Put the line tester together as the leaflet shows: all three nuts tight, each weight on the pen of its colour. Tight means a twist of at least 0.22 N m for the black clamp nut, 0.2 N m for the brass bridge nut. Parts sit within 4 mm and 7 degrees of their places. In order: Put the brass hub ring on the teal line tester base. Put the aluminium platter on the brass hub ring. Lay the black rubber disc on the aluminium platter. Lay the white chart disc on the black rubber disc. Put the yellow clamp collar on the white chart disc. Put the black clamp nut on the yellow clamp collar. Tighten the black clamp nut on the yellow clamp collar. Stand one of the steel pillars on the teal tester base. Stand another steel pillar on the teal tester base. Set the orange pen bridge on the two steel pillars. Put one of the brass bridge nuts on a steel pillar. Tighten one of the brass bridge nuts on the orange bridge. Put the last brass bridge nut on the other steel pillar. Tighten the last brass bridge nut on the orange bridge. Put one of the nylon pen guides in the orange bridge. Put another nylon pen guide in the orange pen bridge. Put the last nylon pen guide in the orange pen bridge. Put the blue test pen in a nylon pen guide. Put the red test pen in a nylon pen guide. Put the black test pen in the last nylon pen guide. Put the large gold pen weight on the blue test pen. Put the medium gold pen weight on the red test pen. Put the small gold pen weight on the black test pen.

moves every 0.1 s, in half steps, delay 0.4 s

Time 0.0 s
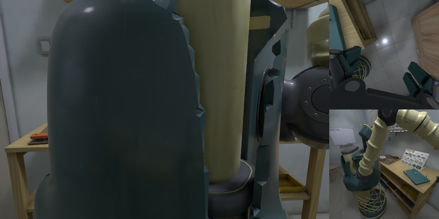C512 R691525464500600500583500445112e619407389

hold
B500500497
B500500489
B500500477
R501500496 B500500466
B500500456
R500498498 B500500446
R500498498 B500500439
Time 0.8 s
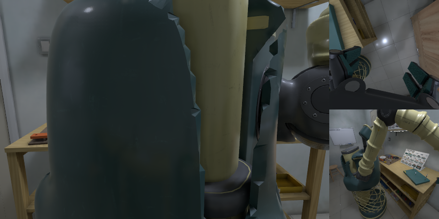C512 R693525460500600500582500443112e619407388

B500500433
R500500498 B500500427
B500500424
B500500424
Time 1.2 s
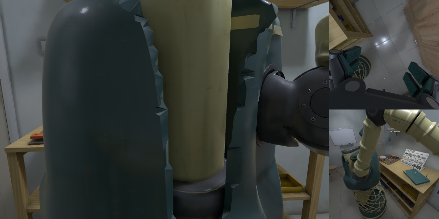C512 R705525432500600500573500431112e621407373

B500500424
B500500425
B500500430
B500500437
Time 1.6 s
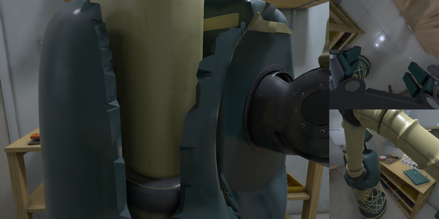C512 R716525387500600500556500417112e621407349

B500500444
B500500451
R500498502 B500500460
R501498504 B500500471
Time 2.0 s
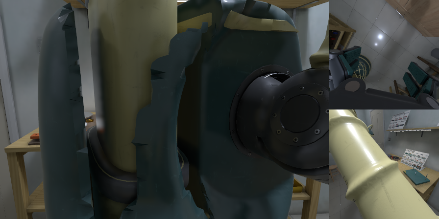C512 R715525341500600500536500407112e614407325

B500500482
R501500504 B499500492
R501500504 B492500492
B481500483
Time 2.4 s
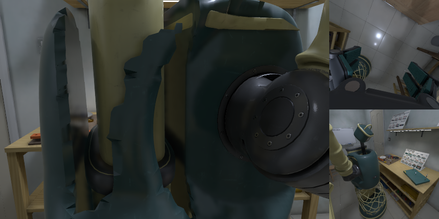C512 R710525313500600500522500403112e607407310

B470501472
R493494495 B459501461
B450502453
R496498499 B443503445
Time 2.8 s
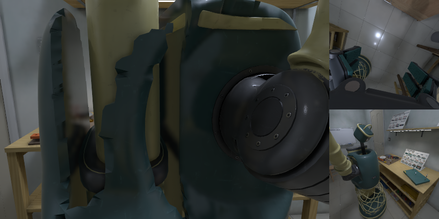C512 R707526306499600500519500402112e603407306

B439503442
B437503442
B438503443
B443503447
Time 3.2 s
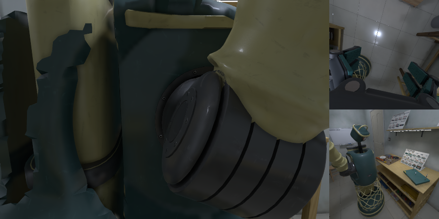C512 R678525278500600500506500400112e579407294

B449502453
B458502462
B469501471
R505502503 B482501484
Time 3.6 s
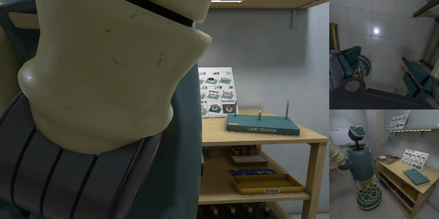C512 R632525247500600500488500401112e538407279

R507502505 B492500496
B490500509
B479500524
R495494505 B466499538
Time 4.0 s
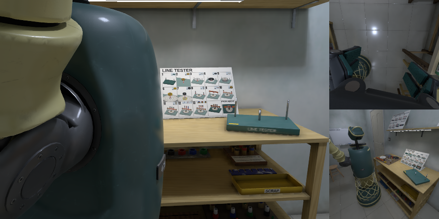C512 R602524233501600500477501403112e508407274

B456498551
R501498506 B448497560
B443497564
R498498500 B440497565
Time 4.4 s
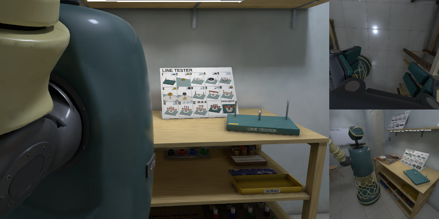C512 R601525241500600501482501402112e504407277

B441497564
B445497560
B453498551
B463498539
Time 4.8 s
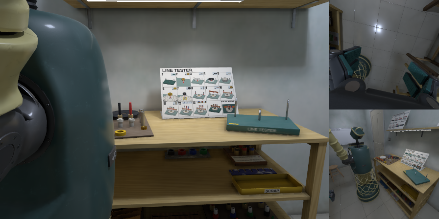C512 R598525276500600500500500400112e497407292

R501502496 B475499526
R502502498 B489500510
R501502496 B498500505
B500500510
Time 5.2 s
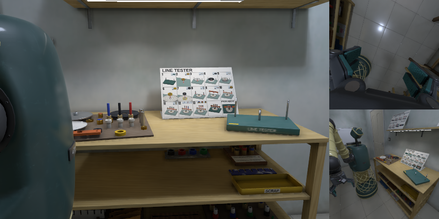C512 R589525307500600500517500401112e486407306

B500500520
R499496504 B501500530
R501500504 B501500539
R503502503 B500500546
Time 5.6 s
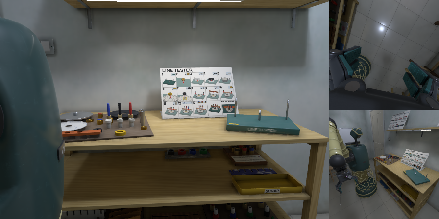C512 R587525313500600500521500402112e483407309

B500500554
B500500561
R499500504 B500500567
B500500571
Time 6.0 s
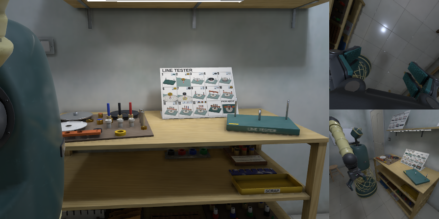C512 R592525334500600500531500405112e487407317

B500500575
B500500577
B500500580
R500500502 B500500580
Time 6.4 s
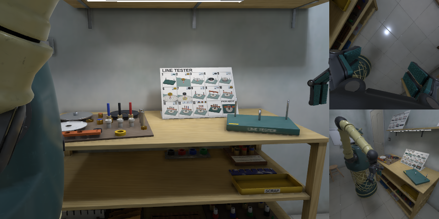C512 R594525373500600500549500413112e495407336

B500500579
R498498500 B500500577
B500500575
B500500571
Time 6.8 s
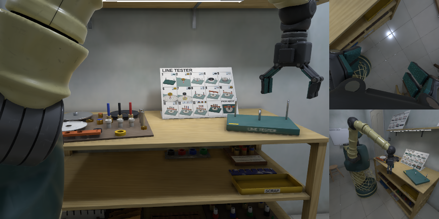C512 R586525422500600500568500427112e499407362

B500500567
R500500498 B500500560
B500500555
B500500547
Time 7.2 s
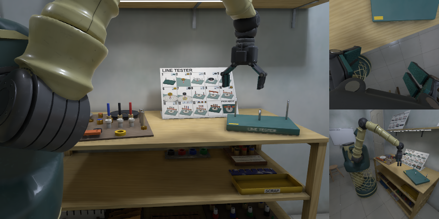C512 R568525467500600500584500445112e497407388

R502498498 B500500539
B500500531
B500500522
B500500513
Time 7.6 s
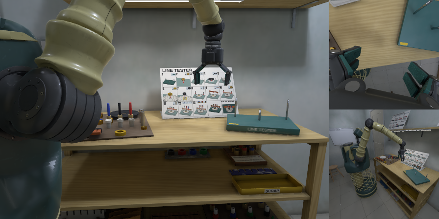C512 R546525497500600500592500461112e490407408

R502500498
hold
hold
hold
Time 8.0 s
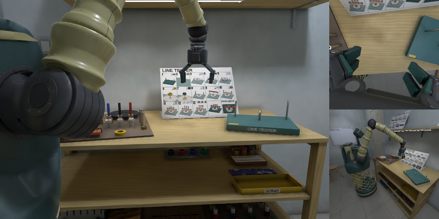C512 R535525510500600500595500469112e486407418

hold
hold
R500500500
Re503492505
Re504486507
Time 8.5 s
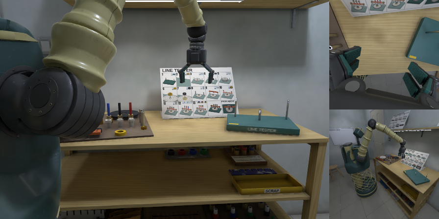C512 R535525511500600500595500470112e486407419

Re504484509
Re506484509
R500502500e506480511
R498502500e505478515
Re507476515
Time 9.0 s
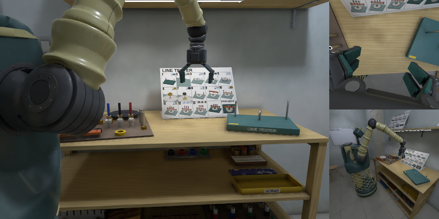C512 R535525510500600500595500470112e486406419

Re509474514
Re510472516
Re508472519
Re508472519
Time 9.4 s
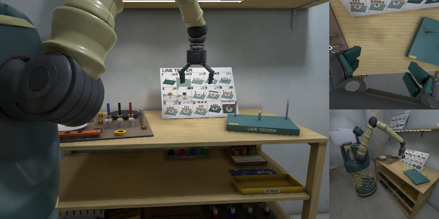C512 R535525510500600500595500469112e488401422

Re510472518
Re510474518
Re510474518
Re510474518
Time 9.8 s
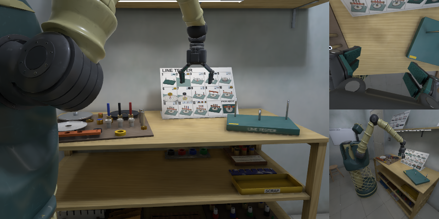C512 R535525510500600500595500470112e489395426

Re510476518
Re510476518
Re510476518
Re510476518
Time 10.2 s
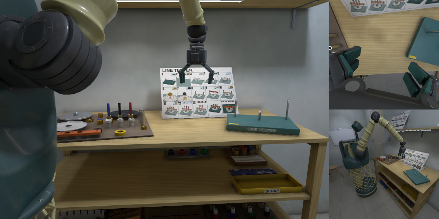C512 R535525510500600500595500470112e492389430

Re510480516
R500498500e507482515
Re506484511
Re506488509
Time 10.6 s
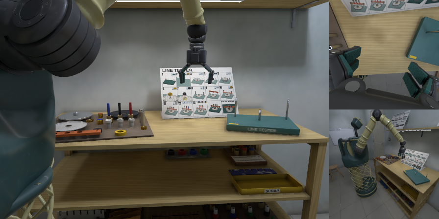C512 R535525510500600500595500470112e494384434

Re504492507
R498498500
R498496500e500494502
hold
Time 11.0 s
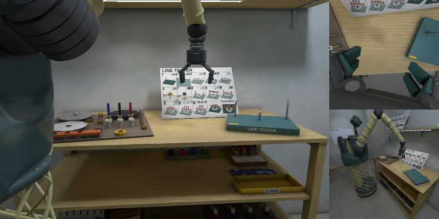C512 R535525511500600500595500470112e496380438

hold
hold
hold
R482488502500498500500
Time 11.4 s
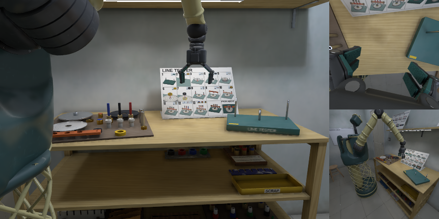C512 R535525511500600500595500470112e496379439

R464478506500494500460
R440482509500482500460
R423494512500470500460
R412506517500468500460
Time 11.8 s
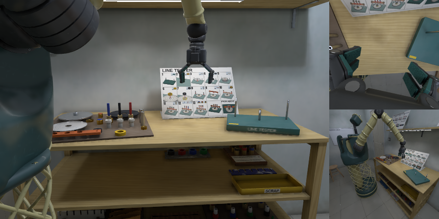C512 R534525511500600500595500470112e496379439

R404514518500472500479
R399518517500474500500
R397518518500474500500
R395520518500472502500
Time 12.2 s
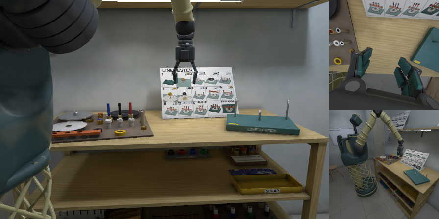C512 R520522513500600500599500486064e491375438

R397520518500470502500
R399520517500470500500
R397520518500472500500
R397520518500472502500
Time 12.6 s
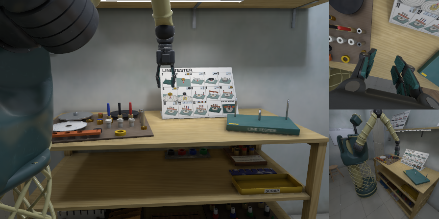C512 R498526517501600500600499506051e482375443

R397520518500470502500
R402520519500470502500
R401520517500470502500
R401518517500472502500
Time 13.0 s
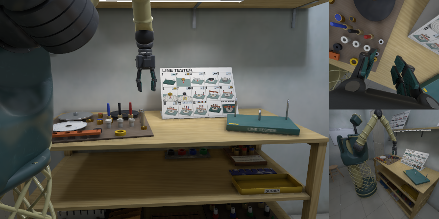C512 R475531521501600500596499529051e472377448

R401520517500472500500
R401522517500472500500
R399522515500472502500
R401526515500472502500
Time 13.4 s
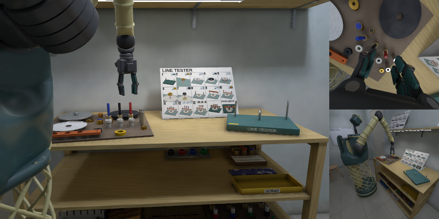C512 R453536525500600500587500550051e463380454

R405532516500470502500
R413540514500468502500
R427546513502470500500
R443550510502480500500
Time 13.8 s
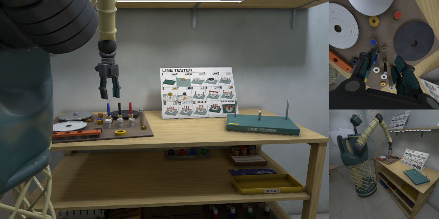C512 R431541529500600500574500567051e452385460

R457550507e482542532
R473550506e502542530
R484548503500500502500
R492534500
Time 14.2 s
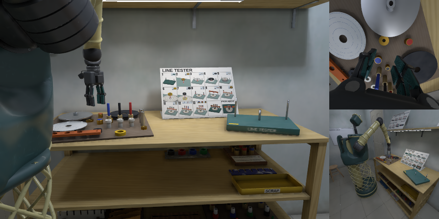C512 R413550533501600500557500582051e442394467

R496518499e504514511
R500508500e508508507
Re504502501
hold
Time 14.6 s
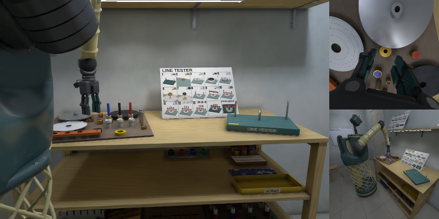C512 R407561534500600499555501583051e440403474

hold
hold
hold
R500516498
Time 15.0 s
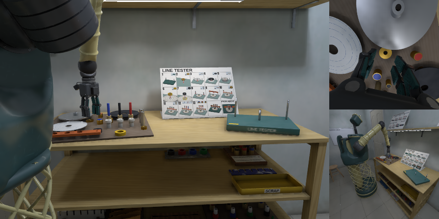C512 R407563534500600500555500583051e441405476

R498532498e503524516
R498536500e514530519
R500530502e509524514
R502518498e502512508
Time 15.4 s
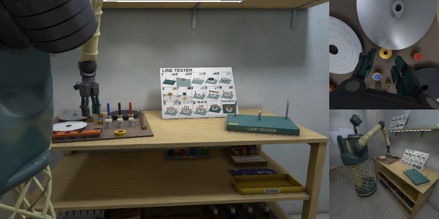C512 R407563534500600500555500583051e441405476

R500504498e498502502
Re500498500
R500500500500500500460
R500500500500500500460
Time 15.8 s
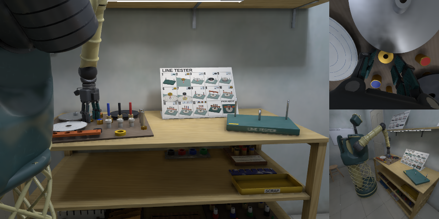C512 R407570534500600500555501583051e442411479

R500498500500500500460
R500498498500500500490
R500496500500500500490
R500478500500500500490
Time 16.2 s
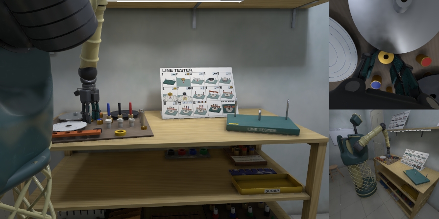C512 R407570534500600500555500583037e442411480

R500460500
R498454498
R498458498
R500474502
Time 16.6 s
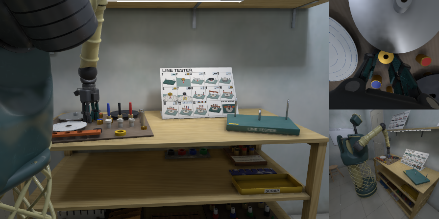C512 R407570533500600500555500583037e442411479

hold
hold
hold
R500472498
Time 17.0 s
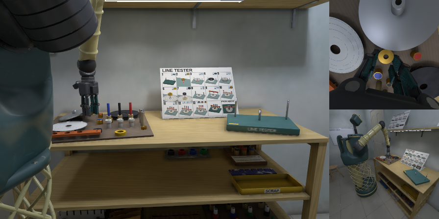C512 R407561533500600500555500583037e443405476

R506444499
R527424494
R555424488
R581438485
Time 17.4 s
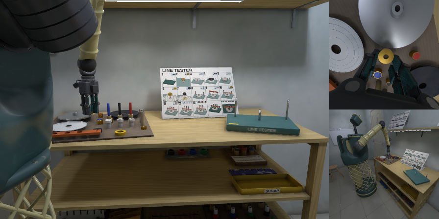C512 R407560533500600500555500583037e444404475

R596458480
R604476478
R606488477
R608498477e576490474
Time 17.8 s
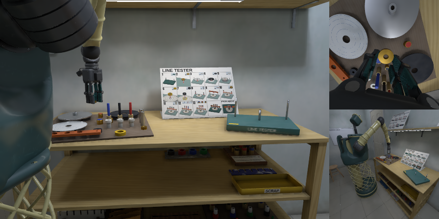C512 R415544532500600500555500583037e451394468

R608500477e576494474
R608500477e574496472
R610500477e571496470
R610502479e571500468
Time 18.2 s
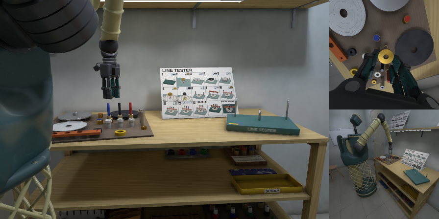C512 R438539527499600500555500583037e468387460

R606500481e571502468
R607500483e571504467
R609500483e568506465
R607502483e568510465
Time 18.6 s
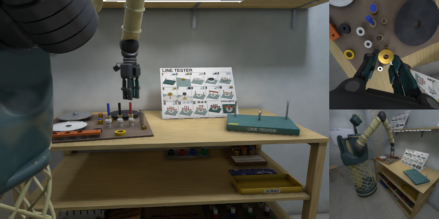C512 R463540522499600500555500583037e486386454

R607500485
R606500490
R604500490
R605502492
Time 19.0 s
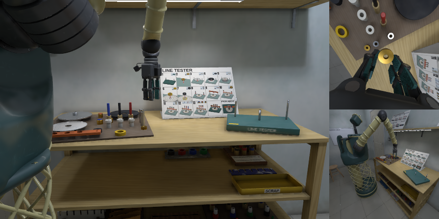C512 R487540518499600500555501583037e502388446

R609502491
R609500491
R607498494
R609500495e558532463
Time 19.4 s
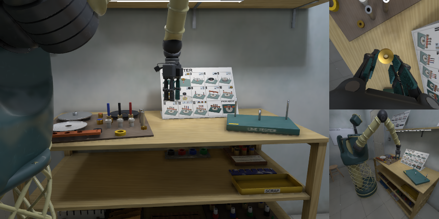C512 R511540515499600500555501583037e517391438

R609502493
R609502493
R609500495502500500500
R609500495
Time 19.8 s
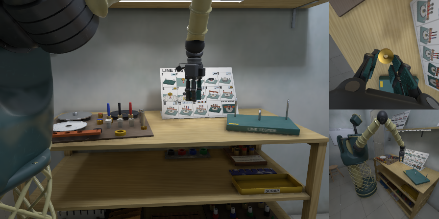C512 R536541513499600500555501583037e531397430

R607500494
R607502494
R607500495e537542482
R605500496e534544485
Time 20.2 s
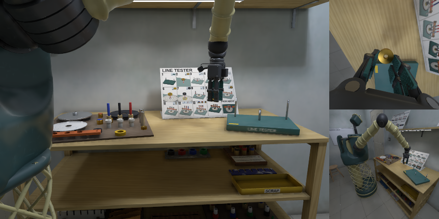C512 R560541512499600500555501583037e543405422

R603502494e529546492
R601508495e526550498
R597514496e525552501
R579522495
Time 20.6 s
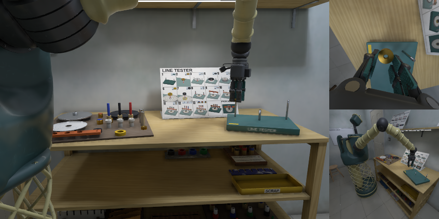C512 R585542510499600500555501583037e551414417

R557526498
R529524500
R509516502
hold
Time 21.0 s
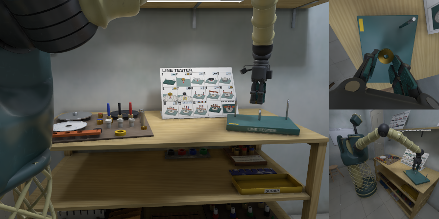C512 R607544509499600500555501583037e558426416

hold
hold
hold
hold
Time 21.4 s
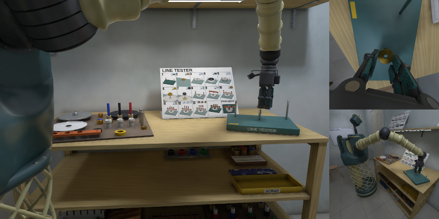C512 R614549509499600500555500583037e560433418

hold
hold
R496496499
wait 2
R498498500
hold
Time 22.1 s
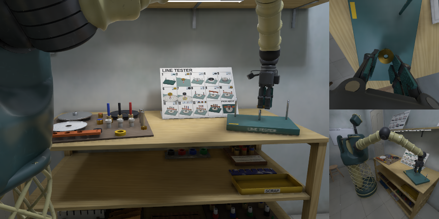C512 R613549509499600500555500583037e560433418

R498500500
R498506500
R496512501500500498500
R496516501
R498514500
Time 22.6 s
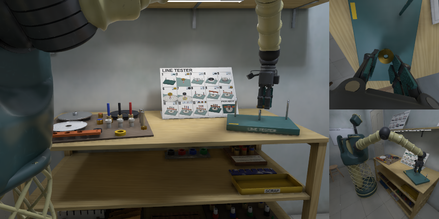C512 R613549509499600500555500583037e560432418

R500512500
R500510500
R500510500
R500506500
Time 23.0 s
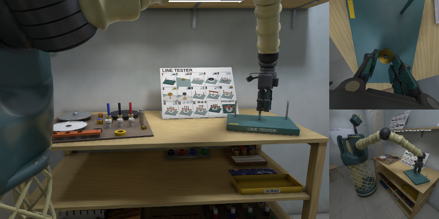C512 R613553509500600500555500583037e559434420

R500502502
R500502502
R498502502
R498502500
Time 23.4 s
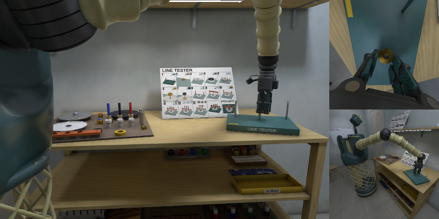C512 R613555509500600500555500583037e560435420

R498500498
R500500498
R502500498
R500500500
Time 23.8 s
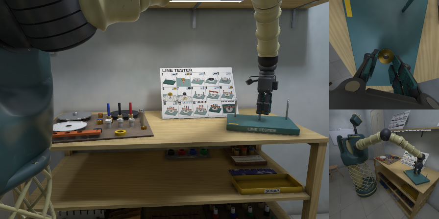C512 R613556509500600500555500584037e560436421

hold
R500500500
hold
hold
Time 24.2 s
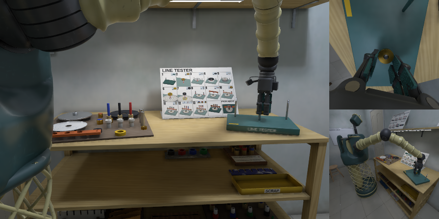C512 R613556509500600500555500583037e560436421

hold
R502518498
R500534500
R500538502
R502528500500500498514
R502512500500500498511
R498502500500500500500
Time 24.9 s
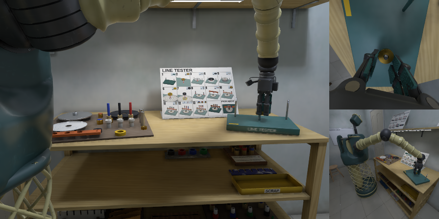C512 R613558509500600500555500583037e560437421

hold
hold
hold
hold
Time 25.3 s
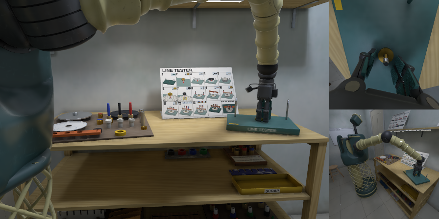C512 R613564509500600500555500583050e560441423

R498472500
R496444499
R480422500
R459414501500500500491
R433424504500502500500e483432477
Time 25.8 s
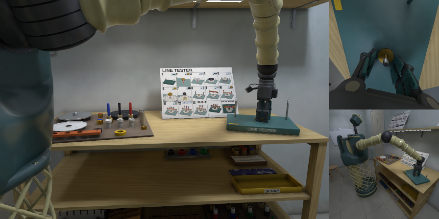C512 R613564509500600500555500583048e560441423

R411446507e478436484
R401466505498502500500e472440494
R395480504
R391488505
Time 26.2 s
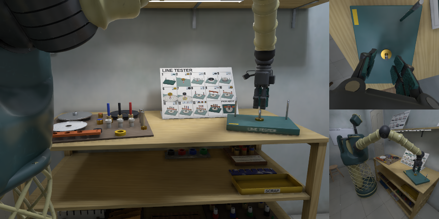C512 R607547509500600500555499583043e558429419

R393492506500502500500
R391496507
R387496508498502502500
R389496507e466468522
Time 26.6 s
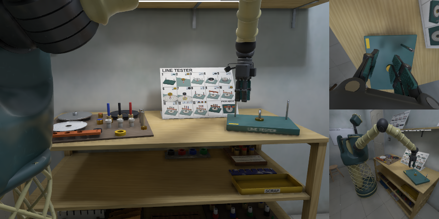C512 R585541511501600500556499583039e552416417

R391498509e464470522
R395498508500502502500e457470528
R393498506e453470528
R391498505e451470531
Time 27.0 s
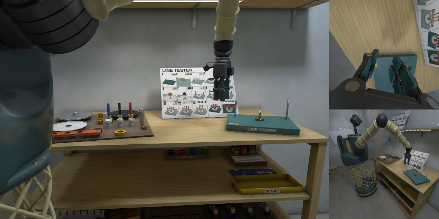C512 R561540512501600500558500582039e543405421

R391498505500502500500e448472534
R393498506
R395498508
R393496508498502502500
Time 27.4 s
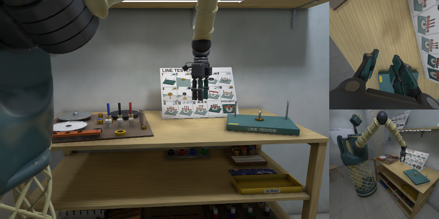C512 R537540514500600500559500581039e533398427

R392496511
R394498510500502500500
R395498514
R397496516500502502500
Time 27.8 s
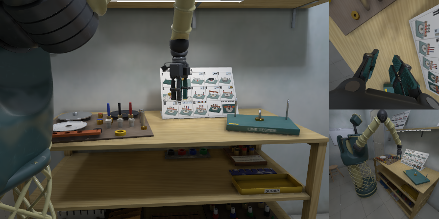C512 R513540515501600500560500580039e520392435

R395498518
R398498522500502502500
R399498524e439500531
R395498526500502500500e439504531
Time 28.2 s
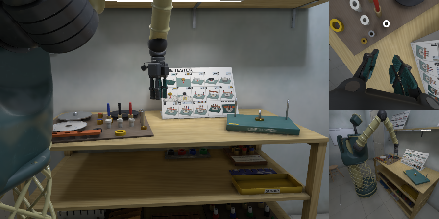C512 R490539518501600500561500579039e505387444

R397500526e437506532
R398500528500502502500e435506532
R398498530e435508530
R396498530e433510529
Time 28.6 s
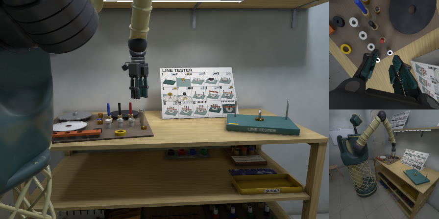C512 R467539523500600500562500579039e490386452

R398500528500502500500e434514526
R396500530e434516524
R398498532500502502500e433516522
R398498530e435518522
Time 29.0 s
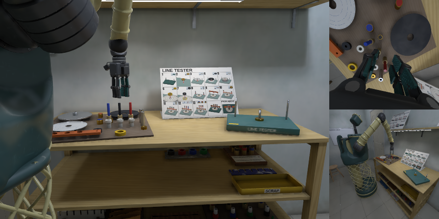C512 R444539530500600500563500578039e474387459

R398500530e435520522
R396504530502502500500e433524522
R398508530e435528522
R401518527500502502500e451540527
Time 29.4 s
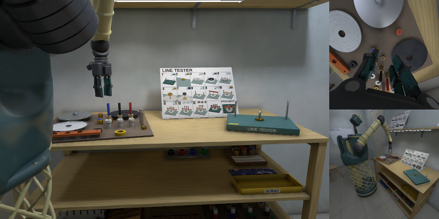C512 R421538536500600499564500577039e459391464

R407528524e477554538
R425538520e499564543
R446544518e509564541
R465548509e514560536
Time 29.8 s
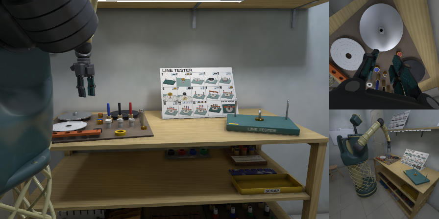C512 R398540543501600500565500576039e443396470

R478548505e512550528
R491536504e508534519
R498522500e502518510
R500508500
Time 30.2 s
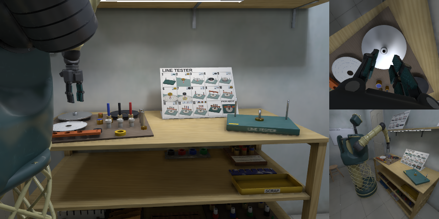C512 R383549548500600499565500576039e441410478

hold
hold
R502500500500502500500
hold
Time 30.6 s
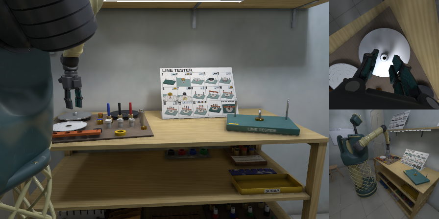C512 R381556548500600500565500576039e442418483

hold
R500500500
hold
R502502500
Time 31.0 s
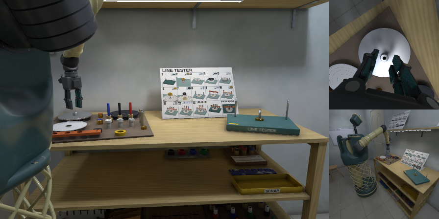C512 R381556548500600500566500575039e442418483

R502502500
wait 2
R502518500
R502536500
R500542500e508534517
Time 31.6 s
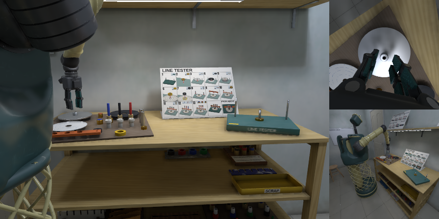C512 R381556548500600500566500575039e442418483

R500534500e522536518
R502520500e517524511
hold
hold
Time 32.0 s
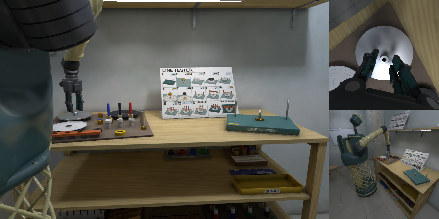C512 R382561548500600500566500575039e442420484

R498498498500498500461
hold
hold
hold
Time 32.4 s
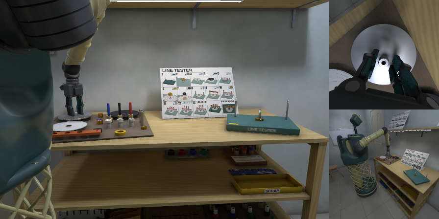C512 R382565548500600500566500575039e445426487

R500496500
R502476500
R500452500
R500444500
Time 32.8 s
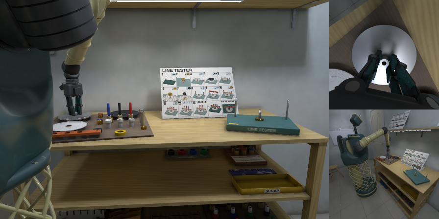C512 R382565548500600500565500576023e445426487

R500450500
R500472500
hold
R500498500
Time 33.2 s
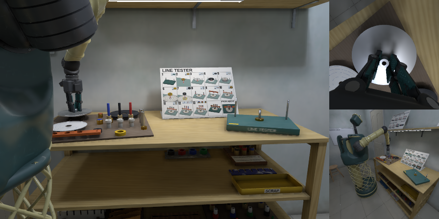C512 R382558548500600500565500576023e446422485

R500496500
hold
hold
hold
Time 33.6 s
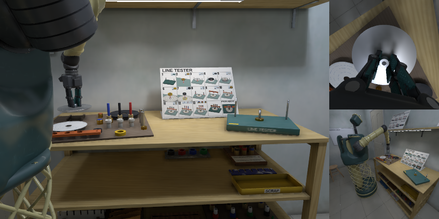C512 R382554548500600500565500576023e447418483

R500496498
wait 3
R504470499
R512442497
R536424488500504500500e541450473
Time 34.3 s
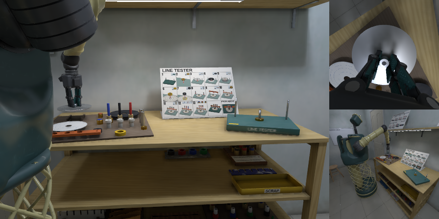C512 R382553548500600500565500576023e447418483

R563426478500508500500e560442465
R584442474500514500500e565442461
R596458469500518500500
R602474468498518500500
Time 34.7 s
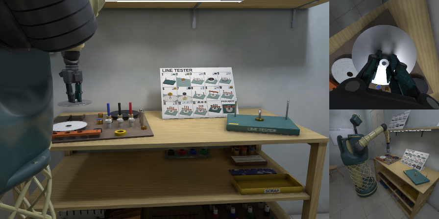C512 R384545548500600500566500576023e448414481

R606486469498516500500
R608492469500516498500e566474465
R606494469500516498500e566478465
R608494469498516500500e563478462
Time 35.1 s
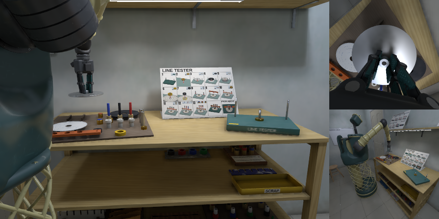C512 R403534542500600501574500568023e462401472

R608494469498516500500e561480460
R604494470500516498500e559482461
R602492470500516498500
R602494468500516498500
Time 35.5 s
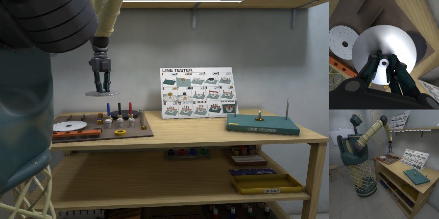C512 R426533535500600500581500558023e477395464

R602494468500516500500
R604494470500516500500e560492456
R607494473500516498500e562496456
R607496475500516498500e558498457
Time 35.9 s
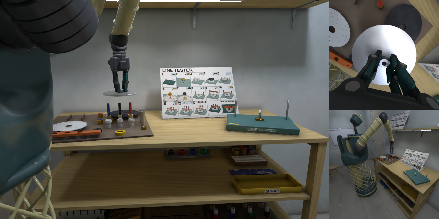C512 R450532528500600500588500548023e491390455

R606496479500516500500
R605494482500516500500
R606494481500516498500
R607494483500516498500e549508459
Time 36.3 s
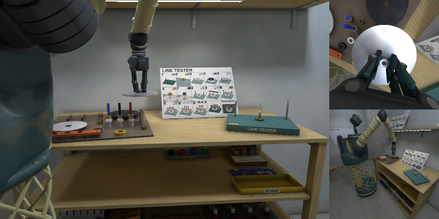C512 R473532521500600500593500536023e504388445

R607494485500516498500e552514458
R608494489500516498500
R609492493500516500500
R607492495500516500500
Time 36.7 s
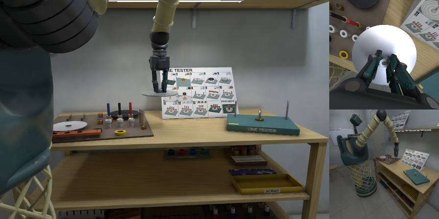C512 R497531517499600500597500524023e517388435

R607492495500516498500e541520471
R607494495500516498500
R607494495500516498500
R608494497500516498500
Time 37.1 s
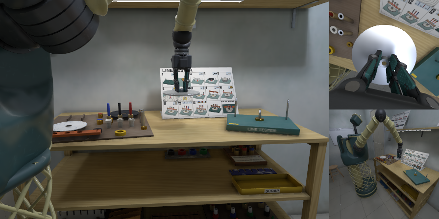C512 R522531514499600500599501512023e528392426

R608494497500516500500e537530480
R609494495502516500500e539532479
R609496495502516498500e533530483
R605494496500514498500
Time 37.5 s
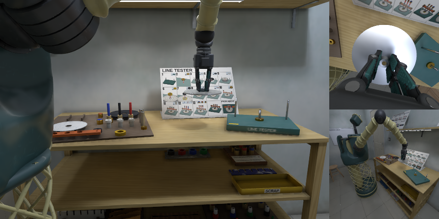C512 R546530513499600500600501500023e537397420

R605492496500514498500
R606494498502516498500
R605504496502518498500
R600516497500518498500e526550509
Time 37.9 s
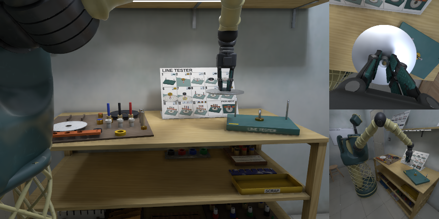C512 R570530512499600500599501488023e545404416

R590528499500518498500e525554513
R571540499502512498500
R549546498
R524550499
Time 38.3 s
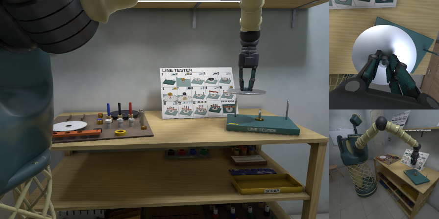C512 R594530511499600500597501475023e551412415

R509550502500500500500
R500536502
R498520500
hold
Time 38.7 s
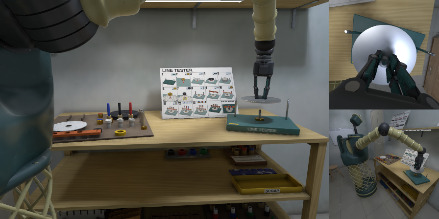C512 R609540510500600500595500468023e556424419

R496496501
hold
hold
hold
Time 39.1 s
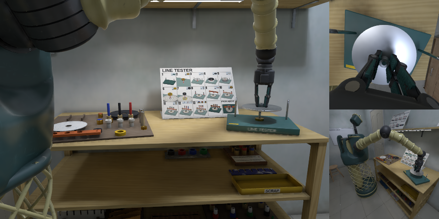C512 R610548511499600500595501468023e557429422

hold
R496494499
hold
R498494498
hold
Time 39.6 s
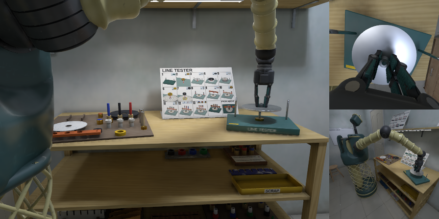C512 R610548511499600500595500468023e557430422

hold
R496500501
R494506501
R496512501
R498514498
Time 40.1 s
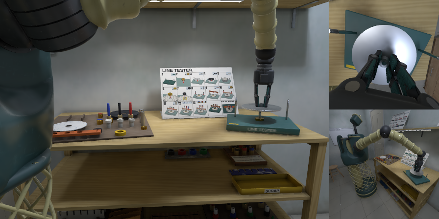C512 R610548511499600500595500468023e557429422

R498512498
R498512500
R498508500
R498502500
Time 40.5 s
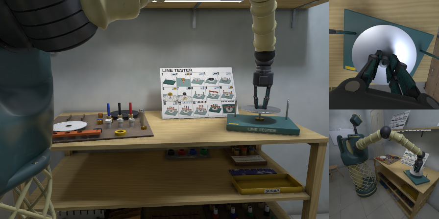C512 R609551511499600500595500468023e557430423

R498498500
R498498500
hold
R496498501
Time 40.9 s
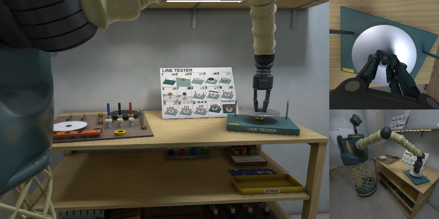C512 R609554511499600500595500468023e557432423

R496498499
R497498497
R502498498
hold
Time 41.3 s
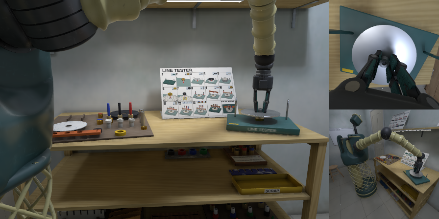C512 R609554511499600500595500468023e557433424

R500498500
R498498500
R500498498
hold
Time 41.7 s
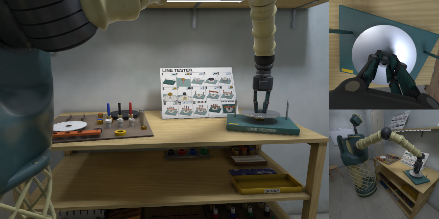C512 R609555511499600500595501468023e557433424

hold
R500506498
R500518498
R500522498
R500520498500500500515
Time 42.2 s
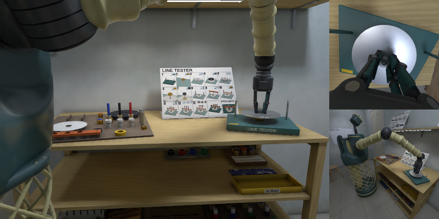C512 R609555511499600500595501468023e557433424

R500510498500500500513
hold
R496498501
hold
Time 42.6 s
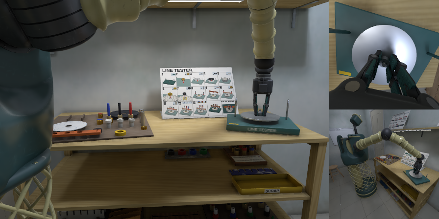C512 R609559511499600500595501468023e557435425

hold
hold
R498498500
hold
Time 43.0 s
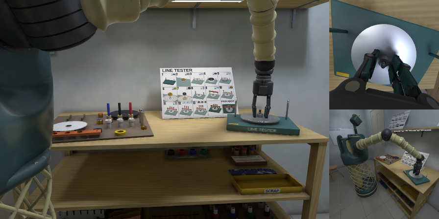C512 R609560511499600500595501468036e558436425

R498500502
hold
hold
hold
R498472498e501486487
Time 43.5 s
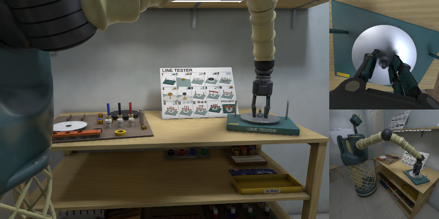C512 R609560511499600500595501468036e558436425

R496446499e499470478
R482422500
R464414502502502500478
R446428503508510500500
R435452502515520503500
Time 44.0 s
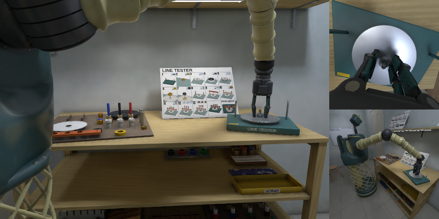C512 R609559511499600500595501468036e558435424

R425470504519526504500
R417480505520528506500e490452461
R407486506520528506500
R399488505522526506500
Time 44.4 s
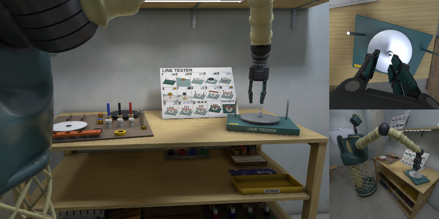C512 R602542511500600503594502465024e555422418

R395492504522526506500
R394498502522528506500
R392500503522528506500
R393498505522528506500
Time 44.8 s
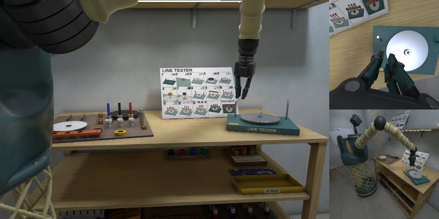C512 R584538512499598519584511447014e552410410

R391498507522528506500
R393498506523528503500
R393498506523528503500
R395500506522528506500
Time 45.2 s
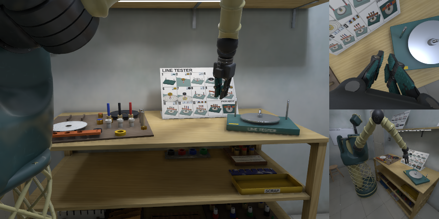C512 R561537513501593535571524434014e541396412

R395500506522526506500e390474570
R395500506522526506500
R394498510522528506500
R394498512521528504500
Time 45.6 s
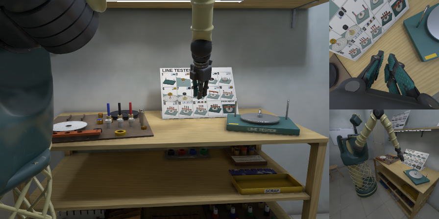C512 R537537515508586551554539425014e518384426

R394500512523528503500
R397500514524528505500e379510556
R399500515524528505500
R400500519521528504500
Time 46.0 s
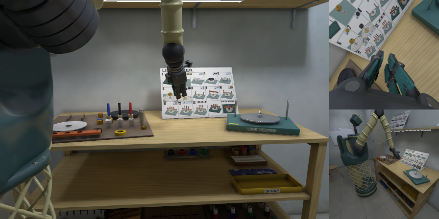C512 R514537517517577562536553423014e493379441

R400502521521526504500
R401500523524526505500e433526529
R400500528524528505500e488530529
R404502531521528504500e522538534
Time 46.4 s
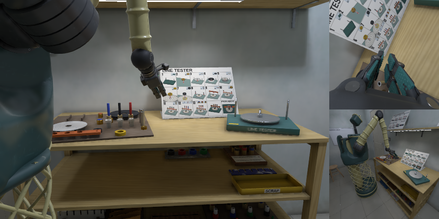C512 R491536520529566569517568428014e466381454

R401502535521528504500e530550543
R399502536524526505500e521560549
R399504534524526505500e497566552
R405508533523526503500e487574554
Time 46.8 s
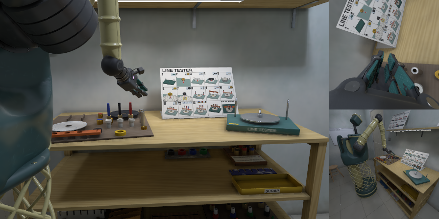C512 R469536525542555572500579439014e450386461

R415514532523528503500e492584557
R424522528524528505500e504598558
R438526524521522504500e490590549
R449532521517518503500e488586541
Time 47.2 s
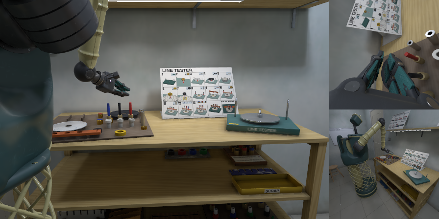C512 R446537532556545569486588454014e452399471

R457540517511510502500e500586537
R466554513e494574530
R482562510
R491564504
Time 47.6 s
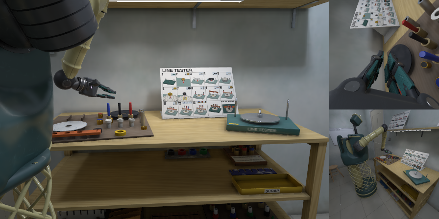C512 R430541538569537563475593473014e451418483

R496560501
R498552500
R500540498
R502522500
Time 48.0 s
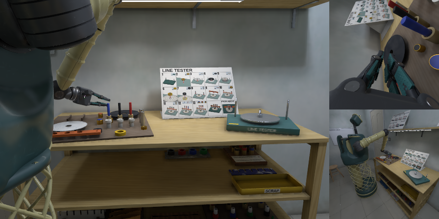C512 R422553541572534561473594478014e449434490

hold
hold
R500500500
hold
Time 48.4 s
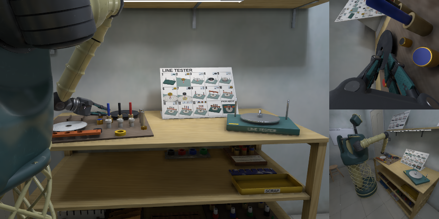C512 R421564541571534561474594478014e446444493

hold
hold
hold
R502500500
hold
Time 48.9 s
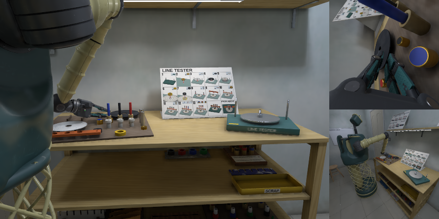C512 R422565541571534561474594478014e446445493

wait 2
R509514506e524524505
R519524514e543544509
R526522517e538532506
R522508516e521512502
R510502508
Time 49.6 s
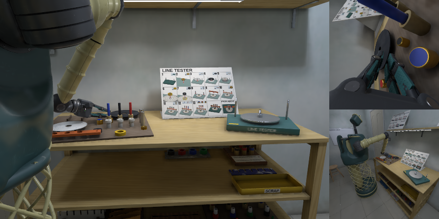C512 R422565541571534561474594478014e446445493

R502500502
hold
R500500500500500500486
R502498500
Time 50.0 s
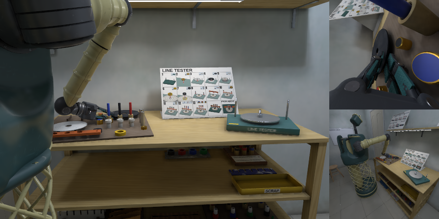C512 R427569545571534561474594478014e453451494

R500500500
hold
R498500500
R498490500503500495500
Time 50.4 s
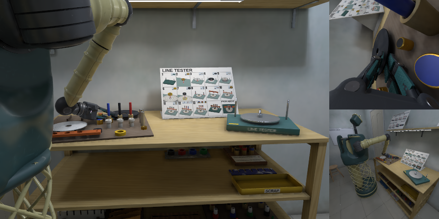C512 R427569545571534561474594478012e454451494

R498480500508500490500
R498472498513500485500
R500466498516500480500
R498464498516500480500
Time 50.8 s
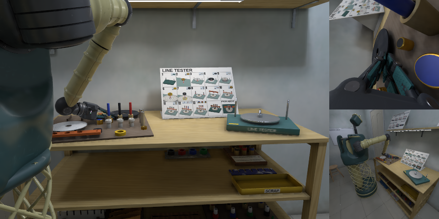C512 R427569545571534561474594479006e454451494

R498462500515500483500
R500462500510500488500
R500466500
R500480500
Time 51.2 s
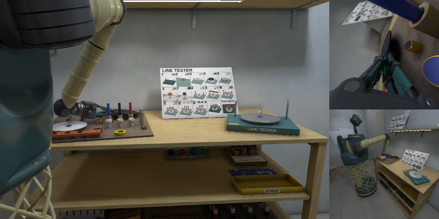C512 R427564545575520564485598488004e447450494

hold
hold
hold
R502474498
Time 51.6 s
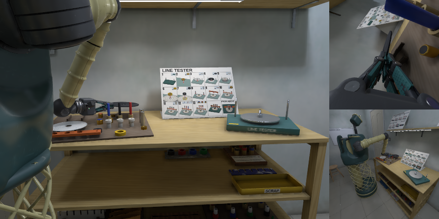C512 R427556545576509565493600494004e443447493

R505446497
R521428485
R543424470502504500500
R565438458502510498500
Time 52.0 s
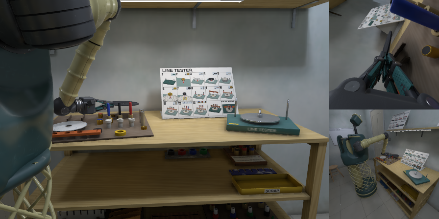C512 R427555545576509565493600494004e443446493

R579456448502518498500e545452482
R586474445502520498500e516452480
R589486440502518498500e517458482
R587494437502516498500e511468485
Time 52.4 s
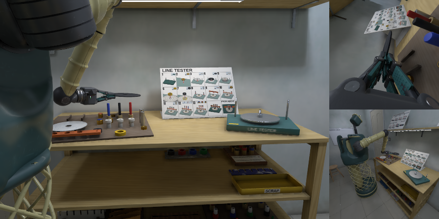C512 R432541542576509564493600495004e449433489

R591498438500518500500e505466485
R591500440500518500500e524476487
R592500442502518498500e520482490
R597502445502518498500e506478489
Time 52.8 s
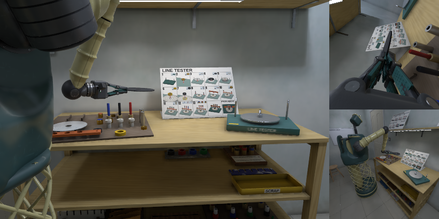C512 R450534530583508555493600496004e456423485

R596502451500516498500e522484489
R595500455e547488488
R600502460500502500500e556488486
R601500466500490500500
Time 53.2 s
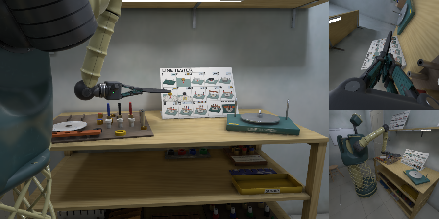C512 R470534516589507544493600497004e460417482

R602500470502480498500
R600498472502474498500
R602500478500474500500
R607500483500474500500
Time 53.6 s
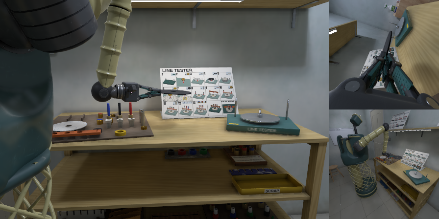C512 R492534506592507539493600498004e468413479

R606500488500474498500e550498485
R604500488502474498500e550504487
R604500488502476500500e554508484
R606500488500476500500e557510482
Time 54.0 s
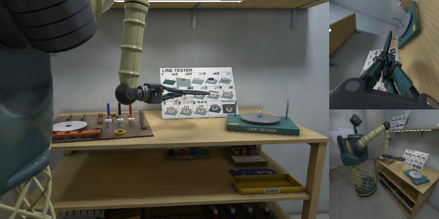C512 R515534500584507554494600497004e479411475

R606498488500474498500e558512484
R605498486502474498500e556518486
R605500486502474500500e560522483
R601500487500476500500e559524481
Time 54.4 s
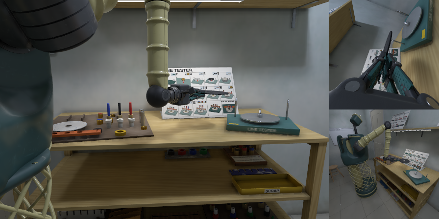C512 R538535498571506570495600496004e491412471

R599498487500478498500e573518466
R601502487502476498500
R603508486502474500500
R602518488502472500500e571554477
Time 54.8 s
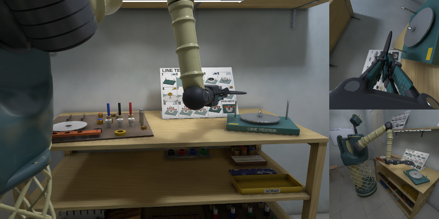C512 R561535495556506583496600496004e504416467

R594526490502472500500e564568484
R576536490500478498500e556570486
R556544492500488498500e545562488
R536546494e537556490
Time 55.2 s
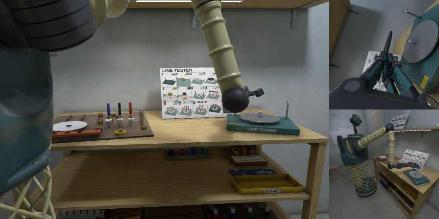C512 R584536492539505592498600495004e521422460

R522548495e527550494
R510538498e516536499
R500522502e506520501
Re500508502
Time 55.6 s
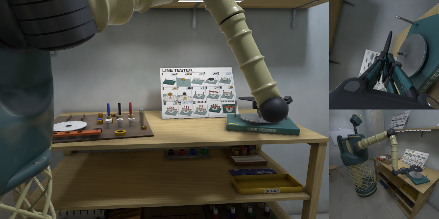C512 R602544490522505597499600495004e533436457

hold
hold
R498500500
hold
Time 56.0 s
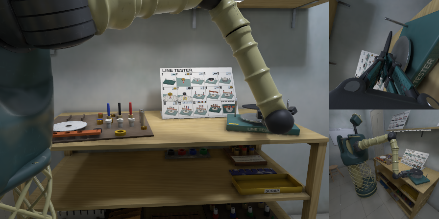C512 R605553489523505597499600495004e537444456

hold
R498496500
R496496501
hold
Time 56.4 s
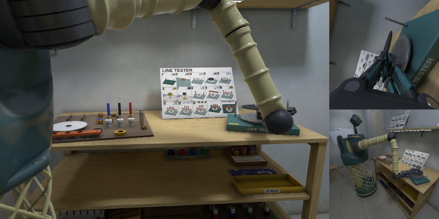C512 R605553489523505597499600495004e537445456

hold
hold
R500516500500500502500
R498532502498500502500
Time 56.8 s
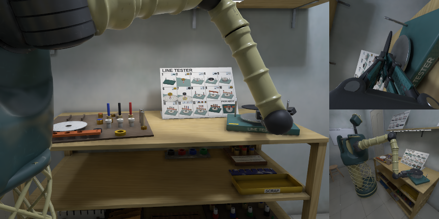C512 R604553489523505597499600495004e537445456

R498532500498500500500
R500522498
R497512497
R497510497
R498506498
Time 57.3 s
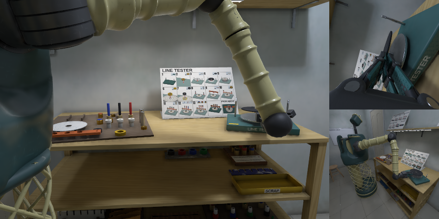C512 R604556490523506597498600495004e538447456

hold
hold
hold
hold
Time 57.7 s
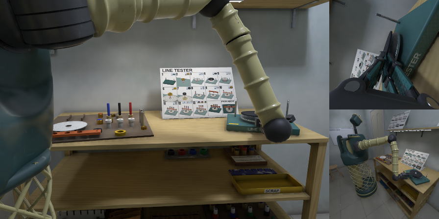C512 R604560489523507597498600494004e539451456

R498498500500500500514
R498498500500500500503
R498498498
R497500486
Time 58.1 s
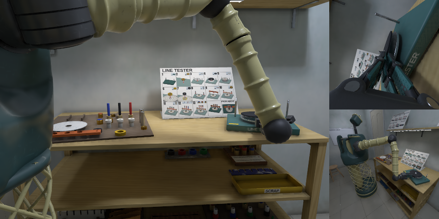C512 R604561489523507597498600494004e539451456

R495498475e503502497
R492492473e500498500
R489486478
R475478489498496500500
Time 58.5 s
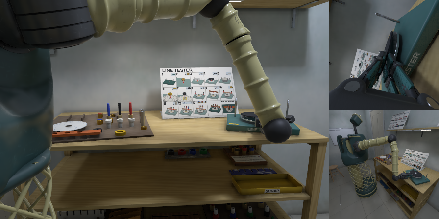C512 R604561489523507597498600494008e539451456

R455474499496490501506
R428480507494480501500e463478528
R405488506492474500500e458486533
R395496506492474500500e476468511
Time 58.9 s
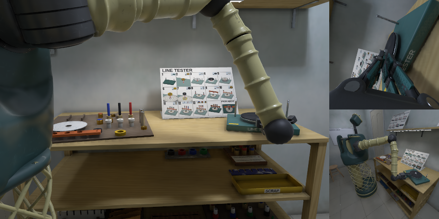C512 R603559484523507597498600494008e539449456

R391500507492476500500e494454489
R391500507492478500500e492458490
R389500507492476500500e477468507
R391500507492474500500e482468502
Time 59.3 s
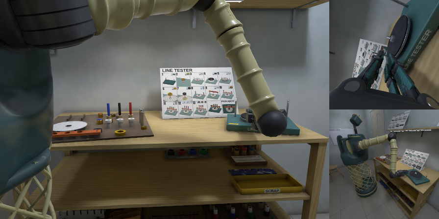C512 R588555484510512599498599488014e532444461

R391500507492474500500e477472507
R392502503492474500500e457484528
R391502505489474498500
R391502507491474498500
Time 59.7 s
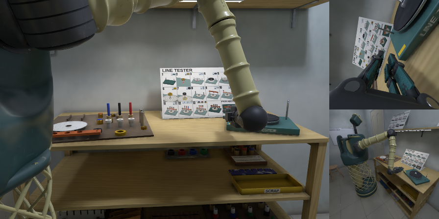C512 R564556486494518598501598482014e529435461

R393500505491474498500e437492538
R395502504491474498500e427492542
R391502507491474496500e424492539
R389502507491474496500e425490532
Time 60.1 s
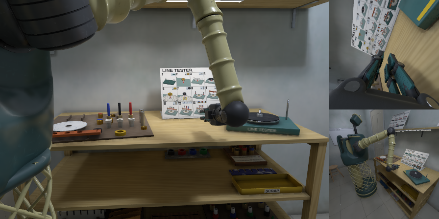C512 R540556487476525594506597476014e520431465

R393500506493474495500e421490531
R393502506493474495500e414490531
R393502506493476495500e416490526
R393504505493476495500e411490525
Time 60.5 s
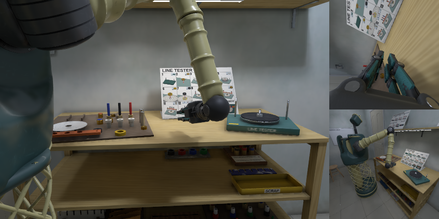C512 R516556488460531586513595471014e505428474

R395504504493474495500e408490522
R393502505493474495500e401486517
R392502503492476493500e427472501
R394500502494476493500e457458489
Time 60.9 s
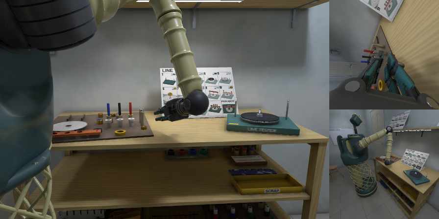C512 R493557490446537575522593470014e486426480

R395498504494476493500e477452478
R396500504494476493500e487452478
R396502504494476493500e488460480
R395504504494478493500e492466481
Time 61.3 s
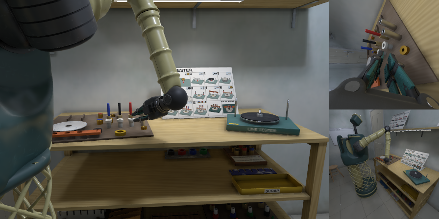C512 R469558491435544562532590469014e467422484

R395506504494478493500e499474484
R399510505496474493500e494480491
R407514504496472491500e501490494
R427516503496480493500e496500499
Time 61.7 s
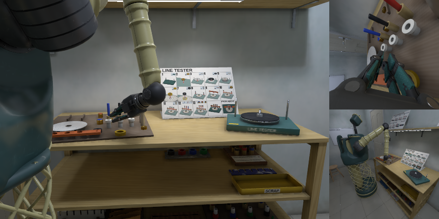C512 R445558492428550548542587473014e463412479

R450518505497488497500
R474518502
R488514501500498500500
R498508500
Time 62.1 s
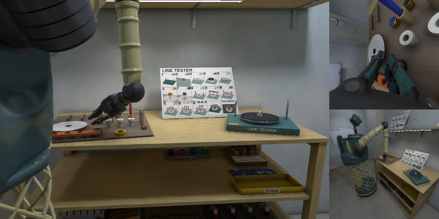C512 R423561492423556532551583479014e462409477

hold
R500500500
hold
hold
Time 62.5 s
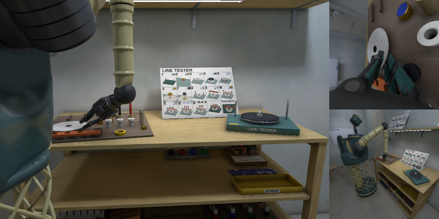C512 R416565493423557527554582481014e459411479

hold
hold
R502500500
hold
R500500500
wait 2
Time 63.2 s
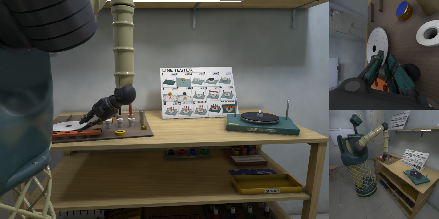C512 R416565493423557527554582481014e459412479

R489514504e522514506
R477524509e541526510
R476520511e524522509
R477510509
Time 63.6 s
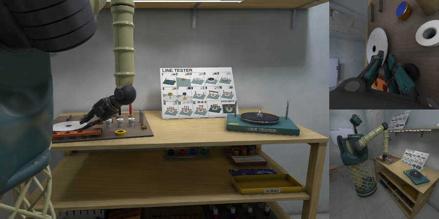C512 R416565493423557527554582481014e459412479

R484502503
hold
R500500500
R500500500500500500486
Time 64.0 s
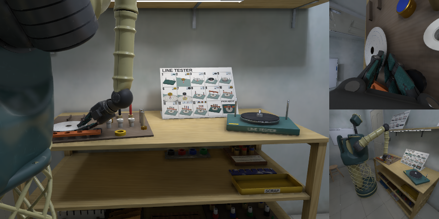C512 R412569495422557527554582481014e465416481

hold
hold
hold
R502502500500500500500
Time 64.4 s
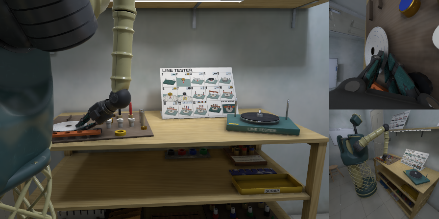C512 R410569495423557527554582481014e463416481

R502496500502500508500
R502490500505500515500
R502486500509500525500
R502480500511500530500
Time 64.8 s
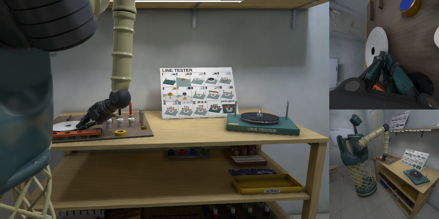C512 R410569495422556528553583481006e464416481

R502478500511500534500
R502478500512502536500
R502480500512502536500
R502478500511500532500
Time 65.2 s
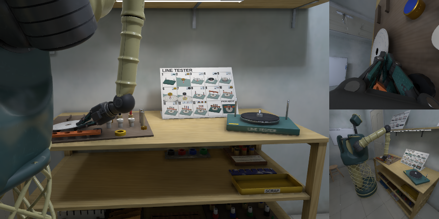C512 R410566495415542530540591486004e473421482

R504470499507500521500
R502464498504500509500
R500474498
hold
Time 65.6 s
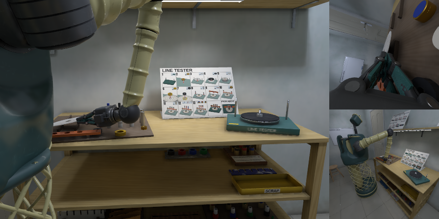C512 R411562495407516533515599494001e490433483

R498500500
hold
hold
R500498500
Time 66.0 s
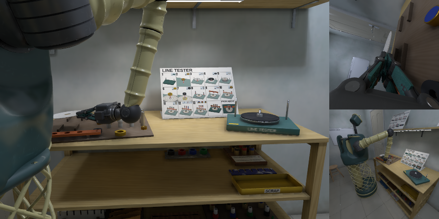C512 R411556495406509533509600497001e494434481

R504486501
R512464499
R532448497500504500500
R559446498500514502500
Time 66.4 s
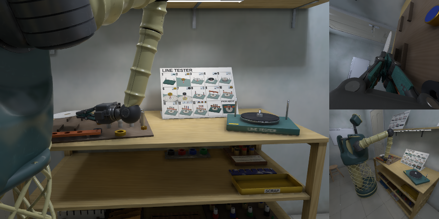C512 R411556495406509533508600497001e494434481

R584456500500524502500e557458453
R600472501500528502500
R606480500500530502500
R606488500500528502500
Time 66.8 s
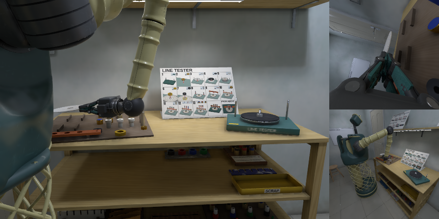C512 R416547495407509536509600497001e497427477

R607492502500526500500
R607494502500528500500
R608494499500528500500
R610494499502528500500e554494448
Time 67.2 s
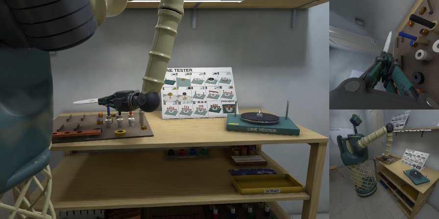C512 R439541494417508555507600495001e511419466

R608494499502528502500e549496451
R606496500500530502500
R608496499500530500500
R610496499500528500500
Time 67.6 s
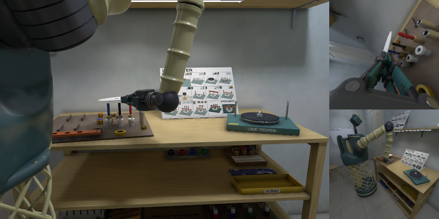C512 R463540494430509571506600494001e525417454

R611494501500528500500
R609496501502528500500
R609496501502530500500
R608496499500530500500e524494458
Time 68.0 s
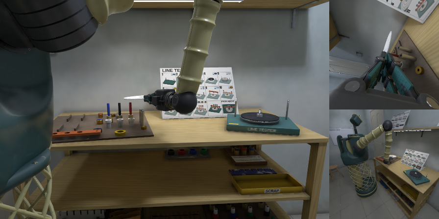C512 R487539494447508585504600493001e536416442

R609494501500530500500
R609494501500530500500
R608496499500528500500
R611496501500528500500
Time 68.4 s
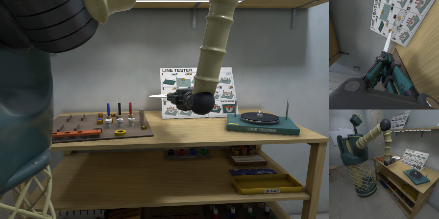C512 R512538494466508594502600493001e544415430

R611496501500530500500
R610496499502530500500e515502474
R608496497502530500500e512502479
R608496497500530500500e513502477
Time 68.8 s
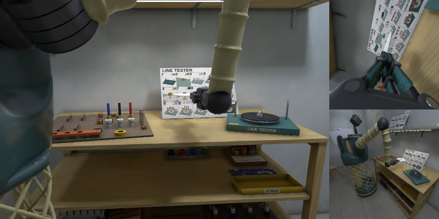C512 R536537493486508599500600492001e549413421

R610498499500530498500
R610500499500530498500
R608508497500530500500
R604516496500534500500
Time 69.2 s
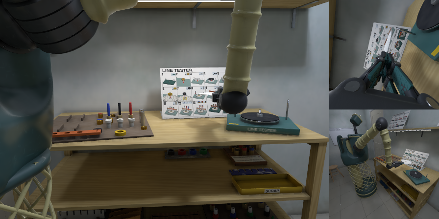C512 R561537493508507599499600493001e552414415

R587526498500530500500
R569536499500520500500e516540509
R547542502500510500500
R527550502
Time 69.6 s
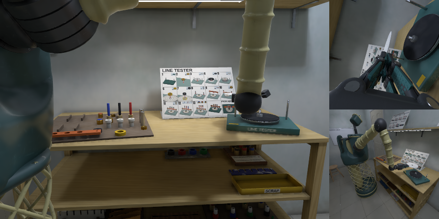C512 R585538492530507595497600494001e556416410

R513544501500502500500
R504528499
R500514500
hold
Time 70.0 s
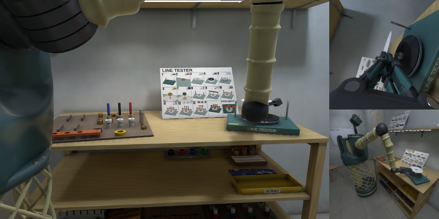C512 R599547492542507591496600494001e560425410

hold
hold
hold
hold
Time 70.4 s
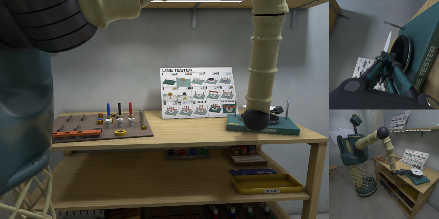C512 R600552492542507590496600494001e562432411

R496498501
hold
hold
R498498500
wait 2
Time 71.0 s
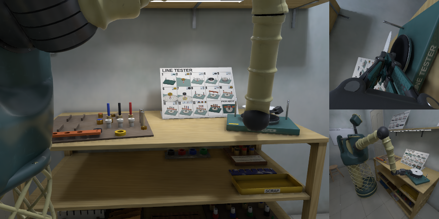C512 R600552492542507590496600494001e562432412

R498514500
R498530502
R498532502
R500524500498500498500
R498516498
R496508499500500500500
R498504498
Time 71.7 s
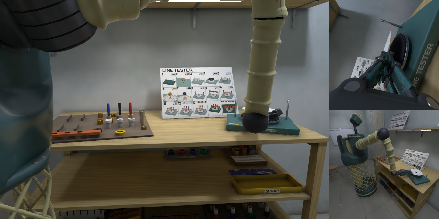C512 R600556492542507590496600494001e563435413

hold
hold
hold
R498498498500500500514
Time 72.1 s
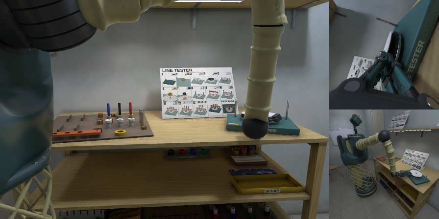C512 R600560492542507590497600493001e564439414

hold
R498500498
R494500489500500500492
R490502480
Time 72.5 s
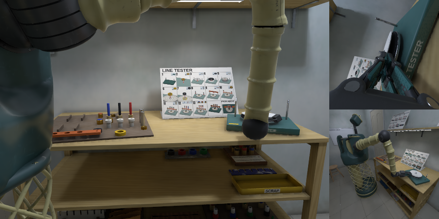C512 R600560492542508590497600493001e564439414

R486496474e499488494
R485484479
R477470489498500500500
R465460497494500501540
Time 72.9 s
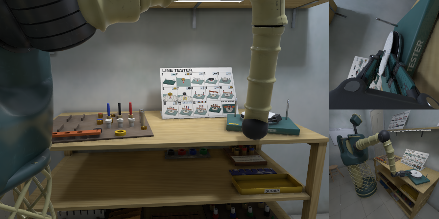C512 R599560491542507590497600494016e564439413

R445470501483500508540
R425484502474500512540
R409492497470500513535e446426536
R399496495472500514500e442430543
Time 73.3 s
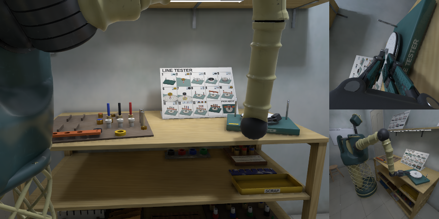C512 R596557486542508590496600493008e563434411

R395500498474500514500
R393502498474500512500
R395504498472500512500
R391504499472500514500e425446553
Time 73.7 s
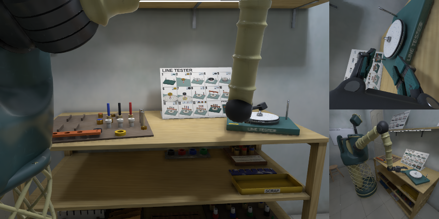C512 R580553486541526587489596476059e554419416

R389504499470500515500
R389502499470500515500
R393502496470500515500
R393504496470500515500e401454554
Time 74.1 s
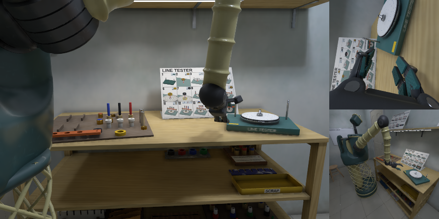C512 R557553485538547580480588458059e542407425

R392506501470500513500e393458554
R390506501470500513500e391462546
R393504498470500515500e393466537
R395502498471500516500e393468533
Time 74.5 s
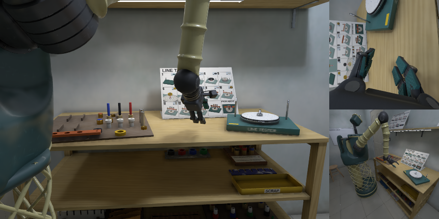C512 R534554485532567567471575440059e523396436

R393504496470500515500e392472529
R391504497470500515500e390478523
R391504497472498514500e394482521
R393504496474498514500e399488517
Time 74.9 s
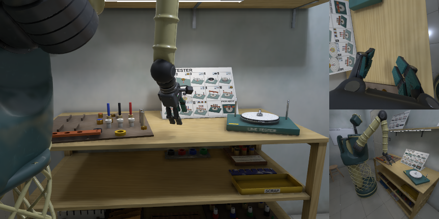C512 R510555484525582551464557426059e500387447

R395506498474500514500
R398506499474500514500
R403508498472500514500
R412512498471500516500
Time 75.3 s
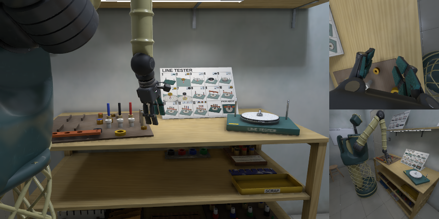C512 R486556483516594532459535416059e475382453

R431514501476500513500
R453516502486500509500
R474516502
R488512503
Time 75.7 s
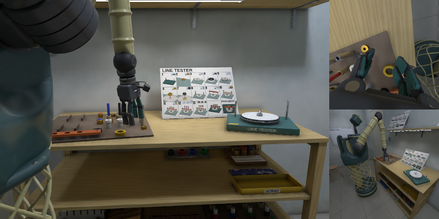C512 R464557482507599512457514411059e454382457

R496506501
hold
hold
hold
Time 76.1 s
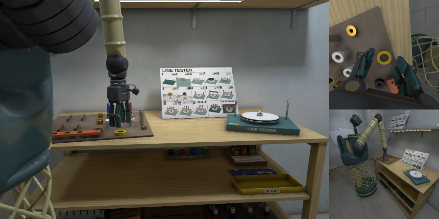C512 R453561482500600500456500410059e447385460

hold
R502502500
hold
hold
hold
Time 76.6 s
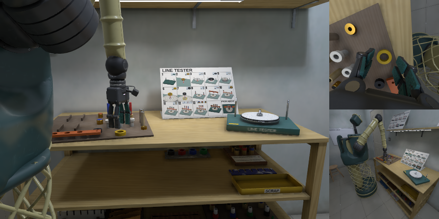C512 R452562482500600500456500410059e448386461

R498518498
R500534498
R500540500
R500534502
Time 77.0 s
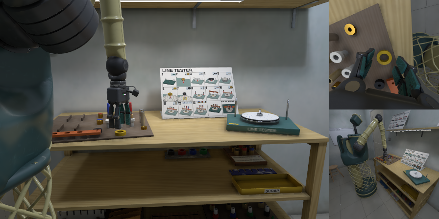C512 R453562482500600500456500410059e448386461

R500518500
hold
hold
R500498500500500500460
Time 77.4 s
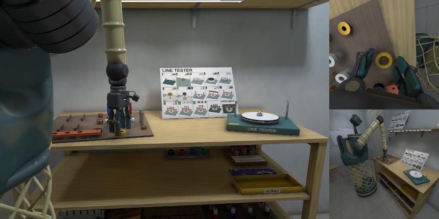C512 R453568482500600500456500410059e450391466

R500498502500500500460
R498500500500500500460
R498500500500500500460
R500498500500500500490
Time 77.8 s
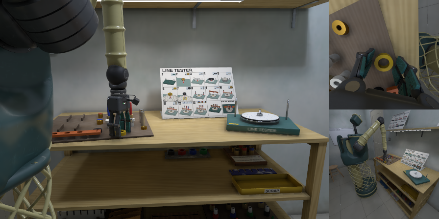C512 R453570482500600500456500410059e451393467

R500478500500500500490
R498458500500500500490
R498454498
R500460498
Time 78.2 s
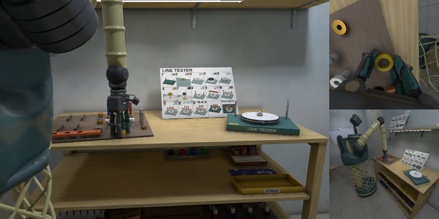C512 R453570482500600500456500410043e450393467

R500478500
hold
hold
hold
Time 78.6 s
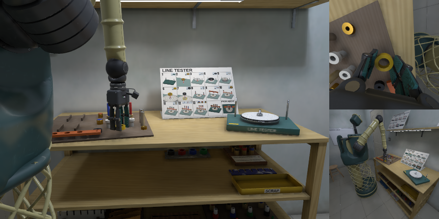C512 R452563482500600501456500410043e448387462

R523488503
R549476508
R577476514
R596484518
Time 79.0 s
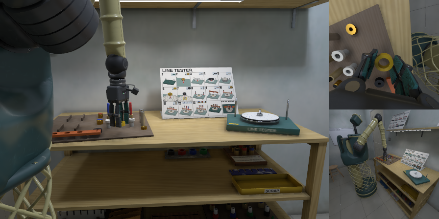C512 R452560482500600500456500410043e447385460

R605488523e570500491
R607490522e570502491
R609490520e566504492
R609492520e563506491
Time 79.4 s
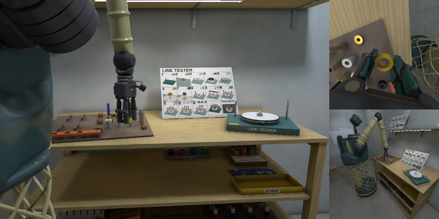C512 R463556484500600500456500410043e454382457

R607492520e561508489
R607490520e557510490
R607488520e557510490
R607490520e557514490
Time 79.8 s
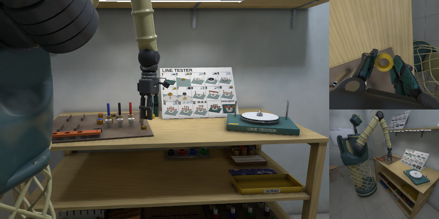C512 R486554488499600500456500410043e471382454

R605492523e555516490
R605492523e555518490
R605490521e555520490
R604492519
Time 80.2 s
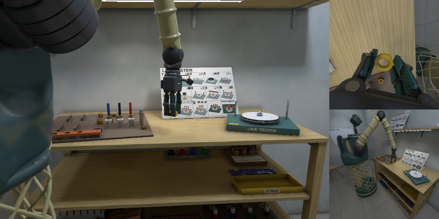C512 R510552493499600500456500410043e485384452

R607492520
R607492522
R607492520
R607494520
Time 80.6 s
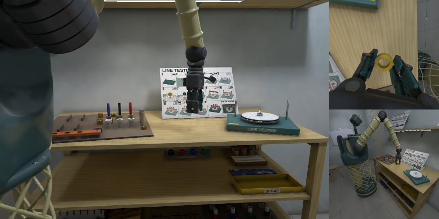C512 R534550497499600500456500410043e499388449

R607492522
R605492521e556540492
R605492521
R604494519
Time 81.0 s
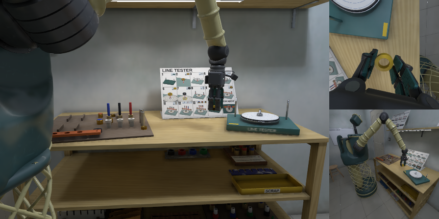C512 R558549502499600500456499410043e511395447

R605496521
R600500519
R581506517
R562510513
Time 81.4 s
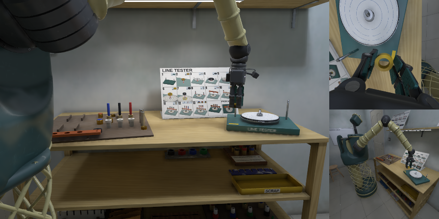C512 R582547506499600500456499410043e523404446

R534512507
R513510503
R502506502
hold
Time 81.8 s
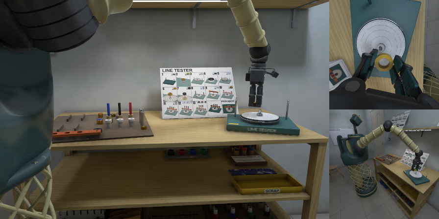C512 R604547510499600500456499410043e533417446

hold
hold
hold
R498496498
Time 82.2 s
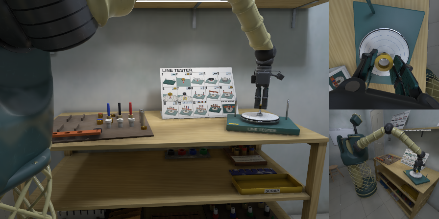C512 R609550511500600500456500410043e536422447

R496496499
hold
R498498500
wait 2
R498512500
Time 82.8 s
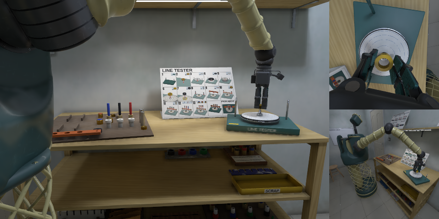C512 R609550511500600500456500410043e536422447

R500524500
R500528500
R500524500
R500520498
R500516500
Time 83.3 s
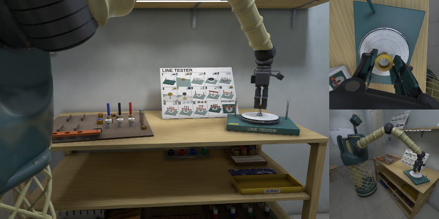C512 R609550511500600500456500410043e536422447

R498512500
R498510500
hold
R498500498
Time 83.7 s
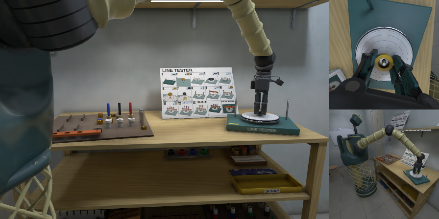C512 R609556511500600500456500410043e537426448

hold
hold
R498500500500500500515
R498500500500500500512
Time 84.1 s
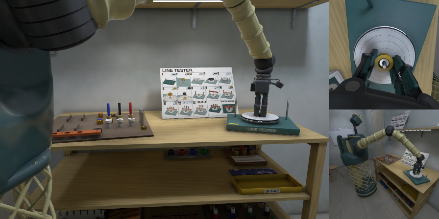C512 R609559511500600500456500410043e537428449

hold
hold
R498492500
R494472499
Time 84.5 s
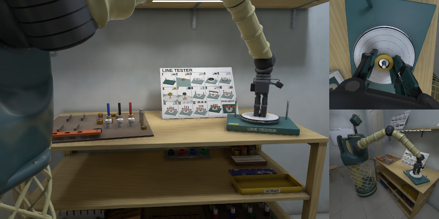C512 R609559511500600500456500410046e537428449

R484452499500498500500
R462444496500492500500
R441448492500484500495e475434481
R425460492500474500500e473436479
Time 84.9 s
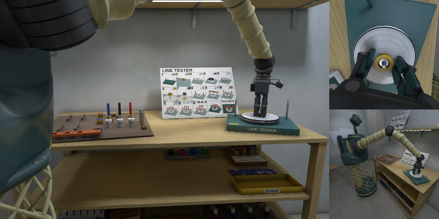C512 R609559511500600500456500410056e537427449

R416474491498468500500e470442482
R406488489498466500500
R397496489500464500500
R393500488500464500500
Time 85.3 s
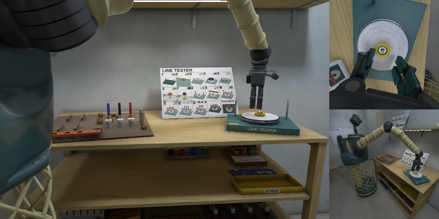C512 R602548510500600501462501408051e533416446

R395502488498466500500
R396506490498468502500
R397510487498466502500
R397508487500466500500
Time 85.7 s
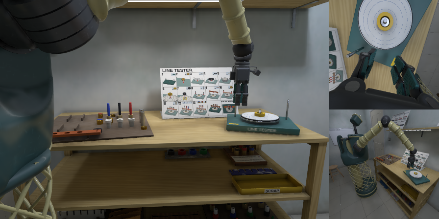C512 R581545508500600501487501401051e525403442

R397506487500466500500e471474500
R393506488498466502500e473478500
R395508488498466502500e468480505
R395508488500466500500e463482508
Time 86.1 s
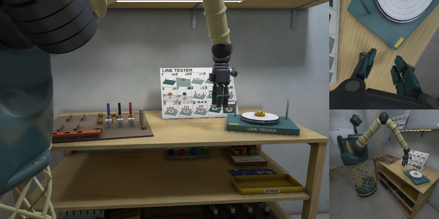C512 R558547505500600500514500401051e517395442

R395506488500466500500e459482509
R393504488500466502500
R393506488498466502500
R395508488498466500500
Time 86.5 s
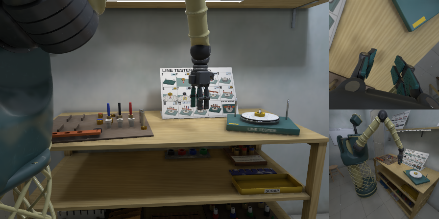C512 R535548503500600500539500408051e509389443

R396510490500466500500
R396508490500466502500
R395508488500466502500
R397508489500466502500
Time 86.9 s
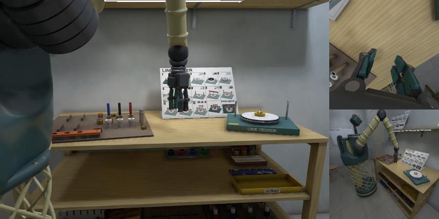C512 R511550500500600500562500422051e499386446

R395508488498466500500
R395506488498466500500
R395506488500466502500
R397506489500468502500e444500514
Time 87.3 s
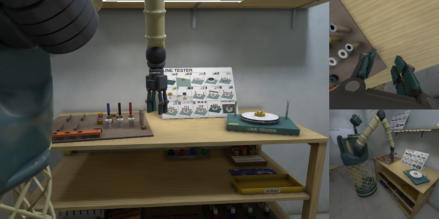C512 R488552497500600500580500440051e486383450

R397508489500470502500e440502515
R397510487500470502500e436504516
R397512487500468500500e433506514
R408512489500466500500e439510513
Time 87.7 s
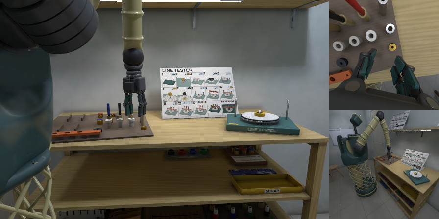C512 R465554495500600500593500464051e470383455

R423514492500468502500e452512512
R441516494500476502500e464512514
R458518495500486502500e470514513
R475516497500494502500e480514512
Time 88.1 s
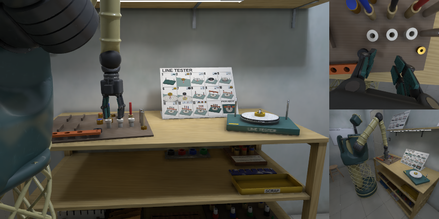C512 R442556492501600500599499487051e454384458

R489514498e490512510
Re497506505
R500502500
hold
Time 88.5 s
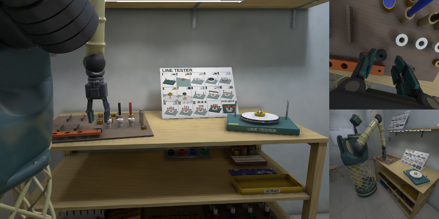C512 R428559491500600500600500506051e444386461

hold
hold
hold
R502502500
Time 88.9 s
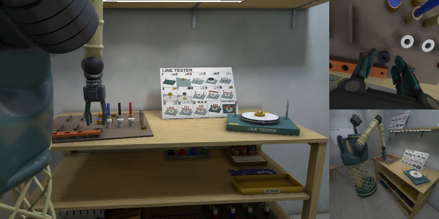C512 R427561491500600500600500507051e442388462

hold
hold
hold
R500518500
R502536498
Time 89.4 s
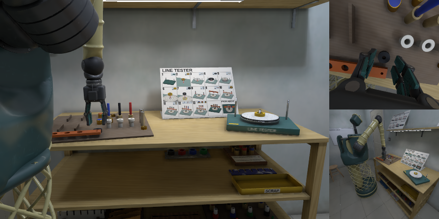C512 R427562490500600500600500507051e442388463

R500540500498500500500
R500532500
R500518500
hold
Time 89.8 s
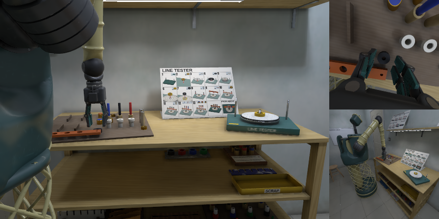C512 R427564490500600500600500507051e441389464

hold
R500498500500500500460
R502500500500500500460
R500500500500500500460
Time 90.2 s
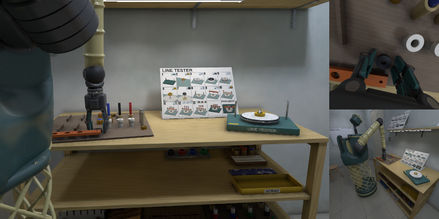C512 R427570490499600500600501507051e440395468

R500500500500500500490
R500496500500500500490
R500478500500500498490
R500460500
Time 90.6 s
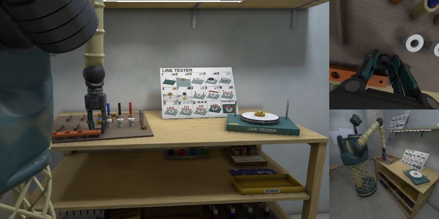C512 R427570490499600500600501507035e440395468

R498454498
R500460498
R500478500
hold
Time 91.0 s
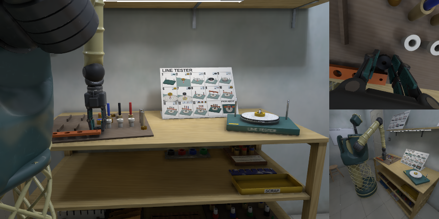C512 R427567491500600499600500507035e440393467

hold
hold
R523488501
R548478504
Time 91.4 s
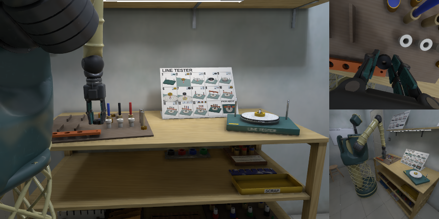C512 R427560490500600499600500507035e443387462

R577478508500500502500
R597484512
R607488512
R609490512
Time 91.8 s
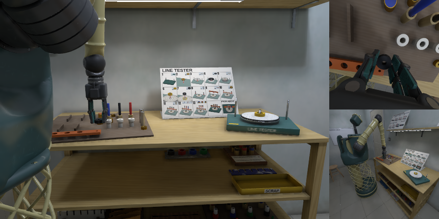C512 R430558491500600499600500507035e445386461

R609490512e593500478
R609492512e593504474
R609492513e588506471
R609492513e589508469
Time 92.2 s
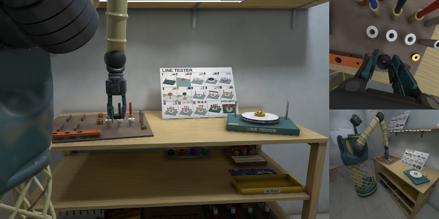C512 R452555493499600500600501507035e465384457

R607492512e587510467
R609492513e582512464
R610492515e580516461
R605492514e578518461
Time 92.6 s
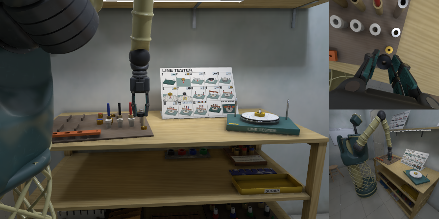C512 R476553496499600499600501507035e487385451

R605492514e573520460
R607492514e569522461
R607494512e565524461
R607492512e560526463
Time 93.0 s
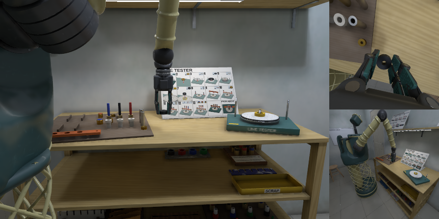C512 R501552499499600499600501507035e508388443

R607492514e556528466
R605492514e554530466
R605492512e551532469
R605492512e547534472
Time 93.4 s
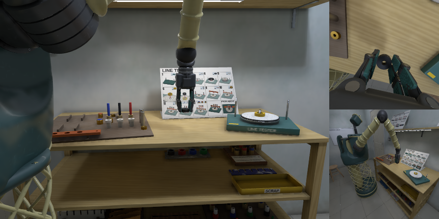C512 R525550501499600499600501507035e525394433

R609492513e544536474
R607492514e541536479
R607492514e537538482
R607492514e534540487
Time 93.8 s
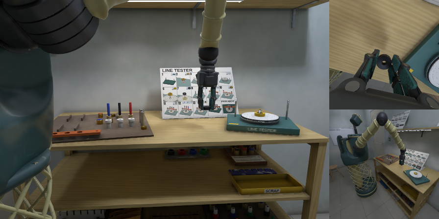C512 R549549504499600499600501507035e538401425

R607492514502500498500e532544489
R605494512
R605496512
R601500513
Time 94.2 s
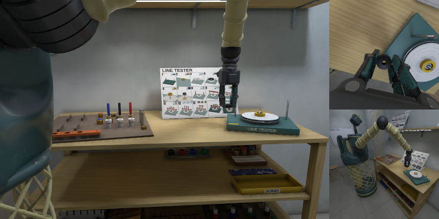C512 R573547507499600499600501507035e547410420

R583508513
R561512509
R536514505
R513510503
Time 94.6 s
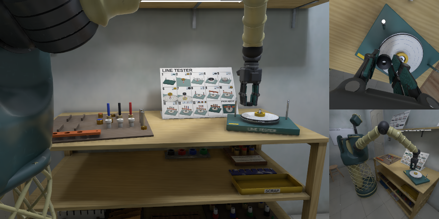C512 R597546509499600499600501507035e554421419

R500504502
hold
hold
hold
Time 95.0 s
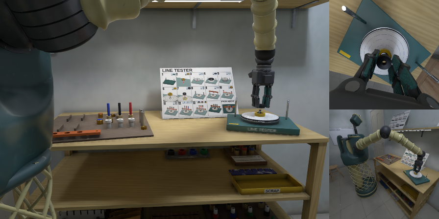C512 R610549511499600500600501507035e557430421

hold
hold
hold
R496498501
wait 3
R498502498
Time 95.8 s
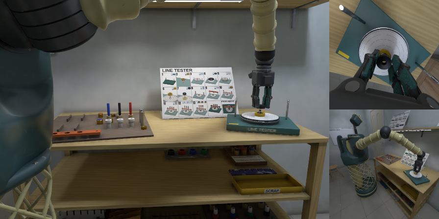C512 R610549511500600500600500507035e557430422

R498508498
R498514498
R498516500
R498516500
R498512500
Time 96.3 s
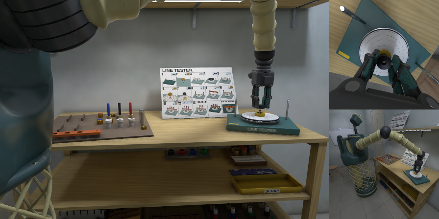C512 R609550511500600500600500507035e557430422

R498506500
hold
hold
R498502500500544500500e494496509
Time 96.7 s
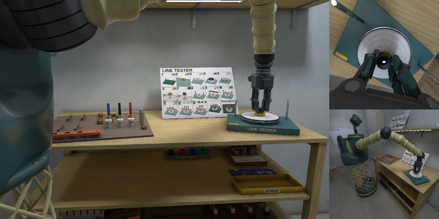C512 R609554511500600500600500507035e557432423

R498502500500590500500
R498502500500604500500
R498502500500604500500
R498502500500606500500e473484534
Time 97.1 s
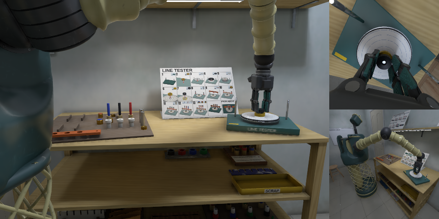C512 R609554511500600500600500507035e557433423

R498502500500608500500
R498502500500606500500
R496502501500606500500
R496502501500606500500e469492537
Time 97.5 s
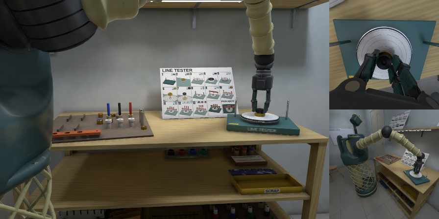C512 R609554511500600500579500439035e552429429

R498502500500606500500
R498502500500606500500
R498500502498608500500
R498500502498606500500
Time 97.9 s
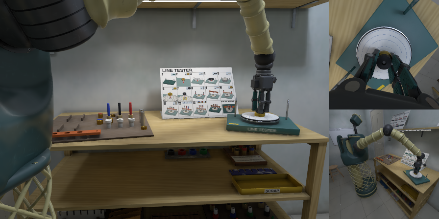C512 R609554511500600500510500400035e545426438

R498500502500604500500e466504540
R498500502498606500500
R498500502498606500500
R498500502498606500500
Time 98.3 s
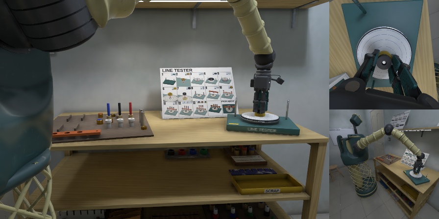C512 R609554511500600500434500425035e538425446

R498500502498606500500e467514536
R498500502500604500500
R498500502500598500500
R498500502500560500500
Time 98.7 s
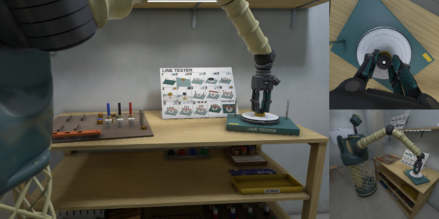C512 R609554511500600500400500496035e529426455

R498500502500520500500
hold
hold
R498500502500500500515
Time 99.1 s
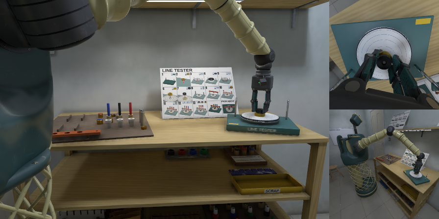C512 R609554511500600500426500568035e522429463

R498500502500500500513
hold
R502498498
R502498498500494500500
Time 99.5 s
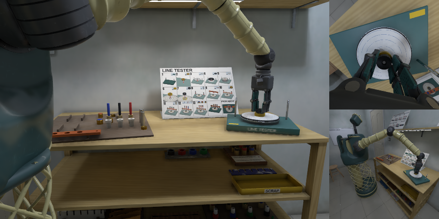C512 R609554511500600500433500574035e521429464

R500498498500458500500
R498498498500418500500
R500498498500402500500
R498498500500398500500
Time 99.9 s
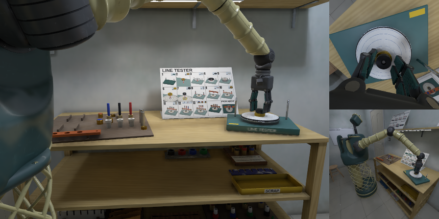C512 R609554512500600500433500574048e521429464

R497498503500400500500
R498498502500400500500
R500498500500400500500e542494456
R500498498500398502500
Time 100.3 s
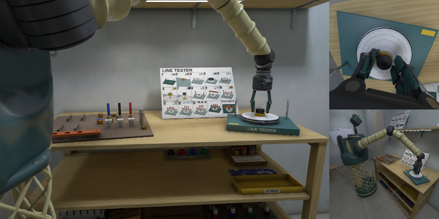C512 R609554511500600500405500531048e526427459

R500498498500400502500
R498498500502400500500
R496498501502400500500
R498498498500400500500
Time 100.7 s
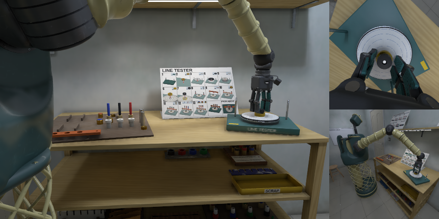C512 R609554512500600499410500455048e533425451

R500498498500400500500
R500500500500400500500
R500498500500400500500e536514460
R498498500500400500500
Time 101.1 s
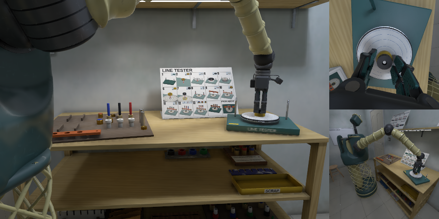C512 R609554511500600500468500405048e541425442

R498498500500400500500
R498498500500400500500
R498498500500400500500
R498498498500400500500e529522465
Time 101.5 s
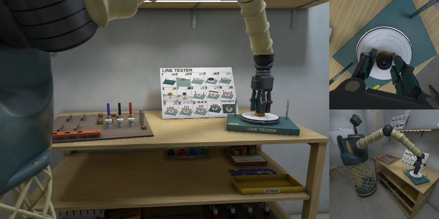C512 R609554511500600500543500410048e548427434

R500498498500400500500
R500500500500400500500
R498500502500400500500
R496498501500400500500
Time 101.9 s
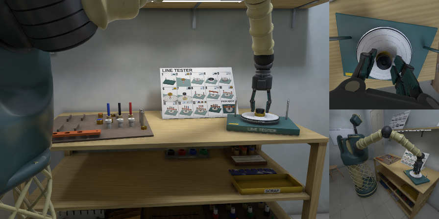C512 R609554511500600500594500466048e554430427

R498498498500400502500e522526471
R498500498500400502500
R500500500500400500500
R498498500500406500500
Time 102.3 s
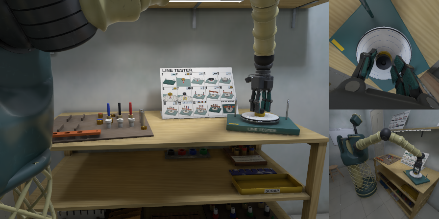C512 R609554511500600500591500542048e560435420

R498498500502442500500
hold
hold
hold
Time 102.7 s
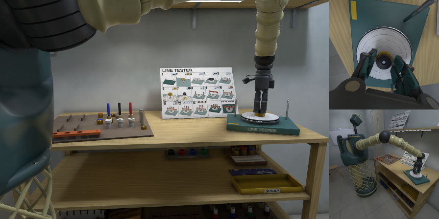C512 R609554511500600499536501593048e564440415

R498498500500500500460
R498498498500500500460
R498498498500500500460
R498498500500500500490
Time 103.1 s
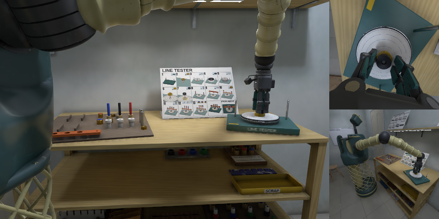C512 R609554511500600500511500599048e565442414

R498498500500524500490
R498498500500564500490e492488510
R498498500500592500500
R498498500500600500500e486480519
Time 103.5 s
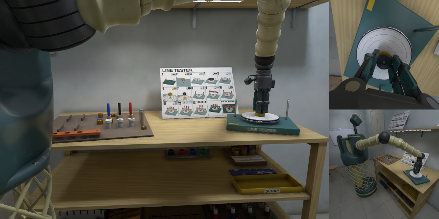C512 R609554511500600500511500599035e565441414

R498498502500602500500
R498498502500602500500
R498498502500600500500e483482524
R498498502498600500500
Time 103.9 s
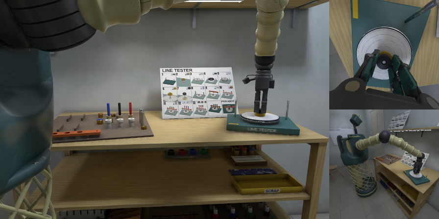C512 R609554511500600500551500586035e563439416

R498498502500598500500
R498498502500598500500
R498498502500602500500e476484532
R498498502500600500500
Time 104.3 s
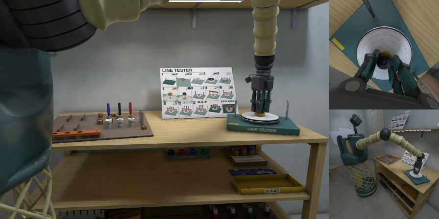C512 R609554511500600500597500525035e559434421

R498498502500600500500
R498498502500602500500
R498498502500600500500
R498498500500600500500e473490534
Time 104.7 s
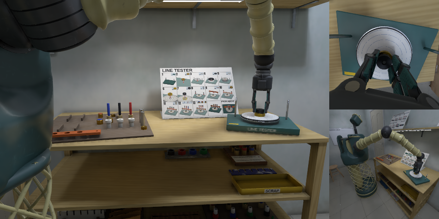C512 R609554511500600500587500451035e554430427

R498498500500600500500
R498498500500600500500
R498498500500602500500
R500498500500600500500
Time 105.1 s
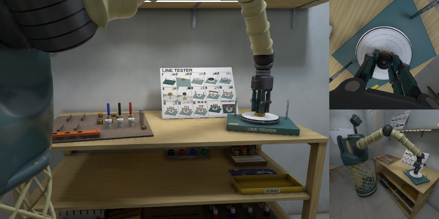C512 R609555511500600500528500404035e547426436

R500498498500600500500
R498498500500600500500e469502535
R500498498500600500500
R500498498500602500500
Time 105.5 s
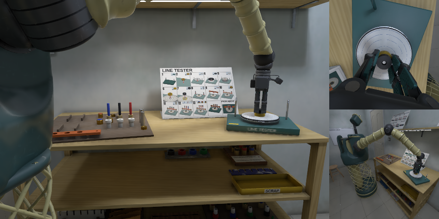C512 R609555511500600500452500412035e540425444

R498498500498600500500
R500498500498600500500
R500498498498600500500e468514533
R498498500498600500500
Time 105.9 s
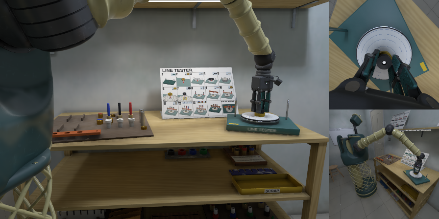C512 R609555511500600501404500471035e533425452

R498498500498578500500
R498498500500536500500
R498498500
hold
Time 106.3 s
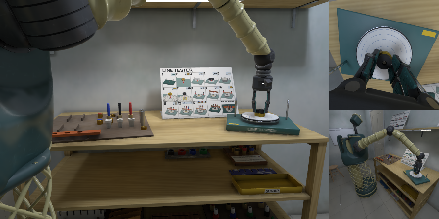C512 R609555511500600501411500546035e525427460

hold
R498498500500500500515
R498498500500500500513
hold
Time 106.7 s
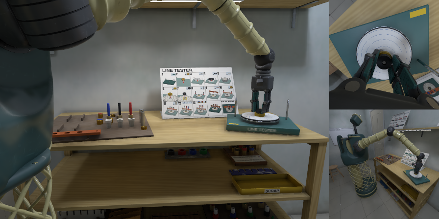C512 R609555511500600500433500574035e521429464

hold
R498500500500476500500
R500500500500436500500
R500498498500408500500
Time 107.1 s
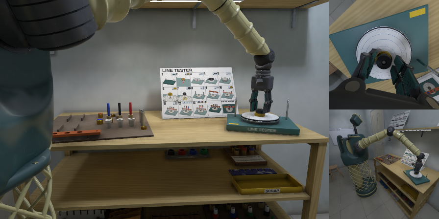C512 R609555511500600500433500574048e521429464

R500496498500402500500
R498496500500402500500
R498498500500400500500e539490461
R500498500500400500500
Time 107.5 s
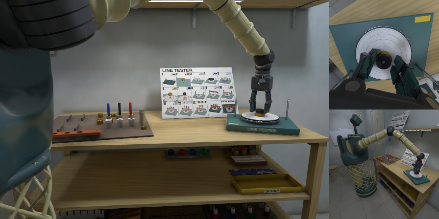C512 R609555512500600500417500556048e524428462

R500498500500400500500
R498500500500400500500
R498498500500400500500
R500498498500400500500e539502455
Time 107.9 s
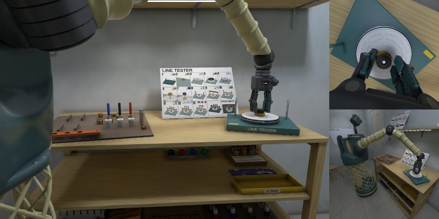C512 R609555512500600500402500483048e531425454

R500498498500400500500
R500500498500400502500
R498498502500400502500
R498498500500400500500
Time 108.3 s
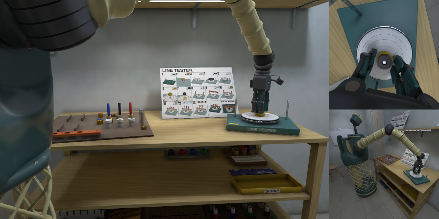C512 R609555511500600500442500419048e538425446

R498498500500400500500
R498498500500400500500
R500498500502400500500e534516458
R498498498500400500500
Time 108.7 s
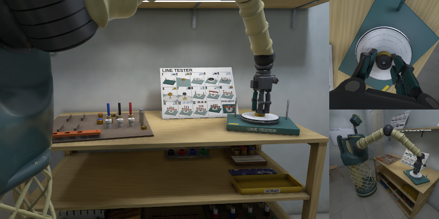C512 R609555511500600500515500401048e546427437

R498498498500402500500
R498498500500400500500
R498498500500400500500
R498500500500400500500e526526468
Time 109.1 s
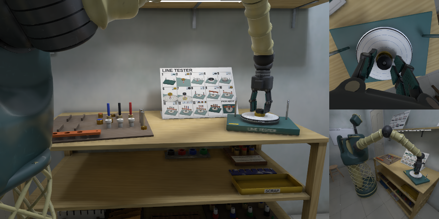C512 R609555511500600500581500441048e553429429

R498500498500400500500
R500500498500400502500
R498498500500398500500
R498498500500400500500
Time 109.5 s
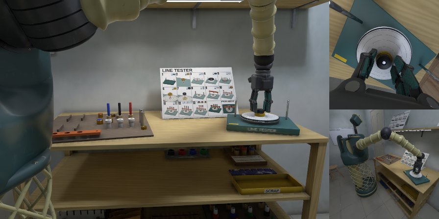C512 R609554511500600500599500513048e558433423

R498498500500402500500
R500500498500424500500e514522481
R498498500500464500500
hold
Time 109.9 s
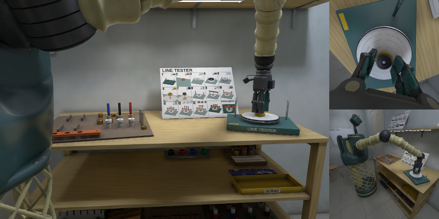C512 R609555511500600500561500580048e563439417

hold
hold
R498498498500500500460
R500500498500500500460
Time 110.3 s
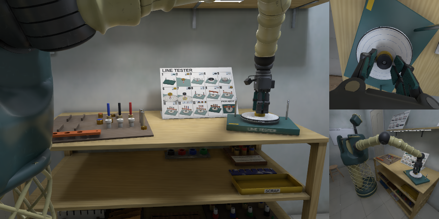C512 R609555511500600499511501599048e565442413

R500500500500500500460
R498498500500500500490
R498498500500522500490
R498500500500564500490
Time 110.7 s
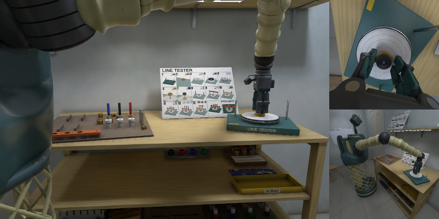C512 R609554511500600499511500599047e565442413

R498500500500592500500
R498500500500600500500
R498500500500600500500
R498500500500602500500e484480520
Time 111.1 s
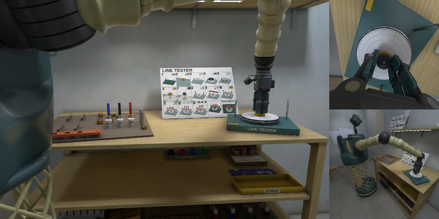C512 R609555511500600500518500598035e565442414

R498500500500602498500
R498500500500600498500
R498500500500600500500
R498500500500600500500e478482529
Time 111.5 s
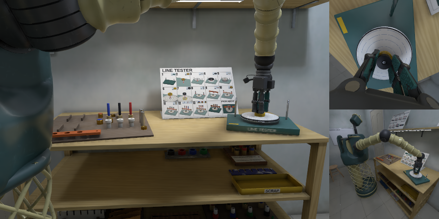C512 R609555511500600500579500561035e561437419

R498500500500600500500
R498500500500602500500e474482532
R498500502498600500500
R498500502498600500500
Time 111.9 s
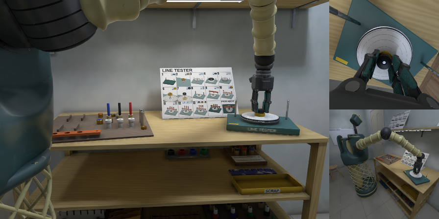C512 R609555511500600500599501487035e557432424

R498500502500600500500e472488533
R498500500500600500500
R498498500500602500500
R498498500500602500500
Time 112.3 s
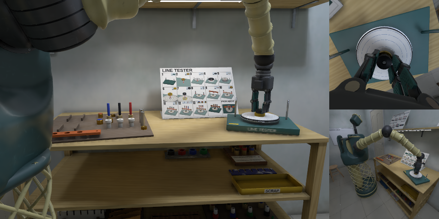C512 R609555511500600500562500421035e551428431

R498498502500600500500
R498500500498600500500e469500537
R498500500498600500500
R498500500500600500500
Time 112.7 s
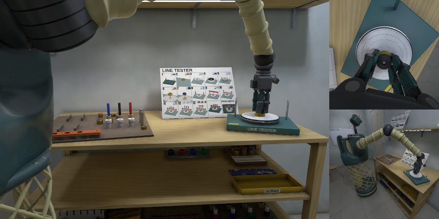C512 R609555511500600501488501401035e544425439

R498500500498600500500
R498500500498600500500
R498500500498600500500
R498500500498600500500
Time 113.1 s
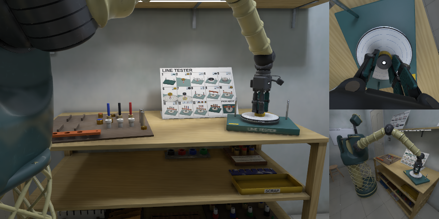C512 R609555511500600501422500437035e537425447

R498500500498600500500e470514531
R498500500500600500500
R498500500500576500500
R498500500500536500500
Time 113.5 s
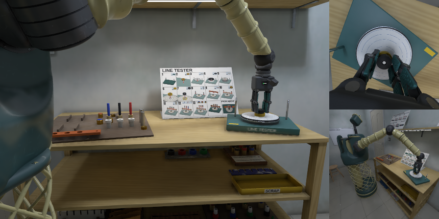C512 R609555511500600501400500509035e528426456

hold
hold
R498500500500500502514
R498500500500500502513
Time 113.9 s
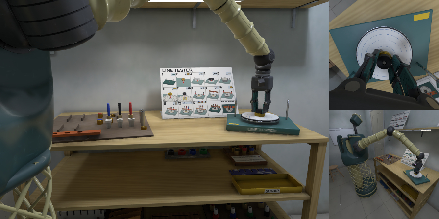C512 R609555511501600500430500571035e522429463

hold
hold
R500496498500492500500
R500498498500454498500
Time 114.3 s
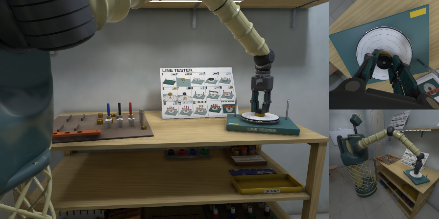C512 R609555511500600500433500574041e522429463

R500498498500414500500
R500498498500396500500
R500498502500396500500
R497500503500394500500
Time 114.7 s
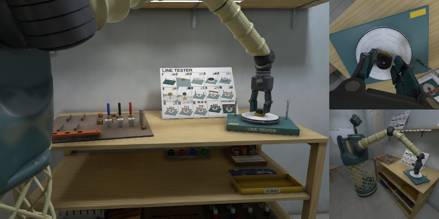C512 R609555511500600500431500573048e522429463

R498498502500394500500
R498496500500394500500
R500498498500394500500e541496454
R500498498500394500500
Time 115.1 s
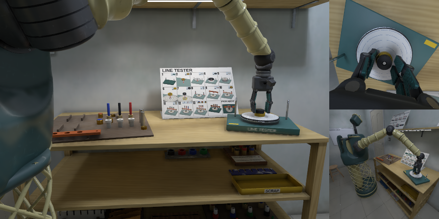C512 R609555511500600500400500508048e529426456

R498498500500394502500
R496500501500396502500
R498500500500394500500
R500498500500396500500
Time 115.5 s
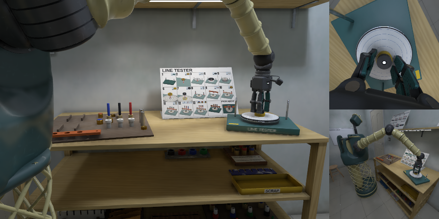C512 R609555511500600500426500433048e537425447

R500498500500396500500e537512455
R498498498500396500500
R498498498500392500500
R498498500500394500500
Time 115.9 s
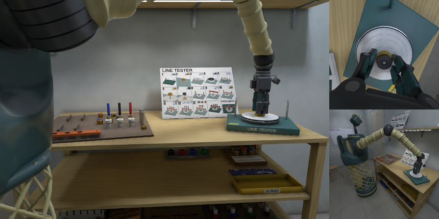C512 R609555511500600500499500400048e545426439

R498498500500396502500
R500498500500394502500
R500500500500396500500e527524464
R498500500502394500500
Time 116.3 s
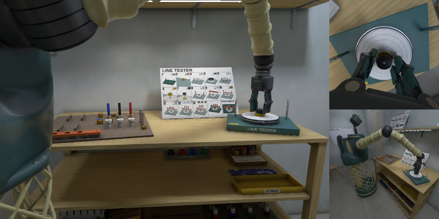C512 R609555511500600500573500431048e552429430

R498500498500394500500
R498498500500394500500
R498498500500396500500
R500498498500394500500e521526473
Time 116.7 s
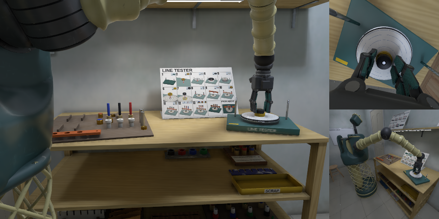C512 R609555511500600500600500506048e558434423

R498498500500394500500
R498500498500396500500
R498498500500402500500
R498498500500440500500
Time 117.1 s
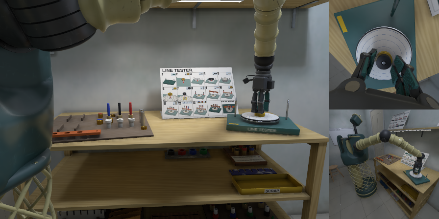C512 R609555511500600499564500577048e562439417

R498498500500480502500
hold
hold
R498498500502502500460
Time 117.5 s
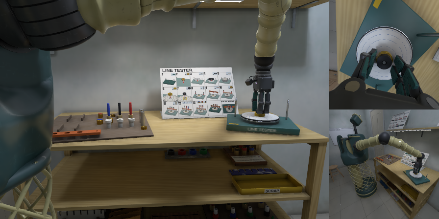C512 R609555511500600499490501599048e566443413

R498498500502502498460
R498498498500500498460
R498498500500500500464
R498498500500508500500
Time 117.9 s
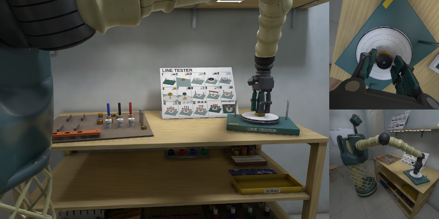C512 R609555511500600500481500598048e566444412

R498498500500544500500e497498507
R498498500500582500500
R498498500500598500500
R496498501500600500500
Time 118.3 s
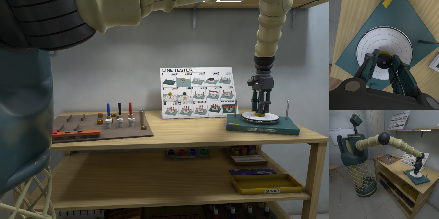C512 R609555511500600500481500598035e566444412

R496500501500604500500e486482521
R496500501500602500500
R498500502500602500500
R498498502500602500500
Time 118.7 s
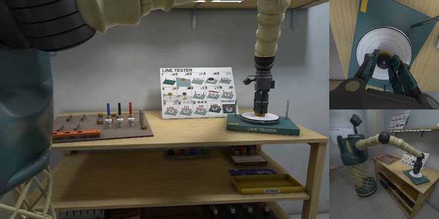C512 R609555511500600500533500595035e564441414

R498498502500602500500e481480525
R498498502500602500500
R498498502500602500500
R498498502500602500500
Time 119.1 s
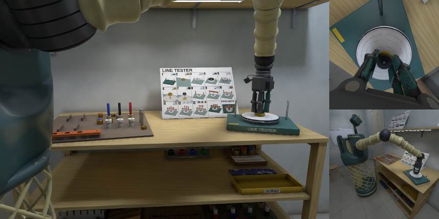C512 R609555511500600500591500542035e561436419

R498498502500602500500
R498498502500602500500e474486532
R498498502500604500500
R500498502500604500500
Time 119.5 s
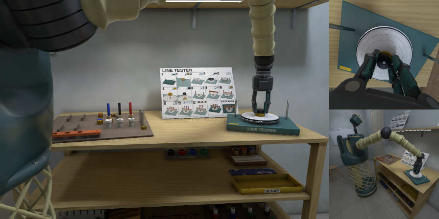C512 R609555511500600500594500466035e556431425

R500498502500600500500
R500498500500602500500
R502498500500602500500e470492533
R502498500500602498500
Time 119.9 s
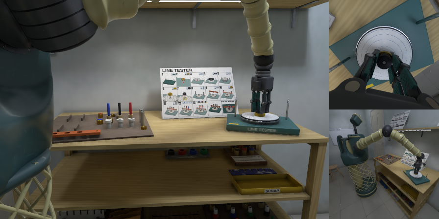C512 R609555511500600500542500409035e549428433

R502498498500604498500
R500498498500604498500
R500498498498602498500
R500498498498600500500e465506538
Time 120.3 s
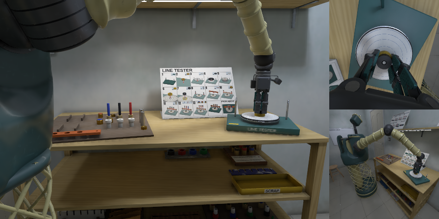C512 R609555511499600500466500406035e543426441

R500498498498594500500
R500498498498586498500
R500498500498574498500
R500498498500562500500
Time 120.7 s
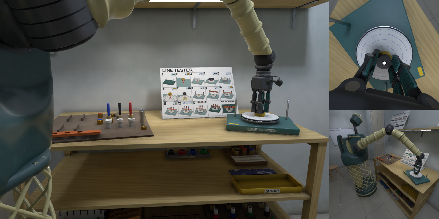C512 R609555511500600501410500457035e535425450

R500498498500548500500
R498500502500540498500
R500500502500532498500
R500498500500524498500
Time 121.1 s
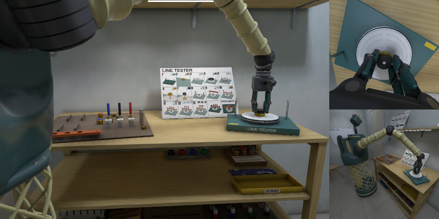C512 R609555511500600500402500518036e528427457

R500498500500516500500
hold
hold
R498500500500504500514
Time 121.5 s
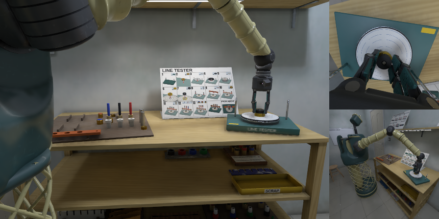C512 R609555511500600500411500545035e525428460

R498500500500504500513
hold
hold
R498492500
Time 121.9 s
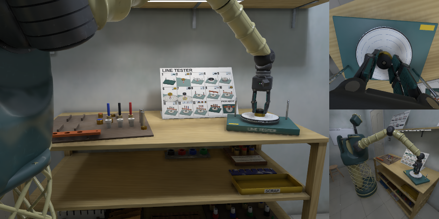C512 R609555511500600500413500549035e525428460

R496472501
R490452500e490464490
R467438499500496500500e475442487
R443434500500492500485
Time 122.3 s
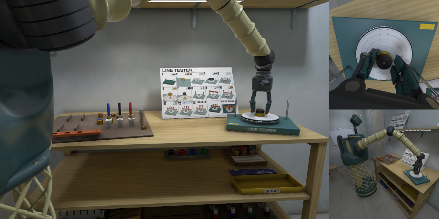C512 R609555511500600500414500551048e525428461

R421446503500480500500
R406464502500470500500
R402482499498468500500
R402492500498472500500
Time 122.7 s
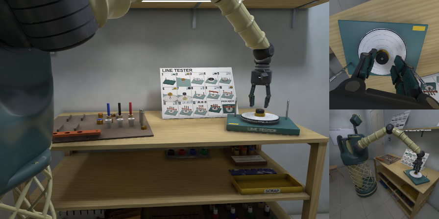C512 R606547511500600500413500550048e522420459

R398498503498474500500e454456494
R395502504498472500500e456460493
R392504503500472502500
R394504502500474502500
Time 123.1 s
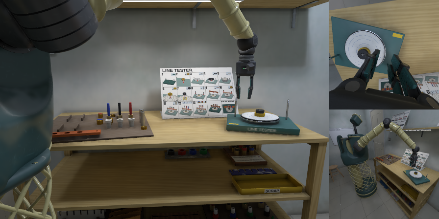C512 R587538512500600500405500532033e510405457

R394504502498474500500
R395504504498472500500
R394506502500472502500
R396504502500472502500e464476493
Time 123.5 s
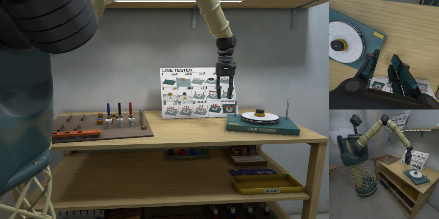C512 R564539512501600500401501512033e499396456

R398504501500472502500e462478496
R400504501500474502500e460480496
R398504501498474500500e458482497
R398504501498474500500e457486499
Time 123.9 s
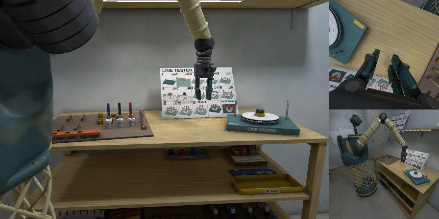C512 R541540513501600500400501491033e488390456

R398504503500474502500
R398504501500474502500
R400506501500476500500
R398508501500476500500
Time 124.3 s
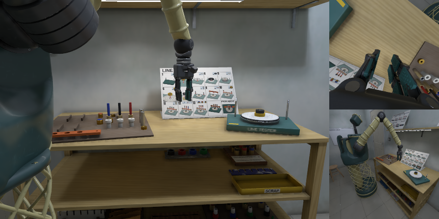C512 R518541513501600500405501470033e478385455

R402510500500472502500
R412512500500470502500
R434516498498478502500
R455518501500488502500e492508510
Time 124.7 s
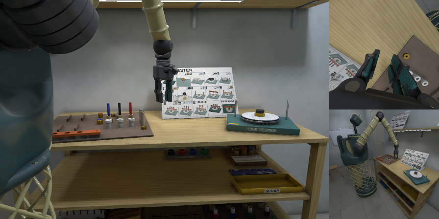C512 R495542514501600500412501452033e466383456

R474518502e500508510
R490514500e502508508
R496506501500500500500e503506503
hold
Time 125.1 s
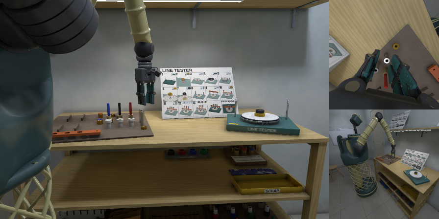C512 R476545514501600500424500435033e457383457

R500500500
hold
hold
hold
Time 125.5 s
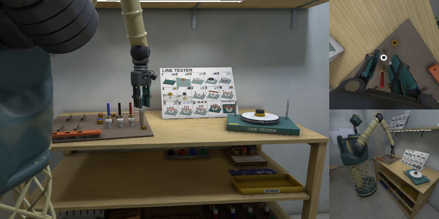C512 R473548514500600500425500434033e457385459

R500500500
R502500500
hold
hold
hold
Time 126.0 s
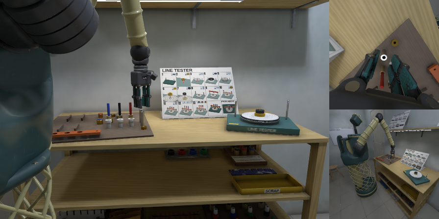C512 R473548514500600500425500434033e457385459

R500518500
R500536500
R500546500
R498544500
R498538500500500500500
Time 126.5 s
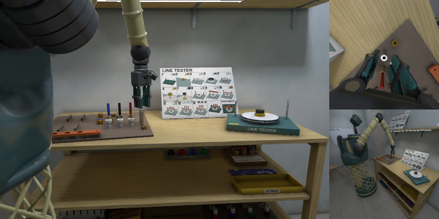C512 R473548514500600500425500434033e457385459

R500528500
R500516500
hold
hold
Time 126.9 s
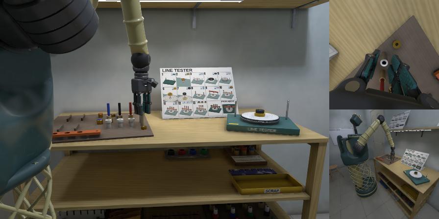C512 R473557514500600500425500434033e459391465

R500498498500500500467
hold
R500500500
hold
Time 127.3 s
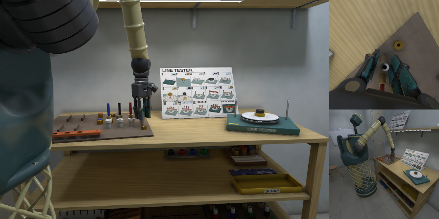C512 R473562514500600500425500434033e459394467

R500496500
R500476500
R500454500
R498448498
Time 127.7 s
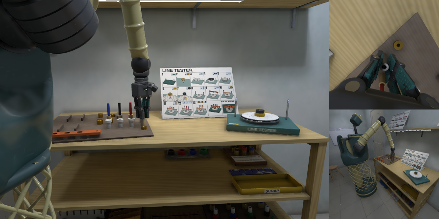C512 R473561514500600500425500434016e459394467

R498454498
R500472502
hold
hold
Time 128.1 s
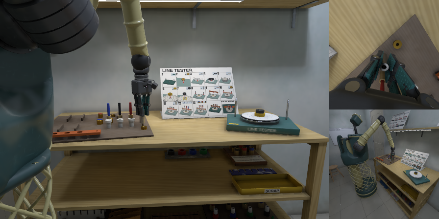C512 R473556514500600500425500434016e458390464

hold
R522486499e521492491
R549474498e537486482
R575472498e553486480
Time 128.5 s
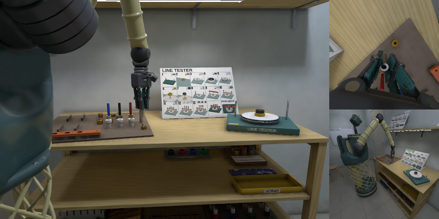C512 R473550514500600500425500434016e457386461

R594476498e561492481
R602478501e566498482
R605480502e564502484
R605482502e564504484
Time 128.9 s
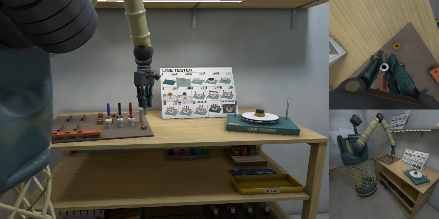C512 R478547514500600500425500434016e461384459

R607486502
R606488500
R608486497
R608484497
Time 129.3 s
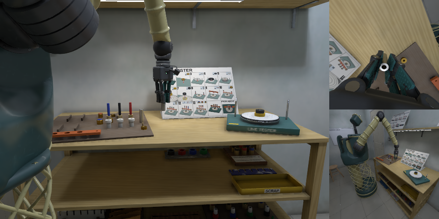C512 R500543514499600500425500434016e476383454

R608482499e563514480
R604484500e563516480
R604486500e558520484
R604486500e556522484
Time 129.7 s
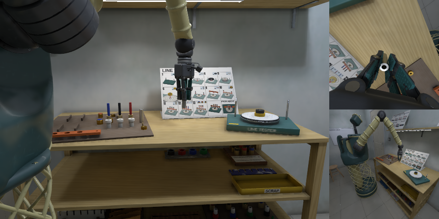C512 R524540514499600500425499434016e490386451

R606484498
R608484499
R606484500
R605486502
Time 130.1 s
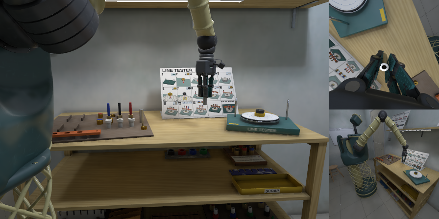C512 R549536514499600500425499434016e505390446

R605486502e556538486
R606486500
R606486498
R606484500
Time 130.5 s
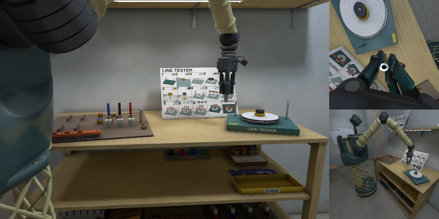C512 R573533514499600500425499434016e517396443

R604484500
R606486500
R604488500
R604490500
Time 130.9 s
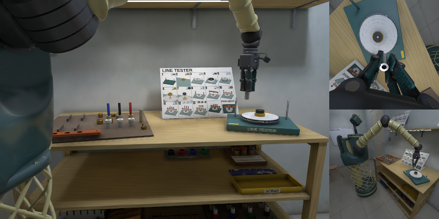C512 R597530514499600500425499434016e529405441

R600494501
R582502501
R560506502
R535508501
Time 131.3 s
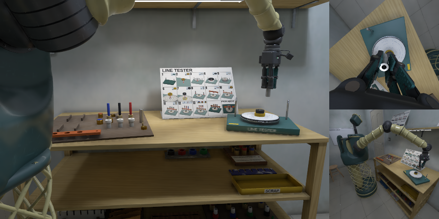C512 R621527514499600500425499434016e540420440

R513508501
R502506500
hold
hold
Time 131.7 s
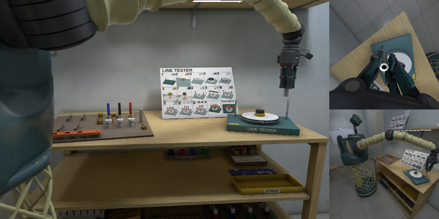C512 R640528514499600500425499434016e548439442

hold
hold
R496496501
R496494501
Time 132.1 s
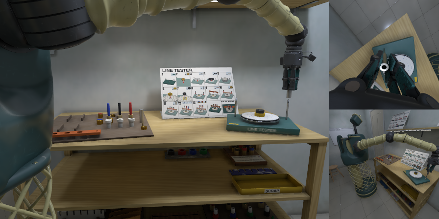C512 R642530514500600500425500434016e549443442

R496494501
hold
hold
R498496498
R498498498
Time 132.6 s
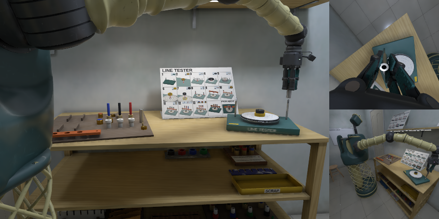C512 R642529514500600500425500434016e549443442

R498502498
R498508500
R498512500
R498514498
R498516498
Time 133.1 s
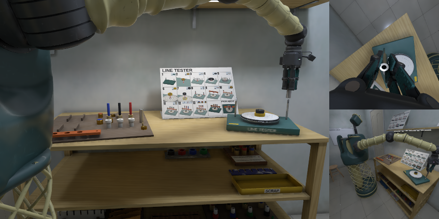C512 R641530514500600500425500434016e549443442

R498520498
R500514500
R500506500
R498500500
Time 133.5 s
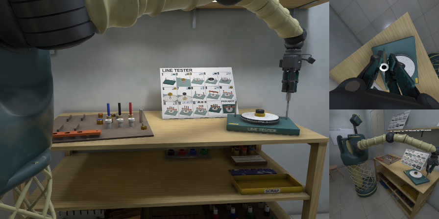C512 R641533514500600500425500434016e549444442

R498498500
R496498501
hold
R498498498
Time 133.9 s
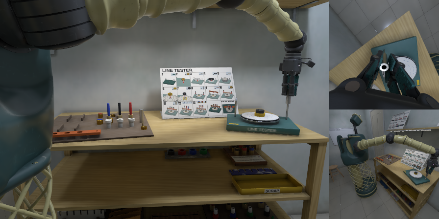C512 R642536514500600500425500434016e550446443

R497498497
R500500498
hold
hold
R498500500
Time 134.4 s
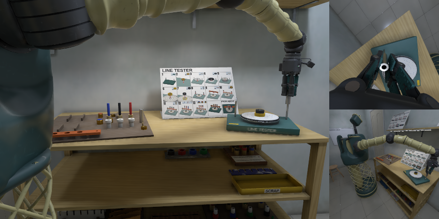C512 R641537514500600500425500434016e549446443

hold
hold
hold
R498522500
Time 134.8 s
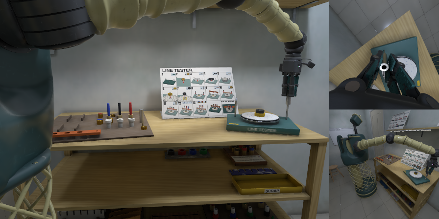C512 R642537513500600500425500434016e550446443

R498548500
R498564500
R498562500502500502500
R498550500
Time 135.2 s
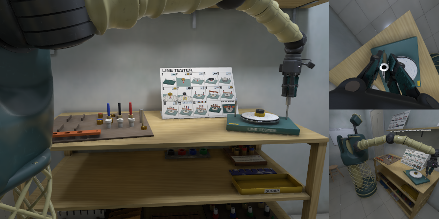C512 R642538514500600500425500434016e550447443

R498534500500500500514
R498516500
hold
hold
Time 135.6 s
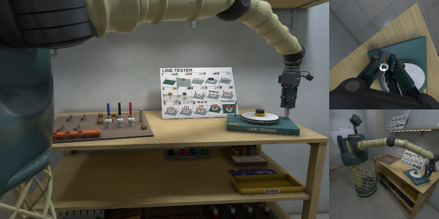C512 R642552513499600500425499434016e551455444

hold
hold
hold
R498470500
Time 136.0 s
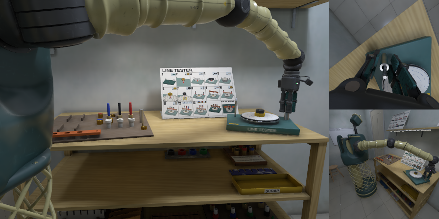C512 R642556514499600500425499434030e551459445

R496440501
R492412500e495438487
R485400499
R459404501500496500500
R429426501500494500503
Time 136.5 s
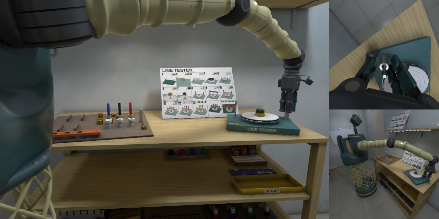C512 R642553514499600500425499434030e551458445

R406450500500490500500
R395472498498488500500
R391492499498488500500
R390504503498488500500
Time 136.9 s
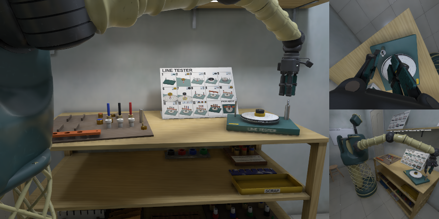C512 R638534514499600501426500433030e548440442

R390508503498488500500
R388508501498488500500
R388510501500488502500
R386512504500488502500
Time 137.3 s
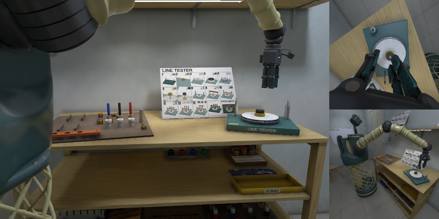C512 R616527514500600501432501427033e538415439

R388512503498488500500
R388510503498488500500
R388510501500488502500
R390510501500488502500e458470505
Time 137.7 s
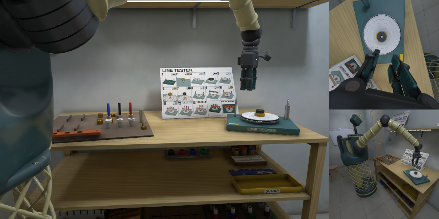C512 R591529514500600501439501421033e527402440

R392512501498488502500e457474507
R392510501498488500500e453476510
R392510501500488500500
R388510501500488502500
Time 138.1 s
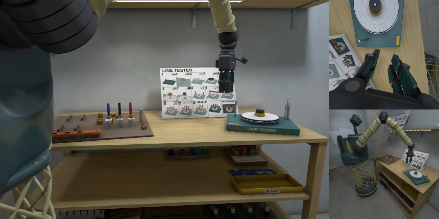C512 R566532515500600501446501416033e515393442

R390510501498490502500
R390510503498490500500
R390512503500488500500
R390512503500488502500e452490512
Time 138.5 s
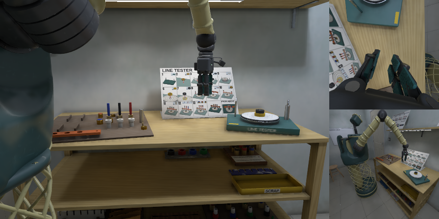C512 R542535515501600500454501411033e504387445

R391512505500490502500e452492514
R393512506500488500500e445494518
R392512513500488500500
R394512521500488502500
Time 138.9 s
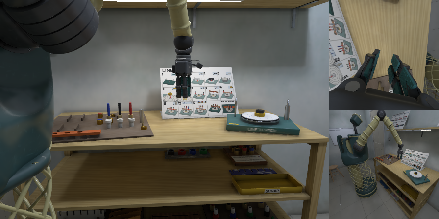C512 R518538516501600500462500407033e490384449

R398512532500488502500
R406516540500488502500
R426522538500490500500
R451526531500492500500
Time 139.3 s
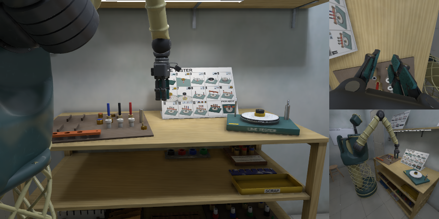C512 R494540518501600500471500404033e476383453

R473524518
R491518506
R498508500
hold
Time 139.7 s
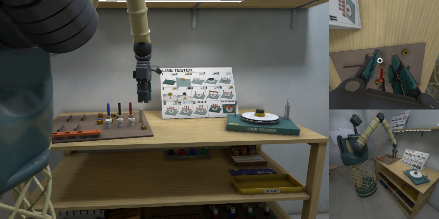C512 R474544525501600500479500402033e464386460

hold
hold
hold
hold
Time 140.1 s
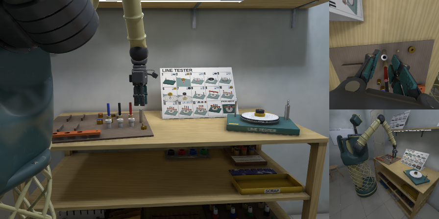C512 R470548528500600500481500402033e462389463

R502500500
R504502499
hold
hold
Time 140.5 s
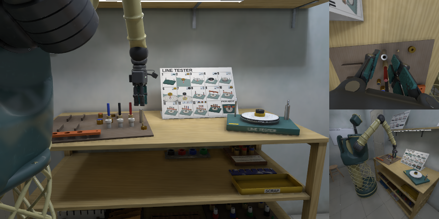C512 R470548528500600500481500402033e462389463

hold
R498516500
R500534500e512524518
R500544500e513530522
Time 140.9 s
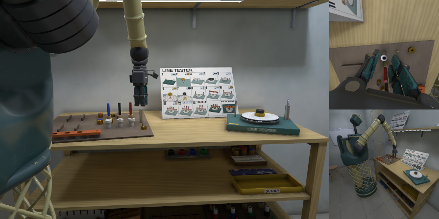C512 R471549528500600500481500402033e462390463

R500542500e505528522
R500536498
R498530498500500500500
R500518500
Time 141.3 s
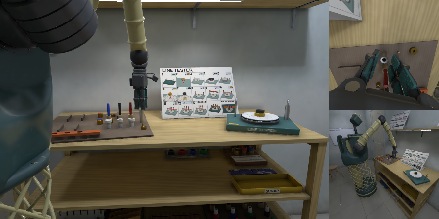C512 R470554528500600500481500402033e463392465

hold
hold
R498498498500500500467
hold
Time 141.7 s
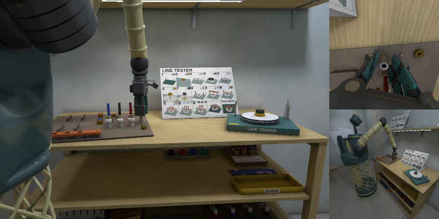C512 R470561527500600500481500402033e464398470

hold
hold
R500494500
R500474500
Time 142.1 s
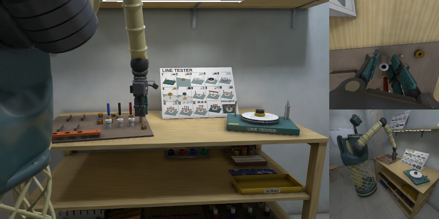C512 R470561528500600500481500402025e464398470

R500454500
R500446498
R500454498
R500474500
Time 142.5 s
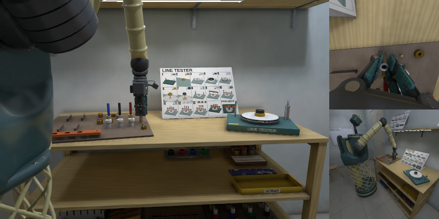C512 R470560528500600500481500402016e464398470

hold
hold
hold
R514482491
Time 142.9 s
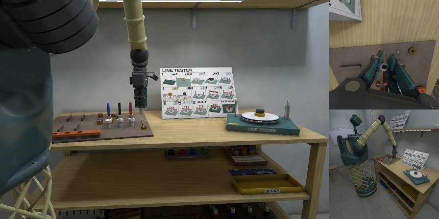C512 R471550527500600500481500402016e463391464

R534466478
R562464464
R583472458
R598478469e572484464
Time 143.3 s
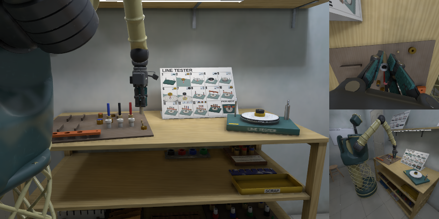C512 R471550527500600500481500402016e463391464

R603478486e573492470
R607478495e570500475
R605478502
R606480506
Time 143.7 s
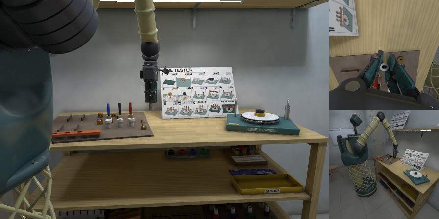C512 R486543520500600500481500402016e472385457

R604482510
R605482512
R605480514e560518483
R604478517e560520483
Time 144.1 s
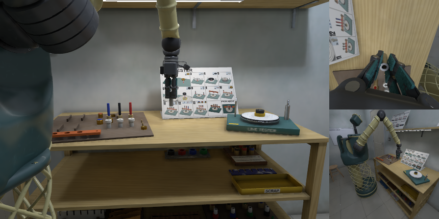C512 R510538519499600500481500402016e488384450

R602480517e554524486
R601480515
R603480515
R603478515
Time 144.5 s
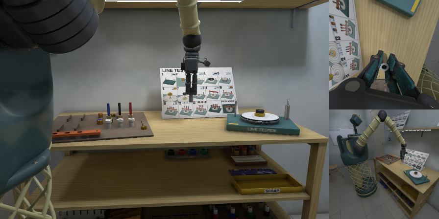C512 R533534522499600500481499402016e502388446

R605482514
R603486515
R599488516e551546497
R583496513e543544499
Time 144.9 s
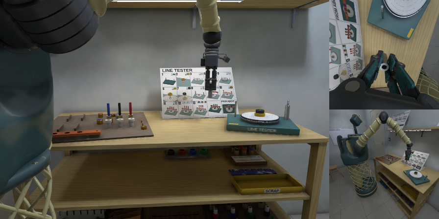C512 R557530525499600500481499402016e514394444

R561504509
R534508507
R513508503
R502504500
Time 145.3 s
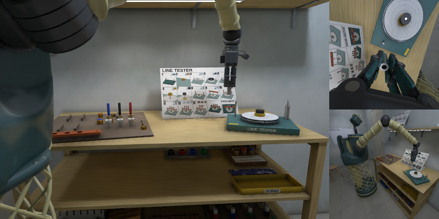C512 R579527528499600499481499402016e525403443

hold
hold
hold
hold
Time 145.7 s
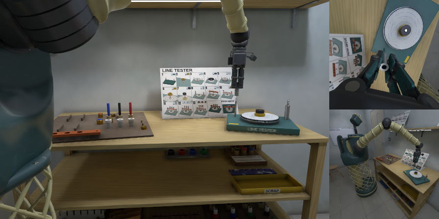C512 R587529529500600500481500402016e529409444

hold
R496496501
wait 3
R498504500
R496510501
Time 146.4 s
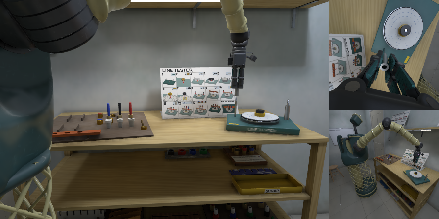C512 R586529529500600500481500402016e529409444

R498514500
R500516498
R500518498
R498520500
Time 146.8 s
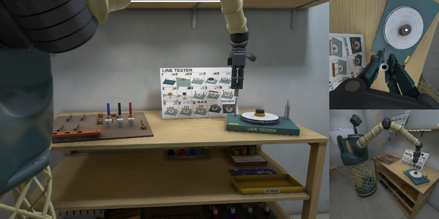C512 R586530529500600500481500402016e529410444

R498514500
R498508500
R498502500
hold
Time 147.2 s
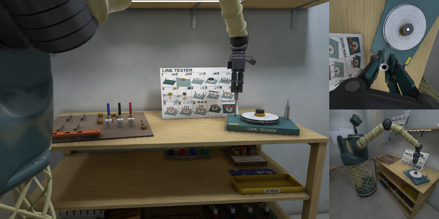C512 R586534529500600500481500402016e530412445

R498500500
R496500501
R496500499
R498500498
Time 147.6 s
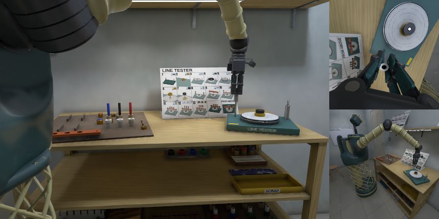C512 R586536529500600500481500402016e530413446

R500500498
R500500498500500502500
R500500500
R498500500
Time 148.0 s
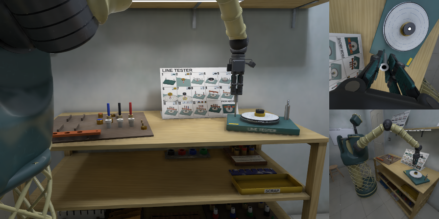C512 R586537529500600500481500402016e530413446

hold
hold
hold
R498522500
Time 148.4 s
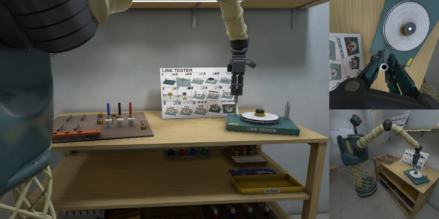C512 R586537529499600500481500402016e531413446

R500550500
R500566500
R500564500
R498552500502500500500
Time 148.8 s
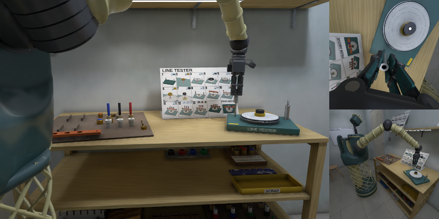C512 R586538529500600500481500402016e530413446

R498536500502500500514
R498516498
hold
hold
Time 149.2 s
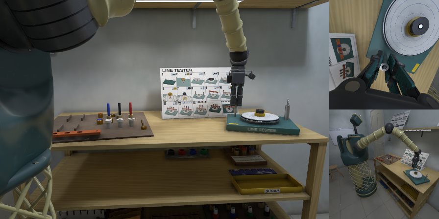C512 R586552529499600500481500402016e532421450

hold
R498500500
hold
hold
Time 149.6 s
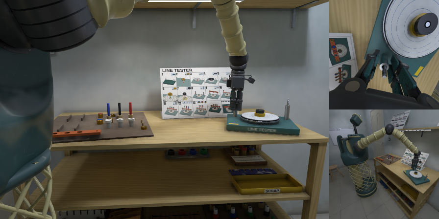C512 R586556529499600501481500402030e533424451

hold
R500472500e502484489
R500444498e498466482
R493418495e487448478
R483408496e480440476
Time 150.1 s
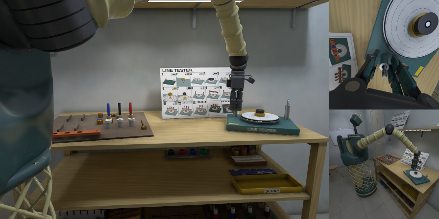C512 R586556529499600501481500402030e533424451

R465420491500492500500e478438472
R452444486500484500521e480444474
R452468484498474500500e487458476
R454480487498466500500e493468479
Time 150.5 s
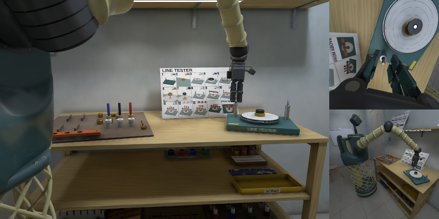C512 R585543529499600501481501402030e532417447

R450490486498464500500e495472478
R445494483500464500500
R439496482500464500500
R435500481500462500500
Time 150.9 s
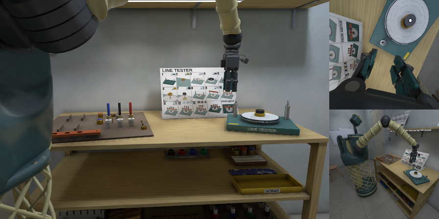C512 R576532526500600501496501400052e528405441

R431504482500464500500
R428508479498464500500
R430506480498464500500
R432508478498464502500e498486482
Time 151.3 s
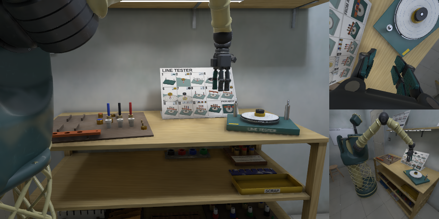C512 R563531522500600501524501403051e526398437

R434510479500464502500e503490483
R432510478500462500500e497488488
R432510480500464500500e492488493
R430508480500464500500
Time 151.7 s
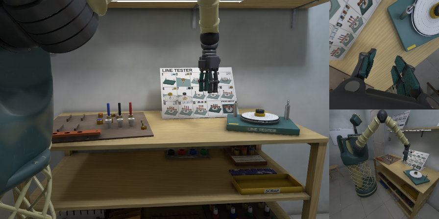C512 R548532518500600500550500414051e523393434

R432506480500464500500
R434508479498464502500
R434510479498464502500
R432512480500464500500
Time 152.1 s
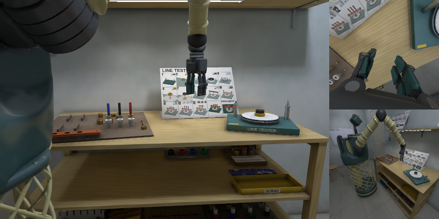C512 R533535513500600500573500431051e522390431

R430510478500464500500e492494502
R430508478500462500500
R434510479500462502500
R434510479498464502500
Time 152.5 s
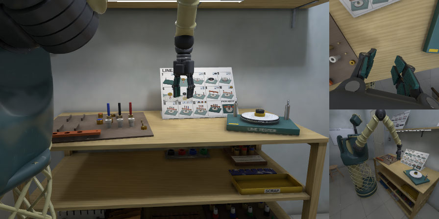C512 R519537508500600500589500454051e519388431

R432510478498464500500
R436508479500466500500
R460504486500480500500
hold
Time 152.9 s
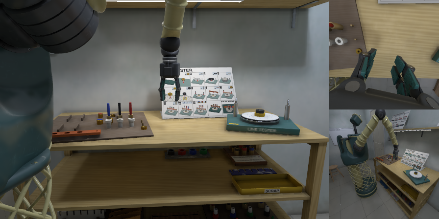C512 R504539504500600500598500482051e516386432

R500500500500500502500
hold
R496500499500498500500
R470504492500484500500
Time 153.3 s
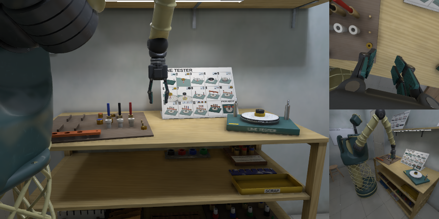C512 R493541500500600500600500501051e512384435

R443508483500470500500e486500511
R435510481500464500500
R432510480500464500500
R432510478500464500500
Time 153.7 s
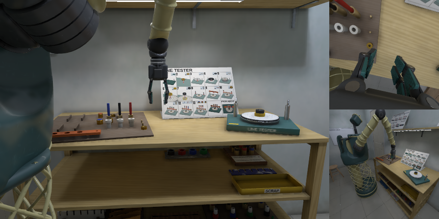C512 R492541500500600500600500504051e512385435

R434510479500464500500
R430510480500464500500e476504521
R432510480500464500500e476504521
R432510478498462502500e470502523
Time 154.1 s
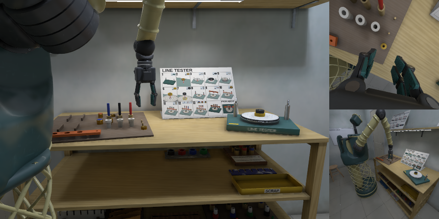C512 R477543496500600500595500530051e507384438

R432508480498464502500e468502523
R434508479500464500500e468504523
R435510481500464500500e466504524
R432510480500464502500
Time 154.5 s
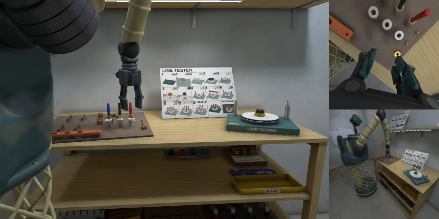C512 R462546491500600500583500556051e500384443

R432510478500464502500
R432510480500464500500
R430510478500464500500
R428512477500464502500e456510526
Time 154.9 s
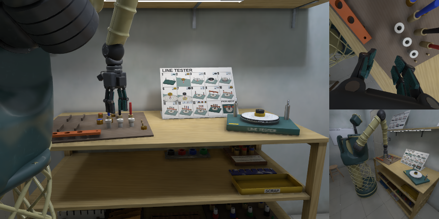C512 R447548487500600499564500577051e491384449

R423512474498464502500e453512528
R425512475498464500500e446512526
R428512479500464500500e448514523
R435514481500464502500
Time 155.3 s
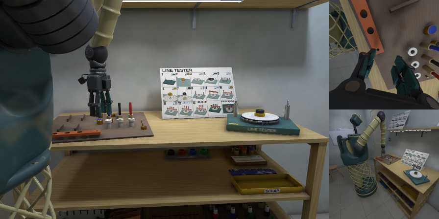C512 R432550482501600500540500592051e479385454

R443514483500464502500
R452514486500464502500
R458514486500466500500
R465514489500476500500
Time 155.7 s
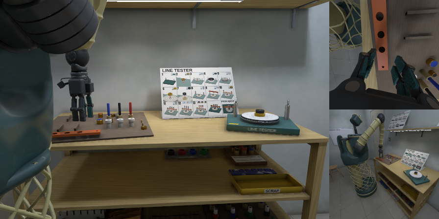C512 R415553477501600499513500599051e467387460

R470516492500486502500
R480516494
R489514496500498500500e490512512
Re502510508
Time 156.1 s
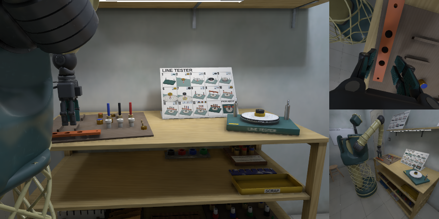C512 R405556474501600500486501599051e458391465

hold
hold
hold
hold
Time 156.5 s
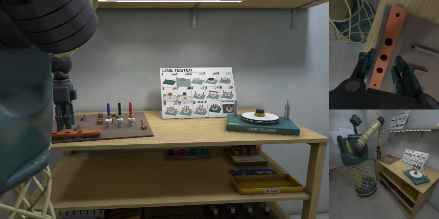C512 R401560473500600500482500598051e453393467

hold
R502502500
R502502500
hold
hold
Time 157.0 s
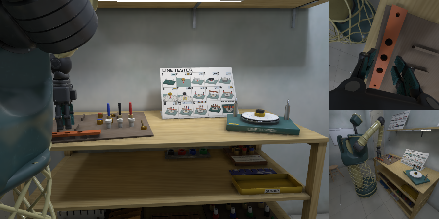C512 R401560473500600500482500598051e453394467

R502516500
R502532498
R498534498498500500500
R498526500e496524519
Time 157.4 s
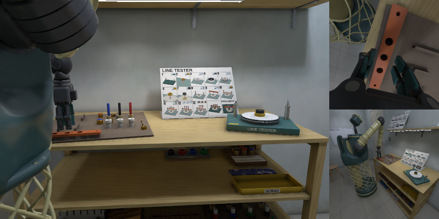C512 R402560473500600500482500598051e453394468

R502516500e505518513
Re503506503
hold
R498498500502500500460
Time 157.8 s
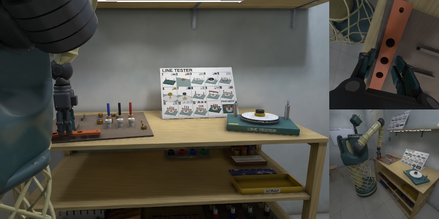C512 R401566473500600499482501598051e448397470

R500500500500500500460
R500500500500500500460
R500500500500500500490
R500496500500500500490
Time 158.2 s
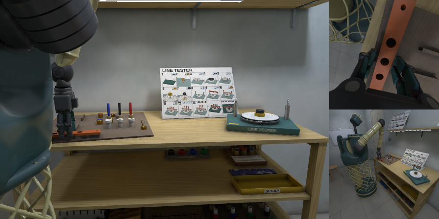C512 R402567473500600499482501598051e449399472

R498476500500500500490
R498454500e545476482
R502448498
R502454498
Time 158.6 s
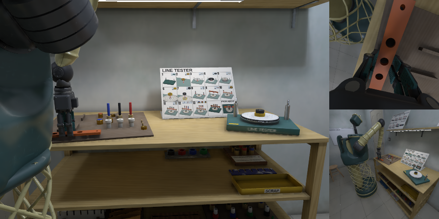C512 R402567473500600499482501598038e448399471

R498474500
R498492500
hold
hold
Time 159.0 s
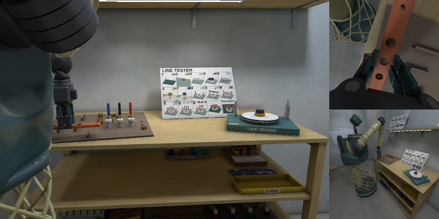C512 R402558473500600500482500598038e455394468

R522486506500502500500
R547474510500504500500
R575474517500506502500e590488473
R594480521500506500500e604494470
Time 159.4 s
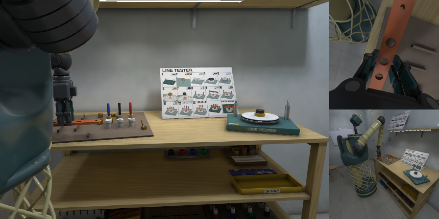C512 R402556473500600499482501598038e458393466

R603484523500506500500e605498465
R601486523500506498500e600498462
R603488525500506498500e598502459
R605490525500508498500e594504453
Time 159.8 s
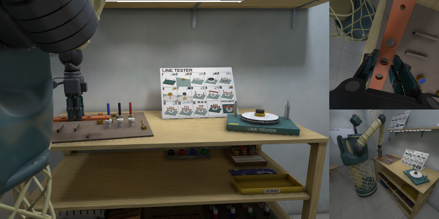C512 R414552476500600500485500599038e470390462

R605488525500508500500e593506449
R605488525502506498500e589508446
R603488523502506498500
R601488523500506498500
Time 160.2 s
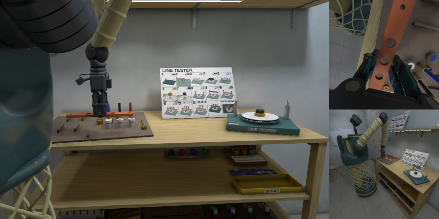C512 R438549481499600499490501599038e494391454

R604488527500506498500
R608488526500508498500e573520441
R607488524500508500500e571522442
R605490525502506500500e560520446
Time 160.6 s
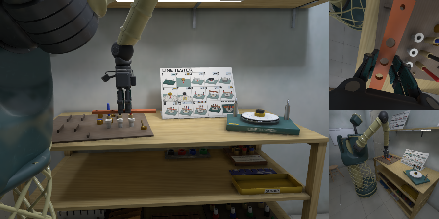C512 R461547486499600499495501600038e515393442

R604490527502506498500e553522450
R603490525500506498500e547524453
R606488526500508498500e544522456
R604488527502508498500e539524461
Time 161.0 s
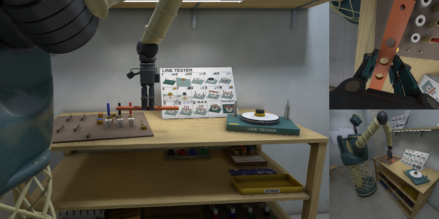C512 R485545491499600499500501600038e532398429

R604488529502506498500e535524464
R604488527500506498500e532526469
R602488527500508498500
R602488527502508498500
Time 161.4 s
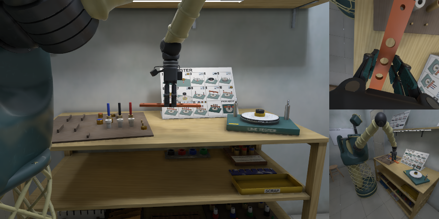C512 R509543497499600499505501600038e544403417

R604488527502506498500
R606490526500506498500e526532486
R606490526500506500500
R606488526502506500500
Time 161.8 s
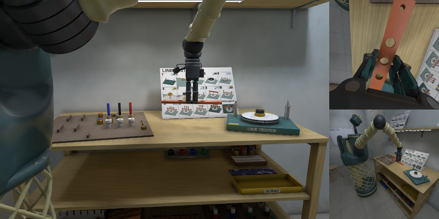C512 R532541502499600499510501599038e552410410

R606486526502508498500
R606484526502508498500
R604486527500506498500e511532512
R605488525500506498500e510536516
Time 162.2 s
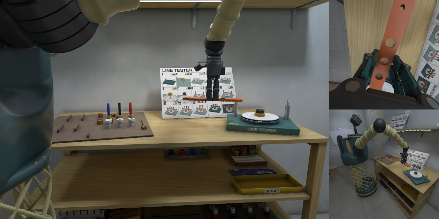C512 R556539508499600499515501599038e557416407

R603492525502506498500e507534521
R603490525502506498500
R600492526502506498500
R598496526502508498500
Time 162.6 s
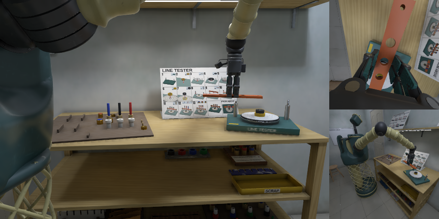C512 R579537514499600499520501598038e560423408

R582504521
R561508516502504498500
R533510509
R511508504
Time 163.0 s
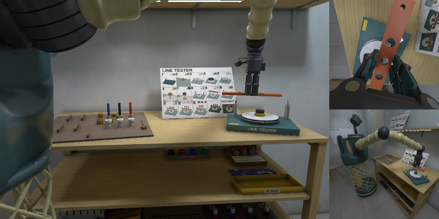C512 R603536519499600500525501597038e561432414

R500502502500500498500
hold
R496498501
hold
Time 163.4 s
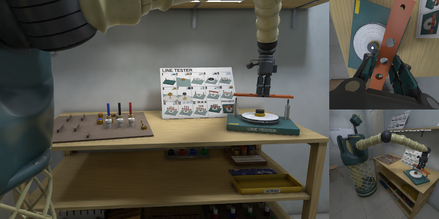C512 R615538521499600500528500596038e561440422

hold
hold
R496494499
hold
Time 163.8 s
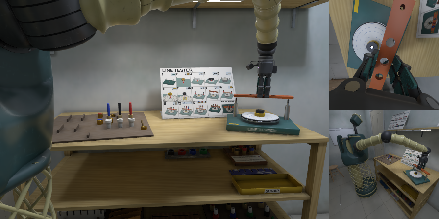C512 R615539522500600500528500596038e560440422

R496494499
hold
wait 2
R498502498
R496508499
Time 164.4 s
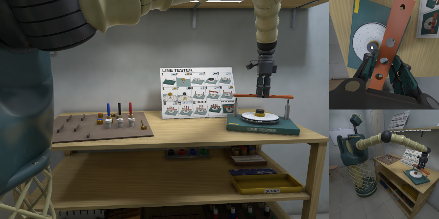C512 R615538521500600500528500596038e560440422

R496514499
R498514498
hold
hold
hold
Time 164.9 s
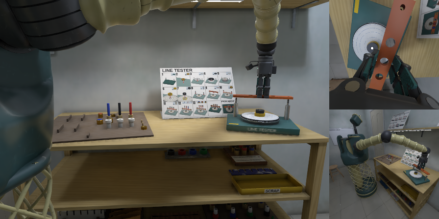C512 R615540521500600500528500596038e561440422

R498496500
R498498500
R498506500
R498514500
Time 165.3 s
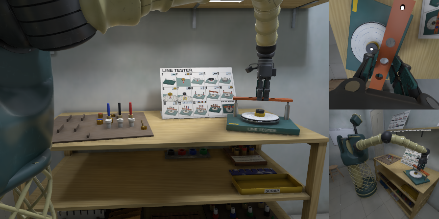C512 R615542521500600500528500596038e561441422

R498512500
R498506500e503508497
R498500500
R498498500
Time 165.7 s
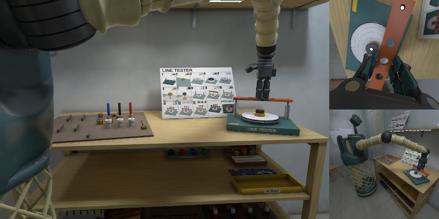C512 R615543521500600500528500596038e561442423

R496498501
R496500501
R496500499
R497498497
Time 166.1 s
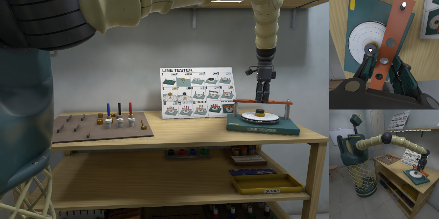C512 R615545521500600500528500596038e561443423

R499498496
R500498498
R500500500
R498500500
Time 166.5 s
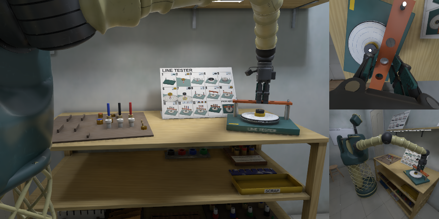C512 R615546521500600500528500596038e561443423

R498502498
R498504498
hold
R496502501
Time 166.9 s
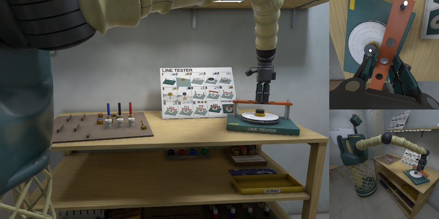C512 R615546521500600500528500596038e561444423

hold
hold
R498502500500500500515
R498502500500500500510
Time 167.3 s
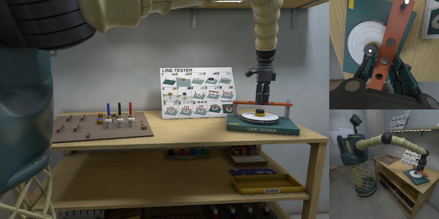C512 R615547521500600500528500596038e561444423

hold
hold
R498484500
R498458500
R483438497
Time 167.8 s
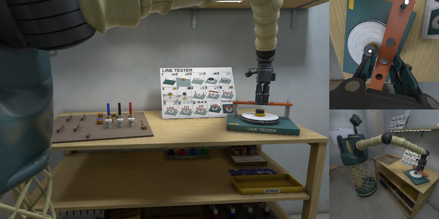C512 R614548521500600500528500596048e561444423

R458428493
R428436489500500500492e498440460
R407462485500502500500e498446460
R397490485e495454466
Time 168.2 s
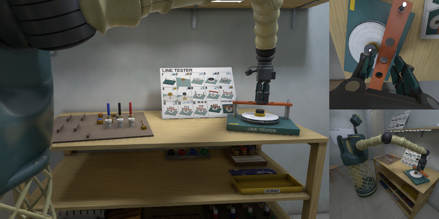C512 R615544521500600500528500596048e561442423

R393506486e493460477
R394516482e492466483
R396518481e492472490
R398522483498502502500e489476496
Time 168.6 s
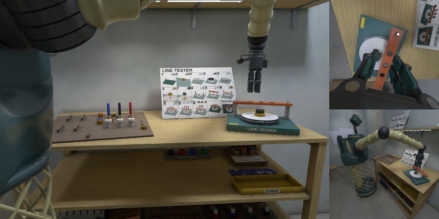C512 R600532519500600500528499596040e560430414

R397522485e486476503
R393524486e484476510
R392522484e481474514
R394520484e477474517
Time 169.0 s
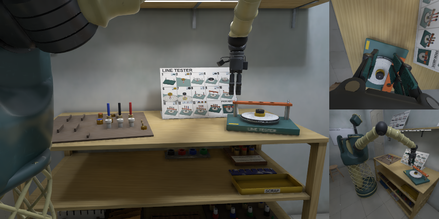C512 R578535515501600500529500596040e558422410

R397520485e476478521
R397520485500502500500e475478526
R397520485
R395522486
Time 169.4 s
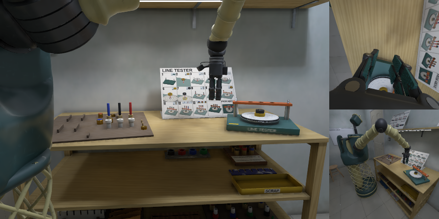C512 R554540512500600500530500596040e554415412

R395522486
R397520485e462482541
R398520483
R398522483500502502500
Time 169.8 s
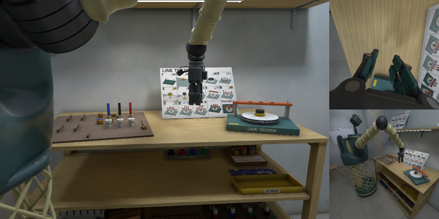C512 R532545509501600500530500595040e548410418

R397522485
R397526487e443490557
R401530486e441496560
R415530485e442498555
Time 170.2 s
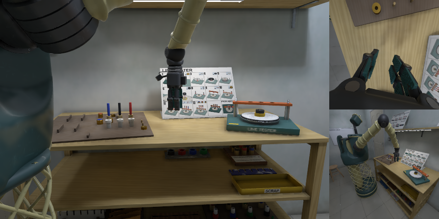C512 R509550505501600500530500595040e538405429

R436528489
R458526493
R479520496
R492512500
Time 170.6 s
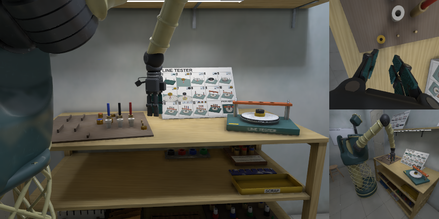C512 R486556502501600500531500595040e524401442

hold
hold
hold
hold
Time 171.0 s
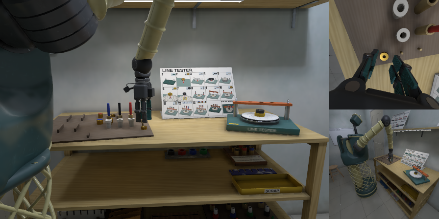C512 R476562501500600500531500595040e515402450

hold
R502502500
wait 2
R502500500500502500500
hold
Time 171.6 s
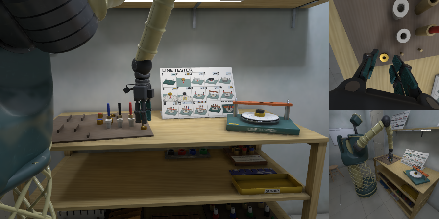C512 R476562501500600500531500595040e515402451

R498502500
R498514500
R498530500
R498536500
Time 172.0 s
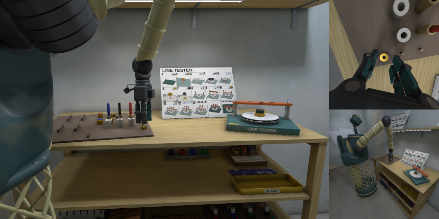C512 R476562501500600500532500595040e515402451

R500530500
R500516498500500500500
hold
hold
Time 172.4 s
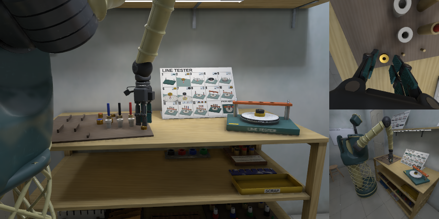C512 R476566501500600500532500595040e514404454

R498500500500500500460
hold
hold
R500498500
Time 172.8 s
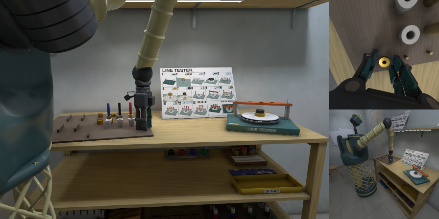C512 R476570500500600500532500595040e512407457

hold
hold
R500488500
R500466500e515484476
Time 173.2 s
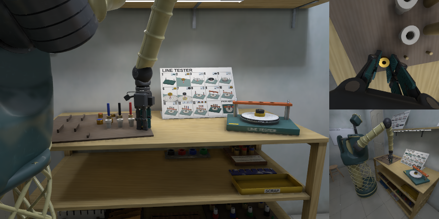C512 R476570501500600500532500595024e512407457

R498454500e520478469
R500456500e516480470
R500470502e510486479
R498488500e506496491
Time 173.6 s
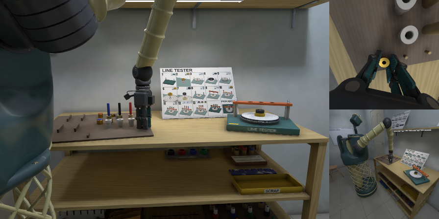C512 R476568501500600500532500595024e512406456

hold
hold
R500498500
R512492499
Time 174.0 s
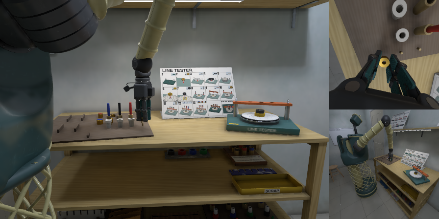C512 R476560501500600500532500595024e516401450

R532478497
R558472494
R584474490e566502437
R598478491e573508429
R607478494e570510428
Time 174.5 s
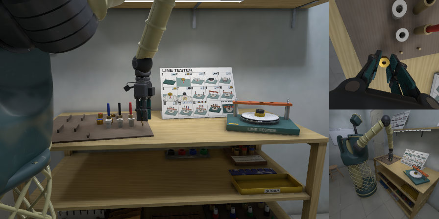C512 R477560501500600500532500595024e517401449

R607480492e563512429
R604480490e557514431
R604480490e553516431
R608482489e547516435
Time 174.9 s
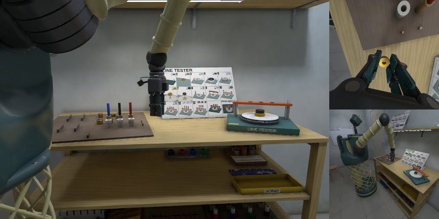C512 R494554499499600500532500595024e531401435

R609482491e544518437
R605482492e539520443
R605482494e534522448
R606484498e532526456
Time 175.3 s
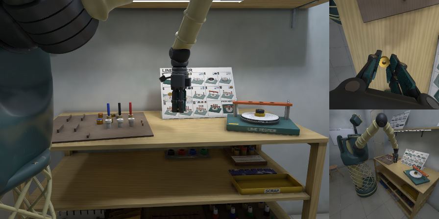C512 R518550497499600500532500595024e545405418

R605484504e527526466
R604484507e525526472
R604486508e522528479
R607486512e518530488
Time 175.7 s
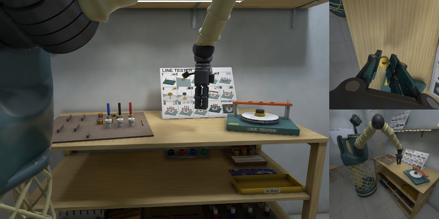C512 R542546495499600500532500595024e554410404

R606486516e516532499
R605486521e514530507
R602484525e510528516
R602486525e507532523
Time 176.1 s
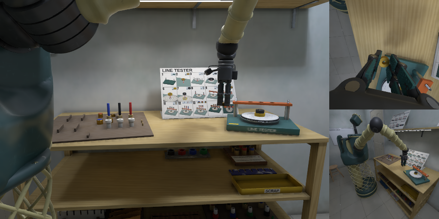C512 R566543496499600500532501595024e560416397

R602486527e504534530
R602486529e504538538
R600488530
R602488527
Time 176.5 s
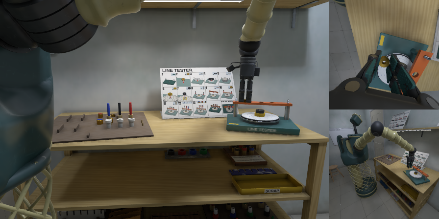C512 R590540500499600500532501595024e564424398

R602490527
R600494530
R590500528
R570504522
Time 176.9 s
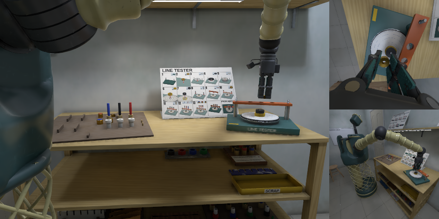C512 R613537506499600499532501595024e565433406

R546508513
R522510508
R507508505
hold
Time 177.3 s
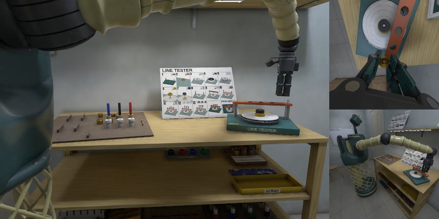C512 R635536511498600500532501595024e563446421

hold
R496498501
hold
hold
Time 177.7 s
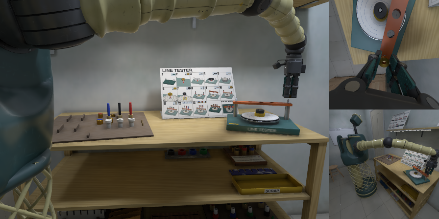C512 R642538513499600500532500595024e561455428

hold
R496496501
hold
R498496498
R498496498
hold
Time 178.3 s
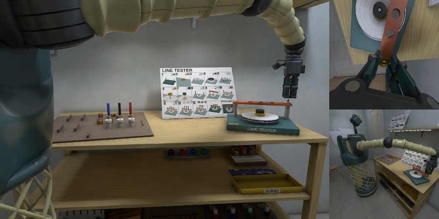C512 R642539513500600500532500595024e561454428

R498498500
R498504500
R500510500
R500512500
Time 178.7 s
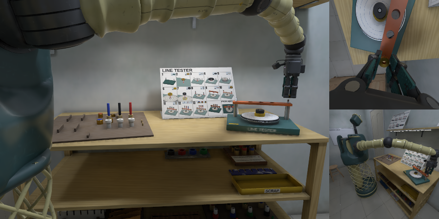C512 R642538513500600500532500595024e561454428

R498514500
R498518500
R500520500
R498512500
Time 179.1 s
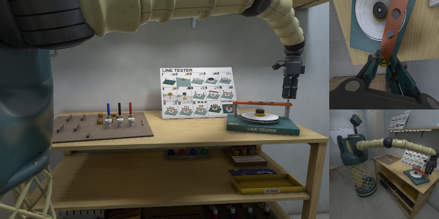C512 R642540513500600500532500595024e561455428

hold
R500500500
hold
R500500500500506498500
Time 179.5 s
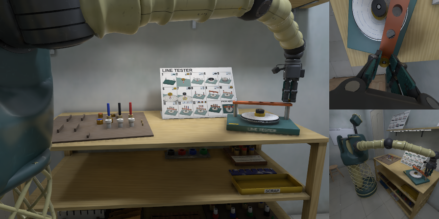C512 R642544513499600500532500595024e561458429

R500500500500542498500
R500500500500580498500
R500500500500598498500e498496502
R500500500500600498500
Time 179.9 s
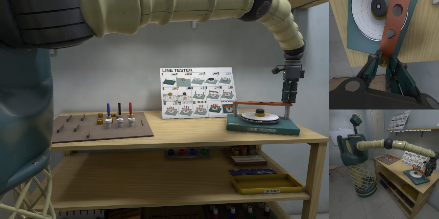C512 R642544513499600500533500595024e561458429

R500500500500600498500
R500500500500600498500
R500500500500600500500
R500500500500602500500
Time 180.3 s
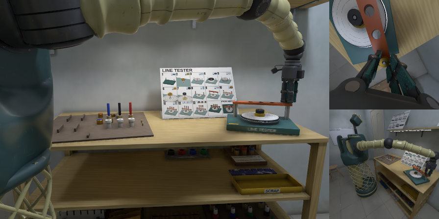C512 R642544513500600500581500559024e561457430

R500500500500600498500
R500500500500600500500
R500500500500600500500
R500500500500600500500e495496505
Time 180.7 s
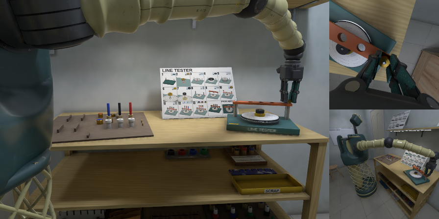C512 R642544513500600500599500486024e559455431

R500500500500600500500
R500500500500600500500
R500500500500602500500
R500500500500600500500
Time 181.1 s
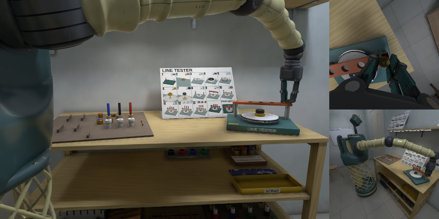C512 R642544513500600501561500421024e557453434

R500500500500600500500
R500500500500600500500
R500500500500600500500
R500500500500600500500e496502509
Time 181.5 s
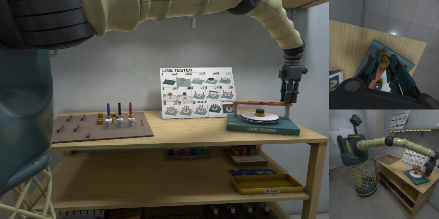C512 R642544513500600501489501401024e556452436

R500500500500600500500
R500500500500600500500
R500500500500600500500
R500500500500600500500
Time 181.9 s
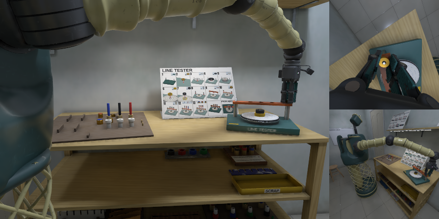C512 R642544514500600500422500437024e554451439

R500500500500600500500
R500500500500594500500
R500500500500558500500
R500500500500520500500
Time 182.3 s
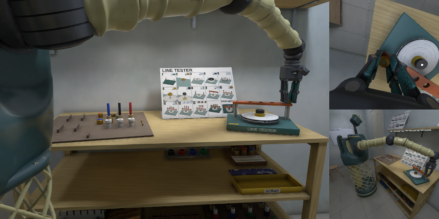C512 R642544514500600500400500508024e552451441

hold
hold
R500500500500498500514
R500500500500498500513
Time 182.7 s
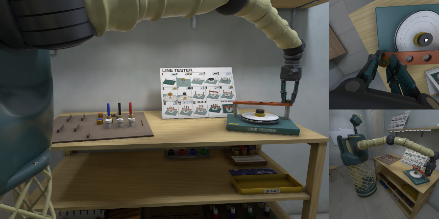C512 R642544514500600500419500559024e550451444

hold
hold
R498496498500492500500
R498496498500456500500
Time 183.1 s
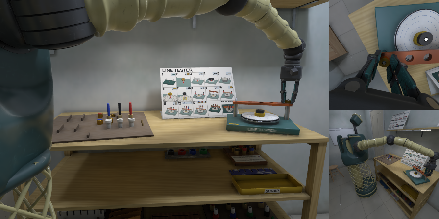C512 R642544514500600500420500560034e550451444

R498498500500418500500
R498500500500402500500e515502483
R498498500500400500500
R498496500500398500500
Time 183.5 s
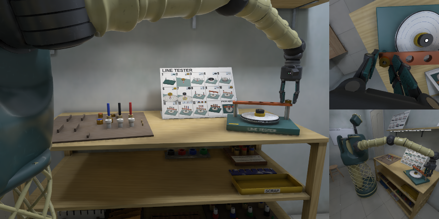C512 R642544514500600500415500553037e550451444

R498498500500398500500
R498498500500398500500
R500498498500398500500
R500498498500398500500
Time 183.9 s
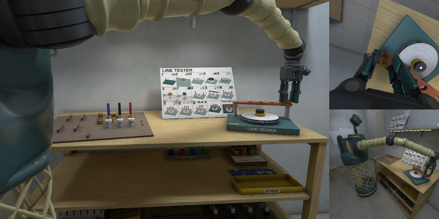C512 R642544514500600500402500482037e552451441

R498498500500400500500
R496496501500398500500
R498496498500398500500e515506483
R498498498500398500500
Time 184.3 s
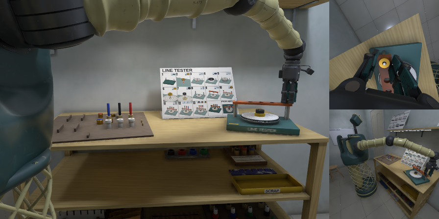C512 R642544513500600500443500418037e554452438

R498500500500398500500
R498498500500398500500
R498496500500400500500
R498496500500400500500
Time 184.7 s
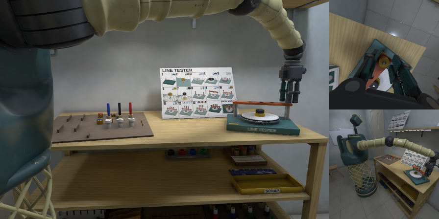C512 R642544513500600500519500402037e556453435

R498498500500400500500
R498498500500400500500
R498498500500400500500
R498498498500398500500
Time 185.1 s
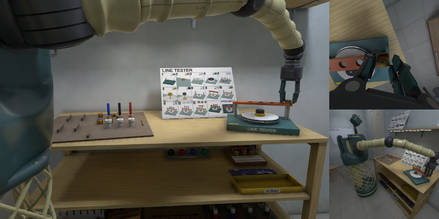C512 R642544513500600500583500444037e558454433

R498496498500398500500e509508486
R496496501500398500500
R498498500500400500500
R498498500500398500500
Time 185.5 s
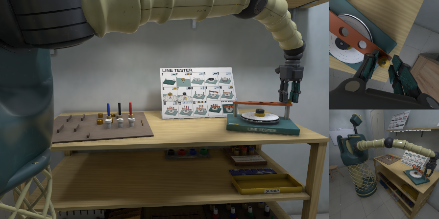C512 R642544513500600500598500518037e559456432

R498498500500406500500
R498498500500442500500
hold
R498498500502498500500
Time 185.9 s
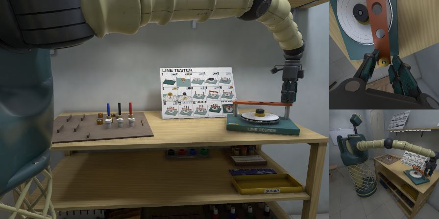C512 R642544513500600499556501583037e561457430

hold
hold
R498498500500500500463
R498498500
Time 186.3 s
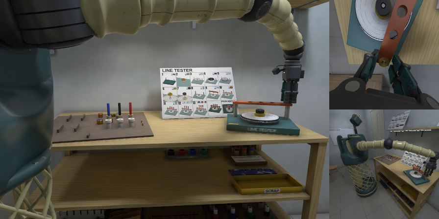C512 R642544514500600500523500597037e561458429

hold
hold
R498496500500508500500
R498496500500544500500
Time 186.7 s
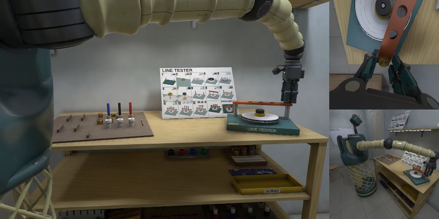C512 R642544514500600500523500597029e561458428

R498498500500582500500
R498496500500598500500
R498496500500602500500e497494505
R498496500500602500500
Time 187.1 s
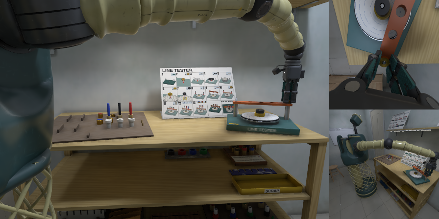C512 R642544513500600500531500595024e561458429

R498498500500602500500
R498498500498604500500
R498498502498602500500
R498498502500602500500
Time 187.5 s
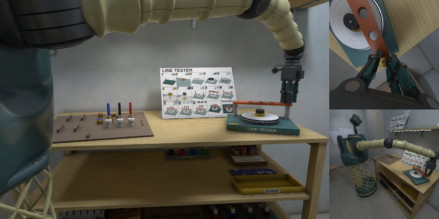C512 R642544513500600500587500549024e560456430

R500498500500602500500e495496503
R500498500500600500500
R500498500500602500500
R498498502500604500500
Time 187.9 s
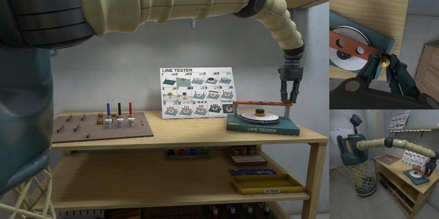C512 R642544513500600500596500473024e559455432

R500498500500602500500
R502498498500602500500
R500498500500602498500
R500498500500602498500e495496507
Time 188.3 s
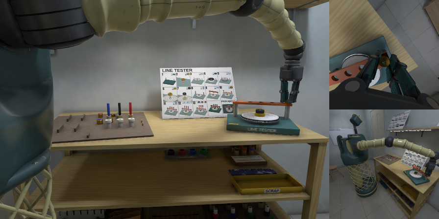C512 R642544513499600500549500413024e557454434

R500498500500602500500
R502498498500600500500
R500498500500602500500
R500498500498602500500
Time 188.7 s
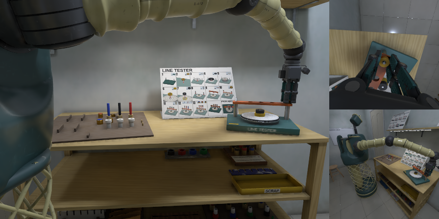C512 R641544513500600500472500404024e555452437

R500498498498602500500
R502498498498602498500
R500498500498602498500
R500498500500602500500
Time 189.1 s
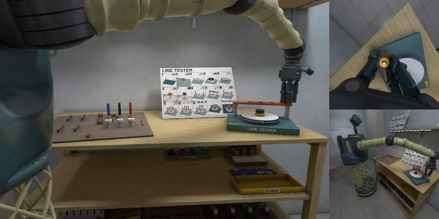C512 R642544514500600501413500451024e554452439

R500498498500596500500
R500498500500558500500
R498498500500520500500
hold
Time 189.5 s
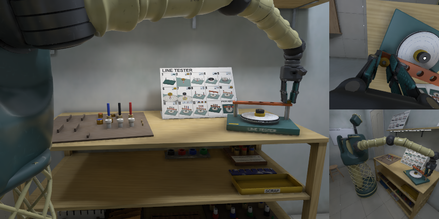C512 R642544514500600500404500527024e551451442

hold
R498498500500500500514
R498498500500500500513
hold
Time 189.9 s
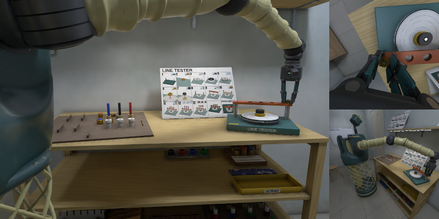C512 R642544514500600500420500560024e550451444

hold
R500498498500492500500
R500498498500456498500e510498490
R498498498500418498500
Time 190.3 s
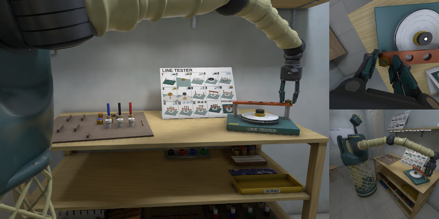C512 R642544514500600500420500560037e550451444

R498496498500402500500
R498498500500398500500
R498498500500398500500
R498498500500398500500
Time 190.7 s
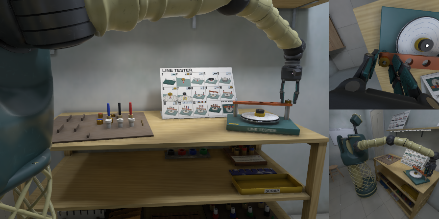C512 R642544514500600500408500539037e551451443

R498498500500398500500
R498498498500400500500
R498498498500400500500
R500496500500398500500
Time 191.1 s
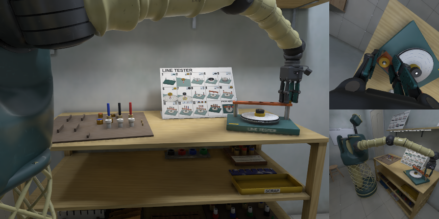C512 R642544514500600500407500462037e553451440

R500498500500398500500e511510485
R498500500500400500500
R498498498500400500500
R496496501500398500500
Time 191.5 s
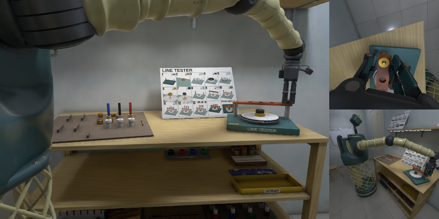C512 R642544513500600500461500408037e555451438

R496498501500398500500
R498498498500398500500
R500498498500398500500
R498498500500400500500e509510486
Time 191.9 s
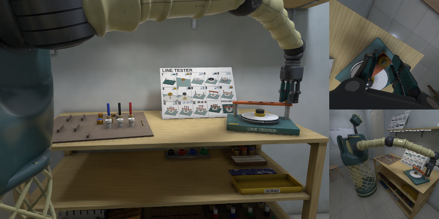C512 R642544513500600500537500407037e557453435

R498498500500398500500
R500498500500398500500
R498498500500398500500
R496498501500398500500
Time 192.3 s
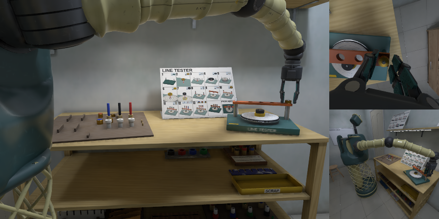C512 R642544513500600500592500461037e558454433

R498498500502398500500
R498498498502398500500
R498498498500400500500
R498498500500406500500
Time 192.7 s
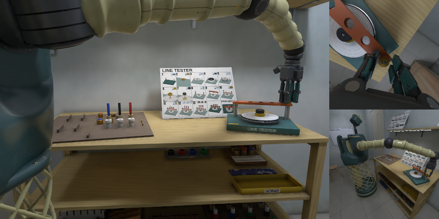C512 R642544513500600499593501538037e560456431

R498498500500442500500
R498498500500482500500
hold
hold
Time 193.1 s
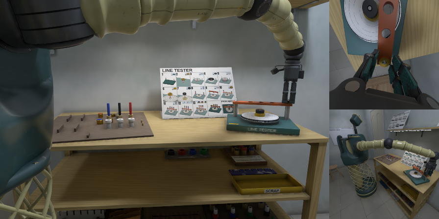C512 R642544513500600500540500592037e561457429

R498496500500500500463
hold
hold
hold
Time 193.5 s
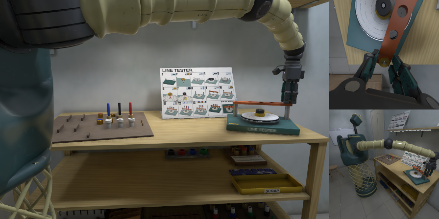C512 R642544513500600500524500597037e561458429

R498498498500524498500
R498498498500564498500e502496498
R498498498500592500500
R498498498500602500500
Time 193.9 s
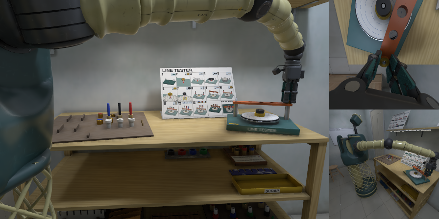C512 R642544513500600500524500597024e561458429

R498498498500602500500
R500498498500602500500
R498498498500602500500
R498498498500602500500
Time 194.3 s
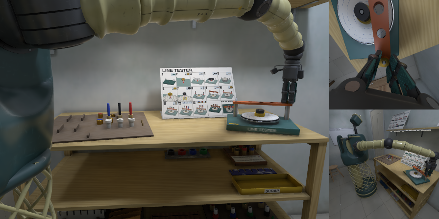C512 R642544513500600500569500572023e561457429

R500498498500602500500
R500498498500602500500e497496505
R498498500500602500500
R498498500500602500500
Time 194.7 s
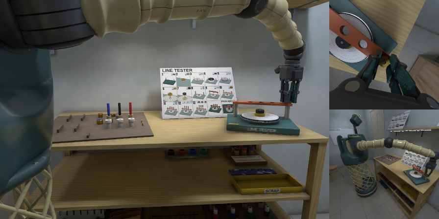C512 R642544513500600500600500502023e559455431

R498498500500602500500
R498498500500602500500
R500498500500602500500
R500498500500602500500
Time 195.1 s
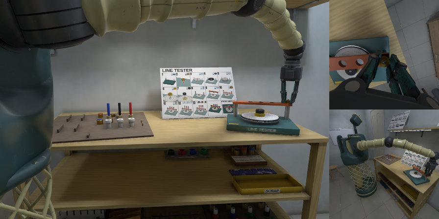C512 R642544513500600500572500431023e558454433

R498498500500600500500e496498509
R498498500500602500500
R498498500500602500500
R498498500500602500500
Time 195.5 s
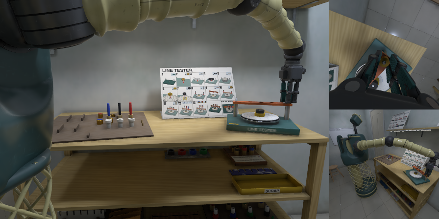C512 R642544513500600500502500400023e556452436

R498498500500602500500
R500498500500600500500
R500498500500602500500
R498498500498602500500e493504508
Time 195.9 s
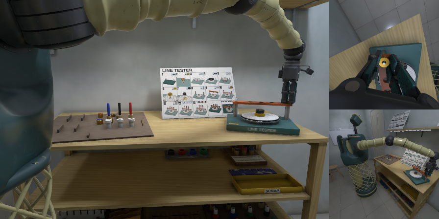C512 R642544514500600500430500428023e554451438

R498498500498602500500
R500498500500602500500
R498498500500578500500
R498498500500536500500
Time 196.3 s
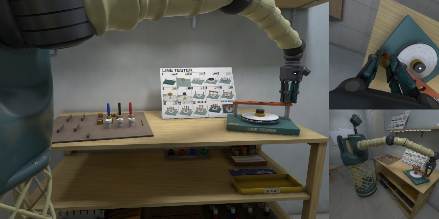C512 R642544514500600500400500498023e552451441

R498498500500508500500
hold
hold
R498498500500500500515
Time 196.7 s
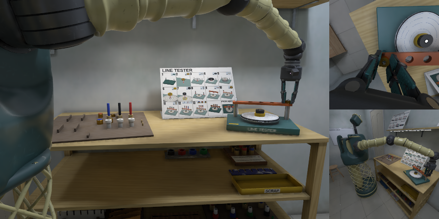C512 R642544514500600500419500558023e551451443

R498498500500500500513
hold
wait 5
R500498498500476500500
R500498498500436500500
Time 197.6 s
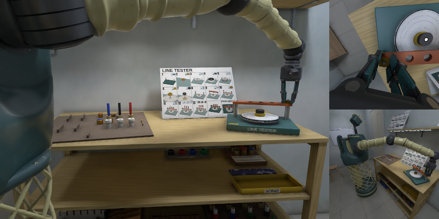C512 R642544514500600500420500559026e550451443

R498498500500410500500
R498498500500400500500
R498498498500400500500
R500498498500400500500
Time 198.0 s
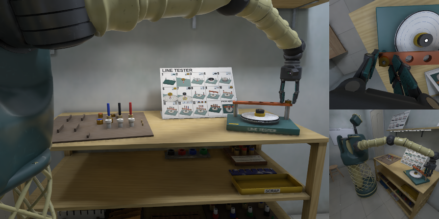C512 R642544514500600500415500553037e551451443

R498496500500400500500
R498498500500400500500
R498498500500400500500
R498498498500400500500e513504485
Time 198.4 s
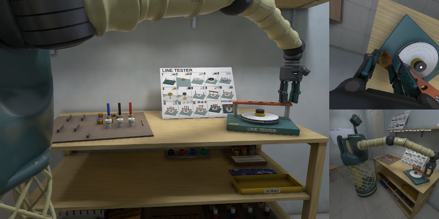C512 R642545514500600500401500483037e552451441

R498498500500402500500
R498498500500400500500
R498498498500400500500
R498498498500400500500
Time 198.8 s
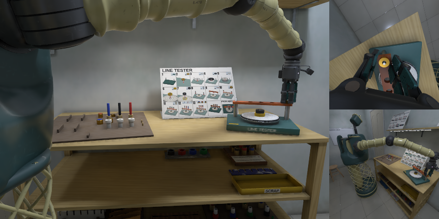C512 R642544514500600500442500419037e554452438

R498498500500400500500
R498498500500400500500
R498498500500400500500e513510483
R498498498500400500500
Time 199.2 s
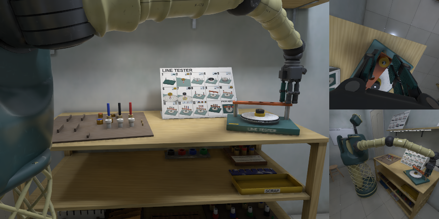C512 R642545513500600500514500401037e556453435

R500498498500400500500
R498498500500400500500
R497496503500398500500
R496496501500400500500
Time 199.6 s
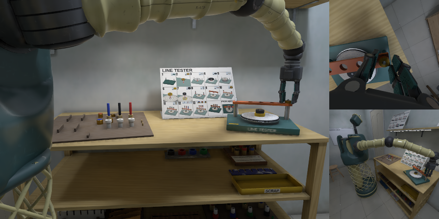C512 R642544513500600500579500439037e558454433

R498498498500402500500
R500500500500400500500
R500498500500400500500
R498498500500400500500
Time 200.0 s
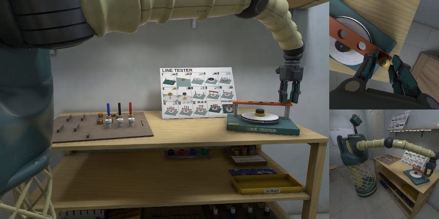C512 R642544513500600500599500513037e560456431

R498498498500400500500
R498498498500402500500e508510488
R498498500500422500500
R498498500500464500500
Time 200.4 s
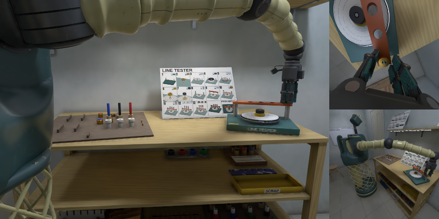C512 R642544513500600500563500578037e561457430

hold
hold
hold
R500498500502500500463
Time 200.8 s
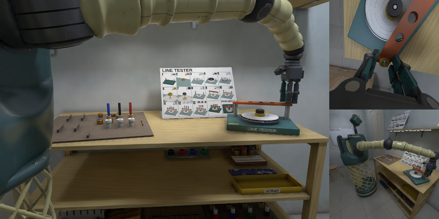C512 R642544513500600499497501600037e562459428

hold
hold
hold
R498498500500524500500
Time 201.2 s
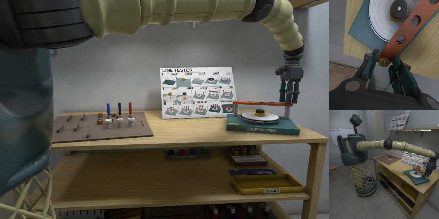C512 R642544514500600499494501600037e562459428

R498498500500568500500
R498498500500596500500
R498498500500602500500
R498498500500604500500
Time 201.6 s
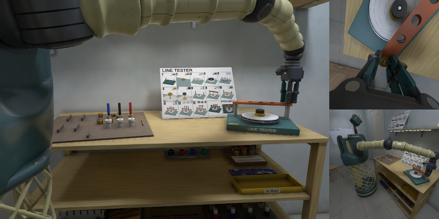C512 R642544514500600500494500600024e562459427

R498498500500602500500
R498498500498604500500e493498508
R498498500498604500500
R498498500500604500500
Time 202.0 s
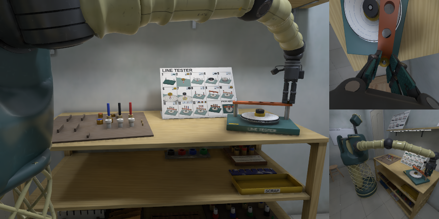C512 R642544513500600500555500584024e561457429

R498498500500604500500
R498498500500602500500
R498498500500604500500
R498498500500604500500
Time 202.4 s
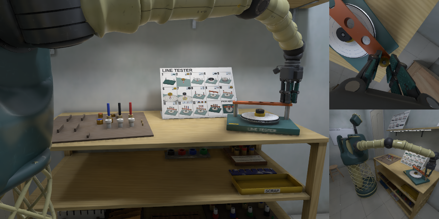C512 R642545513500600500598500519024e560456431

R500498500500604500500e495500507
R500498500500602500500
R500498500500602500500
R500498500500604500500
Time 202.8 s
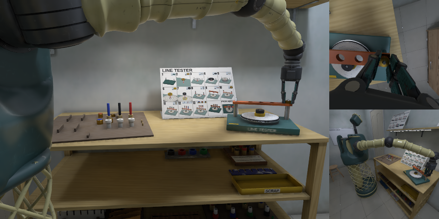C512 R642545513500600500582500443024e558454433

R500498498500606500500
R500498498500604500500
R500498498500604500500
R500498498500604500500
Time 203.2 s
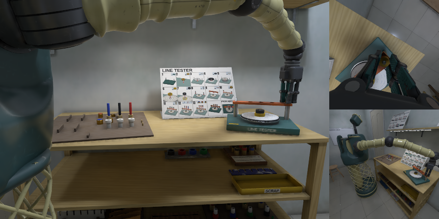C512 R641545513500600500517500401024e557453435

R500498498498604498500e494500509
R500498498498600498500
R500498498500592500500
R500498498500578500500
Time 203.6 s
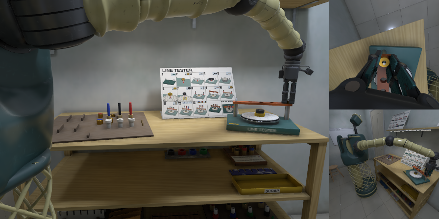C512 R641545514500600501441500419024e554452438

R498498500500564498500
R498498500500552498500
R498498500500542500500
R498498500500534500500
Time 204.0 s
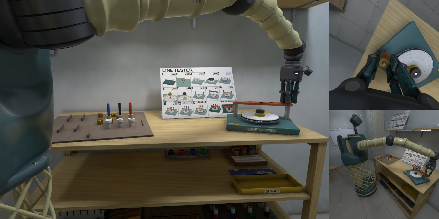C512 R642545514500600500402500480024e553452440

R498498500500528500500
R498498500500522500500
hold
hold
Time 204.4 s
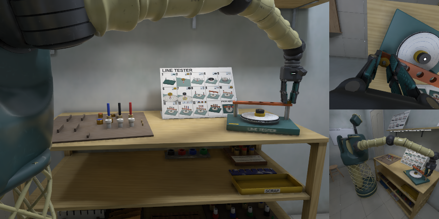C512 R642545514500600500402500519024e552451442

R498498500500516500500
R498498500500528500500
R498498500500528500500
R498498500500524500500
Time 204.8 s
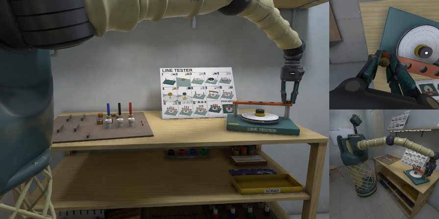C512 R642545514500600500405500532024e551451442

hold
R498498500500506500500
hold
hold
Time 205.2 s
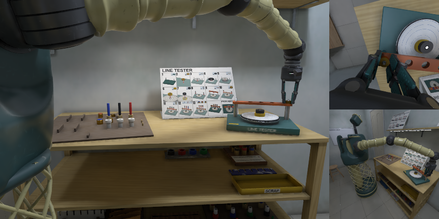C512 R642545514500600500411500545024e551451443

R498498500500504500514
R498498500500504500513
hold
hold
R496484499
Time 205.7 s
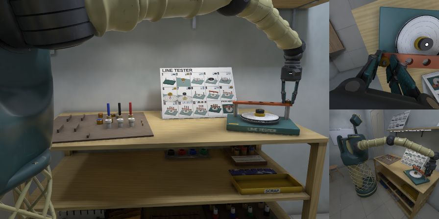C512 R642545514500600500413500550023e551452443

R489458498
R469440500500494498500
R443438502500486498500
R418450501500478500504
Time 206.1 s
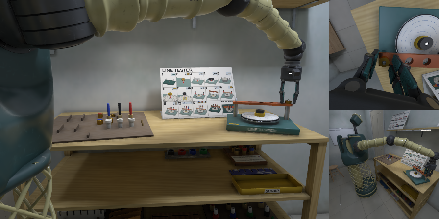C512 R642545514500600500414500551037e551452443

R405466498500470500500e470396476
R398480499498466500500e469410478
R394494500498468502500
R390502503498470502500
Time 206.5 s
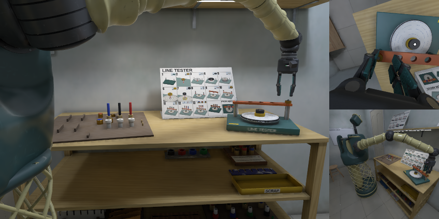C512 R635535514500600500412500547037e547436442

R388504501498470500500
R386504504500468500500e465446491
R388504503500468502500e471454490
R392504503498470502500e470460494
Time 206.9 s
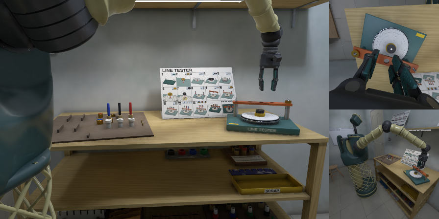C512 R613530514501600500403500525037e539415437

R392506503498470502500e469464496
R392508501498468500500e467466499
R390506501500468500500
R390506501500470502500
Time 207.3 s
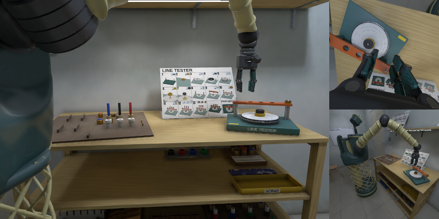C512 R589531515501600501400501501041e531403436

R390506501498470502500e468474503
R390506503498468502500e468478503
R392504503500468502500e466478505
R392504501500470500500e463480508
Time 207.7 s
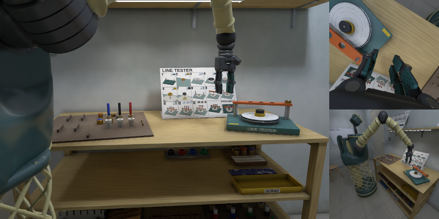C512 R565533515501600500403501477041e523394436

R390504501500470500500e464482512
R390506503500468502500e464486514
R391508505498468502500e461488517
R390508509498468502500e459492521
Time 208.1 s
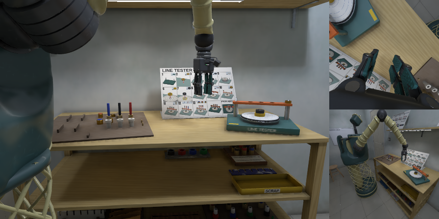C512 R540534515501600500411501454041e514389437

R392506513500470502500e460494523
R392506519500468500500e460498525
R393506525500468500500
R395506533500468502500
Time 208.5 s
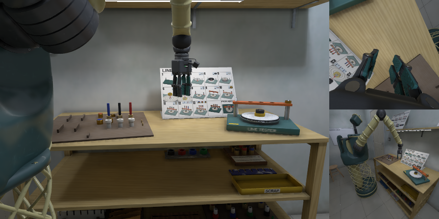C512 R516536516501600500425500434041e505385441

R397506536500468502500e464514534
R401508542500468502500e467520536
R402508548500468502500e466524540
R403508553500468500500e466528542
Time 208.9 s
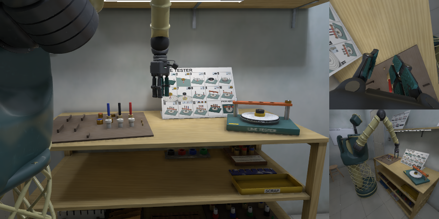C512 R492537520501600500443501418041e494384447

R408506556500468500500
R409506560500470502500
R411506562500470502500
R413512560500470502500e466544544
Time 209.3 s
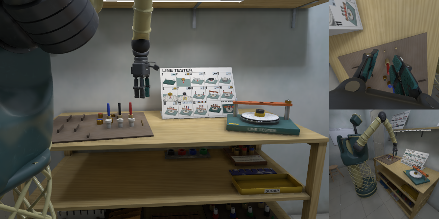C512 R469539530500600500466500406041e485388456

R411518560502468502500e469550546
R418526556502466500500e468552544
R430532548502466500500
R444540536502474502500
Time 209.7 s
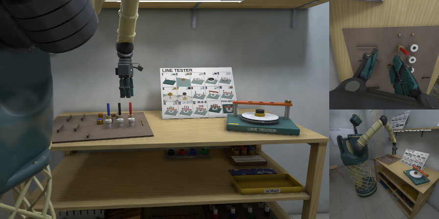C512 R449541543500600499489499401041e476395465

R459548527
R473554518500498500500
R484556510e487542523
R495546505
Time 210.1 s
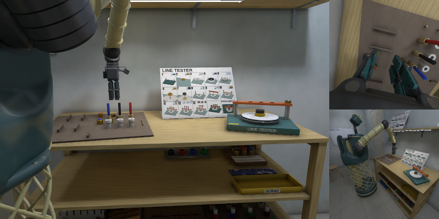C512 R431546555501600500515500401041e469407475

R500530500
R500514500
R498506498
hold
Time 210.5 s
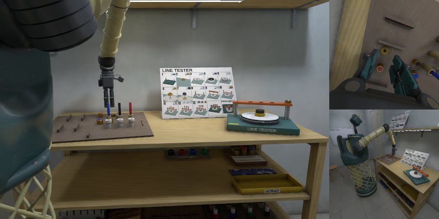C512 R424558560500600499520499402041e464418482

hold
hold
hold
hold
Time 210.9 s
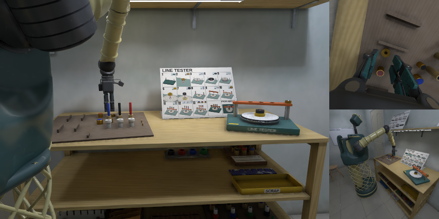C512 R424562560500600500520500402041e463421483

R502500500
hold
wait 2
R500518498
R500534498
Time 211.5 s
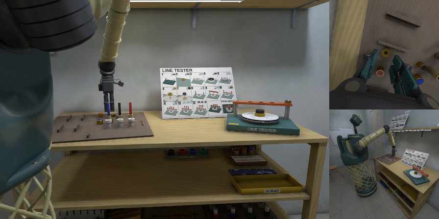C512 R424562560500600500520500402041e463420483

R500538500
R502530500
R502516498
R500504500
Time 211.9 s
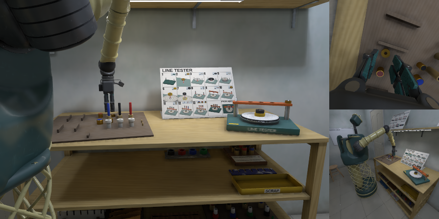C512 R424564560500600500520500402041e463421484

hold
R500500500500500500460
hold
hold
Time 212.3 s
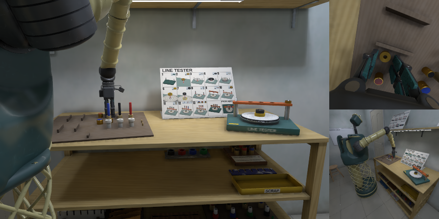C512 R424570559500600500520500402041e462425486

hold
hold
hold
R500488500
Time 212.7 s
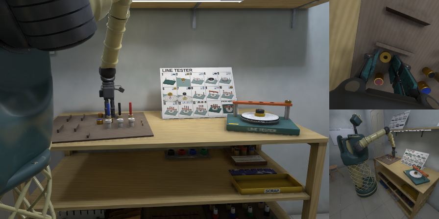C512 R424570560500600500520500402029e462426486

R500466500e510478490
R500454500e511470485
R500454498e509472486
R498468498500500500500
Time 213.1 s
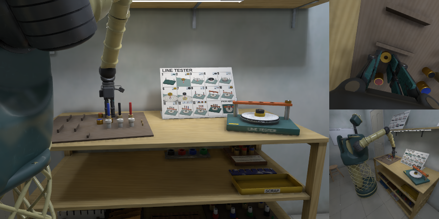C512 R424570559500600500520500402026e462426486

R498486500
hold
hold
hold
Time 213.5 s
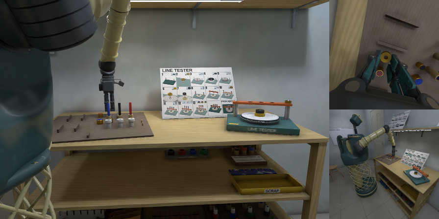C512 R424561560500600500520500402026e464420483

R503472497
R509446494
R530428479500494500500
R554430464500488500500e558442455
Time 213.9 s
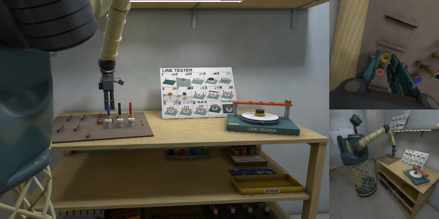C512 R424560560500600500520500402026e464419483

R572444452500480500500e577448451
R584460443498472500500
R587474440498472500500
R589484440498474500500e584474451
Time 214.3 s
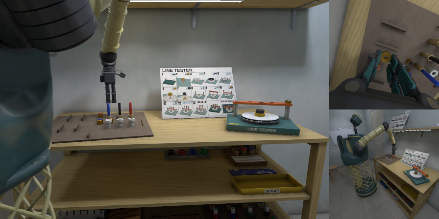C512 R429548556500600501523501403026e467411478

R589492440498474498500e584484451
R593496439498474498500e583486450
R594496441498474500500e581490448
R597494445500474500500e582492442
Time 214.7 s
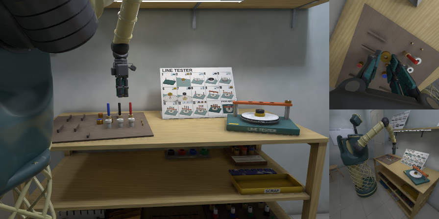C512 R447540544500600501541501409026e484400467

R597494449500474498500e582498442
R597494455498474498500e580504442
R600494462498472500500e579510440
R602496470500472500500e577518441
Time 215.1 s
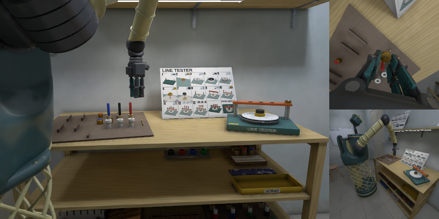C512 R468539531499600500559501419026e503397455

R606496479500474498500e578524443
R607494485500474498500e570528446
R607494494500474498500e563530450
R609494501500474498500e558534455
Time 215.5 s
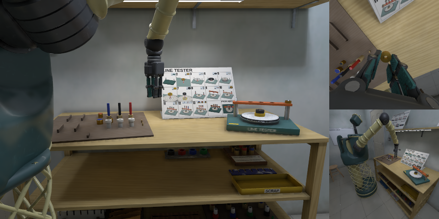C512 R490538521499600500575501434026e521398441

R610494505500474498500e553536462
R610494509500474500500e549538463
R610494509500476500500e542538468
R605492512500476498500e536536476
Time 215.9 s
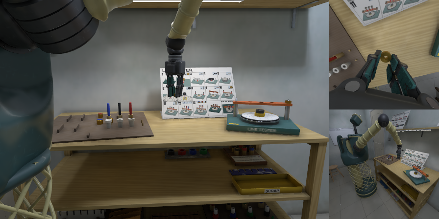C512 R514537518499600500587500450026e538404428

R603492515502474498500e531536481
R603494515502474498500e528538486
R605494514500478498500e525538491
R609496513500478498500e522538495
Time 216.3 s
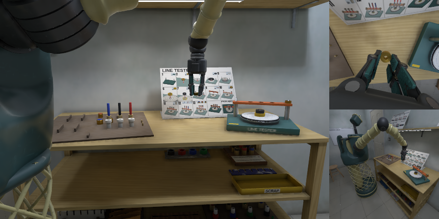C512 R539536520499600500595501468026e549413420

R607500514502474498500e518540500
R601506511502472498500e516542507
R580508510502478498500e512536508
R555512507502486498500
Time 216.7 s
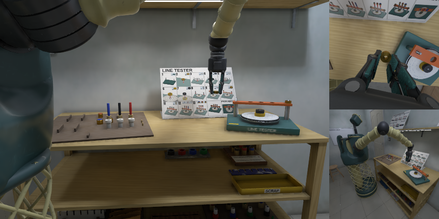C512 R563534523499600499599501486026e556422416

R530512506502492498500
R511510504
R502506502
R498500500500500500500
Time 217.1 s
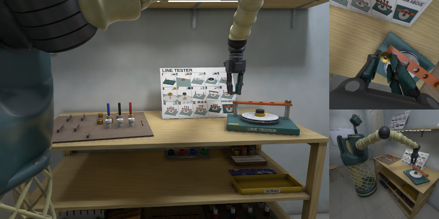C512 R584536525499600499600501504026e560431417

hold
R498498500
hold
R498504500
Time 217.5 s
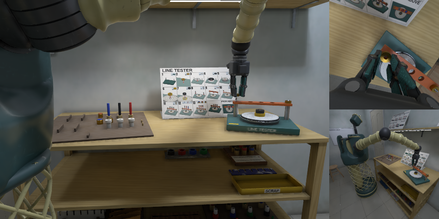C512 R587538525500600500600500507026e560434418

R498508500
R498514500
R500516500
R500520498
R500520498
hold
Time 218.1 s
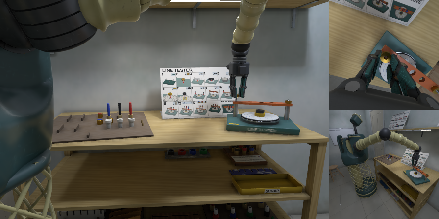C512 R587540526500600500600500507026e560434419

R500502500
hold
R502502498
R500502500500500500515
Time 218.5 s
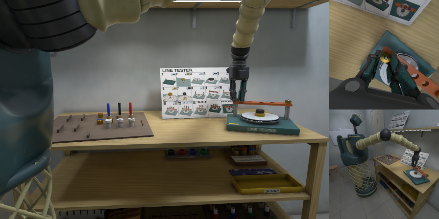C512 R587544526500600500600500507026e560436420

R500502500500500500511
R502502498
R498498498
R497496503
R495496515
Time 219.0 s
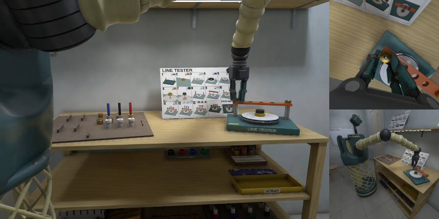C512 R587544526500600500600500507034e560436420

R497496525500492500500
R498496519500456500500e502516508
R499498504500418500500e512522489
R500498498500400500500
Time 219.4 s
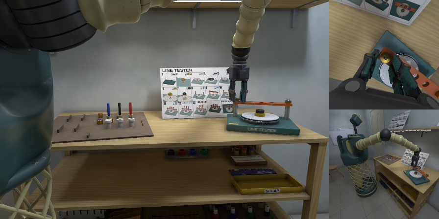C512 R587544526500600500600500507037e560436420

R498500498500398500500
R497500503500396500500e510520490
R498498500502396500500
R500498498502396500500e512520489
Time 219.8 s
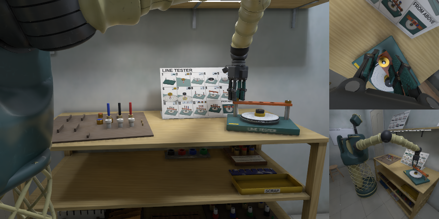C512 R587544529500600500588501548037e561439422

R500498500500404500500
R498498500500442500500
R498498500500480500500
hold
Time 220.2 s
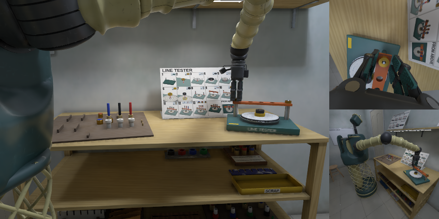C512 R587544529500600500527500596037e563443419

hold
R498500500500502500463
hold
hold
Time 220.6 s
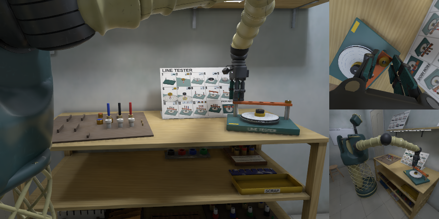C512 R587544529500600500490500599037e564445418

hold
R500498500500506500500
R500498500500542498500e498496500
R500498500500582498500
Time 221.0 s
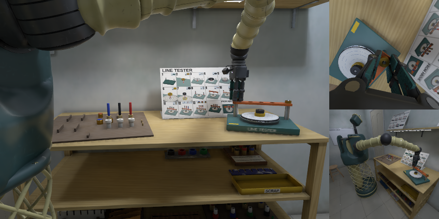C512 R587544529500600500491500600024e564445418

R500498500500598500500
R498498500500602500500e491482508
R500498498500602498500
R500498500500602500500e490482510
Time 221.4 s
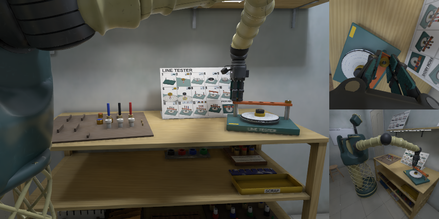C512 R587544529500600500513500599024e564445419

R500498500500602500500
R500498500500600498500e486480513
R500498500500602500500
R500498500500602500500
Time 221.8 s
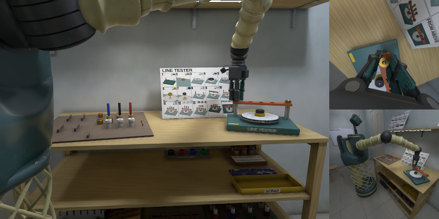C512 R587544529500600500580500561024e562441421

R500498500498600498500e483478518
R500498500500602500500
R500498500500602500500
R500498500498602500500e478478521
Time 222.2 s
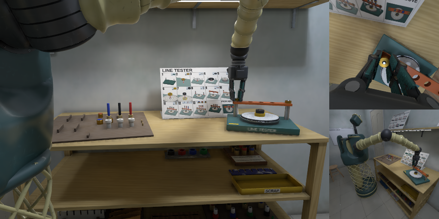C512 R587544529500600500599500487024e559437423

R500498500500602500500
R500498500500602498500
R500498500498602498500e472476524
R500498500500600500500
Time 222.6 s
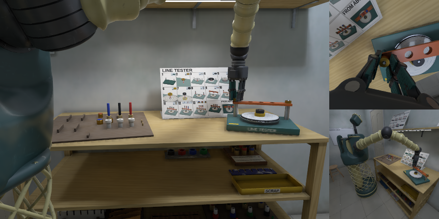C512 R586544529500600500561501421024e555431427

R500498500500602500500
R500498500498602498500e466478532
R500498500498602498500
R500498500498600500500
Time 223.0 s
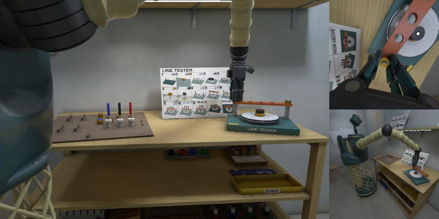C512 R586544529500600501488501401024e550426431

R500498500498602500500e462484535
R500498500498600500500
R500498500498600500500
R500498500498594500500e446486546
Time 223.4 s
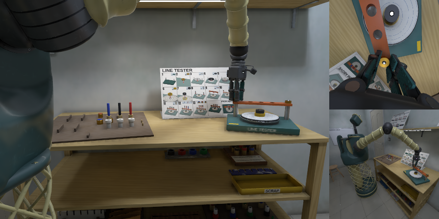C512 R586544529500600501421500439024e543421437

R500498500500558500500
R500498500500518498500
hold
R500498500500500500500
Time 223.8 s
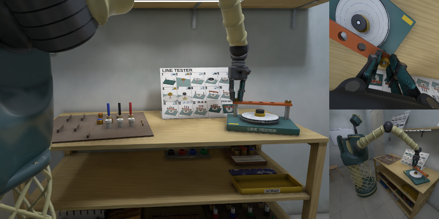C512 R586544530500600500401500511024e534418445

hold
R500498500500500498515
R500498500500500500513
hold
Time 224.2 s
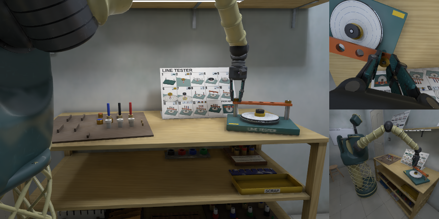C512 R587544530500600500404500528024e530417449

hold
R496500501500492498500
R496498501500456498500
R498498500500418500500
R500500498500402500500
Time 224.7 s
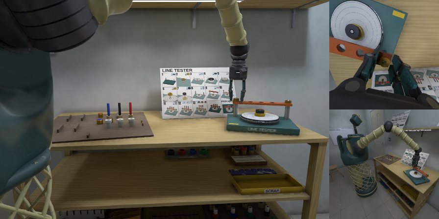C512 R587544529500600500404500528037e530417449

R500500498500400500500e542514465
R498498500500400500500
R500498500500400500500
R498498498500398500500e538520467
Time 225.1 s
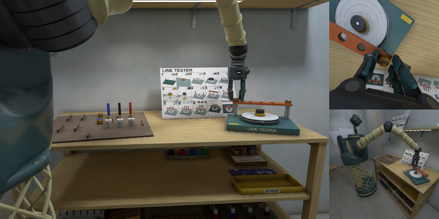C512 R586544530500600500400500496037e533417447

R500500498500400500500
R500500498500400500500
R498498500500400500500e533524474
R498498500500398500500
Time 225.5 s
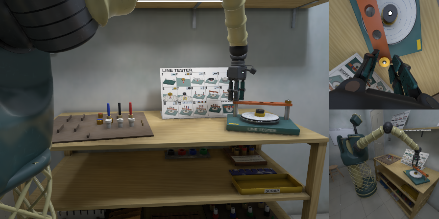C512 R586544530500600500432500427037e541420440

R500498500500400500500e530528477
R498500500500400500500
R498500500500400500500
R498498500500400500500e524526479
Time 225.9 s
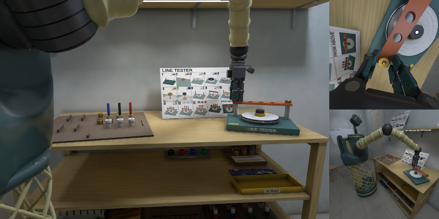C512 R586544529500600500503500400037e548425433

R498498500500402500500
R500500500500402500500
R498500500500400500500e519526484
R496498501500400500500
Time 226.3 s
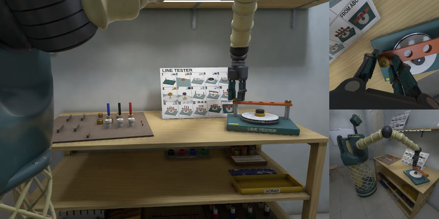C512 R587544529500600500572500431037e554430428

R498498498500400500500
R498498500500398500500e514522487
R498498500500398500500
R500500498500400500500
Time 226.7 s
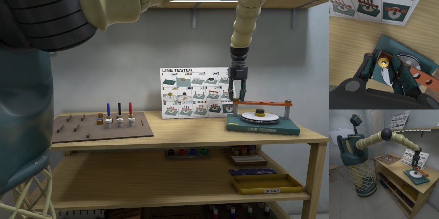C512 R587544529500600500600500501037e558436424

R500500498500402500500e512522489
R498498500500398500500
R498498500500406500500
R498498500500442500500
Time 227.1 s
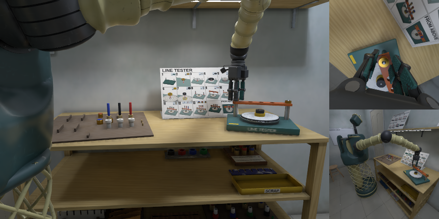C512 R587544529500600500570500571037e561440421

hold
R498498500500498500500
hold
hold
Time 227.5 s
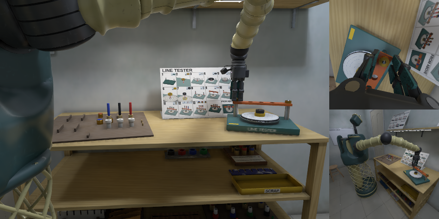C512 R587544529500600500503500600037e563444419

hold
hold
hold
R496498501
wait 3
R500498498500500500463
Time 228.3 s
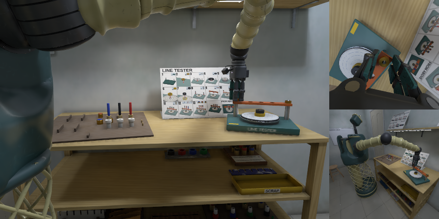C512 R587544529500600500495500600037e563444419

hold
hold
R498498500
R498498500500524500500e502502498
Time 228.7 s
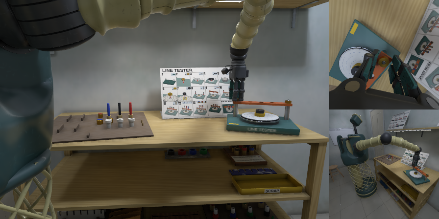C512 R587544530500600500495500600036e563444419

R498498500500564500500
R498498500500592500500
R498498500500600500500e491484508
R498498500500602500500
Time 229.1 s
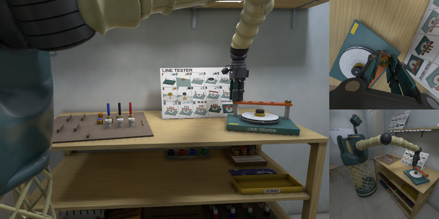C512 R587544529500600500497500600024e563444419

R498498500500600500500
R498498500500602498500e488480511
R498498500500602498500
R498498500500600500500
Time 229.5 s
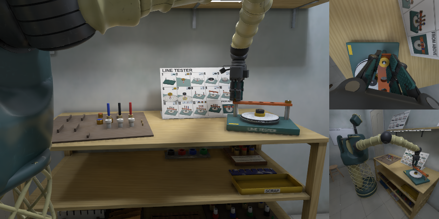C512 R587544529500600500561500579024e562442420

R498498500500600500500e484478514
R498498500500600500500
R498498500500600500500
R498498500500602500500e481478518
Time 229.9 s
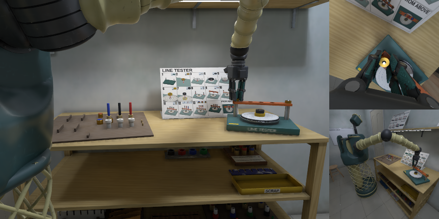C512 R587544529500600500599500512024e559437423

R498498500500602500500
R498498500500602500500
R498498500500602500500e476478523
R498498500500600500500
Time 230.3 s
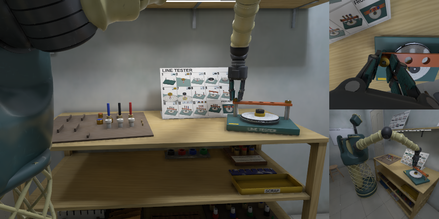C512 R586544529500600500579500439023e555432427

R498498500500600500500e473478526
R498498500500602500500
R498498500500602500500e469480529
R498498500498602500500
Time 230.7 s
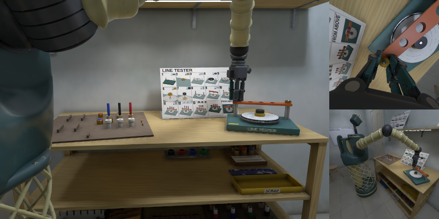C512 R586544529500600500513500401023e550427431

R498498500498602500500e464482532
R498498500498600500500
R498498500498600500500e460486535
R498498500498602500500
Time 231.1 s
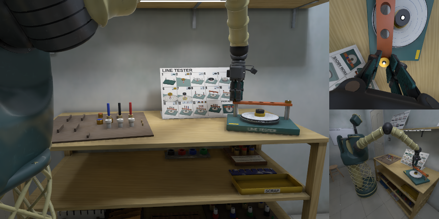C512 R586544529500600501439500421023e544422437

R498500500498602500500
R498498500498578500500e450492541
R498498500500536500500
hold
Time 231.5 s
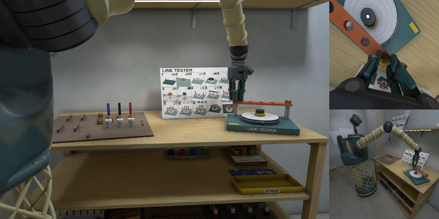C512 R586544529500600501401500487023e536418444

R498498500500500500500
hold
R498498500500500500514
R498498500500500500513
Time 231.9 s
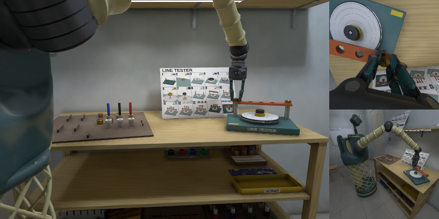C512 R586544530500600500405500532023e527416451

hold
hold
R500500498500476500500
R500500498500436500500
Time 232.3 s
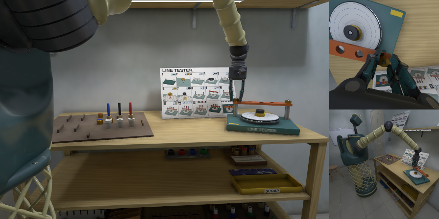C512 R586544530500600500405500532037e527416452

R500498498500408500500
R500498500500400498500e540508465
R498498500500398500500
R498500500500400500500
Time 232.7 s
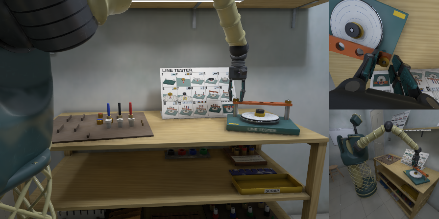C512 R586544530500600500402500518037e528416451

R498500500500402500500e538518467
R498500500500400500500
R500498500500400500500
R498498498500402500500e535520470
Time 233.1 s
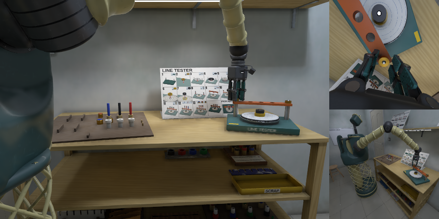C512 R586544529500600500417500444037e536418444

R498500500500400500500
R500500500500398500500
R498498500500400500500e531526473
R498498500500402500500
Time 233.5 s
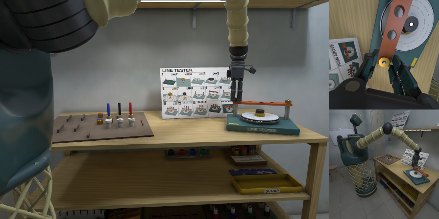C512 R586544529500600500479500402037e543422437

R500500498500400500500
R498500500500400500500
R498498500500400500500e524526479
R498498500500400500500
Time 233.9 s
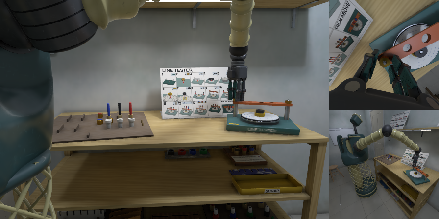C512 R586544529500600500554500416037e550427431

R500500498500400500500
R498500498500400500500e519526484
R496498501500400500500
R498500498500400500500
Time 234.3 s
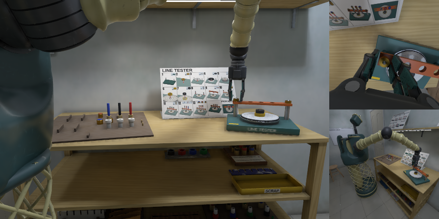C512 R586544529500600500597500477037e555432426

R498498500500400500500e514522489
R498498500500400500500
R500500500500400500500
R498498500500398500500e512522489
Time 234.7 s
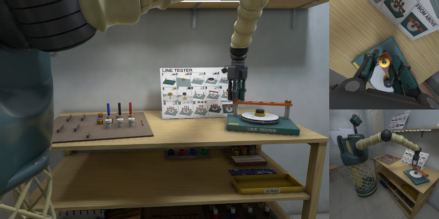C512 R586544529500600500586500552037e559437423

R500498500500422500500
R500500498500466500500
hold
hold
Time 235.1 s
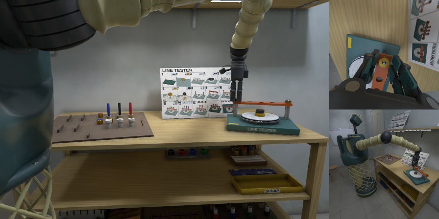C512 R587544529500600500524500597037e562442420

hold
R498498500500500500463
hold
hold
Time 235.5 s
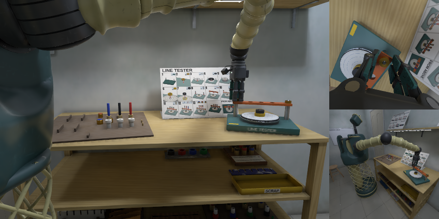C512 R587544529500600500499500600037e563444419

hold
hold
hold
R498498500500524500500
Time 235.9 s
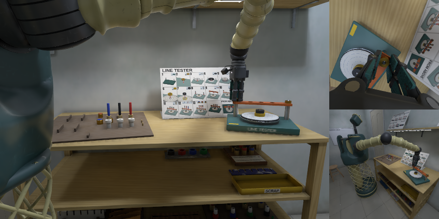C512 R587544529500600500499500600024e563444419

R498498500500564500500
R498498500500592500500e491484508
R498498500500602500500
R498498500500600500500e490482508
R498498500500600500500
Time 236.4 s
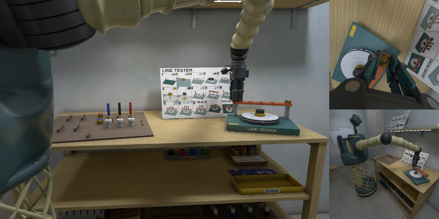C512 R587544529500600500507500600024e563443420

R498498498500602500500
R498498498500602500500e487480515
R498498498500602500500
R498498498500602500500e483478518
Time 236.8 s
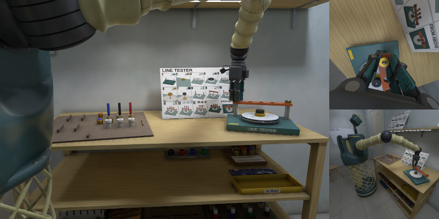C512 R587544529500600500572500569024e561439422

R496498501500600500500
R496498501500602500500e481478518
R496498501500602500500
R498500498500602500500
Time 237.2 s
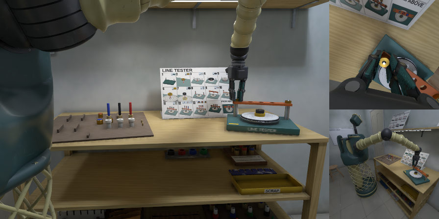C512 R587544529500600500600500498024e557434425

R496500501500600500500e476480523
R496498501500600500500
R496498501500602500500
R496498501500602500500e471480527
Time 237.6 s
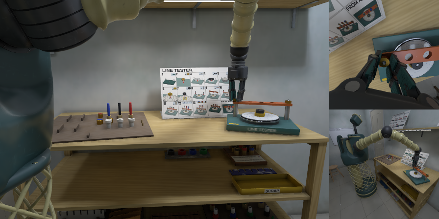C512 R586544529500600500569500428024e553429429

R496498501500600500500
R496500501500602500500
R496500501500602500500e466482532
R496498501500600500500
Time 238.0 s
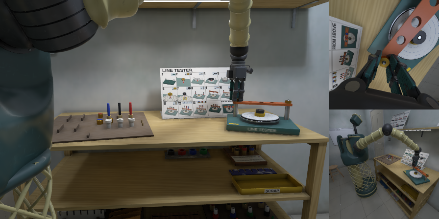C512 R586544529500600500498500400024e546424434

R496498501500600500500
R496498501500600500500
R496498501498600500500e462492535
R496498501498602500500
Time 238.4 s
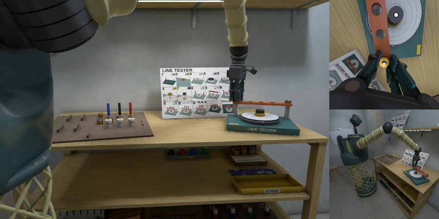C512 R586544529500600500428500431024e540420441

R498498500500576500500
R496498501500536500500
hold
hold
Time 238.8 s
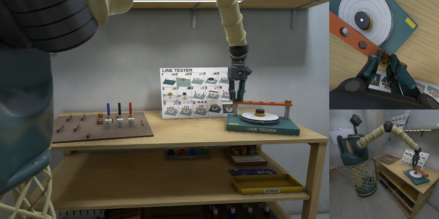C512 R586544529500600500400500502024e531417448

R498498500500498500515
R498498500500498500513
hold
hold
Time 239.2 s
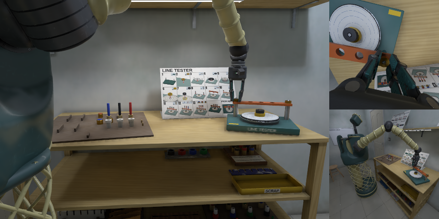C512 R586544529500600500407500537024e526416452

R502500498500492500500
R500500498500456500500
R498498498500420500500e536506468
R500498500500404500500
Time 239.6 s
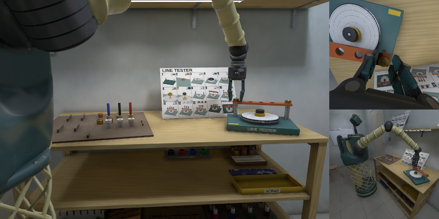C512 R586544530500600500407500537037e526416452

R500498500500400500500
R497500503500400500500e542512465
R496500501500400500500
R500500498500400500500
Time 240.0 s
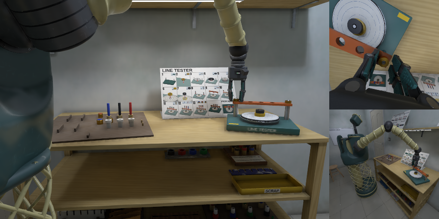C512 R586544529500600500400500505037e530417449

R500500500500402502500e538522467
R498498500500402500500
R500498500500402500500e533522471
R498498500500402500500
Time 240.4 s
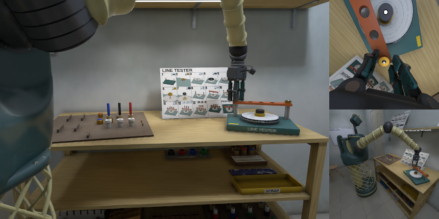C512 R586544530501600500425500433037e539419441

R498500500500400500500
R498498500500400500500e529524473
R498498498500402500500
R498500498500402500500
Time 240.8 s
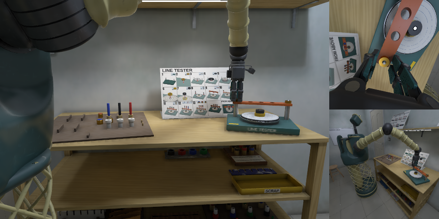C512 R586544529500600500492500400037e546424435

R498500500500400500500e524528479
R498498500500402500500
R500500500500400500500
R498500500500400500500e519524484
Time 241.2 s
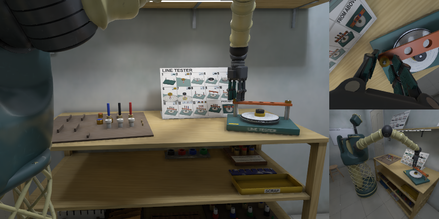C512 R586544529500600500564500423037e552429429

R498498500500400500500
R500498498500400500500
R498500500500402500500e514524487
R498498500500402500500
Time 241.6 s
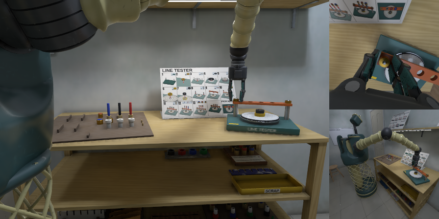C512 R586544529500600500599500489037e557434425

R500498498500400500500
R498498500500400500500e512520489
R496498501500400500500
R500500500500400500500
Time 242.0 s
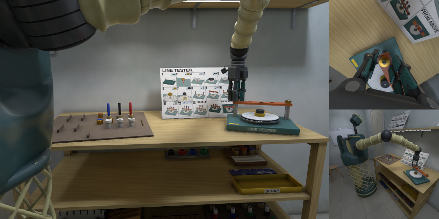C512 R586544529500600500579500561037e560439422

R500500500500408500500e509520492
R498498500500444500500
R498498500500482500500
hold
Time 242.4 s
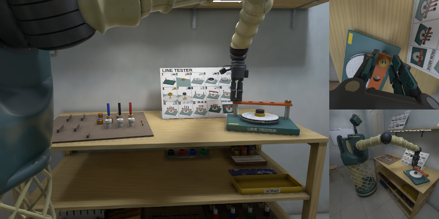C512 R586544529500600500514500599037e563443420

hold
R498500498500502500463
hold
hold
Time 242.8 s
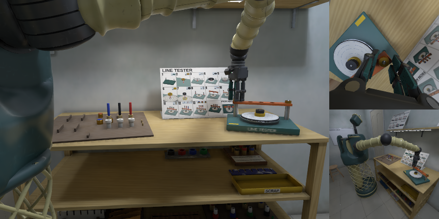C512 R587544530500600500470500595037e564446419

hold
R498498500500506500500
R498498500500544500500
R498498500500584500500
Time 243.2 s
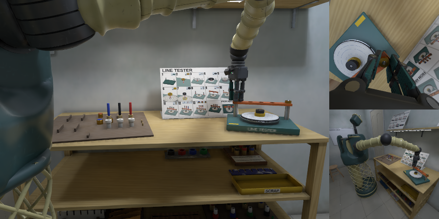C512 R586544529500600500470500595024e564446419

R498498500500600500500e493484506
R498498500500602500500
R498498500500602500500
R498498500500604498500e490482508
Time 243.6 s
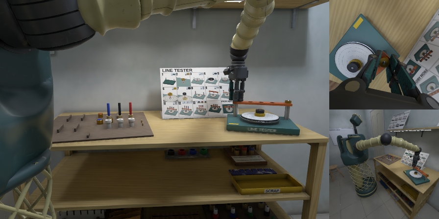C512 R586544529500600500485500599024e563445419

R498498500500604498500
R498498498500604500500
R498498498500602500500e484476514
R498498498500602500500
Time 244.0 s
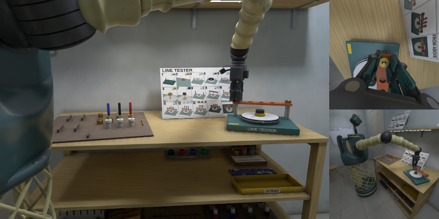C512 R587545529499600500559500581024e561441421

R498498498500602500500e484478514
R498498498498604500500
R498498498498604500500e480478521
R496498499498604500500
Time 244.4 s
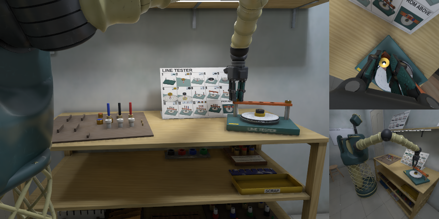C512 R587545529500600500599500514024e558436424

R498498498500604500500
R496498499500604500500e474476524
R496498499498604500500
R496498501498602500500e471478527
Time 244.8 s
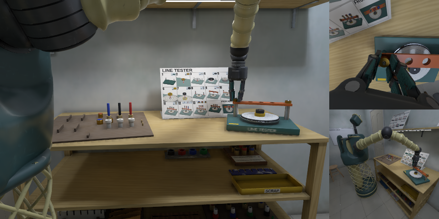C512 R587545529500600500580500439024e554431427

R496498501498602500500
R496498501500604500500
R496498501500606500500e462478533
R496498501498604500500
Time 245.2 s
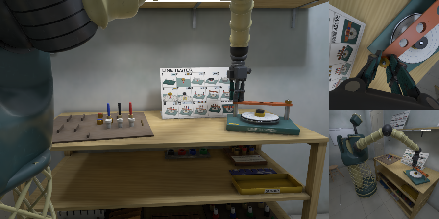C512 R586545529500600501512501401024e549426433

R496498501498594500500e465486530
R496498501500582498500
R498498500500570498500
R498498500500558500500
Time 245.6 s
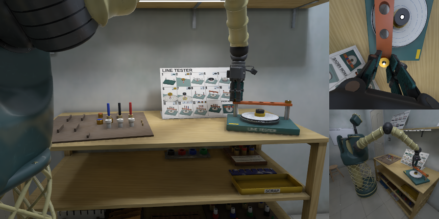C512 R586545529500600501438500422024e541421439

R498498500500548500500e486494509
R498498500500538500500
R498498500500530500500
R498498500500524500500
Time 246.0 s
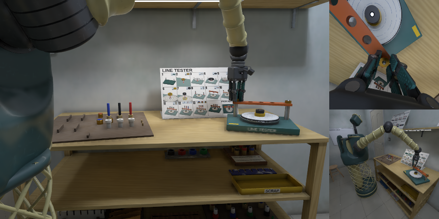C512 R586545530500600500404500472024e534418445

R498498500500514500500
hold
hold
R498498500500502500514
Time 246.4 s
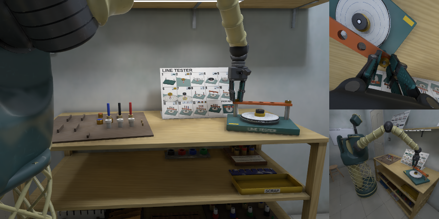C512 R586545530500600500400500501024e532417448

R498498500500502500513
hold
hold
R496484499
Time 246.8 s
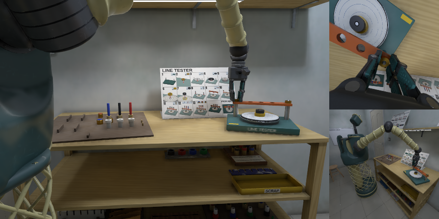C512 R586545530500600500400500506024e531417448

R491460498
R479440496500498500500
R458438493500492500500
R443448490500482500506e477444476
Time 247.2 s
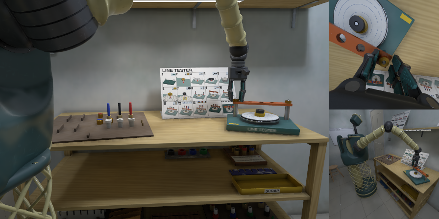C512 R586545530500600500400500507037e531417448

R439468491500470498500e483456477
R437484491498466500500e488466480
R428492491498464500500e486468483
R420496488500462500500
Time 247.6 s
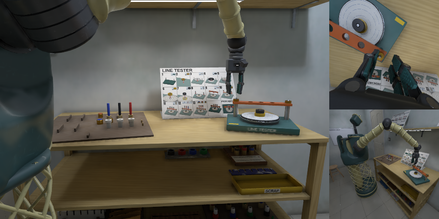C512 R582534529500600500400500504037e527408445

R409502487500462500500
R405504487498462502500
R410508489498464502500e484480493
R410510489500464500500e484480493
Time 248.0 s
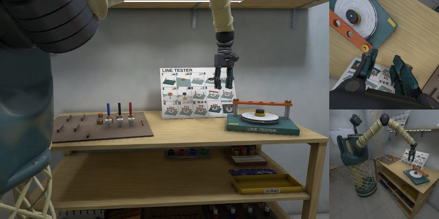C512 R567529527501600500402501479043e523399440

R413510484500462500500
R409510485498462502500
R411508486498464502500
R412510488500464500500e482488500
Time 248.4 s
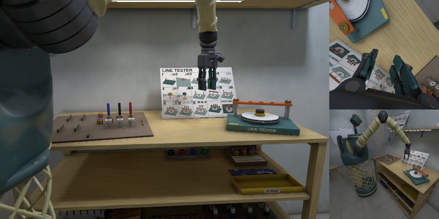C512 R547530524500600500412500452043e518393438

R410510489500462500500
R410510489500462502500
R410508489500464502500
R412508488498464500500e478492511
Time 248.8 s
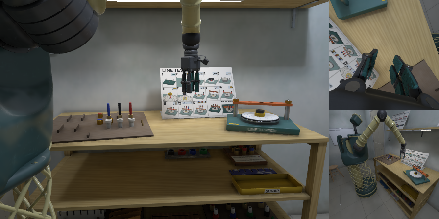C512 R527533521500600500429500429043e513389438

R414508488498464500500e480496512
R411512486500464502500e476496513
R407514487500464502500e471498516
R408514489500462500500e470500521
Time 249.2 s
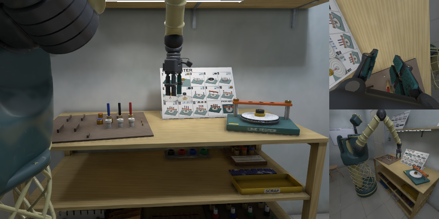C512 R507535518500600500453501412043e507386440

R414516488500462500500
R424522490500464502500
R432526490500464502500
R443530492498468500500
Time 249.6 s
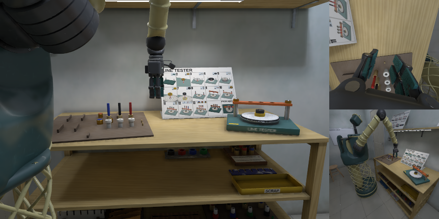C512 R487538515500600500479500402043e501385443

R451534492498478500500e484520530
R460540494500488502500
R472546496
R483542496500498500500
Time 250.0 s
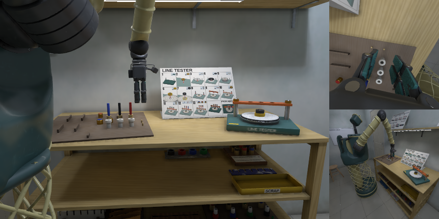C512 R470543513500600500509500400043e494386449

R491528498
R498514500
hold
hold
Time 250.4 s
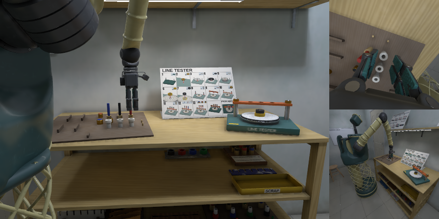C512 R461551512500600500520500402043e488391457

hold
hold
hold
hold
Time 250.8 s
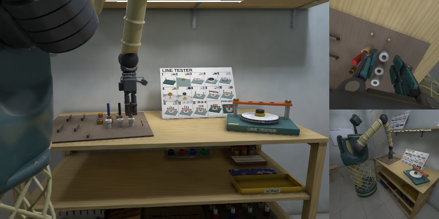C512 R460556512500600500520500402043e486393460

R502502500
hold
hold
hold
R500514500
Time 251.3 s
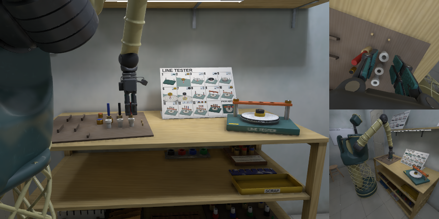C512 R460556512500600500520500402043e486393460

R500530500
R498534500e496522519
R498528500
R500516498
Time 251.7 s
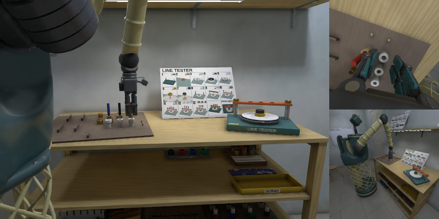C512 R460556512500600500520500402043e486393460

hold
hold
R500498500500500500460
R500500500500500500460
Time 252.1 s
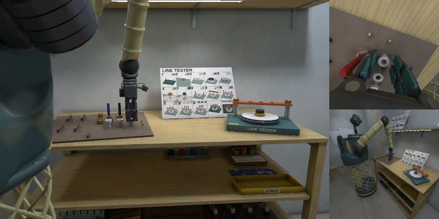C512 R460563512500600500520500402043e485398464

R498500500500500500460
hold
R500496500
R500478500
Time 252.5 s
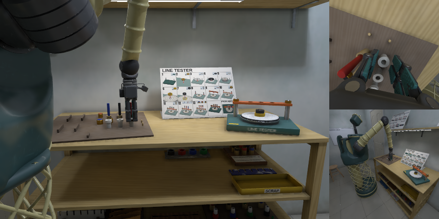C512 R460563512500600500520500402031e485398464

R500460500
R498454498
R500460498
R500478502
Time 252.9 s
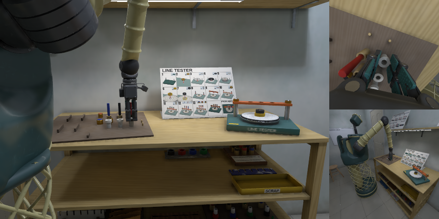C512 R460562512500600500520500402027e485398464

R500494500
R500500500
hold
R504498499
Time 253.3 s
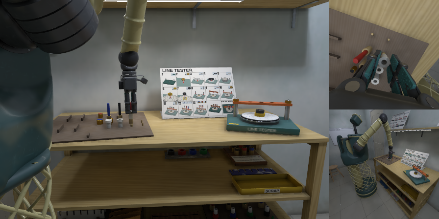C512 R460553511500600500520500402027e486392458

R521488502e528496486
R544478503e549494473
R575474505e568496463
R595478504e577502457
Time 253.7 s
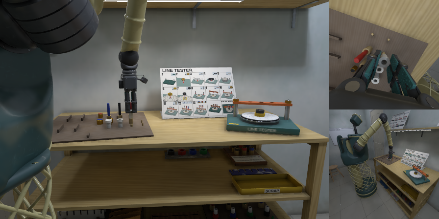C512 R460553511500600500520500402027e487391458

R603484505e579506457
R605486504e575510457
R605486504e570510456
R603488503e565512458
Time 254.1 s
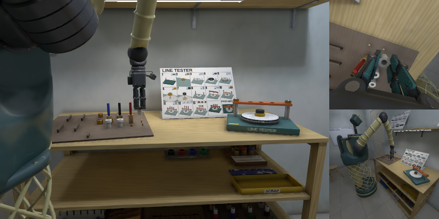C512 R473549512500600500520500402027e496390453

R603488505e563516458
R607488504e561518458
R610488505e559520459
R606486506e553520462
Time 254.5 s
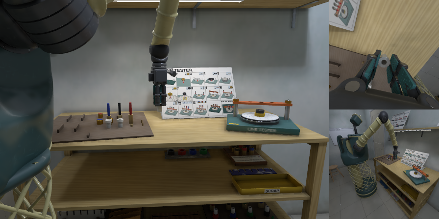C512 R496546513500600500520500402027e514393443

R603488505e549522463
R602488507e546524466
R602488507e542526468
R605486504
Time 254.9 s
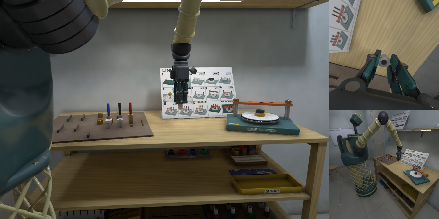C512 R520543514499600500520500402027e529398433

R605488504
R603488505e536530476
R603488505e534532478
R605486504e531532481
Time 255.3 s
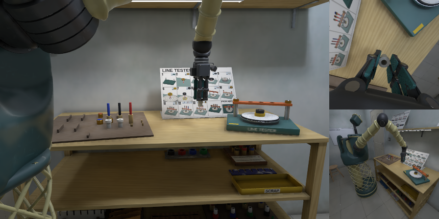C512 R544540515500600500520500402027e540404425

R603486505e528534488
R603486505
R603486505
R603488505
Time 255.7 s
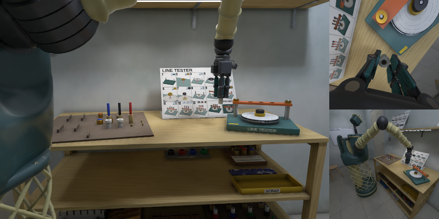C512 R567537516499600500520500402027e548411419

R602488507e520546506
R604490507
R603496505
R595498504
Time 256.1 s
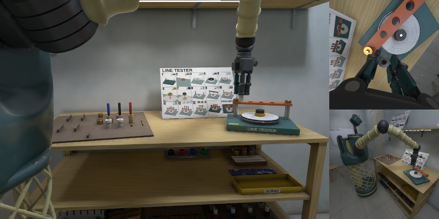C512 R591535517499600500520500402027e554419418

R579502504
R558506504
R533510503
R513512501
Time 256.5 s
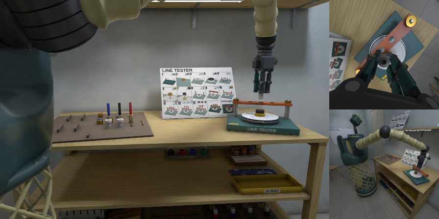C512 R614533517499600499520500402027e557430421

hold
hold
R498498500
hold
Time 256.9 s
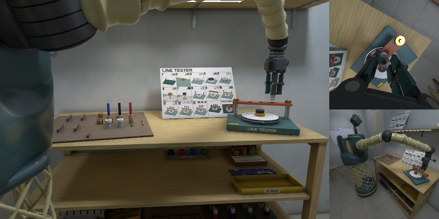C512 R626535518500600500520500402027e558439426

R498500500
R496504501
R496508501
R498508500
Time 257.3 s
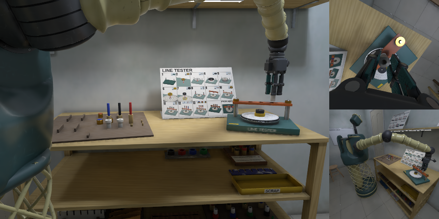C512 R626536518500600500520500402027e558440426

R498506500
R498502500
R500502502
R498502502
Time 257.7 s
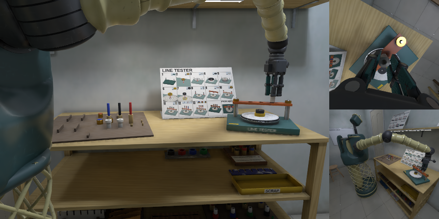C512 R626537518500600500520500402027e558440427

R498502500
R498504498
R499504496
R502502498
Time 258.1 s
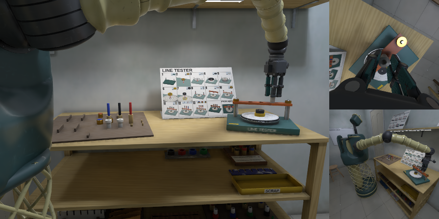C512 R626538518500600499520500402027e558441427

hold
R500500502
R502500500
hold
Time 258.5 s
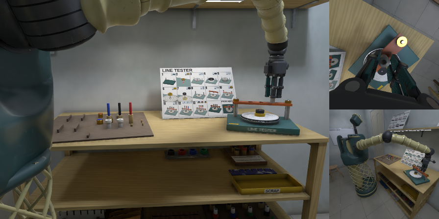C512 R626539518500600500520500402027e558441427

hold
R500512498e505510497
R500524498
R502528498
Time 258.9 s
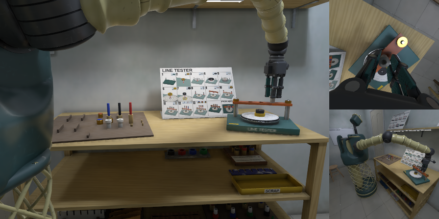C512 R626539518499600500520500402027e558441427

R502522500500500498515
R502512500502500500513
R502504498
R498500500500500500500
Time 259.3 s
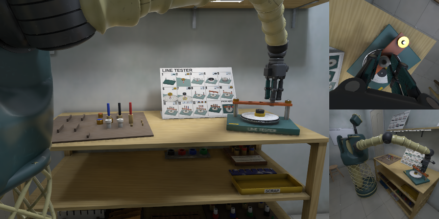C512 R626543518500600500520500402027e559443427

hold
hold
hold
hold
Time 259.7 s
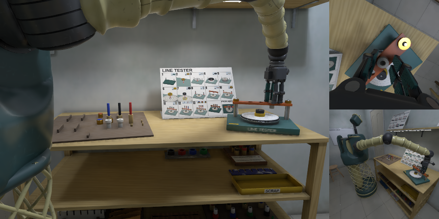C512 R626545518500600500520500402040e559445427

hold
hold
hold
R496496499
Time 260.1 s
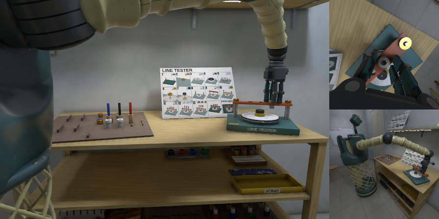C512 R626545518500600500520500402040e559445427

hold
hold
R498498500
hold
hold
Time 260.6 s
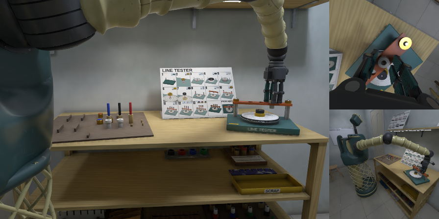C512 R626545518500600500520500402040e559445427

R487476499
R471454498500500500503
R440448496
R409460497
R397476495e487432470
R394488494e488444474
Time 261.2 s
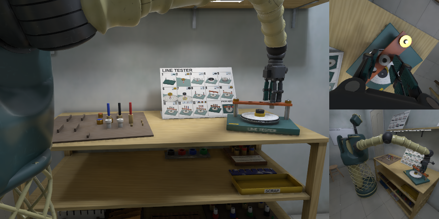C512 R624542518500600500520500402040e559443426

R394498492e486450481
R394502492e481452488
R389502495e478454494
R387500496e475456499
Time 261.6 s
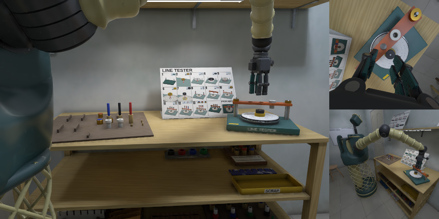C512 R604535517501600500520500402043e557427420

R387502496e473460506
R393504496e471464510
R393504496e470466513
R393504496e468466515
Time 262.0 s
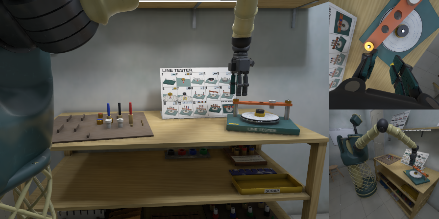C512 R581535516501600501520500402043e553416417

R390504495e463466520
R392502494e462468522
R392502494e460470525
R392504494e457470528
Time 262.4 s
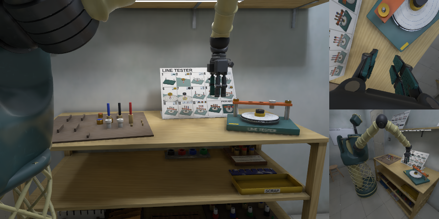C512 R557536515501600500520500402043e546407419

R390504495e453472530
R393502496e451474531
R392502494e447474532
R394502494e445476532
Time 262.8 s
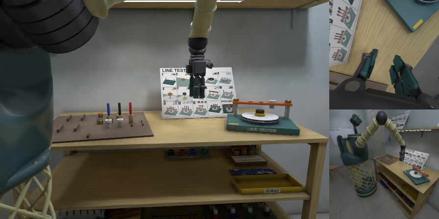C512 R533537513501600500520500402043e537399424

R392504494e442478535
R392504494e438480536
R392504494e436482534
R390504495e434484535
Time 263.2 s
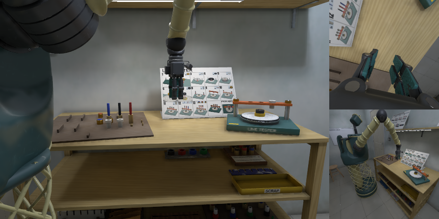C512 R509538512500600500520500402043e525393431

R394506494e432486537
R393508496e430490537
R395518496e427496540
R399526495e425504543
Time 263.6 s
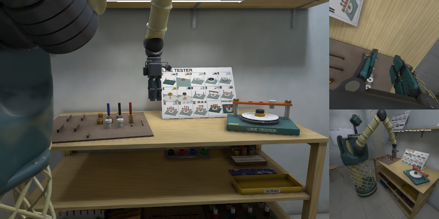C512 R485539511501600500520500402043e510387440

R411534494e430510544
R434538496e441516541
R455544499e455522538
R473546500e469526535
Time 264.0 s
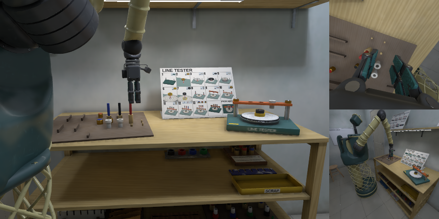C512 R462543510500600500520500402043e493385448

R486534501
R494520499
R500508498
hold
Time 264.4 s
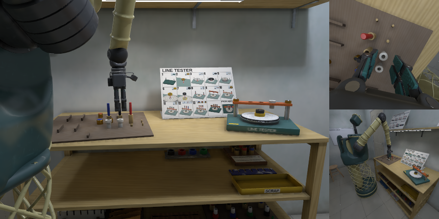C512 R448552509500600500520500402043e479388458

hold
hold
hold
R500500500
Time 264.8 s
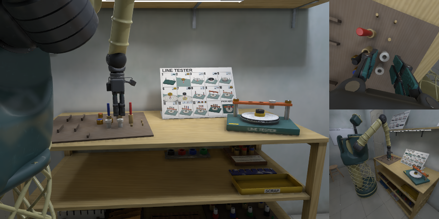C512 R447556509500600500520500402043e476391462

R502502500
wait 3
R500514500
R502530500
R502534500
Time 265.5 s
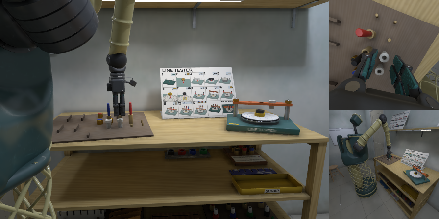C512 R447556509500600500520500402043e476391462

R500528500
R500516500
hold
hold
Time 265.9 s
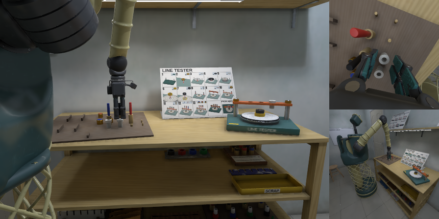C512 R448560509500600500520500402043e475394464

R500500498500500500460
R498500498500500500460
R498498500500500500463
hold
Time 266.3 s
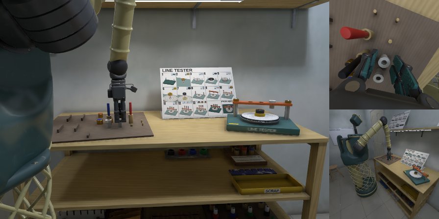C512 R448563509500600500520500402043e473396467

R500496500
R500478500e514488487
R500460500e519476475
R500454498e518472472
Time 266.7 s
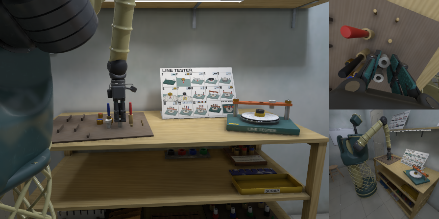C512 R447563509500600500520500402027e473396467

R500460498e515476474
R500478500e511488485
R500494502e505498497
Re502502500
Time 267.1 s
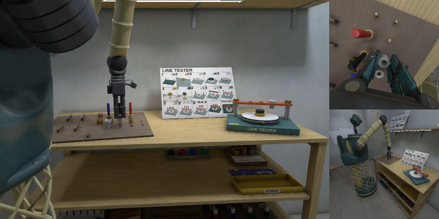C512 R448557509500600500520500402027e475393464

hold
R502496500
R521486502500502500500
R546478505
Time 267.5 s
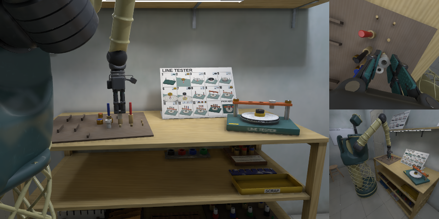C512 R448553509500600500520500402027e477390460

R573476507500504500500e565494470
R595478506500506500500e578498465
R604484508e582502464
R606486508500504498500e576506465
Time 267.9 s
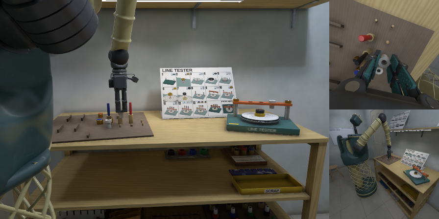C512 R451551510500600500519500402027e479389459

R604488508500506498500e572508464
R606486508e569510461
R606488506500504498500e565512461
R608488506500506498500e563512462
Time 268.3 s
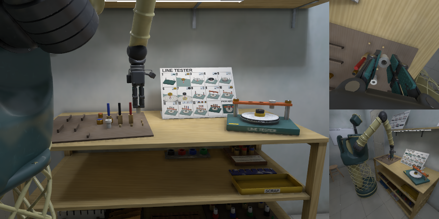C512 R472547511499600500516500401027e496389451

R608488506500506500500e561514460
R604488507500504500500e557516461
R602486509500504498500e554518464
R602486509500504498500e548520467
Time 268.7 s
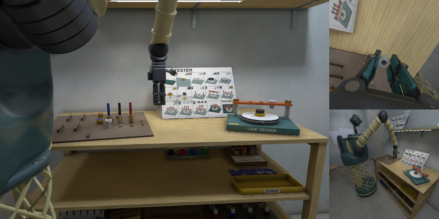C512 R496544513500600500512500401027e512391442

R604488508502504498500e547522470
R604490508502506498500e545524472
R604490508500506498500e540526475
R602490509500504500500e538528478
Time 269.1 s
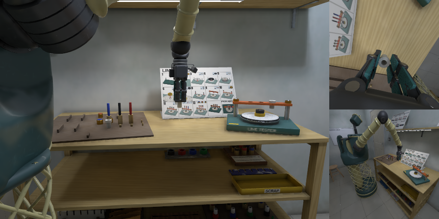C512 R520541514499600500509500400027e526396433

R604488510500504500500e537528480
R604488510500506498500e533530483
R604488508e532532485
R606486508502504498500e528532488
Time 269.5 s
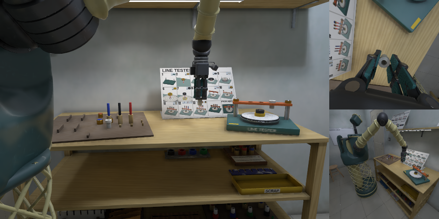C512 R543539516499600500505500400027e537402426

R604486508502506498500e525534493
R604488508500506498500e524538499
R606486510
R606488508502504500500
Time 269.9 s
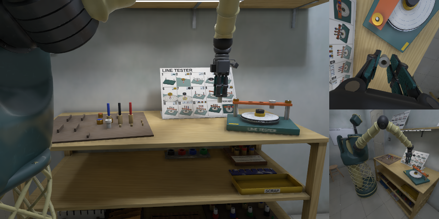C512 R567536518499600500502500400027e545409422

R604492507502506498500
R597496506500506498500e515550515
R581504505500504498500
R562510505
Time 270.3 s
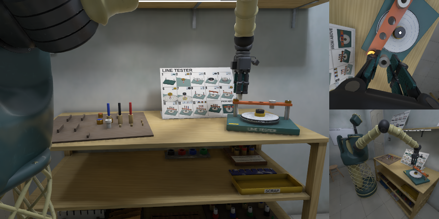C512 R591534520499600500498500400027e551418422

R533512503502502498500
R511510502
R500504502
hold
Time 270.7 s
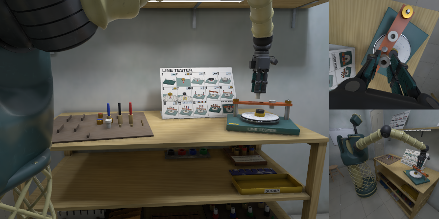C512 R611534521499600500494500400027e555429425

hold
hold
hold
hold
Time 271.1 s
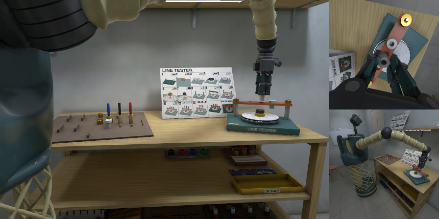C512 R614536521500600500494500400027e555432427

R496496501
hold
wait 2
R498504498
R498510498
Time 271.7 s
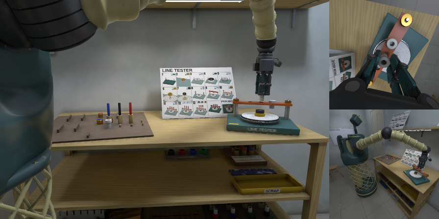C512 R614536521500600500494500400027e555432427

R500510500
R500506502
hold
R498500502
R496500501
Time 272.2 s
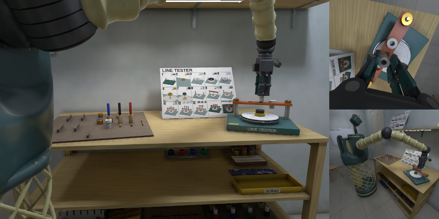C512 R614537521500600500494500400027e555433427

hold
R498500498
R499500496
R501500496
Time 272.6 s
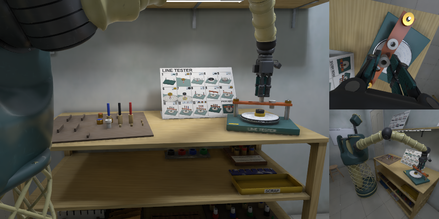C512 R614538521500600500494500400027e555434428

R502500500
hold
R498502500
R500502498
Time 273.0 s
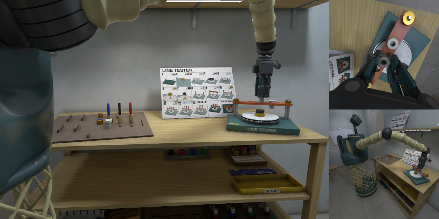C512 R614539521500600500494500400027e555433427

hold
hold
R500510500
R500522500
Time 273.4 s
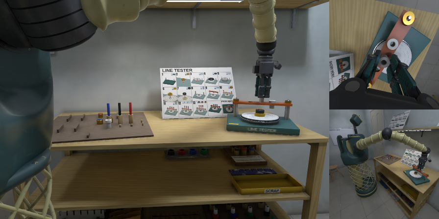C512 R614539521500600500494500400027e556434427

R500526500
R500524500500500500514
R498512500500500500513
R498502500
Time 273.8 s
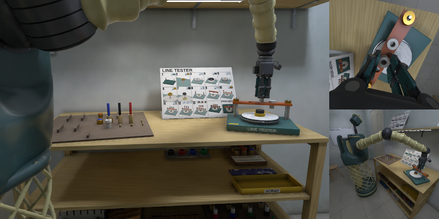C512 R614540521500600501494501400027e556434428

hold
R496498501
hold
hold
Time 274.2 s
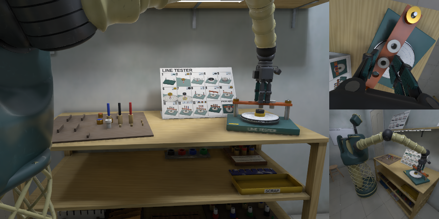C512 R615545521500600500494500400041e556437429

hold
hold
R487476499e501486487
R471454498500500500503
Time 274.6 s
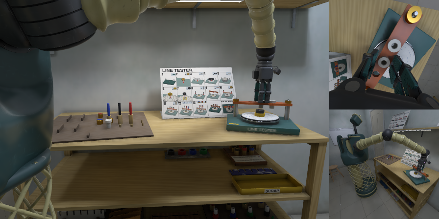C512 R614545521500600500494500400040e556437429

R441450494500498500500
R410460493500494500500
R394476492500494500500e484436475
R393488488498496500500e483446479
R393498488498496500500e479450488
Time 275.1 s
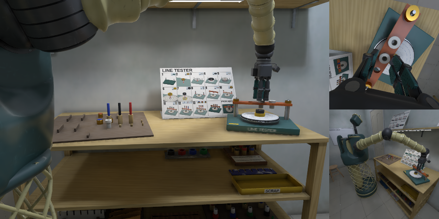C512 R612541521500600500494500400040e556433427

R392502490500496502500
R388502491500496502500
R390502491498496500500e471462506
R390504495498494500500e470466511
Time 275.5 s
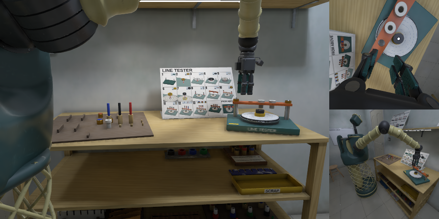C512 R590535519500600501497501400043e552418421

R392506492e468466513
R392504492498496502500e466466513
R392502490500494502500e463468516
R392500492500494502500e461468519
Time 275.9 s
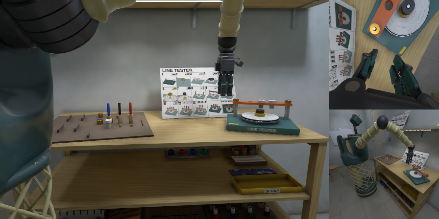C512 R566535517501600501500501400043e545408421

R390502493e458470523
R392502492498496500500e454472526
R392502490498494500500e452472525
R389502489500494502500e449474527
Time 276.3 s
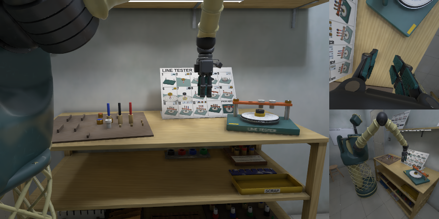C512 R542537516500600501504501400043e537400425

R389504489500496502500e445476530
R394506490500496500500e443478531
R394506490500496500500e442480533
R394504490498496502500e439482531
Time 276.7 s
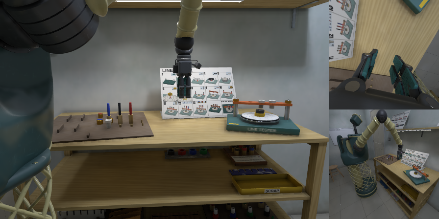C512 R518537514500600500508500400043e526393431

R392504490498496502500e437484532
R392504492500496502500e435486530
R394504492500494500500e433488531
R394504492500494500500e431490531
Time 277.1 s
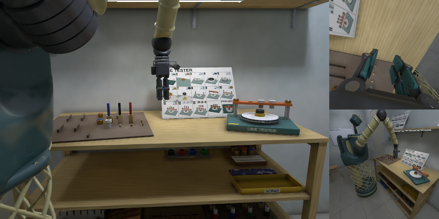C512 R494539512501600500511500401043e512387438

R392508490500496502500e429492530
R392514492500496502500e425498532
R400522493500496502500e426506536
R413532494500496502500e431514539
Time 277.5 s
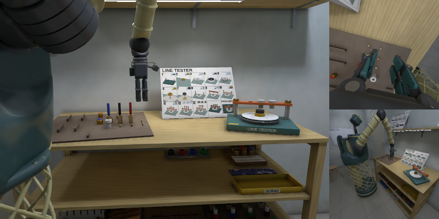C512 R470540510501600500515500401043e496384445

R429540495500496500500e439522540
R452546496e453526537
R471548498e462528535
R487536499e479522525
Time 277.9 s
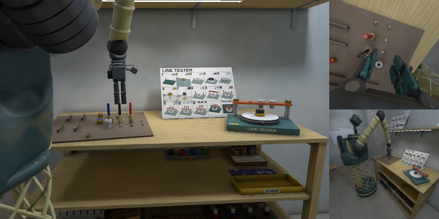C512 R447543508500600500518500402043e478383453

R496522499500500502500e490514512
Re497506505
hold
hold
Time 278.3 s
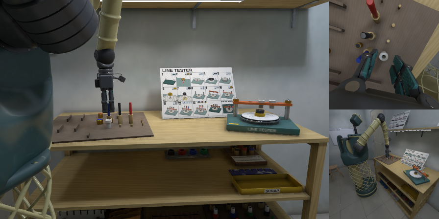C512 R435553507501600500520500402043e466388461

hold
hold
hold
R502502500
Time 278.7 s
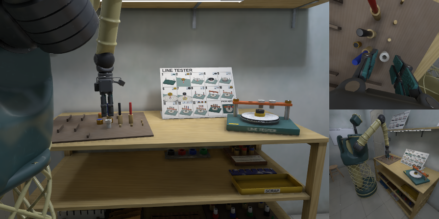C512 R434555507500600500520500402043e465390463

R504502499
hold
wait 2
R498516500
R500532500
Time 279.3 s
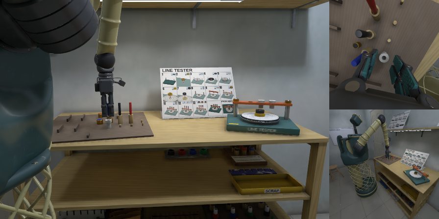C512 R435556507500600500520500402043e465390463

R500534500
R498528500
R500516500
hold
R500500500
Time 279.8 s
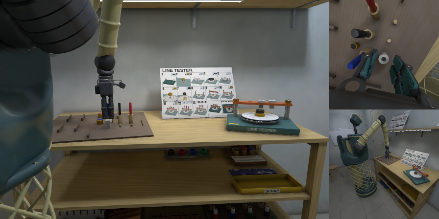C512 R435559507500600500520500402043e464393465

R500500500500500500460
R500500500500500500460
R500500500500500500460
hold
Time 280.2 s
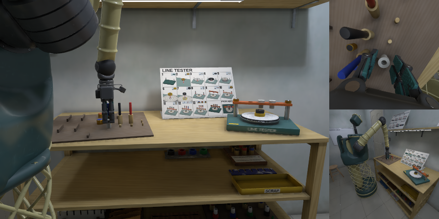C512 R435563507500600500520500402043e462395468

R500496500
R498478500
R498458498
R500452498e525472472
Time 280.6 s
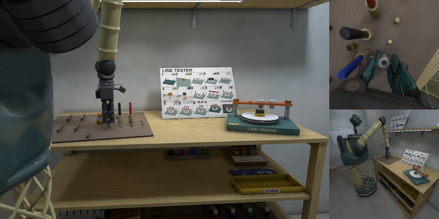C512 R435563507500600500520500402028e462395468

R500460498
R500478500
hold
hold
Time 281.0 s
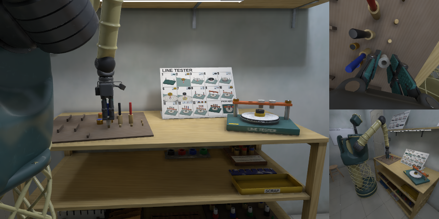C512 R435559507500600500520500402027e463392465

hold
hold
R523486503
R548474506500502500500
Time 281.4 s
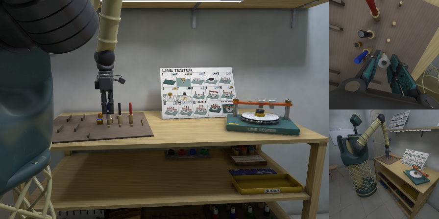C512 R435553507500600500520500402027e466389462

R575472506500504500500e572490472
R596478508500506500500
R603482513
R605486512500504498500e583504468
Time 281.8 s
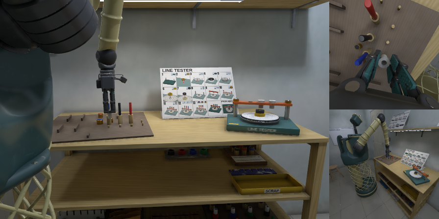C512 R438551507500600500520500402027e468388461

R605486512500506498500e579508467
R609486512e576508465
R608486510500504498500e572508464
R607486512500506498500
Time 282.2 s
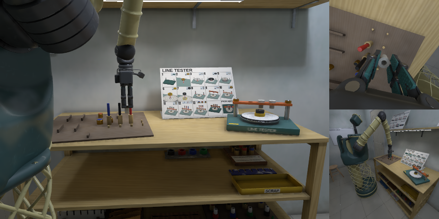C512 R459547510499600500516500401027e486386454

R607486512500506500500
R607484512500504500500e565514461
R607484512500504498500e563518462
R606486510500506498500e556518466
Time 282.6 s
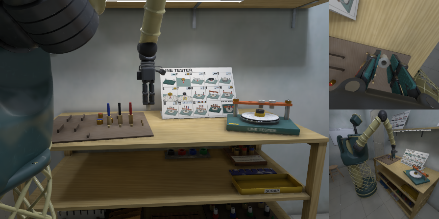C512 R484544512500600500512500401027e504388446

R607488512e552520466
R607486514502504498500e551522469
R607486514500506498500e547524472
R605486512500506498500e542526477
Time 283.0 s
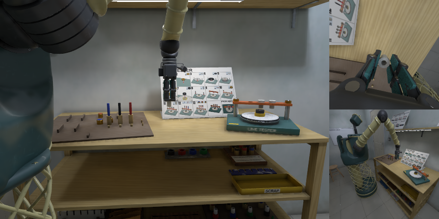C512 R508540514499600500509500400027e519392437

R605486512
R603484513502504500500
R604484510502506500500e537528480
R606484510500506498500e535532484
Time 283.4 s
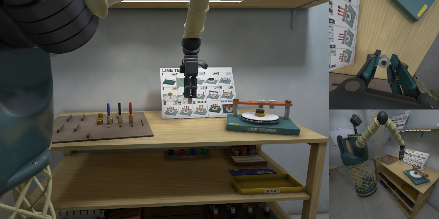C512 R532537517499600500505500400027e532398429

R608486510500504498500e530534489
R605488512500504498500e527534494
R605488512500504498500e526538498
R607490512502504498500e524540505
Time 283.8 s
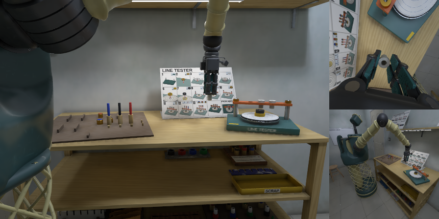C512 R555534519499600500501500400027e541404424

R605496512502506498500e521546510
R603502511502506498500
R582512509500504498500
R557518508
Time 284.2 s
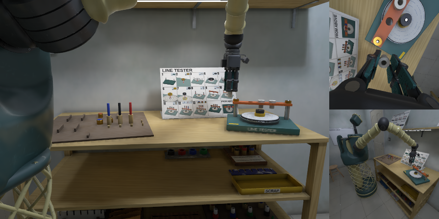C512 R580531522499600499498499400027e548413423

R530518506502502498500
R509514502
R498506500
hold
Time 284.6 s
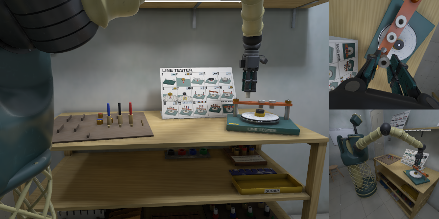C512 R600533524499600499494499400027e552423426

hold
hold
R498500500
hold
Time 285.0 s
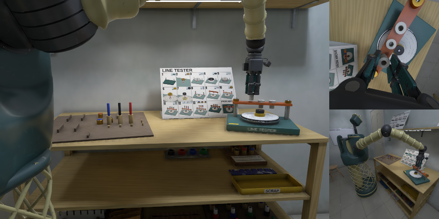C512 R603536524500600500493500400027e552427428

hold
R496498501
hold
hold
hold
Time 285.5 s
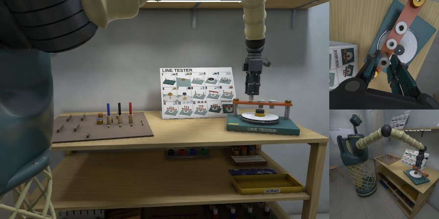C512 R603536524500600500493500400027e552427428

R498504500
R498508500
R498508500
R500506500
R500504502
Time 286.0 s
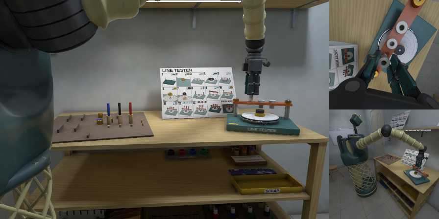C512 R603536524500600500493500400027e552427428

hold
R496502501500498500500
hold
R498502498
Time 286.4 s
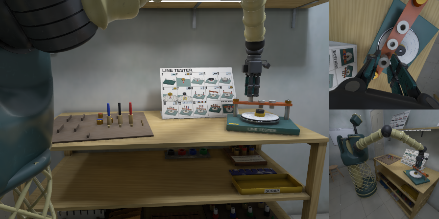C512 R603538525500600500493500400027e552428429

R499500496
R500500498
R500500500
hold
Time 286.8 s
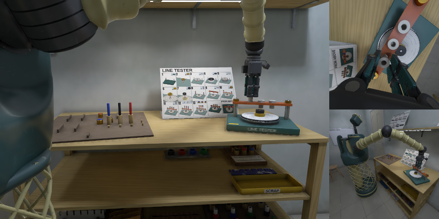C512 R603539525500600500494500400027e552429429

R498500502
hold
hold
hold
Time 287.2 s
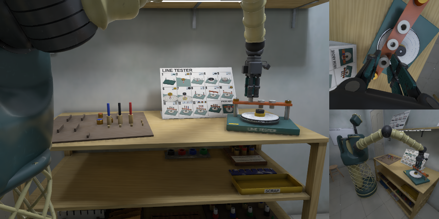C512 R603539525500600500494500400027e553429429

hold
hold
R498496498
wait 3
R498512500
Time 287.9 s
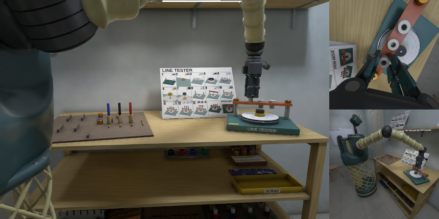C512 R603539525500600500494500400027e552429429

R500522500
R500524502500502502500e509520502
R500520500500502502514
R498514500500500500512
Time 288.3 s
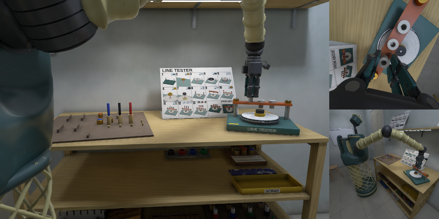C512 R603539525500600500494500400027e552429429

R498504500
hold
hold
hold
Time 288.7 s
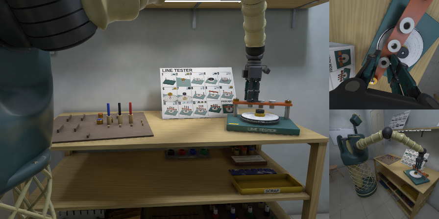C512 R603545525499600500493500400032e554432430

hold
R485476499
R469454498500500500485
R438448497502498500500
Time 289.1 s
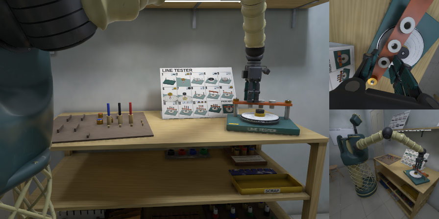C512 R603545525499600500494500400040e554433430

R410460493500494500500e484440475
R396472492498494500500e479442480
R392484492498496500500e475446489
R392492490500496500500e474452493
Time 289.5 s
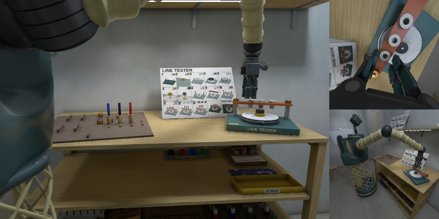C512 R598539525499600500494500400028e553428428

R390496491500494500500e471454498
R390496491e468458505
R386496494498496502500e465460509
R388500491498494502500e464464512
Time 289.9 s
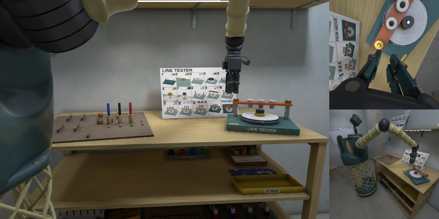C512 R576534523500600500498500400025e548415424

R390500493500494500500e462466514
R390500491500494500500
R390498491
R390500491498496502500e458472521
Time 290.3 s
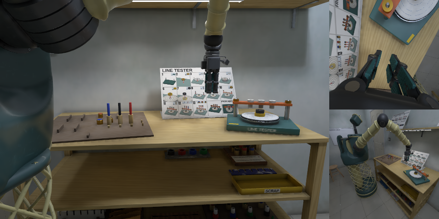C512 R551533521500600500502500400025e540405425

R390500493498494502500e459476521
R390500493500494502500e452476525
R390500495500496500500e448476525
R390502495500496500500
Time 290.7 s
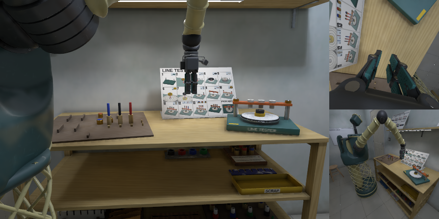C512 R526533519500600500505500400025e530396429

R392502494500494502500
R391502497e443484531
R392502501498496500500e442488533
R390500503498494500500e436490534
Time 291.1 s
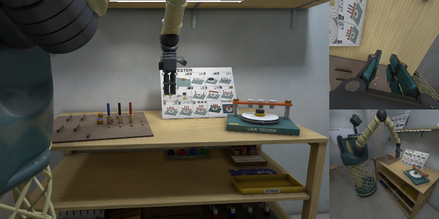C512 R502534518500600500509500400025e519390435

R391500505500494502500e435490532
R391500509500496502500e435494532
R391502509500496502500e433498533
R392506511500494500500e433502533
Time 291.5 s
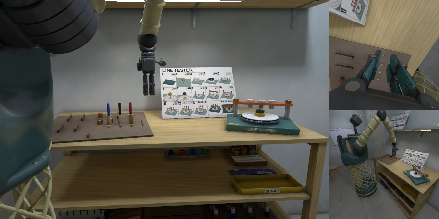C512 R478534517500600500513500401025e504386442

R398508512500494500500e437506532
R416512510e447508528
R438514507500498502500e458510525
R464516504500498502500e477510517
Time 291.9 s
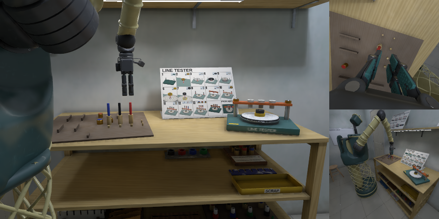C512 R453535519500600500517500401025e488384450

R486516501e492508512
hold
hold
hold
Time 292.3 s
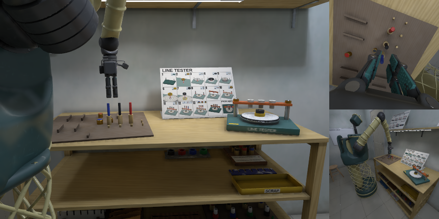C512 R436538521500600500520500402025e475386457

hold
R500500500
hold
R502502500
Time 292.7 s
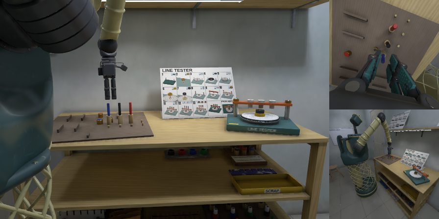C512 R436539521500600500520500402025e474387458

hold
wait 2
R500516498
R500534498
R500542500
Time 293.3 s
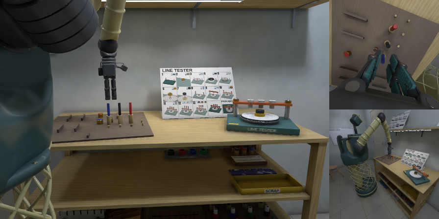C512 R436540521500600500520500402025e474387458

R500540500
R500536498e492520518
R500528498e495518515
R500516500
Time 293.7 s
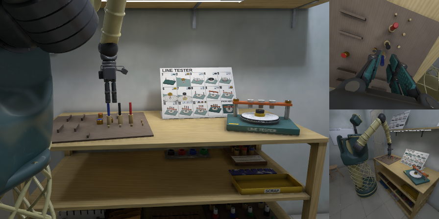C512 R436544521500600500520500402025e473389460

hold
hold
R500498498500500500475
hold
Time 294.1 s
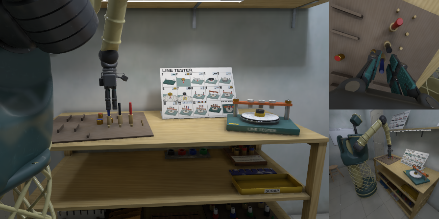C512 R436552521500600500520500402025e471393465

R500500500
hold
R500498500
R500482500
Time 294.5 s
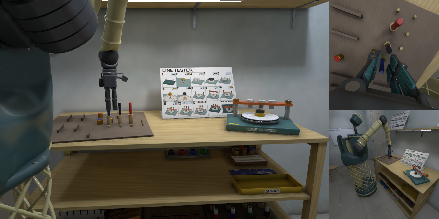C512 R436552521500600500520500402021e471394465

R500464500
R500448498
R498442498e518470468
R498450500e518476472
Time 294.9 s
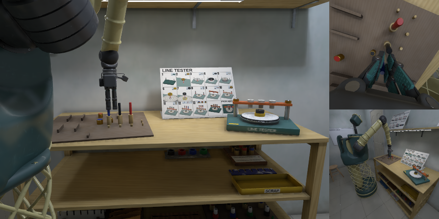C512 R436551521500600500520500402010e471394465

R500466502e512484481
R500484502500500500500e506492491
Re502498498
R500500498
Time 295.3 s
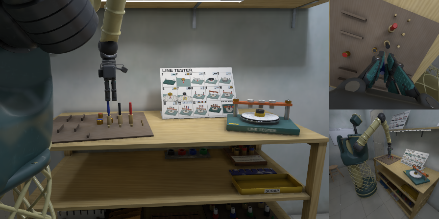C512 R436540521500600500520500402010e473388459

hold
R500496500
R502474500
R510448500
R532430495e541470454
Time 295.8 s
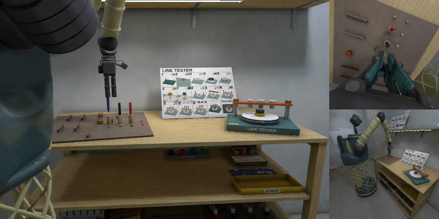C512 R436537521500600500520500402010e475385456

R556428492e562472446
R580444493e568480447
R597466494e570492452
R605480492e571500458
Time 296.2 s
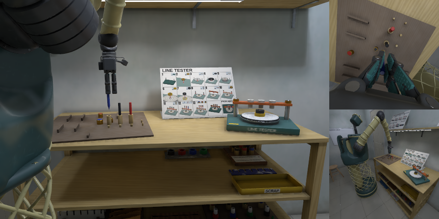C512 R437531521500600500520500402010e476382453

R604492490e566504463
R607496492e564508466
R605498494500500498500e562512466
R607498494e560514467
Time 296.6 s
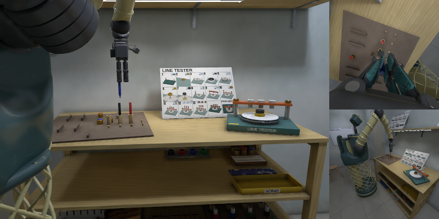C512 R454519519499600500520501402010e491378441

R609500493e558516467
R607498495e556518467
R604498498e553520470
R606500500e551524473
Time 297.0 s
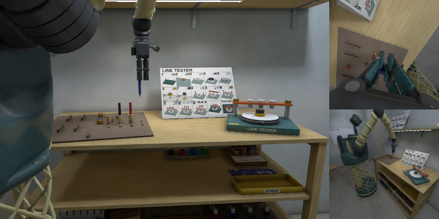C512 R477517517499600500520500402010e507380432

R607500502e548526475
R609500501498500498500e548528475
R605498502e544526478
R605498502e541526479
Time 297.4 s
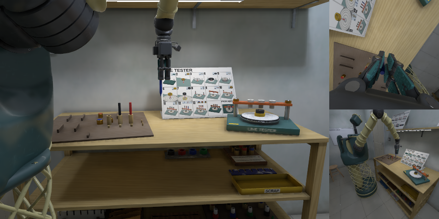C512 R502517516499600500520500402010e521384424

R603498505e539528481
R603500505e538532486
R604502507e534532489
R603502505e533534491
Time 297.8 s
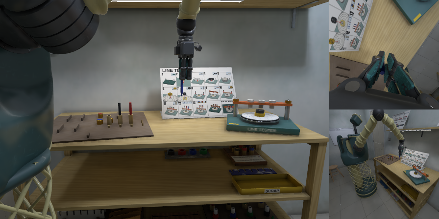C512 R526517516499600499520499402010e532390419

R603500505e531534493
R603498505e528534496
R603496503e526534497
R603496503e525538501
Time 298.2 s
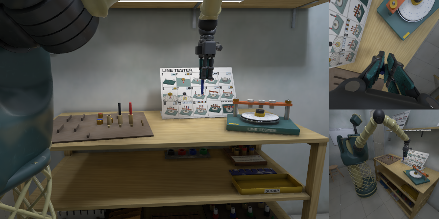C512 R549517517499600499520499402010e541398415

R605496504e524540505
R605498504e521542512
R605498504e520544516
R605500504e517548521
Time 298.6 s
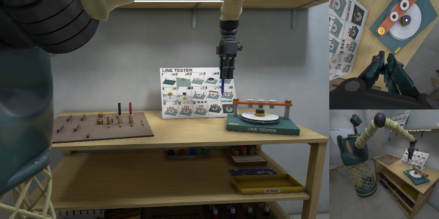C512 R573517518499600499520499402010e548406414

R603502505e514550526
R603504503e513556532
R599506503e510562537
R580512501499500496500e507558533
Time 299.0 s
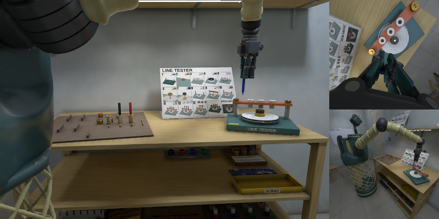C512 R597517518499600499520499402010e553416416

R558516502
R531514502
R511510502
R502504500
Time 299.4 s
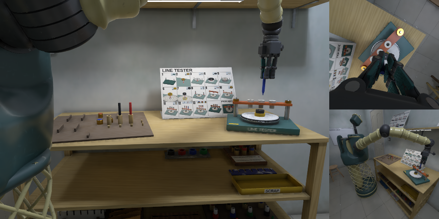C512 R620518519499600499520499402010e556429423

R498500500
hold
hold
hold
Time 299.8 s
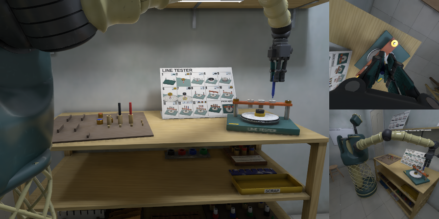C512 R629521519500600498520498402010e557437427

hold
R498496500
R496494501
hold
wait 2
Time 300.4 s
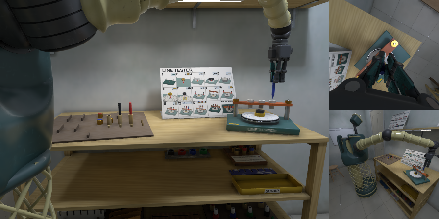C512 R629522519501600498520498402010e557437427

R498508498
R498516498500500502500
R500516498
R500518500
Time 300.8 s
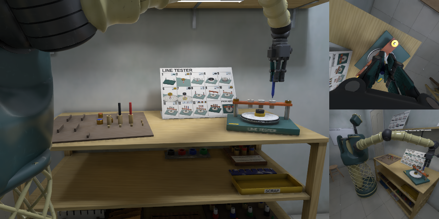C512 R629521519501600498520498402010e556437427

R498530500
R498544500
R498552498
R498552498
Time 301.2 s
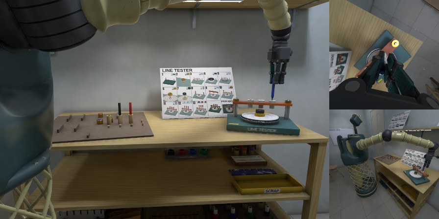C512 R629524519500600498520498402010e557438428

R498542498
R498526500
R498512500
hold
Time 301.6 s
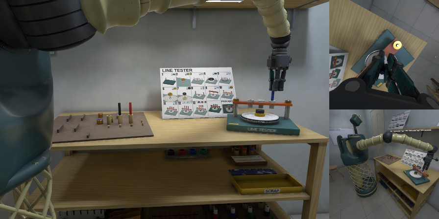C512 R629533519500600498520498402010e557442429

hold
R498498498500500500514
hold
hold
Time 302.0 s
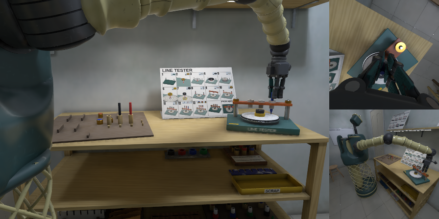C512 R629540519500600498520498402010e558446430

hold
R498492500
R498472500
R496446501e499476488
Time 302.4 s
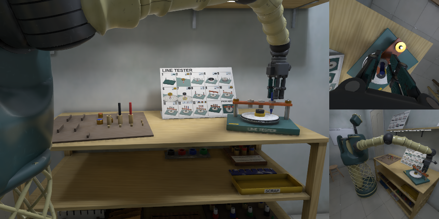C512 R629540519500600498520498402025e558446430

R486422501e498458480
R471410500e492440473
R442424498500494500500
R416446498500490500500
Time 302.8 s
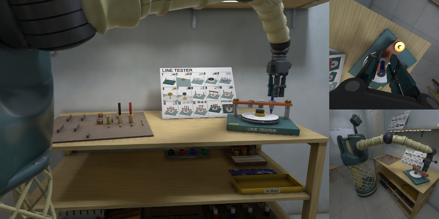C512 R629537519500600498520498402025e558444430

R400468499500488500500
R395486498500486500500e491444465
R393500496498488500500e491454469
R395508496498490502500
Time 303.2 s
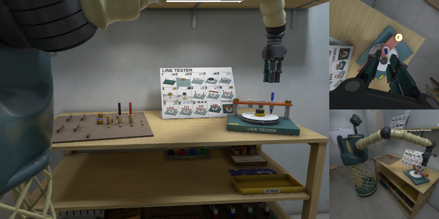C512 R620520519500600499523499403025e557432424

R393512498500488502500
R391512499500488502500e484468491
R390512501498488502500e485476497
R394512500498488502500e482474502
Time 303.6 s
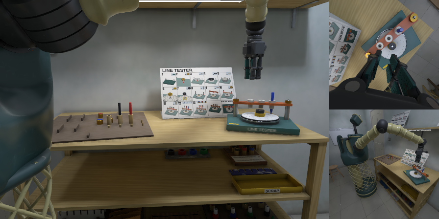C512 R597518518501600499531499405025e554418415

R395510498500488502500e480472502
R395508496500488502500e480474504
R391510497500490500500e478476511
R391512499500490500500
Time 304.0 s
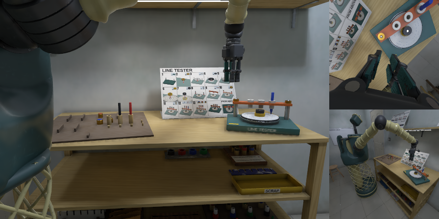C512 R574521518501600499540499408025e551410413

R393512498500488502500
R395512498500488502500e474480520
R397510497500488502500e474484522
R397510497500488502500e471484525
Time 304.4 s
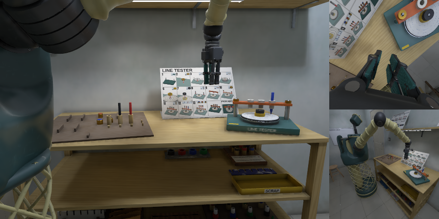C512 R550523517501600500548499412025e545403415

R393510498500490502500e465484530
R391512499498490502500e462484535
R392512501498488500500e459486539
R392512503500488500500e456488542
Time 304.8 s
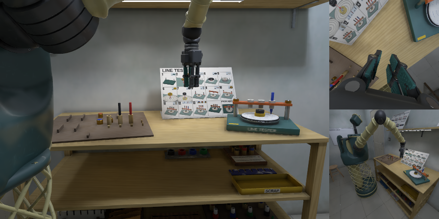C512 R527526517501600500556500417025e539398420

R395512508500488502500e456490542
R399512513500488502500e455496546
R397512518500488502500e451498549
R397512524500488502500e448502552
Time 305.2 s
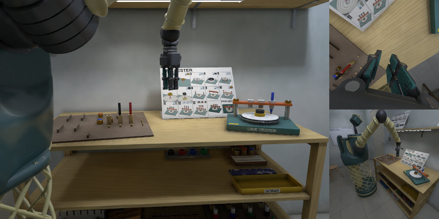C512 R503529517501600499563499422025e529394428

R400512531500488502500e448508554
R409516536500490502500e451514556
R429522530500492502500e461518547
R452526523502494500500e471518537
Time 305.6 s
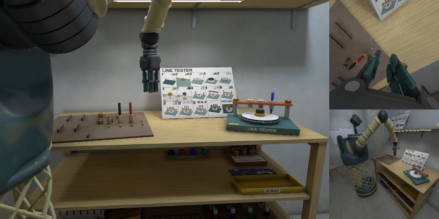C512 R480532520500600500570499428025e518392438

R474522512502496500500e485516524
R491516504e495510513
R498508500500500502500e499504504
Re500502502
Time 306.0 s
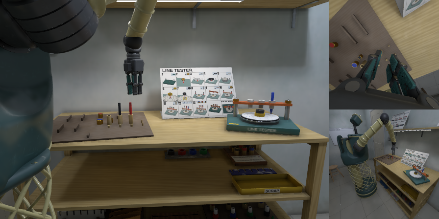C512 R462536527500600500575500433025e507395450

R500500500
hold
hold
hold
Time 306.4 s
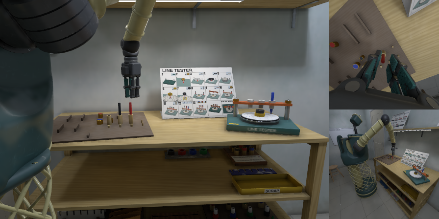C512 R460539528500600500575500434025e504397454

R502500500
R504500499
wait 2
R498500500
hold
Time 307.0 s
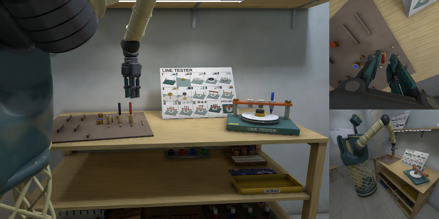C512 R460539528500600500575500434025e505397454

R498510500
R498526498
R498538498
R498542500
R498540500e496522519
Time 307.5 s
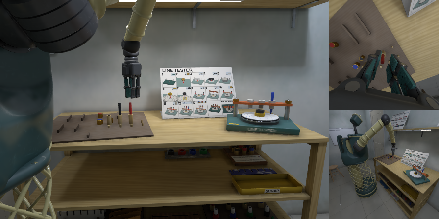C512 R460539528500600500575500434025e505397454

R500534500e499520516
R500522500e498512511
hold
hold
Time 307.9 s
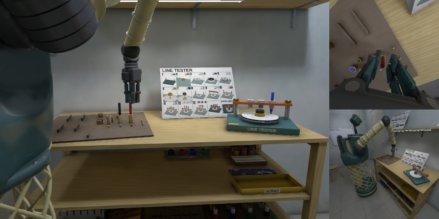C512 R460547528500600500575500434025e503401458

R500500500500500500475
hold
R500500500
hold
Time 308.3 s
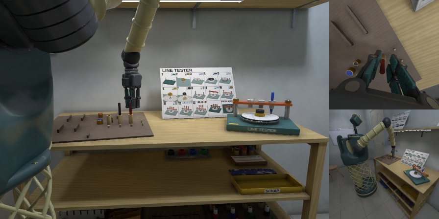C512 R460552528500600500575500434025e502404461

R500496498
R500482500
R500464500
R500448498
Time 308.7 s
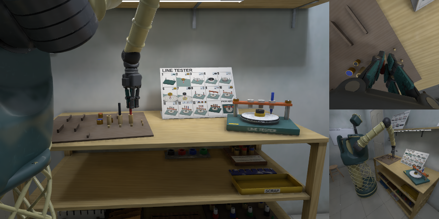C512 R460552528500600500575500434010e502404461

R500442498e512474471
R500452500e513480475
R500466502e507486484
R500484500e503494493
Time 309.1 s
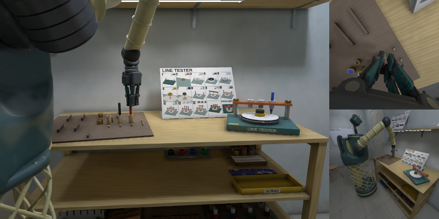C512 R460548528500600500575500434010e503402459

Re502498498
R498500500
hold
hold
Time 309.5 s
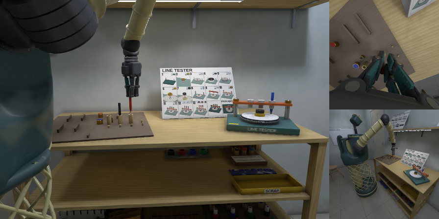C512 R460537528500600500575500434010e505397453

hold
R519484492
R543472483
R567470471e552488448
R589478465e565494441
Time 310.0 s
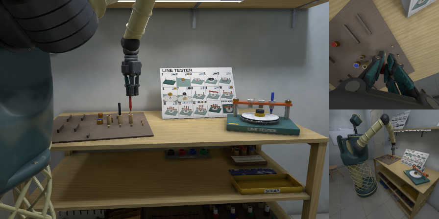C512 R460537528500600500575500434010e505396453

R602484468e569498438
R604490472e565504441
R605490482e560510446
R608488489e557514449
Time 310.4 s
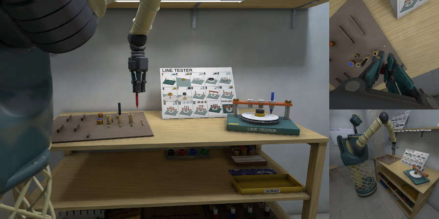C512 R472532523500600500575501434010e511394446

R609490495e554518454
R610490499e550520457
R609488503e545522462
R606488506e542524467
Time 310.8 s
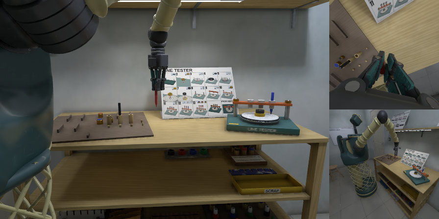C512 R495529518499600500576501434010e526395432

R606486506e536524470
R608486508e535524472
R608488510e532528479
R606490510e527528484
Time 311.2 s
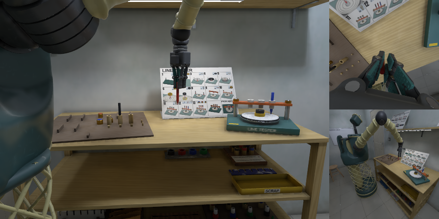C512 R520527518499600500575501434010e538400422

R606490508e525528484
R604488507e524528489
R604486508e521528493
R604486508e518528498
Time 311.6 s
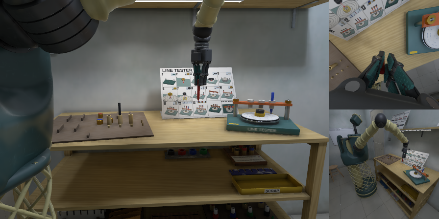C512 R544524519499600500575501434010e547406416

R608488510e517532503
R608488510e514534509
R606490508e511534514
R606490508e510538518
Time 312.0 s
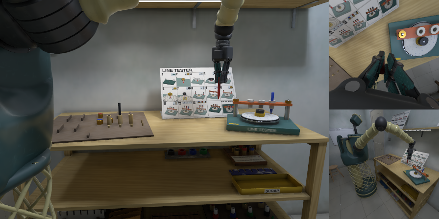C512 R568522521499600500575501434010e553413413

R606494508e509542525
R600498507e507544531
R584502509
R563508507
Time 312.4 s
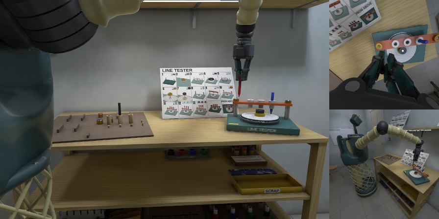C512 R592519522499600500575501434010e556421415

R536510505
R513510501
hold
R498500500
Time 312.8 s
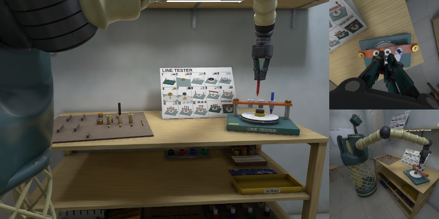C512 R613519524499600500575501434010e558431421

hold
hold
hold
hold
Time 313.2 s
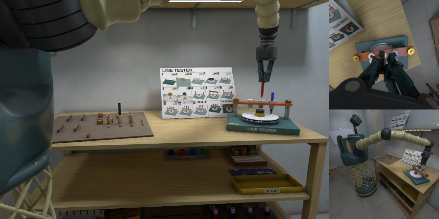C512 R617522524500600500575500434010e558434424

R496496501
hold
R496496499
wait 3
R500508498
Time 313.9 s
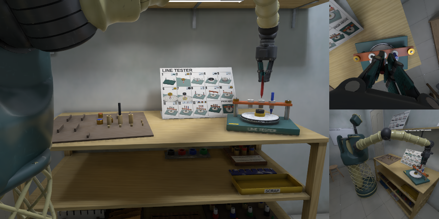C512 R616521524500600500575500434010e558434424

R500514498
R500516498
R498518500
R498530498
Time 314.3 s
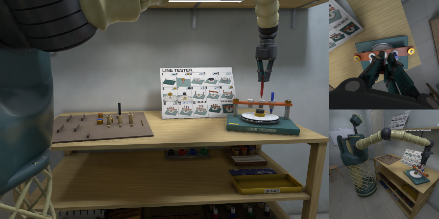C512 R616521524500600500575500434010e558434423

R498542498
R498552500
R498554502e506530507
R496542501
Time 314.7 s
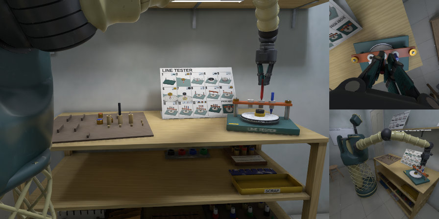C512 R616526524500600500575500434010e558435424

R498528500
R498512500
hold
hold
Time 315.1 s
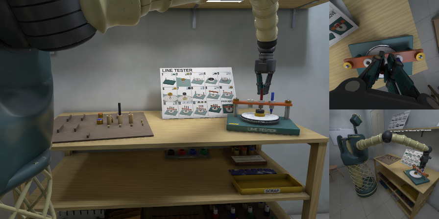C512 R616538524499600499575500434010e559441426

R498498498
R498498498500500500514
hold
hold
hold
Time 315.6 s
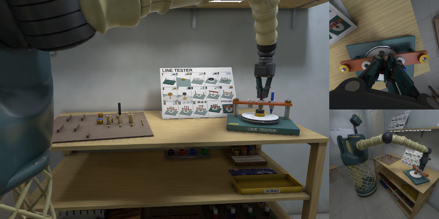C512 R616540524500600500575500434010e559443426

R498494500
R498472500
R496446501
R485422499
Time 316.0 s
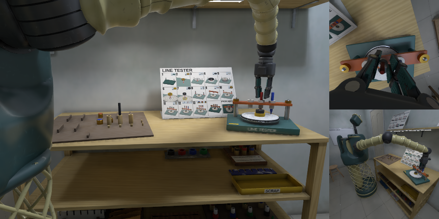C512 R616540524500600500575500434025e559443426

R473410498e495450477
R444424496e495442466
R417446493e494440464
R403470494e491446467
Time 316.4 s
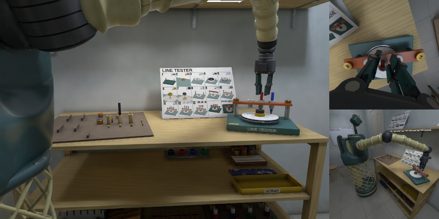C512 R616535524500600500575500434025e559439425

R396486493e490454473
R398500491e490460480
R396506493e489466486
R392508494e488468490
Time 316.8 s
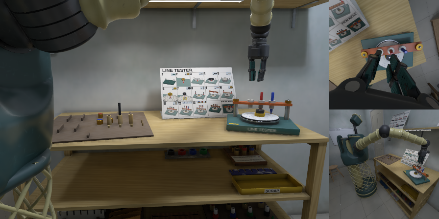C512 R604519523500600500575500434025e557427418

R392510492e485468495
R392512492e482470502
R392514494e479474507
R394514494e478474511
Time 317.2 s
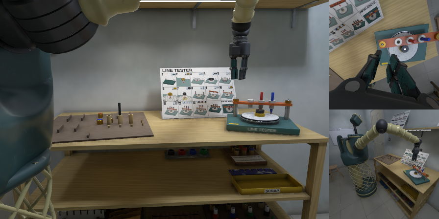C512 R582518522500600500575500434025e555417413

R394512494e476474513
R392510494e475474516
R392512492e472476520
R392512494e469474525
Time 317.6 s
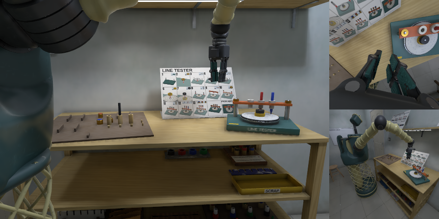C512 R558521520500600500575500434025e551410413

R392510494e465476528
R394510494e464478530
R394512494e460478533
R395512498e457480538
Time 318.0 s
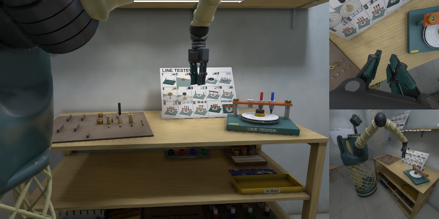C512 R535524519500600500575500434025e544403417

R398512499e455482540
R396512502e450484543
R395512504e446486546
R395510506e443488547
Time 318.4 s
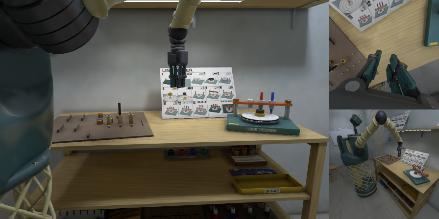C512 R511526518500600500575500434025e535398424

R396510510e441490549
R397512516e439496552
R398514520e436500555
R398516522e434504553
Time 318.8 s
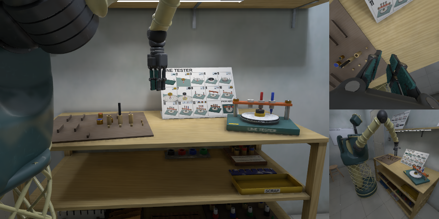C512 R489529518500600500575500434025e524394434

R405518522e437508550
R424524518e448512544
R447524511e462512535
R470522504e480512523
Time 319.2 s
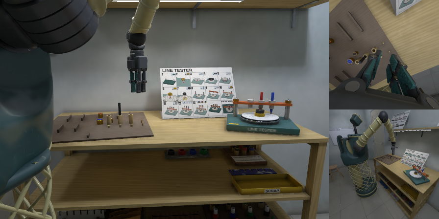C512 R466532521500600500575500434025e509392446

R488514503
R496506501
hold
R500500500
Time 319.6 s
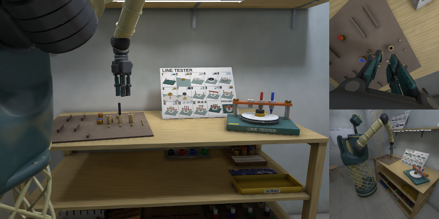C512 R449537525500600500575500434025e497394456

hold
hold
hold
R502500500
R504502499
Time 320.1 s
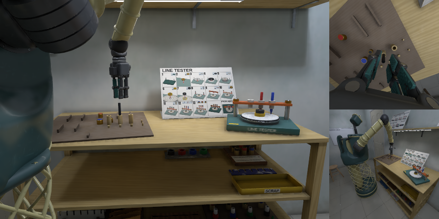C512 R447539526500600500575500434025e496395457

hold
hold
hold
R500516498
R500534498
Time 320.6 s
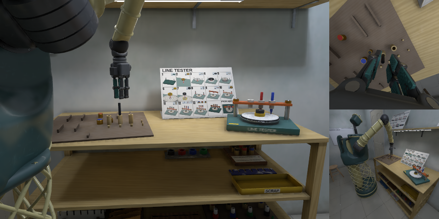C512 R448539526500600500575500434025e496395457

R500542500
R498540502e492520520
R498534500e494520518
R500528498e493514516
R500516500e496506509
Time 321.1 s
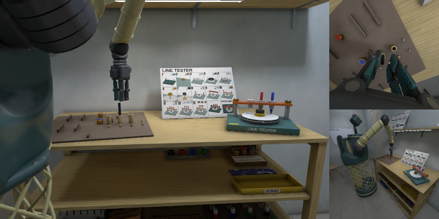C512 R448543525500600500575500434025e495397459

Re498502502
hold
R500498498500500500475
hold
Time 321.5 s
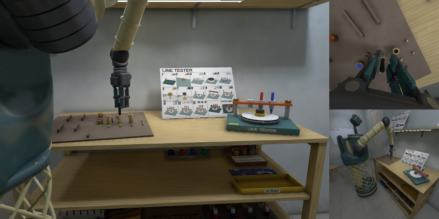C512 R447551525500600500575500434025e493401463

hold
hold
R500498500
R500482500
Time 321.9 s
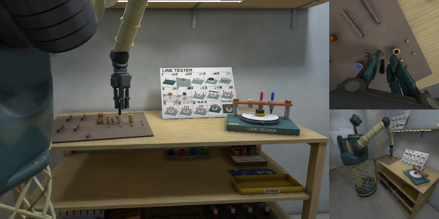C512 R448552525500600500575500434021e493402464

R500464500
R500448498e513474473
R500442498e514474470
R500452500e511478475
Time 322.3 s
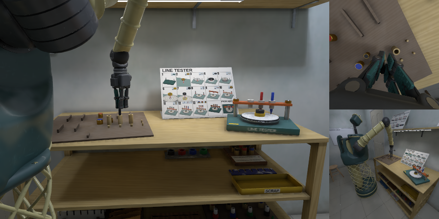C512 R447552525500600500575500434010e493401464

R498466502e509486484
R500484500e505494493
R500494500e502498498
hold
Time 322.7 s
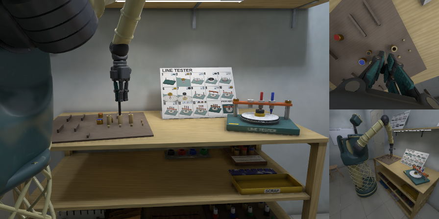C512 R448541525500600500575500434010e495396458

hold
R520486496
R545474490e536488468
R574472482e556490455
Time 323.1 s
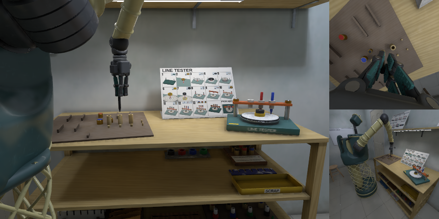C512 R448537525500600500575500434010e496394456

R595480478e567494449
R602484480e570498446
R605486482500500498500e568502447
R605488484e564506447
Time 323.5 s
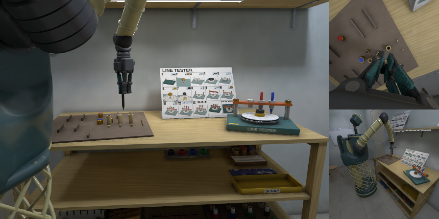C512 R454533524500600500575500434010e500392452

R608488487e561510450
R609490495e559514453
R612490499e556518455
R611490501e552520458
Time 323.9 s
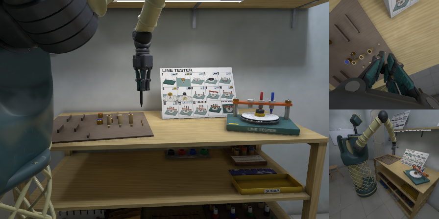C512 R477530519499600500575501434010e516392440

R609488503e547522461
R606488506e542524467
R606488510e539526471
R605486512e534524476
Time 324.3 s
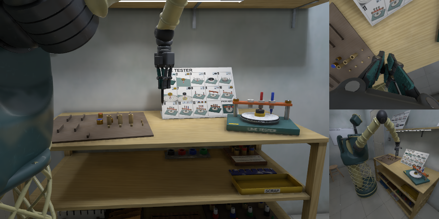C512 R502527518499600500575500434010e530396429

R604486510e532526479
R604488510e529526482
R606488510e528528486
R607486512e524528489
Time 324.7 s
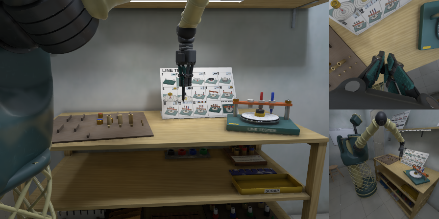C512 R526525519499600500575500434010e540401420

R607486512e521528493
R607488512e520530498
R606488510e519532502
R606490510e516532507
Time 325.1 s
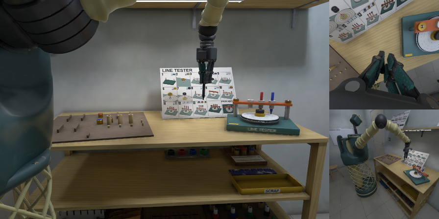C512 R550522522499600500575500434010e548408416

R607492512499500496500e513536514
R605494512e512540520
R601498513
R586502510
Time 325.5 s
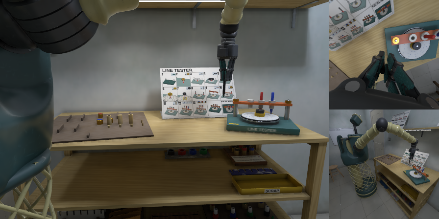C512 R575519524499600500575500434010e553415415

R561508507
R534510505
R513510503
R500506502
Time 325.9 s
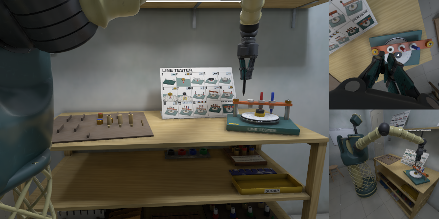C512 R598519526500600499575500434010e555424419

hold
hold
hold
hold
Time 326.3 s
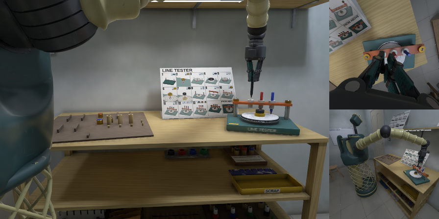C512 R605521527501600499575499434010e556429423

hold
R496498501
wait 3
R498506500
R496514501500500502500
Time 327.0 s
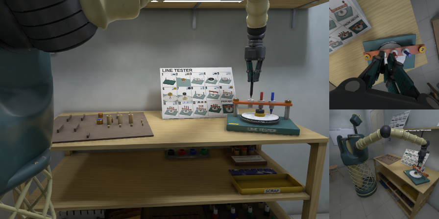C512 R605521527501600499575499434010e556429423

R496518501
R498518500
R498530498
R498542498e506520501
R500550500e509528502
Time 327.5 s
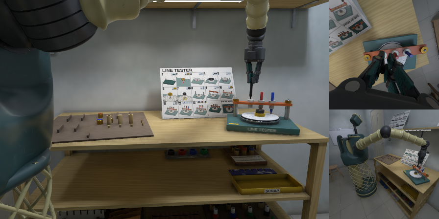C512 R605524527500600500575500434010e556430423

R500554500
R500544500
R498528500
R496512499
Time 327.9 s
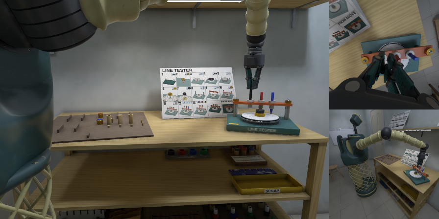C512 R605531527500600500575500434010e557433424

hold
hold
R500500500
R500500500500500500514
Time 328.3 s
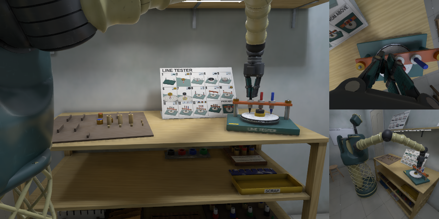C512 R605540527500600500575500434010e558438426

hold
hold
hold
R498494500
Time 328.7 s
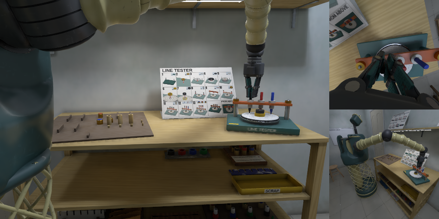C512 R605540527500600500575500434010e558438426

R498472500
R494446499
R483420497
R471412496e492450473
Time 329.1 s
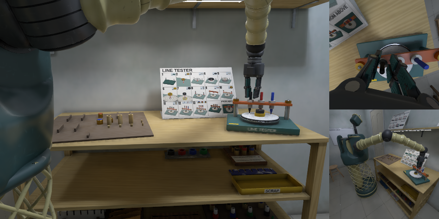C512 R605540527500600500575500434025e558438426

R442426496500504500500e491446469
R415452494500510500518e487442470
R400476491500512500500e487448476
R395494488498512500500e484454483
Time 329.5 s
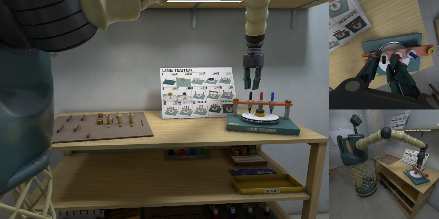C512 R603528527500600500575500434025e557432424

R395506488498512500500e483460489
R396514490498512502500e483466496
R397516489500510502500e480468500
R396518490500510500500e477468505
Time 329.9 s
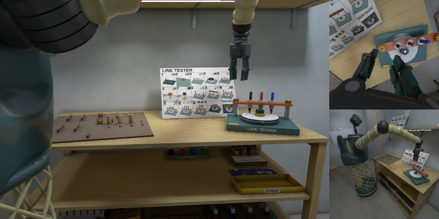C512 R584519525501600501571500429043e554420417

R393516488498510500500e474470512
R396516490498510502500e472472514
R396518490500510502500e471472516
R396520490500510502500e466472522
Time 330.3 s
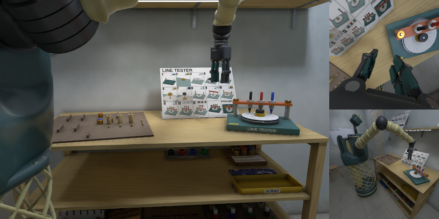C512 R561522523501600501564500423043e550411416

R396518490500510502500e463472526
R396516490500510502500e461474529
R394516490500510502500e456474532
R396516492500510500500e453476537
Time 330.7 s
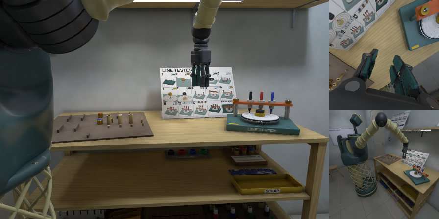C512 R538526520501600500558500418043e543404419

R397516495500510500500e449478539
R397518495498510502500e446480542
R395520496498510502500e440482545
R396518500500510502500e436484546
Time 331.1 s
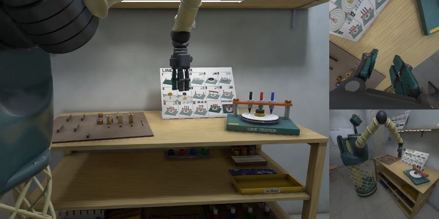C512 R515530518501600500551500414043e534397426

R396518502500510502500e432488547
R396518504500512500500e430490548
R396516504500512500500e428492546
R395516506500510502500e424494545
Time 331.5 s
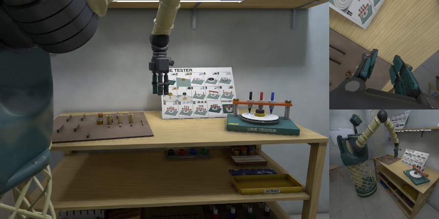C512 R492534518500600500544500410043e520392436

R397516508500510502500e424498545
R398518510500510500500e423502543
R398520512500510500500
R398522512500510502500
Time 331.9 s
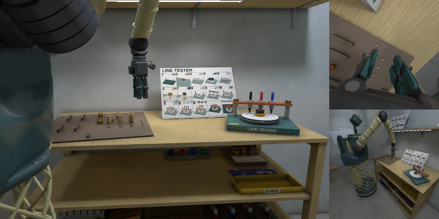C512 R468538518501600500536500407043e504389447

R400526511500510502500e420514539
R404532512500510502500e424520539
R417538512502510502500e426524538
R430544509502508500500e436528536
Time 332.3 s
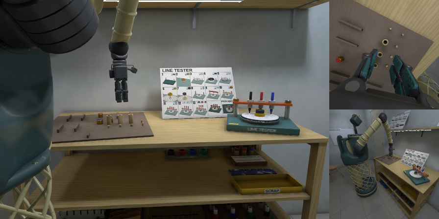C512 R445543521501600500528499404043e485390457

R450546505e449530531
R472544502e467528526
R485534499500500502500e481520518
R496518499
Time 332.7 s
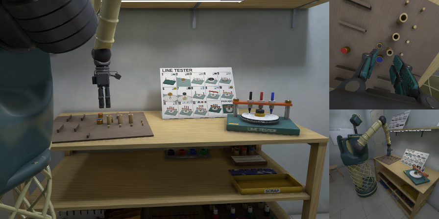C512 R425551523500600500521500402043e467394466

R500508500
R500502500
hold
hold
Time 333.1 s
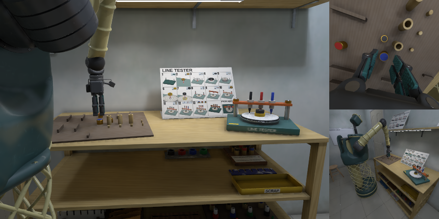C512 R420559524500600500520500402043e458400472

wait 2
R502500500
R504500499
hold
R500500500
hold
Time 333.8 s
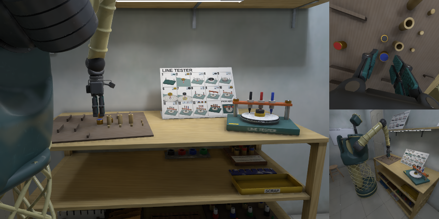C512 R420560524500600500520500402043e458400473

R498504500
R498520500
R498538500
R500544502
R500538500
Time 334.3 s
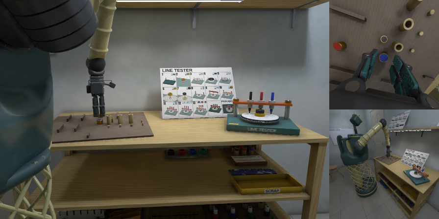C512 R420560524500600500520500402043e458400472

R500520498
hold
R500500500
R500500500500500500460
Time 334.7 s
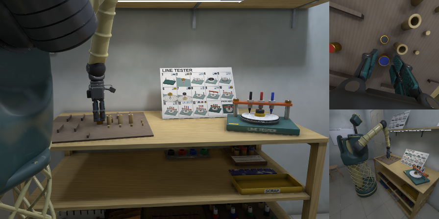C512 R420567524500600500520500402043e456405476

R500500500500500500460
R500500500500500500460
hold
R500496500
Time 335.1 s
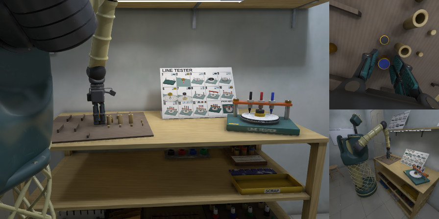C512 R420569524500600500520500402043e455407477

R500476500e512486489
R500458498e516472480
R500452498e516470478
R498458498e512474481
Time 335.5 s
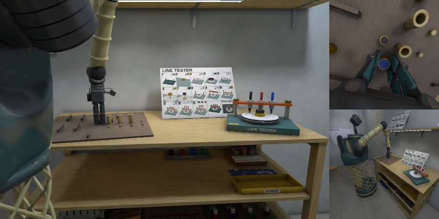C512 R420570524500600500520500402027e455407477

R498478500e508486490
hold
R500500500
hold
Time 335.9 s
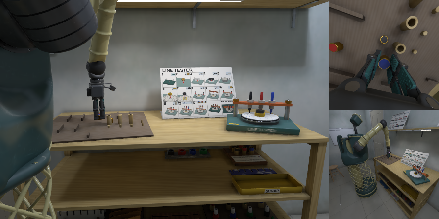C512 R420562524500600500520500402027e457402474

R500494500
R506474499
R518452498
R546440494e554464464
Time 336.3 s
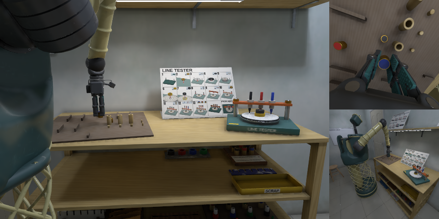C512 R420560524500600500520500402027e458400472

R572440491e575464457
R590452491e581470458
R600466489e580478461
R602476488e580486461
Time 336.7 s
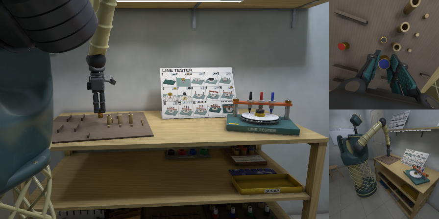C512 R422554524500600500520500402027e461397469

R604482488e576492461
R606486488e574494462
R606486490e574496462
R606486490e573498458
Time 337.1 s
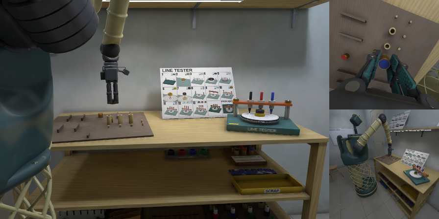C512 R441544522500600500520500402027e478390460

R604486490e570502456
R601486493e567504457
R603486494e565506458
R603486494e563508458
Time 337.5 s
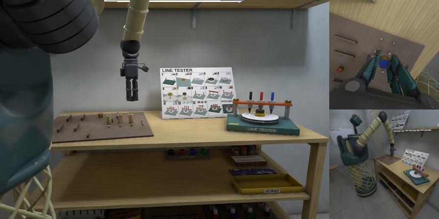C512 R464540519499600500520500402027e496388451

R604486496e563512458
R606486498e559514459
R606486500e556518457
R607484502e553520460
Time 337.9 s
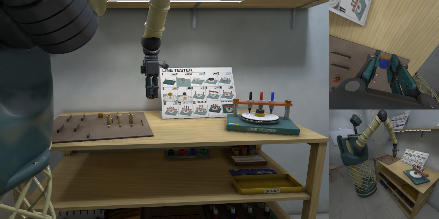C512 R487537517499600500520500402027e512390441

R604486500e549520463
R602486501e544520466
R603486503e542524468
R603486503e541526471
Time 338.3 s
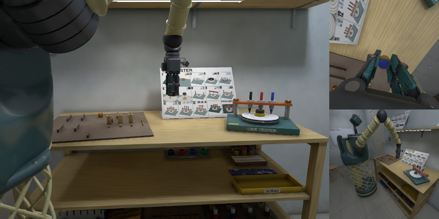C512 R511534516499600500520500402027e526393431

R602488501e537526474
R602488501e534526476
R601488503e531528481
R601488503e530530485
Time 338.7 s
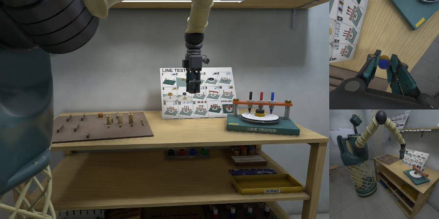C512 R535531517499600500520500402027e537399422

R601488503e528530488
R603488503e525532493
R601488503e523534495
R601486503e522536499
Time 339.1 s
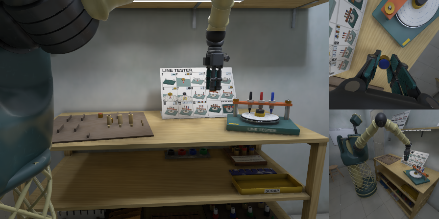C512 R558529517499600500520500402027e545405417

R602482501e519534502
R604484500e518538506
R602488501e517542513
R603492503e513546522
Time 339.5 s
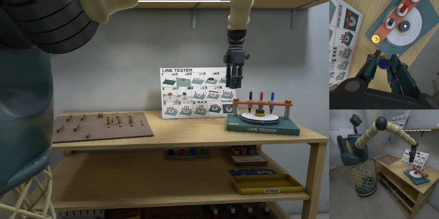C512 R581527517499600500520500402027e552413415

R597496504e510550527
R580502501
R558508502
R533510501
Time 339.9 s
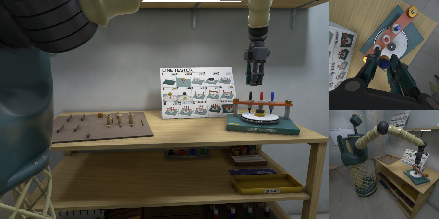C512 R605523517499600500520500402027e556422416

R513510501
R500504502
hold
hold
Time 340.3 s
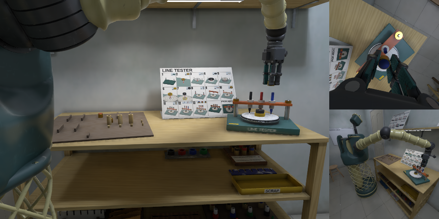C512 R623524517499600500520500402027e558433422

hold
hold
hold
hold
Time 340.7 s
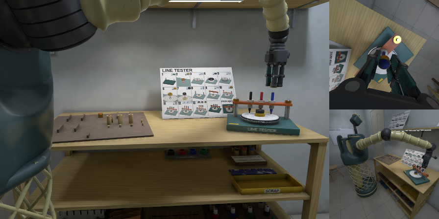C512 R625526517500600500520500402027e558435424

R496496501
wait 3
R498508498
R496520499
R498522500
R498518500
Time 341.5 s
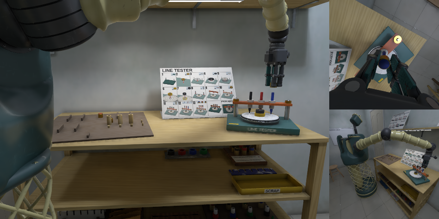C512 R625526518500600500520500402027e558435424

R496518501
R498516500
R500514500
R500514502
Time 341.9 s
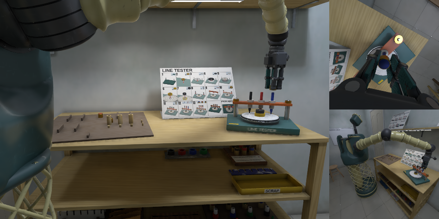C512 R625530518500600500520500402027e558436424

R500508500
R498500500
hold
hold
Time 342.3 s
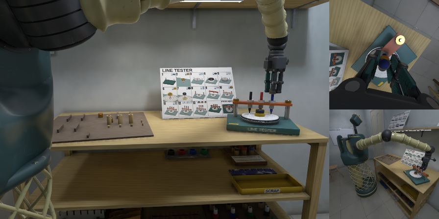C512 R625534518500600500520500402027e558438425

R498498500500500500514
R498498500500500500513
R498498498
hold
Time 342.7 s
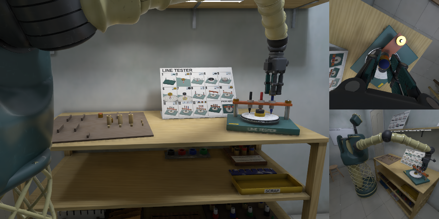C512 R625535518500600500520500402027e558439426

R498494500
R498472500
R494448499e499478488
R469430498
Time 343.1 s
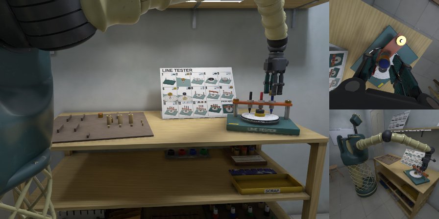C512 R625535518500600500520500402040e558439426

R440426496
R416444498
R401472497e487438466
R395494496e487448470
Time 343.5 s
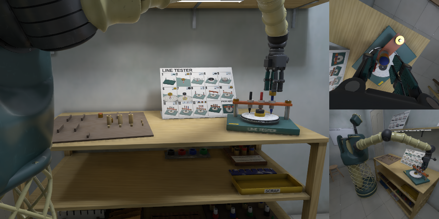C512 R625530518500600500520500402040e558436424

R395506496e485456479
R393512498e483462489
R394516500e481464496
R396518500e480468502
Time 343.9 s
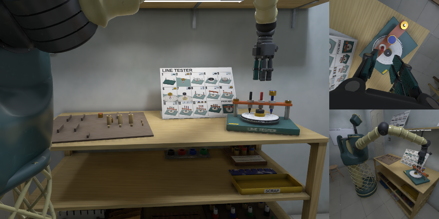C512 R608518518500600501520501402040e555421417

R392518501e477470507
R391518499e475470509
R393518498e474472514
R395520498e473474516
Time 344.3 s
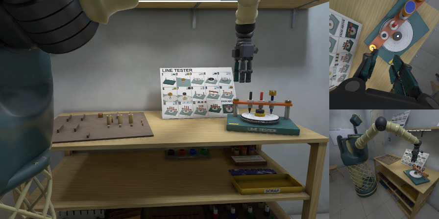C512 R585521517501600500520500402040e552412414

R395520498e472476520
R395518498e468476523
R395518498e465476526
R396518500e462478531
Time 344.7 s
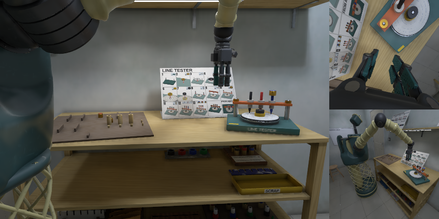C512 R561525517500600500520500402040e546405416

R394516500e458480533
R396518500e457482536
R396518500e455482538
R396520504e450486543
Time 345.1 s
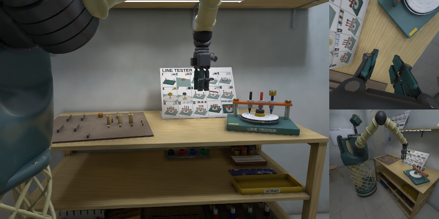C512 R539530517500600500520500402040e538399421

R397520508e446490546
R396518512e445492549
R395516516e441494551
R396516522e439500552
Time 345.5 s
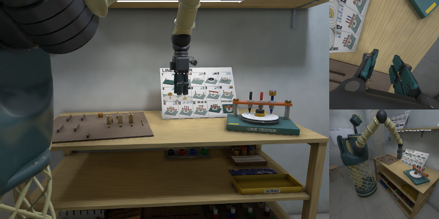C512 R515534517500600500520500402040e527394430

R401516525e438504552
R404518531e438508552
R401520535e438514554
R402520541e438520554
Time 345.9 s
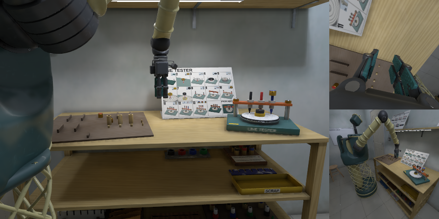C512 R492538519500600500520500402040e514392442

R405520543e438522552
R407518544e437524550
R408518546e437526548
R406518549e436530546
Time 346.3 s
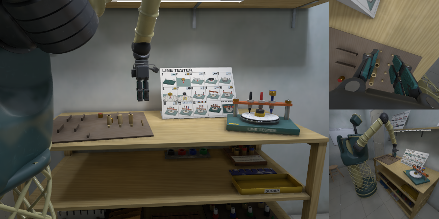C512 R470543526500600500520500402040e499394454

R408522546e438534544
R408522546e437536542
R410522546e437538538
R410522546e436540536
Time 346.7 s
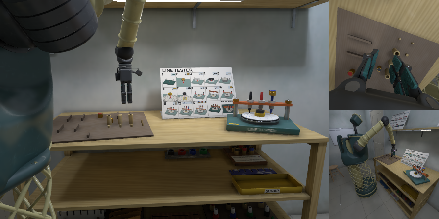C512 R449547536500600500520500402040e485399465

R415524545e440542535
R432526537e451540529
R452526525e464534522
R474522514e481524514
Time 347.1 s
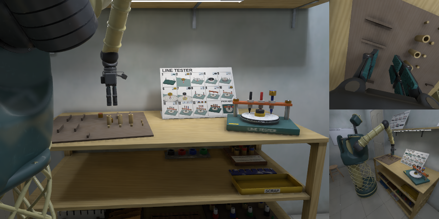C512 R429552547500600500520500402040e470407475

R489514506
R496508501
R500502500
hold
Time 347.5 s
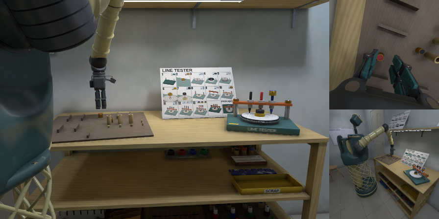C512 R413558555500600499520499402040e459416482

hold
hold
hold
R502500500
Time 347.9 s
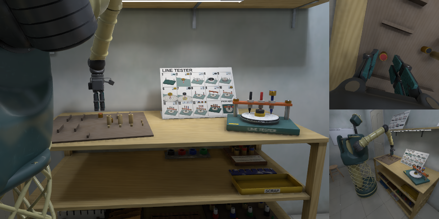C512 R412560556500600500520500402040e458418483

R504500499
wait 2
R498500500
hold
R498512500
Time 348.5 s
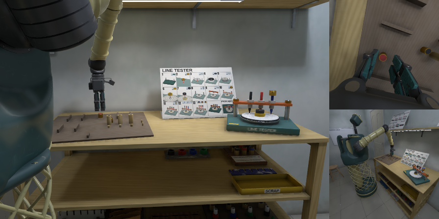C512 R412560556500600500520500402040e458418483

R498530502
R498542502
R498542502
R500530500
R500512500
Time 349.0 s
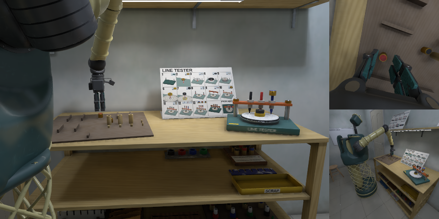C512 R412561556500600500520500402040e458419483

hold
hold
R500500500500500500460
hold
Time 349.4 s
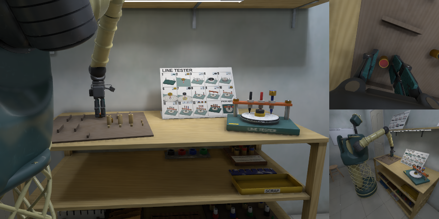C512 R412569557500600500520500402040e456424486

hold
hold
R500488498e507494496
R500466500e510478490
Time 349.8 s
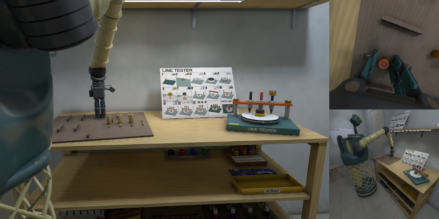C512 R412570557500600500520500402036e456425486

R500452500e509470486
R500452498e507470486
R500468500e504482491
R500486502e503494497
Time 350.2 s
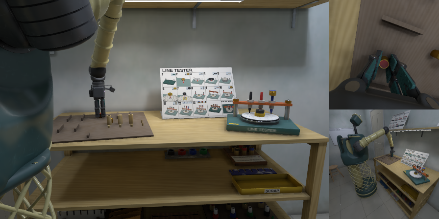C512 R412569557500600500520500402022e456424486

hold
hold
hold
R516484490500502500500
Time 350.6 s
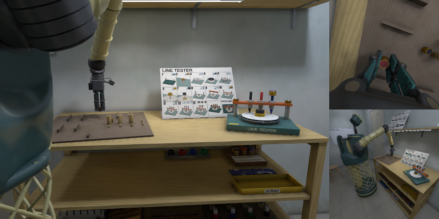C512 R412560556500600500520500402022e458418483

R539472479
R564468466500504500500e547458472
R583472456500506500500e558456467
R588476453500506500500e562456464
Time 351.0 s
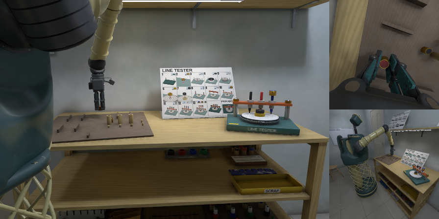C512 R412559556500600500520500402022e458418483

R592478452498506500500e561460462
R592480452498504500500e561464460
R592482450500504498500e561466458
R593482449500506498500
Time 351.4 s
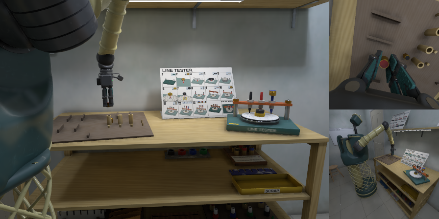C512 R428553548500600501516501401022e467409477

R593482449498506500500
R592482452498506500500e562474454
R592484454500506498500e559478453
R594482460500506498500
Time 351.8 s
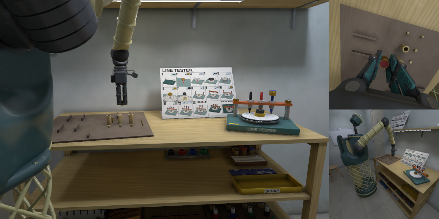C512 R448549537500600501513501401022e481401468

R596482463498506498500
R599482467498506498500e563490452
R600482472500506500500
R602482478500506500500
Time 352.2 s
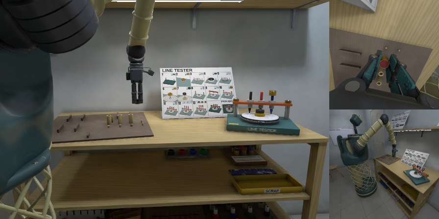C512 R469545527500600501508501400022e495394457

R603482484500506498500e557502453
R602478490500506498500e559506453
R603480494500504500500e554510458
R604482496500506500500e551512461
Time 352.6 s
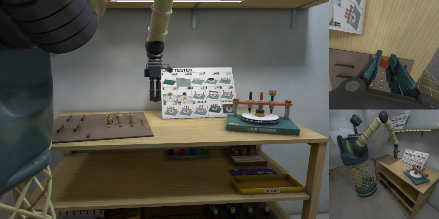C512 R491541520499600501503501400022e509392445

R602482501500506498500e547516463
R605482504500506498500e544518468
R603482505500506498500e543522470
R601482505500506498500e539522473
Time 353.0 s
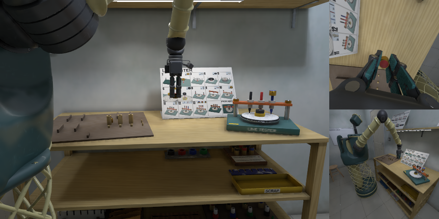C512 R514537517499600501499501400022e523393435

R603484505e536524476
R604484507500504500500e535526480
R604484507500506500500e534528485
R604482507500506498500e530528485
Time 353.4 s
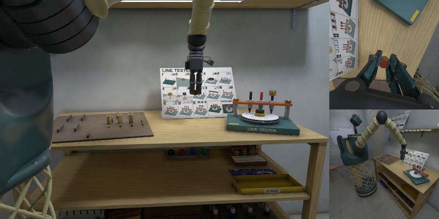C512 R538533518499600500495500400022e533398427

R601482505502506498500e526528488
R603480505502506498500e525530493
R601480503500506498500e524532497
R601484503500506498500e523536501
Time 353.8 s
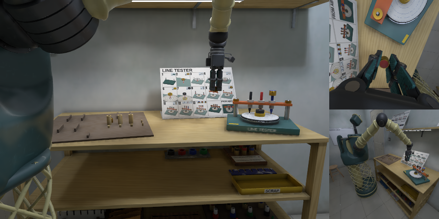C512 R561530519499600500491500400022e542404422

R603486505e522538506
R601490505502506498500e519542512
R597492506502506498500e516546517
R581498505500504498500
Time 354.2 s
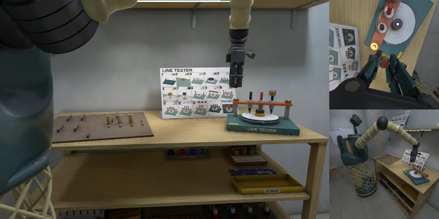C512 R584526520499600500486500401022e548411420

R558504504500504500500
R531510504
R513508501
R502504500
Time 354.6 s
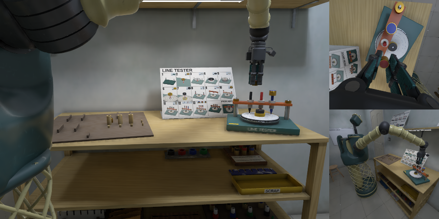C512 R607524521499600500482500402022e553421422

hold
hold
hold
hold
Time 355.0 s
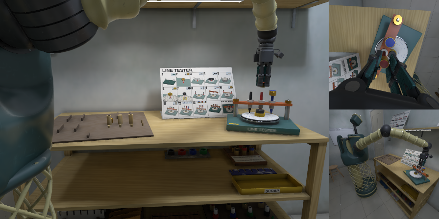C512 R614526521499600500481500402022e554427425

R496496501
hold
R496496501
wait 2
R498510498
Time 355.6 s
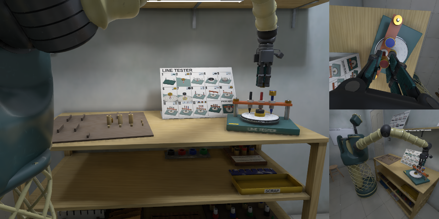C512 R614526521499600500481500402022e554427425

R498522498
R500524500
R500520500
R498518500
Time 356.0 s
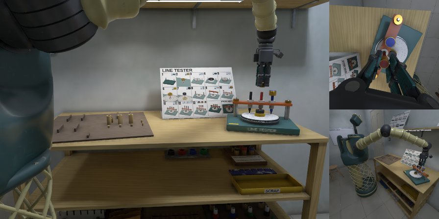C512 R613526521499600500481500402022e554427425

R498516498
R500516500
R500516500
hold
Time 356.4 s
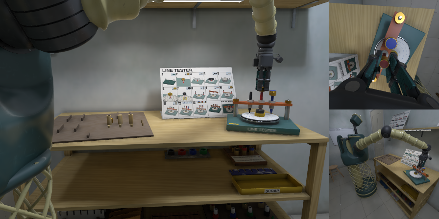C512 R614532521499600500481500402022e554429426

R498500500
R498500500500502498500
hold
R498500500500500500500
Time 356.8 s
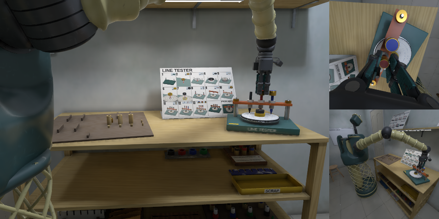C512 R614535521499600500481500402022e554431427

R500502500500500500515
R500502500500500500513
hold
R498498500
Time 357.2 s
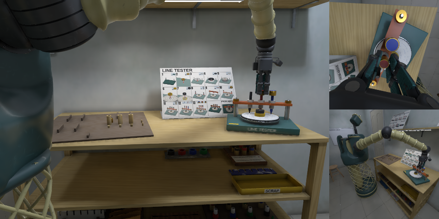C512 R614535521500600500480500402022e554431428

R498492498
R496470499e502488489
R492446500
R471432500500498500500
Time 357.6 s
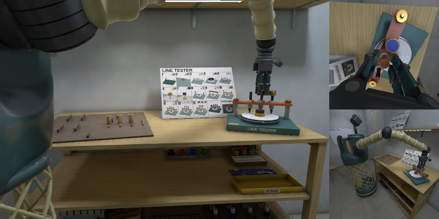C512 R614536521500600500480500402035e554432428

R444430498500492500500
R421448496500480500500
R407472493500470500500e491450467
R401496495498468500500e492462473
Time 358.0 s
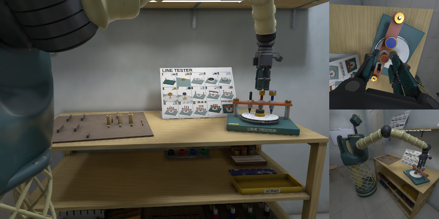C512 R613528521500600500481500402035e554428426

R398508493498470500500e490466480
R395514496500472500500e487470488
R391518497500472502500e487476495
R390520495498472502500e485478499
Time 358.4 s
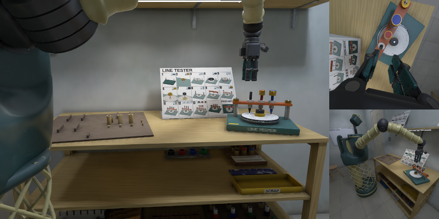C512 R595519520500600501497501400035e551416419

R392522494498472502500e486482503
R395520496500472502500e485482505
R397520495500472500500e484484510
R394520494500472500500e483488514
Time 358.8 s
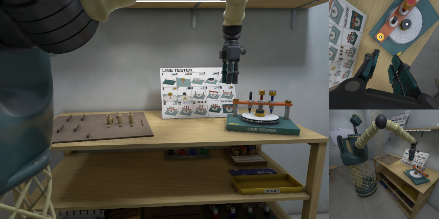C512 R571523519500600500519500402035e548408416

R395520496498474502500e481488516
R395520496498474502500e478490523
R395520496500472500500e477490525
R397520495500472502500
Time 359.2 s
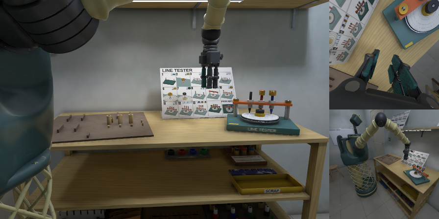C512 R548528518501600500540500409035e544404418

R397520495500472502500
R396522500500472500500e469494537
R396522502500474500500e470500541
R396522504500474502500
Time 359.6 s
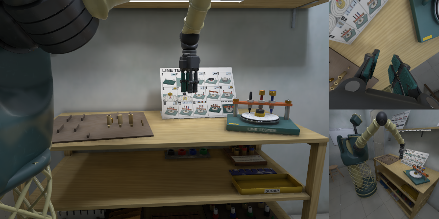C512 R525532517501600500559500419035e539401423

R397520506500472502500
R395520508500472502500e458506552
R396522510500472500500e460510552
R399522513500472500500
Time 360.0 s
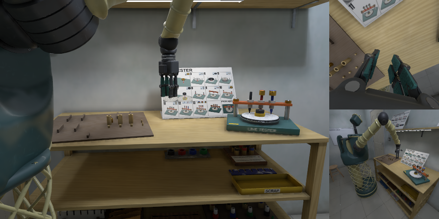C512 R502537517501600500575500433035e531399432

R397520518500472502500
R398520520500472502500e452518553
R396520522500474500500e451522556
R399520524500474500500
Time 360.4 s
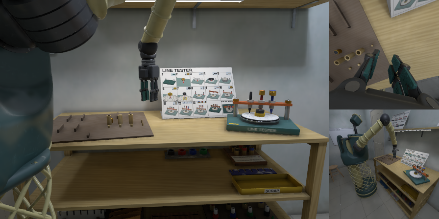C512 R479542519501600500587499451035e521400443

R399524526500474502500
R405530524500472502500e448534552
R415532522500470502500e455538548
R436534516500480502500e461534539
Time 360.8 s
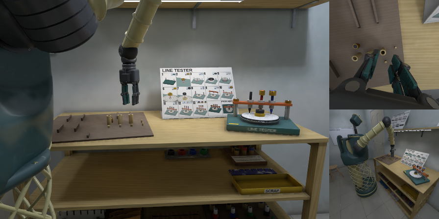C512 R456547524501600500595499470035e509403456

R457534511502490500500e470528531
R478526505502496500500e484520520
R492518502e492510510
R498510500e497506503
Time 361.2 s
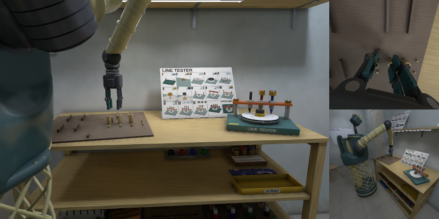C512 R436554529500600499600500491035e497410468

Re500502500
hold
hold
hold
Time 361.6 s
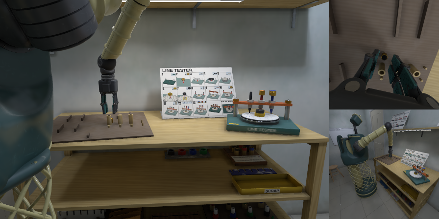C512 R432559530500600500600500494035e492415473

R502500500
R502500500
R506502499
hold
R500500500
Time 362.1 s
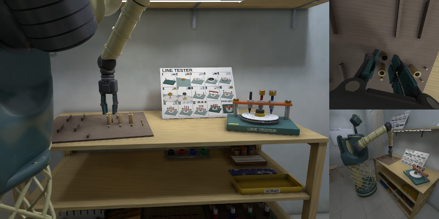C512 R432559530500600500600500494035e492415473

hold
hold
R498520500
R500542500
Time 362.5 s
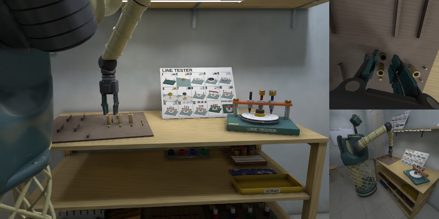C512 R433560530500600500600500494035e492415473

R500548500
R498538500
R498520498
R500506498
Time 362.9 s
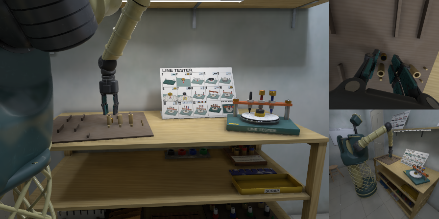C512 R432561530500600500600500494035e492416474

hold
R500500500500500500465
hold
hold
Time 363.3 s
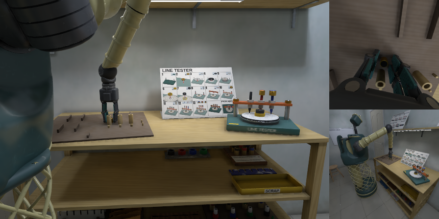C512 R432569530500600500600500494035e489420477

hold
R500496500
R500478500e514492491
R500458500
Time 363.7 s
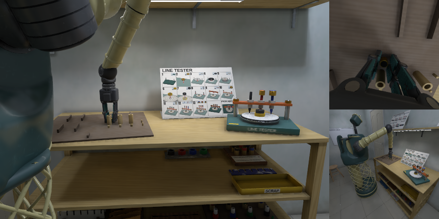C512 R432570530500600500600500494016e489420477

R500452498
R498460498
R500478500
hold
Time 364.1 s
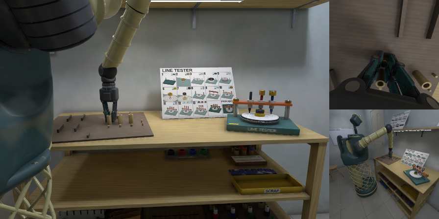C512 R432568530500600500600500494016e490420476

hold
hold
hold
hold
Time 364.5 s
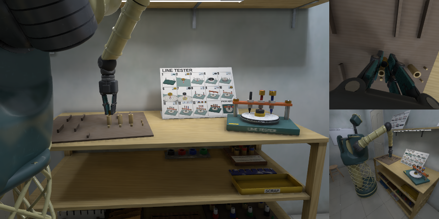C512 R432559530500600500600500494016e492415473

R498500498
hold
R498498500
hold
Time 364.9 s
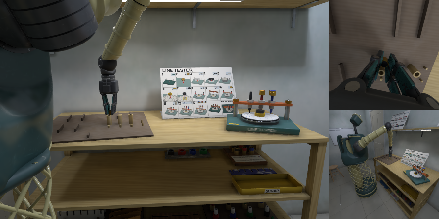C512 R432560530500600500600500494016e492415473

hold
hold
R513482495
R533462491
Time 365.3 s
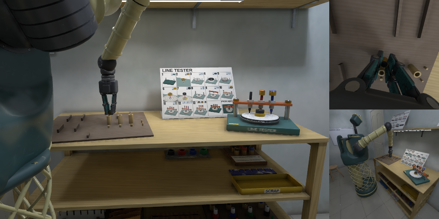C512 R432559530500600500600500494016e491415473

R560456485500504502500e559476459
R585464478498506500500e573480450
R597472475498504500500e574480445
R599474475500504500500e573482441
R599476477500504498500e569486442
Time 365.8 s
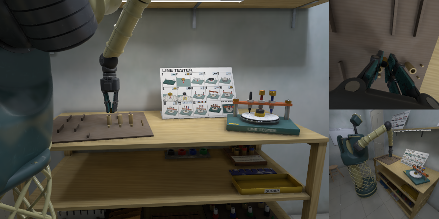C512 R435555529500600500600500494016e495411470

R601480476500504498500e568492443
R602482480500504498500e565494441
R603480484498506500500e563498440
R605478486498506500500e561502440
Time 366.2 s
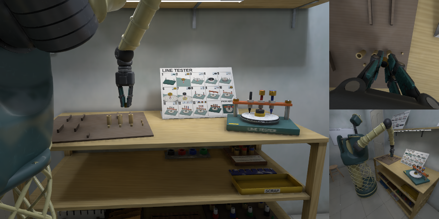C512 R456549524499600500599501490016e511407458

R602478490500504498500e557504441
R603480492500504498500e551506444
R600480497500504498500e546508447
R598480500500504498500e543510452
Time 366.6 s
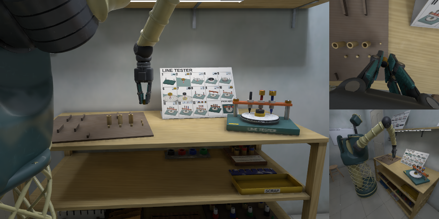C512 R479544519499600500599501486016e526406444

R598484501500504498500e540514457
R601482505500506500500e536516460
R604482507500506500500e533516462
R602480509500504498500e530516467
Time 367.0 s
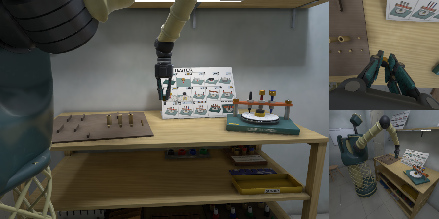C512 R502540518499600500599501483016e539408431

R600478509500504498500e527518472
R600478509500504498500e523518475
R601480511502504498500e520518479
R601480511502506498500e517518484
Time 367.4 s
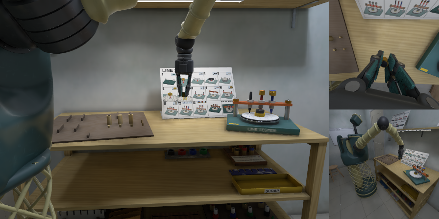C512 R525536518499600500598501479016e548411421

R600480507e516520488
R602478507500504498500e516522490
R602478507500504498500
R602480509500504500500
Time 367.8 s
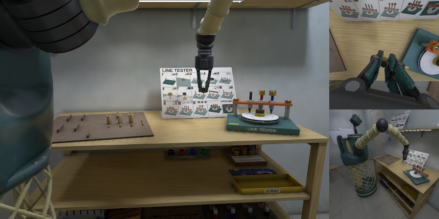C512 R548531520499600500597501477016e554416415

R600484509500504500500
R600488507502506498500e510530510
R596490508e509532514
R579498506500504498500e504528518
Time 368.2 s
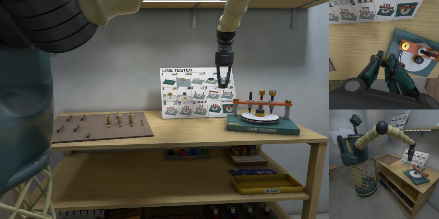C512 R571527522499600500596501473016e557421413

R559506506500504498500
R532508505
R513508501
R502504500
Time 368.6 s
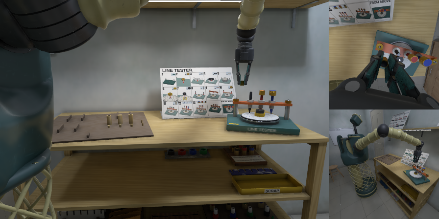C512 R593524524499600500595501470016e559428415

hold
hold
hold
hold
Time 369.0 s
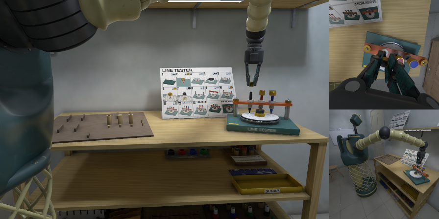C512 R602526524499600500595501468016e559432418

R496498501
hold
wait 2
R498508500
R498520500
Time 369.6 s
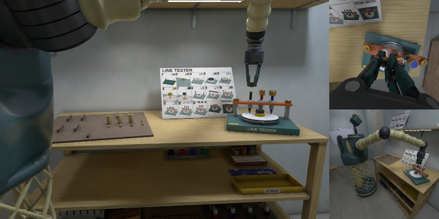C512 R602526524500600500595500468016e559432418

R498524500
R496520501
R498516500
R498516500
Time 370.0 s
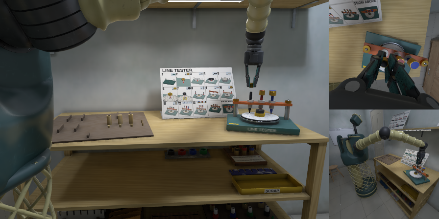C512 R602528525500600500595500468016e559432419

R500518498
R500516498
R500508500
hold
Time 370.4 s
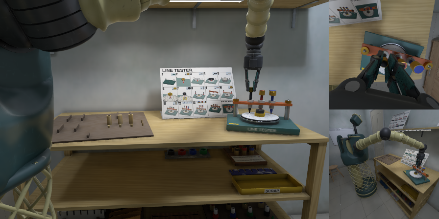C512 R602533525500600500595500468016e560434420

R498500500
hold
R500500498500500500514
hold
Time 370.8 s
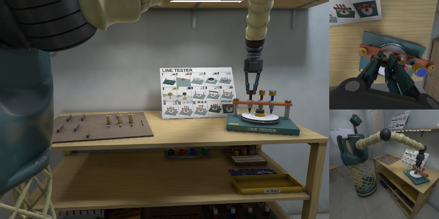C512 R602535525500600500595500468016e560435421

hold
hold
R498492500
R498472500e500492492
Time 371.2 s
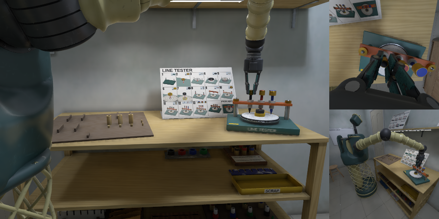C512 R602536524500600500595500468022e560435420

R496446501e499482488
R496422501e495470485
R496412501e491464488
R498424498e492470490
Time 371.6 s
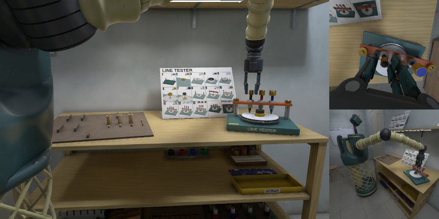C512 R602535524499600500595500468030e560435420

R500446498e494480493
R500474500
hold
R498500500
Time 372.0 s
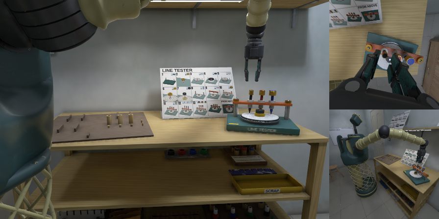C512 R602518525500600500595500468030e559429417

hold
hold
hold
hold
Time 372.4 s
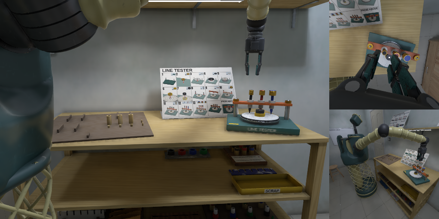C512 R602513525499600500595500468030e558427416

hold
hold
hold
hold
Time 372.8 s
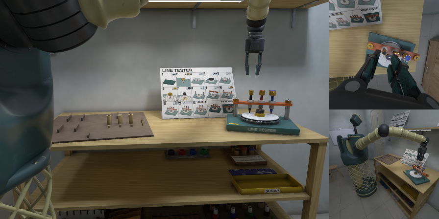C512 R602513524499600500595500468030e558427416

hold
hold
hold
hold
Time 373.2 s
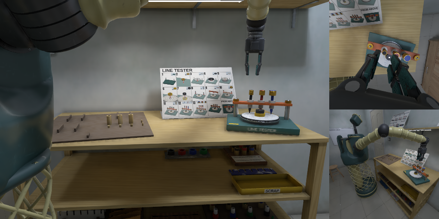C512 R602513524500600500595500468030e558427416

done
